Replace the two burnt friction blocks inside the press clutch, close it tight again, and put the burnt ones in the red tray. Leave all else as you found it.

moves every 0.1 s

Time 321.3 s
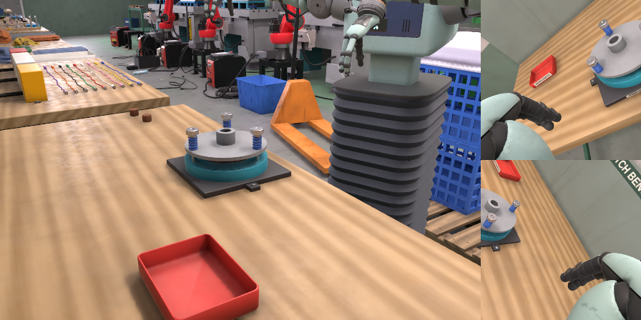C523 R492519579500600500439500421081t513490603i518589604m503589605e517495669 L570545498500600500561500579081t513510603i518411604m503410605e649507478

R502498500 L502499500m500501500
L505496498500504500500t500494501i500506501m500506500
L511491496500511500500t500489501i500511501m500512500
R502498501 L521483493500522500500t500488501i500512501m500512500
L532476488500534500500t500488500i500511500m500512500
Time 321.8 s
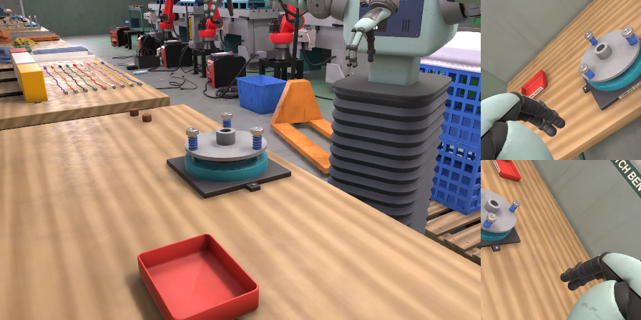C523 R491519579500600500439500421081t513490603i518589604m503589605e517495668 L574541496500600500574500567068t513501605i518421606m503421605e657508476

L538471485501541500500t500489500i500511500m500512500
L540470484501544500500t500489500i500511500m500511500e554509502
L537471485500542501500i500504500m500503500e543509504
L533473487500538501500t501476496i500514498m500507498e529503505
L526479490501530500500t500498500i500502500m500502500
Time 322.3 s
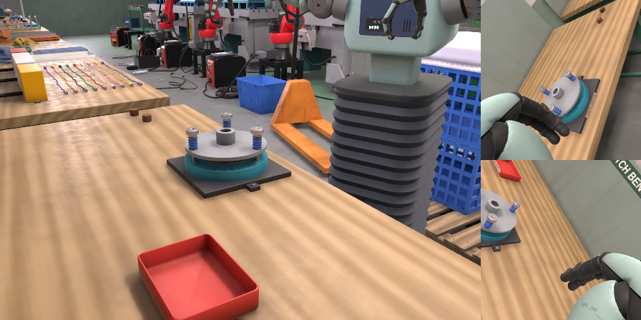C523 R492519579500600500439500421081t513490603i518589604m503589605e517495669 L595525487499600499600501492031t513480604i518438605m503434604e683512477

L517485494501520499500t501487497i500511498m500508499
L509492497501511499500t499509501i500495501m500499501
L504496500
Li500494501
Lm500499500
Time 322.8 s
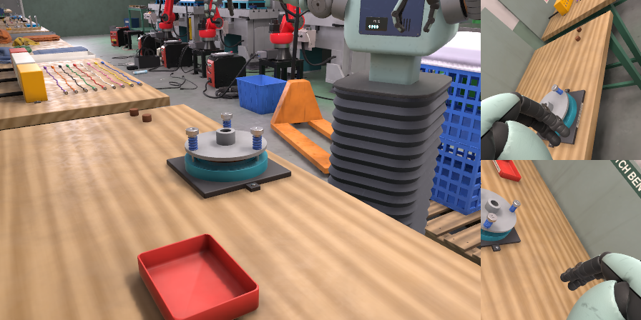C523 R492519579500600500439500421081t513490603i518589604m503589605e517495669 L598523485500600501597500478039t512486604i518435606m503435605e686511477

hold
hold
hold
L502498501
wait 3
R502499500
R504499498498500498500
R507500496496501494500
R512500492494501490500
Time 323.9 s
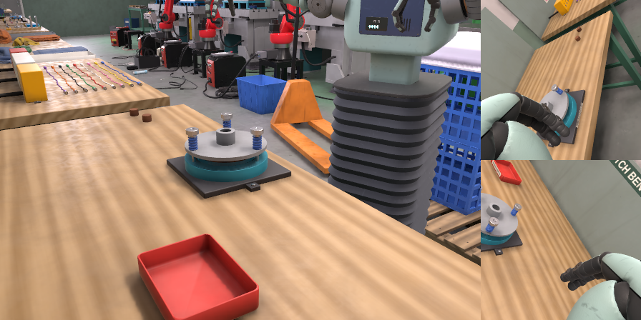C523 R493519578504600497439501421081t513490603i518589604m503589605e517495669 L598523486500600501598500478039t512486604i518435606m503435605e686511477

R516500488492502486500
R520499485489503481500e497508498
R524496483487503476500e496511497
R528492480486504471500e495510495
R530487477485506466500e495508495
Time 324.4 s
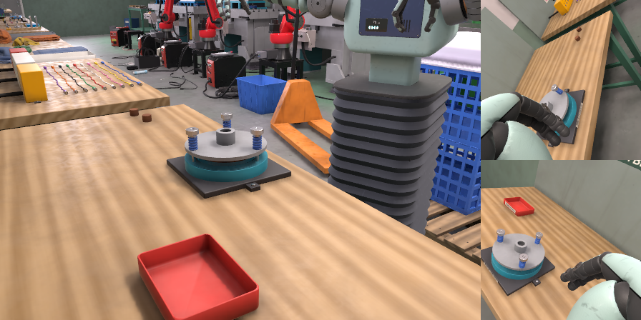C523 R504519570536591479436507423081t513490603i518589604m503589605e515499667 L598523486500600501598500478039t512486604i518435606m503435605e686511477

R531482475485507461500
R531475474485508456500e493512492
R528467474486509451500e492512489
R522461474488509445500e492511489
R514458474491509440500e491511486
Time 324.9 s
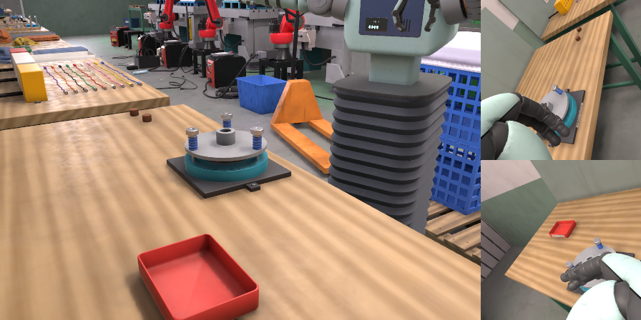C523 R521504554582531452443538427081t513490603i518589604m503590605e512503662 L598523486500600501598500478039t512486604i518435606m503435605e686511477

R504457474495509437500e490513483
R494459473499509434500e489511481
R486465472503508431500e490507479
R478475469507507428500e490507477
R474487467512506427500e491501477
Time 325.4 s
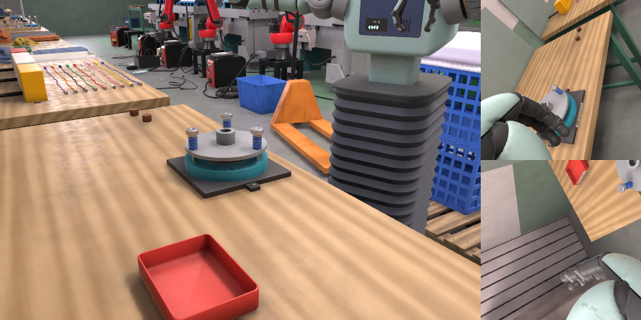C523 R515479536538433437515572432081t513490603i518589604m503590605e506507652 L598523486500600501598500478039t512486604i518435606m503435605e686511477

R474502465516504427500e492497476
R477516464519504429500e492497473
R484524467522506434500e494492474
R490527473523507440500e496485478
R497527481524509446500e498479482 Le500499500
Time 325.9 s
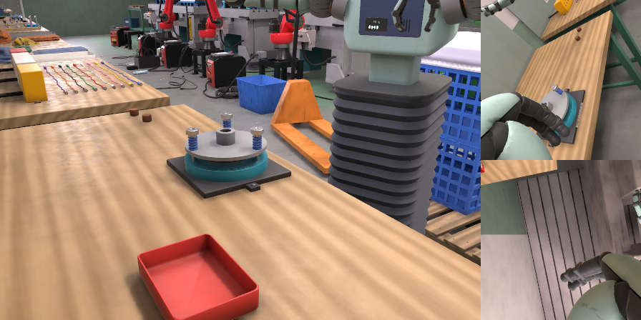C523 R501487519458459419577531444081t513490603i518589604m503590605e502503639 L598523486500600501598500478039t512486604i518435606m503435605e686511477

R505533489527509451500e499479484 Le500501500
R512535496528509454500e501477486 Le500501500
R518533503528509457500e502476488
R522532509528509461500e502480489
R525528514528509465500e503480489
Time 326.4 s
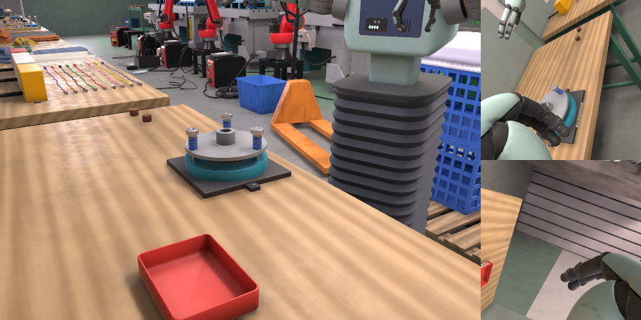C523 R505509516445546430574489434081t513490603i518589604m503590605e503492633 L598523486500600501598500478039t512486604i518435606m503435605e686511477

R527523518527509468500e503482491
R528518521526508472500e503485493
R528512522524507475500e504484493
R526508522522507478500e504485494
R523504521519506482500e503489495
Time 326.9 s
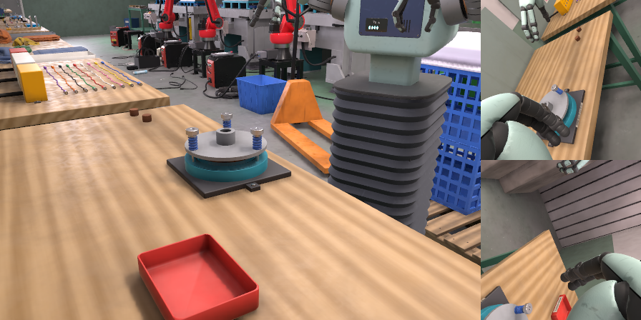C523 R521522528479595475553489416081t513490603i518589604m503590605e505483630 L598523485500600501598500478039t512486604i518435606m503435605e686511477

R520502519517504485500e503490494
R516500516514503488500e503491495
R513499512510503491500
R509498509507502494500
R505498506505501497500
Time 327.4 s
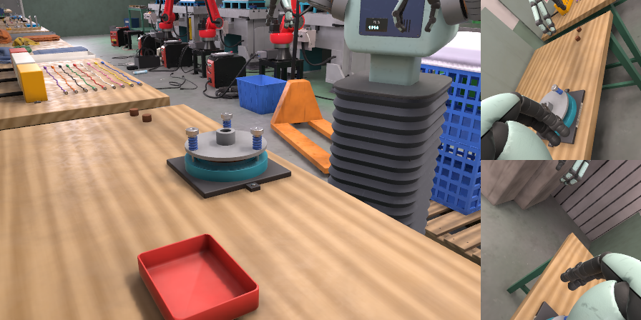C523 R530523537499600498546499411081t513490603i518589604m503590605e506479629 L598523485500600501598500478039t512486604i518435606m503435605e686511477

hold
hold
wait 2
R502498501
R502497501
hold
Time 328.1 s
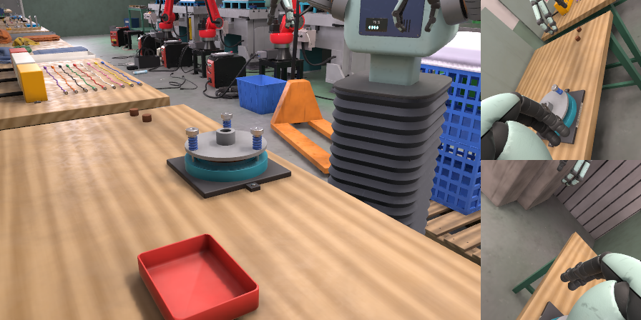C523 R531523537500600500546500411081t513490603i518589604m503590605e506479629 L598523485500600501598500478039t512486604i518435606m503435605e686511477

hold
hold
R501500501 L501500501
R501506501500500499500e496515498 L500506500e502501499
R500514501e492530497 L500514500e503504498
R499521500e491537496 L500520500e503511497
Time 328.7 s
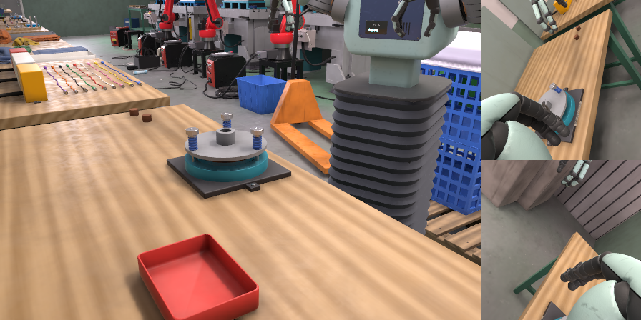C523 R531527537500600500546500411081t513490603i518589604m503590605e505485628 L598526485500600501598500478039t512486604i518435606m503435605e687512477

R499525499e492537496 L500524500e503515497
R500526500e492536496 L500526500e502518496
R501521501e493532496 L501522500500500500500e501518496
R502518502e494528496 L501518501e500516496
R502517502e495526496 L501516502e499515496
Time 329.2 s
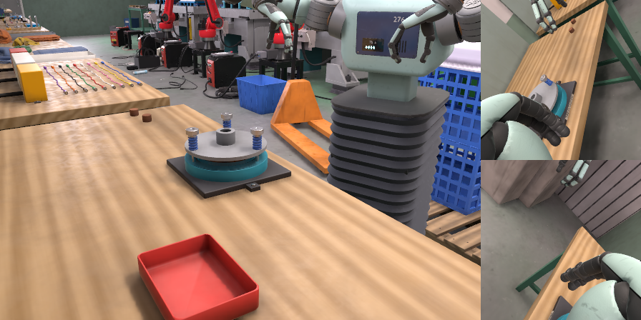C523 R530539537500600500546500411081t513490603i518589604m503590605e501503627 L598539485500600501598500478039t512486604i518435606m503435605e689521475

R501517501e495527495 L501517502e499517495
R501518501e494529495 L501518501e499518495
R501519501e494530495 L501519500e499519495
R501517501e494530495 L501517501e500518495
R501512502e494528495 L502511503e499515495
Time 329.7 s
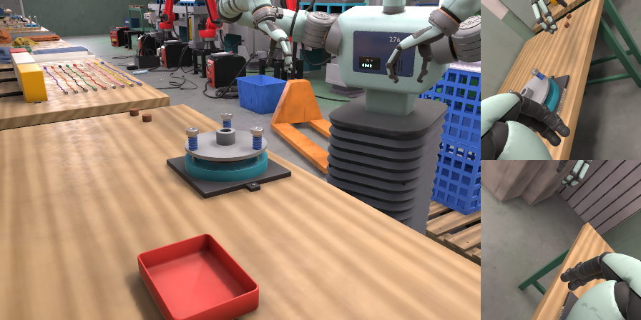C523 R530551537500600500546500411081t513490603i518589604m503590605e498519626 L598551485500600501598500478039t512486604i518435606m503435605e689530473

R502504503e496518497
R502498502e498507497
Re499502496
L502500502
L501500501500500500500
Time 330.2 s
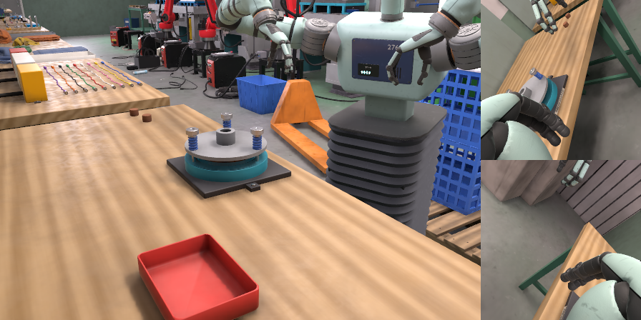C523 R531552538500600500546500411081t513490603i518589604m503590605e497523625 L599551486500600500598500478039t512486604i518435606m503435605e689531472

hold
B503501497
B512504490
B523508480
L498502496500500500500 B534512470
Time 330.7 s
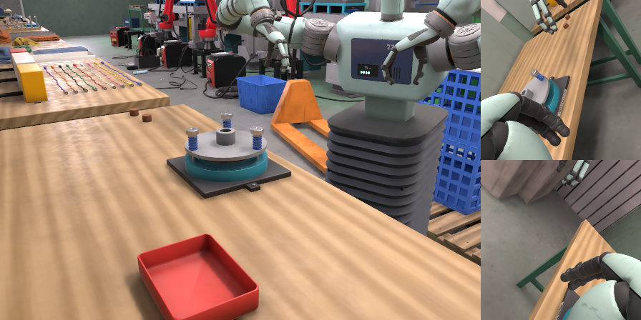C523 R528551537500600500543500410081t513490603i518589604m503590605e496524624 L594551483500600500597500475039t512486604i518435606m503435605e683532465

B543516462
B551518455
B556519450
B559520447
L501498503 B561520446
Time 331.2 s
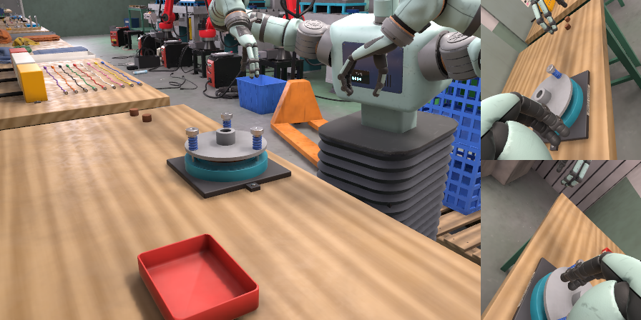C523 R508552526500600500527500404081t513490603i518589604m503590605e492524619 L563552462500600500591500458039t512486604i518435606m503435605e649532430

B559519448
B555518452
B548516457
R502498504 B540514464
B530511473
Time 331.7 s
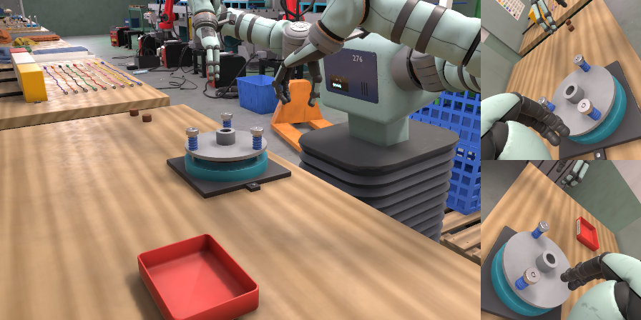C523 R486552521501600500510500400081t513490603i518589604m503590605e488523616 L529552447500600500582500443039t512486604i518435606m503435605e610531402

B519507483
hold
hold
hold
hold
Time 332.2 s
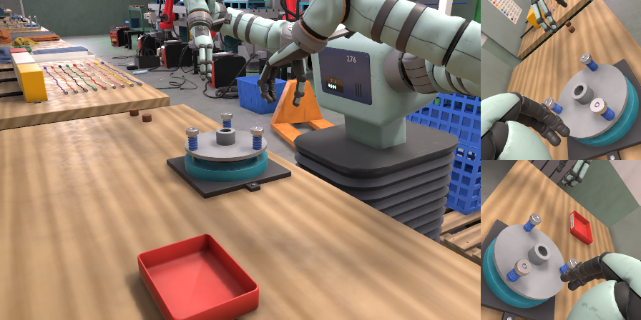C523 R483552522500600500507500400081t513490603i518589604m503590605e487523615 L525551447500600500581500441039t512486604i518435606m503435605e602531398

hold
hold
hold
hold
hold
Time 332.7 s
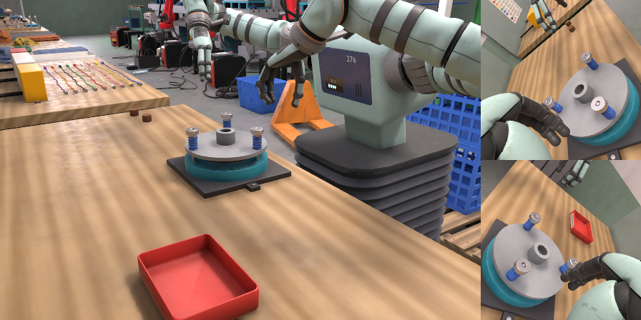C523 R483552521501600500507500400081t513490603i518589604m503590605e487524615 L524552446500600500581500441039t512486604i518435606m503435605e602532398

hold
R504502495500509500500t500502501i500498501m500497500 L498502506500509500500t501499500i500501500
R507505489500519500500t500508501i500492501m500492500 L494505512500519500500m500501500
R512509483501530500500t500511501i500489501m500488500 L490509519500530500500
R516512478501539500500t500512500i500488500m500488500 L488512525500540500500
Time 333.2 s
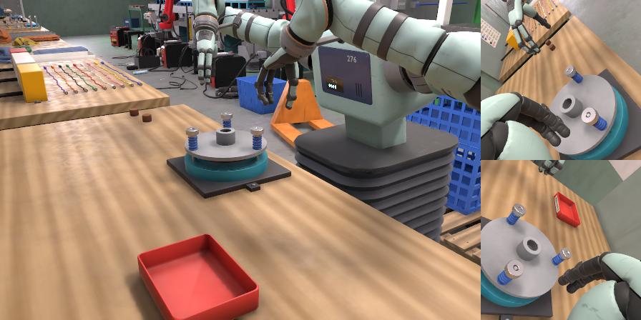C523 R485555517501600501480501402073t513496605i518581606m503583605e485522612 L521554451500600500562500421038t513486604i518436606m503435605e593536399

R517513475500544501500t500512500i500489500m500488500 L487514527500544500500
R518512474499545501500t500512500i500489500m500488500 L487514528500544500500
R518511475499543502500t500507500i500493500m500492500 L488513527500542501500
R516510478499539502500t500514499i500492499m500497499 L489511525500539501500
R512507484500529502500t500501500i500498500m500498500 L492508519500529500500
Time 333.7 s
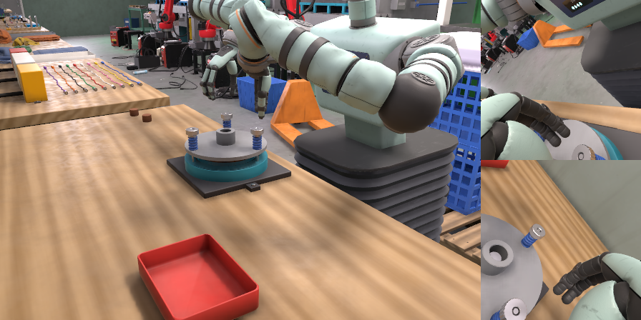C523 R494562503501600500416501446043t513511604i518567605m503568605e479511582 L514562466500600500485500401037t513485604i518436606m503436605e566544409

R509504490500519501500t500501500i500499500 L495504513500518500500
R505501496500510501500t501516497i500488498m500492499 L498501507500508501500
Rt500501500i500498500m500498500
R501499500500500500500t500507499i500495500m500497500
R501499500t499493501i500505501m500501501 L501499500499500500500
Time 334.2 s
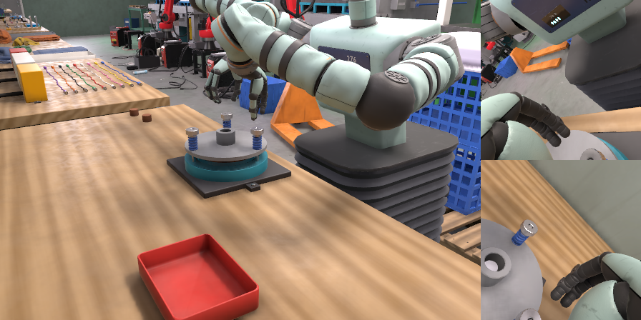C523 R496564500500600500407500462030t513520604i518561605m503564605e481506573 L513564469500600500469500405037t513485604i518436606m503436605e561544413

hold
L501498501500500500500
R501500501 L501500501
R501510501 L501510501
R501521500500499500500t500503500i500497500m500497500 L501520501t500498500i500504500m500503500
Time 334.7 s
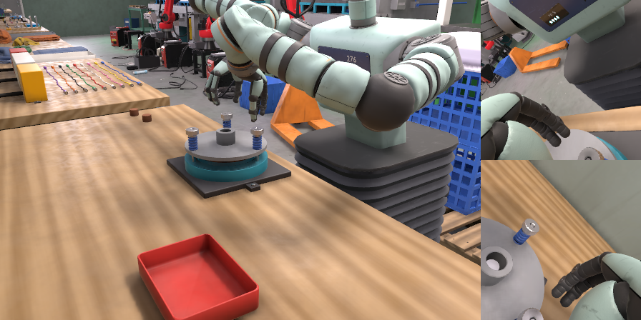C523 R496566500500600500407500462036t512515604i518564605m503564605e480507572 L513566469500600500469500405037t513485604i518436606m503436605e561546413

R501522500t500509500i500492500m500491500 L501522501t500492500i500509500m500508500
R501518500t500504500i500495500m500496500 L501518501t500491500i500509500m500509500
R501510501t501508499i500495499m500497499 L502509501t500493499i500505499m500502500
Rt502516496i500491498m500496498 Lt501485496i499510497m500503499
Rt503525491i499486495m500493497 L501499501500499500500t503476491i499515494m500505497
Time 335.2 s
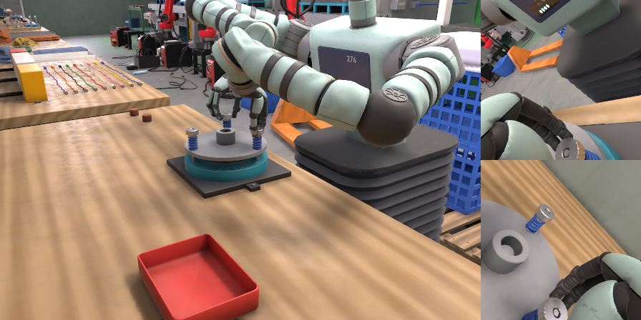C523 R496574500500600500408500461023t513522604i518557605m503558605e478512570 L513574469500600500469500405024t512479604i518443605m503442605e562551413

Rt502525491i499485495m500493498 Lt503475491i499516494m500507497
Rt502525491i499484495m500493498 L501499501t504475491i500517494m500507498
hold
R500498501500496500500 L501499501500496500500
R500498500500477499500 L501499501500477500500t504475491m501505498
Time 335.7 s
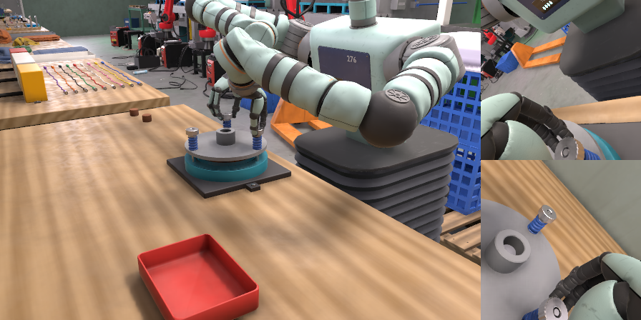C523 R496574500500600501411501455020t513523604i518556605m503555604e478513571 L513574469500600500476500403020t511477604i519444605m503445604e563551412

R501499500500456499500t502525490 L501499501500457500500e526511486
R501499501499447500500 L501499501500447500500
R500499501499444500500 L500499501500444501500
R500499501499444500500 L500499501500444501500t507475491m500506498
R499499500498448500500 L500499500501449501500e517488491
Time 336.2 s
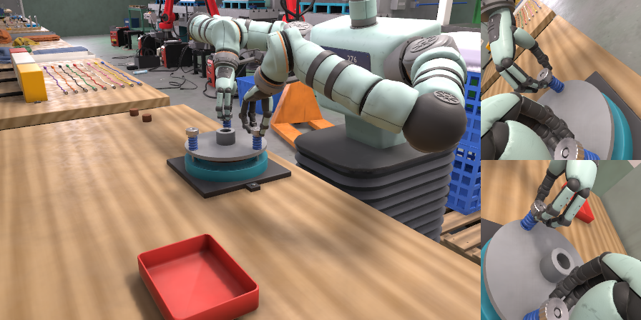C523 R496574500500600501488501401020t512523604i518556605m503556604e476529593 L513574469500600499569499427020t510477604i519445605m504445604e577551404

R499498500498467500500 L500499500501468501500
Lt507475490
R500499499
hold
R500499499500496500500t502524491 L501499501500497500500t507476491i498515495m500505498
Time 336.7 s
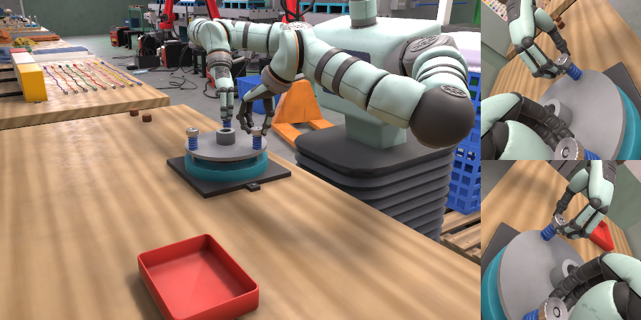C523 R496574500500600500508500400020t513523604i518556605m503555604e476532595 L513574469500600500581500442020t512477604i519445605m504445604e579549403

R500499500501479500500t502522492i499486495m501495498 L501499501500477499500t507477492i498514495
R500499500501461500500 L501499501500456499500t507478493e489481503
R500499500500452500500t501520493 L501499501500447500500t507479493i498514496m500504499
R501499500499450499500t500516495i500490497m500497499 L501499501500445500500t504484495i498511497m500503499
R501499500500450499500t500505499i500496499m500499500 L501499501500445500500t501495499i500504499m500501500
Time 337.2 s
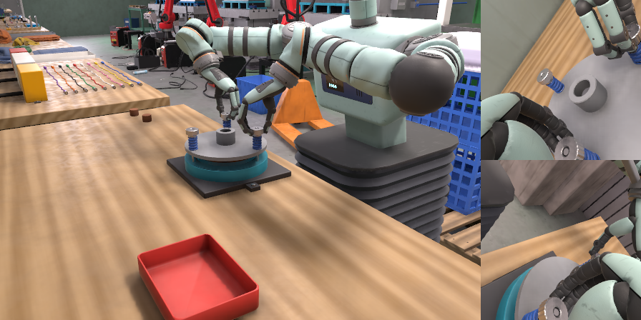C523 R496574500500600500569500427020t514523604i517556605m503555604e474539587 L513574469500600501599499513020t514477604i518444605m503445604e571536406

R501498500500457500500t500499500i500501500m500501500 L500499501499453500500t499501500i501500500m500499500
R501498500500493500500i500501500m500501500 L500499501498491500500t499501500i501499500
R501499500500531500500t500498500i500502500m500502500 L501499501499532500500t500501500i500498500m500498500
R502499500500548501500t499498500i500502500m500502500 L502498500500551500500t501501500i500497500m500497500e535550477
R502498500500552501500t500496500i500503500m500503500 L502499499499556500500t500502500i500497500m500496500
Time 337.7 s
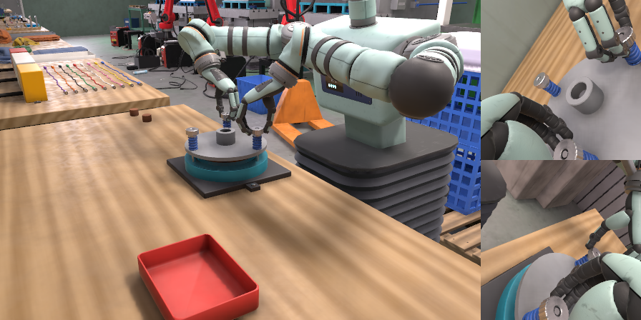C523 R495574500499600501555501417026t513520604i517560605m503558605e474538588 L513574470501600500600499497026t513480604i519441605m503442604e572538406

R501497500500553500500t500497500i500502500m500502500 L502499499500556500500m500497500
R501498500499553500500i500501500 L501499500501556500500t500502500m500499500
R501498501499552500500m500501500e502483500 L500499500501556501500i499499500e502526502
R501498501499552500500t499503500i500498500m500498500 L499498500501555501500t500497500i499502500m500501501
R501498500499553500500t499505500i500492500m500496500 L500498500501555500500t500495500i499505500m500504501
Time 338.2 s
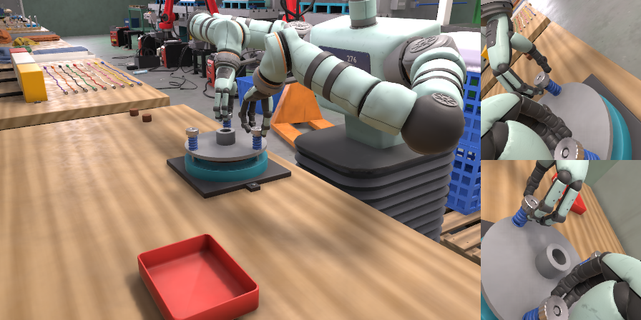C523 R496574500501600501470501405030t513518604i518561605m503560605e476527592 L513574469500600499557499418029t513482604i518440605m503440605e577552404

R501498499499553501500i500496500 L501499500501555500500
R502497500500552501500t500504500i500496500m500496500 L501499501500555500500t500501500i499505500m500505500
R501497500500545501500t501499500i500501500m500496501 L501498501500548500500i499500500m500505500
R501497500500509502500t501501500i500499500m500501500 L500498501500510500500t500493499i500505499m501502499e491501505
R502498501501470501500t502509498i500494498m500499499 L501498501499468500500t501484496i500510497m501503498
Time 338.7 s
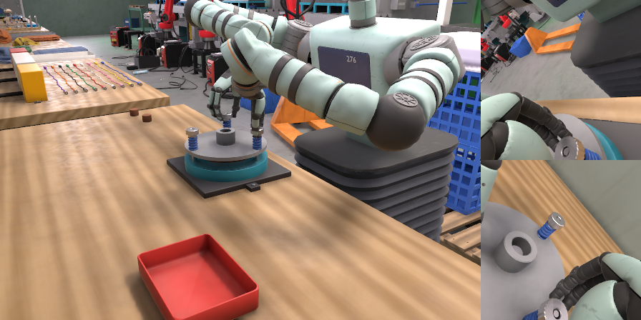C523 R496574500501600500419501441024t512520605i518558605m503556605e477516575 L513574469500600500493500400023t513479604i518443606m503445605e565552411

R502498501501452500500t502517495i500490497m500497498 L502498501499448499500t502479494i500514495m501505497
R500498501499447500500t501519494i499487496m501494498 L501498501500444500500i499513496e531498485
R500498501499447500500t501519494m501493498 L501498501500444501500t504480494i499513496m500507498
R500498501499447500500i499487496 L501497500500444501500m500506498
R500498500499448500500 L501498500501445500500
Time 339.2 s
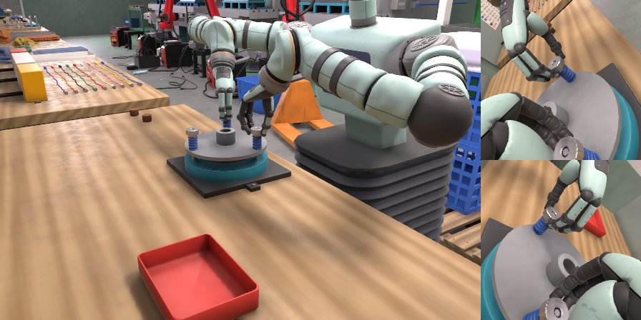C523 R496574500500600502494502400021t513523604i517557605m504556605e476530594 L513574469500600499576499435021t512478604i518444605m504445605e579548403

R499498500499448500500 L501498501501445501500e492478501
R500498500499447499500 L501498501500445501500
R500498500500447499500t500514496i500490497m500495498 L501498501500444501500t503485496i499510497m500505498
R500498500500447499500t500505499i500497499m500498499 L501497501500444500500t501495499i500503499m500502499
R501498500500454499500t500499500i500501500m500501500 L501497501500452501500t500501500i500499500m500499500
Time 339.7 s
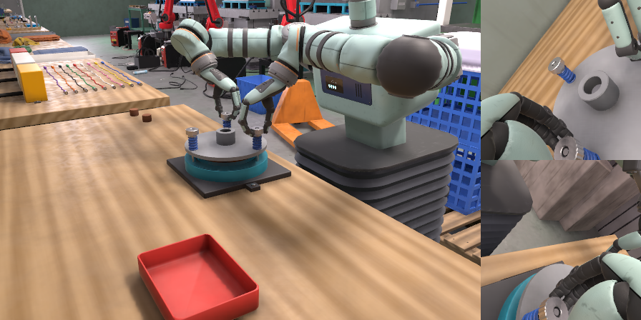C523 R495574500500600500580500440021t514523604i518557605m503556605e474540584 L513574469501600501595499532021t512478604i518443605m503445605e567530409

R501498500500491500500t500498500m500501500 L501498501499491501500t500501500i500499500m500499500
R501498500500531501500t499498500i500501500m500502500 L501498501499532500500t501501500i500498500m500498500e521536483
R502498500500549501500t499497500i500502500m500502500 L502498500500551500500t501501500i500497500m500497500
R502498500500552500500i499502500m500503500 L502498500500555501500t500503500i500496500m500496500
R501498500500552499500 L501499500500555501500
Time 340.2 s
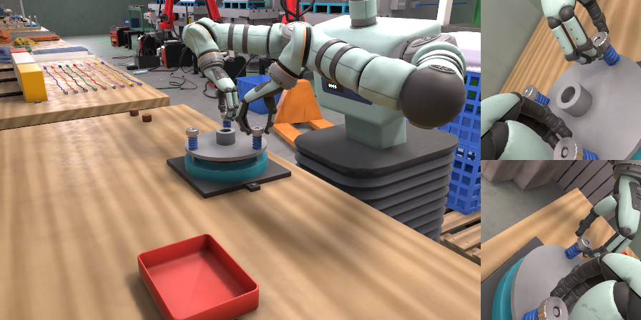C523 R495574500499600501538501407028t514519604i517561605m503560605e475536591 L513574469501600499597499476029t512481604i519439605m503440605e575541404

R501498500499552500500t499498500i500501500 L500499500501555500500i500499500
R501498500499553500500m500501500 L500499500501555500500e502526501
R502498500499553500500 L500499500501555501500t501500500i499500500
R501498500499552500500 L500499500501555500500
R501498500500552501500t500502500i500498500m500497500 L500498501501555500500t501497500i499503500m500502500
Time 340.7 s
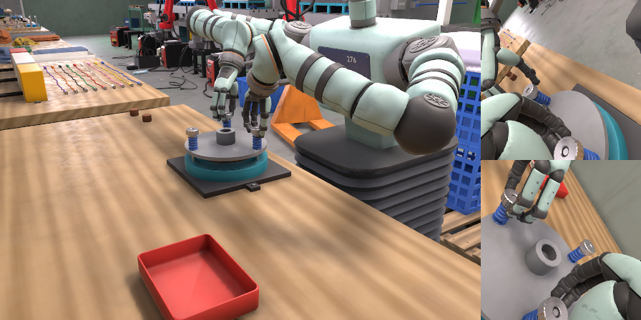C523 R495574500501600500444501417031t513518604i518561605m503561605e476524589 L513574469500600500529500404031t513483604i518439605m503439605e575552405

R502498500500553501500t500504500i500495500m500495500 L501498501501555500500t500495500i500505500m500504500
R501497500500550501500 L501498501500551500500t500495500m500504500
R501497501500531502500t500504500i500495500m500495500 L501498501499532500500t500496500i500505500m500504500
R501497501t500499500i500495500m500495500 L501498501499512500500t500501500i500500499m500504500
R501498501501502501500t500503500i500498500m500499500 Lm500504500
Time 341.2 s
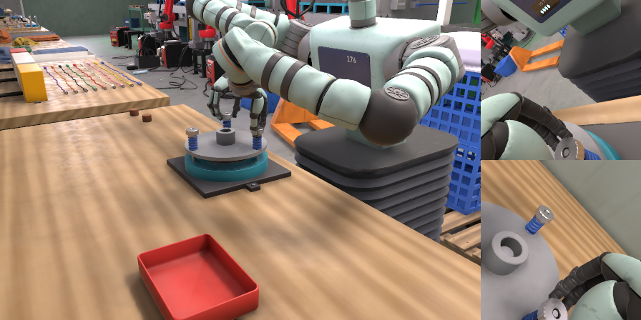C523 R495574500500600499408500461024t512520604i518557606m503556606e479511571 L513574469500600501469501405024t513479605i518442606m503444605e562551412

Rt501511498i500493498m500497499 Lt500495499i500504499m501500500
Rt502519494i499489496m500496497 Lt501486497i500509499m500501499
R501498501500496500500t502520494i499487496m500494497 L501499500500496500500t500488497i500507499
R501498501500479499500t502521493i499486495m500492497 L501499501500477500500t500488497i500508498m500502499
R501498501500461499500 L501499501499457500500t501487497i499509498m500504499e526509486
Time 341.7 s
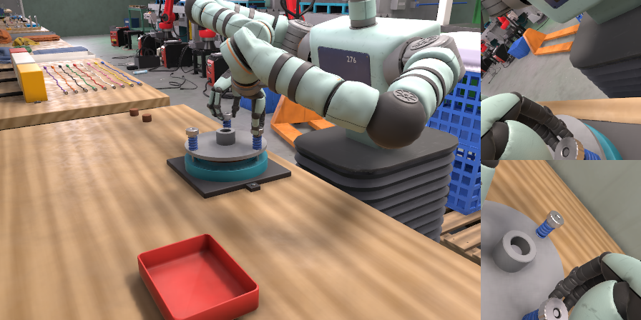C523 R496574500501600501418501443020t512522604i518556605m503555605e477514575 L513574469500600500493500400022t512478604i519444605m503444605e565551410

R501498501500452500500t502520494 L501498501499448500500t502485496i499510497
R501498501499450500500m501493498 L501498501500447500500t503483495i499511497m500505498
R501498501499450500500 L501499500501447501500t503481494i499513496
R501498501499449500500 L501499500500447501500t503479493e517487491
R500498501499449499500 L501499501500447500500
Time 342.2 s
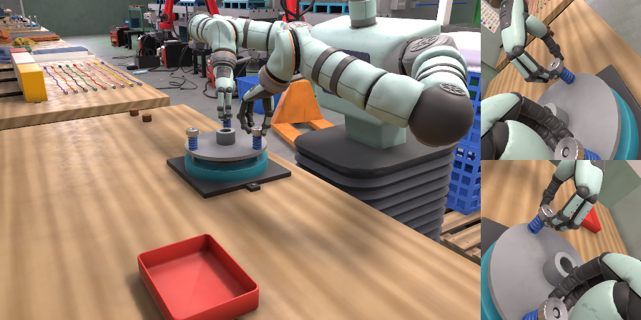C523 R496574500500600501489501401020t513522604i518556605m503555605e476529594 L513574469500600499574499433021t512478604i518444605m503445605e579548403

R500499501499450499500 L501499501500446500500t503480494
R500499500500450500500 L501498501500446500500
R501498500500450500500t501515496i499489497m501494498 L501498501500446500500t503485496i499510497
R501498500500450499500t500505499i500496499m500498499 L500499501500446500500t501495499i500504499m500502500
R501498501500457499500t499500500i500501500m500501500 L500498500499454500500t500501500i500499500m500499500e466464524
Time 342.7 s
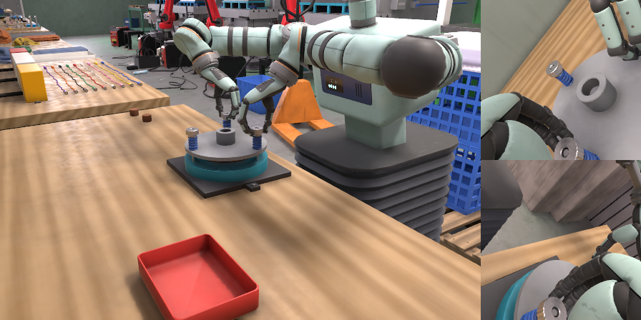C523 R495574500500600500579500439022t514522605i518557605m503555605e474538586 L513574469500600501593499536022t511478604i519444605m503444605e568530408

R501499501500492500500t499499500i500501500m500502500 L501498500498491500500t500501500
R501499500501529500500t499498500i500501500m500502500 L501499501499531500500t501501500i500498500m500498500
R502498500501547500500t500497500i500501500m500502500 L502499500500550500500t501501500i500497500m500497500
R502498500500550500500t500496500i500503500m500504500 L502499499500554500500t500503500i500496500m500496500
R501498500499550500500i500504500m500503500 L501499499500555500500i500497500e524535490
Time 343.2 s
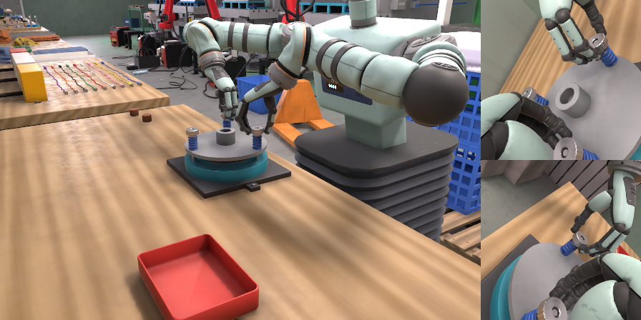C523 R495574500500600501532501405029t513518604i518560606m503559606e475534592 L513574469501600499596499473029t512481605i519440605m503440605e576540404

R501499501499550500500i500502500m500503500 L500499500500555501500t500502500
R501499501500551500500 L500499500501554501500t501501500
R502498500500551500500t500504500i499496500m500496500 L500499500501554500500t501496500i499503500m501502500
R502497500499550501500t500506500i499494500m500494500 L500499501501554500500t501494500i499505500m501504500
R501498500499550501500 L500498501500554500500
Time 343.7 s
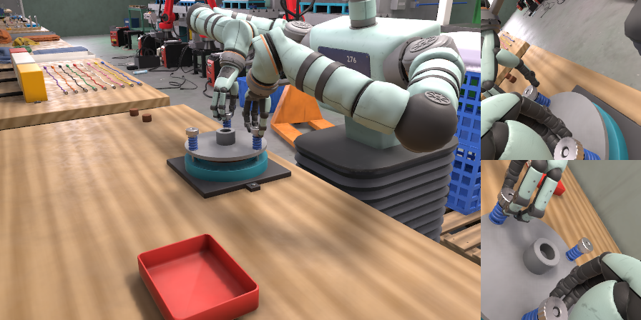C523 R496574500501600500441501419024t513521605i518558606m503557606e476522588 L513574469500600500527500404025t513479605i518442605m504441605e575551405

R501498500500550500500t500505500i500494500m500494500 L501498501500554500500t501500500i500505500m500504500
R501498500500543501500t501504499i500497499m500498499 L501498501500547500500t500501500i500501500m500504501
R501498500500509502500t502512497i500492498m501496498 L500498501500509500500m500504501e491502506
R502498501501471501500t503520494i499489496m501495497 L501499501499468499500t499498499i500503499m500499500
R502498501501454500500t503522493i499488496 L502499501499450499500t500490497i500508498m500501498
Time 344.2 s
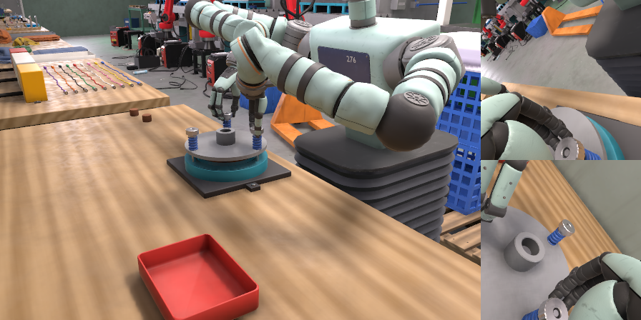C523 R496574500501600501430501428021t513522604i518556605m504555605e477517580 L513574469500600500512500401024t512480605i518443605m504444606e568552409

R501498501500450500500t502521493i499487496m500493498 L501498500499446500500t501482495i499512496m500504497
R501498501499449500500i500486496 L501498500500445501500t503478494i499514496m500506498e525491488
R500498501499450500500 L502498500500445501500
R500498500499450499500m501492497 L501498501500446500500t504480494
R500498500499450499500 L501498501501446500500i499515495m500505498
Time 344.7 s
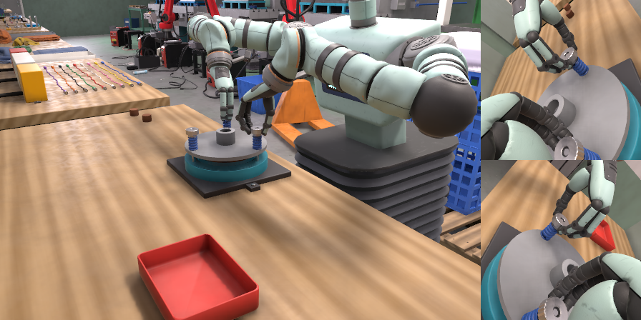C523 R495574500500600501517501402020t514523604i519556606m503555605e476529594 L513574469501600499591499458021t511477604i518444605m503445605e579544402

R501498500500450499500 L501498501500446501500
R501498500500450500500t501515496i499489497m500495498 L501498501500446501500t503486496i499511497m500504499e470470515
R501498500500450499500t500505499i499496499m500498499 L501498501500446500500t501495499i500504499m500501500
R501498500500456499500t500499500i500501500m500501500 L501498501499453500500t500501500i500499500m500499500
R501498500500491500500t499499500i500501500m500501500 L501498501498491501500t500501500i500499500m500498500
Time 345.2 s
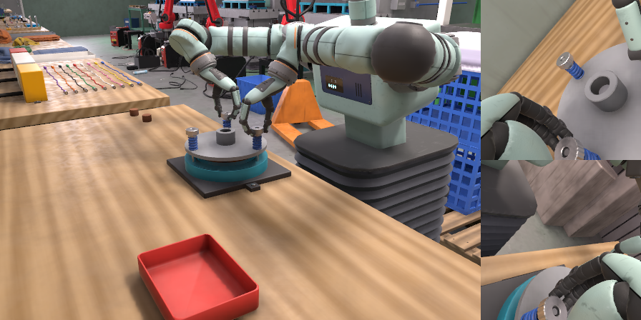C523 R495574500500600500584500445023t515521605i518558606m503556606e474538583 L513574469500600500590500544023t510479604i518443605m503444605e565526411

R502498500501529500500t499498500i500501500m500502500 L501498501499532500500t500501500i500498500m500498500
R502498500501547500500t499498500i500501500m500502500 L502498500500550500500t501501500i500497500m500497500e533545479
R502498500500550500500t500495500i500504500m500505500 L502499499500554501500t500503500i500496500m500496500
R502499501499550500500t500496500 L501499500500554501500
R502499501499550500500t499498500i499502500m500503500 L500499500500554500500t500503500
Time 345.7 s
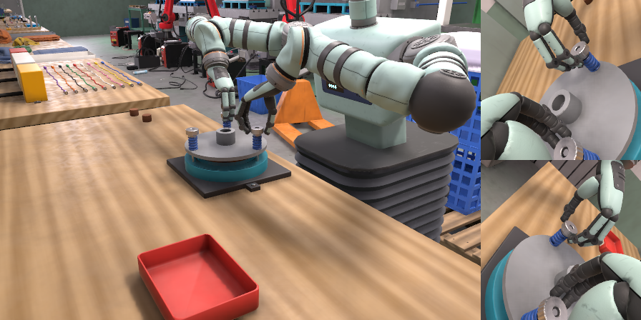C523 R495574500500600501513501401032t514517605i519562606m503561606e476530594 L513574469500600499589499454031t511482604i518438605m503439605e579542403

R501498501500550500500 L499499500501554500500t501501500e499525502
R501498500500551500500 L500499500501554500500
R501498499499551500500 L500499500501554500500
R502498500499550501500t500504500i500495500m500496500 L500498501501554500500t501497500i500503500m500502500
R502498500500550501500t500506500i500492500m500494500 L501498501500554500500t501495500i500506500m500505500
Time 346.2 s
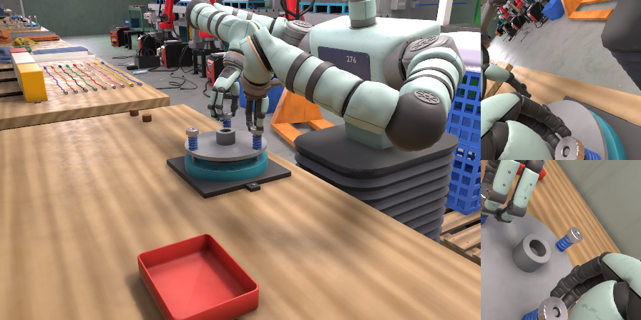C523 R496574500501600500427501431029t513519605i518560606m503560606e477519584 L513574469500600500507500400030t512482604i518439605m503440605e571551407

R501497500500547501500 L501498501500551500500t501495500
R501497501500530501500t500501500i500494499m500494499 L501498501500532500500t500496500i500506500m500505500
R501498501501511501500t501505499m500499499 L501498502499511500500t500501500i500501500m500505500
Rt502513497i499491497m500497499 Lt500498499i500504499m500501500
Rt503521494i499487496m500495498 Lt501489497i499508497m501502499
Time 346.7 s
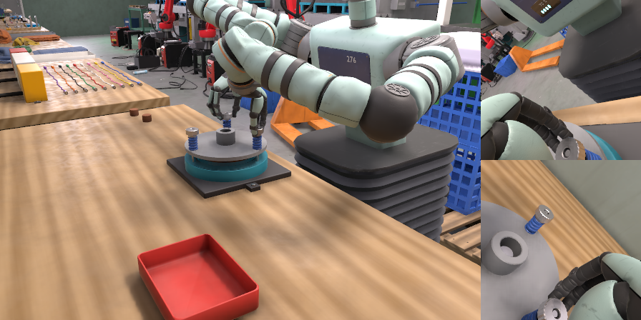C523 R495574500500600500408500462022t512521605i518556606m503556605e479509571 L513574469500600501469501405023t513480604i518443606m503445605e562549412

Rt503521493i499486495 Lt501483496i499510497
Rt503521493i499484495m500493498 Lt501484496m500502498
Lm500503499
Li500510497
hold
Lt500485496i500511497
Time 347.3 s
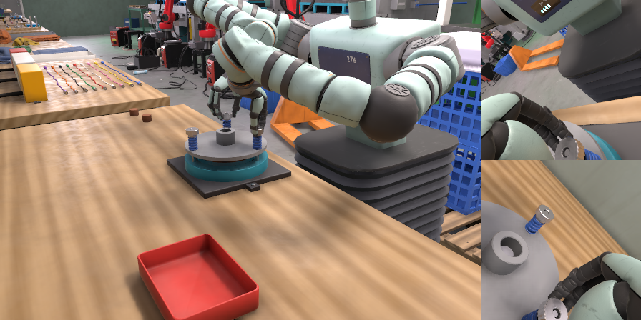C523 R495574500500600500408500461020t513522604i518555606m503554605e479509570 L513574469500600500470500405021t513478604i518444605m503445605e562549412

Lt500484495
Li499511497
R501498501500489500500 L500498501500488500500t501483495m500504499
R501498501500469500500 L501498501500466500500m500504498
R501498501500455500500t501515496i500488497m501497499 L501498502499450500500t502482495i499513496m500505498e531507483
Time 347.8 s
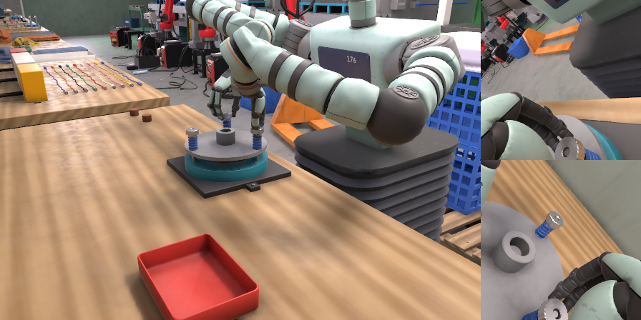C523 R496574500500600501418501443020t513522604i517555606m503554605e477514577 L513574469500600500493500400021t512478604i518444605m503445605e567550409

R501499501499450500500t501516495i500488496m501496498 L500498501500445500500t502481494
R501499501499450499500t501518494i499486495 L501498501500445501500t502480494i499513496
R501499501500450499500t502520494i499485495m501494498 L501498501500446501500
R500499501500450500500t502521494i499484495 L501498501501446500500
R500498501499450499500 L501499501501445500500e498480500
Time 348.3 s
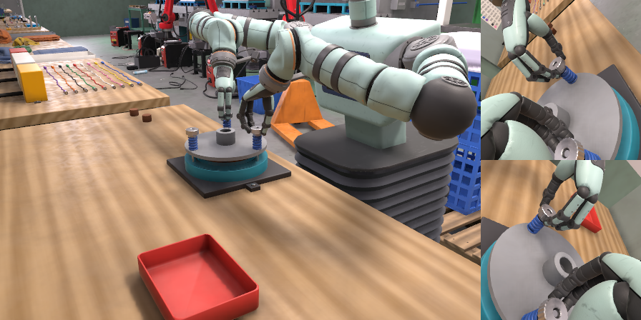C523 R496574500499600501498501400020t513522604i518555606m504555605e477527594 L513574469501600499582499443020t511478604i518445605m503445605e579544402

R500498501499450499500 L500499501500445500500
R500499501500450499500 L500498501499445500500t505480494
R501499500500450499500t500510498i499491498m500497499 L500498500499445500500t503490497i499506498m500503499
R501499500500450499500t500499500i500499500m500499500 L500499500499445500500t500501500i500501500m500501500
R501499500500472499500i500501500m500501500 L500498501499469500500i500499500m500499500
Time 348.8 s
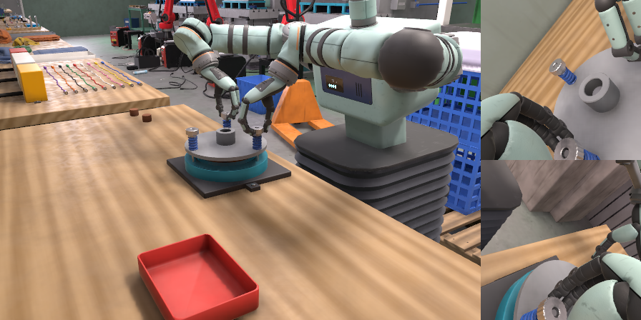C523 R495574500500600500574500433021t514522605i518556606m504555606e474537584 L513574469500600501595499533021t511478604i518444605m503444605e565525411

R501499500501512500500t499498500i500501500m500502500 L501498501499514500500t500502500i500499500m500498500
R502499501501540501500t499498500i500501500m500502500 L502499500499544500500t501501500i500498500m500497500e530545476
R502498500500549500500t499497499i500501499m500503499 L502499499499554500500t501502500i500497500m500497500
R502498500500551500500t500496500i499505499m500505500 L501499499499556500500t500503500i500496500m500497500
R501499501500551500500i499504499m500504500 L500499499500556501500m500498500
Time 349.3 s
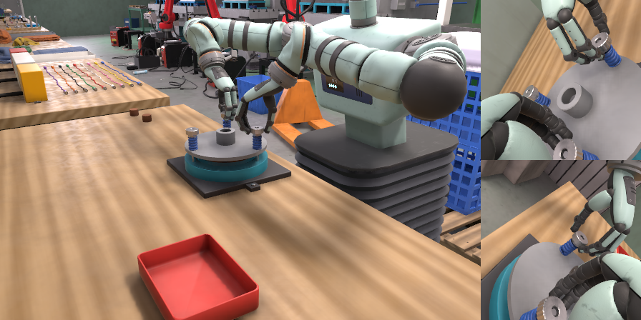C523 R495574500499600501531501405028t513519604i518560606m504560605e476530593 L513573470501600499597499477028t511481604i518441605m503440605e577539404

R502498501499550500500t500498500i499502499m500502500 L500499499501556501500t501502500e510528497
R502498500499550500500 L500499499501556500500
R501498500499550500500t499506500i500495500m500494500 L500499500501555500500t502494500i499505500m501504500
R501498500499550500500i500490500m500495500 L500499500501555500500t502495500
R502498500500550500500i500493500m500495500 L500498501500555500500t501495500i499505500m500504500
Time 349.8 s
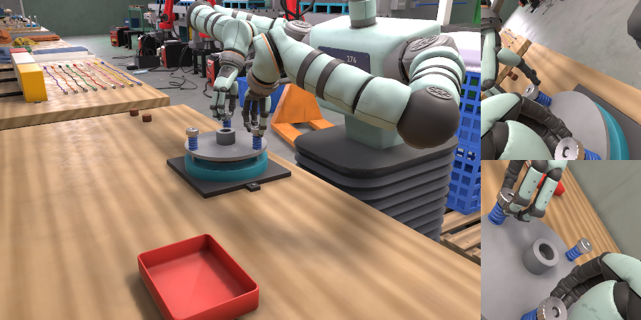C523 R495574500501600500441501419026t513520605i518558605m504558606e477519586 L513574469500600500529500404025t512480604i518442605m503442605e574550405

R502498500501550501500t500500499i500495500m500494500 L501498502500556500500t500501500i500501500m500504500
Rt502508498i500496499m500498499 L501498501500531499500t500501500m500504500
R501498501500488501500t503516496i500492497m500496498 L501498501500487499500t500496499i500504499m501500500
R502498502500460500500t503520495i499491497m500496498 L501499502499456500500t501488498i500509498m500502499e526506486
R501498502500451501500t502516495i499492497 L501498501499446500500t501482495i499513496m500504498
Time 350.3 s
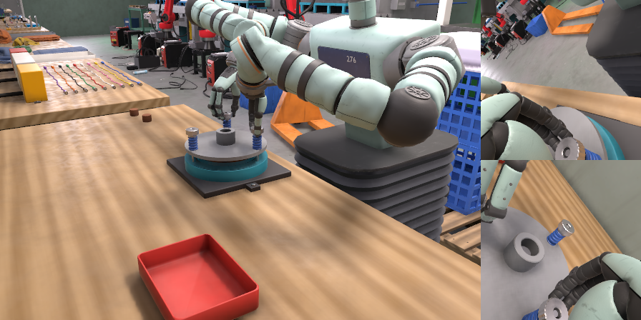C523 R496574500501600500430501429021t513522604i518556605m503556605e477517582 L513574469500600499513499401023t512480604i518444605m504444605e570550407

R501498501500449501500t501517495i499489497m500495498 L501498500500444500500t502479494i499513496m500505498
R500498501499450500500t501518494i500487496m500494497 L501498500501445501500t503479493i499513496m500506498
R500498500499450499500 L501498501500446501500e510482495
R500498500500450499500t500518494 L501498501500446500500i500514496
R500498500500450499500m501494498 L501498501500445500500t504480494
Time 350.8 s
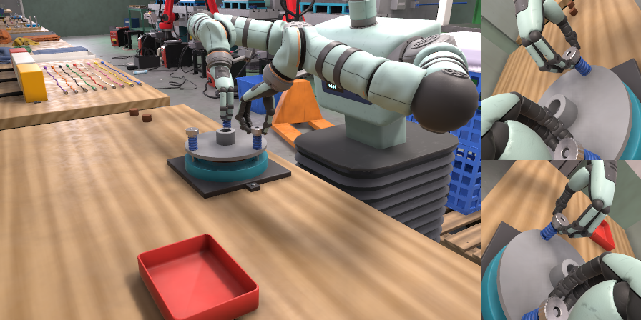C523 R496574500500600501507501400020t514523604i518556605m503555605e477528594 L513574469501600499588499452021t511478604i518444605m503445605e579541403

R500498500499450499500 L501498501500445501500
R501498500499450499500t500509497i499493498m500497499 L501498501500445501500t502490498i499507498m500503499
R501498500500449500500t500499500i499500500m499500500 L501498502500445500500t501500500i499500500m500501500
R501498500500471500500i500501500m499501500 L500498501499469500500t500501500i499499500m500499500
R501498500500512500500t500498500i500501500m500502500 L501498501498513500500t501502500i499498500m500499500
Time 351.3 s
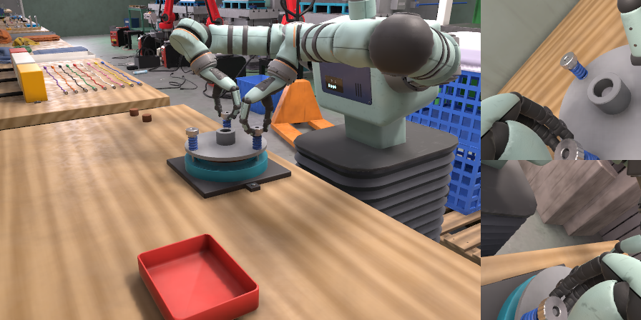C523 R495574500500600500583500445023t515521604i518558605m502556605e474536583 L512573469499600501588500548023t510480604i518444606m503444605e564523412

R502498500500540500500t499498500i500501500m500502500 L502498501499544499500t501501500i500497500m500498500e529543476
R502498500500549500500t500497500i500502500m500503500 L502499500499554500500t501502500i500497500m500497500
R502498500500550500500i500502500 L501499499500556500500t501503500i500497500m500496500
R501498500499550500500t500498500m500502500 L500499499500556500500
R501498501499550500500t499498500m501502500 L500499500501556501500i500498500
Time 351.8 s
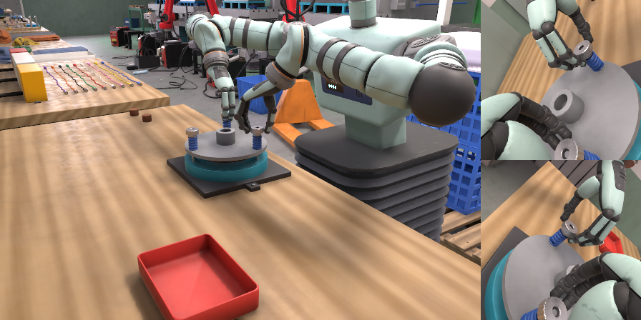C523 R495574500499600501513501401029t514519604i518561606m502560605e477527594 L513573470501600499590499457030t511483604i518440606m503440605e579541403

R502498501499550500500 L500499500501556500500e496525503
R502498500500550500500 L500499500501555500500t501500500
R501499500500550500500 L500499500501555500500m501500500
R501498500500551501500t499505500i500494500m500495500 L501499500500556500500t501495500i500506500m501505500
R501498500500550501500 L501498501500556500500
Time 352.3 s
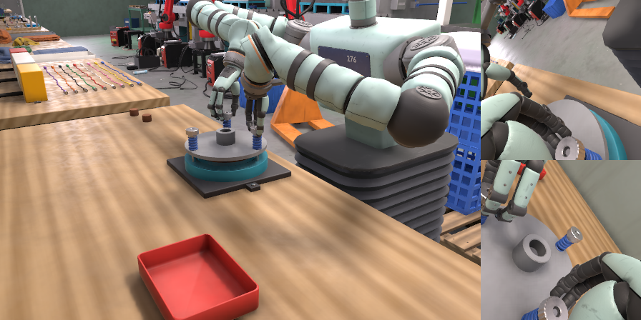C523 R496574500501600500427501432030t513518604i518560606m503561605e477515581 L513573469499600500508500400030t512482604i518439606m503440605e570549407

R501497500500539502500i500494500 L501498502500543500500i500506500m500505500
R501497501500519502500t500499500i499499499m500495500 L501498502500521500500t500496500i500502499m500505500
R501498501t501501500i499498499m500501500 Li499505499m500501500
Rt502509498i499493498m500498499 Lt501489497i499509497m500503498
R501499501501500500500t502517496i500488497m500496498 Lt501483495i499513497m500504498
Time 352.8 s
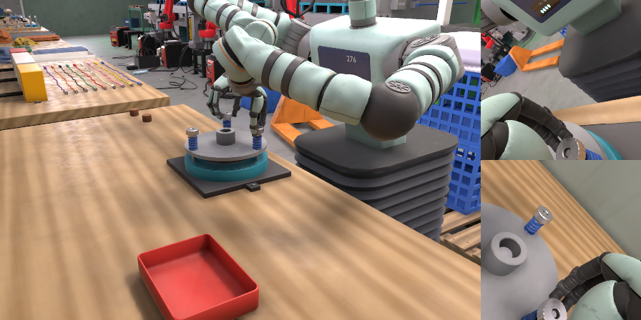C523 R495573500500600499408500461024t512520604i518556605m503556605e480508571 L513573469499600501469500405023t513479605i518443605m504445605e563548412

Rt502521494i500486496m500494498 Lt501486496i500510497m500503498
Ri499486496 Lt501486496i500511497m500504499
R501498501500489500500t502520494i499486496m500495498 L501498501500488499500
R501499501500469500500 L501498501500466499500
R501499501500455500500 L501498501499452500500m500503499e530506483
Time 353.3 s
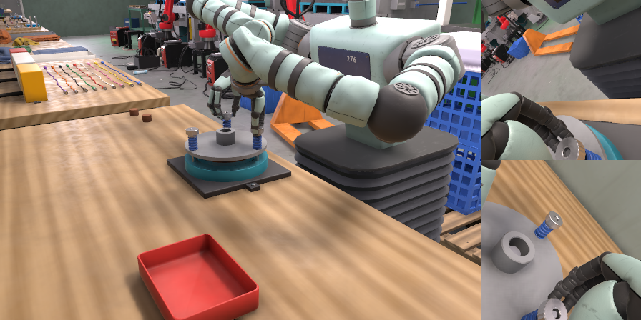C523 R495574500500600500418501443021t512522604i518555605m503555604e478513577 L513573469500600500493500400021t512479604i518444605m503446605e567549409

R501499501500450500500 L501498501499447501500t503484496i499512497m500504499
R501499501499450500500 L501498500500446501500t503481494i499513496
R501499501499450499500 L501498500501447501500t504479494i499514496m500505499
R501499501500449499500 L501499501501447500500
R500499501499450500500 L502499501500446500500e500480499
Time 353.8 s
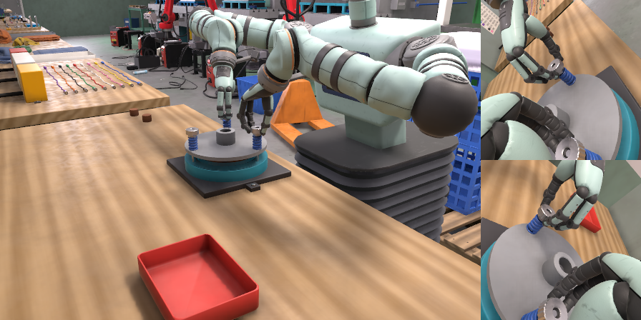C523 R496573500500600502498502400020t512522604i519555606m503555604e477526594 L513573469501600500580499440020t511478604i519445606m503446605e580543402

R500499501499450499500 L502498501500446501500m501504498
R500499500500450499500 L501498502500446501500
R501499500500450499500t501510498i499492498m501497500 L501499502500446500500t503490498i499508498m500503499
R501499501500450500500t499500500i500499500m500501500 L501499502499446500500t501500500i500501500m499501500
R501499501499472500500t499499500i500501500 L500498501499471500500t501501500i500499500m499500500
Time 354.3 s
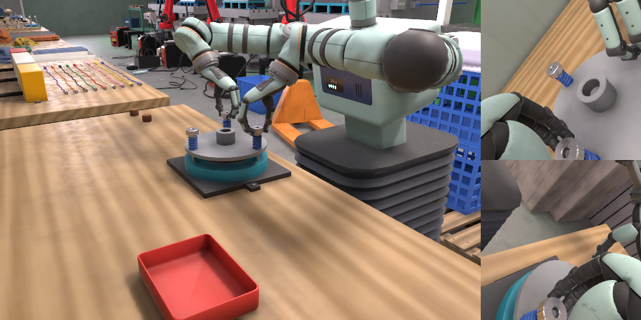C523 R496573500500600500580501439022t513522604i519556606m503555605e474535584 L513573469500600501593499537021t509478604i519444606m503445605e567525410

R501499500500512500500t499499500i500501500m500502500 L501498501499514500500t501502500i500498500m500499500
R501499500501540500500t500498500i500501500m500502500 L502499501500543500500t502501500i500497500m500498500
R501498500500549500500t500497500i500502500m500503500 L502499500500552501500t501502500i500497500m500497500
R502498501500550500500t500496500i500504500m500504500 L501499500500554501500t501504500i500495500m501494500e528536486
R502498501500550500500m500502500 L500499500500554501500t501502500i499497500m501494500
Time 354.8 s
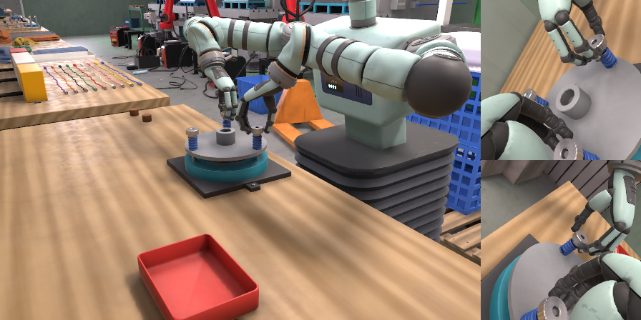C523 R495574500500600501531501405028t512518604i519560606m503559605e476529593 L513573470501600500596499472028t510482604i519440606m503441605e578539403

R501498500499550500500t500498500i499503499m500501500 L500499499500554501500t502501500i499498499m501497500
R501498500499550500500t501500500i499501499m500501500 L500498499501554500500
R501498500499550500500t501506500i499492499m501496500 L500498500501554500500t501494500i499507500m500505500
R501498500500550501500i499495500 L500499501501553500500i500505500m500505500
R501498500500550501500i499495500 L501499501500553500500i500505500m500505500
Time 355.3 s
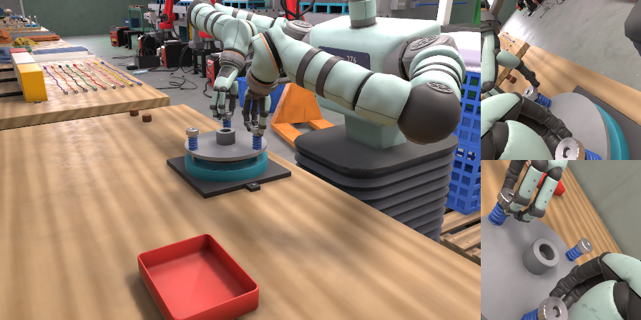C523 R495574500501600501441501419025t513520605i518558605m504558605e477518586 L513573469500600500527500404026t512480604i518442606m503441606e574548405

R501498500500550501500t500499500i500501500m500496500 L501498501500554500500t500501500i500503500m500506500
R501497500500528502500t501500500m500496501 L501498501500530500500t500499500i500502500m500501500
R501497500500488502500t501504499i500497499m499500500 L500498501499487500500t500491498i500506498m500502499e506504497
R502498501501460500500t502514497i500492498m500499499 L501499501498457499500t501484496i499511497m500503498
R501499502500451500500t502518495i499489497m500497498e496527543 L502499501499447499500t502480494i499514495m500506497
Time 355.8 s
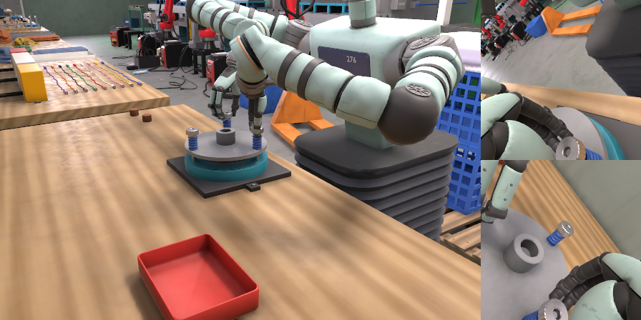C523 R496573500501600501430501429023t513521604i518556605m503556605e477516582 L513573469500600499512499401022t512479604i518444605m503445605e570548407

R500499502500450500500t500518495i499489497m501495498 L501498501500446500500t503480494
R500498501499449500500t500518495i499488497m500494498 L501498501500446501500t504480494i499514496
R500498501499449500500t499518494i500487496 L501498501500446501500t505479494e513483494
R499499501499450500500 L501498501500446501500
R499499500499450499500 L501498501501446501500
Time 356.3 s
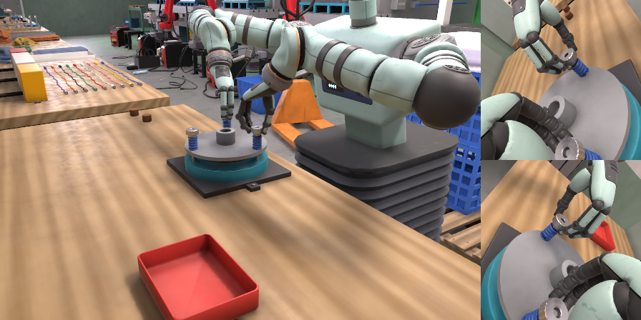C523 R496573500499600501517501401020t514523604i518556605m503556605e477525594 L513573469501600499590499457020t511478604i517444605m503446604e579539402

R500498500500450499500 L501498502501446501500
R500499500500450500500t500509498i499494499m500497499 L500498502500446500500t503490497i500508498m500503499
R500499500500450499500t501500500i499500500m500501500 L500498502499446500500t501500500i500501500m500501500
R501498500499472499500t500499500i500501500 L500498501499470501500t500501500i500499500m500499500
R501499500500512500500t499498500i500501500m500502500 L500498501499513501500t501502500i500498500m500498500
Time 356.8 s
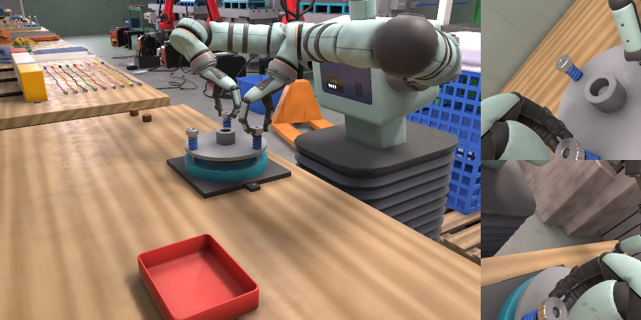C523 R495573500500600500583500444023t515522604i518558605m503557605e474534583 L512573469500600500591500541023t510480604i518443606m503445605e566523411

R501499500501540501500t499498500i500502500m500502500 L502498501500542500500t501501500i500497500m500497500
R502498499500549500500t499497500i500502500m500503500 L502499500500552500500t501502500i500497500m500497500
R501498500499550500500i500502500m500503500 L501499500500554501500t500503500i500496500m500496500e528536485
R501498501499550500500i500501500 L500499500501554501500m500498500
R501498501500550500500t500498500 L500499499501554501500t501502500
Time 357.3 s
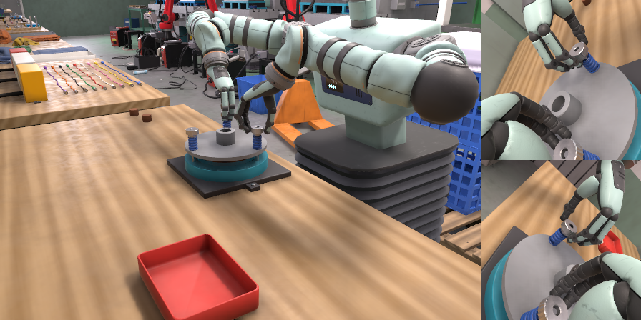C523 R495574500500600501512501401029t513519604i519561605m503561605e477525595 L513573470501600499588499453031t510483604i518438606m503440605e579540402

R502498500500549500500 L500498500501554501500t502500500m501499500
R502498500499550500500t499499500 L500499500501553500500t502500500i500501500
R501498500499550501500i499501500m501500500 L500499500500553500500
R501498500500550501500t499505500i499495500m501495500 L501499501500554500500t501495500i500506500m500504501
R501498500500550501500 L501499501500554500500i500506500
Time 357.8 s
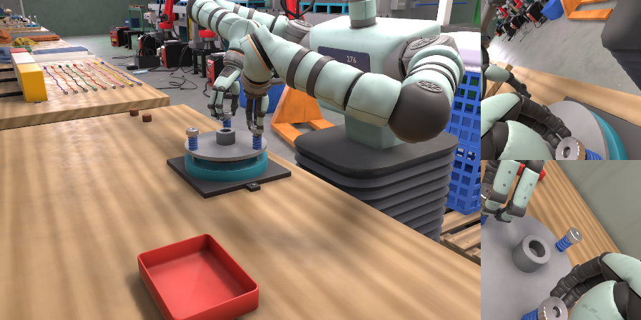C523 R496574500501600500427501432030t513518604i518560605m503560605e478513581 L513573469500600500507500400030t512482604i518439606m504439605e570547407

R501498500501539501500i500495500m500495500 L501498501500542500500t500495500i500507499m500504500
R501497500501519502500t500499500i500497500m500495500 L501498501499520500500t500501500i500504500m500506500
Rt501505499i500497499m500499499 L501498501499505500500t500496499i500505499m500502499
Rt502513497i500492498m500497499 Lt501488497i500509498m500503499
Rt503520494i499488496m500495497 Lt501480494i499513496m500504498
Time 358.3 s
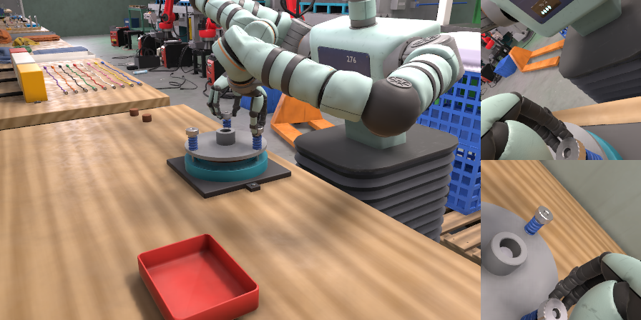C523 R495573500500600500408500461023t512521604i518556605m504556605e481506570 L513573469500600501469501405023t513479604i518444606m503445605e563546411

R501498501500489500500t503520494i499487496m500494498 L501499501499488500500t501479494i499514495m500505498
R501499501500470499500t502520494i499486496m500493498 L501499501499467500500i499515495m500506498e520507489
R501499501500456499500 L500498501500452500500t502480494
R501498501500451500500 L500498501500448500500
R501499501499451500500 L501499500500448500500
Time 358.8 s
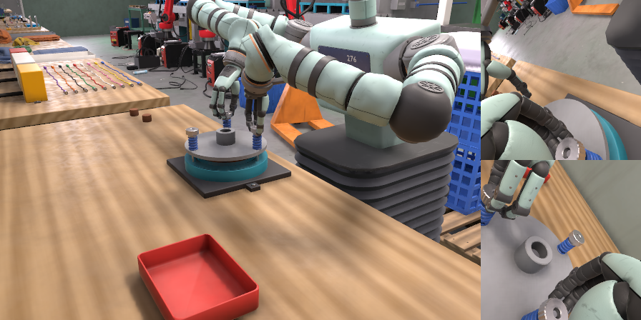C523 R496573500500600501444501417020t512522604i518556606m503555605e477517586 L513573469500600499531499405021t512478604i518445605m503446605e574547405

R500499501499451500500 L501499500500448501500
R500499501500451500500 L501498501500448501500
R500499501500451499500 L501499501501448500500e501482499
R500499501500451499500 L501499500501448500500
R500499500499451499500 L501498501500448500500
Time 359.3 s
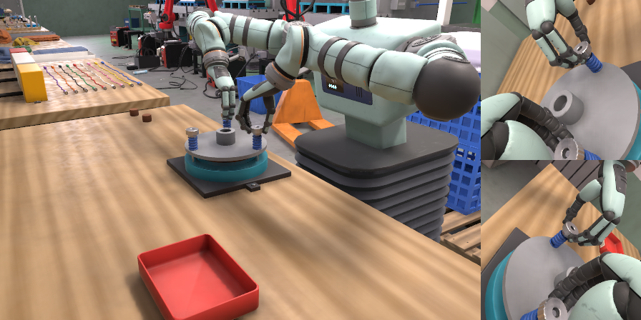C523 R496573500499600501533501405020t513522604i518556606m503555605e477527593 L513573469501600500597500474020t511478604i518445605m503445605e578536403

R500499500500451499500t500510498i500493498m500497499 L501499501499447500500t502490497i500507498m500503499
R501499501500451499500t499500500i500499500m500501500 L501499501499447500500t500501500i500501500m500501500
Rt499499500i500501500 L501498501499471500500i500499500m500499500
R501499500500512500500t499498500i500501500m500502500 L501498501498514500500t501502500i499499500m500499500
R502499500501539500500t499498500i500501500m500502500 L502499501499543499500t501501500i500498500m500498500
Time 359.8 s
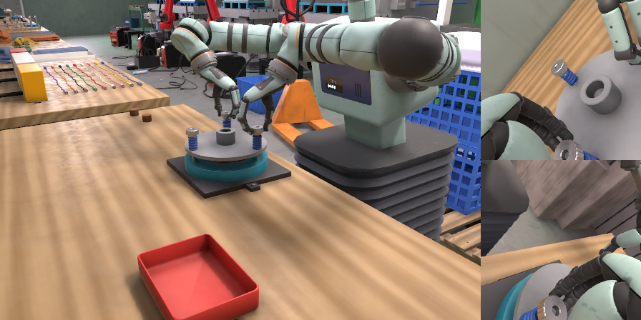C523 R495573500500600500574500433024t513521604i518559606m503557605e474533586 L512573470500600500596500527024t510480604i518443606m503444605e569526409

R502498500501548500500t500497500i499501500m500503500 L502499500500551500500t501502500i500497500m500497500
R502498500500550500500t500496500i499504499m500504500 L501499499500553501500t501504500i500495500m501495500e527534486
R502498501499549500500t500497500i500503499 L500499499500553501500t501502500i500496500
R502499501499549500500 L500499499500553500500t501501500i500498500
R501498501500549500500 L500499499500553500500t501500500m500499500
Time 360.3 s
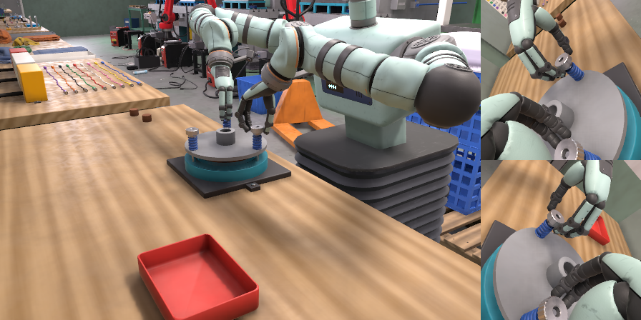C523 R495573500500600501492501400032t513517604i518562605m503561605e478522594 L513573469500600499576499435032t512483604i518438606m504438605e580541402

R501498500500549500500t500506500i500494500m501495500 L500499500501553500500t501495500i500506500m500505500
R501498500499550500500i500490500 L500498501501552500500
R502498500499550500500i500495500m500495500 L501498501500552500500i500507500m500505500
R502498500500549501500t499500500i499500500m500494500e510466450 L501499501500553500500t500501500i500506500m500505500
Rt501508498i499496499m500498499 L500499501500530499500t500498500i500504499m500501500
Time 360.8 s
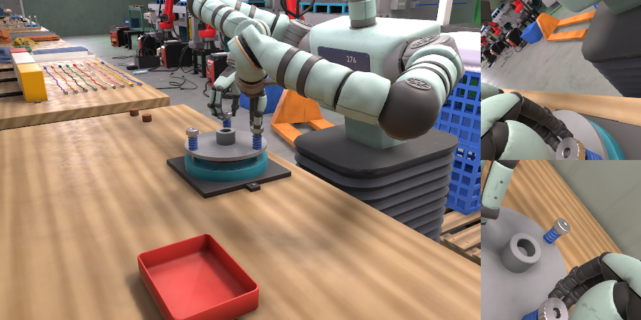C523 R496573500501600499415501447024t512520605i518557606m503556606e480509576 L513573469499600501487501401024t513480604i518443606m503444605e566547409

R501498501501488501500t502515496i499491497m500496498 L501498501499487499500t500490498i499509497m500503499
R501498501501461500500t503519495i500489497m500496498 L501498501498458500500t501482495i499513495m500504498e526503486
R501498501500452500500t502515496i500491497m500496498 L501498501499448500500t502480494i499515495m500506497
R501499501499450501500t501517495i500490497m500495498 L501498500500447500500t503479494i499515495m500506498
R500499501499450500500t501518494i499488496 L501498500500448501500
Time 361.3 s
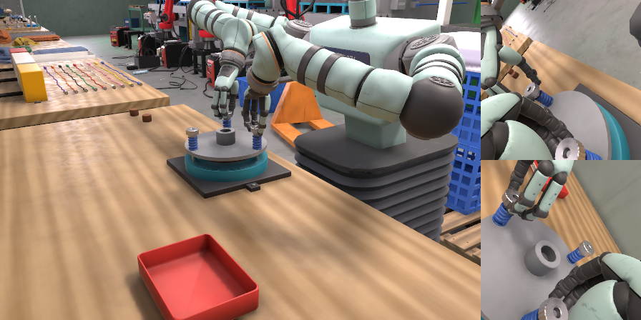C523 R496573500500600501460501408021t513522604i518556605m503556605e478518590 L513573469500600499549499413021t512479604i518445605m503446604e577544404

R500498501500451500500t501519494m501494498 L501498500500448501500
R500498500499451500500 L501498501501448500500
R500498500499451499500 L501498501501447500500
R500498500500451499500 L501499501500447500500
R501499500500450499500t500509498i500493499m500497499 L501498501499448500500t502490497i500508498m500503499
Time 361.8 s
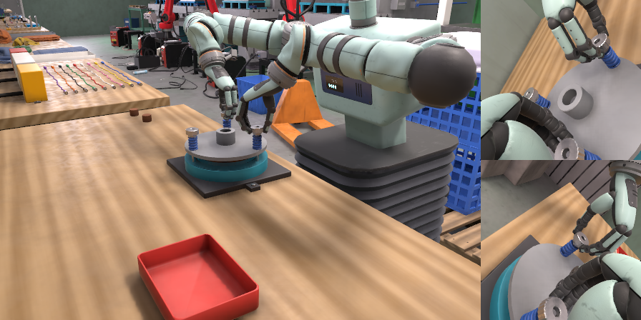C523 R495573500499600501549501413020t514523604i518557605m504556605e476528592 L513573469501600501600499494020t511478604i517445605m503446605e576531404

R501499500500450499500t499500500i500499500m499500500 L501498501499448500500t501500500i500501500m500501500
R501498500500473499500t499499500i500501500m500501500 Lt500501500i500499500m500499500e477483515
R501499500500512500500t499498500i500501500m500502500 L501498501498513500500t501502500i500498500m500498500
R502499500500539500500t499498500i500501500m500502500 L502499501499543500500t501501500i500497500m500497500
R502498500500548500500t500497500i500502500m500503500 L503499500500552500500t501502500i500497500m500497500
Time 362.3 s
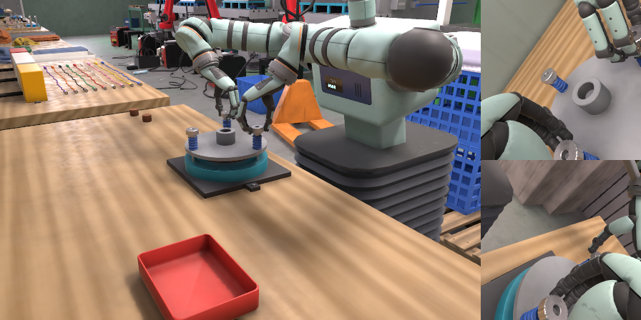C523 R495573500500600500561501421025t514521604i518559606m503558605e475530589 L513573470501600500600499509026t511481604i518443606m503443605e573530406

R502498500500549500500t500497500i499503500m500503500 L502499499500553501500t501503500i500496500m501495500
R502498501500549500500i500502500 L500499499500553501500t501502500m501495500
R502498501499549500500i500500499 L499499499500553500500m501497500
R501498500499549500500t499499500m500501500 L500499500500553500500
R501498500500549500500 L500499501501553500500
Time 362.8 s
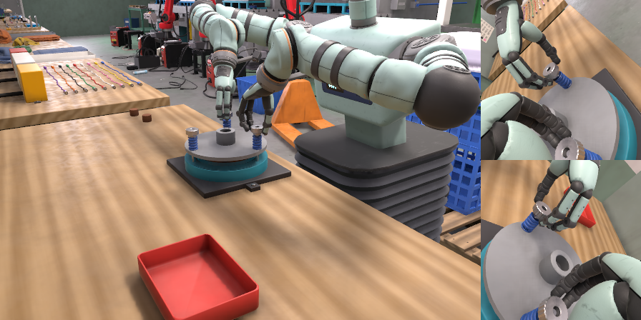C523 R496573500501600501474501404030t513518604i518561605m503561605e478519593 L513573469500600499561499421032t512483604i518439606m504438605e579542403

R501498500500550500500i500501501 L500499501501552500500
R501498500500550501500t500505500i500496501m500495500 L501498501501552500500t501494500i500506500m500505500
R501498500501549501500t500505500i500491501e511465450 L501498501500553500500
R501498501501538502500t500505500i500494500m500495500 L501499501499541500500i500506500m500505500
R501498501500519502500t500499500i500494500m500495500 L501499501499520500500t500501500i500502500m500505500
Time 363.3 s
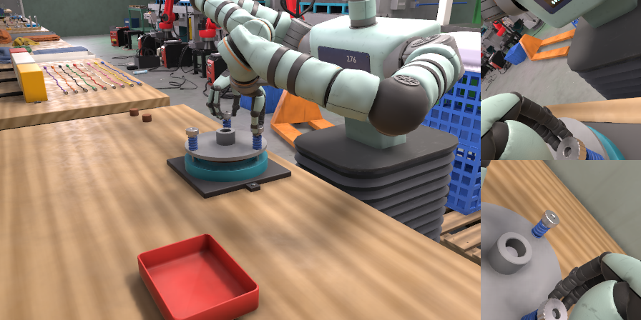C523 R495573500501600500409501458024t512520605i518556606m503557605e482504572 L513573469499600501474501403025t513480605i518443606m504443605e564545410

Rt501506499i499496499m500499500 Lt499501500m500505500
Rt502513497i499491497m500497499 Lt500495499i500506499m500501500
Rt503521494i499487495m500495497 Lt501486497i500510497m500501499
R501498501501489500500t502518495 L501498500500489499500t500490498i500507498
R501498501501469500500t502516495i499489496m500496498 L501498500500470499500t500490498i499508498m500503499
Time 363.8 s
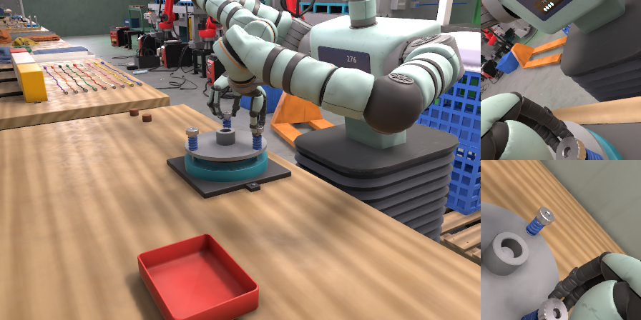C523 R496573500500600500409500459021t513522604i518555606m503555605e481504572 L513573469500600500472500404022t513479604i518444606m504445605e564545410

R501498501500455500500t501514496i499490497m501497499 L501498501499457500500i499509498e528505484
R501498501499451500500t501513496m501498499 L501498501499452501500t502490498i499510498
R501498501499450500500t501512497i500490497 L501498501500452501500t503488497
R501498501500450500500t500511497 L502499500501452500500t503487497i499510497
R500498501499450500500i500491497 L502499500501452500500m500502499
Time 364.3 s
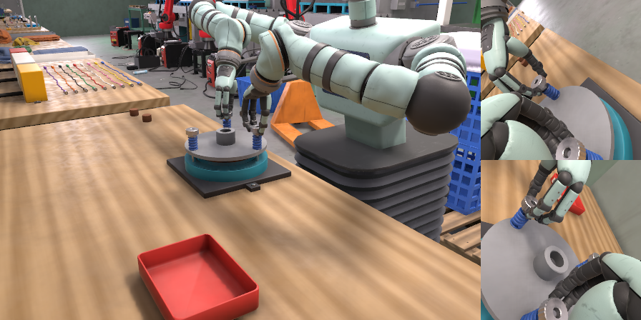C523 R496573500500600502478501402021t513522604i518556606m504556605e478519592 L512573469500600499559499419021t512479605i518444606m504446605e579542403

R500498501499450499500 L502498501500452501500
R500498500499450499500t500510498 L501498501500452501500
R500498500499450499500 L501499501500452500500
R501498500500451499500t500505499i500495499m500499500 L501499501500452500500t502494499i500505499m500501500
R501499500500450499500t499500500i500500501m500501500 L501498501500452500500t501500500i500500501m500501500
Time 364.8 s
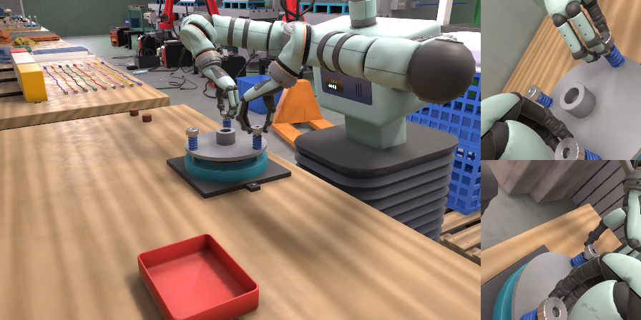C523 R496573500500600501566501425022t513522604i518556605m504556605e475530588 L513573469500600500600500497022t511479605i518444606m503445605e575530405

R501498500499472500500t500499500i500501500 L501498501499474500500t500501500i500499500m500499500
R501498500500512500500t500499500i500502500m500502500 L501499502499512500500t500502500i500498500m500498500
R502499501501540500500t500498500i500502499m500502500 L502499501499539500500t501502500i500497499m500497500
R502498501500548500500t500497500i500502500m500503500 L502498500499547500500t501502500i500497500m500497500e524530486
R501498500500549500500i500502500 L501498500500548500500t501503500i500495500m500496500
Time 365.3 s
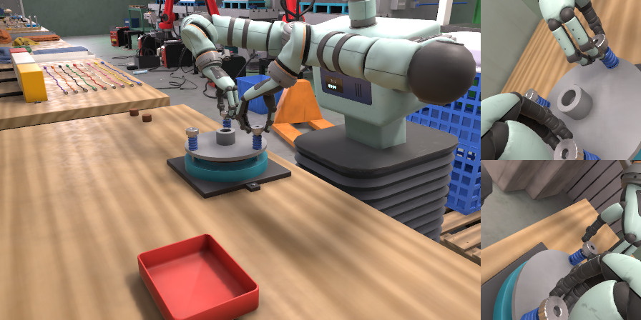C523 R495573500500600501547501412027t514519604i518560605m504559605e476527592 L513573470501600499597499474028t512482605i518441606m503442605e578534403

R501499500500550500500m500502500 L500499499501549500500t501501500i500497500
R501499501499550500500t499499500 L500499499501549500500
R501498500499550500500i499501500m500501500 L500499500501548500500
R502498500499550500500t499505500i499494500m500496501 L500499501500548500500t500494500i500507500m500505500
R501498500500550501500 L500499501500548501500
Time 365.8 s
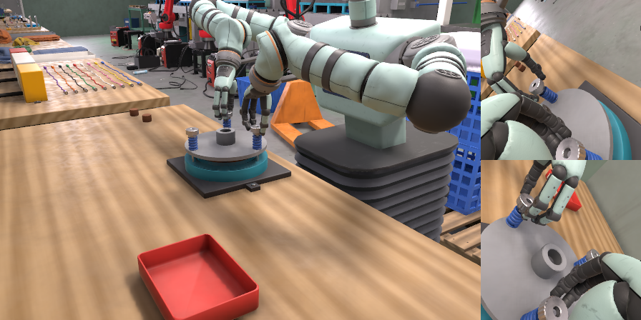C523 R496573500501600501457501410029t513518604i518561606m504560605e478516590 L513573469500600500539500408030t512482605i518439606m503440605e576543404

R501498500500550501500t500505500i500493500m500495500 L501499501500548500500t500494500i500507500m500505500
R501497500500549501500t501500500i500498500m500494500e511467451 L501499501500548500500t500499500m500505500
Rt501504499i500496499m500499499 Lt500495499i499505499m500501500
R501498501500488502500t502509498i500493498m500498499 L501499501499488500500t500491498i499507498m500501499
R502498501500461501500t502512498 L501498501499461499500t500489497i499509497
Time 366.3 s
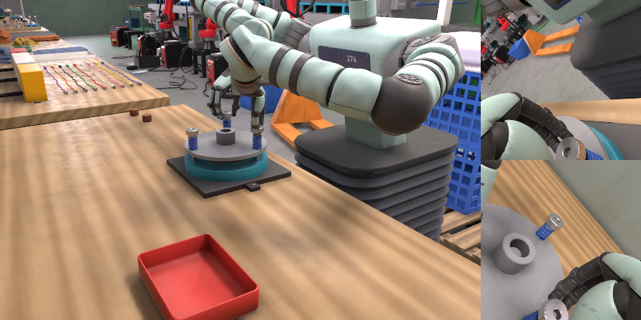C523 R496573500501600500419501442023t512520605i518556606m504556605e480507577 L513573469500600501490501400023t512479605i518444606m503445605e567545409

R501498502500452500500t501509498 L501498501499453500500t501491498i500507498m500501499
R501498501500450500500t501509498m500498499 L501498501499451500500t502490498i500507498
R500498501500450500500t500510498i499492498m500497499 L501498500500451501500t502488498i500508498m500502500
R500498501499450500500t500510497 L501498500500452501500t503488497e515487494
R500498500499450500500 L501498501500453500500
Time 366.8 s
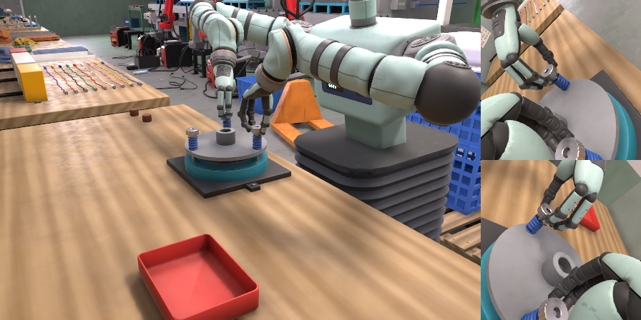C523 R496573500500600501497501400021t513522605i518556606m503556605e478520594 L513573469500600499573499431022t511479605i519444606m503445605e580539402

R500498500499450499500 L501498501500452500500m500502499
R500498500499450499500 L501498501500452501500
R500498500500450499500t499505499i500496499m500499500 L501498501500452501500t502494499i499504499m500501500
R501498500500450499500t499500500i500499500m500501500 L501498501500452500500t500501500i500501500m500500501
R501498500500472499500t499499500i500501500 L501498501499473500500i500499500m500499500
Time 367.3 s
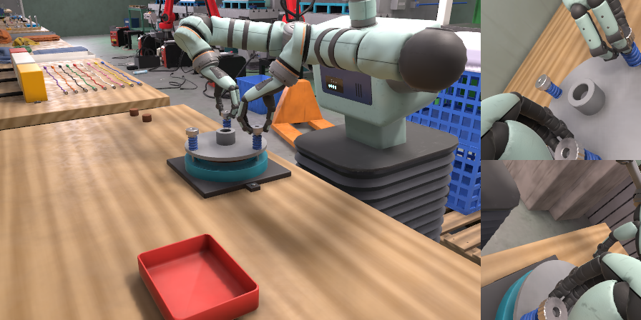C523 R496573500500600500579500438022t514521604i518557606m503556605e474531585 L513573469500600501599500515023t511479605i518444606m503444605e572526407

R501498500500512500500t499498500i500502500m500502500 L501498501499512500500t500502500i500498500m500498500
R502499500501540501500t499498500i500502500m500503500 L502499501499539500500t501502500i500497500m500497500
R502498500500549501500t500497500i500502500m500503500e508478526 L502499500499548500500t500502500i500497500m500497500
R501498500499550500500t500497500i500503500m500504500 L501499499500549500500t501504500i500495500m500496500
R501498501499549500500i500503499 L500499499501549500500t501502500i500497500e509524495
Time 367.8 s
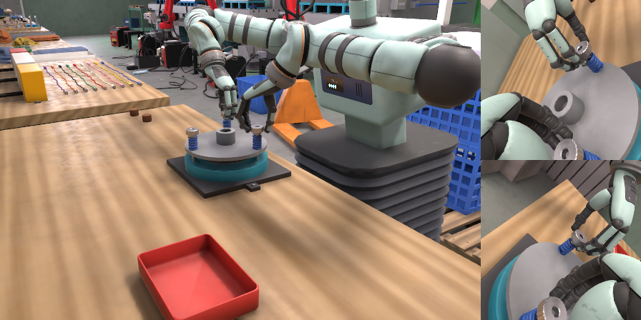C523 R495573500499600501529501404029t513518604i518561606m503560605e477523593 L513573470500600499590499457030t511483605i519440606m503441605e580534402

R501499501500549500500m500501500 L499499499501549500500t501501500
R501498500500550500500t499499500i500500499 L500499500501549500500t501499500i499500500
R502498500499550500500 L500499501500548500500
R502498500499550501500 L501499501500548500500
R501498500500550501500t500505500i500495500m500495500 L501498501500548500500t500494500i500508500m501506500
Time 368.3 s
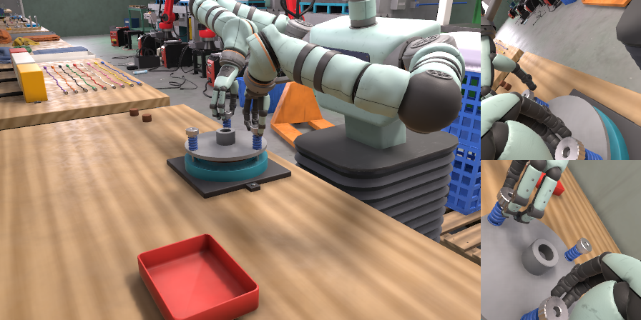C523 R496573500501600500441501420032t513517604i518562605m503561605e479511585 L513573469500600500521500402032t513483605i518439606m503439606e573543405

R501498500500550501500i500490500 L501498501500548500500
R501497500500538502500i500493500m500494500 L501498501500538500500i500508499
R501497500501518502500t500501500m500494500 L501498501500518500500t500499500i500504499m500501500
R501498501501505501500t501504499i499500499m500499499 L501499501t500495499i500506498m500501499
Rt501508498i499498499m500499499 Lt500490498i499509498m500502499
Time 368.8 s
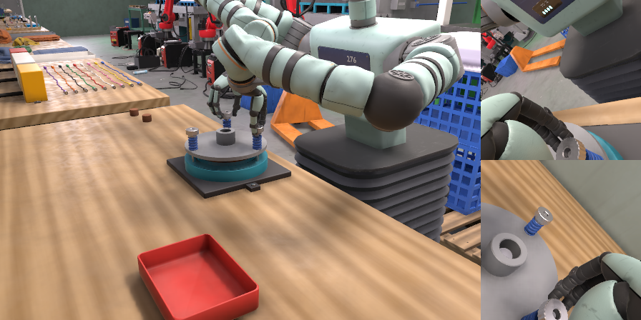C523 R495573500500600500408500461023t512520605i518556605m503555606e483501570 L513573469500600501470501405024t513480605i518444606m504444605e563544411

Ri499497499 Lt500488497i499510497m500503499
R501498501500490500500t501508498i500495499m500498499 L501498501499491500500
R501499501500471500500t501507499 L501498501499476500500t500488497i500510497m500503499
R501499501500457500500m500497499 L500498501500465500500t501488497
R500498502500453499500t501509498i500495499 L500499501500461500500t502488497
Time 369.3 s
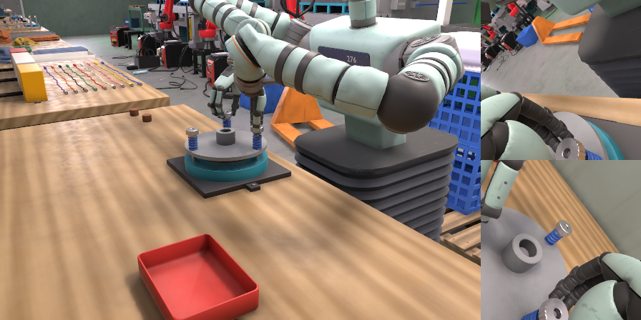C523 R496573500500600501428500430022t513521604i518556605m503556605e479509581 L513573469500600500501500400022t512479605i518445606m504445605e569544407

R500498501500453499500t500510498i499494499 L501498500500461500500
R500499501499452500500i499493498m501497499 L501498500501461500500
R500499501499452500500 L501499500501461501500
R500499501499453499500 L501499500500461501500
R500499500499453499500 L501498501500461500500
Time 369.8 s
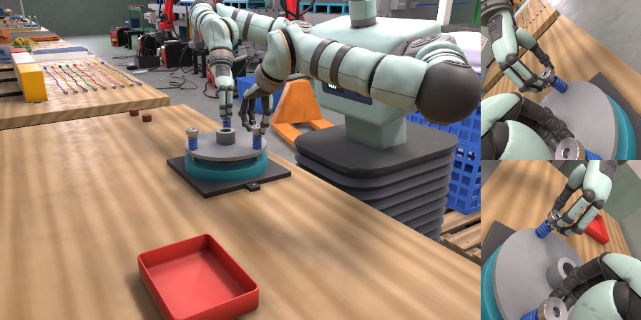C523 R496573500500600501509501400021t514522604i517557605m503556605e478520594 L513573469500600500569500427021t511479604i519445606m504445605e580538402

R500499500499453499500 L501498501500461500500
R500499500500453499500t499505499i500496500m500498500 L501499501500461500500t502494499i499505499m500501500
R501499500500452500500t499500500i500500501m499500500 L501498501500460500500t501500500i500499500m500501500
R501499500499473500500t500499500i500501500m500501500 L501498500500478500500t501501500m500499500
R501499500500511499500t499498500i500501500m500502500e502494506 L501499500499510500500t501502500i500498500m500498500e502510498
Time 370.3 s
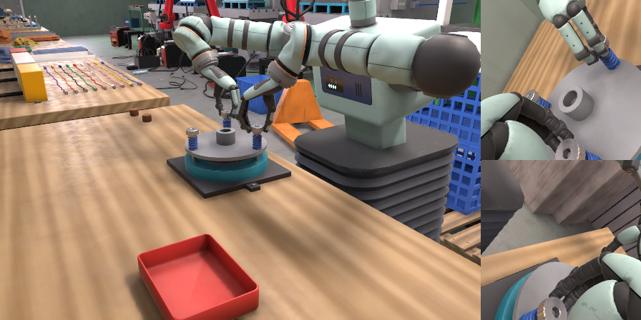C523 R495573500500600500576500435024t515521605i518558606m503556605e475530586 L512573469500600501599500483024t511480605i519443606m503445605e578529403

R501498500501538500500t499498500i500502499m501503500 L502499501499532500500t500502500i500498500m500497500
R502498501500546500500t500497500i500502500m500503500 L502498501500539500500t500502500i500497500m500497500
R502498501499547500500i500503500m500503500 L501498500500540500500t500503500i500496500m500496500
R501499501500547500500t500498500i500501500 L500499500500539500500t500502500i500496500
R501498500500547500500t499499500m500502500 L500500500500539500500t501501500
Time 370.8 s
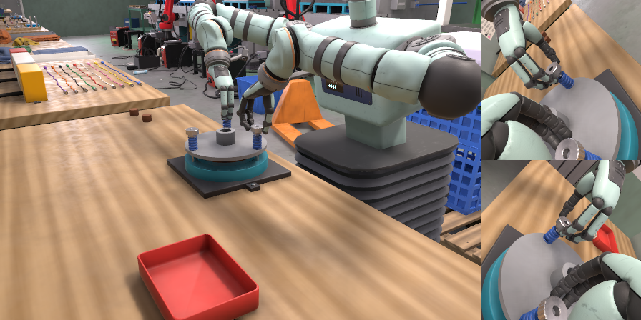C523 R495573500500600501514501401030t514518605i518561606m503560605e479518594 L513572469500600500571500430030t511483605i519440606m503440605e580538402

R502498500499547500500 L500499500500540500500t501500500i499499500m500499500
R502498500499548500500t499506500i500495500m500495500 L500499500500540500500t501494500i499507499m500505500
R501498500500548501500m500495500 L501499501500539500500m500505500
R501498500500547501500i500495500m500495500 L501499501500539500500i500507500m500505500
R501498500500547501500t499500500i500499500m500495500 L501498501500539500500t501500500i500501500m500505500
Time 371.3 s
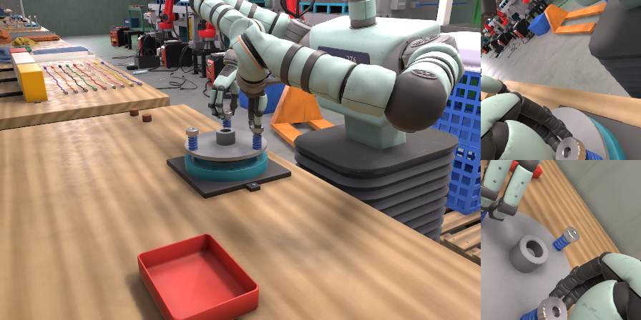C523 R496573500501600500426501433024t512521605i518558606m503557605e480507580 L513573469500600501497501400024t512480605i518443605m503444605e569543407

R501498500501525501500t501504499i500497499m500499499 L501498501499518500500t501496499i500502499m500500499
R501498500501484501500t502508498i499495499m500499499 L501499501499480500500t501492498i500504498m500501499
R502499501500455501500t502512497i500494498m500499499 L501499501499454500500t501487497i500507498m500501499
R501498502500446501500t501510498i500495499 L501498501499445500500t501489497
R500499502500445500500t500510498 L501498501500445501500m500503500
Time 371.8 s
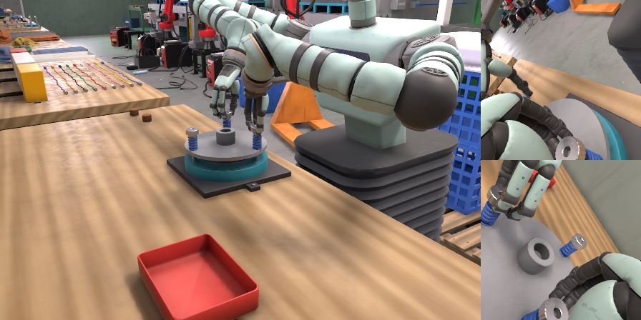C523 R496573500500600501450501414022t513522604i518557605m503556605e479512587 L512573469501600499533499406022t512478604i518443605m503445605e575541404

R500499501499446499500i499493498m500497499 L502498501500446501500
R500498500499446500500t500510498i499492498 L502498501500446501500i499507498m500502499
R499499500499446500500 L501498501500446501500
R500499500499445499500 L501498501501445501500
R500498500500444499500t499510497 L501498502501444501500
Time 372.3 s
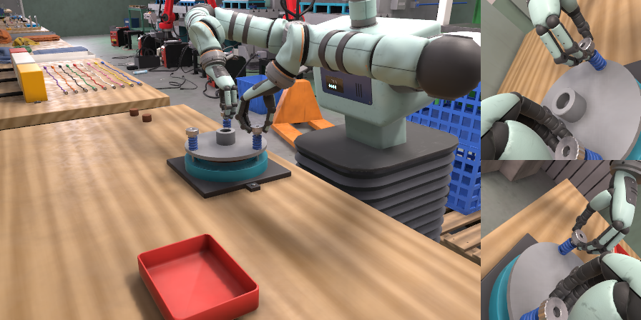C523 R496573500499600501538501407021t514522605i518557605m503556605e477524592 L513573469501600499595499469021t512478604i518443605m503445605e578529404

R500498500500444499500e492518465 L500498502500444501500
R501499500500444499500 L500498502499445501500
R501497500500454499500 L501496502499455501500
R501495499500476499500 L500494501499476501500
R502494499 L501493501
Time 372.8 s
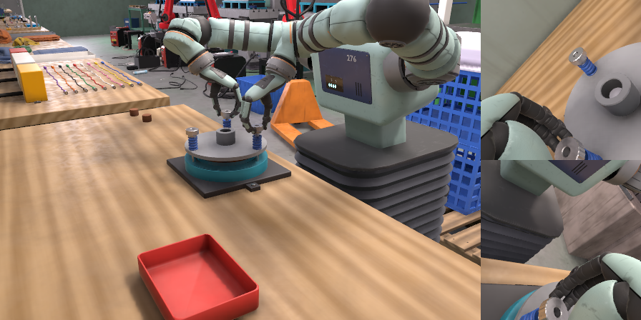C523 R495573500500600500597500474021t513523604i518557605m503556605e474530575 L513572469501600500583499556021t511478604i518443605m503445604e563512417

hold
hold
R501498500
hold
R501495500 L501495501
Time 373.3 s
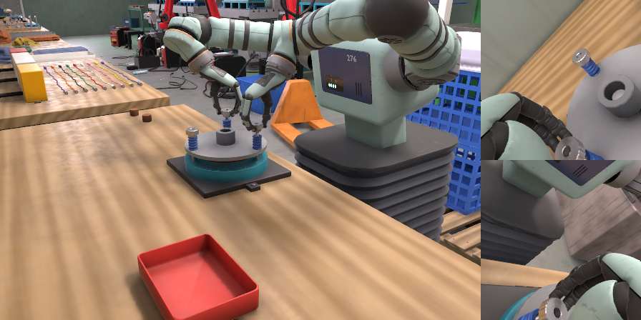C523 R495572500500600500597500476021t513522604i518557605m503556605e474530575 L513571469500600500581500558021t512478604i518443605m503445604e563511417

R501489500 L501488501
R500484502500504500500 L501483499500503500500
R498485506500514501500 L503484495500510500500e514507488
R493491513500523501500 L507494488500519500500e525524474
R487501521500527500500 L512512478500528500500
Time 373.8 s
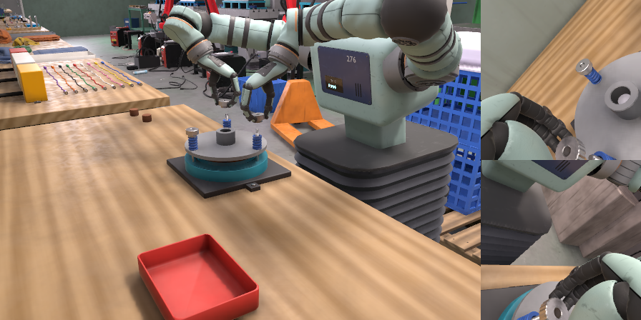C523 R493566503499600500591501458021t512522604i518557605m503556605e475527582 L514566467501600500589500545021t512478604i518443605m503445604e570513412

R485510523500530499500 L516528469500533500500
R488514518500534500500e510498543 L518538463500534501500
R489522518500537500500 L519544462500533501500
R485535525500538500500 L520545463500533500500
R481545529500539500500 L516541470500531500500
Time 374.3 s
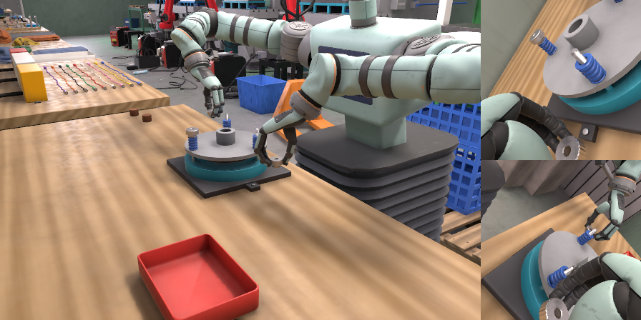C523 R486578515500600501546501411021t512522604i518557605m503556605e481527606 L523587448501600500599499484021t512478604i518443605m503445604e603534398

R481546529500541500500 L509532481500527501500
R485540523500539500500 L504522490500519501500
R492529514500532501500 L502513496500509500500
R497519507500522501500 L501506499t501495499i500504499m500501500
R500510502500511501500 L501502500t500499500i500501500m500501500
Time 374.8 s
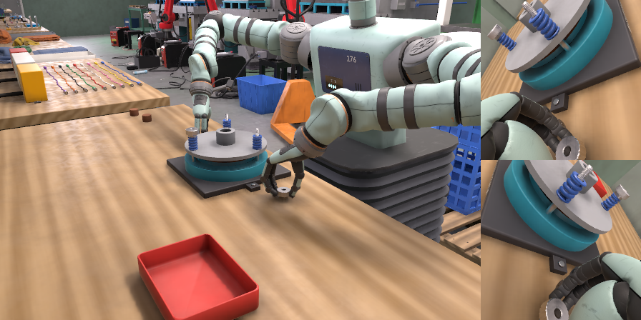C523 R479597525501600500484500401021t512522604i518556605m503557605e487530617 L525598442500600500590500456022t512478604i518443605m503445604e609538397

R501505500t500505499i500496499m500498499 Lt500501500i500499500m500499500
R500502500t500501500i500499500m500499500 Lt500502500i500498500m500498500
Rt500499500i500501500m500501500 Lt500502500i500498500m500497500
R501499501t500499500i500502500m500502500 Lt500502500i500497500m500497500
Rt500498500i500503500m500503500 Lt500503500m500497500
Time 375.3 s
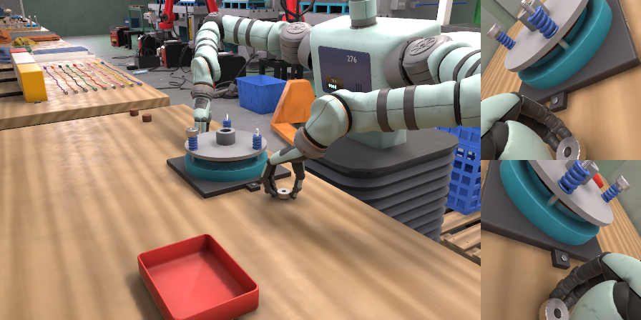C523 R479599525500600500481500402024t512521604i518558605m503558605e486531617 L525599442500600500590500456027t512481604i518440605m503442605e609538397

Rt500498500i500503500m500503500 Li500498500m500496500
Rt500496500i500504500m500504500 Li500498500m500496500
Rt501496500
Lt501501500
R501495500m501501500 L501495501
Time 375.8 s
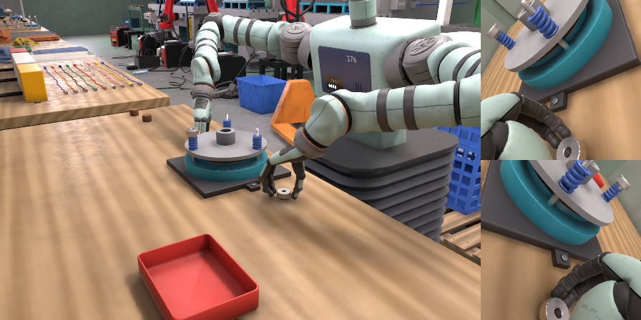C523 R479599525500600500481500402033t512516604i518562605m503562605e486531617 L525599442500600500590500457033t512483604i518437605m503438605e609538397

R501486500 L501487501
R503475497500499500500t500501500i500499500m501500500 L499476505500501500500i500501500
R509464489500497500500 L495465513500502500500
R515458480500495500500 L490458522500502500500
R520456473500494500500 L487456530500503500500t500499500
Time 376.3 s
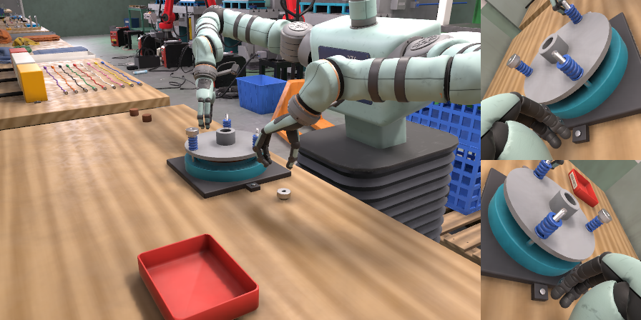C523 R483582518500600501487501401032t513517604i518562605m504562605e486525615 L522582449500600500589500454033t513484604i518438605m503438605e605533398

R522458470500495500500 L485457535500503500500
R523462469500495499500e489483469 L484462536500503500500e462485506
R522472471499495499500e491485469 L485472533
R520486475499495500500 L488486530501502500500
R515500481500496500500 L491500523501502501500
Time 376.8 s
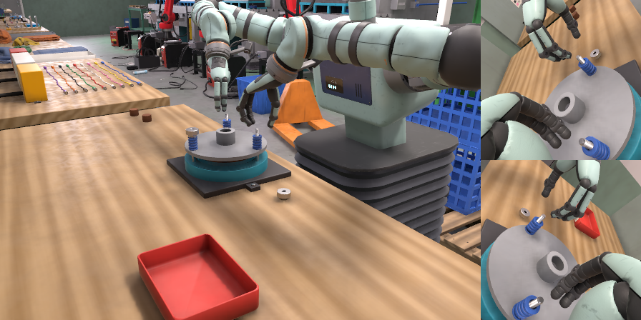C523 R494569503500600501496501400032t513517604i518561605m504562605e480518599 L514569467501600500587499450032t513483604i518438605m503438605e586526401

R510512487500497500500 L494512514500502501500
R506520494499498500500t500505500i500495500m500495500 L498520508t500496500i500505500m500504500
R503521499t500510500i500489500m500490500 L500521503t500490500i500510500m500510500
R501516500t500512500i500487500m500488500 L501516501t500489500i500512500m500511500
R501507501t500510500i500494500m500489500 Lt500490500i500508500m500511500
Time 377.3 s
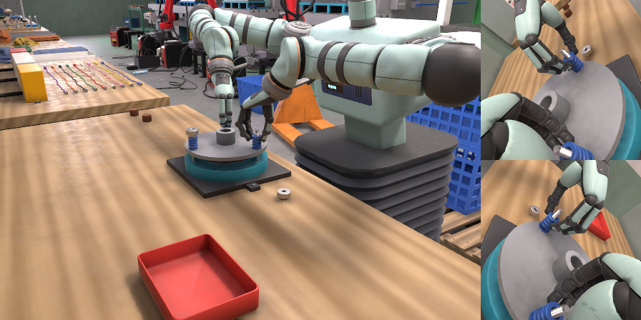C523 R496578500500600500498500400016t513524605i518553606m504553605e477523594 L512578469500600500586500449016t513476605i518447606m503447605e581532402

Rt500498500i500499500m500495500 Lt500501500i500503500m500504500
Rt500503499i500495498m500500499 L501500500t500500499m501500500
R500498501t501508497i499492497m500499498 L501499501t500495498i499505498
R500495500t501513496i499491497m500498498 L501495501t501490497i499507497m500501499
R501490500t501511497i499492498 L501490500t501487497i499508497m500503499
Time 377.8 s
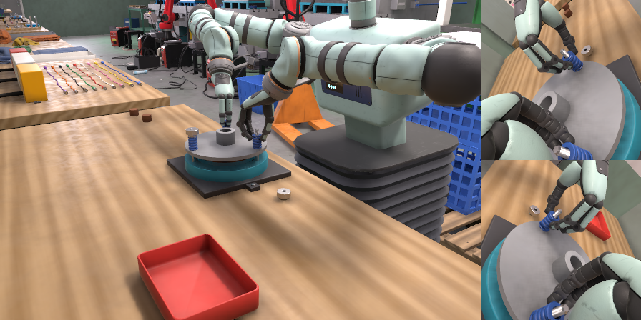C523 R495577500500600500498500400015t513525604i518552605m504552605e477523594 L513577469500600500586500449015t512476604i518448605m504448605e581532402

R501485501t501509498i500493499 L501484500t501491498i500506498m500502499
R501478501i500493498 L501478501i500506499
R501471500 L501471501
R501473500 L501473501t501492498
R501484501 L501484501
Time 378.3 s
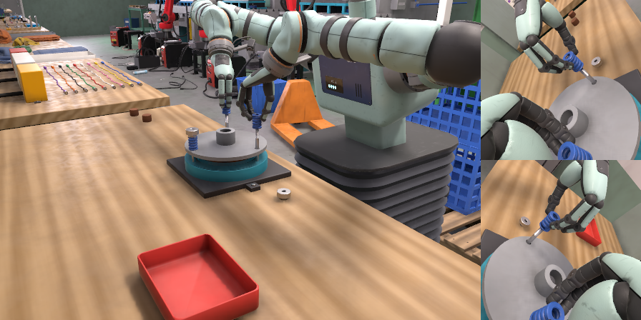C523 R496566500500600500498500400015t513524605i518552606m504552605e479518595 L513565469500600500586500449015t512475604i518448606m504448605e582525403

hold
hold
hold
hold
R495495503500502500500 L501495494500499500500
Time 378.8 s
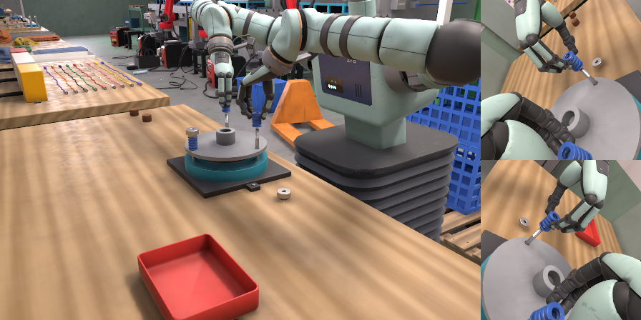C523 R495565500500600500498500400015t513524605i518552606m504552605e479517595 L513565469500600500586500449015t512475604i518448606m504448605e582525403

R487494507500505500500 L501493485500496500500
R479505511500508500500 L501503477500493500500
R471518514500512500500 L500517470500490500500
R463530517500514501500 L499530462500489500500
R458538519500513501500 L500539456500490500500
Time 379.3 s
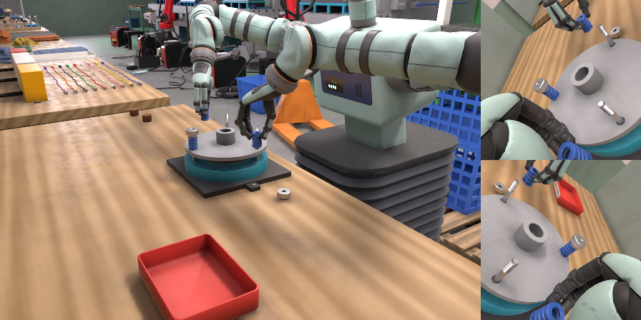C523 R479575508500600500478500402015t512524605i518552606m504552605e481521603 L512574452500600501593500463015t512475604i518448606m504448605e591528400

R457541520500514500500t501511497i499492498 L500542455499489500500
R459541520500514500500t501512496 L500541457499488500500t502491498i499507498m500503499
R470536515500513501500i499491497 L501536468499490500500t502490498i499508497
R482529509500511501500 L502528481499492501500t502489497
R492518505500506501500t502511497m500497499 L501517492500495501500
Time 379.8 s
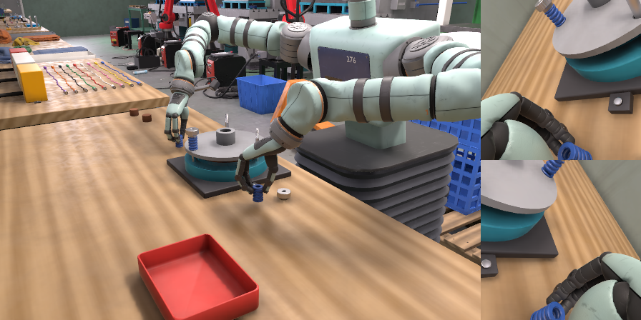C523 R463594515501600500457500410014t512525604i518552606m504552605e481530608 L511594435500600500598500480014t513475604i518448605m503449605e600537398

R499508502t502509498i499493498m500498499 L501508499t501492498i500506498m500502499
R501502500t501503500i500498500m500499500 L501502501t500497500i500502500m500501500
R501500500t500499500i500501500m500501500 L501500501t500501500i500499500m500499500
Ri500501500m500502500 Lt500501500m500498500
Rt500499500i500502500m500503500 Lt500502500i500498500m500498500
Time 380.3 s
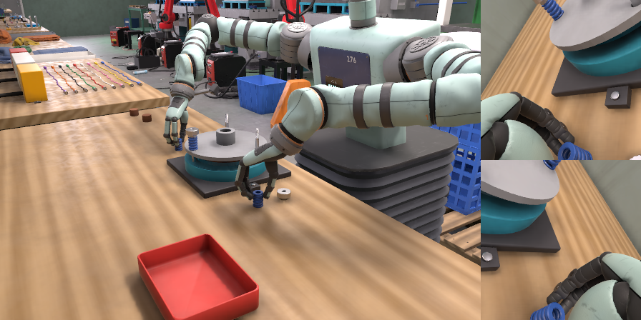C523 R462596515500600500457500410017t512523605i518553606m504553605e481532608 L511595435500600500598500481017t513477605i518447606m503448605e600539398

Rt500498500i500503500m500503500 Lt500502500i500498500m500497500
Rt500494499i500507499m500506500 Lt500506500i500493500m500494500
Rt500493500i500508499m500506500 Li500493500m500493500
Rt500496500i500506499 Lt500503500
Lt500501500
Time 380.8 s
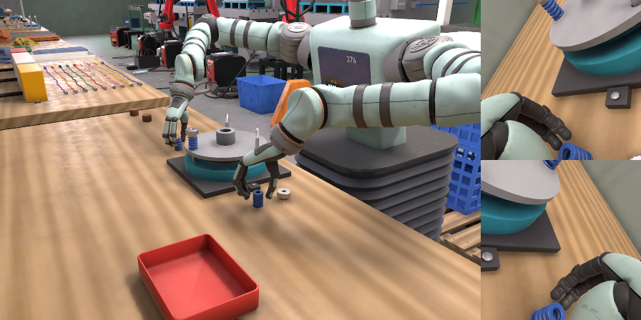C523 R462596515500600500457500410031t512517604i518561605m504560605e481532607 L511595435500600500598500481030t512482605i518439606m503440605e600539398

R501497501 L501497500
R501490501t501501500 L501490500
R502480501500499500500t501498500i500502500m500503500e502488501 L500482502500502500500t500501500i500499500m500498501
R509468504500493500500t501496500i500504500m500505500 L494475508500516500500t500503500i500497500m500497501
R516458507500486500500t500496500 L486471515500531500500m500497500
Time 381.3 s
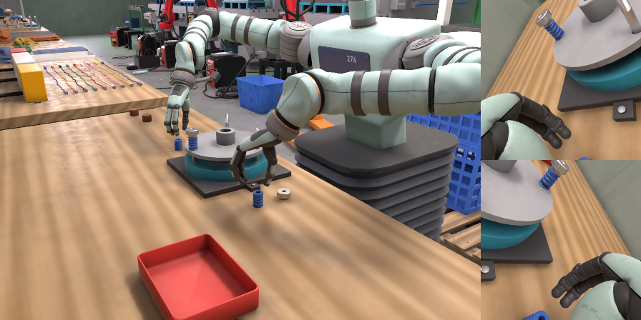C523 R464588516500600500461500408034t513516604i518563605m504563605e482527609 L510589436500600500596500471033t512483605i518438606m503438606e599536398

R523453510500482500500 L476471524500539500500
R527451512500481500500 L468470532500542500500
R527455512500482499500 L465470536500543500500
R524460511501484499500 L465471537500543500500
R518471508501488499500 L465474537500543501500
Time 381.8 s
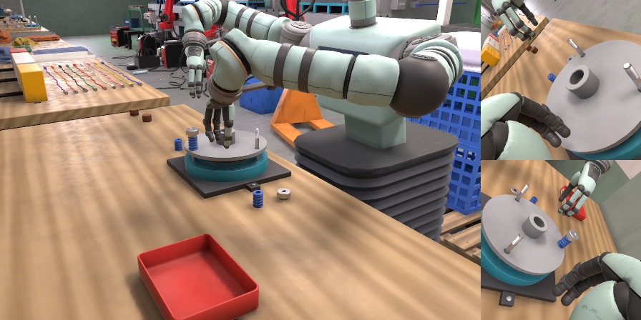C523 R478563522499600500494500400039t513513604i518566605m504566605e489518617 L491572455501600500540500408037t512485605i518436606m503436605e570537407

R512482505500493499500 L466476536500543501500
R506491502 L470483532500541500500e437497557
R503496501500499500500 L475491527500537501500e446503562
L483502519500531501500e459507557
L491511511499524500500t500496500i500505499m500503500e474505548
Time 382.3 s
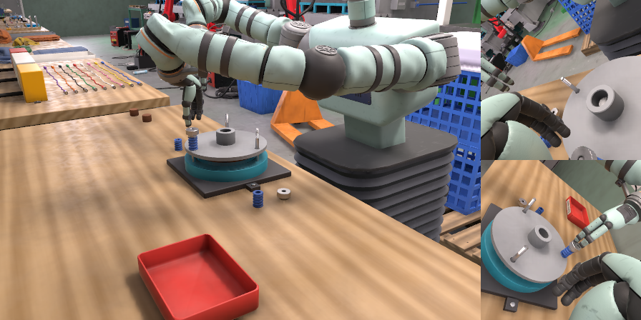C523 R480560523500600500499500400039t513513604i518566605m504566605e491517618 L478567469500600502475502403037t512485605i518436606m503436605e540537436

R502498499 L498517503498513500500t500490500i500510499m500508500
L501517499t500495500i500505500m500504500
L503511498t501491498i500505499m500502499
Lt501490497i500505498m500501499
Lt501488497i499507498m500503499
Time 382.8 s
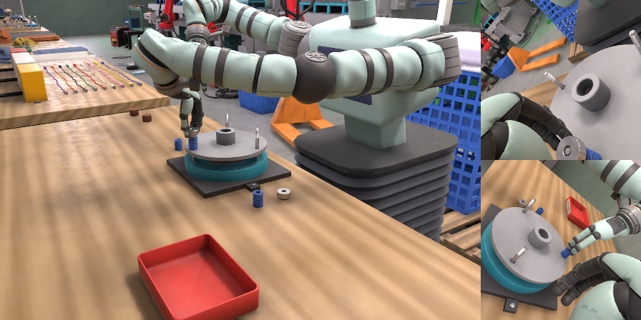C523 R480560523500600500499500400039t513513604i518566605m504566605e491517618 L477574470500600500464500407023t512478604i518443605m503442604e537540442

Lt502488497i499508498
Lt502488497m500503499
Lt502487497i500509498
Lt502486497i500510498m500502500
Lt502485496
Lt502483495i499512497m500503500
R502498499 Lt502481494i499513496m500503499
L502499500
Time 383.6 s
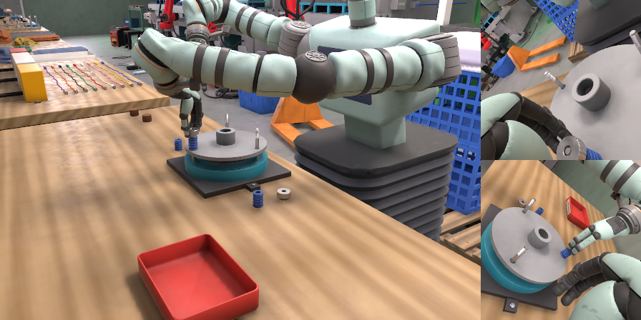C523 R480560523500600500498500400039t513513604i518566605m504566605e491517618 L477574470500600500464500407020t512477604i518443605m503446604e537540442

Lt503479494i500515496m500503499
Lt503478493i500515495m500504499
hold
L502499501500488500500t503477491i499517494e506510490
L503499500500466500500t504476491i498517494m501504498
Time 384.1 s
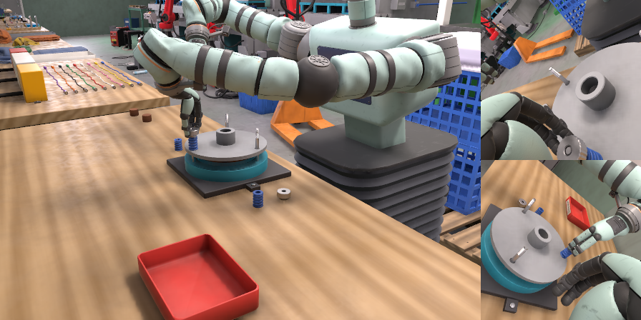C523 R480560523500600500499500400039t513513604i518566605m504566605e491517618 L477574470501600499478499402019t511477604i519444605m503447604e538542440

L503499499500450501500t504474490i498517494
L502499500500445501500e531519460
L502499500501445501500
L502499501501445501500t508474490i498517494m500505498
L501499501501457501500
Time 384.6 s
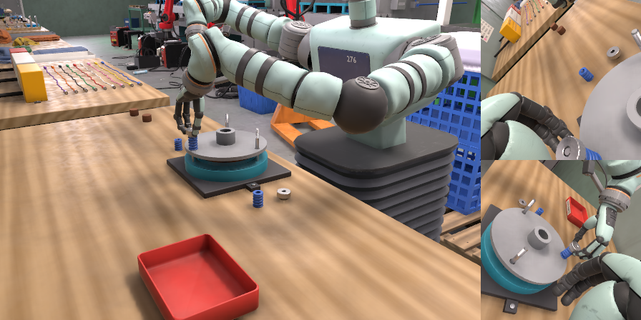C523 R480560522500600500499500400039t513513604i518566605m504566605e491517618 L477574470500600499571499429019t509477604i518444605m504446604e553548420

L501499502502480501500
L501499502501495500500
hold
hold
L501499502500478500500t509475491i499516495
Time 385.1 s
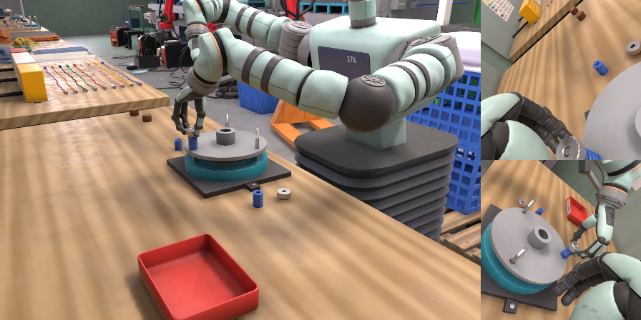C523 R480560522500600500499500400039t513513604i518566605m504566605e490517618 L477574470500600500580500440019t510477604i518444605m503447604e555547418

L501499502500455500500t509476492m500504499e501485498
L501499502500448500500t509477492i499515495m500503499
L501499502500447500500t508478492
L500499503500447500500t507478493
L500499503499447500500t507479493i500515496
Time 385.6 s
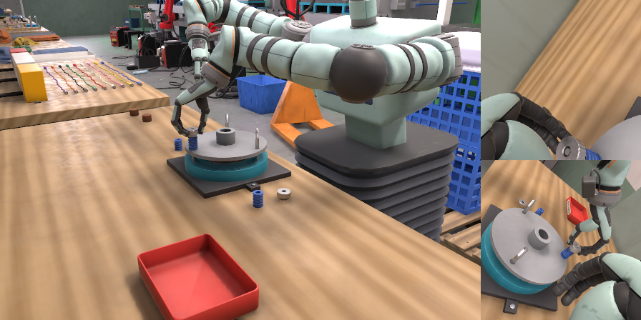C523 R480560522500600500499500400039t513513604i518566605m504566605e490517618 L477574470501600501594499533020t511477604i517444605m503447604e552535421

L500499503499447500500i500514496
L499499502499446500500t505484495i500511497m500502499
L499499502499446500500t502495499i500504499m500501500
L499498502498454500500t500501500i499500500m500499500
L499498501499492500500t501502500i499499500m500499500
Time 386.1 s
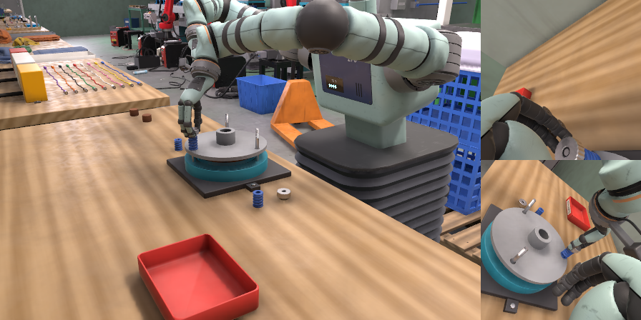C523 R480560523500600500499500400039t513513604i518566605m504566605e490517618 L477574470500600500536500593023t510479604i517442606m502444604e540518441

L500499501500531500500t502502500i499498500m500499500
L502499499500550500500t501502500i500498500m500499500
L503498499500554501500t500504500i500496499m501498499
L502498499500554501500i500497500
L501499499500554500500i500499500
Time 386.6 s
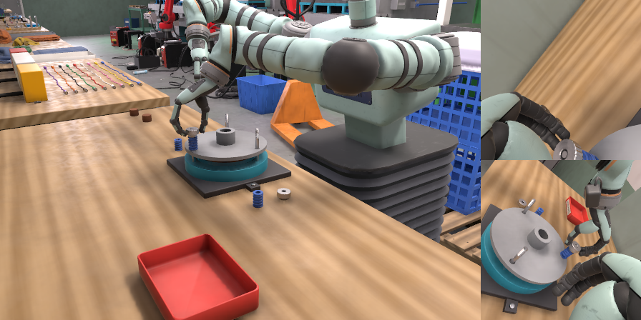C523 R480560523500600500498500400039t513513604i518566605m504566605e491517618 L477574470501600500596499527030t511483604i516438605m503441604e549532423

L501499499500554500500t501502500m500499500
L501499499501554501500t501501500i501501500m500499501
L501499498501554501500t501500500i501500500m500498501e507528495
L501498498501554500500m500498501
L501498499501554500500
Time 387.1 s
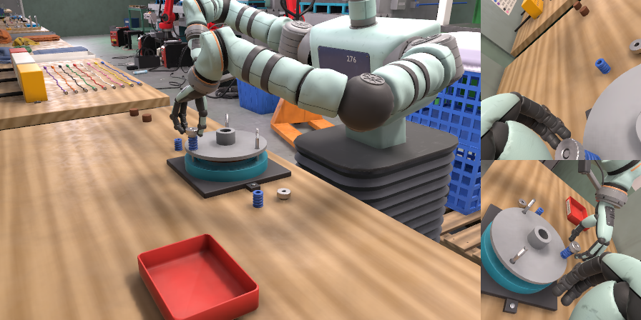C523 R480560522500600500498500400039t513513604i518566605m504566605e491517618 L477574470501600499573499432032t512483604i517439605m503439605e555546418

L501499500501553500500t501497500i500503500m500502501
L501499500501553500500t501495501i500505500m500504501
L501499500501554500500t501495500i500505500
L501498501500554501500t500496500i500505500m500505500
L501498501499546501500t500501500i500501500m500506500
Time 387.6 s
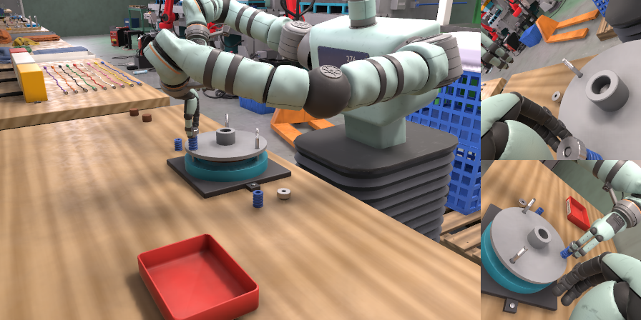C523 R480560522500600500498500400039t513513604i518566605m504566605e491517618 L477574470500600501491501400025t513480605i517443606m503443606e542545434

L502498500499508500500t500492498i500505499m500502499
L502499500498468499500t500484496i500510497m501503498
L503499498499450500500t501480495i500511497m501503498
L503498499500446501500t504479494i500511496
L502498500500446500500t506480494i499513496m500503499
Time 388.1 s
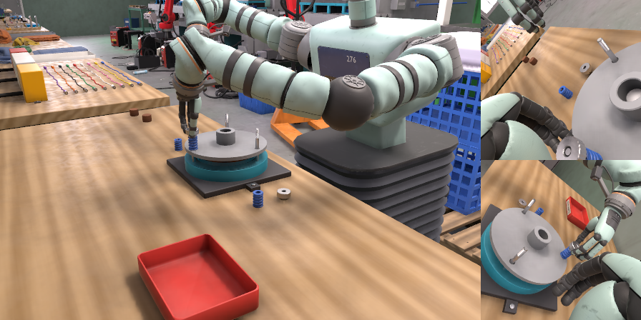C523 R480560522500600500499500400039t513513604i518566605m504566605e491517618 L477574470500600499546499411020t509478604i518444605m504446604e549548424

L502498501500446500500t507481494
L502498501500446501500e515489485
L502498502500446501500t508481494
L502498502501446501500
L501498502500446501500
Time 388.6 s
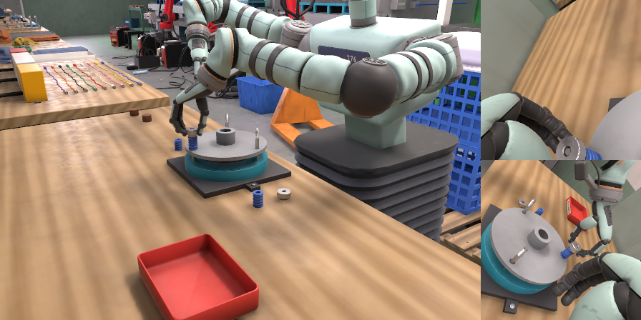C523 R480560522500600500499500400039t513513604i518566605m504566605e491517618 L477574469501600500600499492020t510478604i518444605m504447604e555540417

L501498503500446500500
L501498503500446500500
L500498503499446501500
L500498503498446500500t506486496i500511497
L499498502499446500500t502495499i500504499m500501500
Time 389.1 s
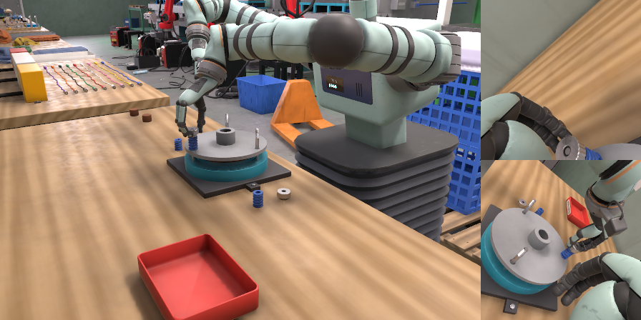C523 R480559522500600500499500400039t513513604i518566605m504566605e490517618 L478574470501600501560499580020t510478604i518444605m503446604e544523432

L499498502499449501500t500501500i500499500m500499500
L499497502498468501500t501501500m500499500
Lt501502500i500498500m500498500
L501498500499498500500t501502500i500498500m500499500
Lt500504500i500496500m500498499
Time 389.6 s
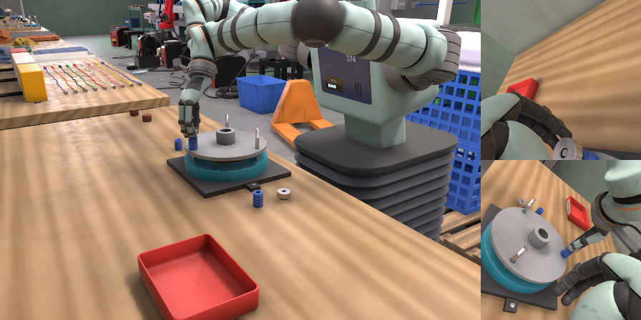C523 R480560523500600500498500400039t513513604i518566605m504566605e490517618 L477574470501600500526500597026t510480604i518441606m503442605e539515445

Lm500498499
Li500498500m501498499
hold
L502498498
hold
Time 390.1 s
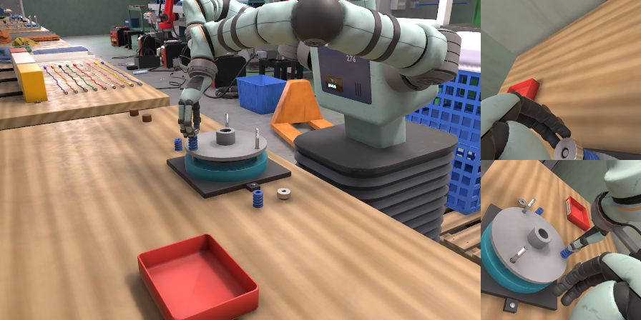C523 R480560523500600500498500400039t513513604i518566605m504566605e490517618 L477574470500600499526500597031t510483604i518438606m504440604e539515445

Lt502500500m499499501
hold
Lt502500500
Li500501500
L501499499501512500500t501500500m500499500
L501499499501533500500
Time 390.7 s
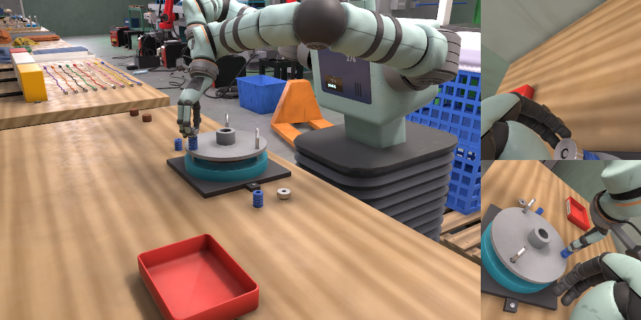C523 R480560523500600500499500400039t513513604i518566605m504566605e490517618 L477574470501600500539500592032t512483604i518439606m503439605e540516443

L502498499501548500500
L503498499500553501500e521539455
L502499499500553501500
L501499499501553501500
L501498500501554500500
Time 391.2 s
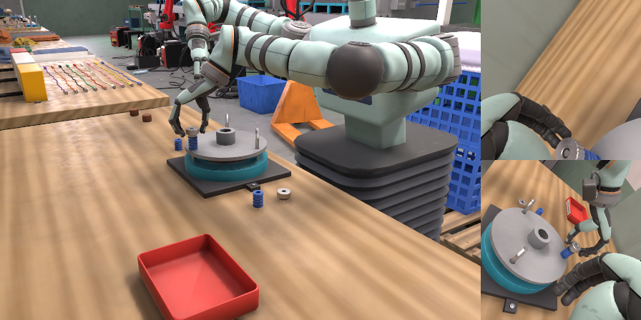C523 R480560523500600500499500400039t513513604i518566605m504566605e490517618 L477574470501600499598499517032t512483604i518439606m503438605e551534422

L501498500501554500500
L501499500501554501500
L501499499501554501500
L501498499501554500500
L501498500501553500500
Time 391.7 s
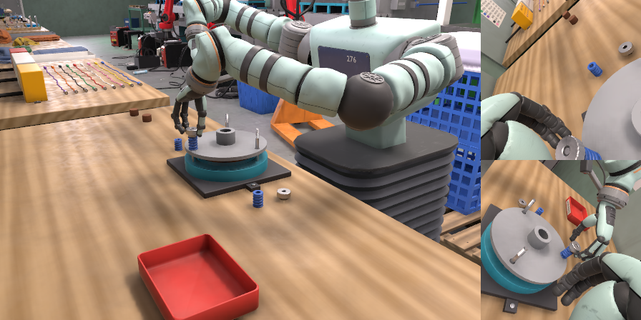C523 R480560522500600500498500400039t513513604i518566605m504566605e491517618 L477574469501600499574499432032t512483604i518439606m503438605e555546418

L501499501501553500500t500495500i500506499m500505500
L501499501501554500500t500491500m500510500
L501498501501554500500t500496501i500506500m500504501
L501498501500554500500t500501500i500499500m500505500
Lt500496499i500502499m501500499
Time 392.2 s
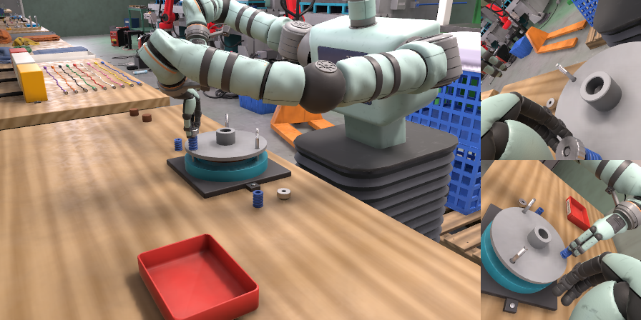C523 R480560523500600500498500400039t513513604i518566605m504566605e490517618 L477574470500600501481501402024t513480605i518442606m503444606e540544436

L502498500499488500500t501488497i500507498m501503499
L503498498499460500500t501481495i499511497m500504498
L503498498499451500500t502484496i499509498m500503499
L503498499500449500500t504484495i499510497m500504498
L502498500500449501500t505483495i500512497m500505498
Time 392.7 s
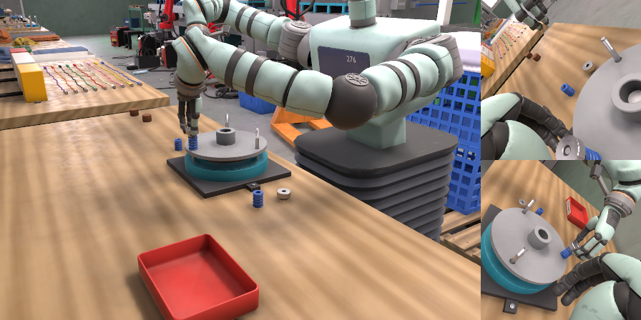C523 R480560522500600500499500400039t513513604i518566605m504566605e491517618 L477574470500600499540499408020t511477604i517443605m503445605e550547423

L502498501500450501500t505482494i500513496
L502498501501450500500e513489487
L502498501501449500500
L502498502500449501500
L501498502500450501500
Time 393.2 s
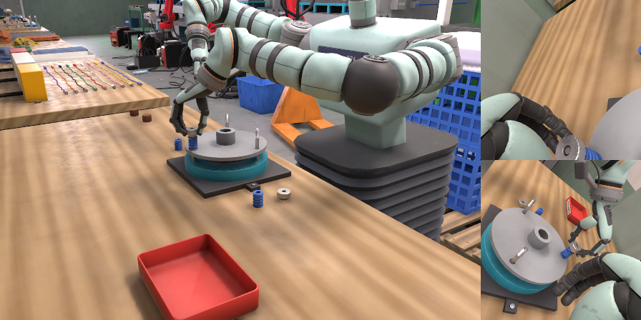C523 R480560522500600500499500400039t513513604i518566605m504566605e491517618 L477574469501600500599499488020t511477604i518443605m503446604e556539417

L501498502500450501500
L501498502500450500500
L500498502499449500500
L500498502499449500500t503491498i499507498m500502499
L500498501499449501500t501500500i500499500m500500501
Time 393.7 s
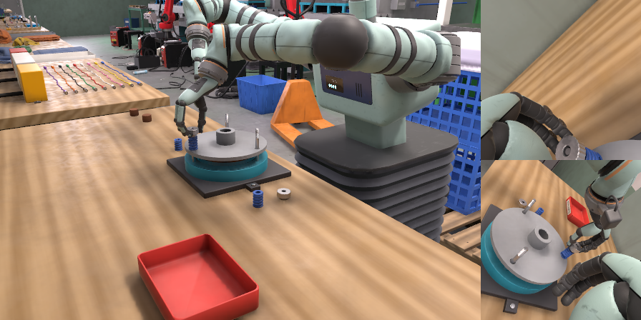C523 R480560522500600500499500400039t513513604i518566605m504566605e490517618 L478574470501600501568499574020t510478604i518443605m503447604e546524430

L500497501499472501500t500501500m500499500
L500498501499512501500t501501500i500498500m500498500
L500499500500540500500t501501500i500498500m500498499
L501498498500549500500t501502500i500497500m500498499
L502498499500550501500t500503500m500498500
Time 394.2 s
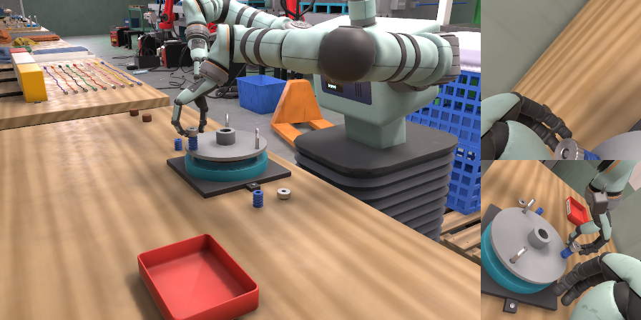C523 R480560522500600500498500400039t513513604i518566605m504566605e490517618 L477574470501600500592499540027t511481604i518440605m502443604e548528425

L502498500500550501500t500503500i500499500
L501498500500550501500t501502500m500498500
L501498499501550501500m501498500
L501499499501550501500t502500500m501498500
L500499499501550501500i499500500m501498501
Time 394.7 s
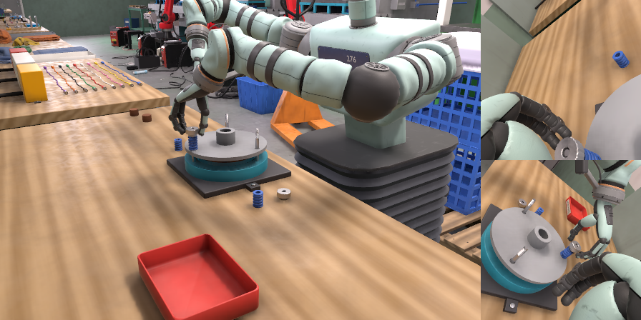C523 R480560523500600500498500400039t513513604i518566605m504566605e491517618 L477574470500600499586499449031t512483604i518439605m503440604e556542416

L500498499501550500500i499499500e488520512
L501498500501550500500
L501499501500550500500
L501498501500550500500
L502499501500550500500t500495500i500505500m500505500
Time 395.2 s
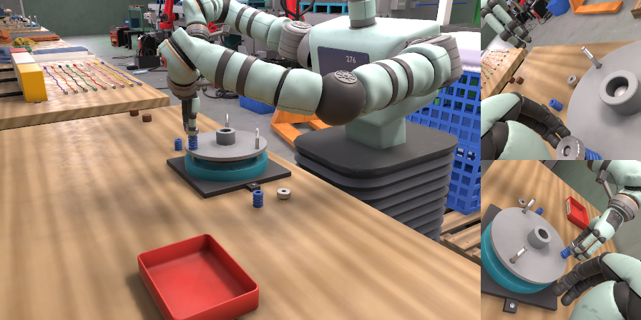C523 R480560523500600500498500400039t513513604i518566605m504566605e490517618 L477574470500600501508501400032t512483604i517438605m504439605e546547427

L502498501500550500500i500509500
L502498501499539501500i500507500m500505500
L502498500498518501500t500501500i500499500m500505500
L502498499498504500500t500496499i500502499m500501499
Lt501488497i500507498m500502499
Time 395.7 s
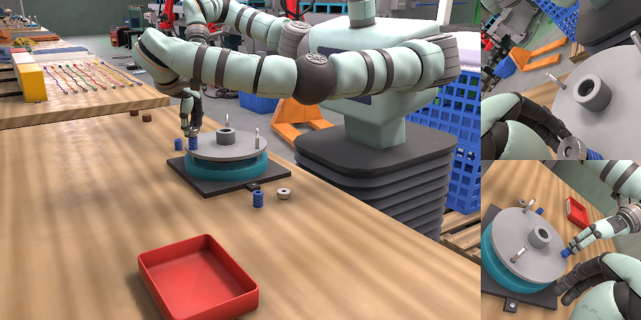C523 R480560523500600500498500400039t513513604i518566605m504566605e490517618 L477573470500600501464501407024t513480604i518442605m504445605e537541442

Lt501482495i500512497m500504498
L502499500499489500500t501487497i500509498m500504499
L502499500499468500500i499510497
L503498499500453500500t502488497i499509498
L503498499501448500500t503485496i499510497m500503499
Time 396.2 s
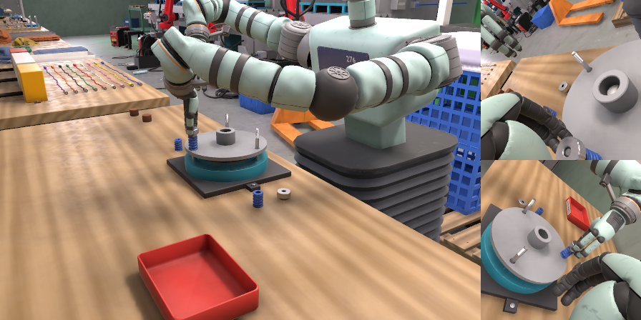C523 R480560523500600500499500400039t513513604i518566605m504566605e490517618 L477573470500600499515499401021t511478604i518443605m503446605e544546430

L502499499501448501500t504483495i499512497m500504498
L502499500500448501500t504481494i499513496m500505498
L502498500500448500500
L502498500501448500500
L502499501501448501500
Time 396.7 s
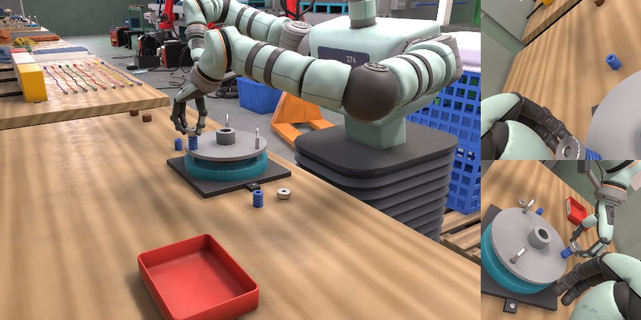C523 R480560523500600500499500400039t513513604i518566605m504566605e491517618 L477573470501600500591499458020t511478604i517444605m503446604e556542416

L501499501500448501500
L501498501500448500500
L501498501500448500500
L501499501499447500500
L500498501499447500500
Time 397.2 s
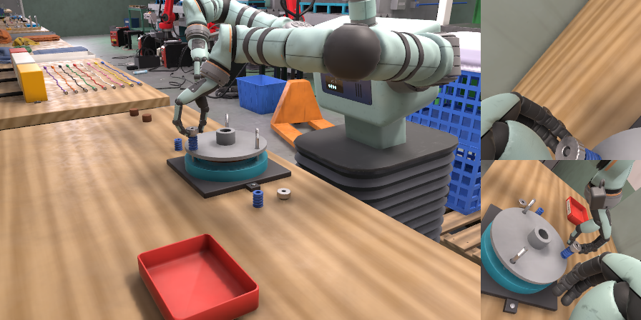C523 R480560522500600500499500400039t513513604i518566605m504566605e490517618 L477573470501600501585499552020t511478604i517444605m503446604e550527424

L500498501499448500500t503491498i500507498m500502499
L500499500498448500500t501500500i500500501m500501500
L500498500t500501500i500499500m500499500
L500498501499512500500t501501500i500498500m500498500
L501499500500542500500t501502500i500498500m500498500
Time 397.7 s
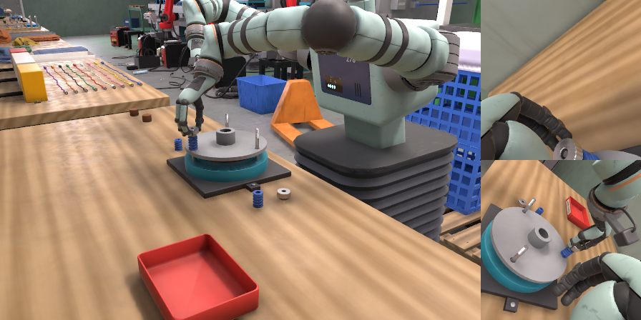C523 R480560523500600500499500400039t513513604i518566605m504566605e490517618 L477574470501600500562499578025t510480604i517442605m502443605e543518437

L502499498500551500500t501503500i500497500m500498500
L502498498500552501500t500503500m500498500
L502498500500553501500i500499500
L501498500500553500500t501501500m501497500
L501498499500552500500i500499500
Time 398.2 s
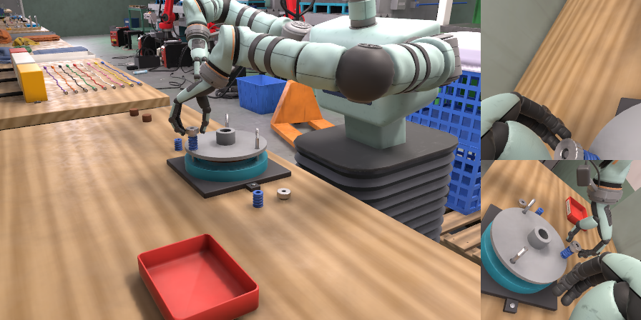C523 R480560523500600500498500400039t513513604i518566605m504566605e491517618 L477573470501600499600499491030t511483604i517439605m503440605e554535418

L501499498501552501500i500499500
L501499498501552501500
L500499499501552500500t501500501e490523510
L500499500501552500500
L501499501501552500500t501495500i500506500m500504500
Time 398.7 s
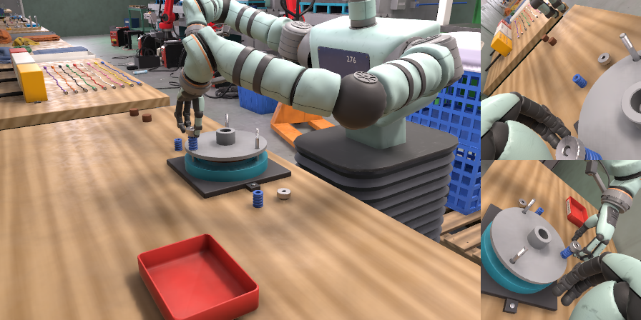C523 R480560522500600500498500400039t513513604i518566605m504566605e490517618 L477573470500600500548500412031t512483605i517439605m503439605e553546420

L501498501500552500500
L501498501500552500500t500494500i500506500m500504500
L502498501500552500500t500501500i500501499m500505500
Lt500501500
L502498500498487500500t500498499i500503499m500499500
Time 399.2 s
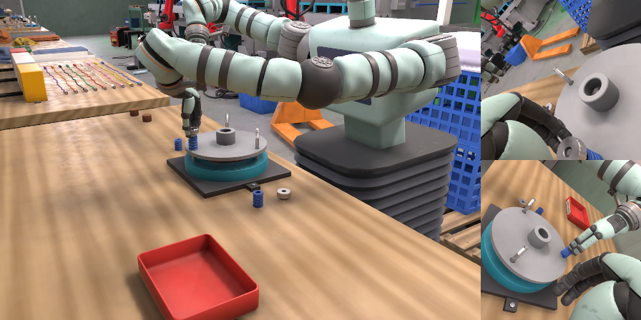C523 R480560523500600500499500400039t513513604i518566605m504566605e490517618 L477573470500600501479501402025t513481605i517443605m503446605e539542438

L503499499498458500500t500489498i500507499m500500499
L503499498499449501500t501481495i500512497m500502498
L502498498500447501500t503478494i500515496m500505498
L501498500501447500500
L501498500501447500500i499516495
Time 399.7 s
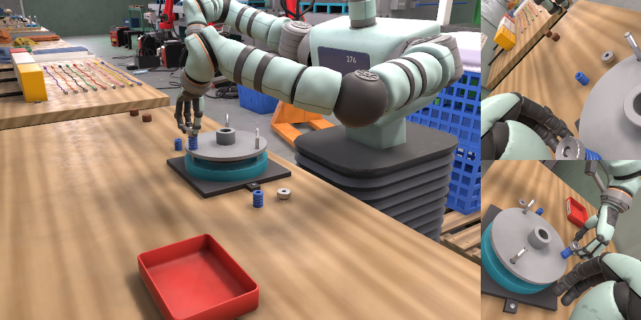C523 R480560523500600500498500400039t513513604i518566605m504566605e491517618 L477573470501600499568499426020t510477604i519444605m503446604e553545419

L502498500500447501500t505481494
L502498501500448501500t506481494
L501498501500448501500
L501498501500447501500
L501498501500447501500
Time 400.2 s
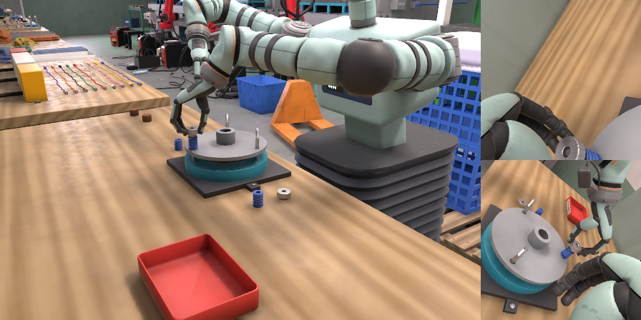C523 R480560522500600500499500400039t513513604i518566605m504566605e490517618 L477573470501600500599499515020t511477604i519444605m503446604e554532419

L501498501500448500500
L500498501499447500500
L500498501498447500500t504490498i499508498m500502500
L500498501498447501500t501500500i500500501m500500501
L500498500499459501500t500501500i500499500m500499500
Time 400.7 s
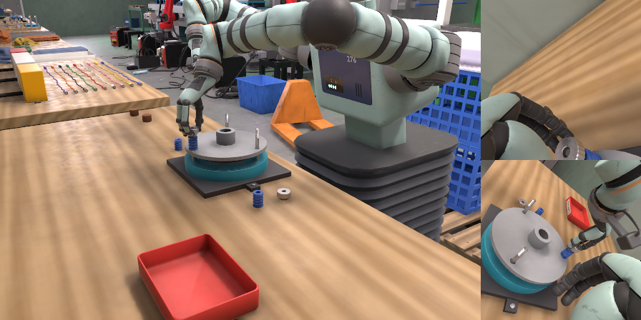C523 R480560523500600500499500400039t513513604i518566605m504566605e490517618 L477573470501600501544499590022t510479604i519443606m503445605e542516438

L500498500499480501500t501501500i500498500m500498500
Lt501502500i500498499m500498499
Lt501502500i500497500m500498500
Lt501504500i500497500m500496500
Lm500498500
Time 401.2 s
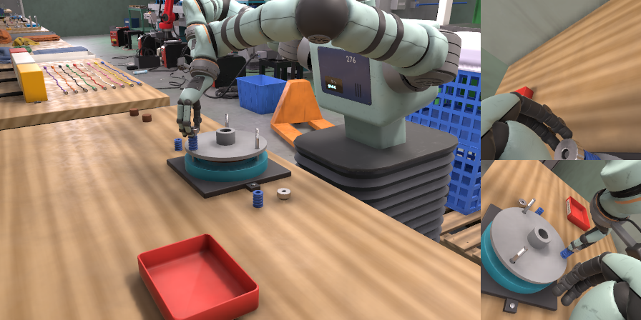C523 R480560523500600500498500400039t513513604i518566605m504566605e490517618 L477573470500600500535500594028t510482604i519440606m503442604e541514444

L502498500500505500500t500502500i500498500m500498500
L502498500500524500500t501500500
L501499499500542500500i499499500m500498501
L502499498500550500500t502499500i499500500
L502499498501552500500
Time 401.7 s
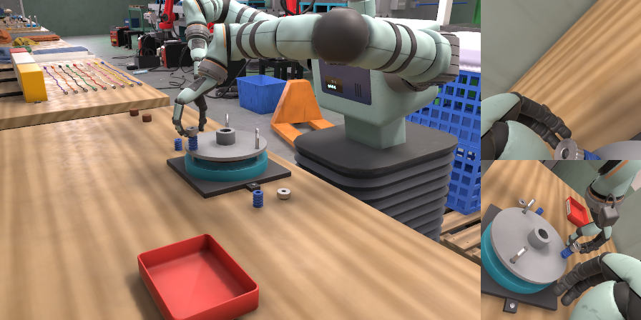C523 R480560522500600500498500400039t513513604i518566605m504566605e490517618 L477573470501600500583499555032t512483604i518438606m503439605e546521430

L502499499501552500500t501500500
L501499500501552501500m501500500
L501498500501552501500
L501498499501553501500
L501499499501552501500
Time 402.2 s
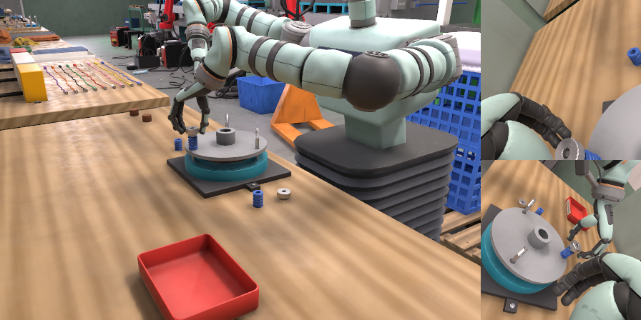C523 R480560523500600500498500400039t513513604i518566605m504566605e491517618 L477573470501600499592499461032t513483604i518438606m504439605e556537416

L501499499501552500500e494526506
L501499499501552500500
L501499500501552500500t500497500i500504500m500504500
L501499501501552500500t500495500i500506500m500505500
L501498501500552500500i500506500m500505500
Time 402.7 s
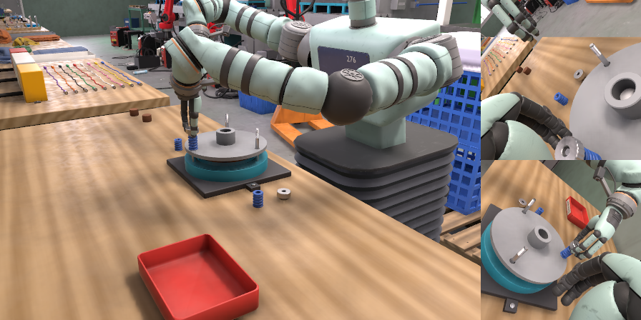C523 R480560523500600500498500400039t513513604i518566605m504566605e490517618 L477573470500600500518500402025t513480604i518442606m504442605e548546424

L501498501500552500500t500496500i500501500m500505500
L501498501500543500500t500501500i500503499m500503500
L502499501499505500500t500492498i500507498m500502499e494504510
L503499500498467500500t501484495i499512496m500503498
L503498497499452500500t502481495i499512497m500504498
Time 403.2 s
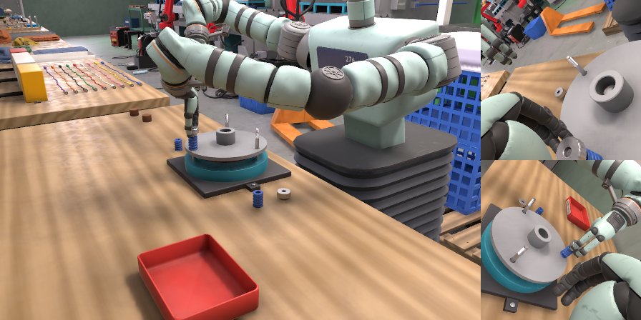C523 R480560523500600500499500400039t513513604i518566605m504566605e490517618 L477573470500600500506500400021t510478604i518444605m504446605e543546432

L503498498500449500500t504481494i499512496
L502498500500449500500t505482495i499514496m500505498
L502498500500449501500i499515495e522498478
L502498500500449501500
L502498501500449500500t505482494
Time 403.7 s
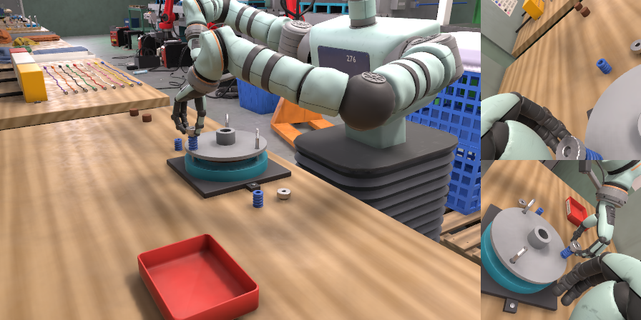C523 R480560523500600500499500400039t513513604i518566605m504566605e491517618 L477573470501600499585499448020t511478604i517444605m503446604e555546417

L502498501500449500500
L502498501500449501500e492480506
L501498501500449501500
L501498501500449500500
L501498501499449500500
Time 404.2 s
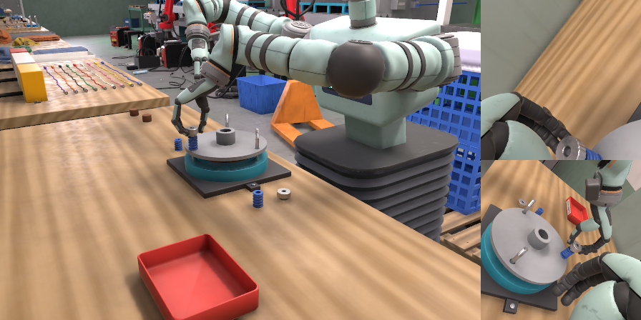C523 R480560522500600500499500400039t513513604i518566605m504566605e490517618 L477573469501600501592499539020t511478604i517444605m503447604e551533421

L501498502499449500500t504487497i500510497m500503499
L500498501499449500500t501496500i500503500m500501500
L500497501498458501500t500501500i500499500m500499500
L500497501498495501500t501501500i500498500m500498500
L500498500499532500500t501502500i500498500m500498500
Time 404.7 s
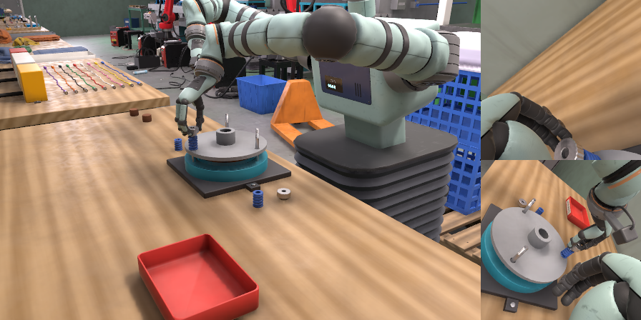C523 R480560523500600500499500400039t513513604i518566605m504566605e490517618 L477573470501600500563500577025t510480604i517442605m503444605e543521435

L502499499500547500500t501502500i500498500m500499500
L502499498501550501500t500503500i500497500m500498500
L502498499500551501500i500498500
L501498500500551501500m500497500
L501499500500551500500t501501500
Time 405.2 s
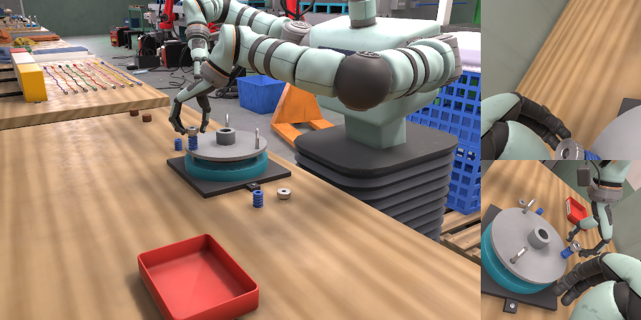C523 R480560523500600500498500400039t513513604i518566605m504566605e491517618 L477573470500600499600500503030t511483604i517439605m503441605e553538419

L501499499501550500500i500499500m500498500
L500499499501550500500t502500500
L501499499501551500500m500499500
L501498499501550501500
L501498500501550501500
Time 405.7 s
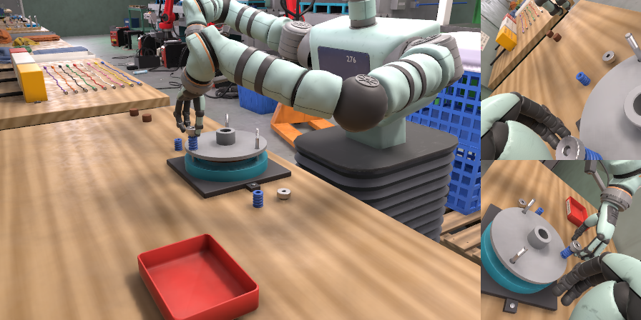C523 R480560522500600500498500400039t513513604i518566605m504566605e490517618 L477573469500600500553500415032t513483604i517438605m503439605e553547420

L501499501500551500500
L501499501500551500500t500497500i501503500m500503500
L501498501500550500500t500495500i501505500m500504500
L501498501499545500500m500504500
L502498501498527501500t500496500i500505500m500504500
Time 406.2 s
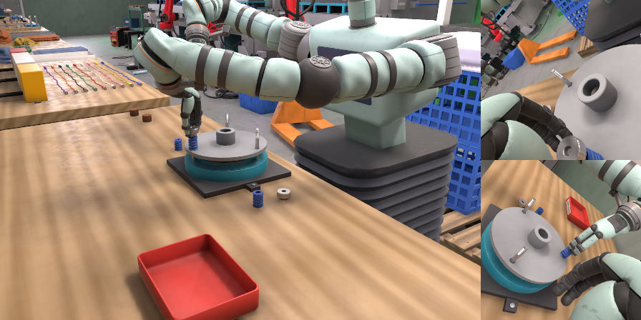C523 R480560523500600500498500400039t513513604i518566605m504566605e490517618 L477573470500600502468502405025t513480604i518442605m503443605e538542439

L503498500498509500500t500501500i500501500m500504500
Lm500504500
L502499499499500500500t500492498i499506498m501501499
Lt501484496i499511497m501502499
hold
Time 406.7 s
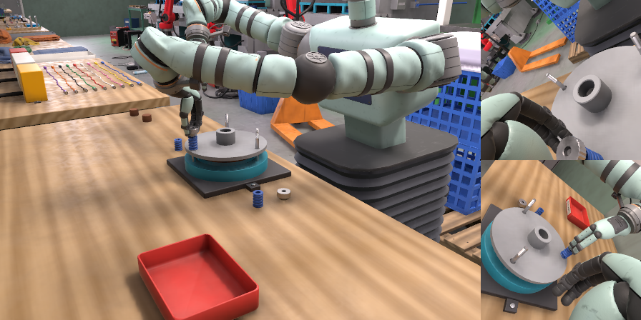C523 R480560523500600500499500400039t513513604i518566605m504566605e490517618 L477573470500600500464500407021t513478604i518443605m504445605e537541442

L502498500500495500500t501487497m500503499
L502498500500478500500
L503499499499461500500
L503499499500453500500
L502498499501452501500t503485496i499511497m500503499
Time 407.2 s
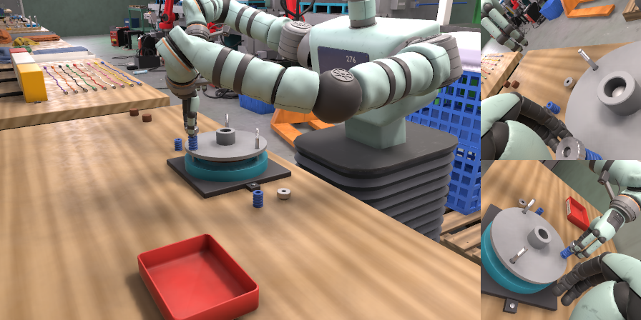C523 R480560523500600500499500400039t513513604i518566605m504566605e491517618 L477573470501600499522499403021t511478604i518444605m503446604e545546428

L502498499500452501500t504483495i499512496m500504498
L502499500500452500500t504481494i499514496m500505498
L501499500501451501500e516494484
L502498500501451501500t504481494
L502498500500452500500
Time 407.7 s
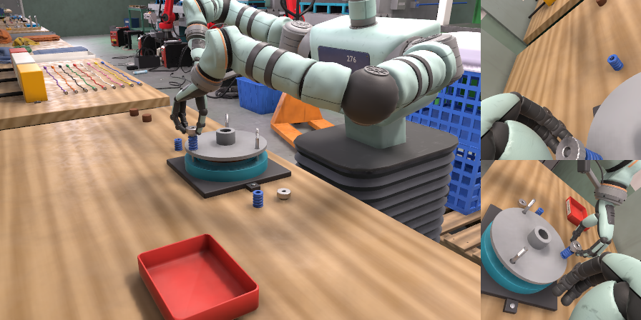C523 R480560522500600500499500400039t513513604i518566605m504566605e491517618 L477573470500600500591499458020t511478604i517444605m503446604e556543417

L501499501500452500500
L501499501500452501500
L501498501500452501500
L501498501499451500500
L501499501499451499500t504486496i500510497m500503499
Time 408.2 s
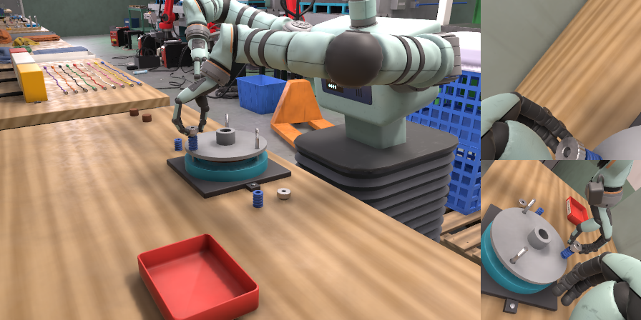C523 R480560522500600500499500400039t513513604i518566605m504566605e490517618 L477573470500600501593500538020t511478604i517444605m503446604e550529423

L500499501499452500500t501496499i500503499m500501500
L500498500499461500500t500501500i500499500m500499500
L501498500499496500500t501501500i500498500m500498500
L501499500499530500500t501501500i500498500m500498500
L502499499500545500500t501502500i500498500m500498500
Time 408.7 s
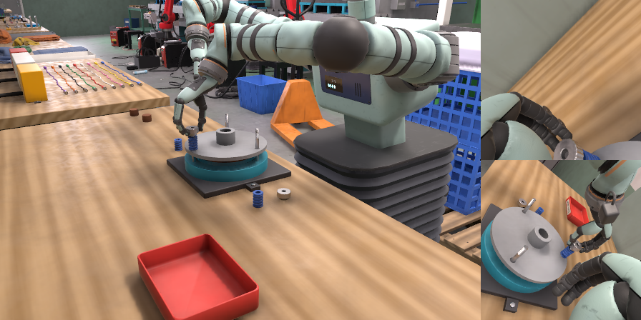C523 R480560523500600500498500400039t513513604i518566605m504566605e490517618 L477573470500600500584500555025t511480604i518442605m503443605e546525429

L502498499500548500500t501504500i500496500m500497500
L502498499500549500500t500504500
L501499499500549500500t501502500m500497500
L501499499500548501500m501498500
L501499500501548501500e505527496
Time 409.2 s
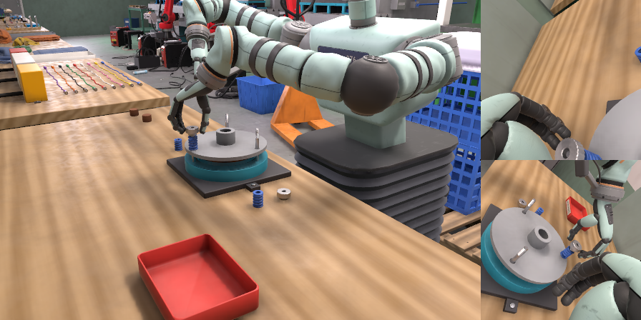C523 R480560523500600500498500400039t513513604i518566605m504566605e491517618 L477573470500600499595500468032t512484604i518438605m503440605e556539417

L501499499501549500500
L501499499501548500500t501499501m500499501
L501499500500548500500
L501499501500548500500t501497501i500504500m500502501
L501498501500548500500t501494500i500505500m500505500
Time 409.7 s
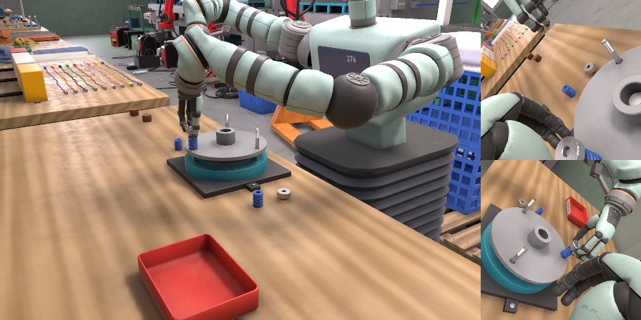C523 R480560523500600500498500400039t513513604i518566605m504566605e491517618 L477573470500600500532500405030t512482605i518440605m503440606e550547423

L501498500500548500500t500494500i500505500m500506500
L501498500500548500500t500494500i500506500m500506500
L502498501499539500500t500498500i500502500m500501500
L502499501498504500500t500491497i500507498m500502498
L502499499498469500500t501483495i500510497m500503498
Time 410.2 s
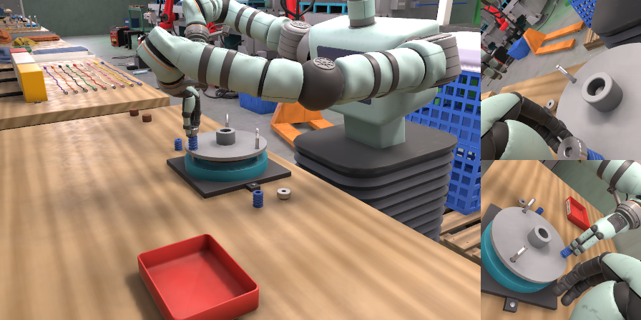C523 R480560523500600500499500400039t513513604i518566605m504566605e490517618 L477573470500600500487500401022t512479605i518444605m503445605e540543437

L503499498499454500500t501477492i499512496m500505498
L503498499500452500500t503479493i499512496
L502498500500452501500t505479493i499514496m500506498
L501498500500451501500
L501498501500451500500
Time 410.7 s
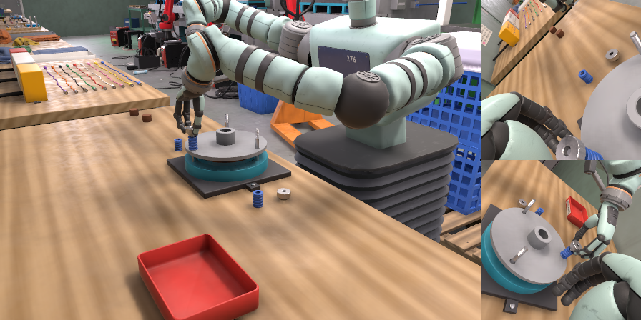C523 R480560523500600500499500400039t513513604i518566605m504566605e491517618 L477573470500600499570499429020t511477604i518444605m503446604e553546419

L502498501500452500500
L502498501500452501500e504484496
L501498501500452501500
L501498501500451501500
L501498501500451500500
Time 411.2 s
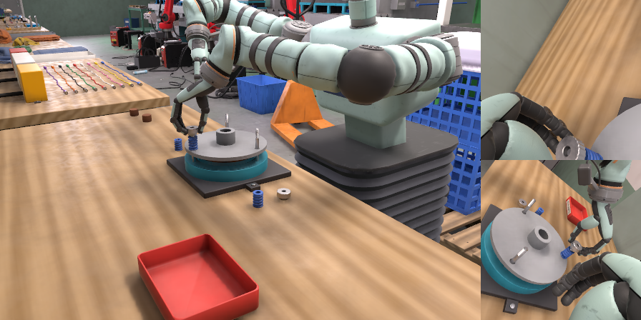C523 R480560522500600500499500400039t513513604i518566605m504566605e490517618 L477573469501600500600499502020t511477604i518444605m503446604e554535418

L500498501500451500500
L500498501499451500500t505485496i499510497m501503499
L500498501498451500500t502496499i500503499m500501500
L500498501498456500500t500501500i500499500m500499500
L500498501498474501500t500501500i500498500m500499500
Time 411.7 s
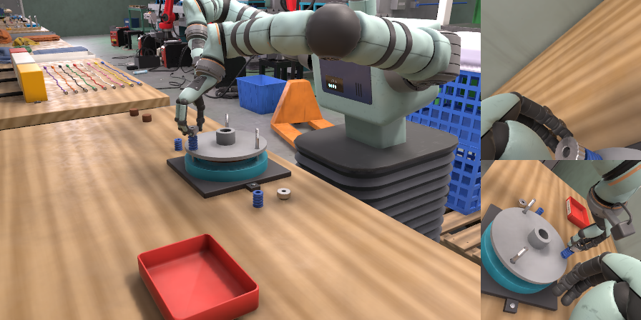C523 R480560523500600500499500400039t513513604i518566605m504566605e490517618 L477573470501600500558499581023t509479604i518443605m503445605e544520434

L500498500499491501500t501501500i500498500m500498500
Lt501502500i500497500m500498500
Lt502504500i500496500m500495500
Lt502504500i500497500
Lt502502500m501496500
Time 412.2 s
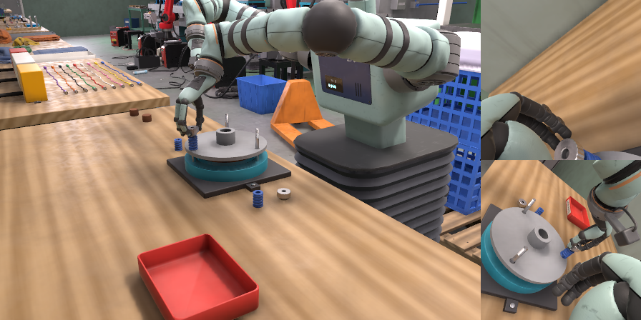C523 R480560523500600500498500400039t513513604i518566605m504566605e490517618 L477573470500600500555500583032t512483604i518438605m503440605e543518437

L502498500500516500500
L502498500500539500500
L502499499500552500500
L502499498500555500500
L502499499501555500500
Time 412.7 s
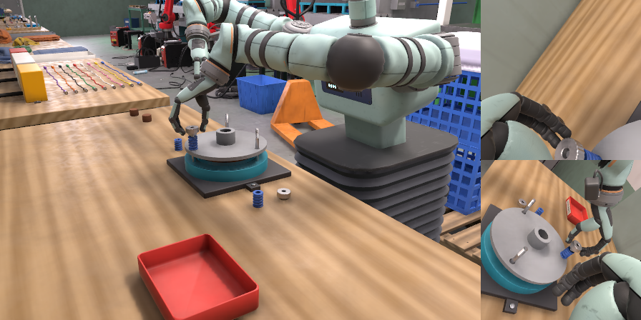C523 R480560522500600500499500400039t513513604i518566605m504566605e490517618 L477573470501600499598499519032t512483604i518438605m504438605e551531422

L501499499501555501500
L501499499501556501500
L501499499501555501500i499500500
L500498500501555500500
L500498500501555500500t500498500i500502500
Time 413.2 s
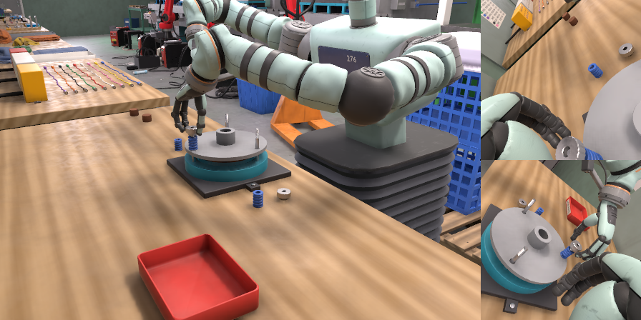C523 R480560522500600500498500400039t513513604i518566605m504566605e491517618 L477573470501600499566499425032t512483604i518438605m504438605e555544418

L501499501501555500500t500495500i500505500m500506500
L502499501501555500500i500505500m500509500
L501498501500555500500t500495500i500505500m500504500
L501498501500554500500t500496500i500501500m500504500
L502499500499524500500t500498499i500503499m500499500
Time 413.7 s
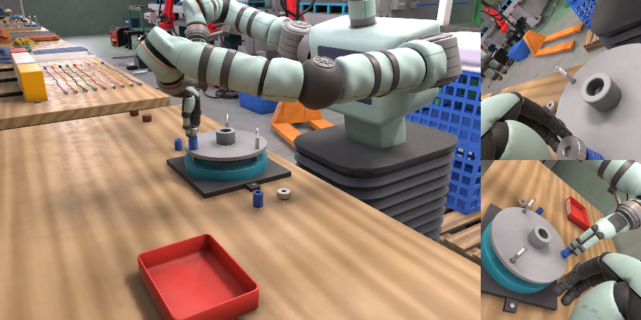C523 R480560523500600500498500400039t513513604i518566605m504566605e491517618 L477573470500600501474501403024t513480605i518442606m504445605e539542437

L503499500499483500500t500494498i500506498m500501499
L503498499499459500500t501489497i500508498m500502499
L503498498499452500500
L502498499500452500500t504489498
L502498500500452500500t504491498
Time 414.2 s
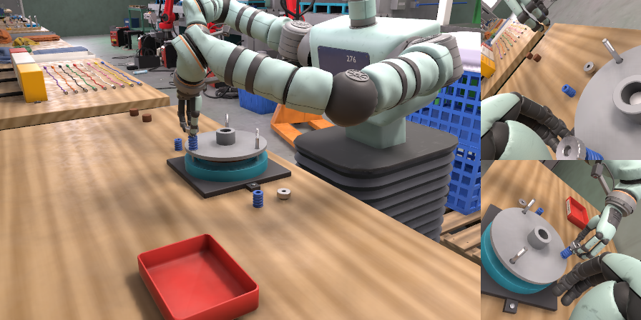C523 R480560522500600500499500400039t513513604i518566605m504566605e491517618 L477573470501600499548499412021t511478604i518443605m503445605e550546423

L502498500500452501500
L502498501500452501500
L502498501501452501500e507484493
L502498501501452501500
L501498501500452500500
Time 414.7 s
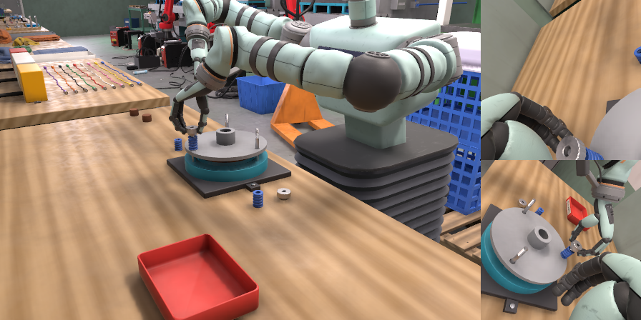C523 R480560522500600500499500400039t513513604i518566605m504566605e491517618 L477573469501600500599499484021t511478604i518443605m503445604e556537416

L501498502500451500500t504491498
L501498502499451501500t502496500i499503500m500501500
L501498501499453501500t500501500i500499500m500499500
L500498501499480501500
L500498501499519500500t501502500i500498500m500498500
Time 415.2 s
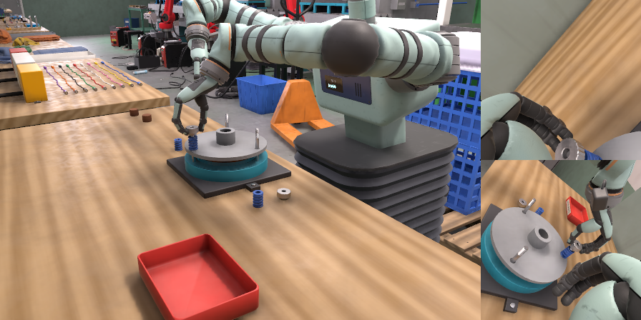C523 R480560523500600500499500400039t513513604i518566605m504566605e490517618 L477573470500600500591500541025t510480604i518442605m503444605e549526425

L501499500500541500500t501502500i500497500m500498500
L502499498501547500500t501502500i500497500m500497500
L502498498500548501500t500502500
L501498499500548501500t500501500m500497500
L501498500501547500500t501501500i500499500
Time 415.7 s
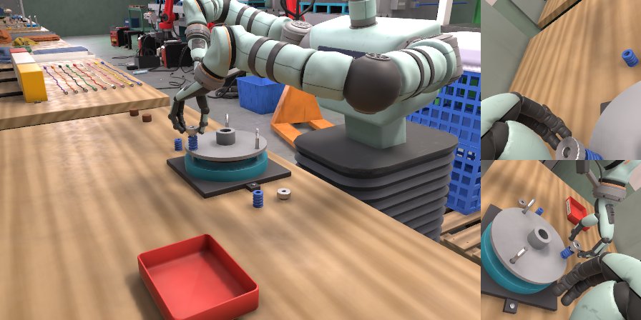C523 R480560523500600500498500400039t513513604i518566605m504566605e491517618 L477573470500600499590499456030t511482604i518439605m503440605e556538416

L501499500501547500500m500498500
L501499500500548500500
L501499500500548500500
L501499500501548500500
L501498500500548500500t501499500i500501500m500501500
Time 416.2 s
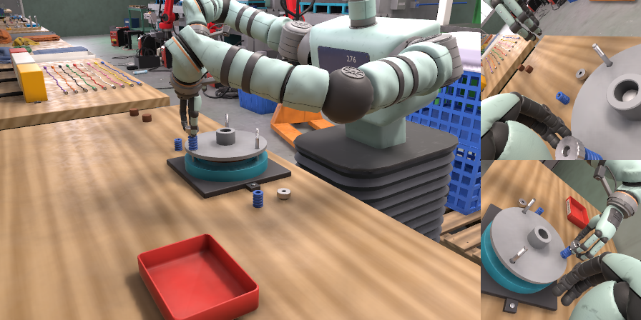C523 R480560522500600500498500400039t513513604i518566605m504566605e490517618 L477573470500600501521500402032t512483604i518439605m503439605e549545424

L501498501500548501500t501495500i500505500m500504500
L502498501500547501500
L502499500499533500500i500505500m500504500
L502499500498514500500t500501500i500501500m500504500
Lm500504500
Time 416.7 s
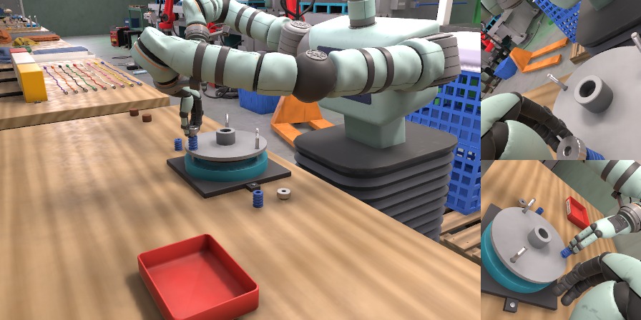C523 R480560523500600500498500400039t513513604i518566605m504566605e490517618 L477573470500600501464501407025t513480604i518442606m503444605e537540442

L503498499m500504500
L502498499499499500500t500495499i499504499m500499500
L502499500499483500500t500491498i499507498m500500499e507512486
L502499500499461500500t500494499i499505499m500499499
L502498498500449500500t501494499i500504499
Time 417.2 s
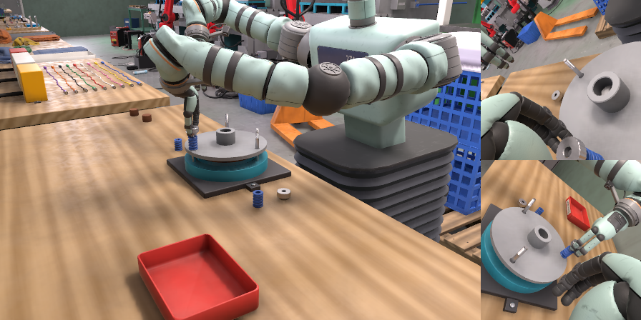C523 R480560523500600500499500400039t513513604i518566605m504566605e490517618 L477573470500600499502499400023t512479604i518443605m503445604e542544434

L502498498501445501500t502493499i500505499m501500500
L502498500501445501500t502493499i500506499m500501500e529509468
L502498500500445501500t502492499i499508499m500502500
L502499500500445501500t502491498i499508498
L502499500501445501500t503490498
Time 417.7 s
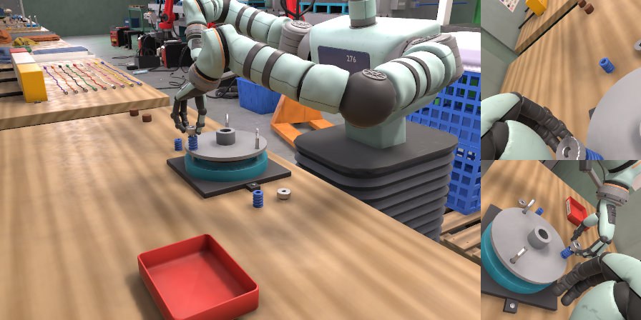C523 R480560523500600500499500400039t513513604i518566605m504566605e491517618 L477573470500600499587499451022t512479604i518443606m503445605e555545417

L501499500501445500500m500502499
L501499501500445500500e488477510
L501499501500444500500
L501498501500444500500
L501498501499445500500
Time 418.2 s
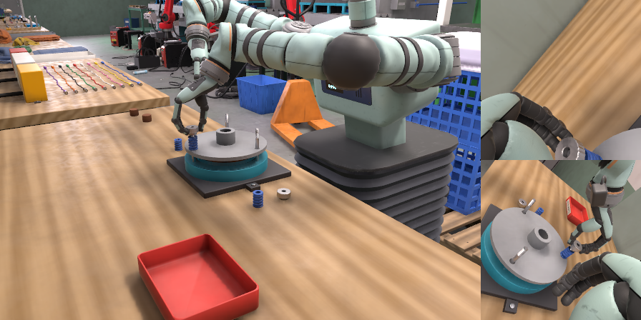C523 R480560522500600500499500400039t513513604i518566605m503566605e490517618 L477573470501600501591499541022t512479604i518444605m503445604e549530423

L501499501498445500500e475461544
L501498500498444500500
L501498500498445500500
L500496500498461500500
L500493500499483500500
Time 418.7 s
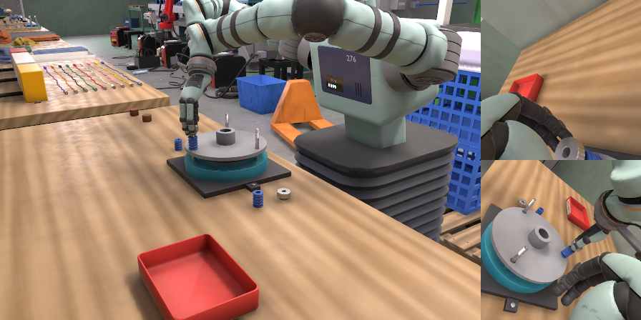C523 R480560523500600500499500400039t513513604i518566605m504566605e490517618 L477572470500600500518500598022t512478604i517443605m503444604e539513447

L501494499e499495507
Le500496504
hold
hold
L501490500
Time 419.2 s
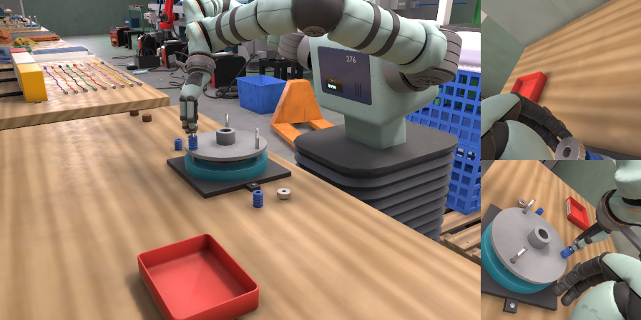C523 R480560523500600500498500400039t513513604i518566605m504566605e490517618 L477571470500600500517500599022t513478604i517443605m503445604e539511449

R501499498t500503500i500498500m500498500 L502483499500501500500
R502500490500502500500t500504500m500499500 L503482496500507500500t503492498i500507498
R502502479500506500500t500508499i500496500m500498500 L506487491500514500500t502494499i500506499m500501500
R500504462500510500500t500501500i500500501m500500501 L512501480500523500500t501493498
R499506448500513500500t500503500i500498500m500498500e477497451 L517515469500531500500t501492498i500507498
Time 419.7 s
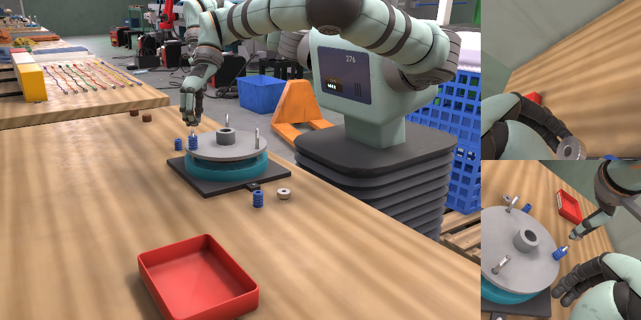C523 R479562511501600500488501401033t513518604i518563605m504564605e485517609 L480567464500600500543500590022t514479604i518443606m503445605e545510439

R500508441500515500500t500498500i500499500 L521526460500533500500t500490498i500508498e533541436
R500508440500515501500 L524531456500532500500
R500508441499514501500t500498500m500499500 L525534455501534500500i499508498m500502499
R500507443499513501500 L525533456500537500500
R501508451499512502500 L525533458500536500500
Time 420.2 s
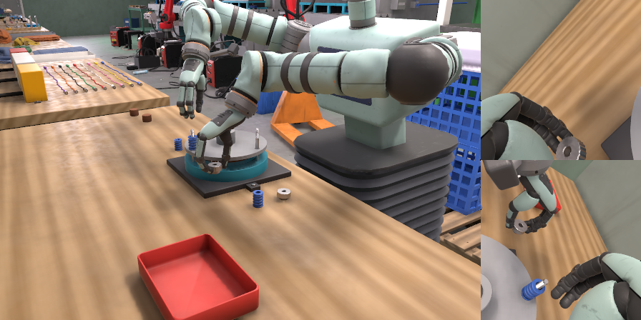C523 R478567479501600501462502407032t513517604i518562605m504562605e477516577 L492585440500600500589500545022t513478604i518443605m503445604e570532407

R501508462499512502500 L522532461500533500500
R500513477499511501500 L515527473500528500500
R499519490498509500500t500502500i500498500m500497500 L508521486500521500500
R499521498499505500500t500508500i500492500m500492500 L503514495501512500500
R500519501t500511500i500488500m500488500 L500507500t501493498i500506499m500501500
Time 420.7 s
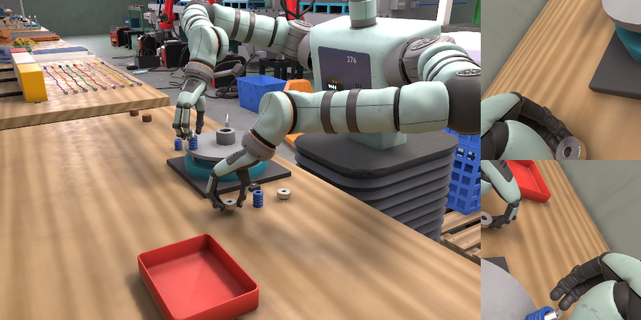C523 R477576469501600501449501414024t513521604i518558605m504558605e477519563 L498598429500600500600500507022t513478605i518443605m503445604e588542400

R501511501t500511500i500488500m500488500 L500502501t500497500i500502500
Rt500506500i500495500m500495500 L501500501t500501500i500499500m500499500
Rt500501499i500499499m500500499 Lt500502500i500499500m500499500
Rt501505498i499497498m500499498 Lt500502500i500498500m500498500
R500496502t501509497i499494498m500497498 Lt500502500i500498500m500497500
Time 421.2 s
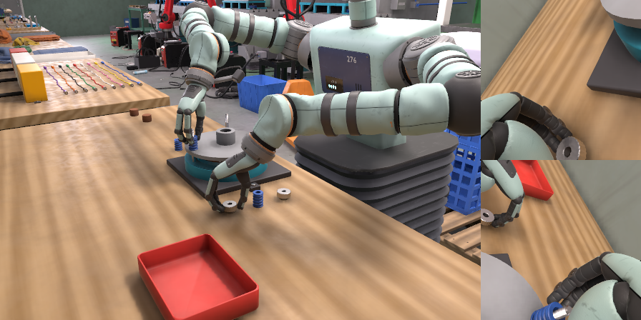C523 R478578469501600501449501414016t513524604i518552605m503552605e477521562 L498599429500600500600500507026t513481605i518441606m503443605e588542400

R500492501t501510497i499493498 Lt500504500i500495500m500495500
R501486501t501510497m500496499 Lm500495501
R501481501i500493498 Li500497500
R501474501e504485502
R501470501 Lm501499500
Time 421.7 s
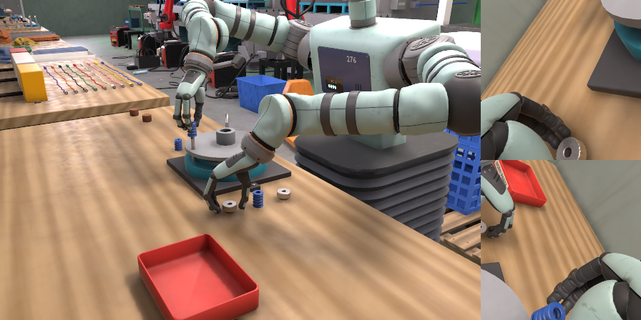C523 R477569469501600500449500414014t513525604i518552605m503552605e478516563 L497599429500600500600500507034t513484605i518437606m503438606e588542400

R501479501
R501491501
hold
R500499502
hold
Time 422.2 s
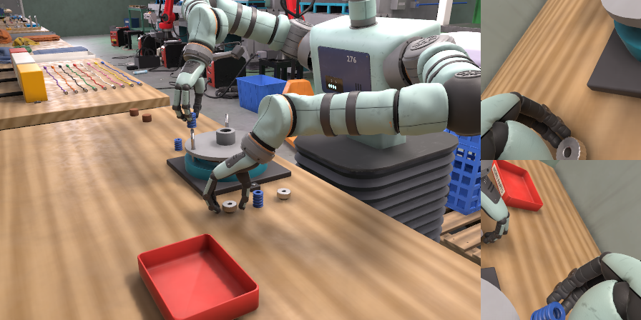C523 R477565469501600500449501414014t513525604i518552605m503552605e479513563 L497599429500600500600500507035t513484605i518437606m504438605e588542400

hold
L501498502
R500499502 L500498503
hold
R500498502
hold
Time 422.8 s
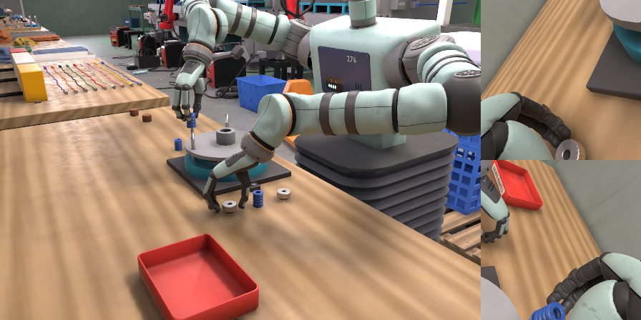C523 R477566470501600500449501414014t513525604i518552605m503552605e479513564 L497599430500600500600500507035t513484605i518437606m504438605e587542400

hold
R497495507499501501500 L501495501
R492494513499502501500 L501490502499501500500
R488501519500503500500 L501481505499504500500
R483510525501504499500 L500473510500508500500t500502500i500498500m500497500
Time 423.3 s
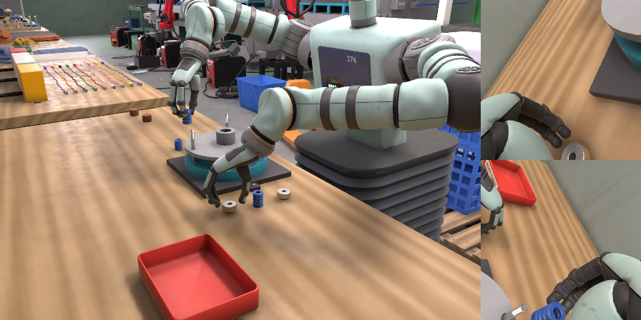C523 R475564473500600500447500415014t513525604i518552605m503552605e478513569 L497596430500600500600500506035t513484605i518437606m504438605e588540400

R477520532500504500500 L499470524500510500500t500507500i500493500m500492500
R473528537500504500500 L498471540500512500500t500510500i500491500m500490500e484486505
R471532540500505500500 L497471551500513500500
R471532541500505500500 L497472555500513500500
R472532540500505500500 L497474556501514500500
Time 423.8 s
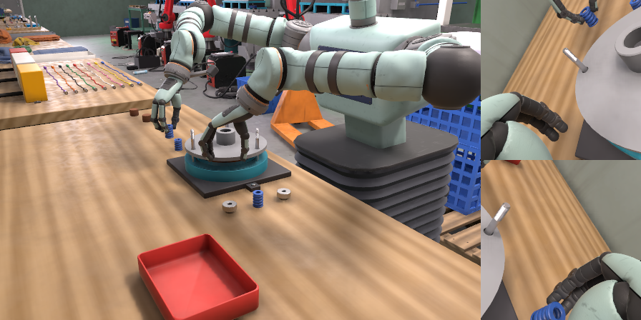C523 R461579492500600500440500420014t513525604i518552605m503552605e476522586 L496581448500600499599500485052t513493605i518428606m504428605e579533403

R475531536501505500500 L498476555501516500500
R482528526501504500500 L498480552500515500500
R489524516500503501500 L498484547500513500500
R496515507 L499489534501509500500
R500507502t500507498i499494498 L500493521501506500500
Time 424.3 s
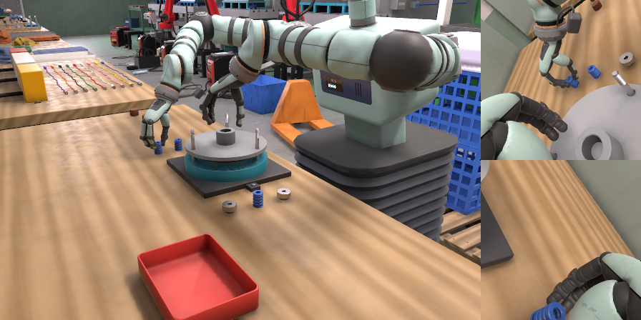C523 R450595506500600500435500424014t513525604i518552605m503552605e477530595 L495571476500600499591500460054t513494605i518428606m504427605e564528411

R502502499t500502500i500498500m500499500 L502496510
Rt500499500i500501500m500501500
Rt500499500i500502500m500502500
Rt500499500i500502500m500503500
R501499500t500498500i500503500m500503500
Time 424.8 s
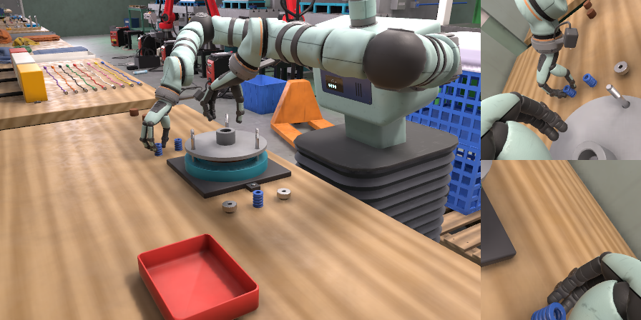C523 R450596506500600500435500424018t512523604i518554605m503554605e476530595 L495570480500600500590500456054t513494605i518428606m504427605e563528412

Rt500494500i500507500m500507500
hold
Rt500496500i500505500
R502498499
L501499499
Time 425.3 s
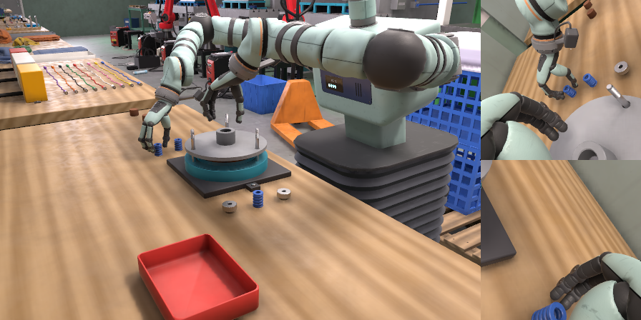C523 R451596506500600500435500424030t512518604i518561605m503560605e476530595 L495570480500600500590500456054t513494605i518428606m504427605e563528412

hold
hold
hold
R501489500 L502509501
R501480502500501500500t500498500i500503500m501503500 L503520501t500497500m500503500
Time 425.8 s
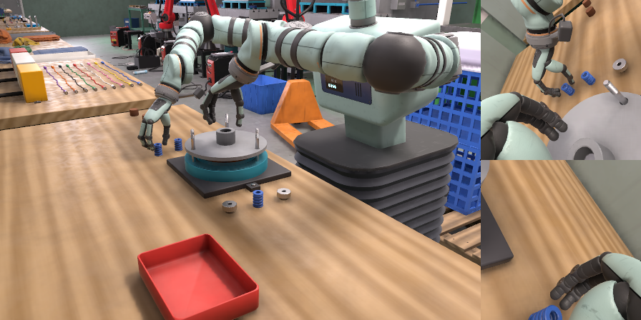C523 R450593506500600500435500424031t512517604i518561605m503561605e477529595 L495573480500600500590500456054t513494605i518428606m504427605e563529412

R498479512500505500500t500496500i500505500m501505500e504487507 L503523500t500495500i500503500m500505500
R493482526500509500500e508486519 L502521500
R488488543500511500500 L501512501t500496500m500505500
R484494556500512500500 Lt500496500i500503500m500505500
R482497562500513499500 Lt500496500i500504500m500505500
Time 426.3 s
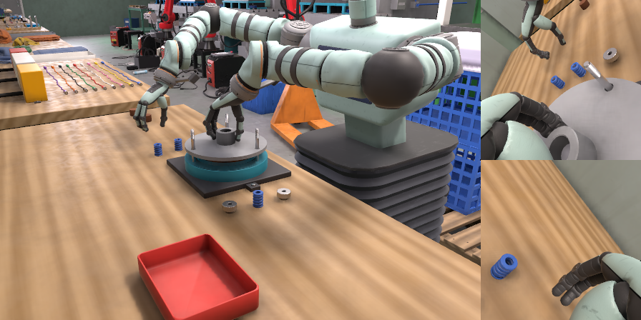C523 R444587527500600499422499438039t512514604i518566605m504566605e483523609 L495580480500600500590500456043t513488605i518431606m504434605e563535412

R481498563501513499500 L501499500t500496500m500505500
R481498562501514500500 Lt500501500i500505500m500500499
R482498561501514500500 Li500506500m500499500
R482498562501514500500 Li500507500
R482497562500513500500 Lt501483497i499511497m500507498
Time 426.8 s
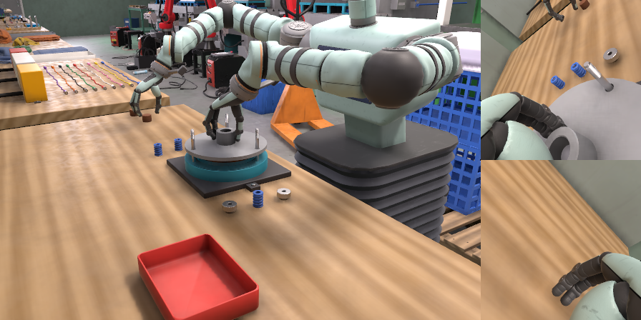C523 R434587562501600499408500460039t512514604i518566605m504566605e497521627 L495581480500600500590500456041t513489605i518436606m504434606e563535411

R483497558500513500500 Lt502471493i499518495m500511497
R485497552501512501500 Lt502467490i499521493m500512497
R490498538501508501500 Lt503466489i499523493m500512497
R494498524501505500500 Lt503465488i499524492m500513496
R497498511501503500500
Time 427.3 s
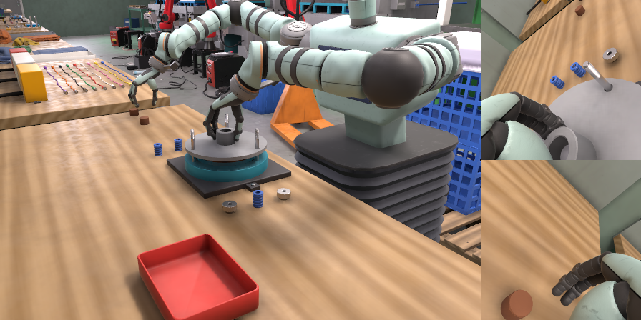C523 R428587584500600500403500475039t512514604i518566605m504566605e505519634 L495581480500600500590500456036t513485604i518437605m503437605e563535411

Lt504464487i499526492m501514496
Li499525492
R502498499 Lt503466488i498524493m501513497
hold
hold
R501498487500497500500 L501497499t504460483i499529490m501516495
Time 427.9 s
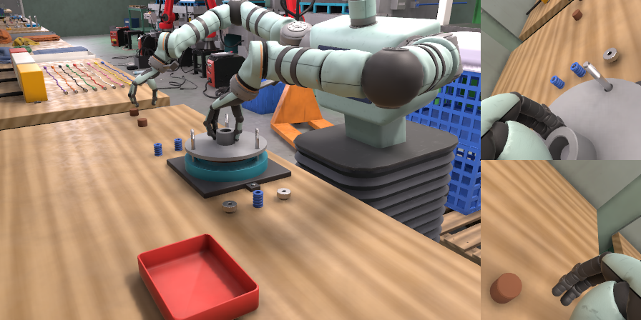C523 R428587584500600500403500476039t512514604i518566605m504566605e506519634 L495581480500600500590500456036t513485604i518437606m503437605e563535411

R499498474500495500500 Lt505456480i499531488m501517494
R499498472500494500500 L501496499t505454478i498532487m501518494
R500498477500495500500 L502494500i495531487m500518493
R501498487 L501493499
R501497495500499501500 L501491499t507454477
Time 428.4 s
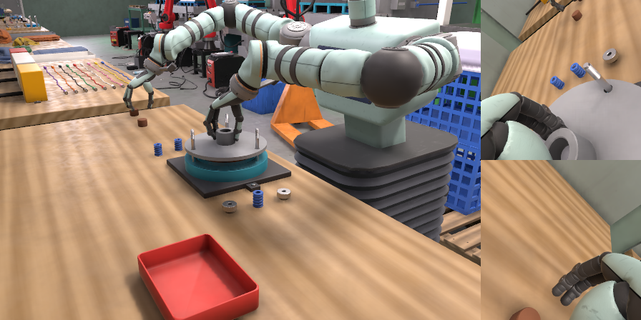C523 R426587573501600500405501468039t512514604i518566605m504566605e500521630 L495580480500600500590500456035t512485605i518438605m502437605e563535411

R502497499 L501488499
L501485499
hold
hold
hold
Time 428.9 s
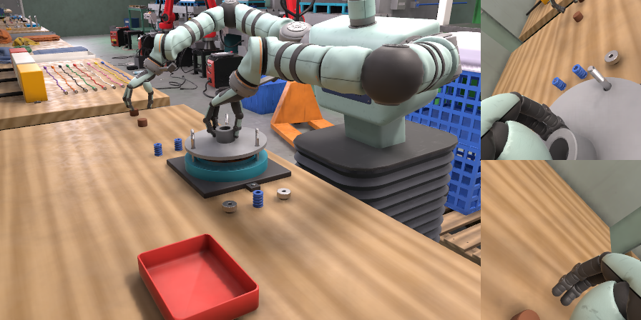C523 R426587572500600500405500467039t512514604i518566605m504566605e500521630 L495579480500600500590500456035t512485605i518438606m502437606e563534411

hold
R502510500
R503522499t501503500i500497500m500497500
R503523499t501509500i500491500m500491500
R502518500t501512500i500488500m500488500e492504493
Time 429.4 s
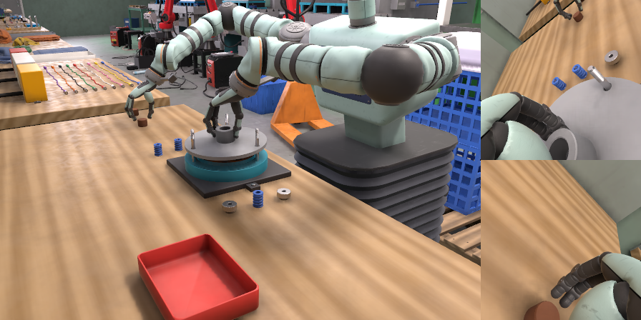C523 R427596572500600500405500467030t513518604i518561606m504561606e498523629 L495579480500600500590500456035t512485605i518438606m502437606e563534411

R502509500t500502500i500499500m500499500
R502501499500500500500t500505499i499497499m500499499
Rt500509498i499495498
R502498500t501510498m500497499
R502495500t501510498i500493499m500496499
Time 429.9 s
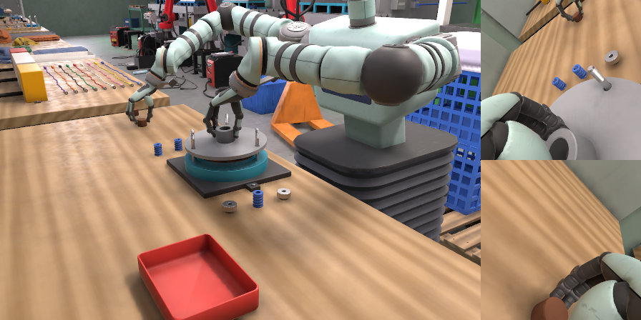C523 R427597572500600500405500467024t513522604i518558605m504559605e497523628 L495579480500600500590500456035t512485605i518438606m502437606e563534411

R502490500
R502484500
R502480500t501510498i500493498
R502485499
hold
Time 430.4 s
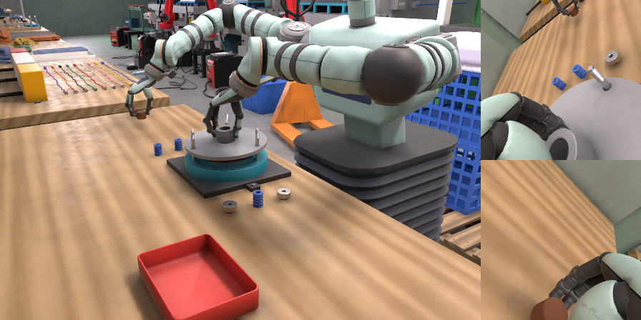C523 R426591572500600500405500467024t513521604i518558605m504558605e499521629 L495579480500600500590500456035t512485605i518438606m502437606e563534411

R502497500
hold
L501490500
L501487500
L501484499
L502481499
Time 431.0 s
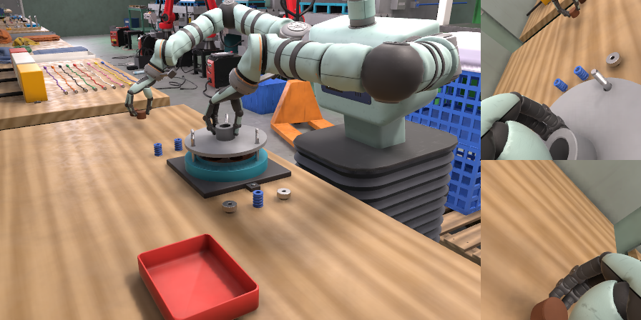C523 R426591572500600500405500467024t513521604i518558605m504558605e499521629 L495577480501600500590499456035t512485605i518438606m502437606e563533411

L502478500
L501470500
L501470499
L502475500
L501477499
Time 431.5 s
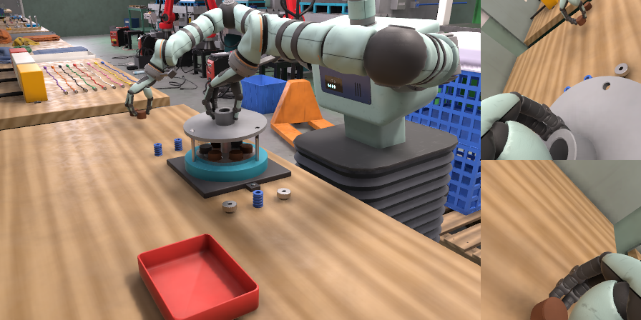C523 R426591572500600500405500467024t513521604i518558605m504558605e499521629 L495567480500600500590500456035t512485605i518438606m502437606e563527412

L502477500
L502479500
L502483500
L502486501
hold
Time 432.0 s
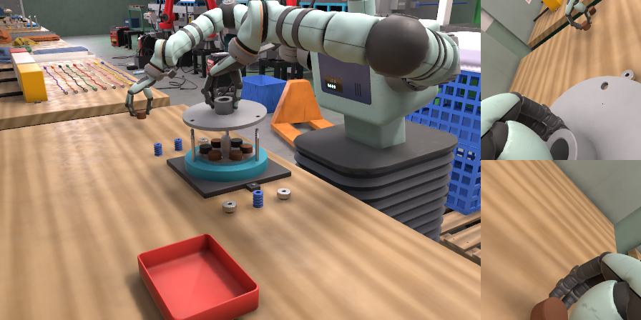C523 R426591572500600500406500467024t513521604i518558605m504558605e499521629 L495561480500600500590500456035t514485605i518438606m502437606e564523413

hold
hold
L505493495
L509493489t504454477
L514493479
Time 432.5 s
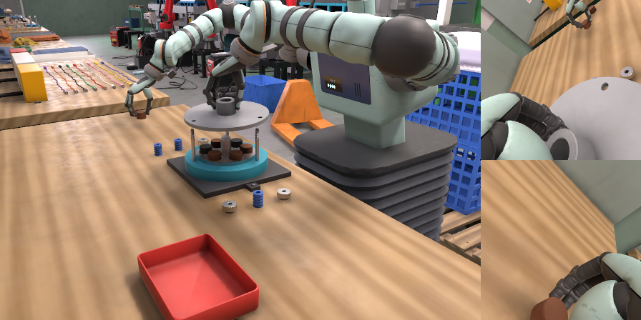C523 R426591572500600500405500467024t513521604i518558605m504558605e499521629 L497562476500600500590500456035t513485605i518438606m502437606e566524411

L518493470
L522494463
L524494459
L525495458
L525495458
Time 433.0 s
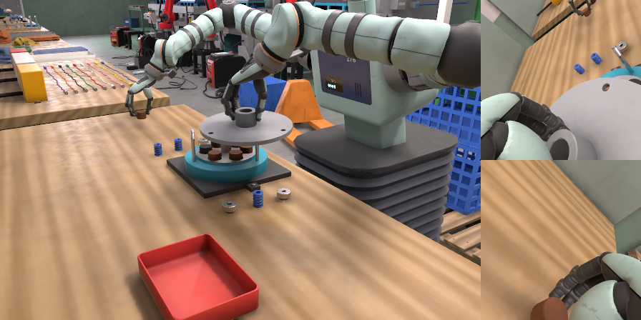C523 R427591572500600500406500467024t513521604i518558605m504558605e499521629 L508562455499600500590501456035t512485605i518438606m502437606e586525402

L524497458
L523500459
L521505464
L519509468
L519514468
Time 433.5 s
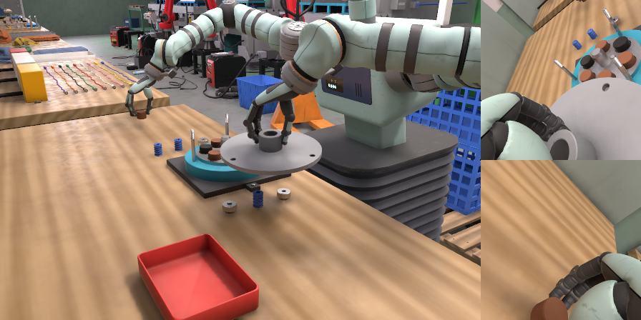C523 R427591572500600500406500467024t513521604i518558605m504558605e499521629 L518568434499600500590501456035t512485605i518438606m502437606e607527399

L519518467
L520519466
L520519467
Rt502511497 L519519470
L516518475
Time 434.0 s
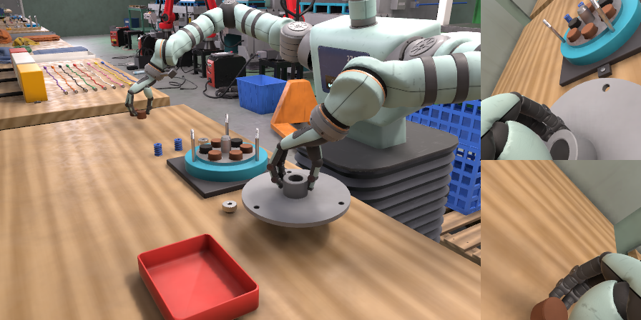C523 R427591572500600500406500467024t513522604i518558605m504558605e499521629 L528583415500600500590501456035t512485605i518438605m502437606e620529400

L512516482
L508514489
L504512495
L502511500e494507498
L502507502e494504499
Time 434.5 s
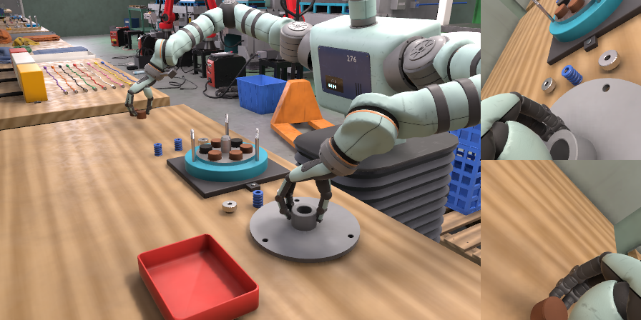C523 R427591572500600500405500467024t513522604i518558605m504558605e499521629 L531594410500600500590500456035t512485605i518438606m502437606e622532400

L502508502t504463486i499524492m502514496e495503499
L501503502t501487498i500509499m501505499
Lt500501500i500499500m500499500
Lt500501500i499498500m500499500
Lt500501500i499498500m500498500
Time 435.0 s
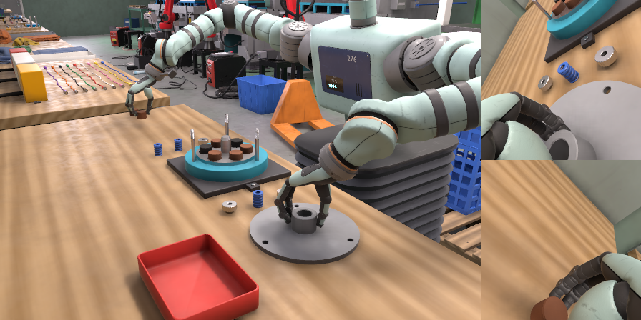C523 R427591572500600500406500467024t513522604i518558605m504558605e499522629 L530596411499600500590500456039t512488605i518436606m502436606e621532399

Lt500501500i500498500m500498500
L502500501t501504499i500495500m500494500
Lt501509499i500490500m501490500
hold
Lt500504500i500496499m501496499
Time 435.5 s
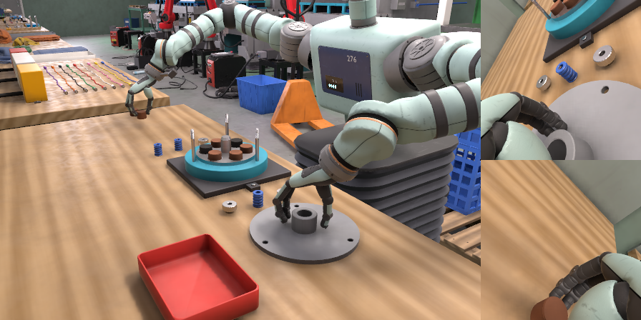C523 R427591572500600500405500467024t513522604i518558605m504558605e499522629 L531596411500600500590500456057t513496604i518427606m503426606e621532399

Lm501500499
Lt500498501
hold
Lm500501500
hold
L501496500
L501485500
L500473502500501500500t500499499i500504500m500503500
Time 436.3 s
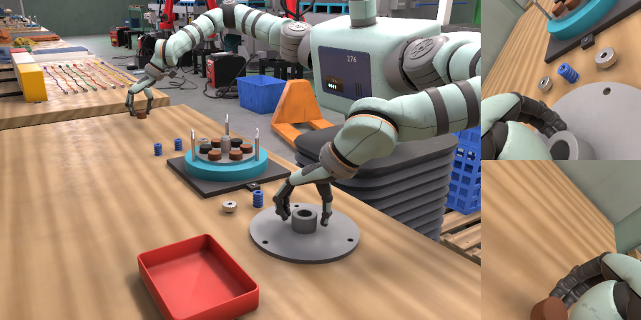C523 R427591572500600500405500467024t513522604i518558605m504558605e499522629 L531594411500600500590500456055t512495605i518427605m503427605e622531400

L497469511500507500500t500493499i500506500m500505500
L492471523500514500500t500491500
Rt500510497 L486475537500518500500t500495500i500505500m500505500
L482478547500519500500t500496500i500504500m500505500
L481479552501520500500t500499500i500501500m500501500
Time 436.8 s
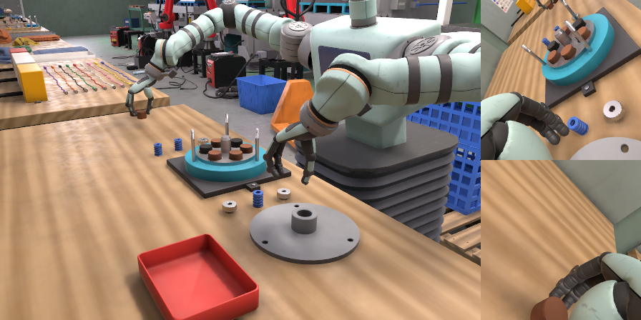C523 R427591572500600500405500467024t513522604i518558605m504558605e499522629 L525580426500600499576500435040t513487604i518435605m503434605e613531398

L480478553501521500500t500494500i500503500m500501500
L480478553500520500500t500501500i500500501e451503501
L481480553500518500500t500495500i500503500m500503500e450499505
L481482554501520500500t500501500i500500501m500502500
L480485554501522500500
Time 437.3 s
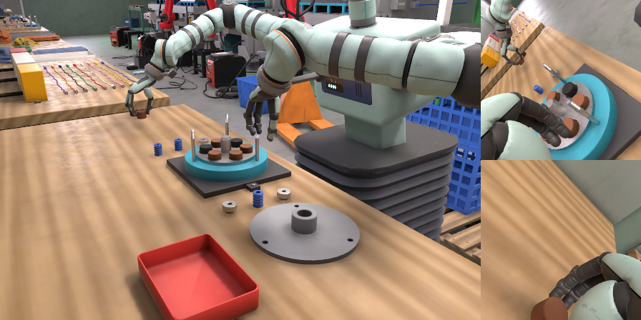C523 R427591572500600500405500467024t513522604i518558605m504558605e499522629 L514569455501600500546499411035t513484604i518437605m503436605e587533400

L480490555500522501500i500499500
L480494555500521501500
L481496552501519501500
L484499547501517501500
L489505534501515501500
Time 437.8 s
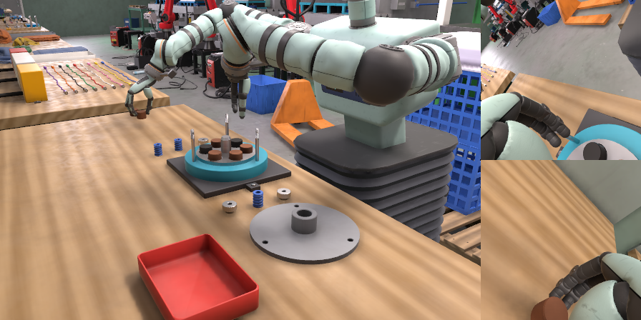C523 R427591572500600500405500467024t513522604i518558605m504558605e499522629 L504567482501600500513500401036t513485604i518436605m503436605e558535415

L494511520501512501500
L498521508500507501500
L501529502
L501531499
L501530499t500497500i500503500m500502500
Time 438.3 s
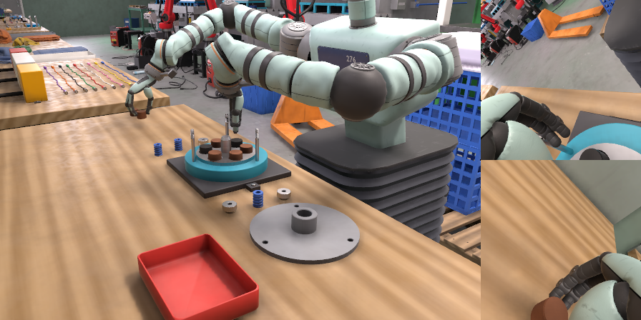C523 R427591572500600500405500467024t513522604i518558605m504558605e499522629 L501578490500600500497500400036t513485604i518436605m503436605e553544420

L502523500t500492500i500508500m500508500
L502514500500500500500t500496500i500505500m500504500
L502506500t500495499i500503499m500501500e500502501
Lt501491498i500505499m500501500
Lt501486497i499507498m500503499
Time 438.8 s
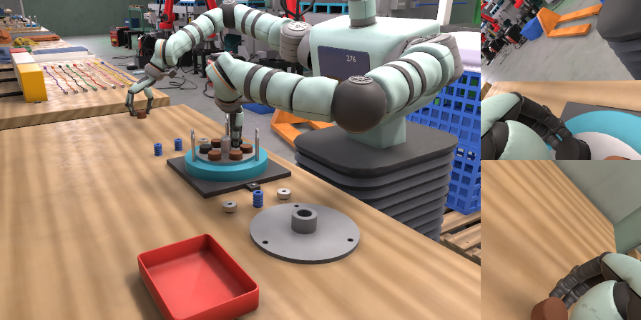C523 R427591572500600500405500467024t513522604i518558605m504558605e499521629 L501587490500600500497500400027t512480604i518442605m503440605e553548420

hold
L501497500t502487497i499508498m500503499
L501495500
L501492500
L501489500t501487497
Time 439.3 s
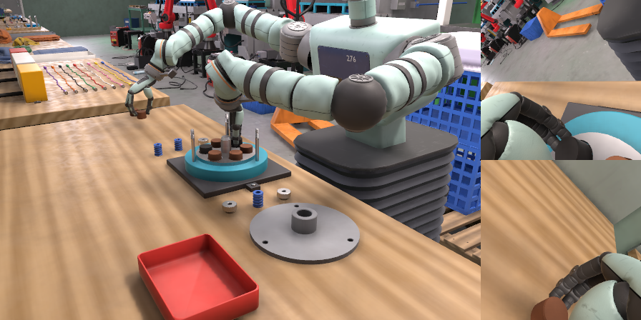C523 R427591572500600500405500467024t513522604i518558605m504558605e499521629 L501586490500600500497500400024t513479604i517442605m503443605e553547420

L502484500
L502481500t500492498i500506499m500501500
L501486500
hold
hold
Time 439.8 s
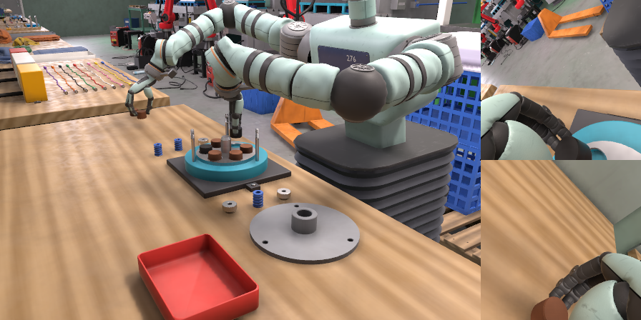C523 R427591572500600500405500467024t513522604i518558605m504558605e499521629 L501580490500600500497500400024t512478604i518441605m503442605e553543420

hold
R509495492500494500500 L502492499
R517491483500487500500 L502485499
R528487471500478500500 L502479500
R538483460500469500500 L501476498500499500500
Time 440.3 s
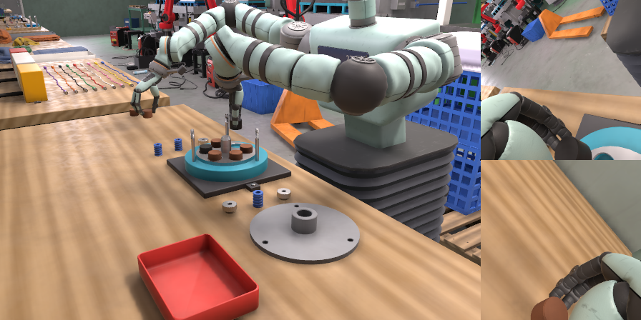C523 R435587563500600500417500445024t513522604i518558605m504558605e500521630 L501573490500600500498500400024t512478604i518441605m503442605e552540420

R543481455500465500500 L500479490500494500500
R544481454499464500500 L499486479500488500500
R544481453499464499500 L497495462500485500500
R545481453500464499500t502510498i499494499 L494503447500483500500
R544481453500464499500e481498478 L493507441500481500500
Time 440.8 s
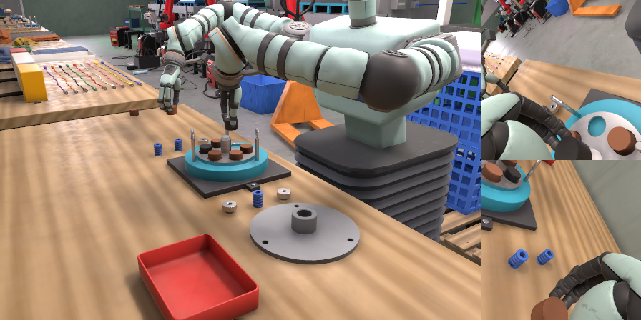C523 R458578537499600500470500405024t513522604i518558605m504558605e496520626 L498570471500600500523500403024t512478604i518441605m503442605e561537412

R544481453500463499500e477497470 L494508440500481500500
R544480454500463499500 L494508441500481500500t501491498i500508498m500503499
R545480454499464499500 L494508441499480501500t501490498
R545482454499466499500 L494508441499480501500t501489498i500509498
R544483454500468499500 L493507441499480500500t501488497m501503499e514500494
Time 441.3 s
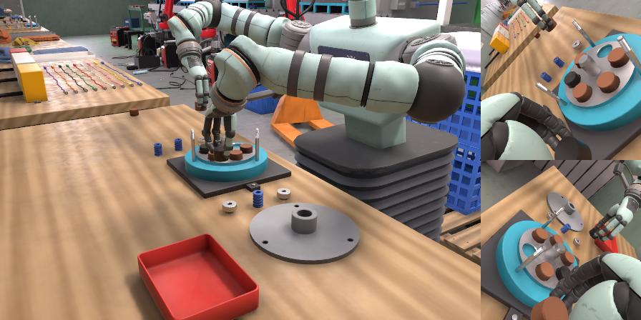C523 R481569512500600500535500406024t514522604i518558605m504558605e483519607 L494575438500600500557500418024t512478604i518442605m503442605e575539404

R543485455500466500500 L493508441500480500500t501487497i499510498m501504499e509500496
R540489459499465500500 L493508442500480500500
R532498468499471499500 L493508441499480500500
R523508477500477499500e493511460 L493507442498481501500
R517523484500478500500e495517464 L493507443499481501500
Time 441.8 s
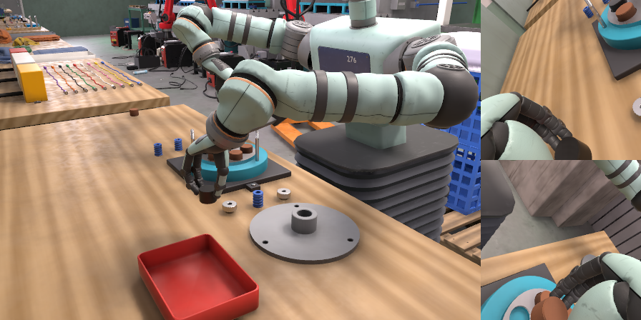C523 R498569493500600501579500439024t514522604i518558605m504558605e475522580 L489581405500600501583500445023t512478604i518442605m504443605e579540402

R513534488499477500500e496525467 L493507444499480500500
R509534493499479500500t499510498i499493498 L493506448498481500500
R506529497500483500500 L494507454498484500500
R503517499500490500500 L495503467499488500500
R501506501 L497501482499493501500
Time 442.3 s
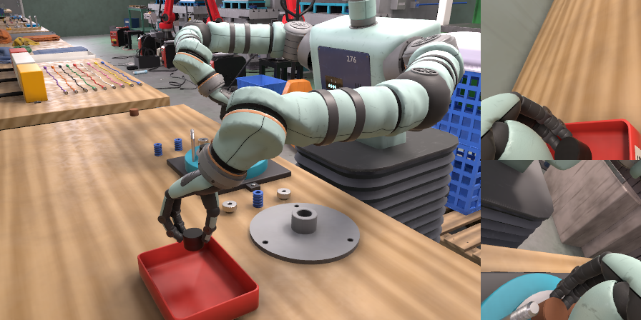C523 R501584489501600501594500465024t512522604i517558605m504558605e474533567 L485585380501600501596500471023t512478604i518442605m504443605e571542406

L499499494498497501500
hold
hold
hold
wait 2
R500499502
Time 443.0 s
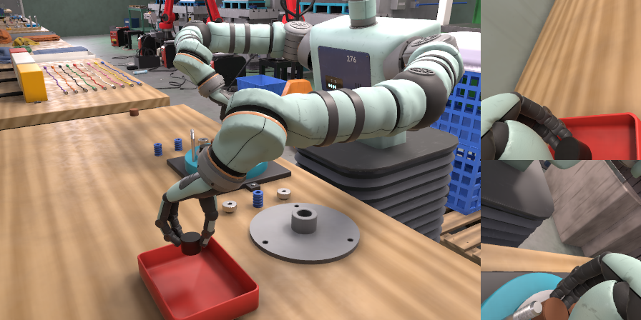C523 R501584490500600501594500465024t512522604i517558605m504558605e474534567 L485585379500600500596500472023t512478604i518442605m504443605e570542407

L500497504
hold
R500498502
hold
hold
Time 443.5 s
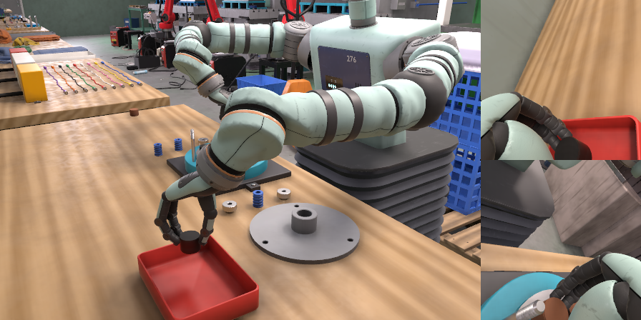C523 R501584490500600500594500465024t512522604i517558605m504558605e474534568 L484585380500600500596500472023t512478604i518442605m504443605e570542407

R501499501503500500500 L502506501
R502499500506500500500 L502515500
R502500500505500500500 L502520500500499500500
L502519500
R500501501 L502515502
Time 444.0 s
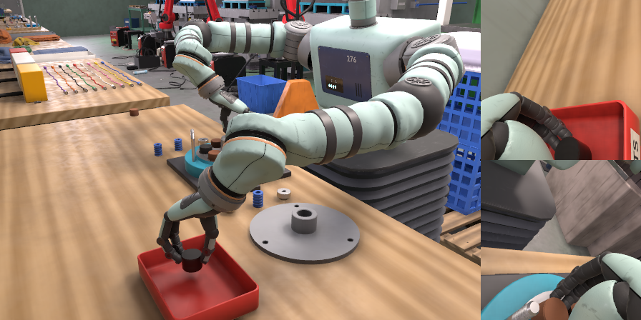C523 R501584490501600507594502465024t512522604i517558605m504558605e474533565 L485593379500600500596500473023t512478604i518442605m504443605e570546407

R500502502 L502509503t502490498i500507498m500503499
R501503502 L502504502t500497500i500502500m500501500
R501504501 Lt500501500i500499500m500499500
R501504501 Lt500501500i500498500m500498500
R501504501 L501496502t500501500i500498500m500498500
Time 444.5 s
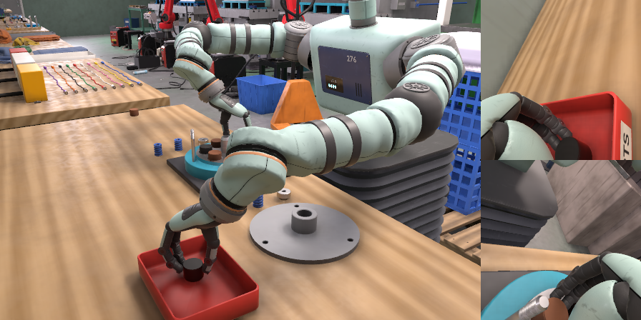C523 R501587490501600507594502465024t512522604i517558605m504558605e474534565 L485596379500600500596500473027t512480605i518441606m504441605e570548407

L501486502t500502500i500498500m500497500
R500500501 L502475504i500498500
L508470514500502500500t500506500i500495500m500495500e512484492
L515469525500504500500e526482487
L523472539501505500500e536484485
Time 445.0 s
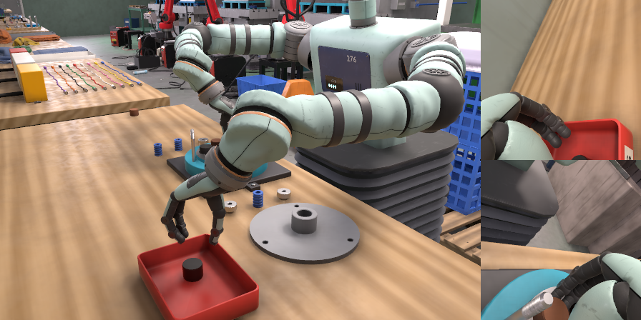C523 R501588490501600507594502465024t512522604i517558605m504558605e474535565 L488585384500600499595500470036t512485605i518436606m504436605e577541403

L528476549501506500500m500498500e539484487
L531477554501507500500
L531477555501506499500
L531477554501506499500
L531477554502506499500
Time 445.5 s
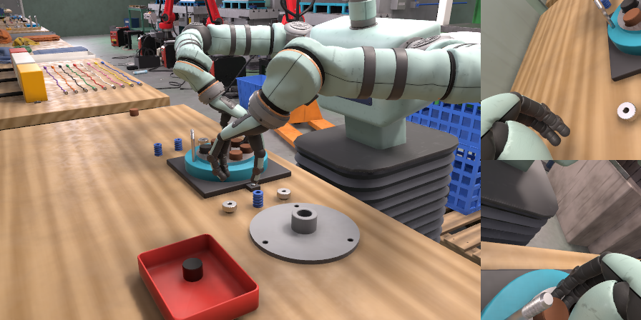C523 R501588490501600507594502465024t512522604i517558605m504558605e474535565 L504573412499600498592500460039t512486605i518435606m503435605e598531398

Rt502511497i500494499 L531477554502507499500
L530477554501507499500
L528478551501506499500
L526480546501505499500
L520485535501504499500
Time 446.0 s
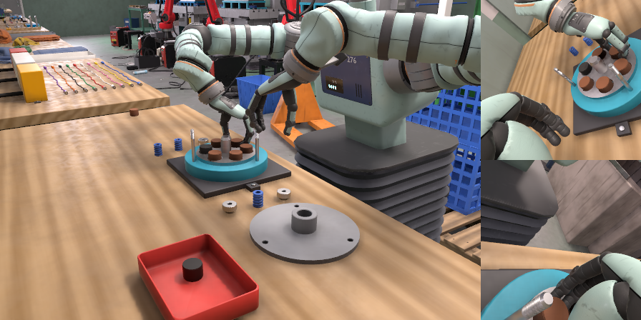C523 R501588490501600507594502465023t513522604i518558605m504558605e474535565 L520562438500600499587500451039t512487605i518435606m503434605e608524399

L512490522501503500500
L506495511
hold
hold
L500498501
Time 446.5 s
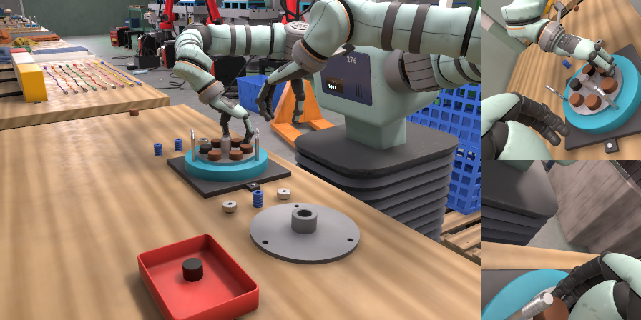C523 R501588490501600507594502465023t513522604i518558605m504558605e474535565 L524560444500600500586500449039t512487605i518435606m503434605e609522400

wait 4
Rt500510498
hold
hold
R501500501t500506499i500497500m500498500
Rt501500500i500501500m500499500 L499499502t500499500i500502500m500502500
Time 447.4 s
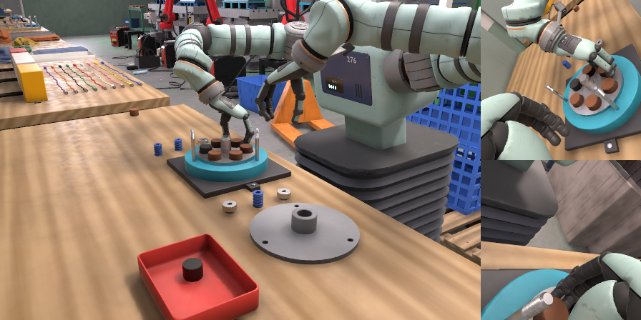C523 R501588490501600507594502465024t513521604i518558605m504558605e474535565 L523559444500600500586500449039t512487605i518435606m503434605e608522400

Rt500499500m500501500 L491502509t501495500i500503500m500501500e484500500
R500498502t500499500i500502500m500502500 L481506518500499500500t500499500i500502500m500502500
R500490502t500499500i500503500m500503500 L467510529500498500500
R500480502500501500500t500501500i500500499m500501500 L457514539500498500500t500501500
R497466505499510500500t500495500i500505500m500505500 L452515544500498500500
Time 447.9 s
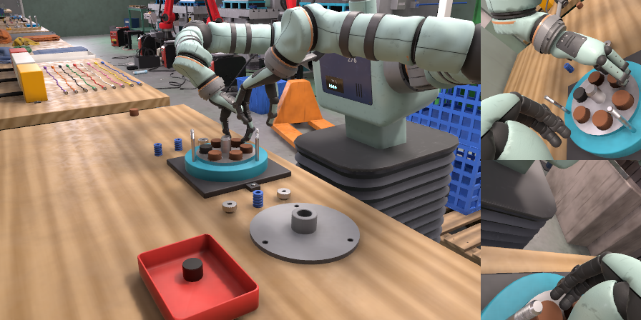C523 R501585490501600507594502465028t513520605i518561605m503560605e474533565 L513563453501600500587500450036t513485605i518437606m504436605e589525401

R494457510499520501500t500494500e501470526 L452516545500497501500
R489462518500524502500 L454516545
R483473524500524501500m500502500 L457516543500498502500
R476486532499527501500 L466518533500497501500
R470496539499530501500 L477521521
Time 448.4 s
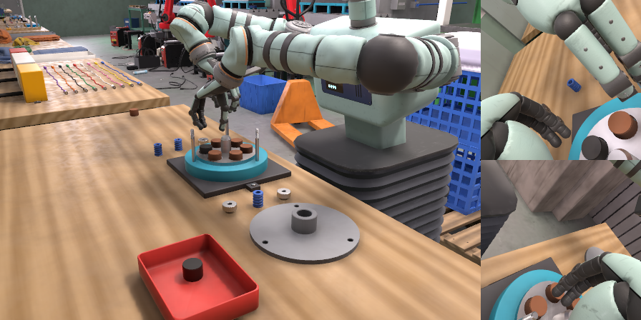C523 R493568501501600505569503427038t513514605i518565606m503565605e476520586 L486574477502600500589499454036t513485605i518437606m504437605e559531414

R466502543500529501500 L489525511500499502500
R464505546500528501500e519496552 L498527503t500497500i500504500m500503500
R464507547500528502500 L502522500t500491500i500506500m500508500
R463508547500528502500 L502514500t500489500i500506500m500511500
R463509547501529501500 L501506500t500495500i500506500m500505500
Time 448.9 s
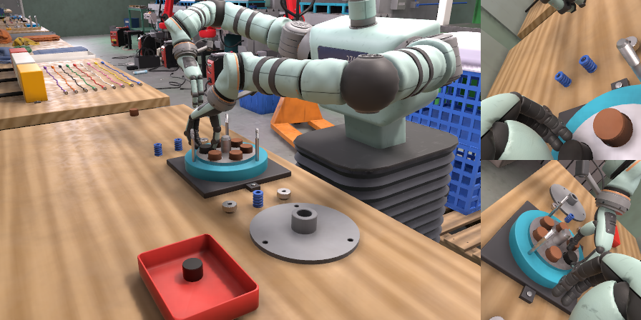C523 R475571524501600503526503403038t513514605i518565606m503565605e488519616 L483586480500600500589500455027t513481605i518441606m504441605e556539417

R463508547501530501500 Lt500498500i500502500m500500499
R462508547500531502500 L501501499t501493498i499504499m500501499
R462509547500531502500 Lt501486496i499506498m500502499
R463508546500531501500 L501498499t502483495i499508497m500504499
R463508546500531501500 L501496499t501484496
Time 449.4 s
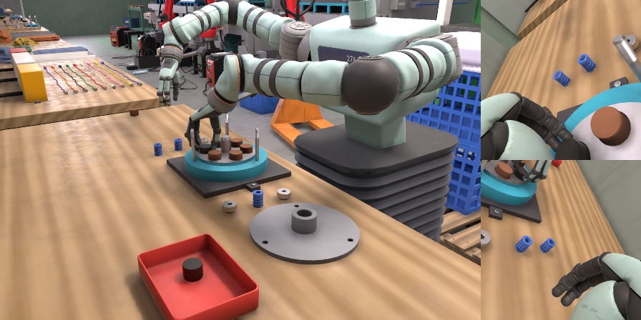C523 R452577553501600502462502407038t513514605i518565606m503565605e502519631 L483587480500600500589500455024t513479605i518443605m503443605e556539417

R462508547500531502500 L501493499t501486496i500509498
R462508547500531502500 L501489500
R463508547500531501500 L501484500
R463508546500531501500 L501481500t500491498i499507498m500503499
R462507546500531501500 L502486500
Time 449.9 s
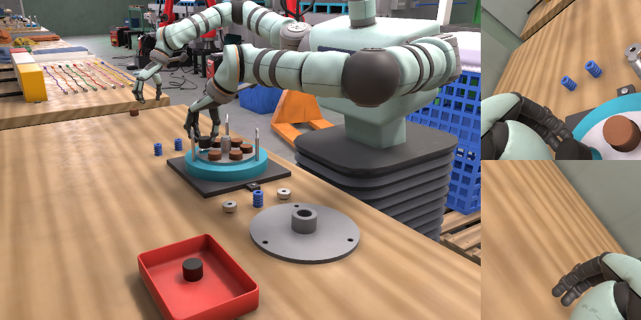C523 R431582579501600500417501444038t513514605i518565606m503565605e507519635 L483581480500600500589500455023t513479604i518443606m503443605e556535417

R463507545500530501500
R466508542501528501500 Lt501490498
R470506536501525501500
R479503525501518501500
R488501514501511501500
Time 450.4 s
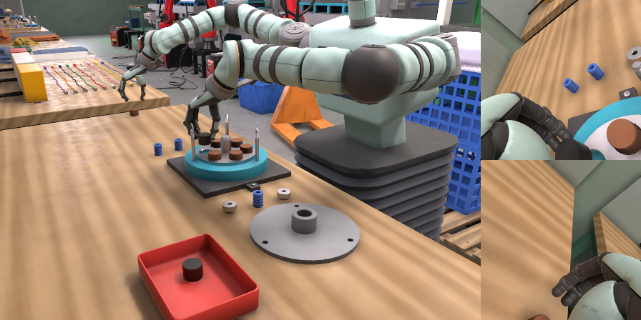C523 R415586601501600500401501488038t513514605i518565606m503565605e503521633 L483580480500600500589500455024t512479604i517443605m503443605e556535417

R495500506
R500499501500501501500
R501498499
hold
hold
hold
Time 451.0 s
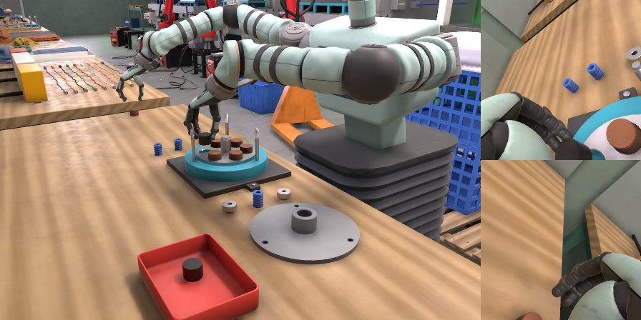C523 R413587602500600500400500493038t513514605i518565606m503565605e502522632 L483580480500600500589500455024t512479604i517443605m503443605e556535417

R502498498 L501498499
R502497498 L502498498
R502497498
L502499499
hold
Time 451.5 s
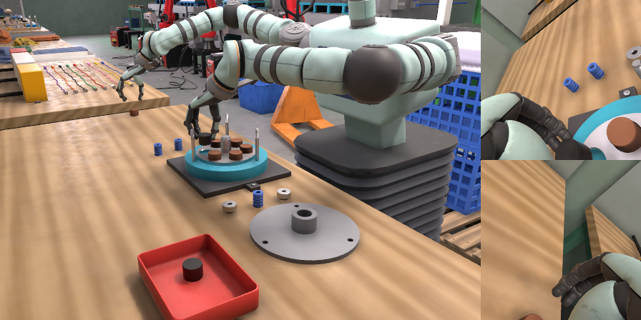C523 R413587602500600500400500493038t513514605i518565606m503565605e502522632 L483580480500600500589500455024t512479604i517443605m503443605e556535416

hold
R501501503 L502488495500499500500
R501505505 L502476489500498500500
R501514503 L503468484500497500500
R501521501t500504500i500497500m500498500 L503465480500496500500
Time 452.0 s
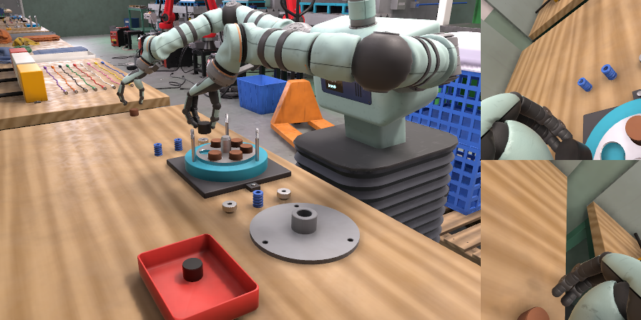C523 R413592603500600500400500493038t513514605i518565606m503565605e502523632 L484570475500600500591500458024t513479604i517443605m503443605e559530415

R501520500t500509500i500491500m500492500 L503476476500496500500
R502514499t500512500i500488500m500489500 L503491470500496500500
R502507499t500505500i500494500m500494501 L505502457500496500500t500490498
Rt500504499i500498499m500501500 L506507445500496500500
Rt501508497i500496498m500501499 L506510439500496500500
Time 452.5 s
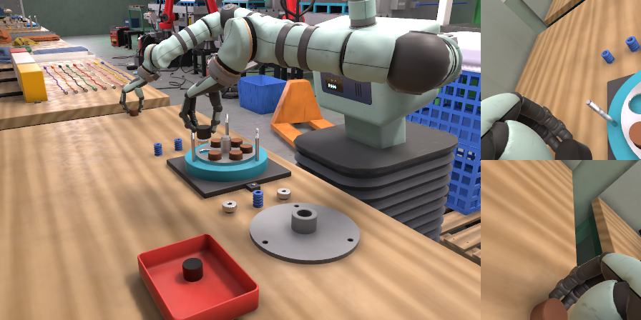C523 R413597603500600500400500493025t513520605i518558606m503559606e500525631 L485568452500600501594500466024t512479605i517443605m503443605e570529408

R502498500t501511497i499495498m500500499 L506511437499495500500t500488497i500507498m501504499
R501495500t501509498m500498499 L506511437499495500500t501486497i500508498
R501491500t500506499m500497499 L507511437500494500500i500509498
R501484500i500494499 L507511437500494500500
R502480500 L507511437499495500500t501486496m500505498
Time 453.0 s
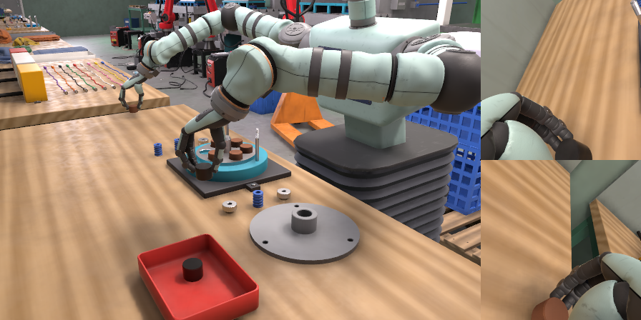C523 R413594603500600500400500493024t513522604i517558605m503559605e501524632 L487574421500600501597500474023t512479605i518443605m504443605e582535402

R502485500 L506511437499495500500
L506511438499494500500
L506511438499494500500
L506511438499494500500
L505510441499495500500
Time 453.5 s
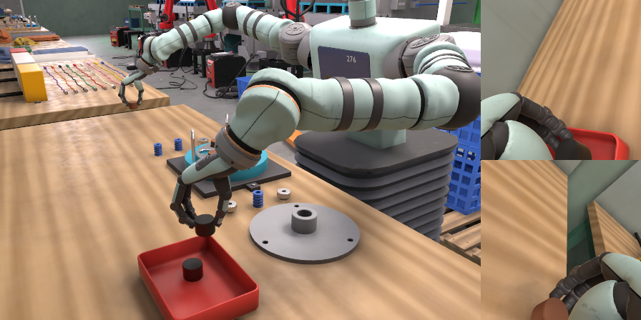C523 R413591603500600500400500493024t513521604i518558605m503559605e502523632 L490582382500600501599500485023t512479604i518443605m503443605e582541402

R501498500 L505509447499495500500
L504506462499496500500
L502503477
L501500490
L501499499499499500500
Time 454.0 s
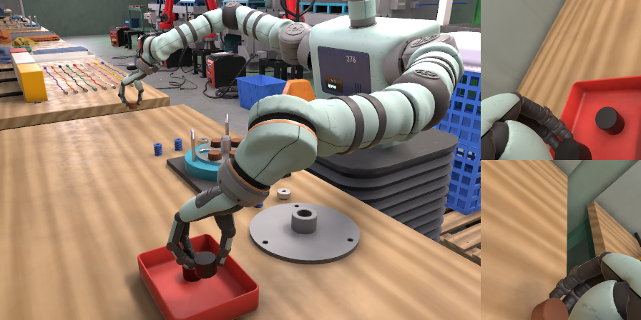C523 R413591603500600500400500493024t513521604i518558605m503559605e502523632 L491585367500600501599500489023t512479604i518443605m503443605e571543406

Lt502489498i499507498m500504499
Lt502491498i499506498
hold
hold
L501498502t501490498
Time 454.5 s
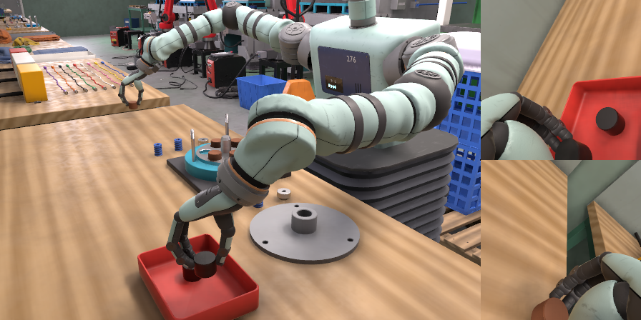C523 R413591603500600500400500493024t513521604i518558605m503559605e502523632 L490585367501600500599500490024t513479605i518443605m503443605e572543406

L501498503
L502498502
hold
hold
R506497491 L501507500
R513495480500499500500 L500516500
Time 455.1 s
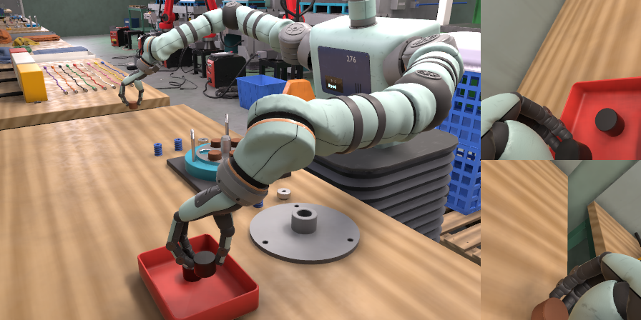C523 R414591602500600500400500493024t513521604i518558605m503559605e502523632 L490586367501600500599499490024t513479605i518443605m503443605e571544406

R522492465500498500500t501508499 L500520500
R529490453500497500500t502509498i499494498 L500519499
R532489448500496500500t502510498i499493499 L501515500
R533490447500496500500i499493498m500497499 L502510501t500492498i500505499m500502499
R533490447500496500500 L502505501t500497500i500502500m500501500
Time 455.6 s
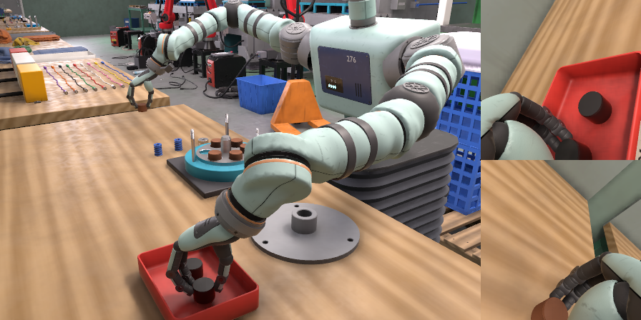C523 R428587577499600500401499487024t514522604i517558605m503558605e502521632 L490596367501600500599499490024t513479605i518443605m503443605e569548408

R532489447500496499500i500492498 Lt500501500i500499500m500499500
R532490447500496499500t500510497e481500481 Lt500501500i500499500m500498500
R532490447500496499500e479500478 L501497501t500502500i500498500m500498500
R532489447499496500500 L501486501t500502500i500497500m500497500
R533490447499496500500 L503476503500501501500t500502500e505487496
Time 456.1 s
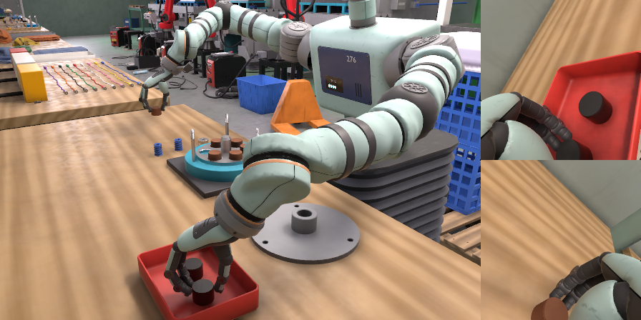C523 R444582548500600500402500480023t513522604i518558605m503558604e492522623 L489594367501600500599499490029t513482605i518441605m503441605e569548408

R533489448500496499500 L510475510500503501500t500507500i500492500m500493500
R533489448500496499500 L518479518500506500500t500512500i500488500m500488500
R533490448500496500500 L529487529500508500500i500489500m500489500
R533490448500496500500 L538494539501509500500
R533490448500496500500 L542497544501509500500
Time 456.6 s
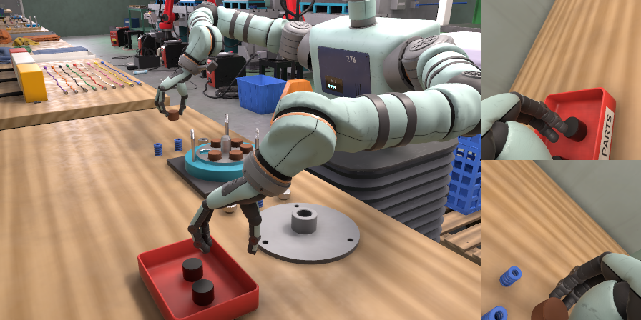C523 R461577519500600500404500473023t513522604i518558605m503558604e479522600 L501586379500600499598500479052t512493605i518428605m503429605e591542399

R532490448499496500500 L542497545501510500500
R531490448499496500500 L542497546502510500500m501499500
R531490449499496500500 L541497545502510499500e539483502
R530491452499496500500 L538497542501510499500
R528493456499496500500 L534498537501509499500
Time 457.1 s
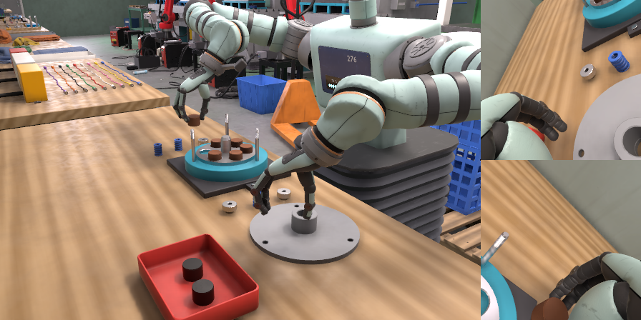C523 R478572490500600500406500466023t513522604i518558605m503558604e477518569 L523585402499600499593500462055t512495605i518428605m504427605e616534398

R521500468499497500500 L525498528502506499500
R513509480499497500500 L515498518502504499500
R505519492 L506498509
R501524499
R500521502 L500498502500500500500
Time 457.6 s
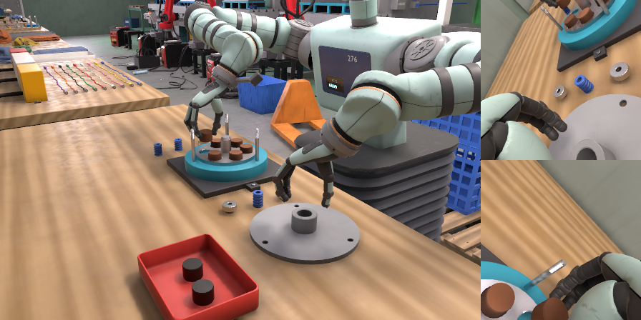C523 R484578479500600500407500463023t513522604i518558605m503558604e478522556 L530585410500600500590500456055t512495605i518428605m504427605e622530400

R501514502 L501498501
R501506502
R501500501500500500500
hold
hold
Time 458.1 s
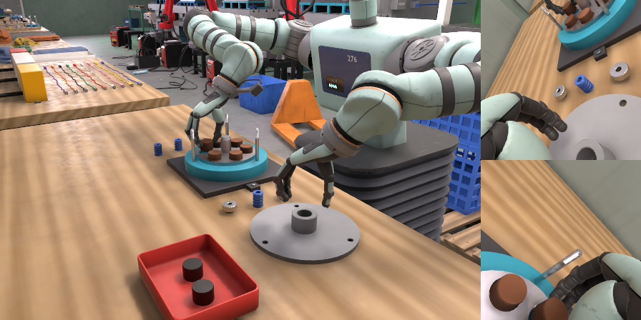C523 R484584479500600500407500462023t513522604i518558605m503558604e477525556 L530585410500600500590500456055t512495605i518428605m504427605e623530400

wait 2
R500498503 L500498502
R499498503
hold
L500498501
hold
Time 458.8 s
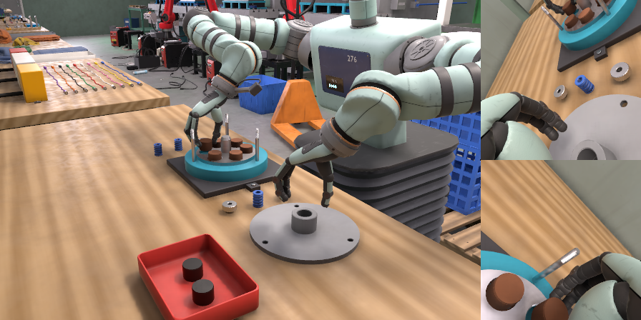C523 R484584479500600500407500462023t513522604i518558605m503558604e477525556 L530585410500600500590500456055t512495605i518428605m504427605e622530400

hold
L501510501
L501522501t500498500i500503500m500503500
L501523501t500496500i500505500m500505500
L501519501
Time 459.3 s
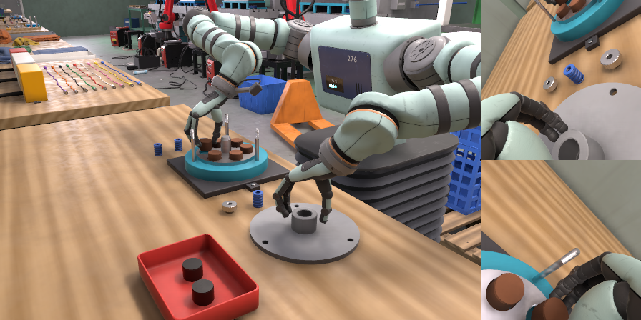C523 R484584479500600500407500462023t513522604i518558605m503558604e477525556 L530594409500600500590500456049t513492605i518431605m504430605e622533399

L501510501t500496500i500505500m500505500
L501502502t500497500i500505500m500505500
Lt500496500i500505500m500505500
Lt500496500i500499500m500505500
Lt500496500i500499500m500499500
Lt500496500
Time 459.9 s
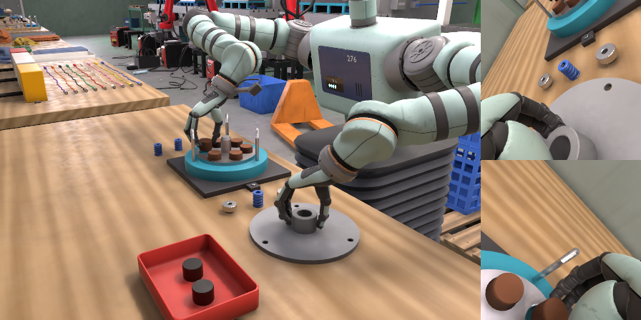C523 R484584479500600500407500462023t513522604i518558605m503558604e477525556 L530596410500600500590500456041t513488605i518433605m504435605e621534399

Lt501491499i500507499m500504499
L500498501t502474493i499520496m500512497
R500499502499500498500 Lt504459482i499531490m500518494
R499499502498500494500 Lt503464486i499526492m500515495
R499499502498500494500
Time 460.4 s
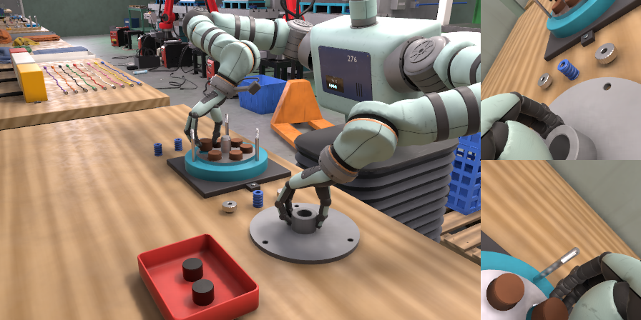C523 R484584479502600499407502462023t513522604i518558605m503558604e477526558 L530596410500600500590500456036t513484604i518436605m503436605e621535399

R500500502498500497500 Lt504461483i499528491m501516495
R501500501 Lt504464486i499525493m501514496
R501501501 Lt503465486i498524493
R500503502 Lt503466487i497523493m500513496
R500504502 Lt502467487
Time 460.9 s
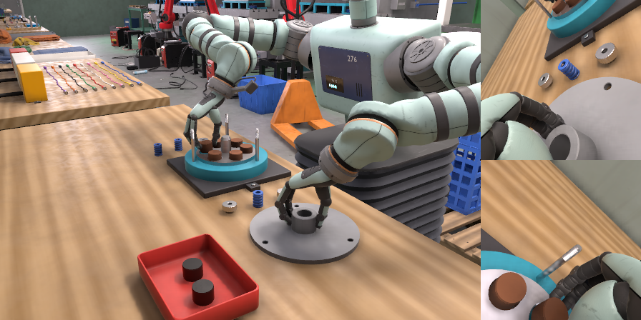C523 R484585480507600497408505462023t513522604i518558605m503558604e476527559 L530596410500600500590500456036t513484604i519436605m503436605e621535399

R501504501 Lt503466487
R501504501 Lt504462484i499526491m501515495
R501503501 Lt505458481i499529490m501516495
Lt505456479i498530489m501517494
Lt504459482i498528491m501516495
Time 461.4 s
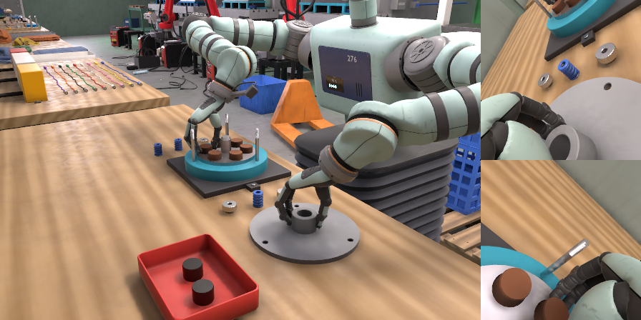C523 R484587479507600497407505462023t513522604i518558605m503558604e476528559 L530596410500600500590500456035t513484604i518436605m503437605e621535399

Lt503465487i499524493m501513496
Lt504462484i503526492m501514495
R500500502t500505499i500496499m501499500 Lt505456479i499530489m501516494
Rt500501500i500501500m500500501 L501497501t504458481i499528490m501515495
Rt500499500m500501500 L501496501t503465487i499524493m501513496
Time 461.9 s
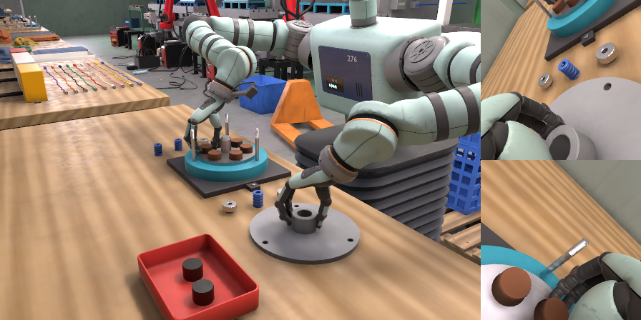C523 R484587480506600497408505462024t513521604i518558605m503558605e476529559 L530596409500600500590500456035t513484604i519436605m503437605e621535399

Rt500499500i500502500m500502500 L500495502t502466487i498523493
R501494501t500498500i500503500m500503500 L500493502t503462484i498526491m501514495
R501485502t500498500i500504500m500504500 L501492502t504458481i498529490m501516495
R501475502t500498500 L501489502t504456479i498530489m501517494
R501468502t500497500i500502500 L501486502
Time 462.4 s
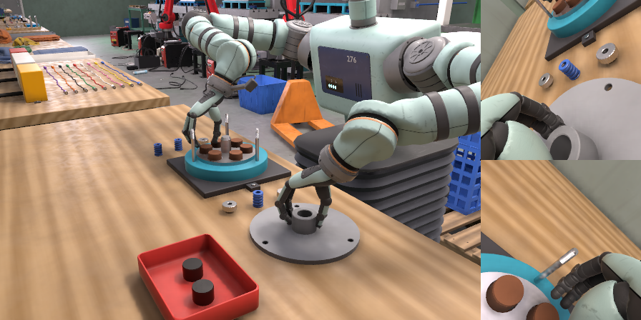C523 R484582479507600497408505462031t513518604i518562605m503562604e476525560 L530596409500600500590500456036t513484604i517436605m504437605e622534399

R497471505500498500500t500499500i499500500m500499500 L500485502t505456479m500516494
R491480511500493501500t500499500i500499500m500499501
R480493520500488502500i500499500 L500486503
R466506529500486502500
R458514536500485502500
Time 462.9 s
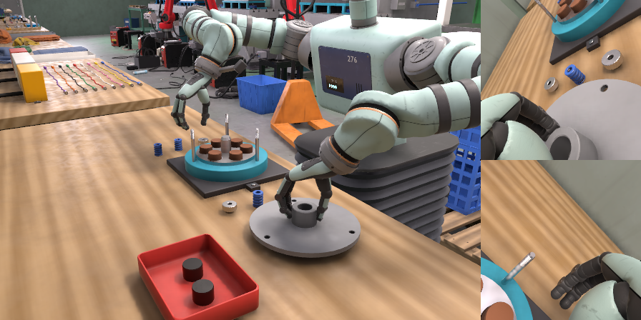C523 R475575486505600498414503448032t512517604i518562605m503562605e475525573 L530592409500600500590500456036t514485605i513436605m502437605e622533399

R456516538500484503500 L501493502
R458515536500484503500
R462514533500486503500
R470511527500488502500
R480507519501492501500
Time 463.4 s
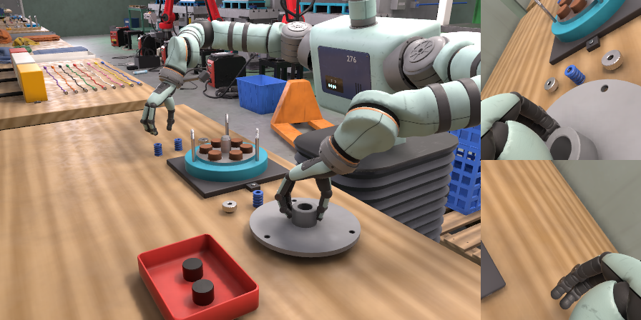C523 R453584504501600500432500427032t512517604i518562605m503562605e476534596 L530592409500600500590500456036t514485605i513436605m502437605e622533399

R489503511500496501500
hold
R500499503
hold
R501498502
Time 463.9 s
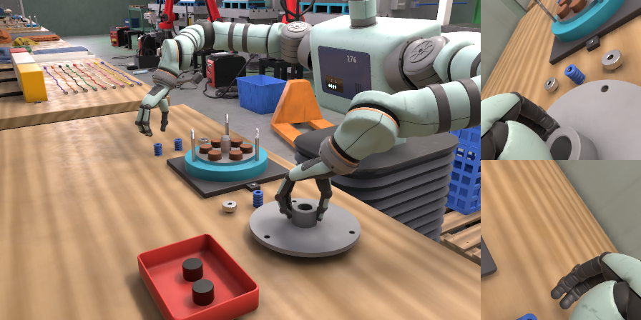C523 R450585507500600500434500425032t512517604i518562605m503562605e477535599 L530592409500600500590500456036t514485605i513436605m502437605e622533399

hold
hold
R502498502
L501492503
hold
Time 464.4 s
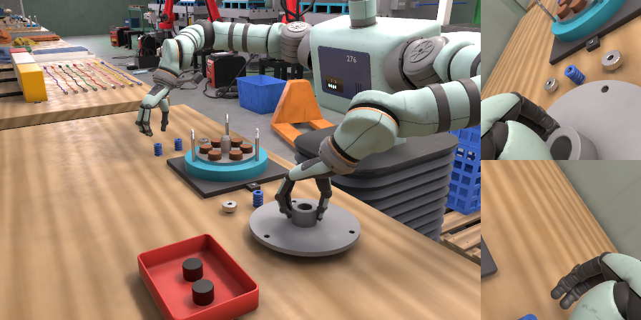C523 R450585506500600500434500425032t512517604i518562605m503562605e477535599 L530592410500600500590500456036t514485605i513436605m502437605e622533399

hold
hold
R501510502 L500488504
R502522502t500502500i500498500m500497500 L499482507
R502524503t500508500i500492500m500491500 L495473514500501500500
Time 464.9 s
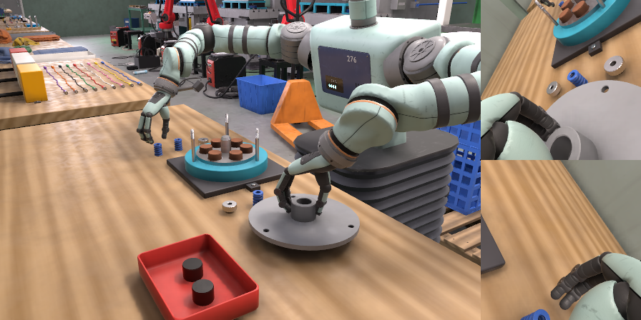C523 R450592506500600500434500425030t513518604i518561605m503560605e477538598 L530589411500600500590500456036t514485605i513436605m502437605e622532400

R501519503t500511500i500489500m500488500 L491466522500502500500
R501510503t500511500i500489500m500489500 L487463529500502500500
Rt500504500i500495500m500494500 L484463534
Rt500501499i500499499m501499499 L483464536501501500500
Rt501505498i499497498m501499498 L483466536501502500500e472499497
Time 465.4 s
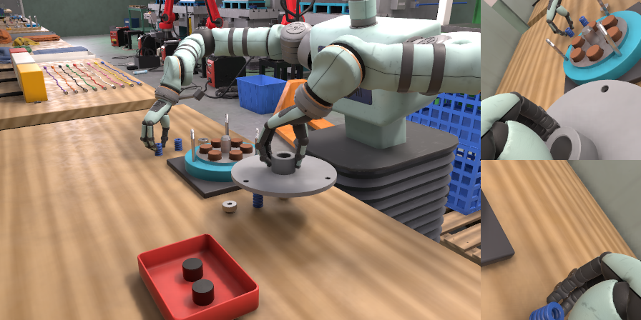C523 R450596507500600500434500425016t512524605i518553605m503551606e477541598 L522573427501600501589500454036t514485605i513436605m502437605e614531398

R501495502t501510497i499495498m501498498 L483468535e471497498
R501491501e499494497 L484470534e470497500
R501484501t501510497i500493498m500496498 L484474535500502501500e467498501
R502479502 L483479538501502500500e464499502
R502486502 L481485541501502500500e461499504
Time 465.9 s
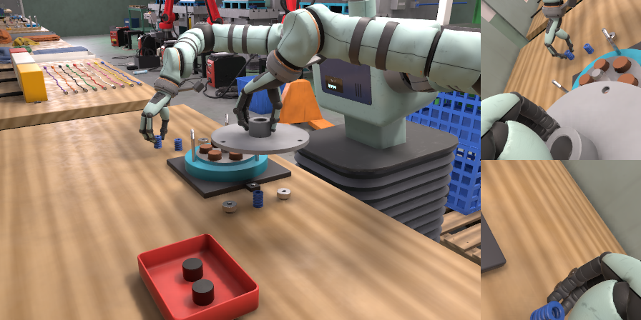C523 R451590507500600500434500425014t513525604i518553605m503551605e477537598 L512563446502600502587499451036t514485605i513436605m502437605e597529399

Rm500496499 L480489543e459499507
L479491543501501501500e458500510
R501498502 L479492543501502501500e459500512
L481493542e460498515
L482493540e462498517
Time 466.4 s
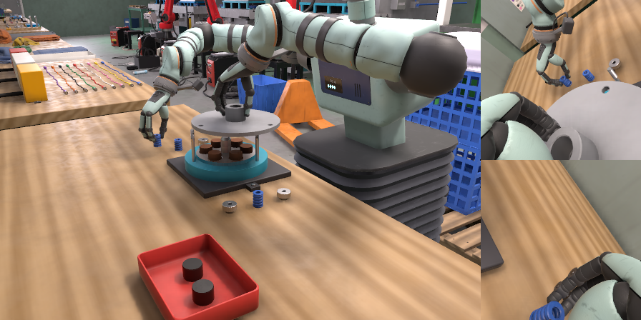C523 R450590507500600500434500425014t513525604i518553605m503551605e477536598 L501562467502600503586500449035t514485605i513436605m502437605e575529405

L486494533500501500500e468501516
L490496526e476502513
R502497500 L493496517501501501500e485501509
L497496509e492501505
L500494503e497500502
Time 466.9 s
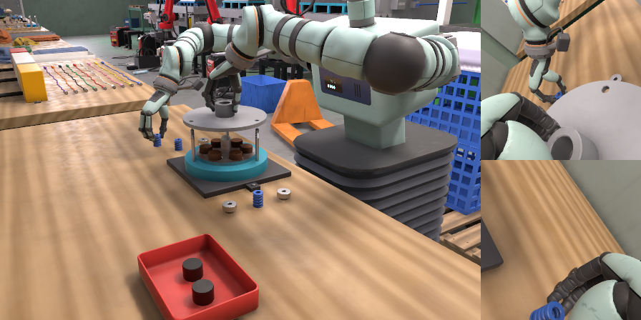C523 R450589507500600500434500425014t513525604i518553605m503551605e477536598 L495564480502600503585500447035t514485605i513436605m502437605e563529412

Le499499501
hold
hold
hold
hold
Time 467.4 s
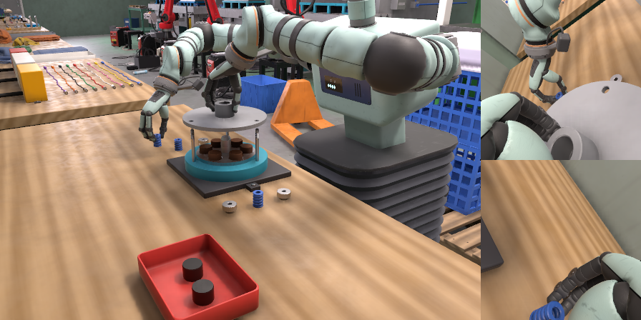C523 R450589507500600500434500425014t513525604i518553605m503551605e477536598 L495564480502600503585500447035t514485605i513436605m502437605e563529412

R503497500
R503497499
hold
hold
hold
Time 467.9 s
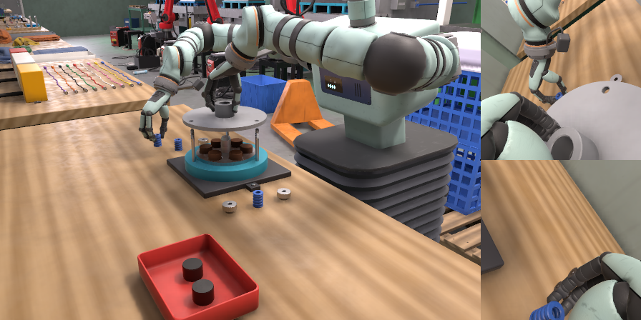C523 R450589507500600500434500425014t513525604i518553605m503551605e477536598 L495564480502600503585500447035t514485605i513436605m502437605e563529412

L503495501
L503498500501500500500
L502499500
L502498500500500500500
L502498501
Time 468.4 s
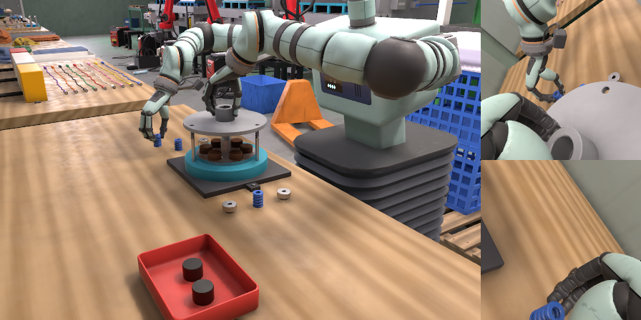C523 R450589507500600500434500425014t513525604i518553605m503551605e477536598 L495566480502600504585500447035t514485605i513436605m502437605e563531411

L502498501
L502498501
L502498500
L502497500
hold
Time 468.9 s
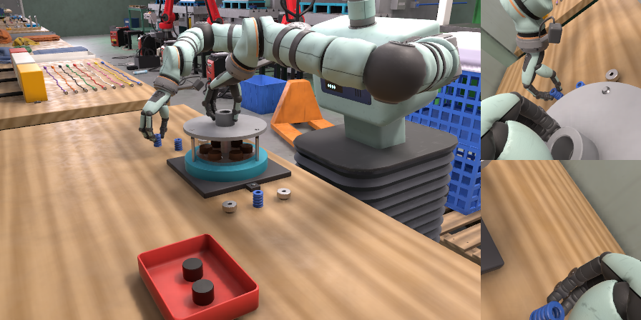C523 R450589507500600500434500425014t513525604i518553605m503551605e477536598 L495569480502600504585500447035t514485605i513436605m502437605e563533411

hold
L503492501
L503493501
L502500500
L502507500
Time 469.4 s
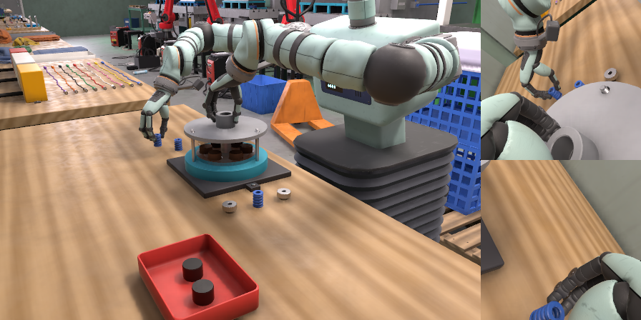C523 R450589507500600500434500425014t513525604i518553605m503551605e477536598 L495571480502600504585500447035t514485605i513436605m502437605e563533411

L502508501
L502507501
L502505501
L502504500
L502504500
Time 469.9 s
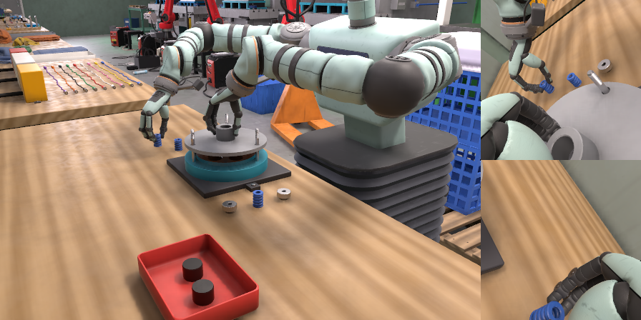C523 R450589507500600500434500425014t513525604i518553605m503551605e477536598 L495577480502600504585500447035t514485605i513436605m502437605e563538411

L502509501t503464486i503524493m502512496
L502505501t501487498i502508499m501504499
Lt500501500i500499500m500499500
Li499499500m500499500
Lt500502500i499499500m500498500
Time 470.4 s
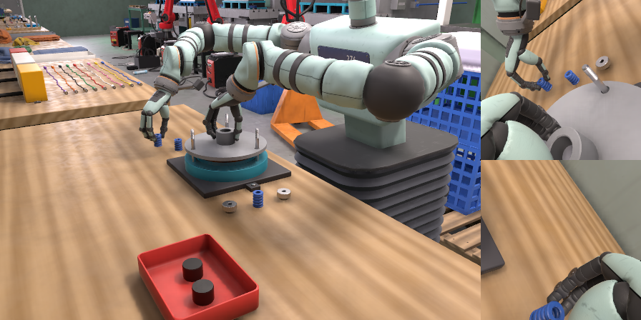C523 R450589507500600500434500425014t513525604i518553605m503551605e477536598 L495580480502600504585501447040t514487605i513434605m502436605e563540411

Lt500502500i499498500m500498500
Lt500505499i500494500m500495500
Lt499511499i502488500m501490500
L502498500t499507500i502491500m501492500
Lt499504500i504496500m501497500
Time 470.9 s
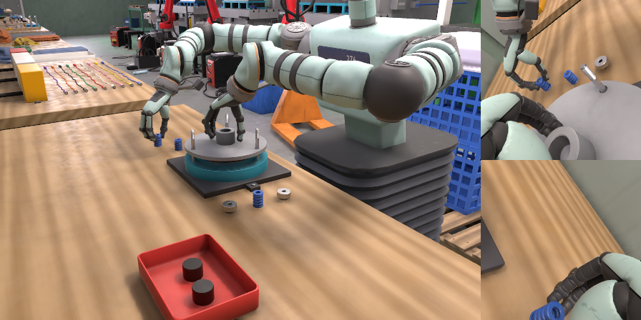C523 R450589507500600500434500425014t513525604i518553605m503551605e477537598 L496580480502600504585500447059t513496604i514423605m502426605e563540411

Lt499499500i504502500m501500500
Li503504500
hold
hold
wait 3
L502499498
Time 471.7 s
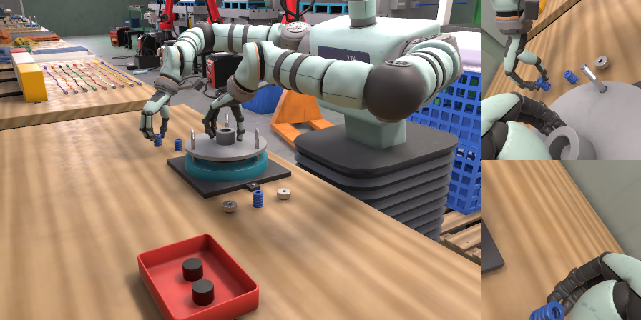C523 R450589507500600500434500425014t513525604i518553605m503551605e477536598 L496580480502600504585500447055t513495604i517427605m503427605e563540411

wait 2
L501498500
hold
R502497500 L501497500
R506493494 L501486500
R512487486 L502475499t500497500i500503500m500502500
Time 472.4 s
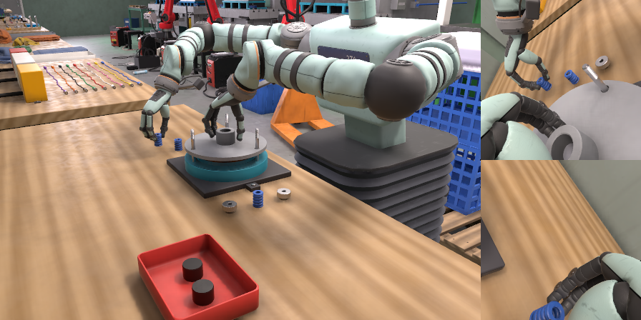C523 R451588506500600500434500425014t513525604i518553605m503551605e477536597 L496578479502600504585500447055t513495604i517427605m503427605e564539410

R520478475 L505476492500497500500t500491500i500506500m500508500
R528470465 L509482481499494500500t500489500m500511500
R532466459 L515495464499490500500t500495500i500506500m500505500
R532465458 L520508450498487501500t500496500i500505500m500505500
R531466460 L522516444498487501500t500497500i500505500
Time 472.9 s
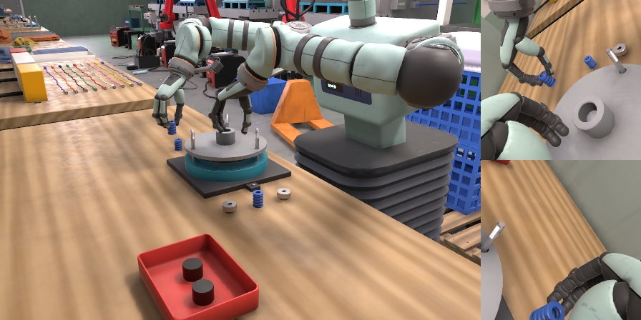C523 R465574487500600500434500425014t513525604i518553605m503551605e474529580 L501573465501600503592500460038t513486604i517435605m503435605e576534404

R530469463 L522519443498489500500i500502500
R525477470 L521520447499489500500t501484497i500510499m500506499
R519485478 L520519452499489500500t500499500i500501500m500501500
R513495485 L514514465498492500500
R509502489 L509508479498495500500
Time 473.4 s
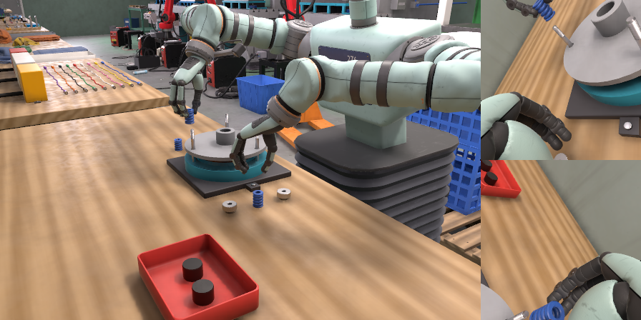C523 R476564472500600500434500425014t513525604i518553605m503551605e476523563 L510583439500600501597500478025t513478603i517441605m503440605e599536398

R505503495 L504503490
Lm500499500
hold
hold
hold
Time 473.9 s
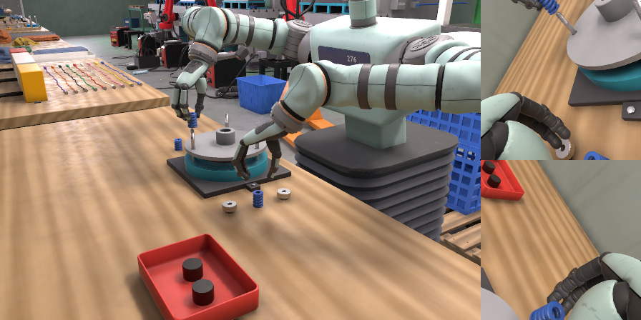C523 R478565469500600500434500425014t513525604i518553605m503551605e476523561 L512585434500600500598500480032t512483604i517438605m503438605e601536398

hold
L500499502
R499499502
L500498502
hold
hold
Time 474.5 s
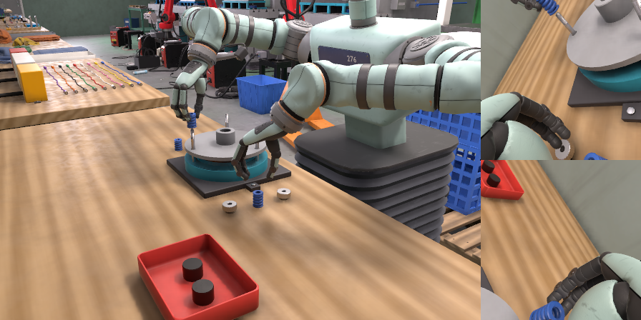C523 R477565470500600500434500425014t513525604i518553605m503551605e476523561 L511585435500600500598500480032t512483604i517438605m503438605e601536398

R501499501 L501509502
R501500501 L501520502t500498500i500502500m500503500
R500501501 L501523502t500492500i500507500m500509500e496510500
R500502501 L501521501t500488500i500511500m500512500
R501503501 L501512501t500489500i500511500m500511500
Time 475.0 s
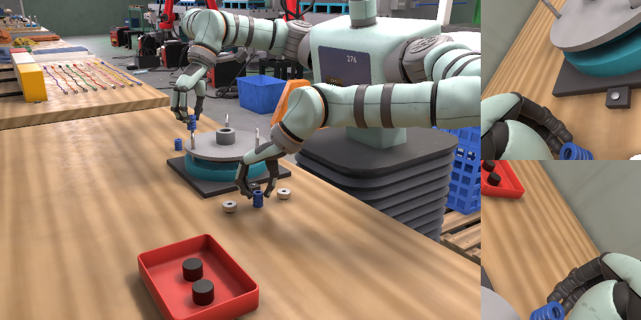C523 R477567469500600500434500425014t513525604i518553605m503551605e476524561 L512596435500600500598500480017t512475604i517445605m503447606e600540398

R501503501 Lt500496500i500505500m500506500
R501503501 Lt500499499i500500499m500501499
R501504501 Lt501494498i500503499m500502499
L501496501t501490497i500505498m501503498
L501491501t501489497i500506498
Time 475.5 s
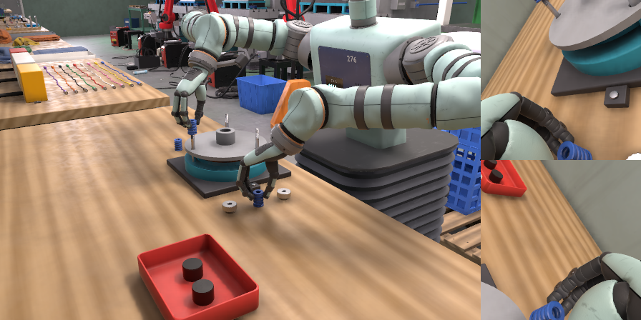C523 R477569469500600500434500425014t513525604i518552605m503551605e476525561 L512595435500600500598500480015t513475604i518447605m503448606e600540398

L500484502t501489497i500507498m501505498
L500480502m500505498
L501486501
R500499502
L500497501
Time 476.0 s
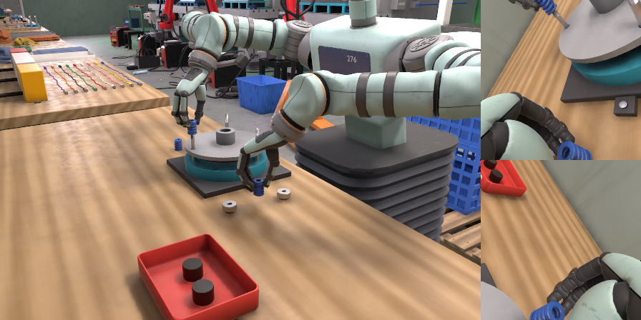C523 R477569470500600500434500425014t513525604i518552605m503551605e476525561 L512589435500600500598500480014t513475604i518447605m503449605e601537398

hold
R501500501
R501509501
R501519501
R501519501
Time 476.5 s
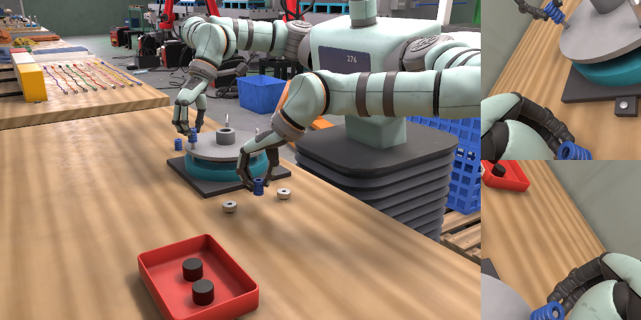C523 R477575469500600500434500425014t513525604i518552605m503551605e476528561 L512589435500600500598500480014t513475604i518447605m503449605e601537398

R501515502t501507499i499495499m500497499
R501508502t500502500i500498500m500499500
Rt500499500i500501500m500501500 L501497503
Ri500502500m500502500 L501490510
R500497501t500498500i500502500m500502500 L501482520500501500500
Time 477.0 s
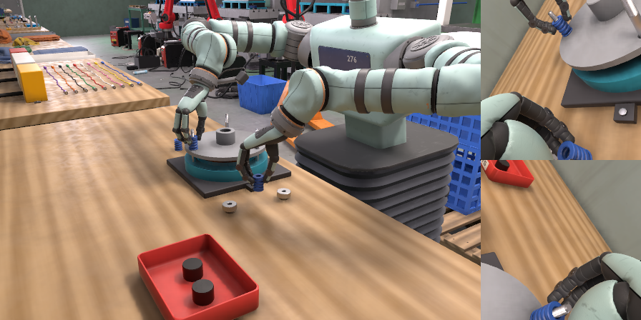C523 R477578470500600500434500425017t513523604i518554605m503552605e475531561 L512588437500600500598500480014t513475604i518447605m503449605e600536398

R500489501t500498500i500503500m500503500 L500470533500502500500
R500481502t500494500i500506500m500507500 L500460544500503500500
R500477505500498500500m500508500 L501457549500503500500
R498476509500496500500t500498500i500501500m500503500 L502460547500503499500
R494485519500495500500t500497500i500503500m500504500 L501469539500503499500
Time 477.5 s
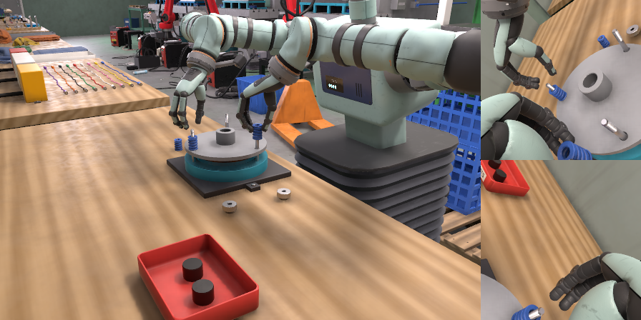C523 R476569472500600500437500422028t512518604i518559605m503560605e475526563 L512567460500600500597500475014t513475604i518447605m503449605e588528401

R490497530500494500500t500499500 L501480530500503500500
R487510542500494500500 L501493522
R484518551500494500500t500499500 L501501516501501500500
R482521555501493500500 L501502510501501500500
R482522555501492500500
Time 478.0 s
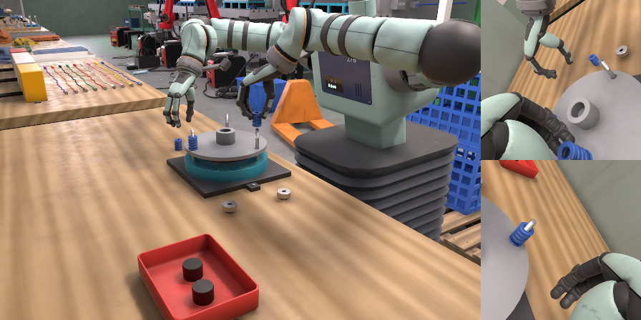C523 R468577497500600500447500415032t512517604i518562605m503562605e475531589 L513565470500600500596500473014t513475604i518447605m503449605e580525404

R484521551500492500500
R486519545500493500500
R490514533501495500500
R494508520501497500500
R497503509
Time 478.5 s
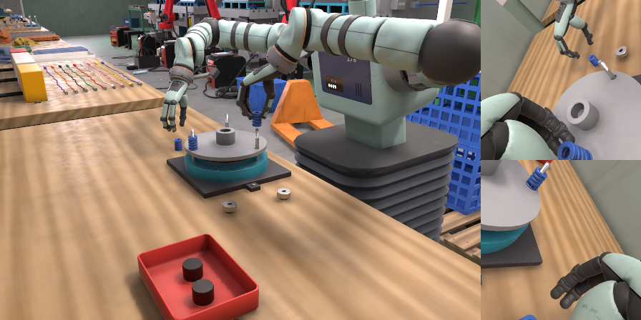C523 R462585516499600500456499410033t512517604i518562605m503562605e482534610 L513565470500600500596500473014t513475604i518447605m503449605e580525403

hold
hold
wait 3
R502498500 L501499499
R502498499
hold
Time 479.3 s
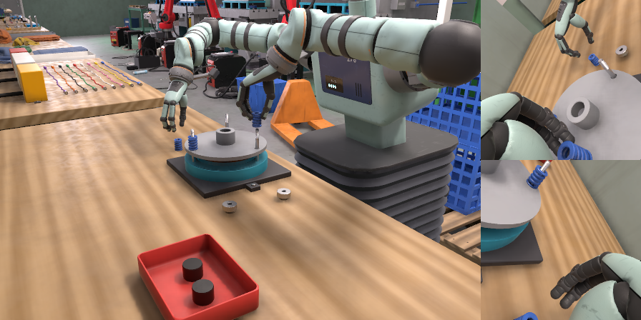C523 R462585516500600500456500410033t512517604i518562605m503562605e482534610 L513565469500600500596500472014t513475604i518447605m503449605e580525403

hold
hold
R502511501 L502499501
R502522501t500503500i500497500m500497500e498509497 Lt502489497i499507498
R501523500t500508500i500491500m500491500 L501501501
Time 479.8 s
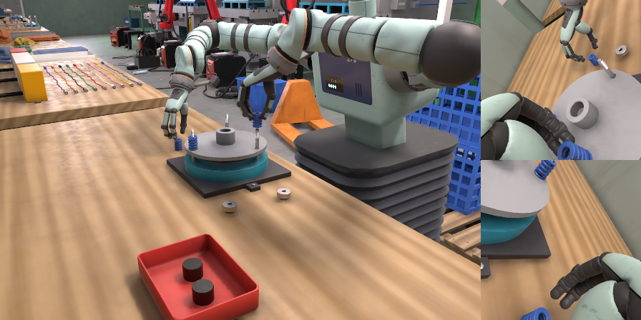C523 R462592516500600500456500410030t512518604i518561605m503561606e482536610 L513566469500600500596500473014t513475604i518447605m503449605e580525403

R501519500t500512500i500488500m500487500 L501502500
R502511500t500511500i500489500m500488500 L501503500
R502502500500500500500t500504500m501494499 L502504500
Rt501501499i499497499m501500499 L502504501
Rt501506498i499496498m501499499 L501504500
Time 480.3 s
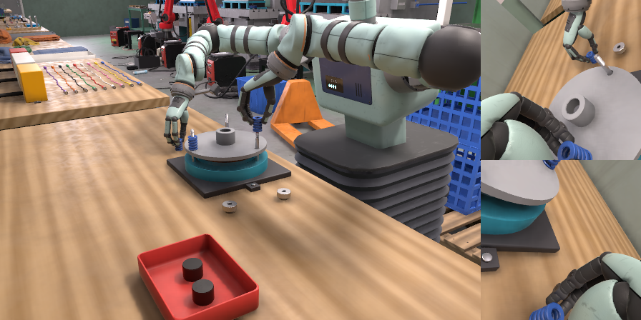C523 R463596515500600500456500410016t512523605i518552606m504552606e481539609 L513568469500600500596500473014t513475604i518447605m503449605e580527403

R501496501t502511496i499494497m500498498
R501491501
R501484500t502512497i499492498m500496499
R501480500
R501486500t501510498
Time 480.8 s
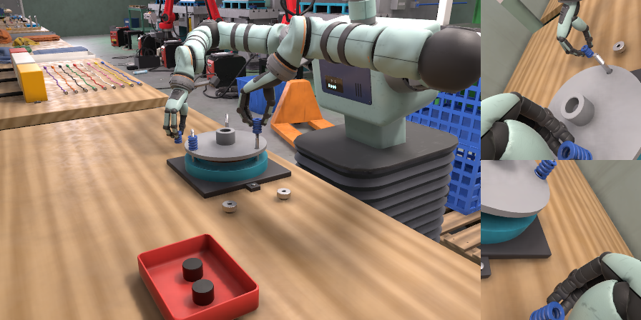C523 R462590516500600500456500410014t513525604i518552606m503552606e481536610 L513569469500600500596500473014t513475604i518447605m503449605e580527403

R501494500t501510497i500491497m500496498
L501499501
hold
R503497499 L501500500
R510490496500499500500 L501505500
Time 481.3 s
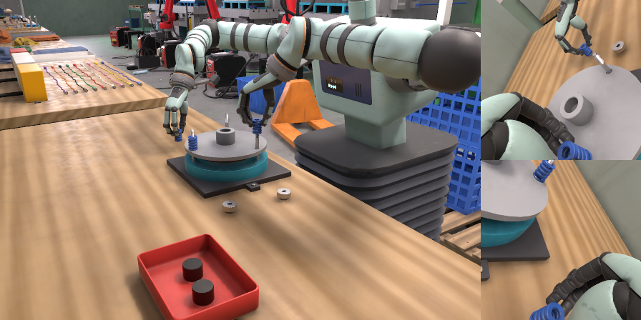C523 R463589515500600500456500410014t513524604i518551606m503551605e481535610 L513569469500600500596500473014t513475604i518447605m503449605e580528403

R520481492500497500500 L502511500
R533470486500495500500 L502515500
R543461481500494500500 L501516500
R547458479500494500500 L501512500
R546460479500494499500 L501508500t500492498i499505499m500503499
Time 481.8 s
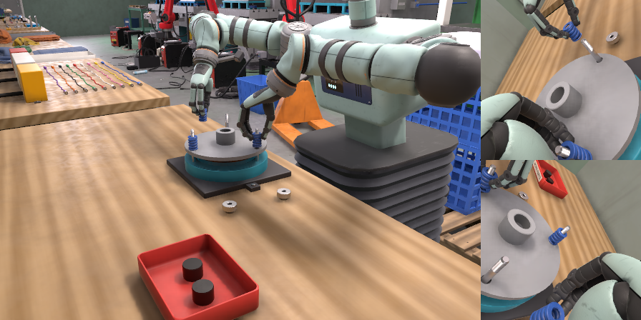C523 R483571506499600500465499406014t513524604i518551605m503551605e479528603 L513577469500600500596500472014t513475604i518447605m503449605e580533403

R538469483500494499500 L502504500t500497500i500502500m500501500
R530479487500494500500 L501501500t500501500i500499500m500499500
R522492491500496500500 L501499501t500501500i500499500m500499500
R516501494500498499500 L501497501t500502500i500498500m500498500
R509502497 L501489501t500502500i500497500m500497500
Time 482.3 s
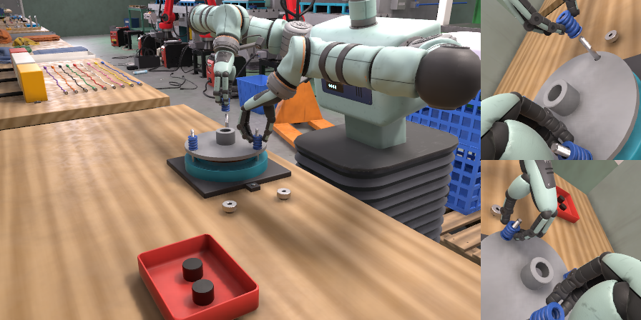C523 R496565500500600500472500404014t513524604i518551605m503551605e477523593 L513578469500600501596500473018t513477605i518445606m503447606e580533403

R504500499500499500500 L500482499i500498500m500498500
L498484492499496500500t500506500i500493500m500491500
L494491483499492500500t500508500i500492500m500490500
L489504468500490500500
L485516455500490500500
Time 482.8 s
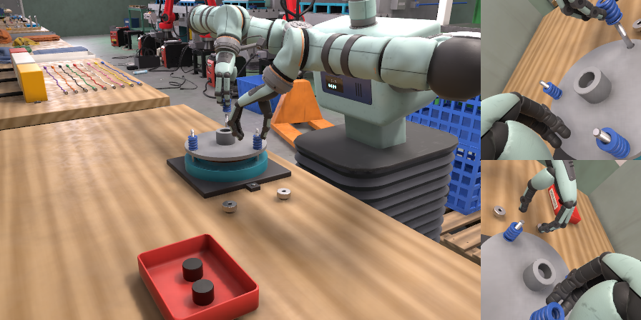C523 R496565500500600500473500404014t513524604i518551605m503551605e477523592 L509575459500600500599500484036t513485605i518436606m503437606e583530402

L483521449500489500500
L482522448500488501500
L483521452499488501500
L485519457499490501500
L490513469499493501500
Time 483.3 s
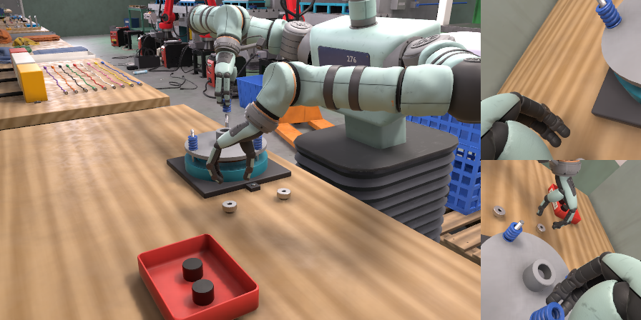C523 R496565500500600500473500404014t513524604i518551605m503551605e477523592 L499587433500600501600500504037t513486605i518436605m503436606e588538400

L494508481499495500500
Rt501512497m500498500 L497503491
hold
hold
hold
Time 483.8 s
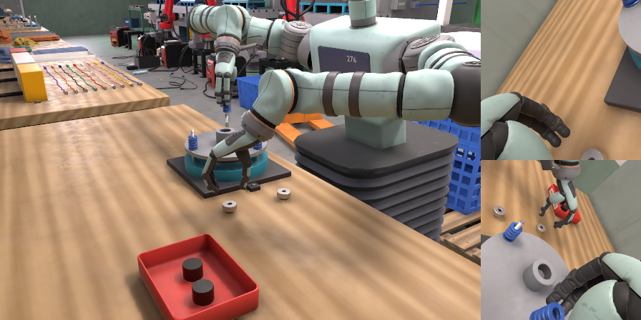C523 R496565500500600500473500404014t512525604i518551606m503552606e477523592 L498588429500600500600500507037t513486605i518436605m503436606e588539400

hold
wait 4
R500500502 L501510502
R499501502 L501522502t500496500i500503500m500504500
R500502501 L501524501t500490500i500509500m500509500
R501502501 L501519501t500495500i500505500m500504500
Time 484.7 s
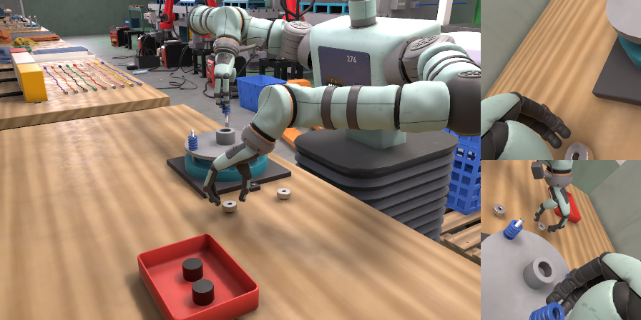C523 R495566500500600500472500404014t512525604i518551606m503552606e477524593 L498596430500600500600500507031t513482605i518439606m503439606e588543400

R501503501m501496498 L501511501t500493499i500504499m500502499
R501504501 Lt500490497i500506498m500503498
R501504501 Lt500491498i500505499m500503499
R501503500 Lt500495499i500504500
R501501500 L501495501t501495499i499505499
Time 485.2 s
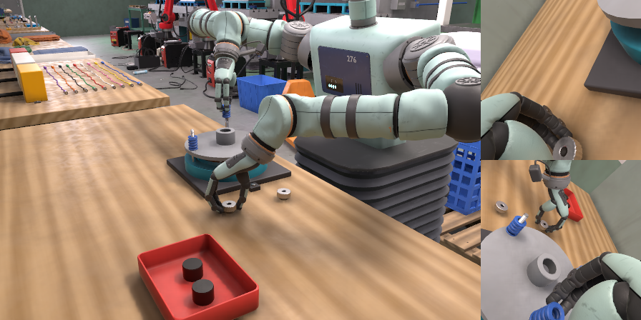C523 R496569500500600500473500404014t512525604i518551606m504551606e477526592 L498599430500600500600500507022t513477604i518442605m503442605e588545400

L501490501t501494499
R501499501 L501484501t501493499
L500480501
L501486500
L501494500
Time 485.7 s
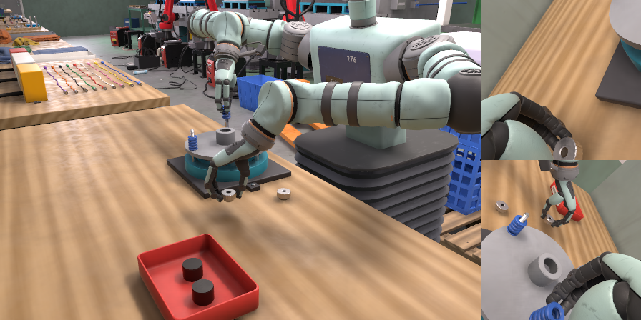C523 R496569500500600500473500404014t512525604i518551606m504551606e477526592 L498593430500600500600500507022t513477605i517442605m503443605e588542400

hold
hold
R501509501 L497493507500493500500
R501520501 L493487516500485500500
R501520501 L486478528500474500500i500506499m501503499e462487512
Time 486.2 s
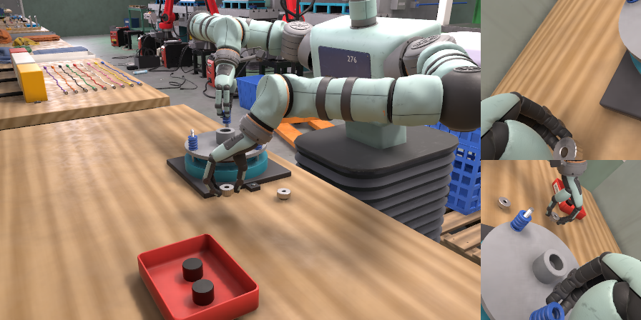C523 R496572500500600500472500404014t512525604i518551606m504551606e476529592 L497591431500600500599500514022t513477605i517442605m503443605e584540401

R501515501t502508498i499494498m500498499 L480470539500464500500t501491498e445477522
R500508502t501503500i500498500m500499500 L478465545499459500500t501490497i500507498
Rt500499500i500501500m500501500 L477463546499458500500m500503499
Ri500501500m500502500 L477464546499461500500
R501497501t499498500i500502500m500502500 L478467545499465500500
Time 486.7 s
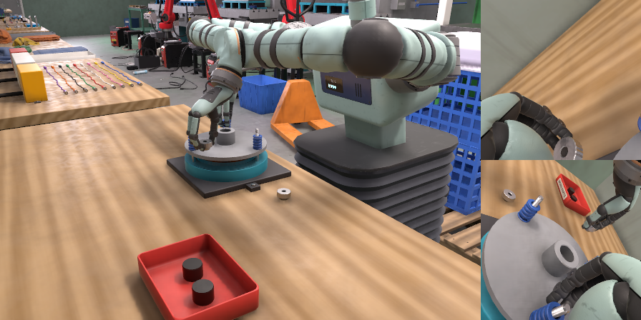C523 R495578500500600500473500404016t513523605i519553606m504552606e476532592 L486575453500600501567499574022t513477604i518443605m504443605e553523421

R501489500t500498500i500502500m500503500 L482476538499467500500
R501481501t500494500i500507500m500507500 L487486529499469500500
R499477504500499500500i500508500m500508500 L491496520499477500500
R496477508t501500500i499502500m500502500 L495502513500486501500
R492486512500498500500t500497500i499504500m500504500 L499502506500494501500e494498515
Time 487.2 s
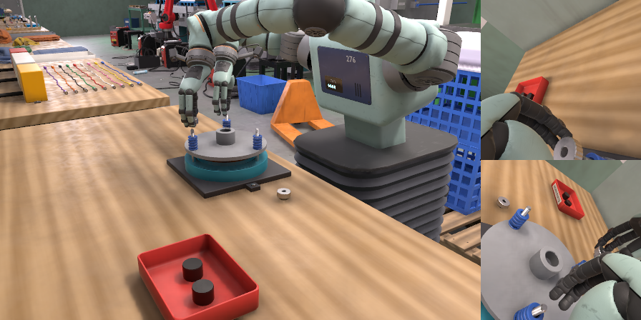C523 R494570502500600500473500404029t512518605i518560606m504560606e477526595 L477568470500600500518500598022t513477604i518443605m503443605e540511448

R488498517500497500500t500496500i499504500m500504500 Le498499506
R482516526500497500500 Lt501492498i500506499
R478530533500498500500 Lt501494498i500505499m500502499
R477535535500498500500 L501498500
R478534533501497500500 Lt501493499
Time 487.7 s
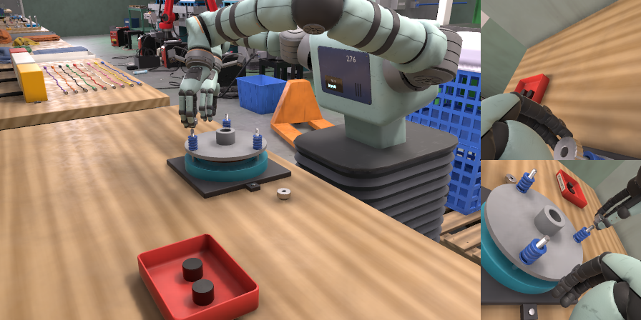C523 R485578515500600499478499403037t512515605i518564606m503564606e484531614 L477569470500600500517500599022t513477604i518443605m503443605e540510449

R484525524
R490515514500499501500
R496506506500499501500
hold
hold
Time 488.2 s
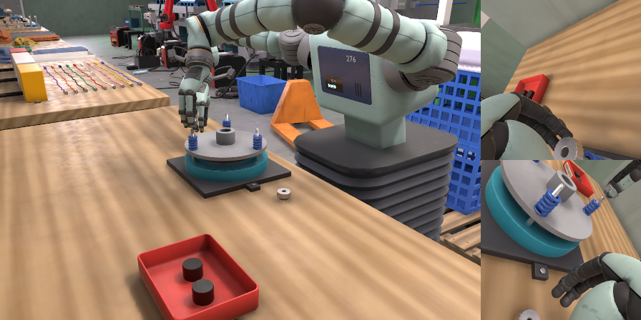C523 R478588525500600500481500402037t512514605i517564606m503564606e488532620 L477568470500600500517500599022t513477605i518443605m503443605e540510449

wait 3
L502499499
hold
L502498499
hold
hold
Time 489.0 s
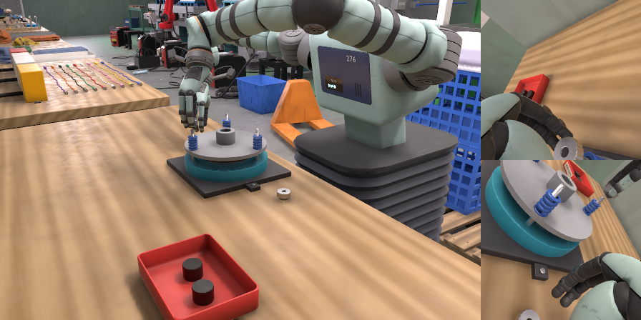C523 R478588525500600500481500402037t512514605i517564606m503564606e488532620 L477569470500600500517500599022t513477605i518443605m503443605e540510449

R502511500 L502499500
R502522500t500504500i500495500m500496500 L503500500e499499502
R502524500t500510500i500493500m500491500 L502501499e499499502
R501519500t500512500i500492500m500489500 L502501499
R501510499t500505500i500492500m500494500e497504495 L502503500
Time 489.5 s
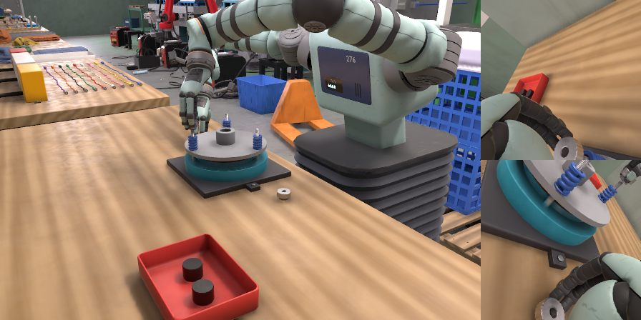C523 R478599525500600500481500402023t512521605i518558606m503556606e487537619 L477570470500600500517500599022t513477605i518443605m503443605e540509449

Ri500496499m500499499 L502505500
R502500500t501505498i500495498m500499498 L502506499
R502499500t501510497i500493497m500498498 L501506499
R501495500t502512497i500492498m500497499 L501503500
R501491500
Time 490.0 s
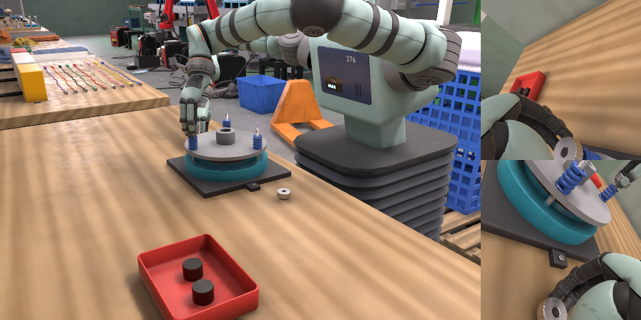C523 R478598525500600500481500402022t512522604i518556605m503556605e487536619 L477573470500600500517500599022t513477605i518443605m503443604e539511449

R502485500t501508498i499495499m500498500
R502481499
R501486499
R501494500i500494498
Rt501509498i500493498
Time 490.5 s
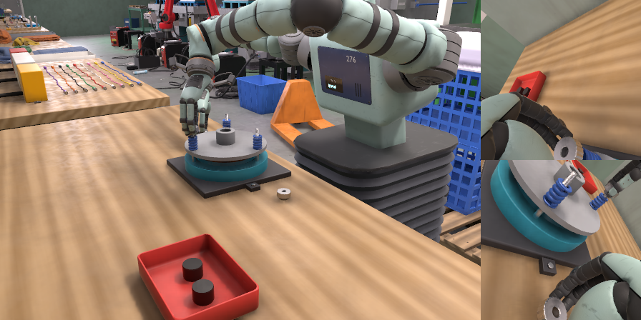C523 R478593525500600500481500402022t512522604i518557605m503556605e488533619 L477573470500600500517500599022t514477605i518443605m503443604e539511449

Rt501510498i500492498m500497499
Rt501511497 L502499500500503500500
L502499500500523500500
L502499499500544500500
L502499499501553500500t500492498i499506499
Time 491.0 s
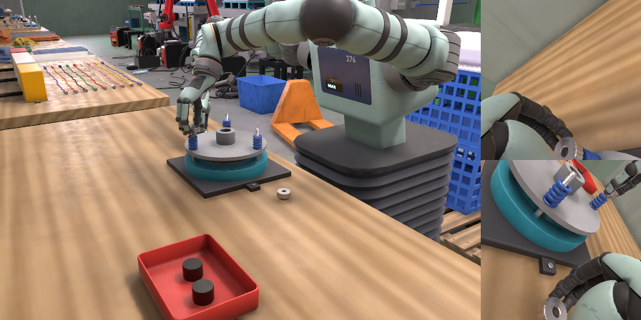C523 R478593525500600500481500402021t513522604i518557605m503556605e488533619 L477573470501600500557500582022t514477605i518442605m503443604e542514440

L502499499501555500500t500491498i499507499m500503500
L501499499501555501500t500490497
L501499499501555501500
L501499499500556500500i500507498
L501499499500556500500m501502499
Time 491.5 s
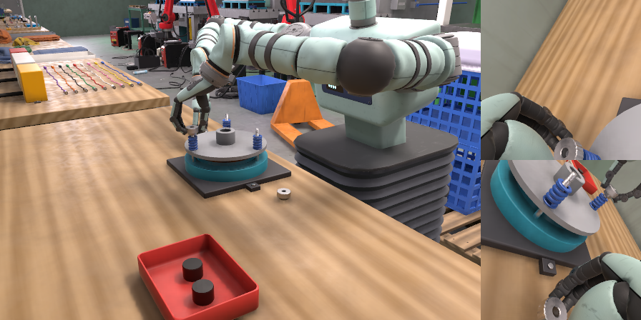C523 R478593525500600500481500402021t513522604i518557605m503556605e488533620 L477573470501600499600499492021t514477604i518443605m503444605e554532419

L501499499501556501500
L501499499502555501500
L501499499501555500500
L501499499501555500500
L500499500501555500500
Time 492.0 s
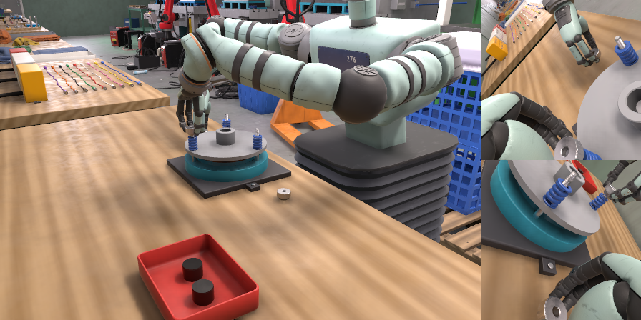C523 R478593525500600500481500402021t513522604i518557605m503556605e488533620 L477573470500600499553499415022t514477604i518443605m504443605e553544420

L501499500501556500500t499492499i500505499
L501499501501556500500t499497500i500502500m500501500
L501499501500548500500t500501500i500499500m500499500
L501499501500510500500t500501500i500499500e491505516
L502499501499468500500t500502500i500498500m500497500
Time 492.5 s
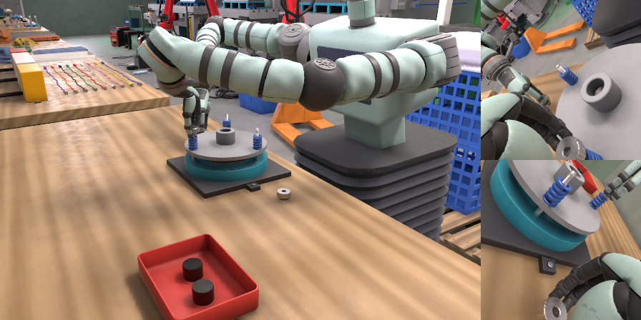C523 R478593525500600500481500402021t513522604i518557605m503556605e488533619 L477573470501600500488500401026t515480605i518442605m504443605e540543436

L503499498499449500500t499501499i500497500m500497500
L503498498500445501500t500501499
L502498500501445501500t500502500
L501498501501445501500t499502500m500499500
L501498501501445500500e514487486
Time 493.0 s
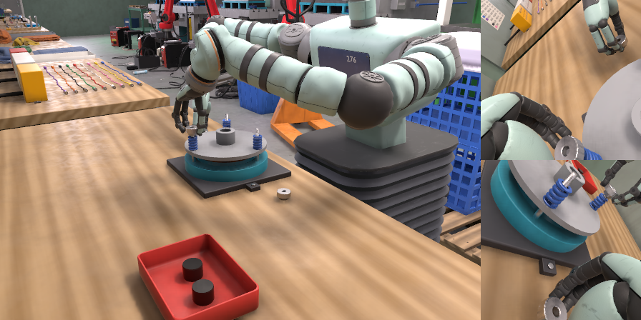C523 R478593525500600500481500402021t513522604i518557605m503556605e488533620 L477573470501600499579499439030t514482604i518439605m504440605e555546418

L502498501501445500500t499501500
L502499500500445501500m500499500
L501498500500445501500
L501498500500445500500t499500500
Rt500510498m501497499 L501498501499445500500t499497500i500503500m500502500
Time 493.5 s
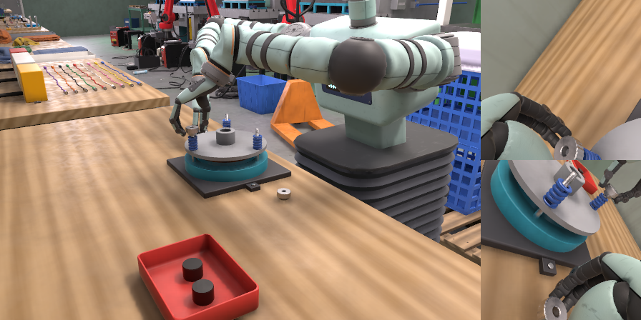C523 R478593525500600500481500402021t513522604i518557605m503556605e488533620 L477573470501600501593499537031t513483604i518439605m504439605e551532421

L501498500499445500500t499495500i500505500m500504500
L501498500499444500500
L501497500499444500500t500496500i500505500m500504500
L502496500499452500500t501501500i499500500m500504500e483471548
L502497499499491499500m500504501e498487513
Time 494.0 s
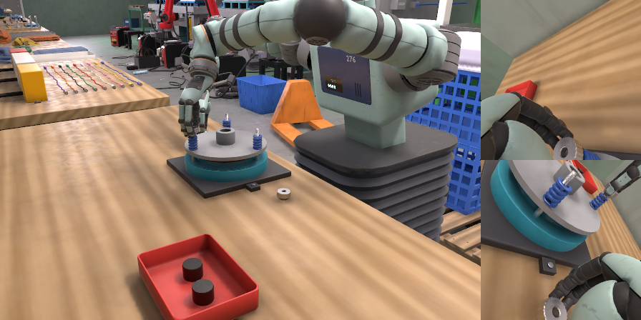C523 R478593525500600500481500402022t512522604i518556605m504556605e488533619 L477573470500600500528500596025t512480605i518442606m504443605e540514444

L502497499499532499500t501496499i499503499m500499500
L503498499500551500500t501492498i500507498m500501499e517532454
L502499499501555500500t501488497i500509498m500502498
L501499499500555500500i500509498m500503499
L501499500500555501500
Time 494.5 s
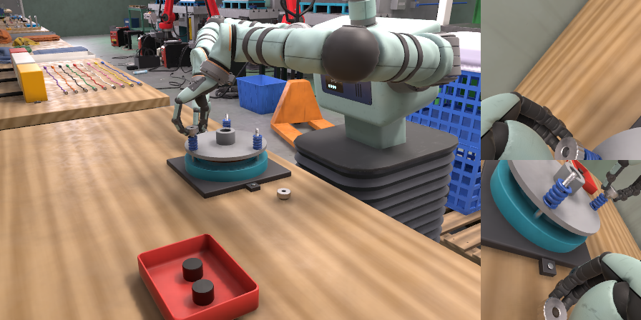C523 R478593525500600500481500402022t512522604i518556605m504556605e488533620 L477573470501600499594499533022t514478604i518443605m503444605e549528424

L502499500501556500500
L502499500501556500500t500489498
L501499500501555500500t500490498
L501499499501555500500
L501499500501555500500
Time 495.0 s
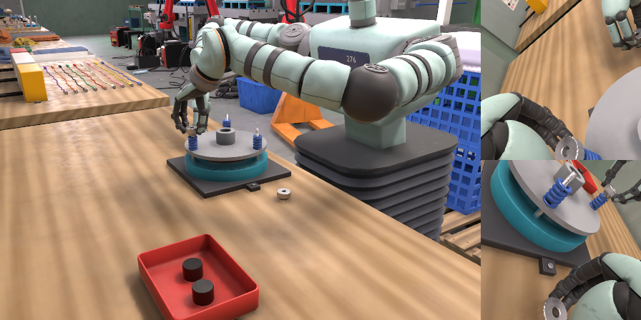C523 R478593525500600500481500402022t512522604i518556605m504556605e488533620 L477573470500600499576499435022t513478604i518443606m503444605e556542417

Rt502511497 L501499500501555500500
L501499500501555499500
L501499500501555499500t500493498i500507498
L502499501501555500500t500498500i500503500m500501500
L502499501501552500500t500501500i500499500m500499500
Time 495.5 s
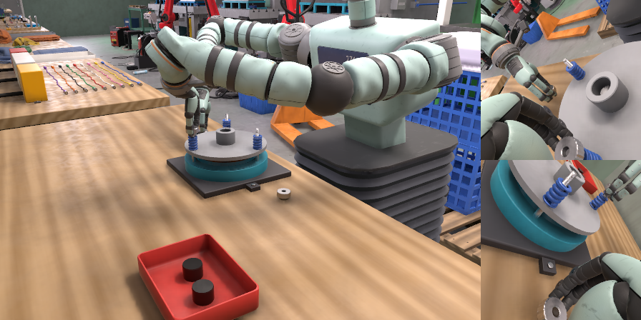C523 R478593525500600500481500402021t512522604i518556605m504556605e488533620 L477573470500600501483501401023t513478604i518442606m503444605e542544432

L502498501500533500500t500501500m500498500
Lt500502500i500498500m500497500
L503499500t500502500i500498500m500497500
Lt500503500i500497500m500497500
hold
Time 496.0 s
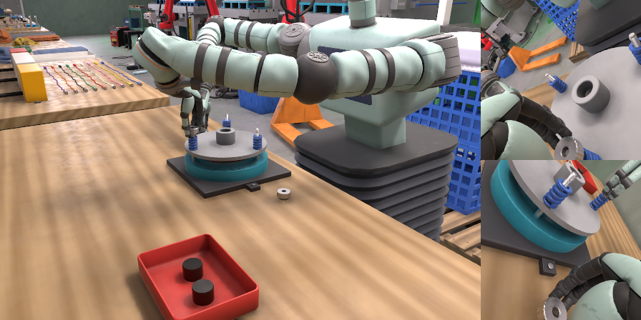C523 R478593525500600500481500402021t512522604i518556605m504556605e488533619 L477573470500600500465500406029t513482604i518439606m503440605e537541441

R501498500
L502498500500488500500m500499500
L502498500500466500500t499500500
L503499499500450500500
L503499498500445500500
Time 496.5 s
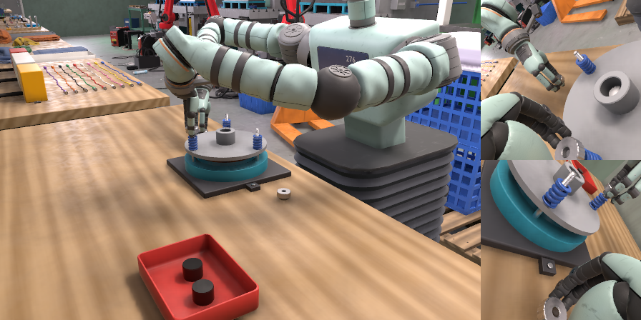C523 R478593525500600500481500402021t512522604i518556605m504556605e488533620 L477573470500600499508499400032t513483604i518438606m503439605e545545429

L502498499501445501500
L501498500501445501500
L501498501501444501500
L502498501501445501500
L502499500501445501500e500479500
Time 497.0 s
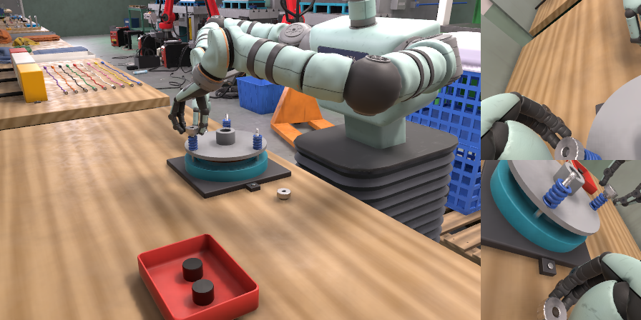C523 R478593525500600500481500402021t512522604i518556605m504556605e488533620 L477573470501600499594499466032t512483605i518438606m503439605e556539416

L502499500500445501500
L501498501500445501500
L501497501500445500500
L501498500499445500500t500495500i500507500m500505500
L501498500499445500500
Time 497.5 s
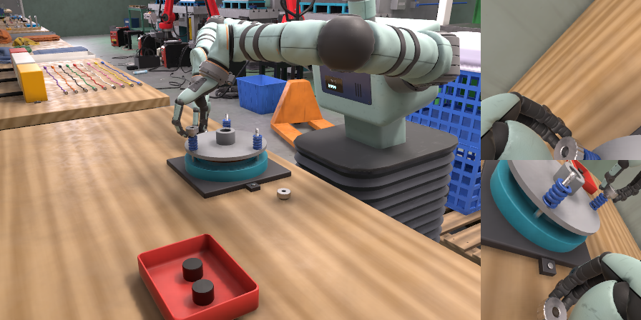C523 R478593525500600500481500402021t512522604i518556605m504556605e488533619 L477573470500600501577499564027t512481605i518441606m503441605e548524427

L501497500499444500500t500495500i500507499m500505500
L502497500499445499500t501500500m500505500
L502497500498470500500t502496499i499505499m500501500
L502497500499513500500t502488497i499509498m500502499
L503499499500544499500t502480494i499513496m501505497
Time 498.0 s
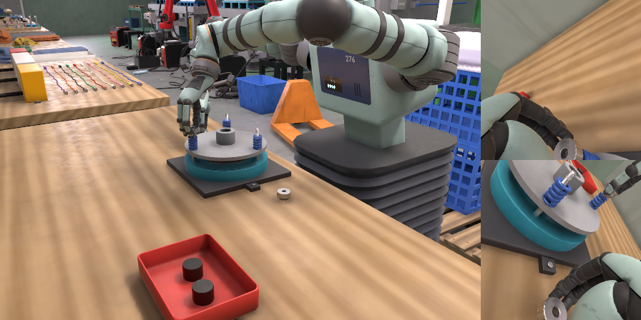C523 R478593525500600500481500402021t512522604i518556605m504556605e488533619 L477573470500600500548500588022t513478604i518444606m503444605e541514441

L503498499500554500500t501480494i499515495m501507497
L502498499500555500500i499516495
L502498500500556500500
L502498499501556500500t500480494i499515495
L502499499501555500500
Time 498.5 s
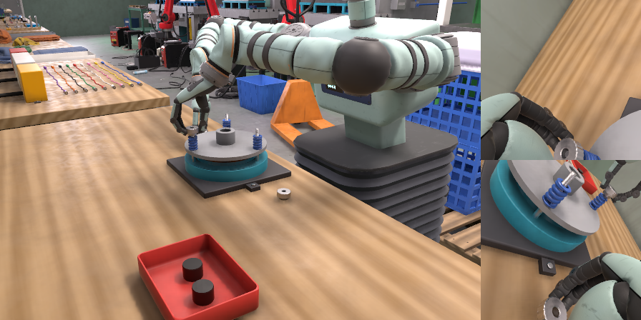C523 R478593525500600500481500402021t512522604i518556605m504556605e488533620 L477573470501600500599499513021t513478604i518445606m504445605e553532420

L502499499501555501500
L502499499501556501500
L501499499501556500500
L501499499501555500500
L501499499501555500500
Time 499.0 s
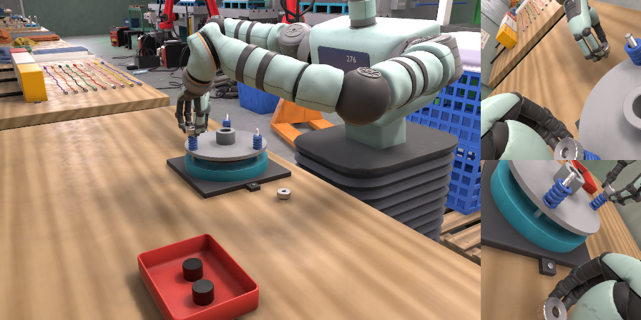C523 R478593525500600500481500402021t512522604i518556605m504556605e488533620 L477573470500600499553499415020t513477604i518444606m504445605e554544419

L501499499501556500500
L501499500501556500500t499490497i500508498m500503499
L501498500501556500500t500501500i500501500m500501500
L501499500500531500500t500501500i500499500m500499500e477494535
L501499501499487500500t500502500i500499500m500499500
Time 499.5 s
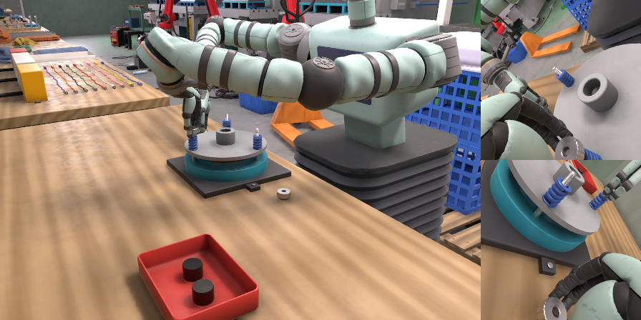C523 R478593525500600500481500402021t512522604i518556605m504556605e488533619 L477573470500600500480500402024t514480605i518442606m504444605e540543437

L502499500499456500500t499502500i500498500m500497500e524520467
L503498498500446500500t500502500i500498500m500497500
L502498499501445500500t500503500i500495499m500496500
L501499501501445501500
L501498501501445501500
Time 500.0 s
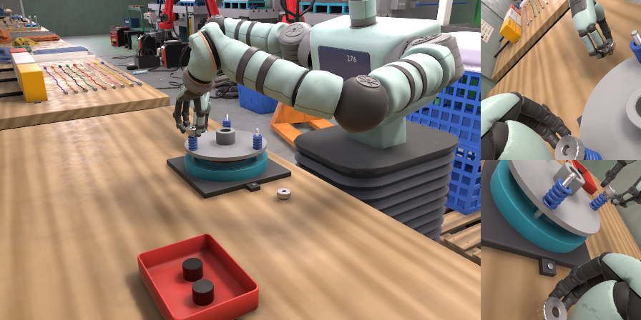C523 R478593525500600500481500402021t512522604i518556605m504556605e488533620 L477573469500600499572499431032t513483605i518438605m503439605e553547419

L502498501501445501500t499500500i499500500
L502498501501445501500i500501500e500481498
L502498501501445500500
L501499500500445500500
L500498500499445500500
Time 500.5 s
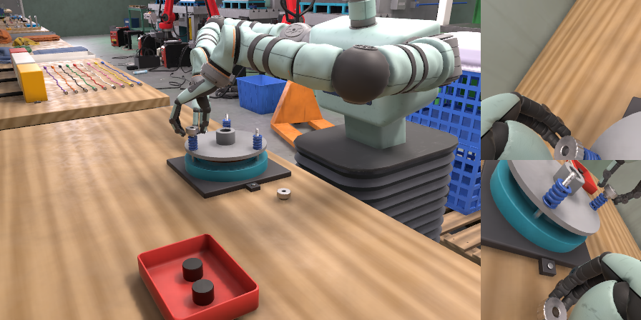C523 R478593525500600500481500402021t512522604i518556605m504556605e488533620 L477574470501600501596499528032t513483605i518438605m503439605e553535420

L501498501499444500500
L501498501499445500500e474460543
L501497500499445500500t500495500i500505500m500505500
L502497499499444499500i500510500
L502497500499457499500t500495500i500505500
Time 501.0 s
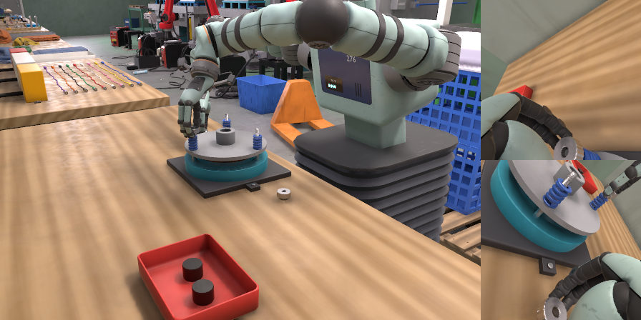C523 R478593525500600500481500402021t512522604i518556605m504556605e488533619 L477574470500600501527499596024t512480605i518443606m503443605e541516442

L501496500499479500500t501500500i500505500m500505500
Lt501496499m500501500
Lt501489497i499508498m500503499
Lt502483496i499510497m500503498
Rt503511497i499492498 L502498500500513500500t501484496
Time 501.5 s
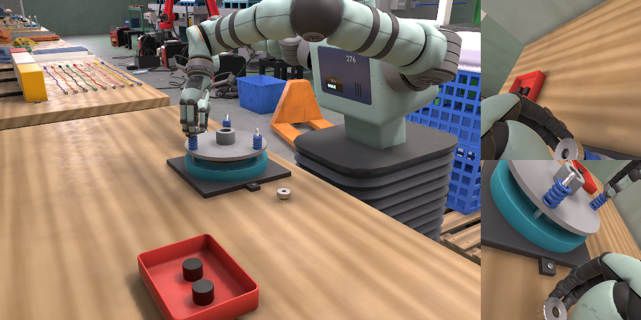C523 R478593525500600500481500402021t512522604i518556605m504556605e488533619 L477573470500600500519500598021t513478604i518445606m503445605e539513448

L502499500500535500500t501484496i499510497m500503499
L502499499500549500500t501484495i499511496m500504498
L502498499501554500500t501482494i500513495m500505498
L502499499501555500500t501481494i500514495m501506498
Rt500511498 L502499499500555500500
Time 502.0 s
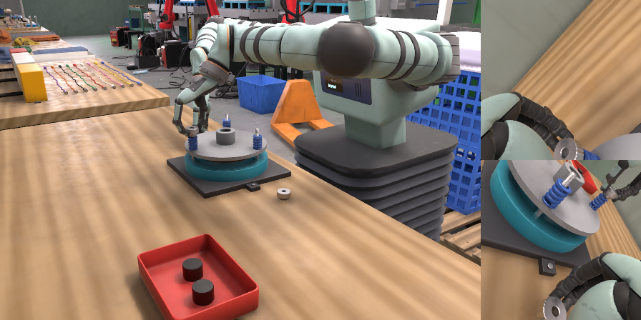C523 R478593525500600500481500402021t514522604i517557606m504555605e488533619 L477573470501600500590499543020t513478604i518444605m503445604e548526426

L502498499500555501500
L502498499501556501500m500505498
L502499499501556500500
L502499499501555500500
L501498499501555500500
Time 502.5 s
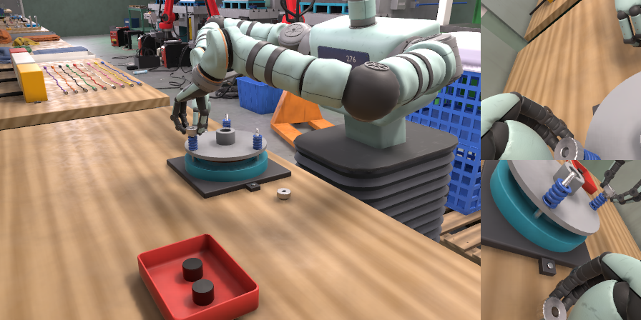C523 R478593525500600500481500402021t514522605i517557606m504555605e488533620 L477573470501600499583499444020t513477604i519444605m503445605e556542416

L501499499501555500500
L501499499501555500500
Rt499511497m500498499 L501498500501556500500
L501498500501556499500t500491497i499507498m500503499
L501499500501555499500t500501500i500501500m500501500
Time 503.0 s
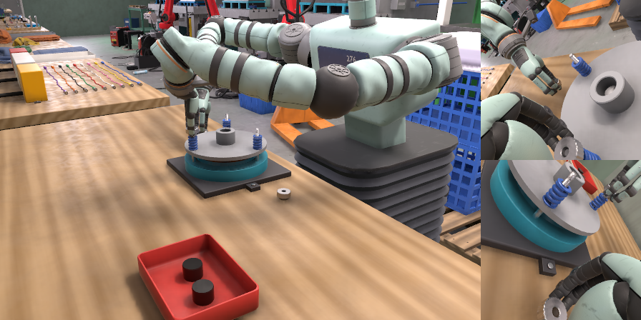C523 R478593525500600500481500402021t512522604i517557606m504556605e488533619 L477573470500600500492500400021t513477604i519443605m503444605e544545430

Li500499500m500499500
L502498501499487500500t500502500i500499500m500498500
L503498500499456500500t499502500i500498500m500497500
L503499498500446501500t500502500i500497500m500497500
L502498499501444501500t500502500i500497500
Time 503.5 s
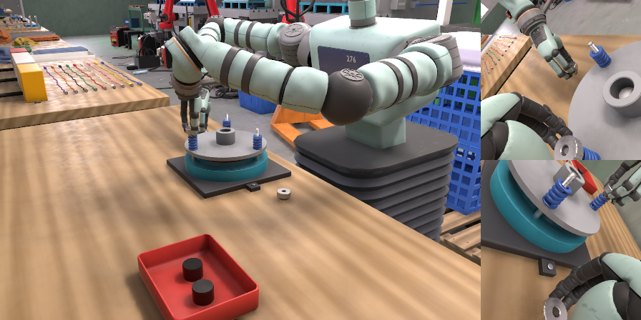C523 R478592524500600500481500402022t512522604i517557606m504556605e488533619 L477574469500600499538499408028t513481604i519440606m503441605e548546424

L501498501501444500500t500502500
L501498502501445500500m500499500
L501498501501445501500m500499500
L502499500501445501500i499500500m500498500
L502499500500445501500
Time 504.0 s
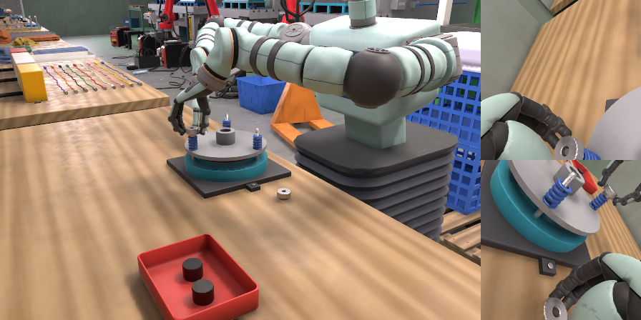C523 R478593525500600500481500402022t512522604i517557606m504556605e488533620 L477574470501600500597499476031t513482604i519439605m503440605e556536416

L501498501500445500500
L501497501500445500500
Rt502511497 L501498500499445500500t500495500i500505500m500504501
L501498500499445500500m500507501
L501497500499444500500i500506500m500504500
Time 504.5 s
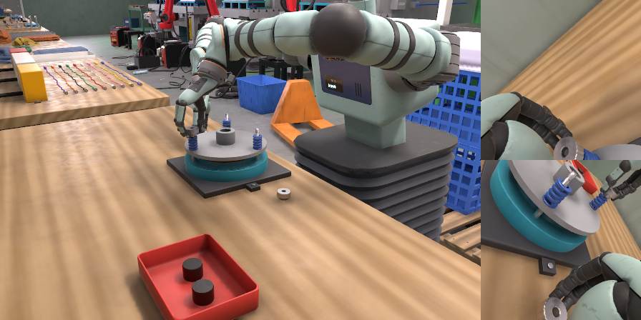C523 R478593525500600500481500402021t512522604i517557606m504556605e488533619 L477574470500600502570499572026t513480604i518442606m503442606e545520432

L501497500498444499500t500501500i500506500m500506500
L501497500498470499500t501495499i500503499m500501499
L502497500499514500500t502487497i499507498m500503499
L503498499500544499500t502479494i499511496m501505497
L503498499500554500500t501482495
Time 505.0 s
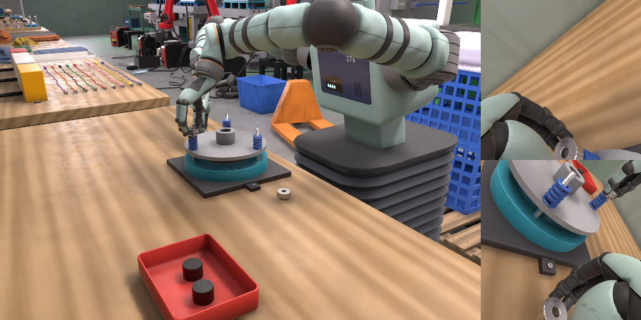C523 R478593525500600500481500402021t512522604i517557606m504556605e488533619 L477574470500600500565500576021t514478604i518444605m503444605e543516436

L502498499500555500500t500481494i499513496m501506498
L502498499500555500500m500506498
L502499500500556500500
L502499499501556500500i500513496
L501498499501555500500
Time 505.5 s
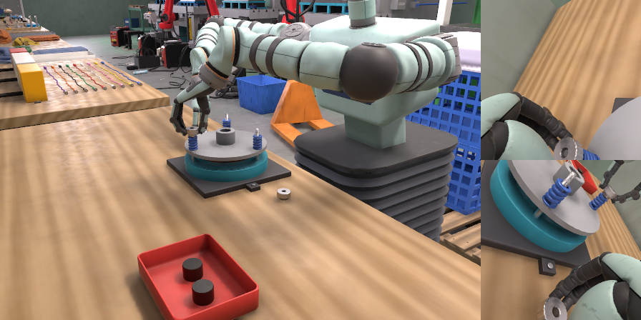C523 R478593525500600500481500402021t512522604i517557606m504556605e488533620 L477573470501600499598499482021t514477604i518444605m503444605e555534417

L501498499501555500500
L501499499501556500500e494528506
L501499499501556500500
L501499500501555500500
L501499500501555500500t499483495
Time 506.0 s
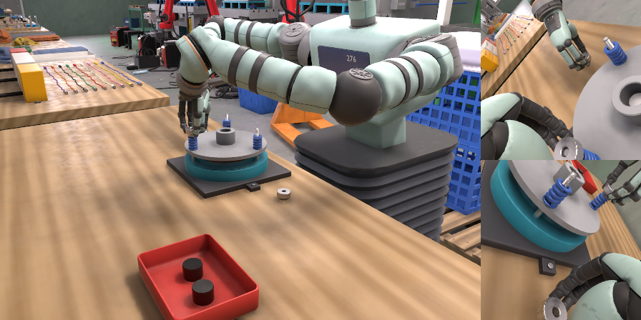C523 R478593525500600500481500402021t512522604i517557606m504556605e488533619 L477574470500600499534499406020t514477604i518444605m503444605e551545421

L501498500501556500500t499491498i499507498m500503499
L501498500501556499500t501500500i500501500m500501500
L501498501500544500500t500501500i500499500m500499500
L501498501500522501500t500502500i500499500m500499500
L502498500500506500500t499502500i500498500m500497500
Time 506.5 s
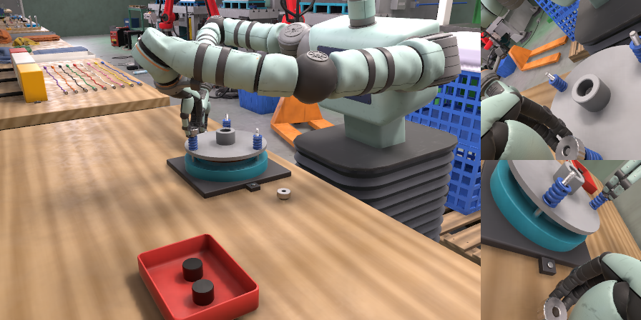C523 R478593525500600500481500402021t512522604i517557606m504556605e488533619 L477573470500600500465500406024t515479604i518441606m503443605e538540441

L503499500t499502500i500498500m500497500
Lt499503500i500497500m500496500
hold
L502498501500496500500t499502500
L502498500500477500500e511516479
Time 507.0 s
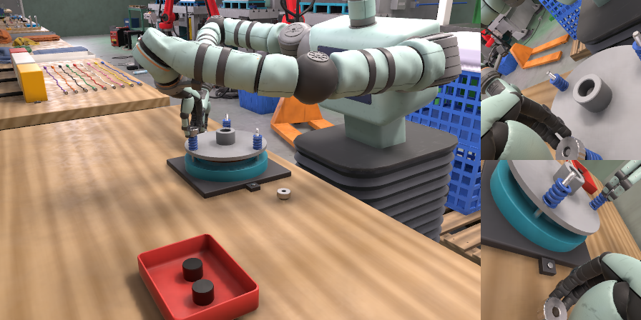C523 R478593525500600500481500402021t512522604i517557606m504556605e488533619 L477573470500600500471500404031t514482604i518438606m503439605e538540441

L502499499500457500500m501500500
L503499498500447500500i500501500
L503498499500445501500
L502498500501445501500
L501498501501445501500t499500500
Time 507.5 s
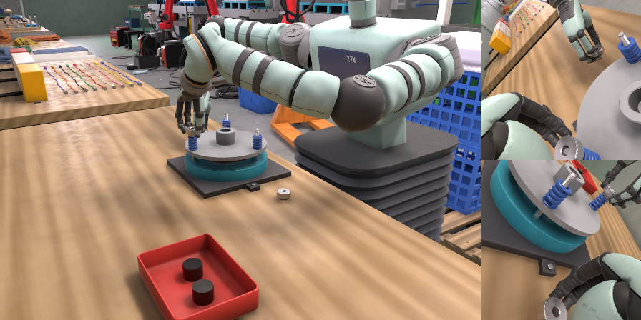C523 R478592525500600500481500402021t512522604i517557606m504556605e488533620 L477574469501600499565498424031t513483604i518439606m504439605e552547420

L501498501501445501500e515487485
L502498501501445501500
L502498500501445501500
L501498500500445501500
L501498500500445500500
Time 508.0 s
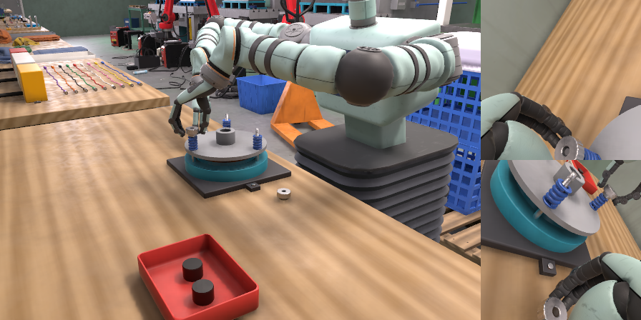C523 R478593525500600500481500402021t512522604i517557606m504556605e488533620 L477574470501600500598499517031t513483604i518439606m504439605e554536419

L501498501500445500500t500497500i500505500m500503500
L501498501499445500500t500495500i500507500m500505500
L501498500499444500500m500505500
L502497500499444499500t500496500i500502499m500505500
L502497500499452499500t501499500i499503499m500501500e483471548
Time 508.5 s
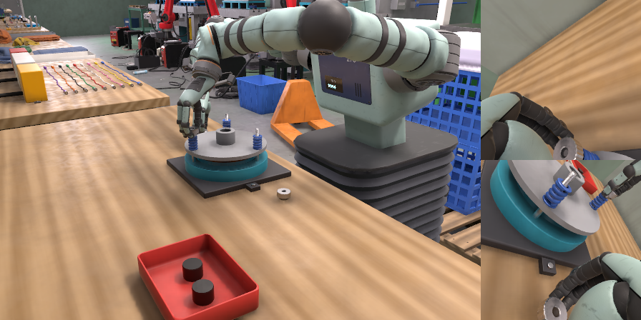C523 R478593525500600500481500402021t512522604i517557606m504556605e488533619 L477574470500600501536499593024t512480605i518443606m504444606e541518439

L502497500499491500500t502492498i499508498m500502499
L502497500499532500500t502484496i499513497m500504498
L503498499500551500500t502480494i499516495m500507497
L503498499500555500500
L502498500500556500500t500480494i499517495m500507498
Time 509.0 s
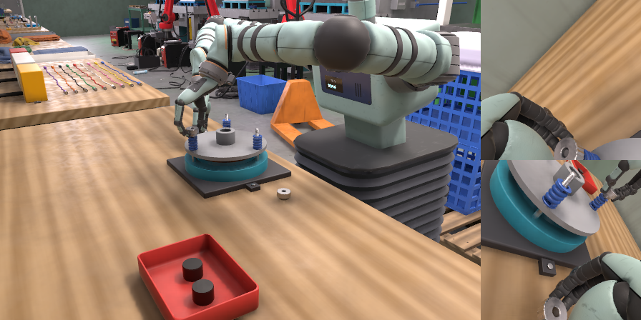C523 R478593525500600500481500402021t512522604i517557606m504556605e488533619 L477574470500600500586500552021t514478604i517444606m503445605e547524428

L502498500500556500500m500506498
L502498499501555500500
L502499499501555500500
L502499499501556500500
L502499498501555500500
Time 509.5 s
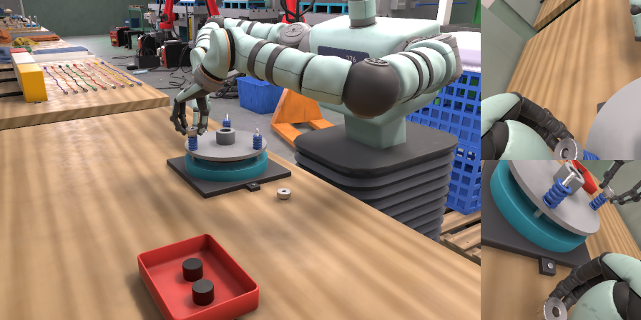C523 R478593525500600500481500402021t512522604i517557606m504556605e488533620 L477574470501600499588499452020t513478604i518444606m503445605e556540416

L501499499501555500500
L501499499501556500500
L501499499501556500500
L501499499501555500500t499485496i500513496m501505499
L501498500501556500500t500495499i500505499m500502500
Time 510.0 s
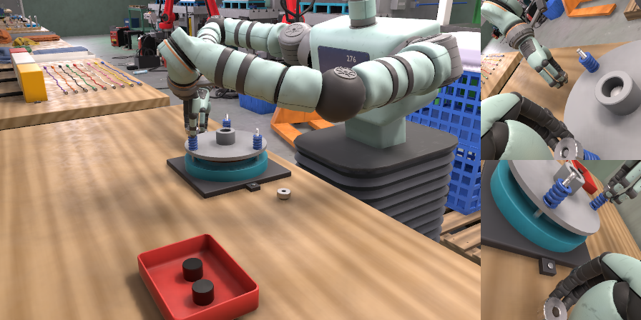C523 R478593525500600500481500402021t512522604i517557606m504556605e488533619 L477574470500600500503500400021t513478605i518444606m503445605e546545427

L501498500500548500500t500501500i500499500m500499500
L501499500500509500500t500501500i499499500
L501499500500468499500t499502500i499499500m500498500
L503498499500450500500t499502500i499498500m500497500
L503498499500445500500t500505500i500494499m500495500
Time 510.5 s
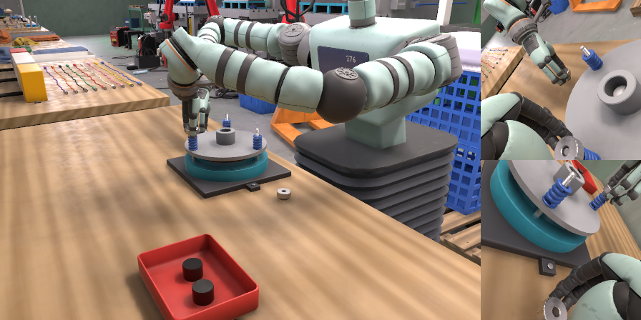C523 R478593525500600500481500402021t512522604i517557606m504556605e488533619 L477574470500600499518499402026t513480605i518441607m503443605e547545426

L502498500500445500500t500503500
L501498501501445501500
L501498501501445501500i500500499e514486486
L502498501501445501500
L501499501501445501500i500502500
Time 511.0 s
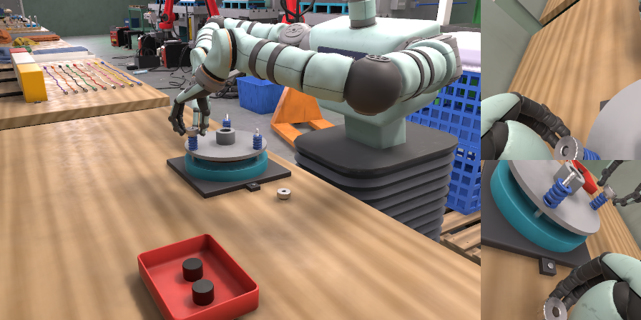C523 R478593525500600500481500402021t512522604i517557606m504556605e488533620 L477574470501600499594499466033t513483605i518437605m503439605e556539416

L501498501500445500500
L501498501500445500500
L501498500499445500500
L501498500499444500500
L501497500499444500500t500496500i500503500m500503500
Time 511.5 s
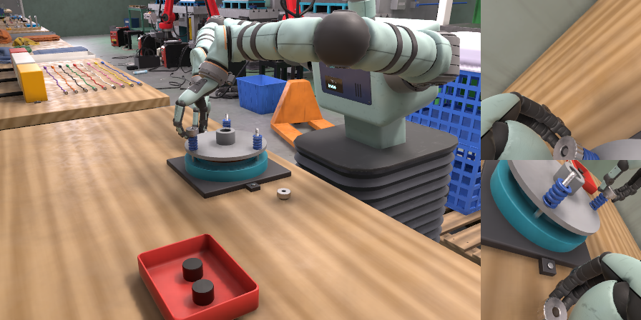C523 R478593525500600500481500402021t512522604i517557606m504556605e488533619 L477574470500600501569499572032t513483605i518439605m503439605e546523429

L501497500499445499500t500494500i500506500m500505500
L501497500498449499500m500505500
L501496500498468500500t500495500i500506500m500505500
L502496500499488500500t500498500i500502500m500501500
Lt501491498i500506498m501502499
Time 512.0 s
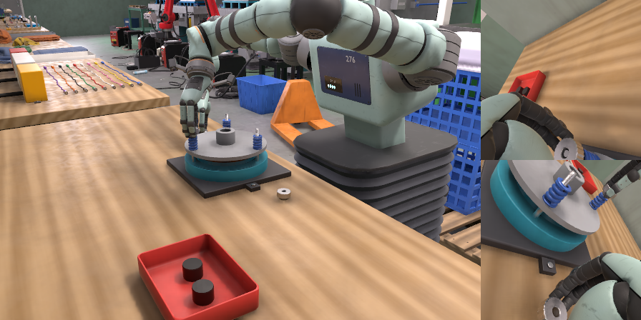C523 R478593525500600500481500402021t512522604i517557606m504556605e488533619 L477574470500600500516500599024t513480605i518443606m503444606e539512448

Lt502484495i499511497m501504498
L502498500t502478492i499513495m500506497
Lt502479493
L502498499500513500500t502479493i499515495m500507498
L502498499500535500500
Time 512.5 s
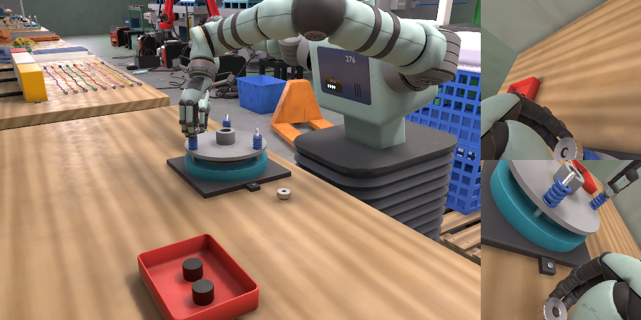C523 R478593525500600500481500402021t512522604i517557606m504556605e488533619 L477574470500600500524500597020t513477604i518444605m503445605e540513446

L502498499501549500500
L502498499501554500500
L502499499500556500500
L502499500500556500500
L502499500501555500500
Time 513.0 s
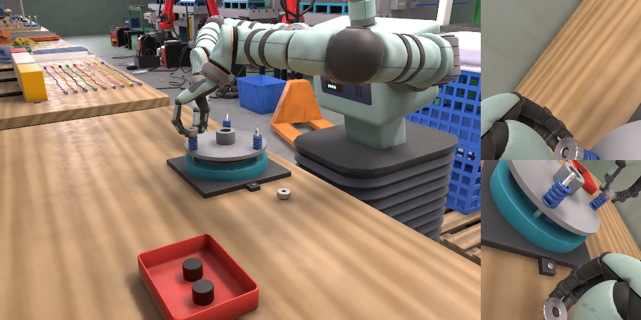C523 R478593525500600500481500402021t512522604i517557606m504556605e488533620 L477574470501600499594499533020t514477604i518444605m503445605e551528423

L502499499501555500500
L502499499501556501500
L502499499501556501500
L501499499501555500500e494527506
L501499500501555500500t499480493
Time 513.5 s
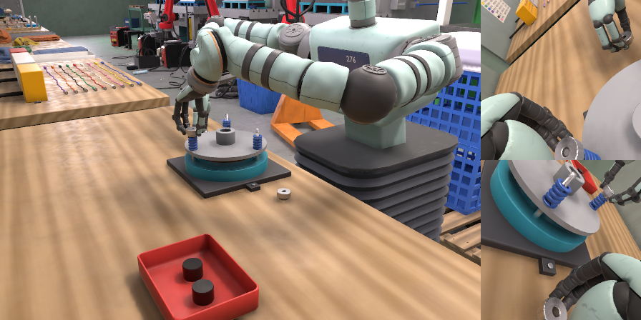C523 R478593525500600500481500402021t512522604i517557606m504556605e488533620 L477574470500600499576499435020t514477604i518444605m503445605e555543417

L501499500501556500500
L501499500501556499500
L501498500501556499500t500490497i500508498m500503499
L501499500501555500500t501500500i500501500m500501500
Lt501501500i500499500m500499500e479495534
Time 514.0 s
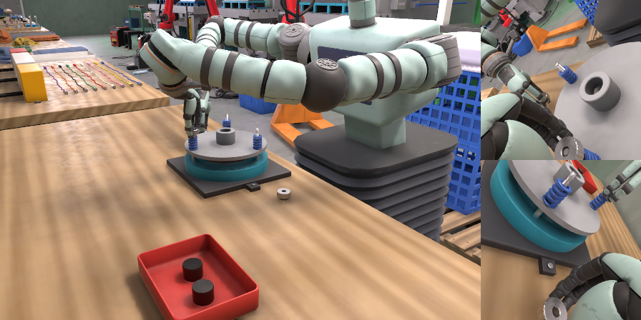C523 R478593525500600500481500402021t512522604i517557606m504556605e488533619 L477574470500600501477501403022t515479605i518443606m503445605e540543435

L502499501499487500500t500502500i500499500m500499500
L503499500499456500500t499502500i500498500m500497500
L503498498500446501500t499502500i500497500m500497500
Rt501511497m500498500 L502498499501445501500t499503500i500496500m500495500e529510468
L501498501501445500500
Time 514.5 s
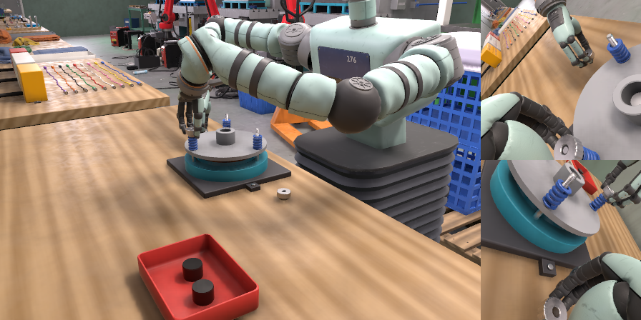C523 R478592525500600500481500402022t512522604i517557606m504556605e488533620 L477574469500600499556499417030t514482605i518439606m503440605e551548422

L501498501501445500500
L502498501501445501500t499500500e510484489
L502498501500445501500i500501500
L501498500500445501500
L501498500500445501500
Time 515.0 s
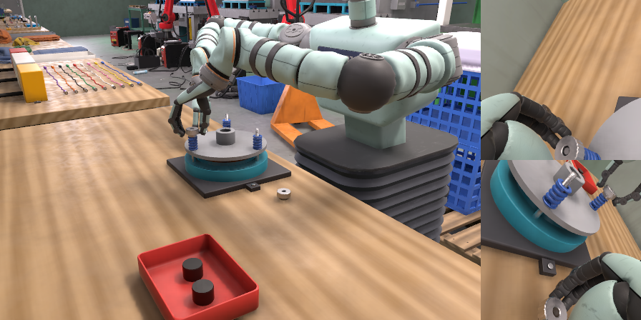C523 R478593525500600500481500402021t512522604i517557606m503556606e488533620 L477574470500600500600500497032t513483605i518438606m503439605e555538418

L501498501500444500500
L501498501500444500500t500495500i500506500m501505500
L501498500499445500500
L501498500499445499500t500495500i500507500m500505500
L502497500499445499500t500500499i500502500m500505500
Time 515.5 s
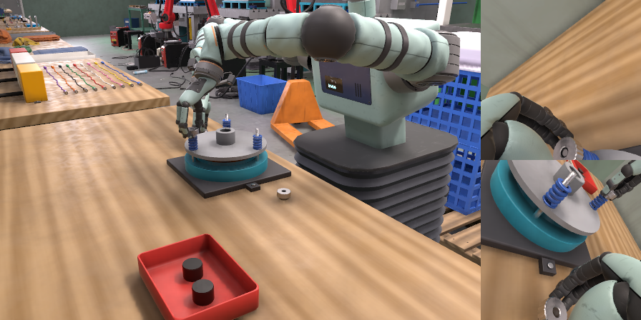C523 R478593525500600500481500402021t512522604i517557606m503556606e488533619 L477574470500600501553499585024t512480605i518443606m504443605e542521436

Lt501496499i499504499m500501500e489477534
L502497500499513500500t502488497i499509497m500503499
L503498500500544500500t502481495i499514495m500505497
L503498499500554500500t502480494i499515495m500507497e520537453
L502498499500556500500t501481494i499516495
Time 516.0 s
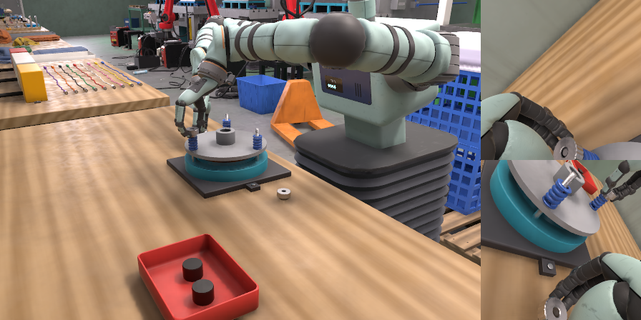C523 R478592525500600500481500402021t512522604i517557606m503556606e488533619 L477574470500600500579500561021t514478604i518444606m503445605e545523431

L502498500500556500500t500481494
L502498499500555500500t499481494
L502498499501555500500
L502498499501556500500
L502498499501556501500
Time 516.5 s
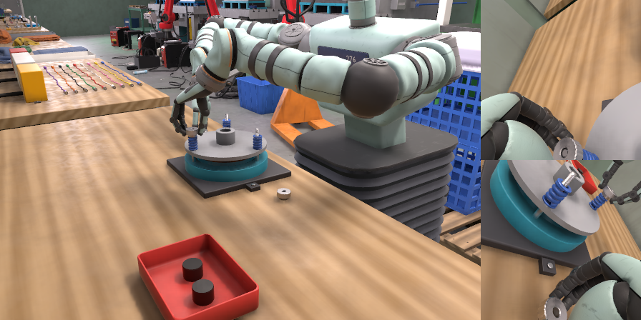C523 R478593525500600500481500402021t512522604i517557606m503556606e488533620 L477574470501600499592499461020t513477604i518444606m503445605e556540416

L501498499501555501500
L501498499501555500500
L501498499501555499500
L500498499501556500500
L501498500501556500500t499490498i500508498m500503499
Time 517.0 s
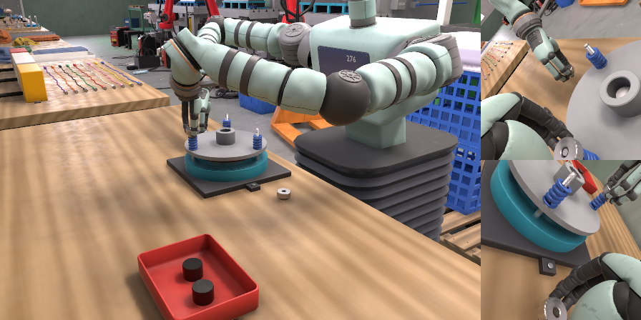C523 R478593525500600500481500402021t512522604i517557606m503556606e488533619 L477574470500600499524499403020t513477604i518444606m503445605e548546425

L501498500501556500500t499500500i500501500m500500501
L501498500501543500500t500501500i500499500m500499500
L501498501500521500500t500502500i500499500m500498500
Lt500502499i500499499m500498499
Lt499502500i500498500m500497500
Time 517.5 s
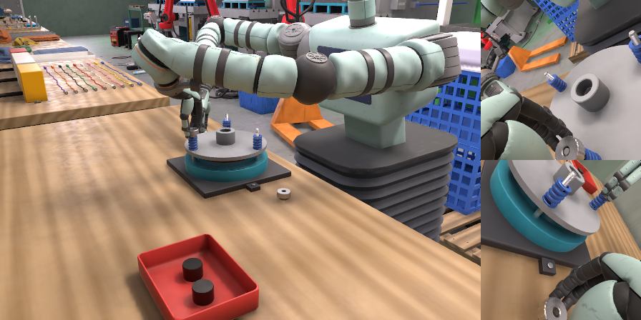C523 R478593525500600500481500402021t512522604i517557606m503556606e488533619 L477574470500600500465500406026t514480604i518441606m503442605e537541441

Lt499504500i499495499m500496500
Lt499503500i500496499
Li500498499
Lm501499500
Li500501500
L503499500
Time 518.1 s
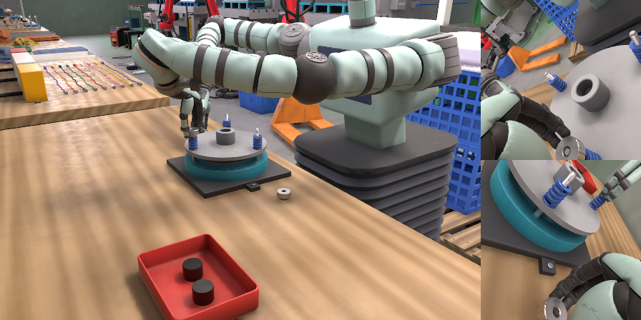C523 R478593525500600500481500402021t512522604i517557606m503556606e488533619 L477574470500600500465500406033t513483604i518438605m503439605e537541442

hold
hold
L502498500500477500500
L502498500500454500500
L503498498500446501500
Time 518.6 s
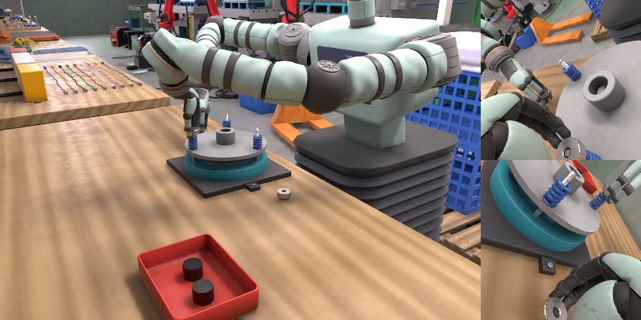C523 R478593525500600500481500402021t512522604i517557606m503556606e488533619 L477574470501600499498499400032t513483604i518438605m504438605e543545432

L503498499500445501500
L502498500501444501500
L501498501501445501500
L501499501501445501500e514486486
L502499500501445501500t500498500i500501500m500503500
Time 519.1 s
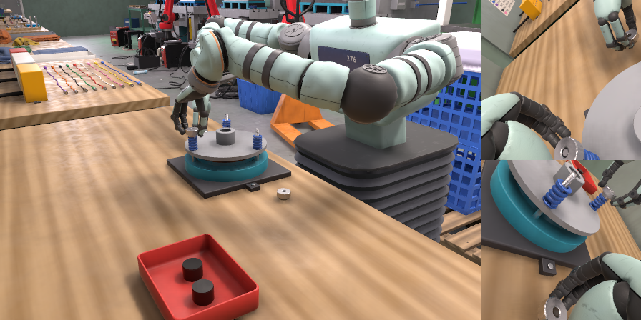C523 R478593525500600500481500402021t512522604i517557606m503556606e488533620 L477574470501600499585499448032t513483604i518438605m504438605e556542416

L502498500501445501500t500492500i500507500m500505500
L501497500500445501500t500491500i500509500
L501498501500445500500t500496500i500504500m500505500
L501498500499453500500t500501500i499500500m500501500
L501498500499491501500t502493498i499504499m500502499
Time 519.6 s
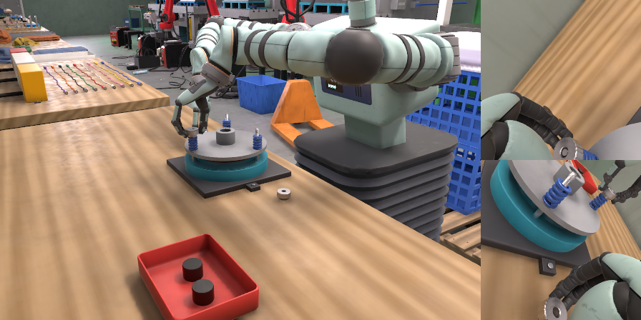C523 R478593525500600500481500402021t512522604i517557606m503556606e488533619 L477574470500600501590499543024t512479604i518442605m504443606e550527424

L502498500499532500500t502485496i499509497m500504498
L503499498500551500500t502483495i500510497m500505498
L502499498500555500500t501483495i500511497m500506498
L501498499500556500500t500483495i500512497m500506498
L501498499501556500500
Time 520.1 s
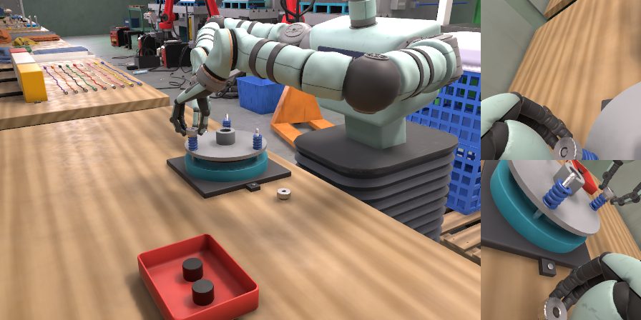C523 R478592525500600500481500402021t512522604i517557606m503556606e488533620 L478574470501600499592499461021t514477604i518443605m503443605e556539416

L500498499501555501500
L500499500501555501500
L501499500501556500500
L500498501501556499500
L500498501500555499500
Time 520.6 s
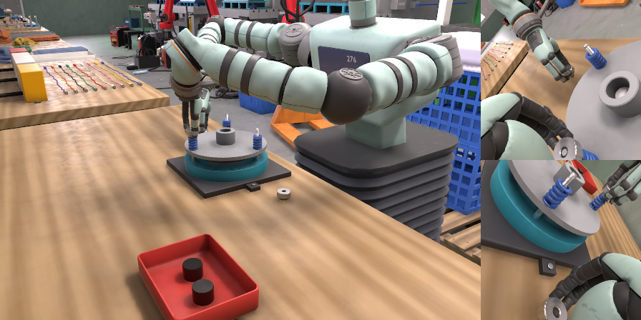C523 R478592525500600500481500402021t512522604i517557606m503556606e488533619 L478574470500600500524500403020t514477604i518443605m503444605e546545427

L501498501500552500500
L501498502500533501500t498483494i499512496
L501498502500512501500
hold
hold
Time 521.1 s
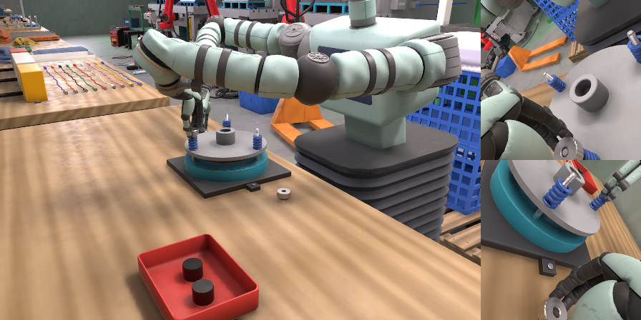C523 R478592525500600500481500402021t512522604i517557606m503556606e488533619 L477574470499600501465500406020t515477604i518444605m503444605e538541441

R504492496500491500500 L502499501t497487496i499509498m501503499
R508484490500481500500 Lt499496499i500503499m500501500
R512473483500470500500 Lt500501500i500499500m500499500
R517464477500460500500t500510497m500497499 L501497501i500499500m500499500
R520459473500455500500 L501490501t500501500i500498500m500498500
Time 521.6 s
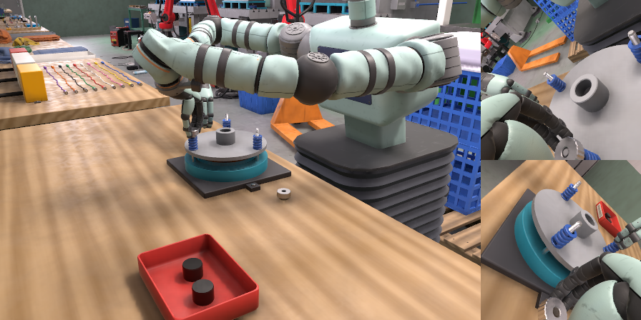C523 R483582518500600500524500403021t512522604i517557606m503556606e483533612 L477574470500600500465500406024t516479604i518442605m503443605e537541441

R520459473500454500500 L503482500500499499500t500502500i500497500m500497500
R518467478500455499500 L507480498500492500500t499504500i500495500m500495500
R516477481500458499500 L513484495500484500500t498503500i500497500m500497500
R516486479500463500500 L523495487500475500500t498505500i500496500m500495500
R517493478500468501500 L534505481500468500500
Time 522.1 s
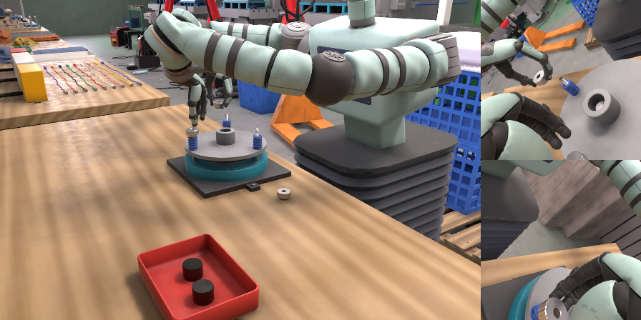C523 R491568506500600499587499450021t511522604i517557606m503556606e474534586 L482567467500600499487499401032t514483604i518438605m503439605e545540429

R514499482501475501500 L543513477501466500500i499498500
R510503488501483500500 L548517475502466500500t499501500
R506502495500491500500 L549520474501467500500
L548521475501468499500
L545520477501465499500
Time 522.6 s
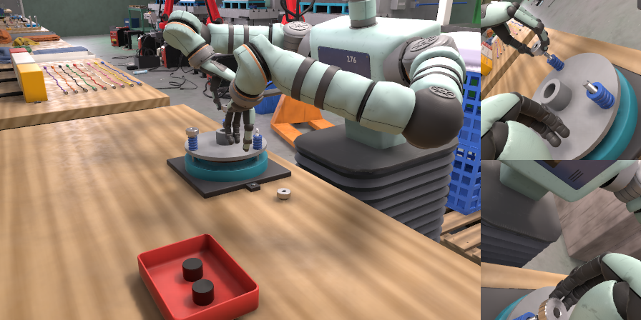C523 R496568500500600500597500476021t511522604i517557606m503556606e473535574 L506577453499600499548500412037t513486604i517436605m503436605e580549403

Rt502510498m501496499 L541520478501463499500
R500499501 L536519480501466499500
L531517484500472499500
L522512489500481500500
L514507494500489500500
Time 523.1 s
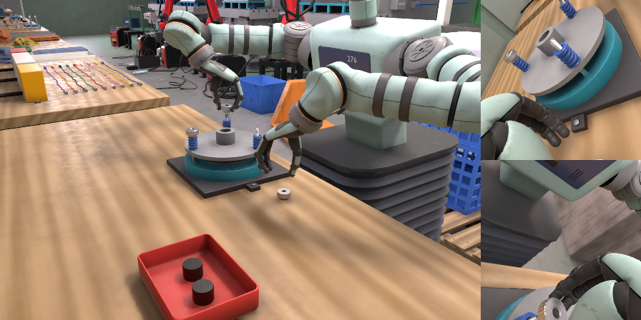C523 R496569500500600500597500476022t512522604i517556606m504556606e473535574 L524587443499600500588501452037t513486604i517436605m503436605e609545397

L507503498500495499500
hold
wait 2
L501498501
hold
L500498501
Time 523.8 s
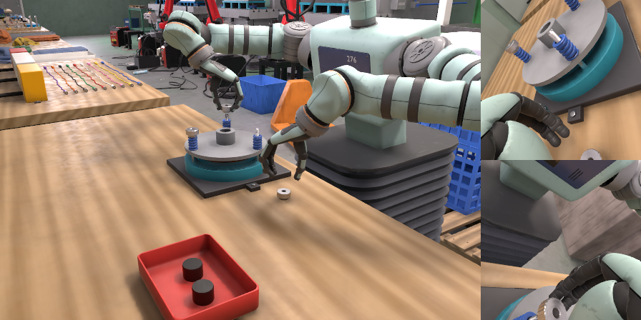C523 R496569500500600500597500476022t512522604i517556606m504556606e473535574 L525588442500600500590500456037t513486604i517436605m503436605e611544398

R500499502
hold
hold
hold
R502499502 L501509501
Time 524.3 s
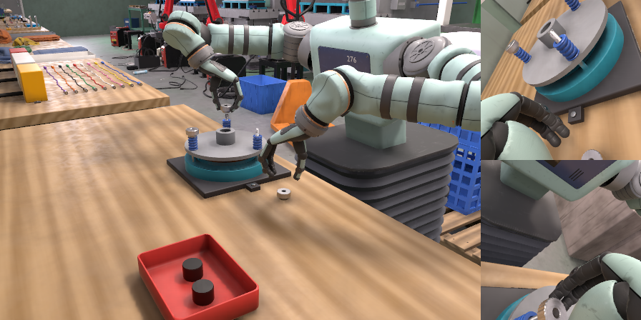C523 R495569500500600500597500476022t512522604i517556606m504556606e473535574 L525589442500600500590500456037t513486604i517436605m503436605e611544398

Rt502511497 L501520502t500497500i500502500m500502500
R501500502 L501524501t500491500i500508500m500508500
R501502501 L501521501t500488500i500512500m500511500
R501504501 L501512501t500497500i500502500m500501500
R501505501 Lt500494499i500503499m500500499
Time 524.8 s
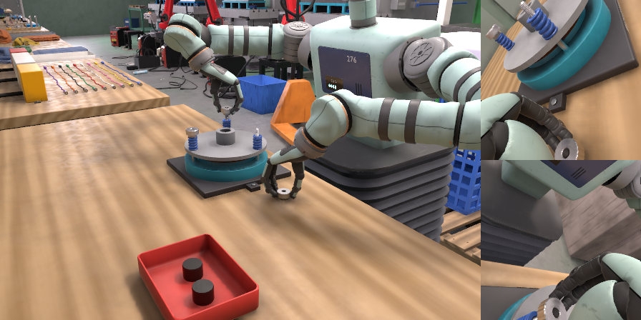C523 R496571500500600500597500476021t513522604i517556606m504556606e473536575 L525599442500600500590500456025t513479605i518442606m503442605e611550398

R501506501 Lt501490497i500505498m500500499
R501506501 L501498501
L501495501t501494499i500505499m500502500
L500491501t500496499i500504499
L500484501t501495499i500505499
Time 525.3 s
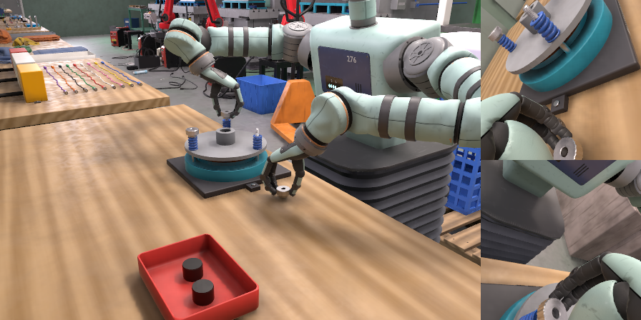C523 R496573500500600500597500476022t513521604i517556605m504555606e473538575 L525597442500600500590500456023t513478604i518442605m503442605e611549398

L501480501
L501486501t501494499m500502500
Lt501493498i499505499
Lt501492498i499506499m500503499
Lt501491498i499507499
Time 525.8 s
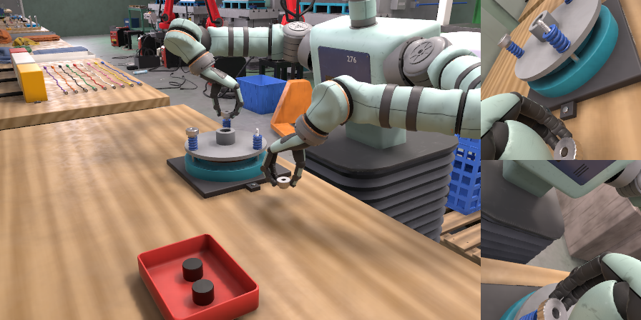C523 R496573500500600500597500476021t513521604i517556605m504555606e473538575 L525593442500600500590500456022t513477604i518442605m503442605e611546398

L500497502500499500500t500491498
L498491507500493500500t500490498i500508498m501503499
L495482514500485500500
L490469524499472500500
L486459533500462500500
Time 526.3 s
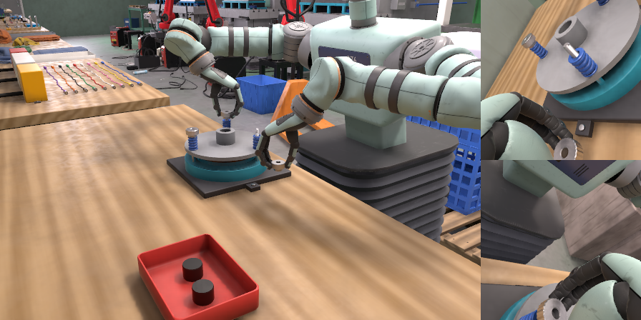C523 R496573500500600500597500476022t513521604i517556605m504555605e473538575 L523585448501600500598499479022t513478604i518443605m504443605e604544398

L483454538500460500500
L482455538500463500500
L485467533499465501500
L489482527499468501500
L493494520500476500500
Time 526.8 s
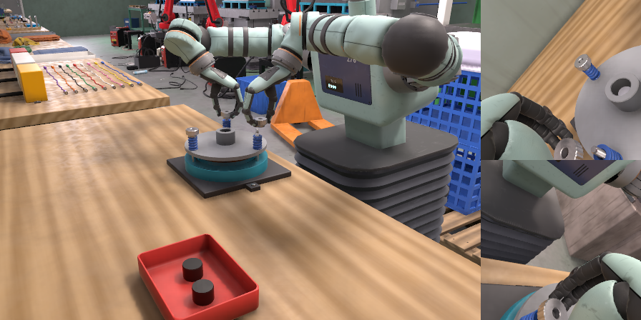C523 R496573500500600500597500476021t513521604i517556605m504555606e473538575 L514567467500600500587500549022t512478604i518443605m504443605e569523409

L495501514500484500500
L498502508500492500500
L500500503
Lt502490497i499506498
hold
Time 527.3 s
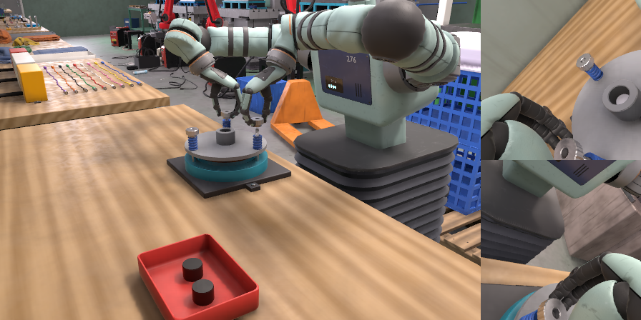C523 R496573500500600500597500476021t513521604i517556605m504555606e473538575 L513568469500600500581500558022t513478604i518443605m504443605e562518415

hold
L501499501
L501500502
L501501502
L501502501
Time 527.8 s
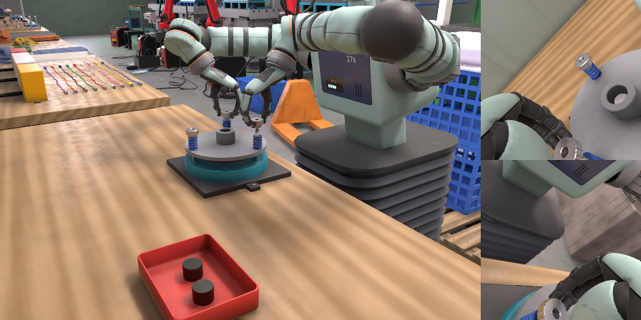C523 R496573500500600500597500476021t513521604i517556605m504555606e473538575 L513569470500600500581500558022t514477604i517443605m504443605e562518415

L501504501
L501505501
L501506501
L501506501
hold
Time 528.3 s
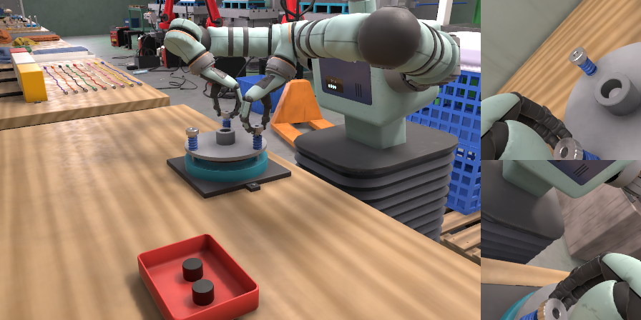C523 R496573500500600500597500476021t513521604i517556605m504555606e473538575 L513573470500600500582500558022t514477604i517443605m504443605e561521415

hold
hold
R501500501500523500500 L501499501501523500500e515533483
R501500501500546500500 L501499501501546500500
R500499501500554501500 L502499500500554501500t501491498i500506499m500504499
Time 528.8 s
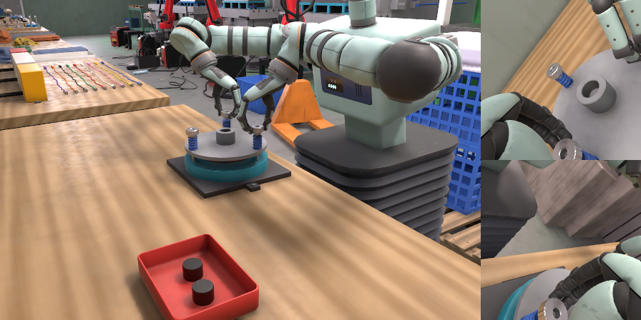C523 R496573500500600501577501437021t512522604i517556605m504556606e474537583 L513573470501600500598499518022t514477604i517443605m504442605e567532409

R500499501500556500500e506482536 L501499500500555501500
R500499501499556500500 L500499500500555500500e526540489
R500499501499555500500 L500499500500555501500
R500499501499555500500 L500499500501556501500
R500499501499555500500 L499499500501555500500
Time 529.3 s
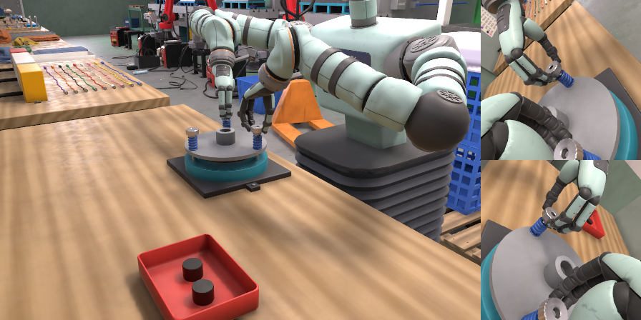C523 R496573500500600501484501401021t513522604i518556605m504556606e477525594 L513573469500600500565500424022t515478604i517443605m503443605e578550404

R500499501499555500500 L499499500501555500500t499490498
R501499501500556500500t501508499i500495499m499497499 L499499501500555500500t498492498i500504499m500502499e470508516
R501499501500556501500t500503500i500498500m500499500 L500499501500556500500t499497500i500501500m500501500
R500499501500548502500t500499500i500501500m500501500 L500499501500548500500t499500500i500499500m500499500
R500498501500509501500t500499500i500501500 L500499502499509500500t500501500i500499500m500498500
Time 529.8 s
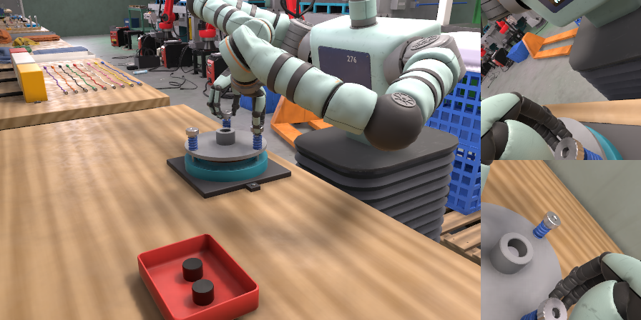C523 R496573500501600500413501451024t512520604i518557606m504557606e479510575 L513573469500600501480501402024t515479605i518442605m503443605e564553411

R501499501500468500500t500499500i500502500m500502500 L500499502498468500500t499502500i500498500m500497500
R501499502500449500500t501498500i500503500m500503500 L500498502499449500500t499502500i500498500m500497500e529505484
R501498502499445501500t500497500i500503500m500504500 L501498501500445500500t500502500i500498500
R500498501499444501500t500498500i500503500 L502498500500445500500t500501499
R500498500499444500500 L502499500500445500500e517485491
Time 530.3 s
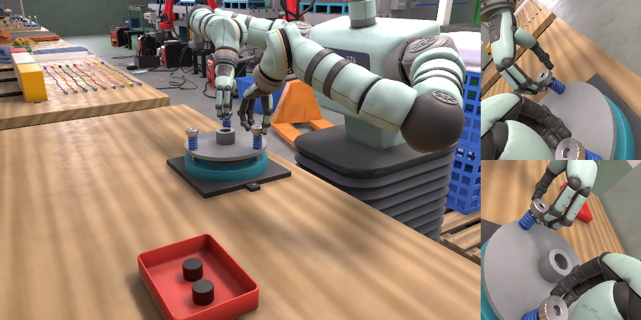C523 R496573501500600502479501402030t512518604i518561606m504561606e477524593 L513573469501600499561499421029t514482605i518440605m503440605e577551404

R500498499499445499500m500502500 L501499500500445501500t500501500m500499500
R500499499499445499500t500504500i500496499m500496499 L501498501500445501500t498498500i500503500m500502500
R500499500499444499500t500506500i500494499m500494499 L501498501500445500500t498496500i500505500m500504500
R500498500499444499500i500494500 L500498501500445500500
R501498500500445499500t500505500i500501500m500495500 L500498501499445501500t500496500m500504500
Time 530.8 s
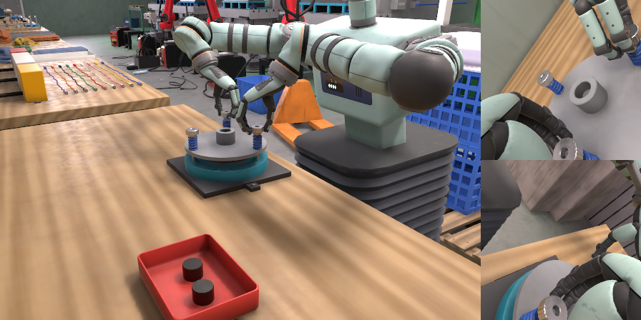C523 R495573500500600500580500440024t513522605i518559606m504557605e474535586 L513573469501600501597499522024t512480604i518443605m503443605e571535406

R502498500500452499500t500501500i500499500m500499500 L501497500499452501500t500501500i500499500m500504500
R502498501500491500500t501505499i500496499m500499499 L502497501499490500500t501500500i500501500m500499500e492496505
R502499501500533501500t501509497i500493498m500498498 L502497502499532500500t501495499i500504499m500499500
R502499500500552501500t501511497m500496498 L502498501499551500500t501491498i500507498m500501499
R502498500500555500500i499493498 L502499499500555500500t501489498i500508498m500504499
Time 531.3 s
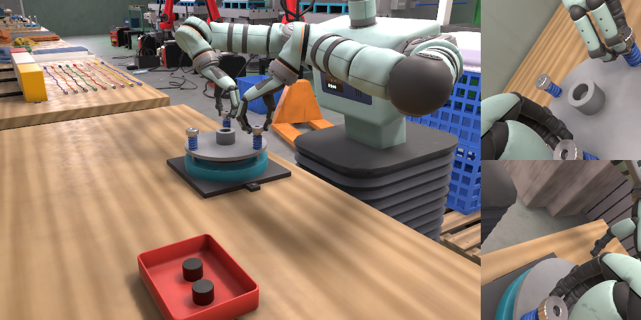C523 R495573500499600501563501422022t512523604i518558605m503557605e474534587 L513573470501600500600499498022t513478604i518444605m503443605e571537406

R501498501500556500500i499494499m500496499 L501499499500556500500t500491498
R501498500499556500500 L500499499500556501500m501505499
R501498500498556500500 L500499499501556501500t499491498m501504499e502528502
R501498500499556500500 L500499499501556500500
R501498500499555500500 L499499499501556500500t498491498
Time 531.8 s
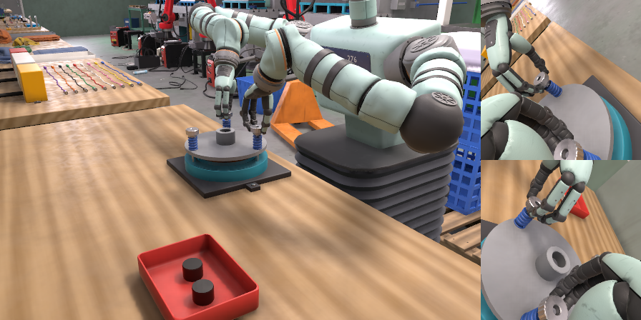C523 R495573501500600502464502407021t512523604i518558605m503556605e477522592 L513573469500600499548499412021t514478604i518444605m504444605e577551404

R501498499499555500500t501508498i500495499m500497499 L499499500501556500500t498493499i499505499m500503499
R501498499499556500500t500503500i500498500m500499500 L500499500501556500500t499498500i500502500m500501500
R501498500499549501500t500499500i500501500m500501500 L499499501501548500500t500501500i500499500m500499500
R501498500499510502500i500502500m500502500 L499499501500510500500i500499500m500498500
R501498500500468501500t501499500i500503500m500503500 L500499501499469500500t499502500i500498500m500497500e518507490
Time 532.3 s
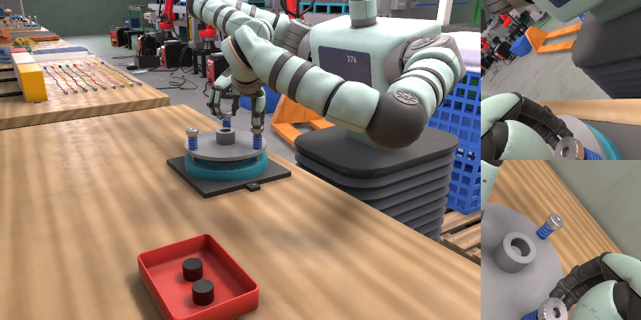C523 R496573500500600501420501441025t511520605i518559605m503557605e479511576 L513573469500600500493500400025t515480604i519442606m504442605e565552411

R501498501500449500500t501499500i500504500m500503500 L501498502499449500500t499502500i500498500m500497500
R501498502499445500500i500502500m500503500 L501498502500445500500i500498500m500497500
R500498501499444500500 L501498501500445501500
R500498500499444499500t500498500i500499500 L501498500500445501500m500499500e517485491
R500498499498445499500 L501498500501445501500t500501500i500499500
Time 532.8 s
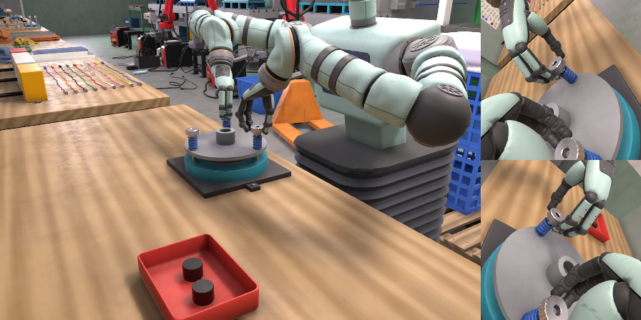C523 R495573501499600502510502400029t512519605i518561605m503561605e477525594 L513573469501600499582499443030t514482605i519440606m504439605e578548403

R500498499498445499500m500501500 L501498501501445501500t499501500
R501499500499445499500t501499500 L501498501500445501500i499499500
R501498500500445499500t501504500i500498500m500498500 L501498501500445500500t499497500i499504500m500503500
R501498500500445499500t501506500i500495500m500496500 L501498501500445500500t499495500i499506500m500505500
R502498499500448499500 L501498501499449500500i500506500m500505500
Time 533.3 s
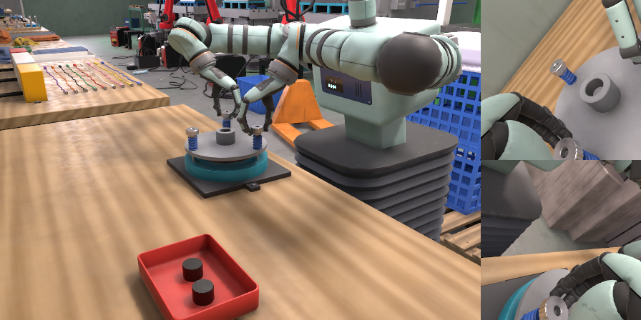C523 R495573500500600500591500457025t513522605i518559605m503559605e474535582 L513573469500600501591499542025t513480605i518443606m504442605e567529409

R502498499500468499500t500505500i499500500m500496500 L501497500498468501500t500498500i500506500m500505500
R501498500500489500500t499500500m500496501 Li500503500m500501500
Rt499501499i500498499m500501500 L502498501500498499500t501493498i500504498m500501499
Rt500505499i500494499m500499500 Lt502489498i499506498m500502499
R502499500500500500500t500509498i500493499m501498499 L502498500500500500500t502488497i499508497m500503498
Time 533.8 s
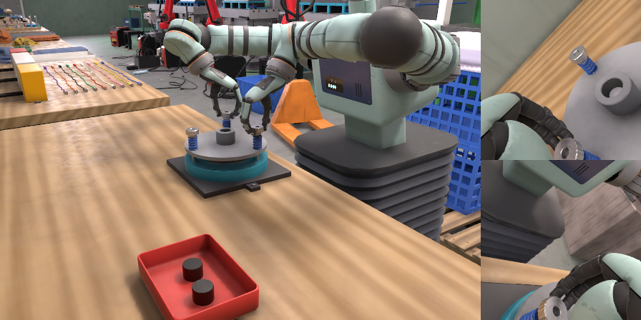C523 R495573500500600500597500476023t513522605i518558605m503558605e473536575 L513573469500600500581500558022t512479604i518444606m504444605e561520415

hold
Li500509498m500504499
Rm500498499 Lt501489497
hold
R502499499
L502498500
hold
Rt500510497i500494498m500498499
Rt501511497i500493498
R502499500500512500500t501517494i499490497m500496498 L502498500500512500500t502484495i499513496m500505498e507520490
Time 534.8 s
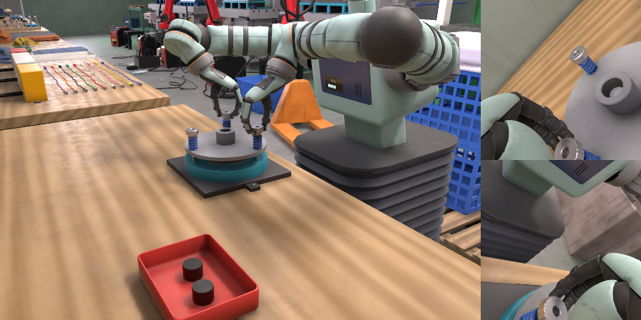C523 R495573500500600500596500473022t514522605i518557605m503556605e473536575 L513573469500600500583500556021t513478604i519444606m504444605e562520415

R502499500500534500500t501521493i499487497m500495498 L502498500500534500500t502480494i498515495m500506498
R502498500500550501500t502518495i499489498m500496499e503490537 L502498500500550500500t502479494i498516495m500507498
R502498500500554501500t502520494i499488497m500495499 L502498500500555500500
R502499500500555500500t502521493i499487496 L502499499501555500500
R501499499499555499500 L501499499501555501500
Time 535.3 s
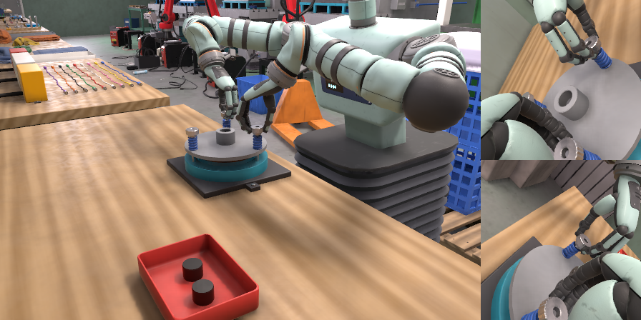C523 R496573500499600501535501406020t513523604i518556605m503556605e476530592 L513573469501600499594499466020t514477605i517443606m503444605e577542403

R501499499499554500500i499488496 L501499499501555501500
R501499500500554500500 L500499499501555500500e494523505
R501499500500555500500 L500499500501555500500
R501499499500556501500 L501499500501555500500t500480493i500517494m501507497
R501499499500556501500t502510497i500494498m500497499 L501499500500555500500t499490498i500509498m501503499
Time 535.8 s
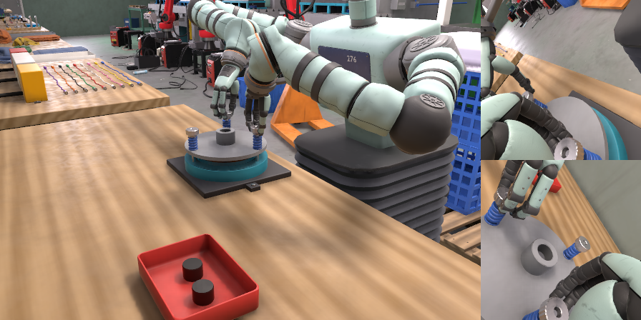C523 R496573500501600500437501422020t512523604i517557605m503556605e478517587 L513573469500600500519500402020t514477605i517444606m503445605e573553406

R501499499500555501500t501500500i500499500m500499500 L501499501500555500500t500501500i500501500m500501500
R500498500t500499500i500501500m500501500 L501498501i500499500m500499500
R501498500501487502500t500498500i500502500m500502500 L501499501499487500500t500501500i500498500m500498500
R501499501501456501500t501499500i500503500m500503500 L501499501499456499500t500501500i500498500m500497500e526506486
R500499502500446500500t501498500i500503500m500503500 L501498501499446500500t500502500i499497500m500497500
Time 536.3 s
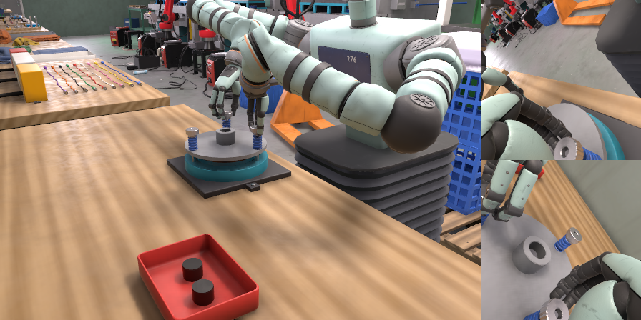C523 R496573500501600501440501420026t512520605i518559605m503559605e478515582 L513573469500600500523500403026t514480605i517441606m503442606e570552408

R500499501499444500500t500497500m500503500 L501498501499444500500t500505499i500495499m500495499
R499498500499444500500t500497500m500502500 L501499500500444500500t499503499i500497499m500497499
R499498500499444500500 L501499500501444501500t499502500m500498500e512484494
R499499499499445500500m501500500 L501498501501445501500i501501500
R499499499500445499500t500506500i500496500m501495500 L501498501500445501500t499495500i501506500m500504500
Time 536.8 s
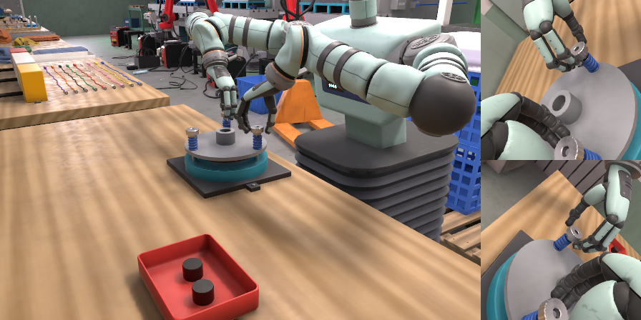C523 R496573500499600501539501408031t512517605i518561605m503561605e477527594 L513573469501600500596499471032t513483605i517438605m503438605e579544403

R500499500500444499500t500506500 L501498501500445501500i501510500m500505500
R501498500499444499500i500496500 L501498501500445501500t499495500i500506500m500505500
R502498500500444499500t500499500m500495500 L501498501499444500500t500496500i500500499m500505500
R502498500500469499500t500501500i500499500m499500500 L501497500499469500500t500501500i500499499m500505500
R502498500500513500500t500509498i500495499m500498499 L502497500499514501500t501493498i499508498m501502499
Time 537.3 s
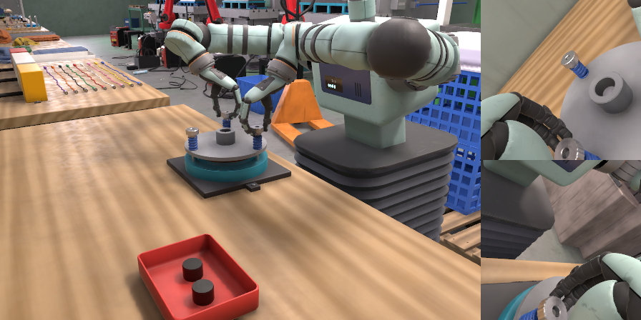C523 R495573500500600500591500460024t513520605i518558605m503556605e474535578 L513573469500600501590499544024t512480605i518442605m503445606e564524412

R502499500501544501500t501517495i500490497m500496498 L502498501500544500500t502485496i499512498m501503498e529546477
R502498500500554500500t502520493i499487496m501494497 L502498500500554500500t502484496i499512498
R501498500499555500500t503520493 L502499500500556501500t501483495i500513496m500505498
R501498500499554500500 L501499500500556501500t501482495i500515496m500506498
R502498500500555500500m500495499 L501499500500556500500t501482494i499515495
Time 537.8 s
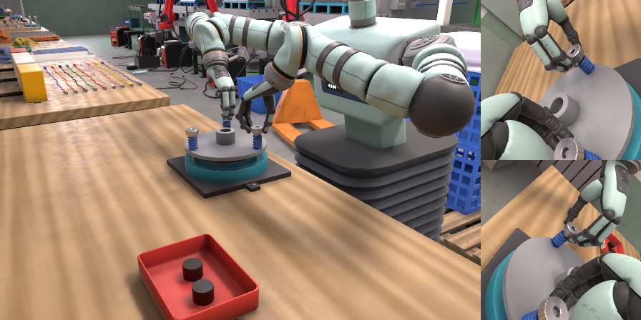C523 R496574500500600501515501401021t512523604i517556605m504555604e477527594 L513573469501600499585499448021t513477604i518444606m503444605e579544403

R502498500500555500500 L501499500501555500500i499515495e494524505
R501498500499555500500 L501499499501555500500
R501498500499555500500 L501499500501555500500
R501498499500556501500t502510498i500494499m500497499e503471453 L501499500500555500500t501491498i499508498m500503499
R501498499501556501500t500499500i500499500m500499500 L501499500500556500500t500500501i499500500m500501500
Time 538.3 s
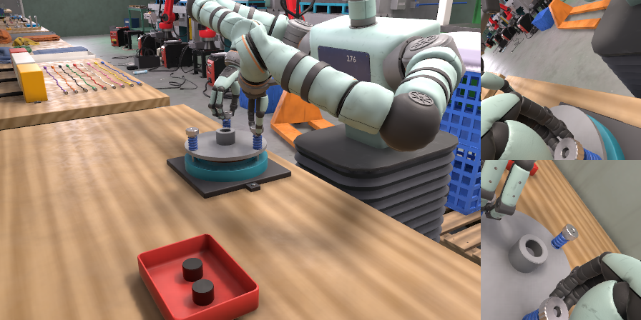C523 R496573500501600499422501437021t511522604i518557605m503556605e478513582 L513573469500600500498500400021t513478604i518444606m503444605e570552408

R501498499501530501500t500499500i500501500m500501500 L501498501500531500500t500501500i499499500m500499500
R501498499501486501500t500498500i500501500m500502500 L501499501499486500500t500501500i500498500m500498500
R502498501501456501500t501499500i500503500m500503500 L501499501499456500500t499502500i500498500m500497500
R501498502500446501500t500498500i500503500m500503500 L501498501499446500500t500503500i500498500m500497500e531502484
R499499502500444500500t500498500m500503500 L501498501500444500500t500503500i500497500m500497500
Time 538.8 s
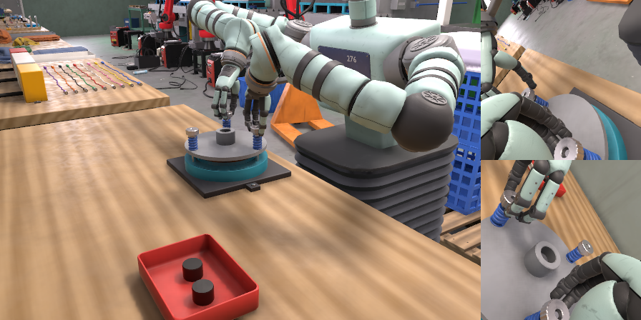C523 R496573500500600501459501409028t511519604i518560605m503560605e478517587 L513573469501600499543499410028t513481605i518440606m503441605e574551406

R499499501500444500500 L501499500500444501500i500497500
R499499500499445500500t501498500 L501499500500445501500
R499499499499445500500 L501498501501445501500
R499499499499444499500i500501500 L501498501501445501500i500500499
R500499500500444499500 L501498501500445500500
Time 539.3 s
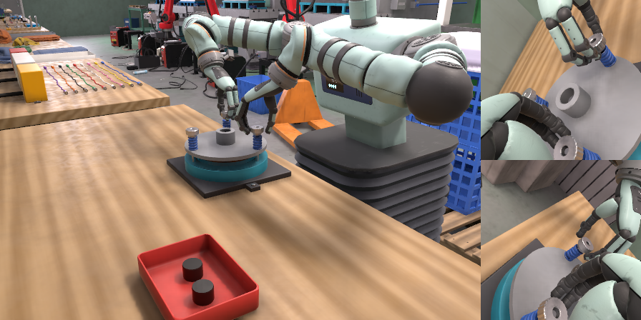C523 R496573500499600501557501418031t512517604i517561605m503561605e476529591 L513573469501600500600499491031t513483605i518438605m503439605e577539403

R501498500500444499500t501505500i500496500m500495500 L500498501500444500500t500494500i500506500m500505500
R501498500500444499500 L500497501499445501500i500506500
R501498500500456499500m500495500 L501497501498458501500i500505500m500505500
R502498500500478499500t500501500i501500500m501495500 L502497500498479501500t500500499i500501500m500505500
Rt500503499i500497499m501499499 L502497500t502492498i500504499m500502499e495498504
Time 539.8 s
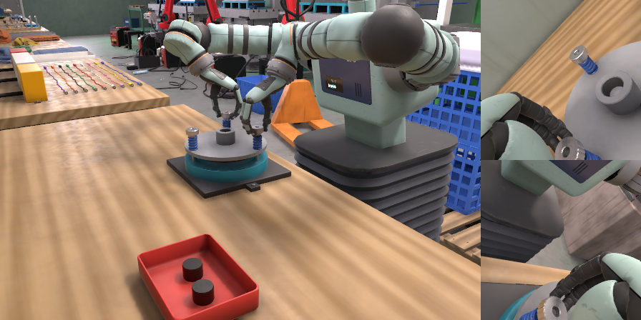C523 R495573500500600500597500475024t513521604i518559605m503556605e474535575 L513573469499600500582500558024t512480605i518442605m503444605e562520415

Rt500511497i500492498m501497498 Lt503484495i500509497m501503498
Rt501517495i499489497m500496498 L501498501t503478493i499514496m501505497
Lt502482495i499511497m500504498
Rm500495499 Lt501486497i499509498m500503499
R501498500500503500500t501516496 L501498501500504500500
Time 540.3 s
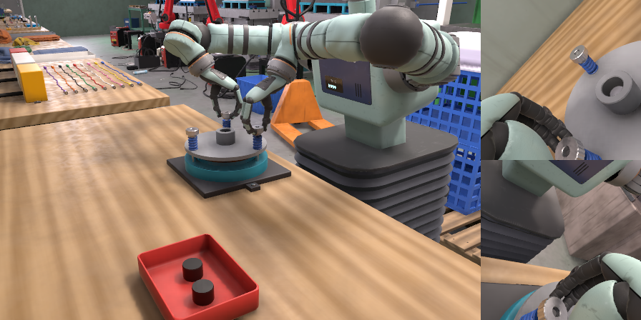C523 R496573500500600500597500475021t513522604i518557605m503555605e473535575 L513573469500600500581501558021t512478604i518443605m503445605e562520415

R501498500500523501500e500497518 L501498501500523499500
R501498500500544501500 L501499501501543499500
R501498500500553500500t501517495i500490497 L501499500501553500500t503485495i500511497m500505498
R501498501499555500500t502519494i500488497m500495498 L501499500500555501500t503483494i500512496
R501499501499555500500e509474526 L501499500500555501500t503481494i500513496m501506498
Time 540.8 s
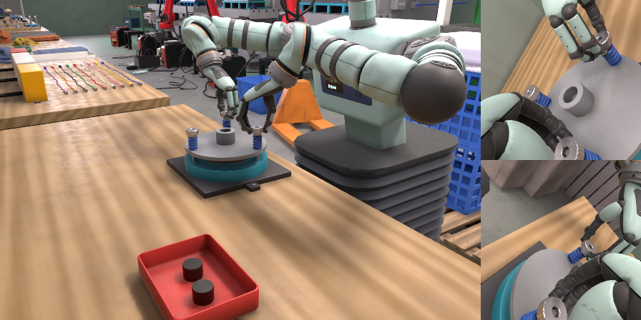C523 R495573500499600501544501410021t512522604i519556605m503555605e475530591 L513573469501600499597499477021t512477604i518443605m503445605e575539404

R502499501499554500500i499489497 L501499500501556501500
R502499501499554500500 L501499500501556500500
R502499500500555500500 L501499501500555500500
R501498500500555500500 L501499501500555501500e477517512
R501498500500555500500t503514496i499492498m500496499 L501499501500555501500t502486496i499510497m500504498
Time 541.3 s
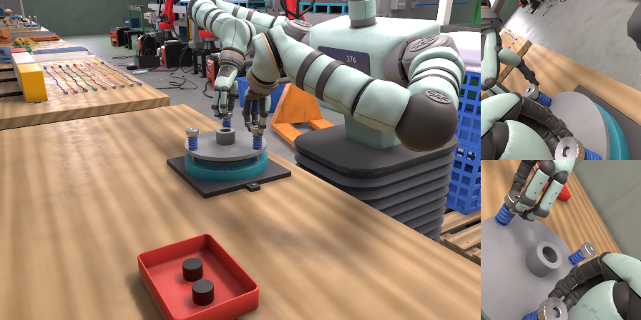C523 R496573500501600501455501411020t511522604i519556605m503555605e478516589 L513573469500600500539500408021t512477604i518443605m504445605e575551405

R502499500500556501500t501505499i500497499m500499499 L502498501500556500500t501495499i500503500m500501500
R501498500500548502500t500499500i500501500m500501500 L502498501499548500500t499500500i500499500m500499500
R501498500501509502500i500501500m500501500 L501499501499509500500t500501500i500498500m500498500
R502499500501468501500t501499500i500502500m500502500 L502499501498468500500t500501500i500498500m500498500
R501499501501449500500t501498500i500503500m500502500 L502499501498449500500t500502500i500498500m500497500
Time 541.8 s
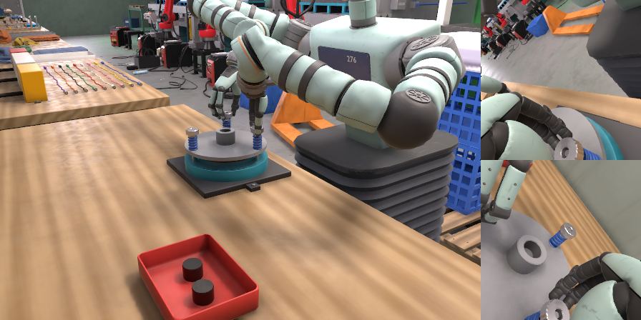C523 R496573500501600500433501426025t511520604i519558605m503558605e479511580 L513573469500600500513500401026t512480605i518441605m504442605e569551408

R500499502500445501500t501497500i500504500m500503500 L501498501499445500500t500503500i500497500m500497500e530498485
R499499501500445500500i500502500 L501499500500445501500i500498500
R499499500500444500500 L501499500500445501500
R499498499499444500500m500501500 L501499500500445501500t501501500
R499498500499445499500t501503500i499498500m501497500 L501498500500445501500t501496500i499503500m500502500
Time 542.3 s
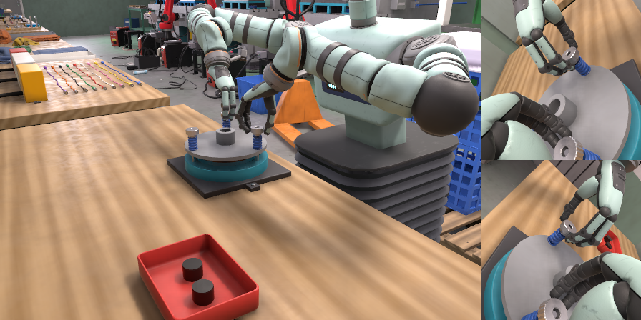C523 R496573500499600501530501404030t511518604i519561605m503560605e477523594 L513573469501600500592499461030t512482604i518439605m504439605e580544402

R500499500500445499500t501505500i499496500m501495500 L501498501500445500500t501494500i499505500m500505500
R501499500500444499500 L500498501499445500500i500506500
R501499500500444498500t501504500i500496500m500495500 L500498501499445501500t500495500i500501500m500505500
R502499500500451499500t501502500i500498500m500499500 L501497500498452501500t501496499i500503499m500501500
R502498500500489500500t501509498i500493498m500497499 L502497500498491501500t502488497i499507498m500502499e491495507
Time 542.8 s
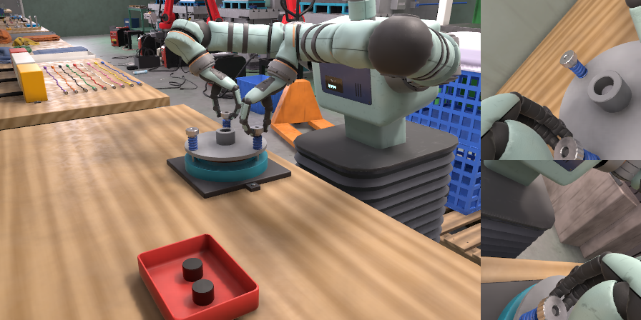C523 R495573500500600500594500465023t513521604i518558605m503556605e474533578 L513573469500600501588500548023t512479605i518442605m503443606e564523412

R502499501501532500500t501517495i499489497m500496498 L502497501499532500500t503481494i499512497m500504498
R503499501501551500500t501519494i499487496m500494497 L502498500500551500500t503479493i499513496m500505498
R502498500500555500500t503519494i499487496m500493497e507480534 L501498499500555501500i500514496m500507498
R502498500499556500500m501494498 L501498500500556501500i500515496
R502498500499555500500 L500498500500555501500
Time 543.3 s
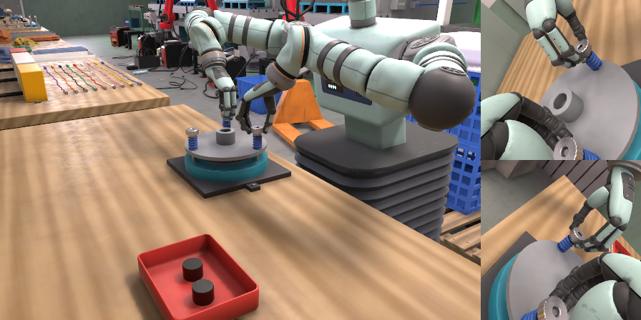C523 R495574500499600501525501403020t511522604i518556605m503554604e477525593 L513573469501600499590499457020t513476604i518443605m503444605e578541403

R502498501499555500500t504520494 L500498500501555501500e502526501
R502498501499555500500 L500498500501555500500
R502498500499555500500 L501498500500556500500t500480493
R502498500499556500500t503515496i499491498m500496499 L501499501500556500500t500485495i499511497m501504498
R502498499500556501500t501505499i500497500m500498500 L501498501500555500500t500495499i500504499m500501499
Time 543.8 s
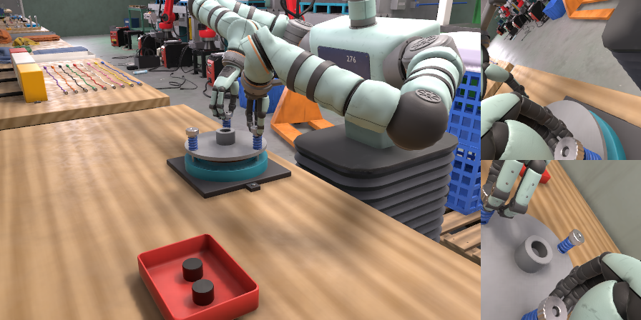C523 R496574500501600500429501429020t511523604i518557605m504555605e479512584 L513573469500600501508501400021t514477604i518443606m503444605e572551406

R502498499500548501500t500499500i500501500m500501500 L501498501500548500500t500501500i500499500m500499500
R502498499500509501500t501499500m500501500 L501498501499510500500t500501500i500498500m500499500
R502499500500468501500t501499500i500502500m500502500 L501498501498468500500t500501500i500498500m500498500
R502499501500450501500t502499500i500503500m500502500 L502499502499449500500t500502500i500498500m500497500e530503484
R501499502500445500500t501497500i500503500m500503500 L502499501500445500500t500504500i500496500m500496500
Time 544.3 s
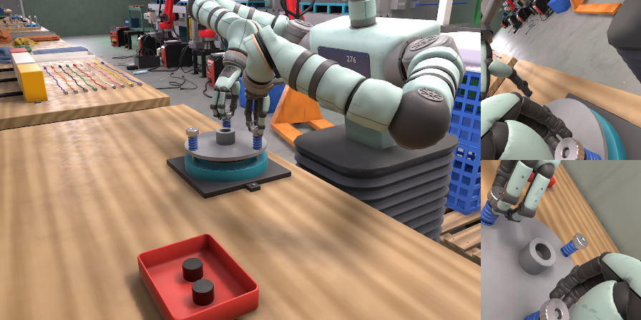C523 R496574500500600501449501414026t511520604i518559605m504558605e478513585 L513573469500600500533500406027t514480605i518440606m503441605e572550406

R500499501500444500500m500503499 L501499500500445500500t499504500i500497500
R499498500499445500500i500500499 L501499500500445500500i500499500
R499498500499445499500i500499500 L501498501500444500500t499501500e505480497
R500499500499445499500t501499500i500501500m500501500 L501498501500444501500
R500499500499445499500 L501498501500445501500
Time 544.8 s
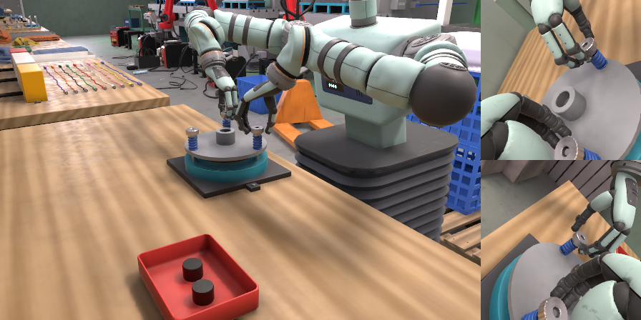C523 R496573500499600501539501408030t511517604i518560605m503561605e477525593 L513573469501600500596499471032t513483605i518438606m503439605e578540403

R501499499500444499500t502503500i500499500m500498500 L501498501499445501500t500496500i500505500m500503500
R502498500501444499500t501505500i500496500m500496500 L501498501499444500500t500494500i500507500m500505500
R502498500500448499500i500495500 L500497500499448501500i500507499
R502498500500467499500t500504500m500496500 L501497500498468501500t500495500i500502499m500505500
Rt500504500i500501500m500496501 L502497500498488501500t500500499m500505500
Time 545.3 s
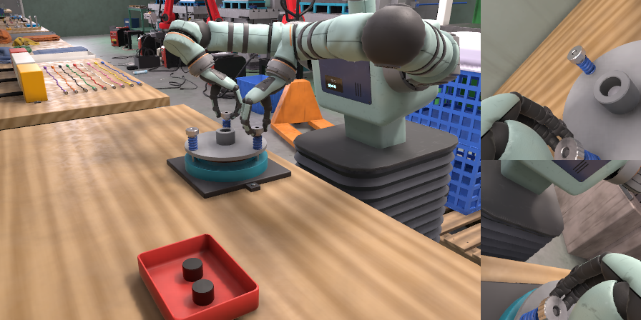C523 R495573500500600499597500475024t513521605i518558605m503557605e474533576 L513573469500600500582500558024t512479605i518443606m503444605e562520414

Rt500499500m500499501 Lt501492498i499507498m501502499
Rt501507498i500496499m500500499 Lt502485496i499513497m501503498
R502499500500504500500t501514496i499491498m500498498 L501498501500504500500
R502499500500523500500t501510498i500494499m500499499 L501498501500523499500
R502498500501543500500t501511498i500494499m500498500e502491532 L502499501500544499500t502485496m500503499
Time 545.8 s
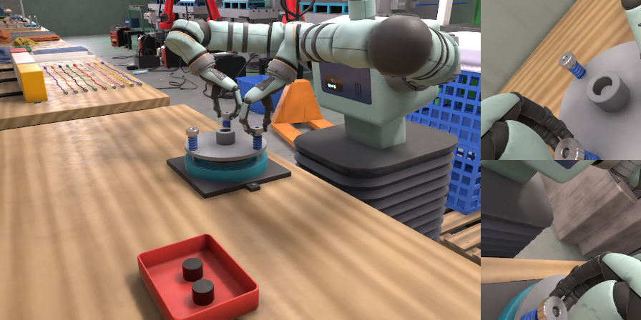C523 R495574500500600500592500461022t513522604i518557605m503556604e474533579 L513573469501600500589499546021t512478604i518444606m504444605e565523412

R502498500500553500500t501513497i500493499 L502499500500553500500t502484496m500504499
R501499500499555500500t502515496i499492498m500497499 L502499500501555501500t503483495i499513496m500505498e535544480
R501499501499555500500t502517495i499491498m500497499 L501499500501556501500t503481494i499515495m500506498
R502498500500554500500t503519494i499490497m500496498 L501499500501555501500
R502499500500553500500t503519494i499489497 L501499500501554500500
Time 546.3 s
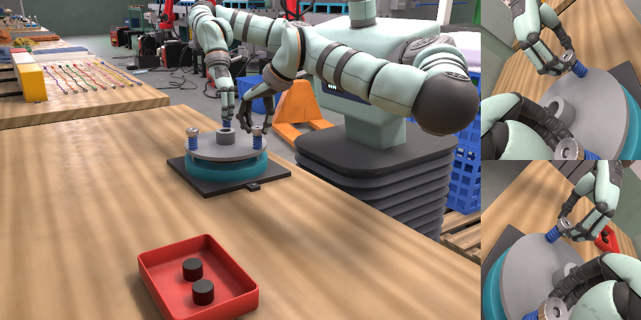C523 R496574500500600501505501400021t511523604i518556605m503556605e478521594 L513573469501600500580499439021t512477604i518444606m503445605e580543402

R501499500499553500500 L501499500500553500500e489522506
R501498500499554500500 L501499500500554501500
R501498499500555501500t503515496i499491498 L501499500500555500500t502484495i499512496m500504498
R501499499501555501500t501506499i500496499m500498500 L501499501500555500500t501494499i500505499m500502500
R501498499501550501500t500499500i500501500m500501500 L501498501500550500500t500501500i500499500m500499500
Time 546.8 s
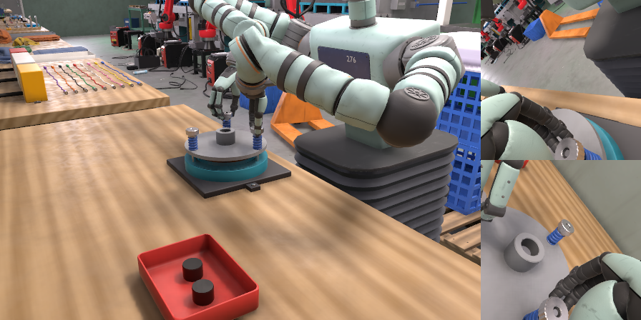C523 R496574500502600500418501443022t511522604i518557605m503556605e480508579 L513573469500600501490501400022t513478605i518444606m503445605e568550408

R501498499501514502500t500499500 L501498501500514500500t500501500m500498500
R501499500500471502500t501499500i500502500m500502500 L501499501499471500500t500501500i500498500m500498500
R501499502500450501500t501499500i500503500m500503500 L502499501498450500500t500502500i500498500m500497500
R500499502500445500500t501498500m500503500 L501498501499445500500t500504500i500496500m500496500
R499499501500445500500 L500498500500445501500e526491488
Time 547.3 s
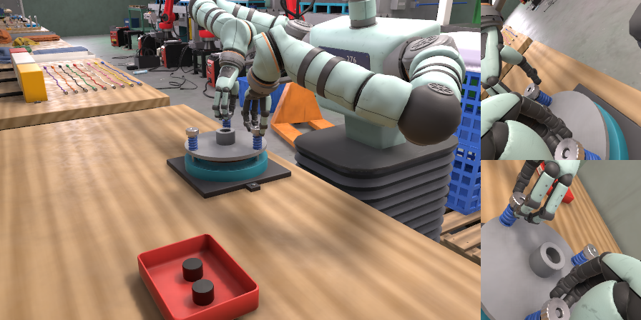C523 R496574500500600501466501406028t511520604i518560605m503560605e478515589 L513573469501600499550499413029t513482605i518439606m503440605e575548404

R499498500500446500500t500498500 L501499500500446501500t500502500
R499498499499446500500t501498500i500501500 L502499500500446501500
R499498499499446499500t501502500i500499500m501499500 L501498501500445501500t500497500i499503499m501501500
R500499500500445499500t501505500i500495500m501496500 L501498501500445501500t500494500i499507499m501505500
R500499500500444499500 L501498501500445501500i500506500
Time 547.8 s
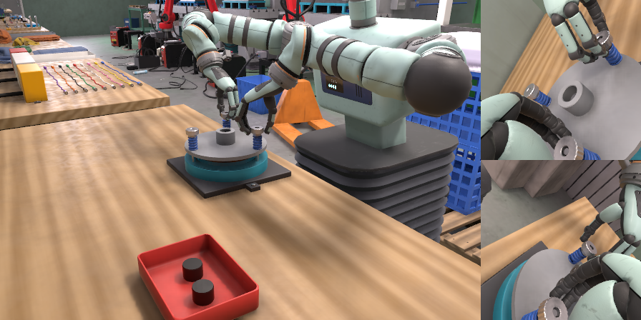C523 R495574500499600501562501422025t512521604i518558605m504559605e476526591 L513574469501600500600499498026t513480605i518441605m504441605e576536404

R501499500500444499500t501505500i500495500m500496500 L501498501500445501500t500495500i500502500m500504500
R502498500500447499500t500499500i499500500m500496501e496510458 L501497501499448500500t500499500m499500500
R502498500500481499500t500503499i499497499m499500500 L501497500498482500500t501491497i499505498m500502499
R502498500500525500500t500511497i499492498m500498499 L501497501499526501500t503483495i499511497m500504498e517528485
R502499500500548500500t501519494i500487496m500496497 L502498500500549500500t503478493i500512497m500506498
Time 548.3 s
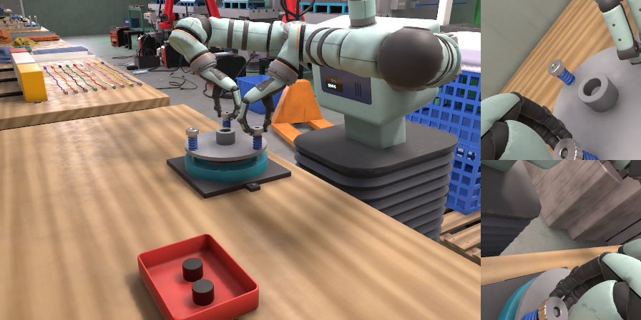C523 R495574500499600500580501440022t512522604i518557605m503557605e474530582 L513574470501600501597499522021t513477604i517443605m503443605e568528409

R501498499500555500500t502520494i500486496m501494498 L502498499500555501500t502480494
R501498500500556500500t503520493 L501499499500556501500i500513496m501506498
R501498500499555500500t503520494 L500499499500556501500e518530493
R502498500499553500500 L500498500501555501500m501507498
R502498500500552500500 L500498500501554500500
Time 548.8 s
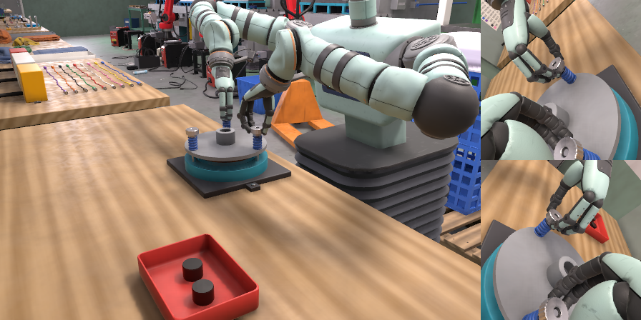C523 R496574500500600501499501400021t511523604i519556605m504556605e479518594 L513573469500600500576499435020t513476604i518443605m504443605e580545402

R501498500500554500500 L500499500501554500500
R501498500499555501500t504518494i498489497m500495498 L500498501501554500500t500483494i499511497m500505498
R501498499500555501500t502508498i499495499m500498499e507469451 L501498501500555500500t500492498i499505499m500502499
R501498499500554501500t500499500i501500500m501500500 L501499501500555500500t499500500i500499500m500499500
R501498500501523502500t500499500i501501500m500501500 L501498501500523500500t500501500m500499500
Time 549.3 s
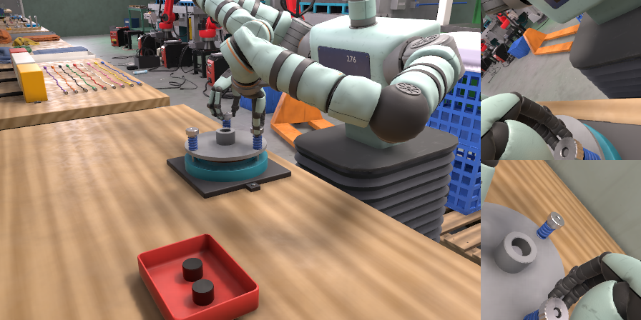C523 R496574500502600499414501448022t510522604i519557605m504557605e482503574 L513574469500600500484500401022t514477605i518442605m503443605e566549410

R501498500501478502500t501498500i500502500m500502500 L501498502500478500500t500501500i501498500m500498500
R501499501501452500500t501499500i500503500m500502500 L501498502499453500500t500502500i500498500m500498500
R500499502500446500500t501497500i500504500m500504500 L501498501499446500500t500503500i500497500m500497500e531499484
R499499502500445500500i500502500m500503500 L501498501500445501500
R499499501500446500500t500497500i500501500m500502500 L501499501500446501500t500503500i500499500m500499500
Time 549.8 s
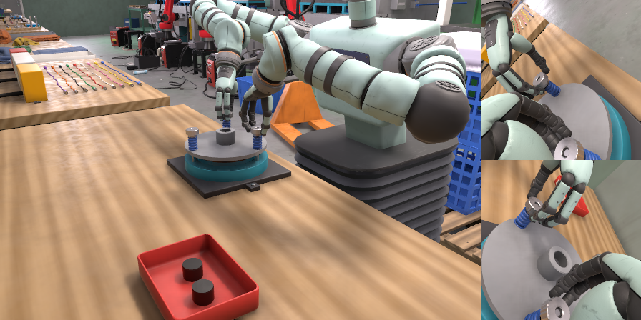C523 R496574500500600502482502402030t511518604i519560605m504561605e479515591 L513574469501600499564499423029t513481605i518439605m503439605e578547403

R499498499499447500500t501499500i499501500 L501499500500447501500
R499498499499447500500 L501498500501448501500t500502500
R500499500499446499500t502500500m499500500 L501498501501447501500t499501500i499500500m500499500
R500499500499445498500 L501498501500446500500
R501499500500444499500t501505500i499495500m499495500 L500498502499445500500t499494500i499505500m500504500
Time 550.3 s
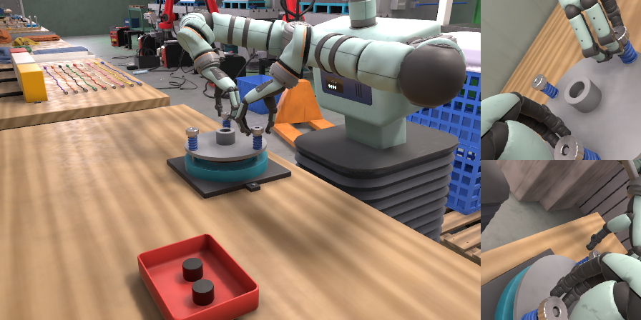C523 R495574500499600500573501432031t512517604i518561605m503561605e475527588 L513574469501600501599499513032t513483605i518439605m503439605e574533405

R502498500500444499500 L500498502499445500500
R502498500500456499500i500495500 L501497501499458501500
R502498500500478500500t500501500i500499500m500495500 L502496500498479501500t501500500i501500500m500504500
R502498500500494500500t500498500m500495500 L502497500i500499500m500504500
Rt500507499i500494499m501499500 Lm500504500
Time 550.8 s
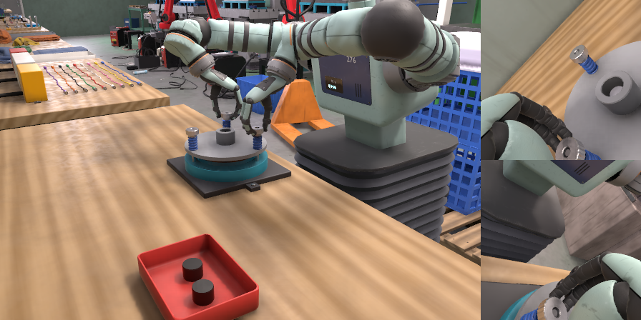C523 R496574500500600500597500476024t513520604i518558606m503555606e474531575 L513573469499600500581501559025t513480605i518441605m503444605e562518415

R501498500t501515496i500489497m501498498 Lt500491498i500506499m500501499
Rt501516496 Lt501485496i500510498m500503498
Rt501515496i499489497m500496498 Lt500489498i500507499m500502499
L501499501t501488497i499507498m500503499
Rt501515496 Lt501486497i499508498
Rm500496499 L501499501t501486496i499509497m500504498
hold
Lt502486496
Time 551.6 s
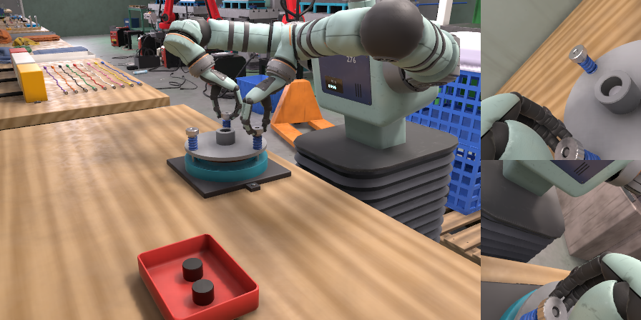C523 R495574500500600500597500476021t513522604i518557605m503555605e474531575 L513574469500600500581500558021t512478604i517443605m503444604e562518416

R501498501500504500500e501496501 L501499501500504500500i500509498m501504499e501510495
R501498501500523500500 L501499501501523500500
R501498500500543501500 L501499501501544500500t502485496
R501498500500553501500t502517495i500488496 L501500501500553500500t502483495i500511497m500505498
R500498501500555500500t503519494i499487496m500496498 L501500501500555500500t503481494i500512496m500506498
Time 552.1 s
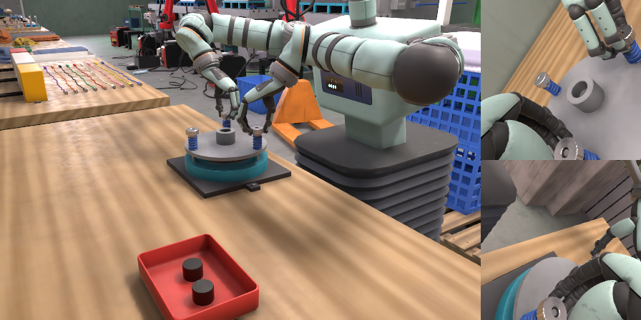C523 R495574500499600501562501422021t512522604i518556605m503554605e475527587 L513574469501600499600499498021t512477604i518443605m503444605e572532406

R500498501499555500500t503521493i499486495m500495498 L501500501500556501500i499513496
R501498501499555500500i499486496 L500500500501556501500i499513496e517530493
R502498501499552500500 L500499500501553500500t503481494
R501498501499551500500 L500499501501551500500
R501498500500552500500 L500500501501552500500
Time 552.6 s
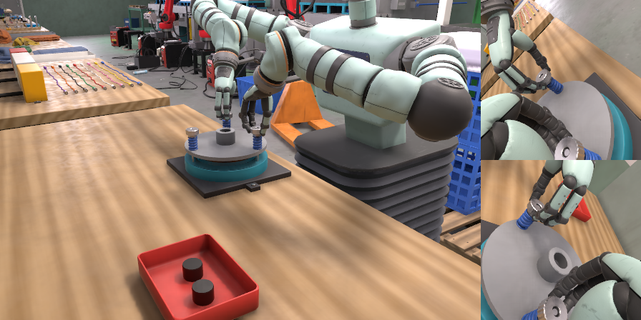C523 R495574500501600501467501406020t511523604i519556606m503554604e479514592 L513574469500600499551499414020t514477604i517443605m503445605e578546403

R501498500500554500500t504517495i499487496m501496499e503476462 L501499501501554500500t501483495i500511497m500504499
R501498500500555501500t502507499i499495499m500498500 L501499501501555500500t500493498i500505499m500502499
R501498499501552502500t501500500i500501500m500501500 L501499502500553500500t500501500i500499500m500499500
R501498499501518502500t500499500 L501499502500519500500t500501500
R501498500501475501500t501499500i500502500m500502500 L501499501500474500500t500501500i500498500m500498500
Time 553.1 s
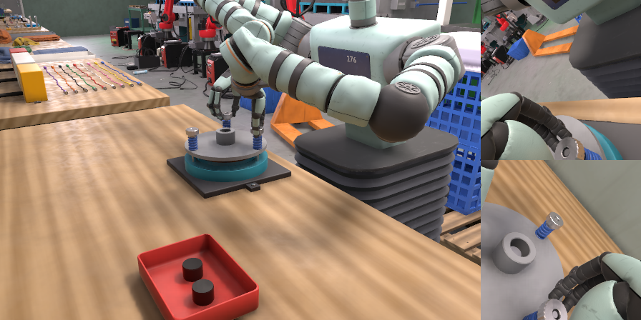C523 R496574500501600500418501443024t510520604i518557606m503556605e482502574 L513574469500600500490500401024t514480605i517442605m503444605e565548410

R501499502501451500500t501499500i500503500m500503500e489529546 L501499501499451499500t500501500i500498500m500497500
R500499502500445500500t501497500i500505500m500504500 L501498501499445500500t500503500i500496500m500496500e531497485
R500499501500445500500 L501498501500445501500i500497500
R500499501499446500500 L501499500501447501500i500499500
R499499500499447500500 L501499500501448500500
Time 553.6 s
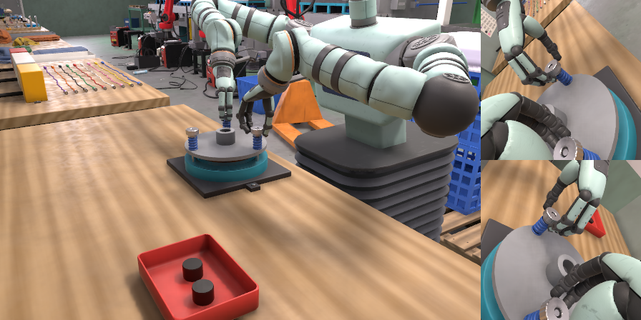C523 R496574500499600501504501400031t511517604i518562606m503560605e480515593 L513574469501600499578499438031t513482605i517439605m503440605e580544402

R498499499499448500500t501502500i499498500m501500500 L501498501500447500500t499498500
R499499499499447499500t501506500i499494500m501496500 L501498501500446501500t499494500i500505500m501504500
R500499500500445498500 L500498502500446501500
R502498500500444499500t501505500i500494500m500496500 L500498502500445500500t500495500m500504500
R502498500500444499500t500502500i500499499m500496500 L501497501499446500500t501500500i500499500m500504500
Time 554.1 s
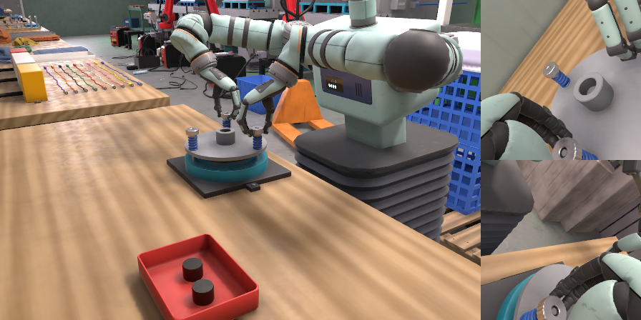C523 R495574500499600500587501450023t513521605i518558606m503557605e475527584 L513574469501600502594499535024t512479605i518442605m503443605e569528408

R502499501500473499500t500499500m500495500 L501497500498474501500t501495499i500503500m500501500
R502499501500517500500t500508498i500492498m500498499 L501498501499518501500t502487496i500508498m500503499
R502499501501545501500t501515496i500486497m500497499e504488532 L502498501500546500500t502478493i500513496m500504498e532543475
R501498500500554500500t502521493i499484496m500495497 L502498500499554500500m500505498
R501498500500556500500t504521493 L501498499499556500500t502480493i499513496m500507497
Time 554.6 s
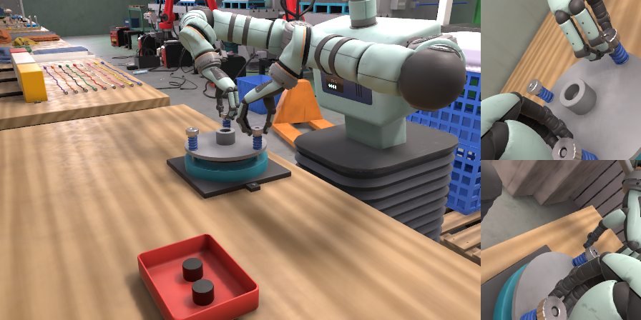C523 R495574500499600501552501414020t511522604i518556605m503555605e476525589 L513574470501600499599499485021t513476604i518444605m503443605e574534405

R501499501500556500500m500495498 L500498499500556500500
R501498501499553500500t504521493 L500498499501555501500t501480494m501507498e509527497
R502498501499551500500i500485495 L500498500502552501500
R502499500500551500500 L499498500501552500500
R501498500500553500500 L499498501501554500500
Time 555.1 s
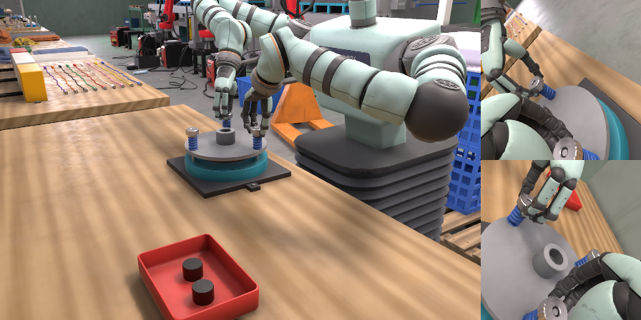C523 R495574500501600501457501410020t510523604i519556605m503555605e480511590 L513574469501600499541499409020t514477605i518444605m504444605e577546403

R501498500500555501500t503512497i499492498m500497499 L500498501501555500500t499489497i500507498m500503499
R501498499500556501500t501501500i499500500m500499500e513466444 L500498501501556500500t500498500i500501500m499500500
R501498499500535502500t501499500i499501500m500501500 L500498501501536500500t500501500i500499500m500499500
R501498500501491502500t501499500i499502500m500502500 L500498502500492501500i500498500m500498500
R502498501501458501500t502499500i500503500m500503500 L501498502499458500500t499501500i500498500m500497500
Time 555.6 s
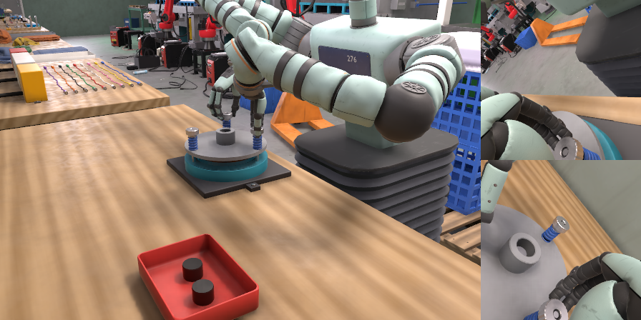C523 R496574500501600500424501435025t510520605i518558605m503557605e483502576 L513574469500600499501499400025t514479605i518442605m503442605e567548409

R500499502500447500500t501499500i500503500m500503500 L501498502500447500500t499502500i500497500m500497500
R500499502500445500500t500497500i500504500m500504500 L500498501500446501500t500503499i500496500m500496500
R500499501500447500500m500503500 L501498501500448501500t500503499i500498500m500498500e521488490
R499499500499448500500t501498500e495526515 L501498500501449501500i499500500
R498499499499447500500 L501499500501447501500i500501500
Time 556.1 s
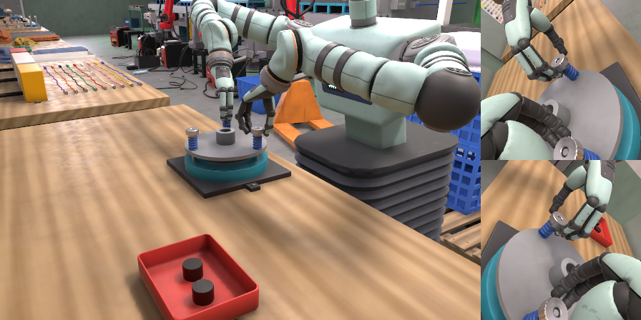C523 R495574500499600501514501401031t511517605i518562605m503561605e479516594 L513574469501600499585499447031t514483604i517439605m503439605e580542402

R499499500499445499500m501501500 L501498501500446500500t499501500
R501499500500444499500t501500500i500499500 L501498502500445500500
R501498500500444499500t501505500i500495500m501497500 L500498502500445501500t499497500i500504500m500504500
R502498500500444499500t501506500i500494500m500496500 L501498501500445501500t499492500i500505500m500505500
R502498500500451499500i500494500m500496500 L501497500499452500500t500496500i500505500
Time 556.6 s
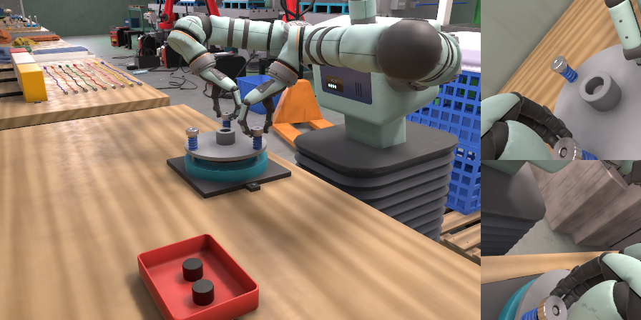C523 R495574500499600500592500460025t513521605i518559606m504558605e474529581 L513574469500600501589500545025t513479604i518442605m503442605e567525410

R502498500500471499500t500505500i500500499m500496501 L501497500498472500500t500496500i500505500m500505500
Rt500499500i500500499m500496500 Lt501499500i500502500m500501500
Rt500501499i500496499m500501500 Lt501490498i499505498m500502499
Rt500509498i500491499m500498499 Lt502483495i499510496m500504498
Rt501516496i500488498m500497498 Lt502479493i499513495m501506497
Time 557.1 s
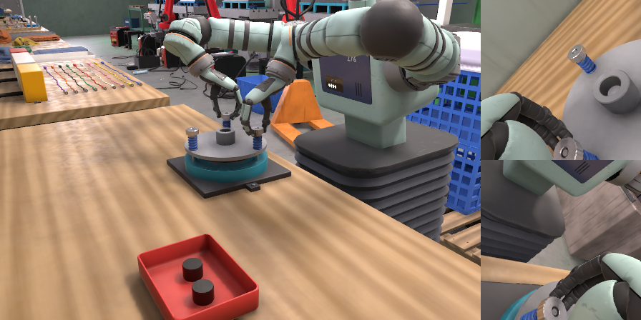C523 R495574500500600500597500476023t513522604i518558605m503557605e474530575 L513574469500600500581500558022t512478604i518443605m503444605e562518416

Lt502483495i500512497
R501499500500516500500t501515496m500496499 L501498500500516500500t501487497i500510498m501504499
R501499500500539500500i499489497 L501498501501539500500
R502499500500552501500t501516495e504487538 L502499500501552500500t502486496e538549470
R501499500500555500500t502518494i499487496m500496498 L502499500500555500500t503484495i499511496m500506498
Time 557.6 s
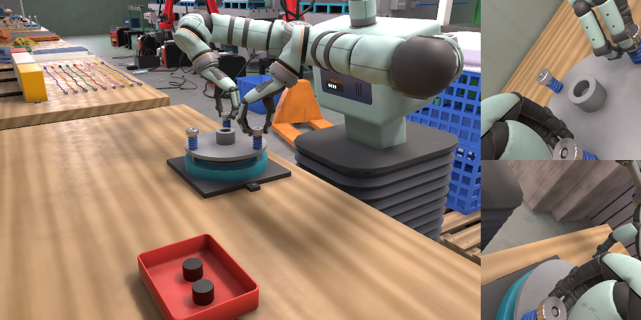C523 R495574500499600501566501425021t512522605i518556605m503555605e475527586 L513574469501600500600499503021t512478604i518444606m504444605e572530406

R501499501499555500500t502521493i499487496m500496498 L501499500500555501500t503482495i499513496m500507498
R501499501499554500500t503521493i499486496 L501499500501555501500t503481494
R501499500500553500500m501495499 L501499500501554500500e506524498
R501499500500551500500 L500499500500552500500
R501499500499551500500 L500499500500552501500
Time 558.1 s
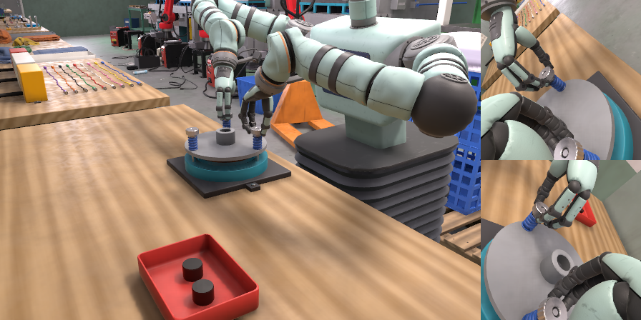C523 R496574500501600501473501404020t511523604i519556605m504556605e480514593 L513574469500600500556500417021t513478604i518444605m503445605e579544403

R501499500500553501500 L500499501500553501500
R501499499500555501500t502511497i499493498m500497499 L500499501500555500500t500490497i499507498m500503499
R500499499500556501500t500499500i500499500m500499500e513467443 L501499501499556500500t499500500i500499500m500499500
R500499500500531501500i500501500m500501500 L501499501499531500500t499501500
R501499500501486502500t501499500i500502500m500502500 L501499501499486500500t499501500i500498500m500498500
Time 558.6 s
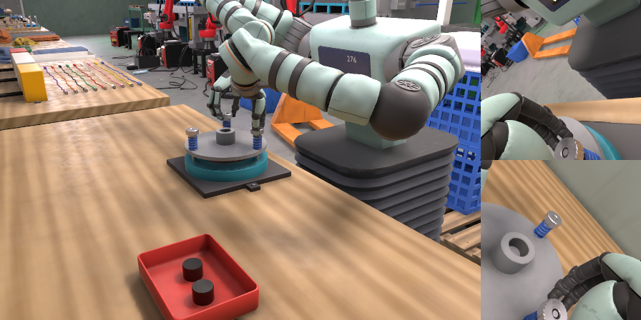C523 R495574500501600499413500451023t510520604i519556606m504556605e483501573 L513574469500600501481501402024t514479605i518443606m503444605e565547410

R501499501501456501500t502499500i500503500m500503500 L501499502498456500500t499501500i500498500m500497500
R500498502500446500500t501498500i500503500m500503500 L501499501499447500500t500502500i500497500m500497500
R500499502500445500500t500497500i500504500m500504500 L501498501500445500500t500504500i500497500m500496500
R499499501500446500500t500497500m500502500 L501499500500446500500e521486491
R499498499499446500500t501498500i499502500e494527513 L501499500500447501500t500502500
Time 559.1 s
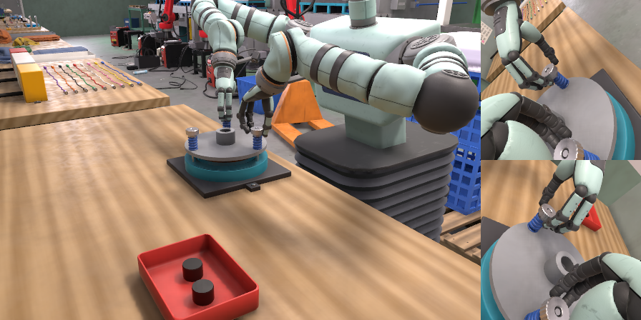C523 R496574501500600502488502401031t511518604i519561606m504561605e480514593 L513574469501600500568499427031t513483605i518439606m503439605e580543402

R499498499499446500500 L501499500499446501500
R499499500499445499500t501506500i499494500m500495500 L501499501500445500500t500494500i499506500m500505500
R500499500499444499500 L501498501500444501500
R501498500500444499500m500495500 L501497501499444501500i500506500m500505500
R501498500500444499500t500502500i500499500m500495500 L500497500499445501500t500495500i500501500m500501500
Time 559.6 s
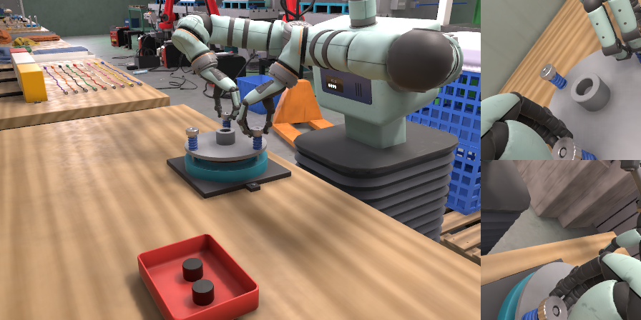C523 R495574500499600500585501447024t513522605i518559606m503557605e475528585 L513574470501600502595499531024t513479605i518443606m503442606e570528407

R501498500500465499500t500503499i500495499m500499500 L501497500498466501500t500497499i500504499m500502499
R502498500500508500500t501511497i499490497m500497498 L502497500498509501500t501489497i499509497m500504498
R502499501500542500500t501518494i499485495m500495497 L502497501499542500500t502481494i499514496m500506498
R502498500500554500500t502520493i499484495m500494497e506484536 L502498500499553500500t502480493i499514495m501507497
R501498500500556500500t503519494 L501498499500555501500i499515496m501507498
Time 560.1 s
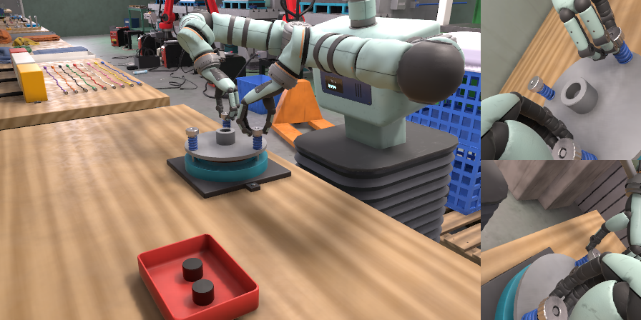C523 R495574500499600501556501417020t511523604i518557605m503555604e476527588 L513574470502600500599498490021t513477604i518444605m503443605e574532405

R501498500499556500500 L501498499500556501500
R502498500499554500500t504519494 L500498499500555501500t501481494e512526495
R502498501499552500500i499486496m501496499 L500498499501553501500i500515495
R502498500499551500500 L500498499501552501500
R502498500499553500500 L500498500500553500500
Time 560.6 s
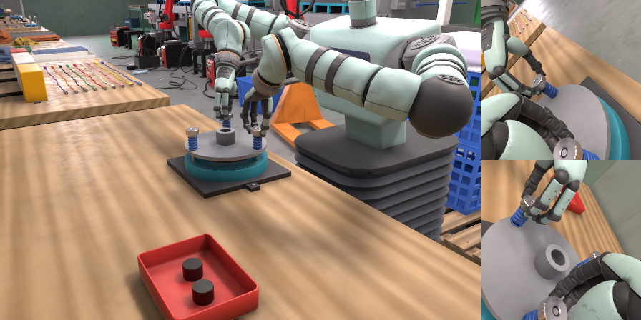C523 R495574500501600501460501408020t511523604i518557605m504555604e480513591 L513574469500600500544500410020t515477604i519445606m504444605e578545403

R501498500500555500500t503513496i499491497m500497499 L500498501500555500500t499487496i499509497m500504498
R501498499500555501500t501503500i500498500m500499500 L500498501500556500500t499497500i499502500m500501500
R501498499500541502500t500499500i500501500m500501500 L500498501500542500500t499500500i499499500m500499500
R501498500500500501500t501499500i500502500m500502500 L500498501500501500500t499501500i500498500m500498500
R502498500501463500500t502500500i500503500m500503500 L501499501499463500500t499501500i500498500m500497500
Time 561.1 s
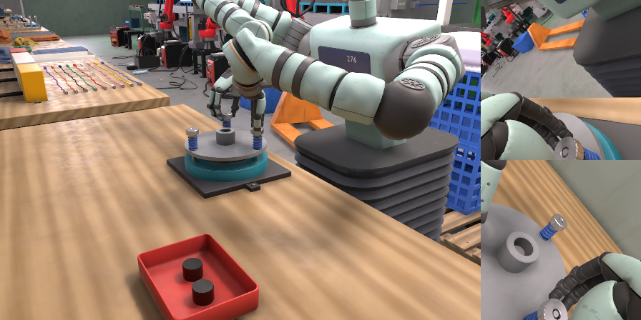C523 R496574500501600500422501438025t510520604i518558605m503557605e482504575 L513574469500600500497500400025t515480605i518442606m503443605e567547409

R501498501500448500500t502499500i500504500m500503500 L501499501499448500500t499502500i500498500m500497500
R501499502500445500500t501498500m500503500e496525541 L501498501500445501500t499504499i500495499m500495500
R500499502500445500500 L501498501500446501500i500496499m500497500
R500498500499446500500t500498500 L501498500500447501500t499502500i500498500
R499498499498447499500t501499500m500501500 L501498500501447501500t499500500e504482499
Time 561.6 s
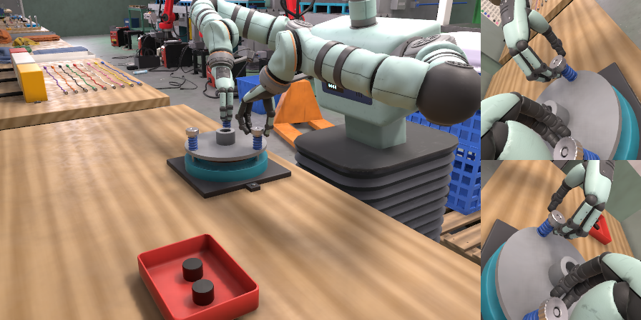C523 R496574500499600502511502401030t511518604i518561605m503560605e479516593 L513574469501600499584499445033t514483604i518438605m503439605e580539402

R499499499499447499500m500501500 L501498501501448501500
R500499500499446499500 L501498501500447500500
R501499500499445498500t501503500i500497500m500498501 L500499501499445500500t499498500i500504499m500503500
R502498500500444499500t500505500i500495500m500496501 L500498501499445501500t499493500i500507499m500505500
R502498500500447499500i500495500 L501497501499449501500t499496500
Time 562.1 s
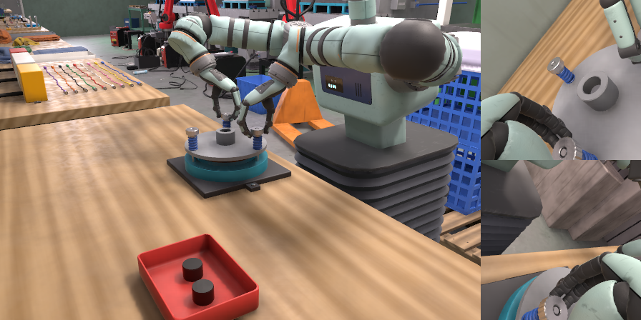C523 R495574500499600500590501457026t513521604i518559606m503558606e474529582 L513575469500600502591499542025t513480604i518442605m503442605e568525409

R502498500500467499500t500505500i500499500m500494500 L501497500498468501500t500496500m500505500
R502498500500488500500t500504500m500494500 L501497500498489500500t500502500i500499500m500505500
Rt501506499i499494499m500497499 L502497501t501497500i500501500m500501500
R502498500500500500500t501512496i499489497m500496497 Lt502489498i499506499m500502499
R501499500500504500500t501515495i499489497 L501499501499503500500t501488497i499508498
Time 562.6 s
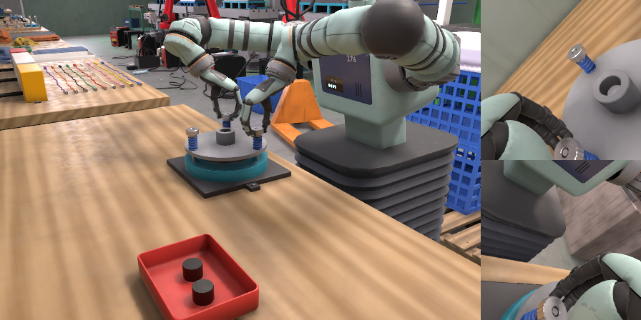C523 R495574500500600500597500475021t513522604i518557605m503555605e474530575 L513574469500600500582500557022t513478604i518443605m503444606e562517416

R501499501500523500500t500516495i500489497m500495498e501495518 L501499501500522500500t501488497i499509498m500504498
R501498501500544500500 L502499501501544499500t501487496m500504498
R501498500500553500500i499489497 L502499500500554500500i500510497m501505498
R501498500499555500500t502518495i499488497m501494498 L501499500500556501500t500485496i500511497
R501498500499555501500t503520494i498487496m501494498 L501499500501556501500t500484495i500513496m501506498e530531485
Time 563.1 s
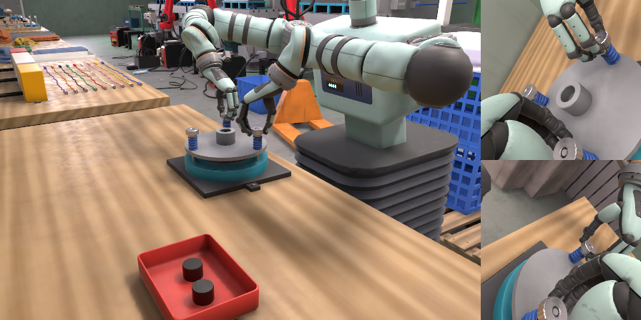C523 R495574500499600501544501410020t512523604i519556605m503555605e477524590 L513574469501600499597499476021t515477604i518443605m503444605e576533404

R501498501500555500500t503521493i499486496m501493498 L501499500501555501500t499483495
R501499500500553500500 L500499499501553501500
R501499500499551500500t504521493 L500498500501551500500t496484495e490522504
R501498500499552500500 L500498501500552500500
R500498500500553501500 L500499501500553500500t493484494i500513496
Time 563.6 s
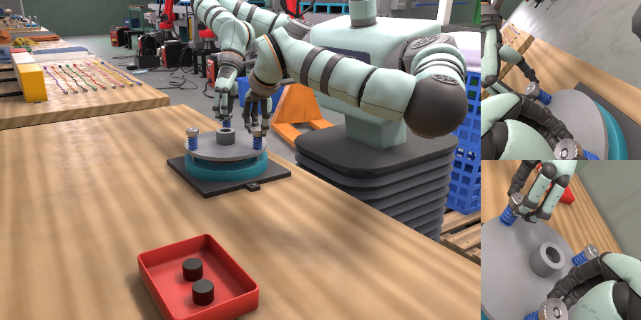C523 R496574500501600500449501414020t508523604i519555605m504556606e480511589 L513574469500600500533500406019t519476604i518445605m503445605e577545404

R500498500500536502500t508521493m500492497 L500498500501537500500
R500498500500515502500 L499498500501516500500t489485494
Rt511521493
R499498501 Lt487486495i499510497m501506498
Rt510518495i498490497m500493497 Lt489488496i499508497m501505498
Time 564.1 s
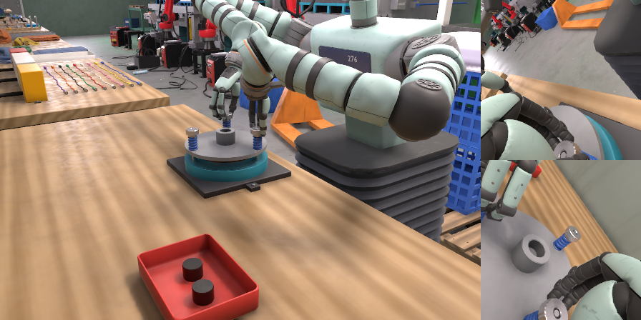C523 R496574500500600500431500427020t508523604i519555605m503556606e481506581 L514574470500600501510501401016t520475603i518446605m504445605e571547406

R499499501t504508499i499496499m500497499 L498499500t495495499i500503499m500502499
Rt499500500i500501500m500501500 Lt501500500i501500500m500499500
R500499501t499499500m500502500 Lt500501500i500499500
R500498501500500499500t500501500i500499500m500501500 L498498500t499502500i500498500m500498500
R498493504500494499500t500501500i500499500 L499491500t497502500i500498500m500497500
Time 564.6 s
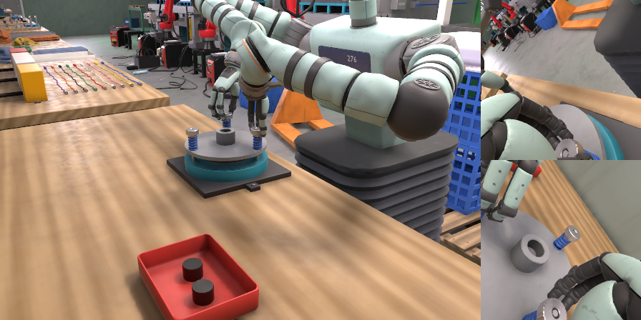C523 R495574500500600500431500427023t507521604i520557606m503557606e481506581 L513574469500600501510501401020t523477603i518444605m504444605e571547406

R495486509500486500500t500498499i500502499m500503500 L500483500499499500500t497505500i500495500m500495500
R487480522500476500500t502492499i499509499m500508500 L496481501499487500500t493506500i500494500m500495500
R479475535501467500500t504487500i499515499m500513500 L490483502499472500500t493503501i499497500m500498500
R474475540500466500500t504487501i499514500m500513500 L478488503499462500500t494505501i499496500m500496500
R473479539499469500500t503492500i499508500 L464493501499456500500
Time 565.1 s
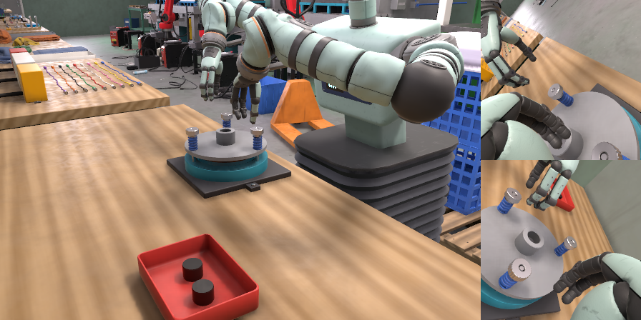C523 R485563515499600501477500403049t511509604i519571605m503570606e487510608 L505566470501600500552499415033t514483604i518438605m504437605e572539406

R478485530499476499500t502496500 L456497500500453501500t498503500
R485490519500484499500m500501500 L455498499500452501500
R493494509500491500500 L457499499500453501500
R499497503 L458501500499454502500
Rt501500500 L468505501499458502500
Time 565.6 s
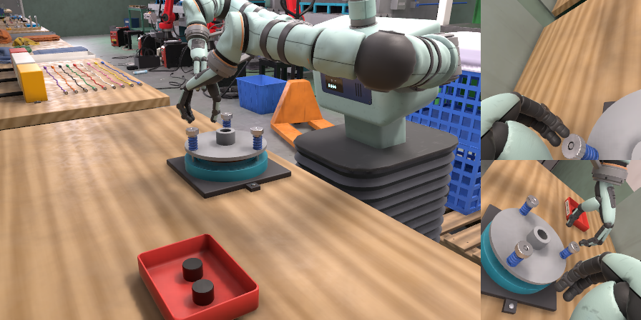C523 R480560523500600499498499400053t512507604i518572605m503572606e492513618 L483567470502600501597499477037t513485604i517436605m504436605e560529414

L480508501499462502500t500499500m500501500
L491513500499474502500t500493500i500506500m500506500
L498516499t500488500i500511500m500511500
L501512499i500511500m500511500
L502504499t500497500i500501500m500501500
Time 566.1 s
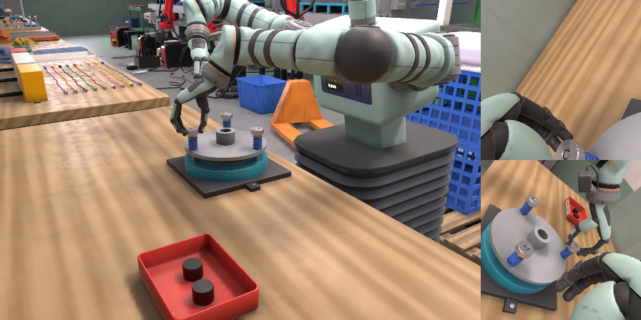C523 R480560523500600500498500400053t513507604i518572605m503572606e492513618 L477573470500600500599500515022t513479605i518444606m503444606e553528420

Lt500491497i500503499m500499499
Lt501483494i500508497m500502498
Lt501482494i500510497m500504498
L501500499t502481494i500512496m500507498
hold
hold
Lt501481494i499511497
hold
R501499499
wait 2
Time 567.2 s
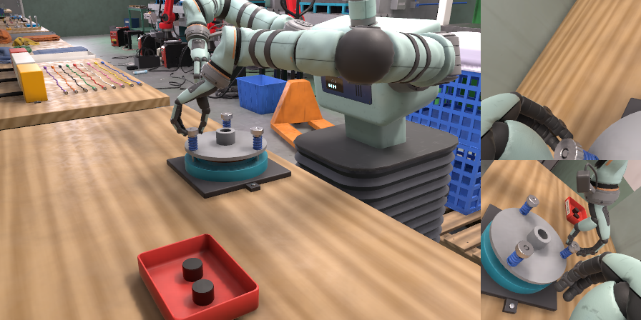C523 R480560523500600500498500400053t513507604i518572605m503572606e492513618 L477574470500600500599500515021t513477604i518444605m503444604e553528420

L501500499500523499500
L501500499500546499500
L501500499500554500500
L501500499501555501500
L500499500501556501500t495483494i499512496
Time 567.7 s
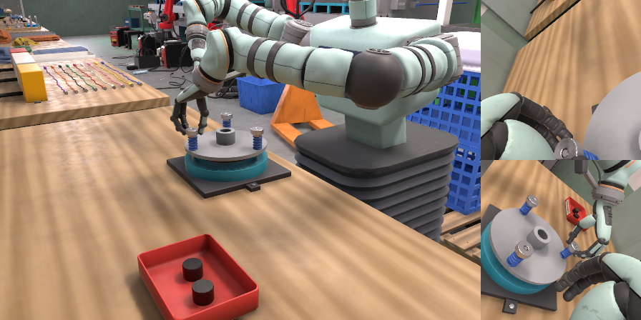C523 R480560522500600500498500400053t513507604i518572605m503572606e492513618 L478574470501600499583499444019t519475604i518444605m503445604e556538416

L500499500501553501500
L500499500501534501500t491484494
R501499500
Lt487485495i500510497m501504499
hold
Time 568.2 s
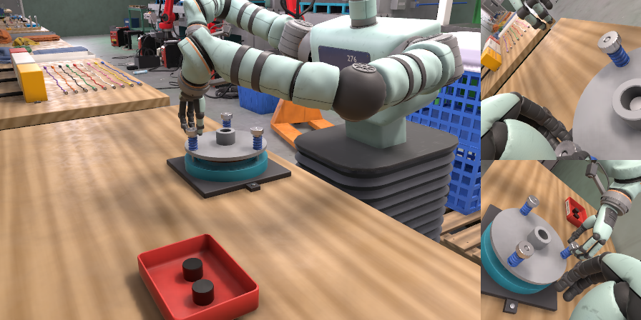C523 R480560523500600499498499400053t513507604i518572605m503572606e492513618 L478574470500600500546500411016t522474603i517446604m503445604e552543420

Lt494490497i500507498m501503499
L499500498500501500500t496496499i500502499m500501499
Lt500501500i500499500m499500500
Li500498500m500499500
L500497499i499500500m499500500
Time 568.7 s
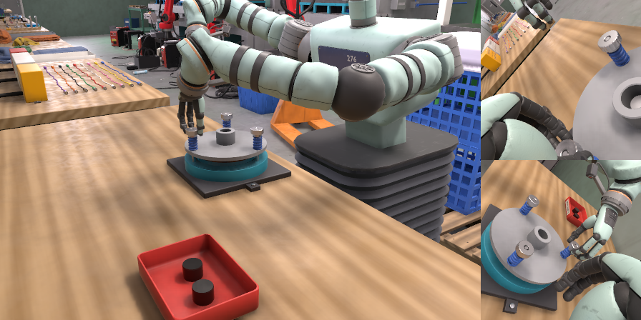C523 R480560523500600500498500400053t513507604i518572605m503572606e492513618 L477574470500600500546500411018t524475603i517444604m503444604e552543421

L503490498500499500500t498501500i499500500m500499500
L506483496500496500500t498504500i500497500m500496500
L510483495500493500500t494513500i500489500m501489500
L515487494500491500500t493517501i501484500m501485500
L526489487500490500500t492514501i501488501
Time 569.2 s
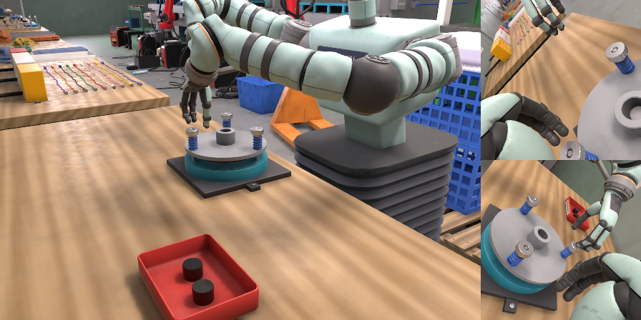C523 R480560523500600499498499400053t513507604i518572605m503572606e492513618 L482568467500600500556500417044t518488604i517431605m503432605e556539416

L537490480500489500500
L545490475500487500500t496503500
L550489473500486500500m500500501
L552489473500486499500
L552489473501485499500
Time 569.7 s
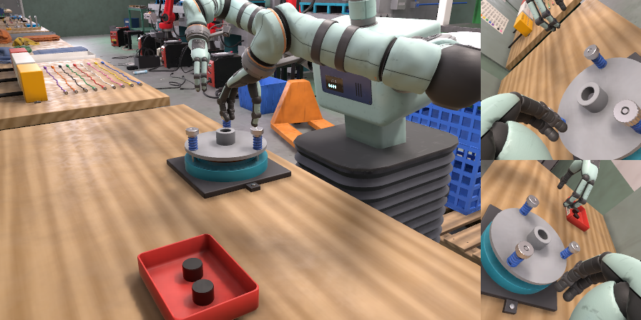C523 R480560522500600499498499400053t513507604i518572605m503572606e492513618 L507563453499600500575501434052t513493604i518428605m503428605e582533402

L548490475501486499500
L541492479500488499500
L529494485500491499500
L518495491500494499500
L509497496
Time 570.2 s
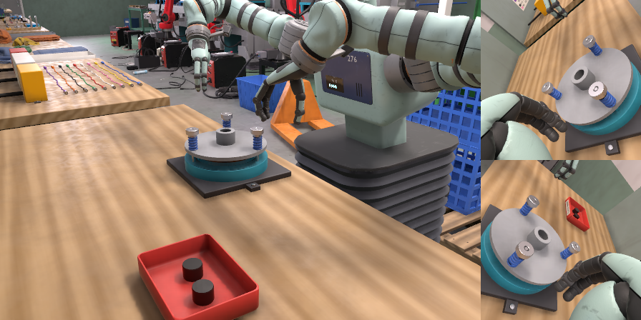C523 R480560522500600500498500400053t513507604i518572605m503572606e492513618 L523560444499600500586501448052t513493604i518428605m503428606e607526399

L503498499
hold
hold
hold
hold
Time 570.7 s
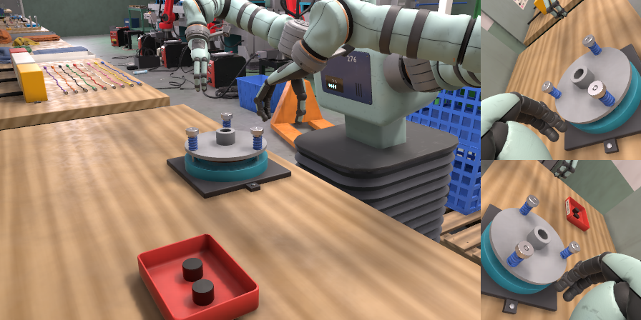C523 R480560522500600500498500400053t513507604i518572605m503572606e492513618 L524560444500600500586500449052t513493604i518428605m503428606e608526399

hold
hold
hold
hold
hold
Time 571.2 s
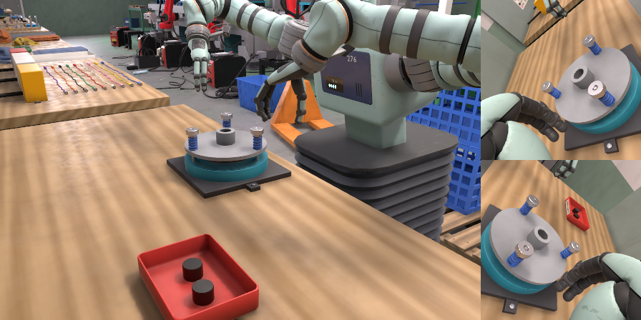C523 R480560522500600500498500400053t513507604i518572605m503572606e492513618 L524560444500600500586500449052t513493604i518428605m503428606e608526399

done
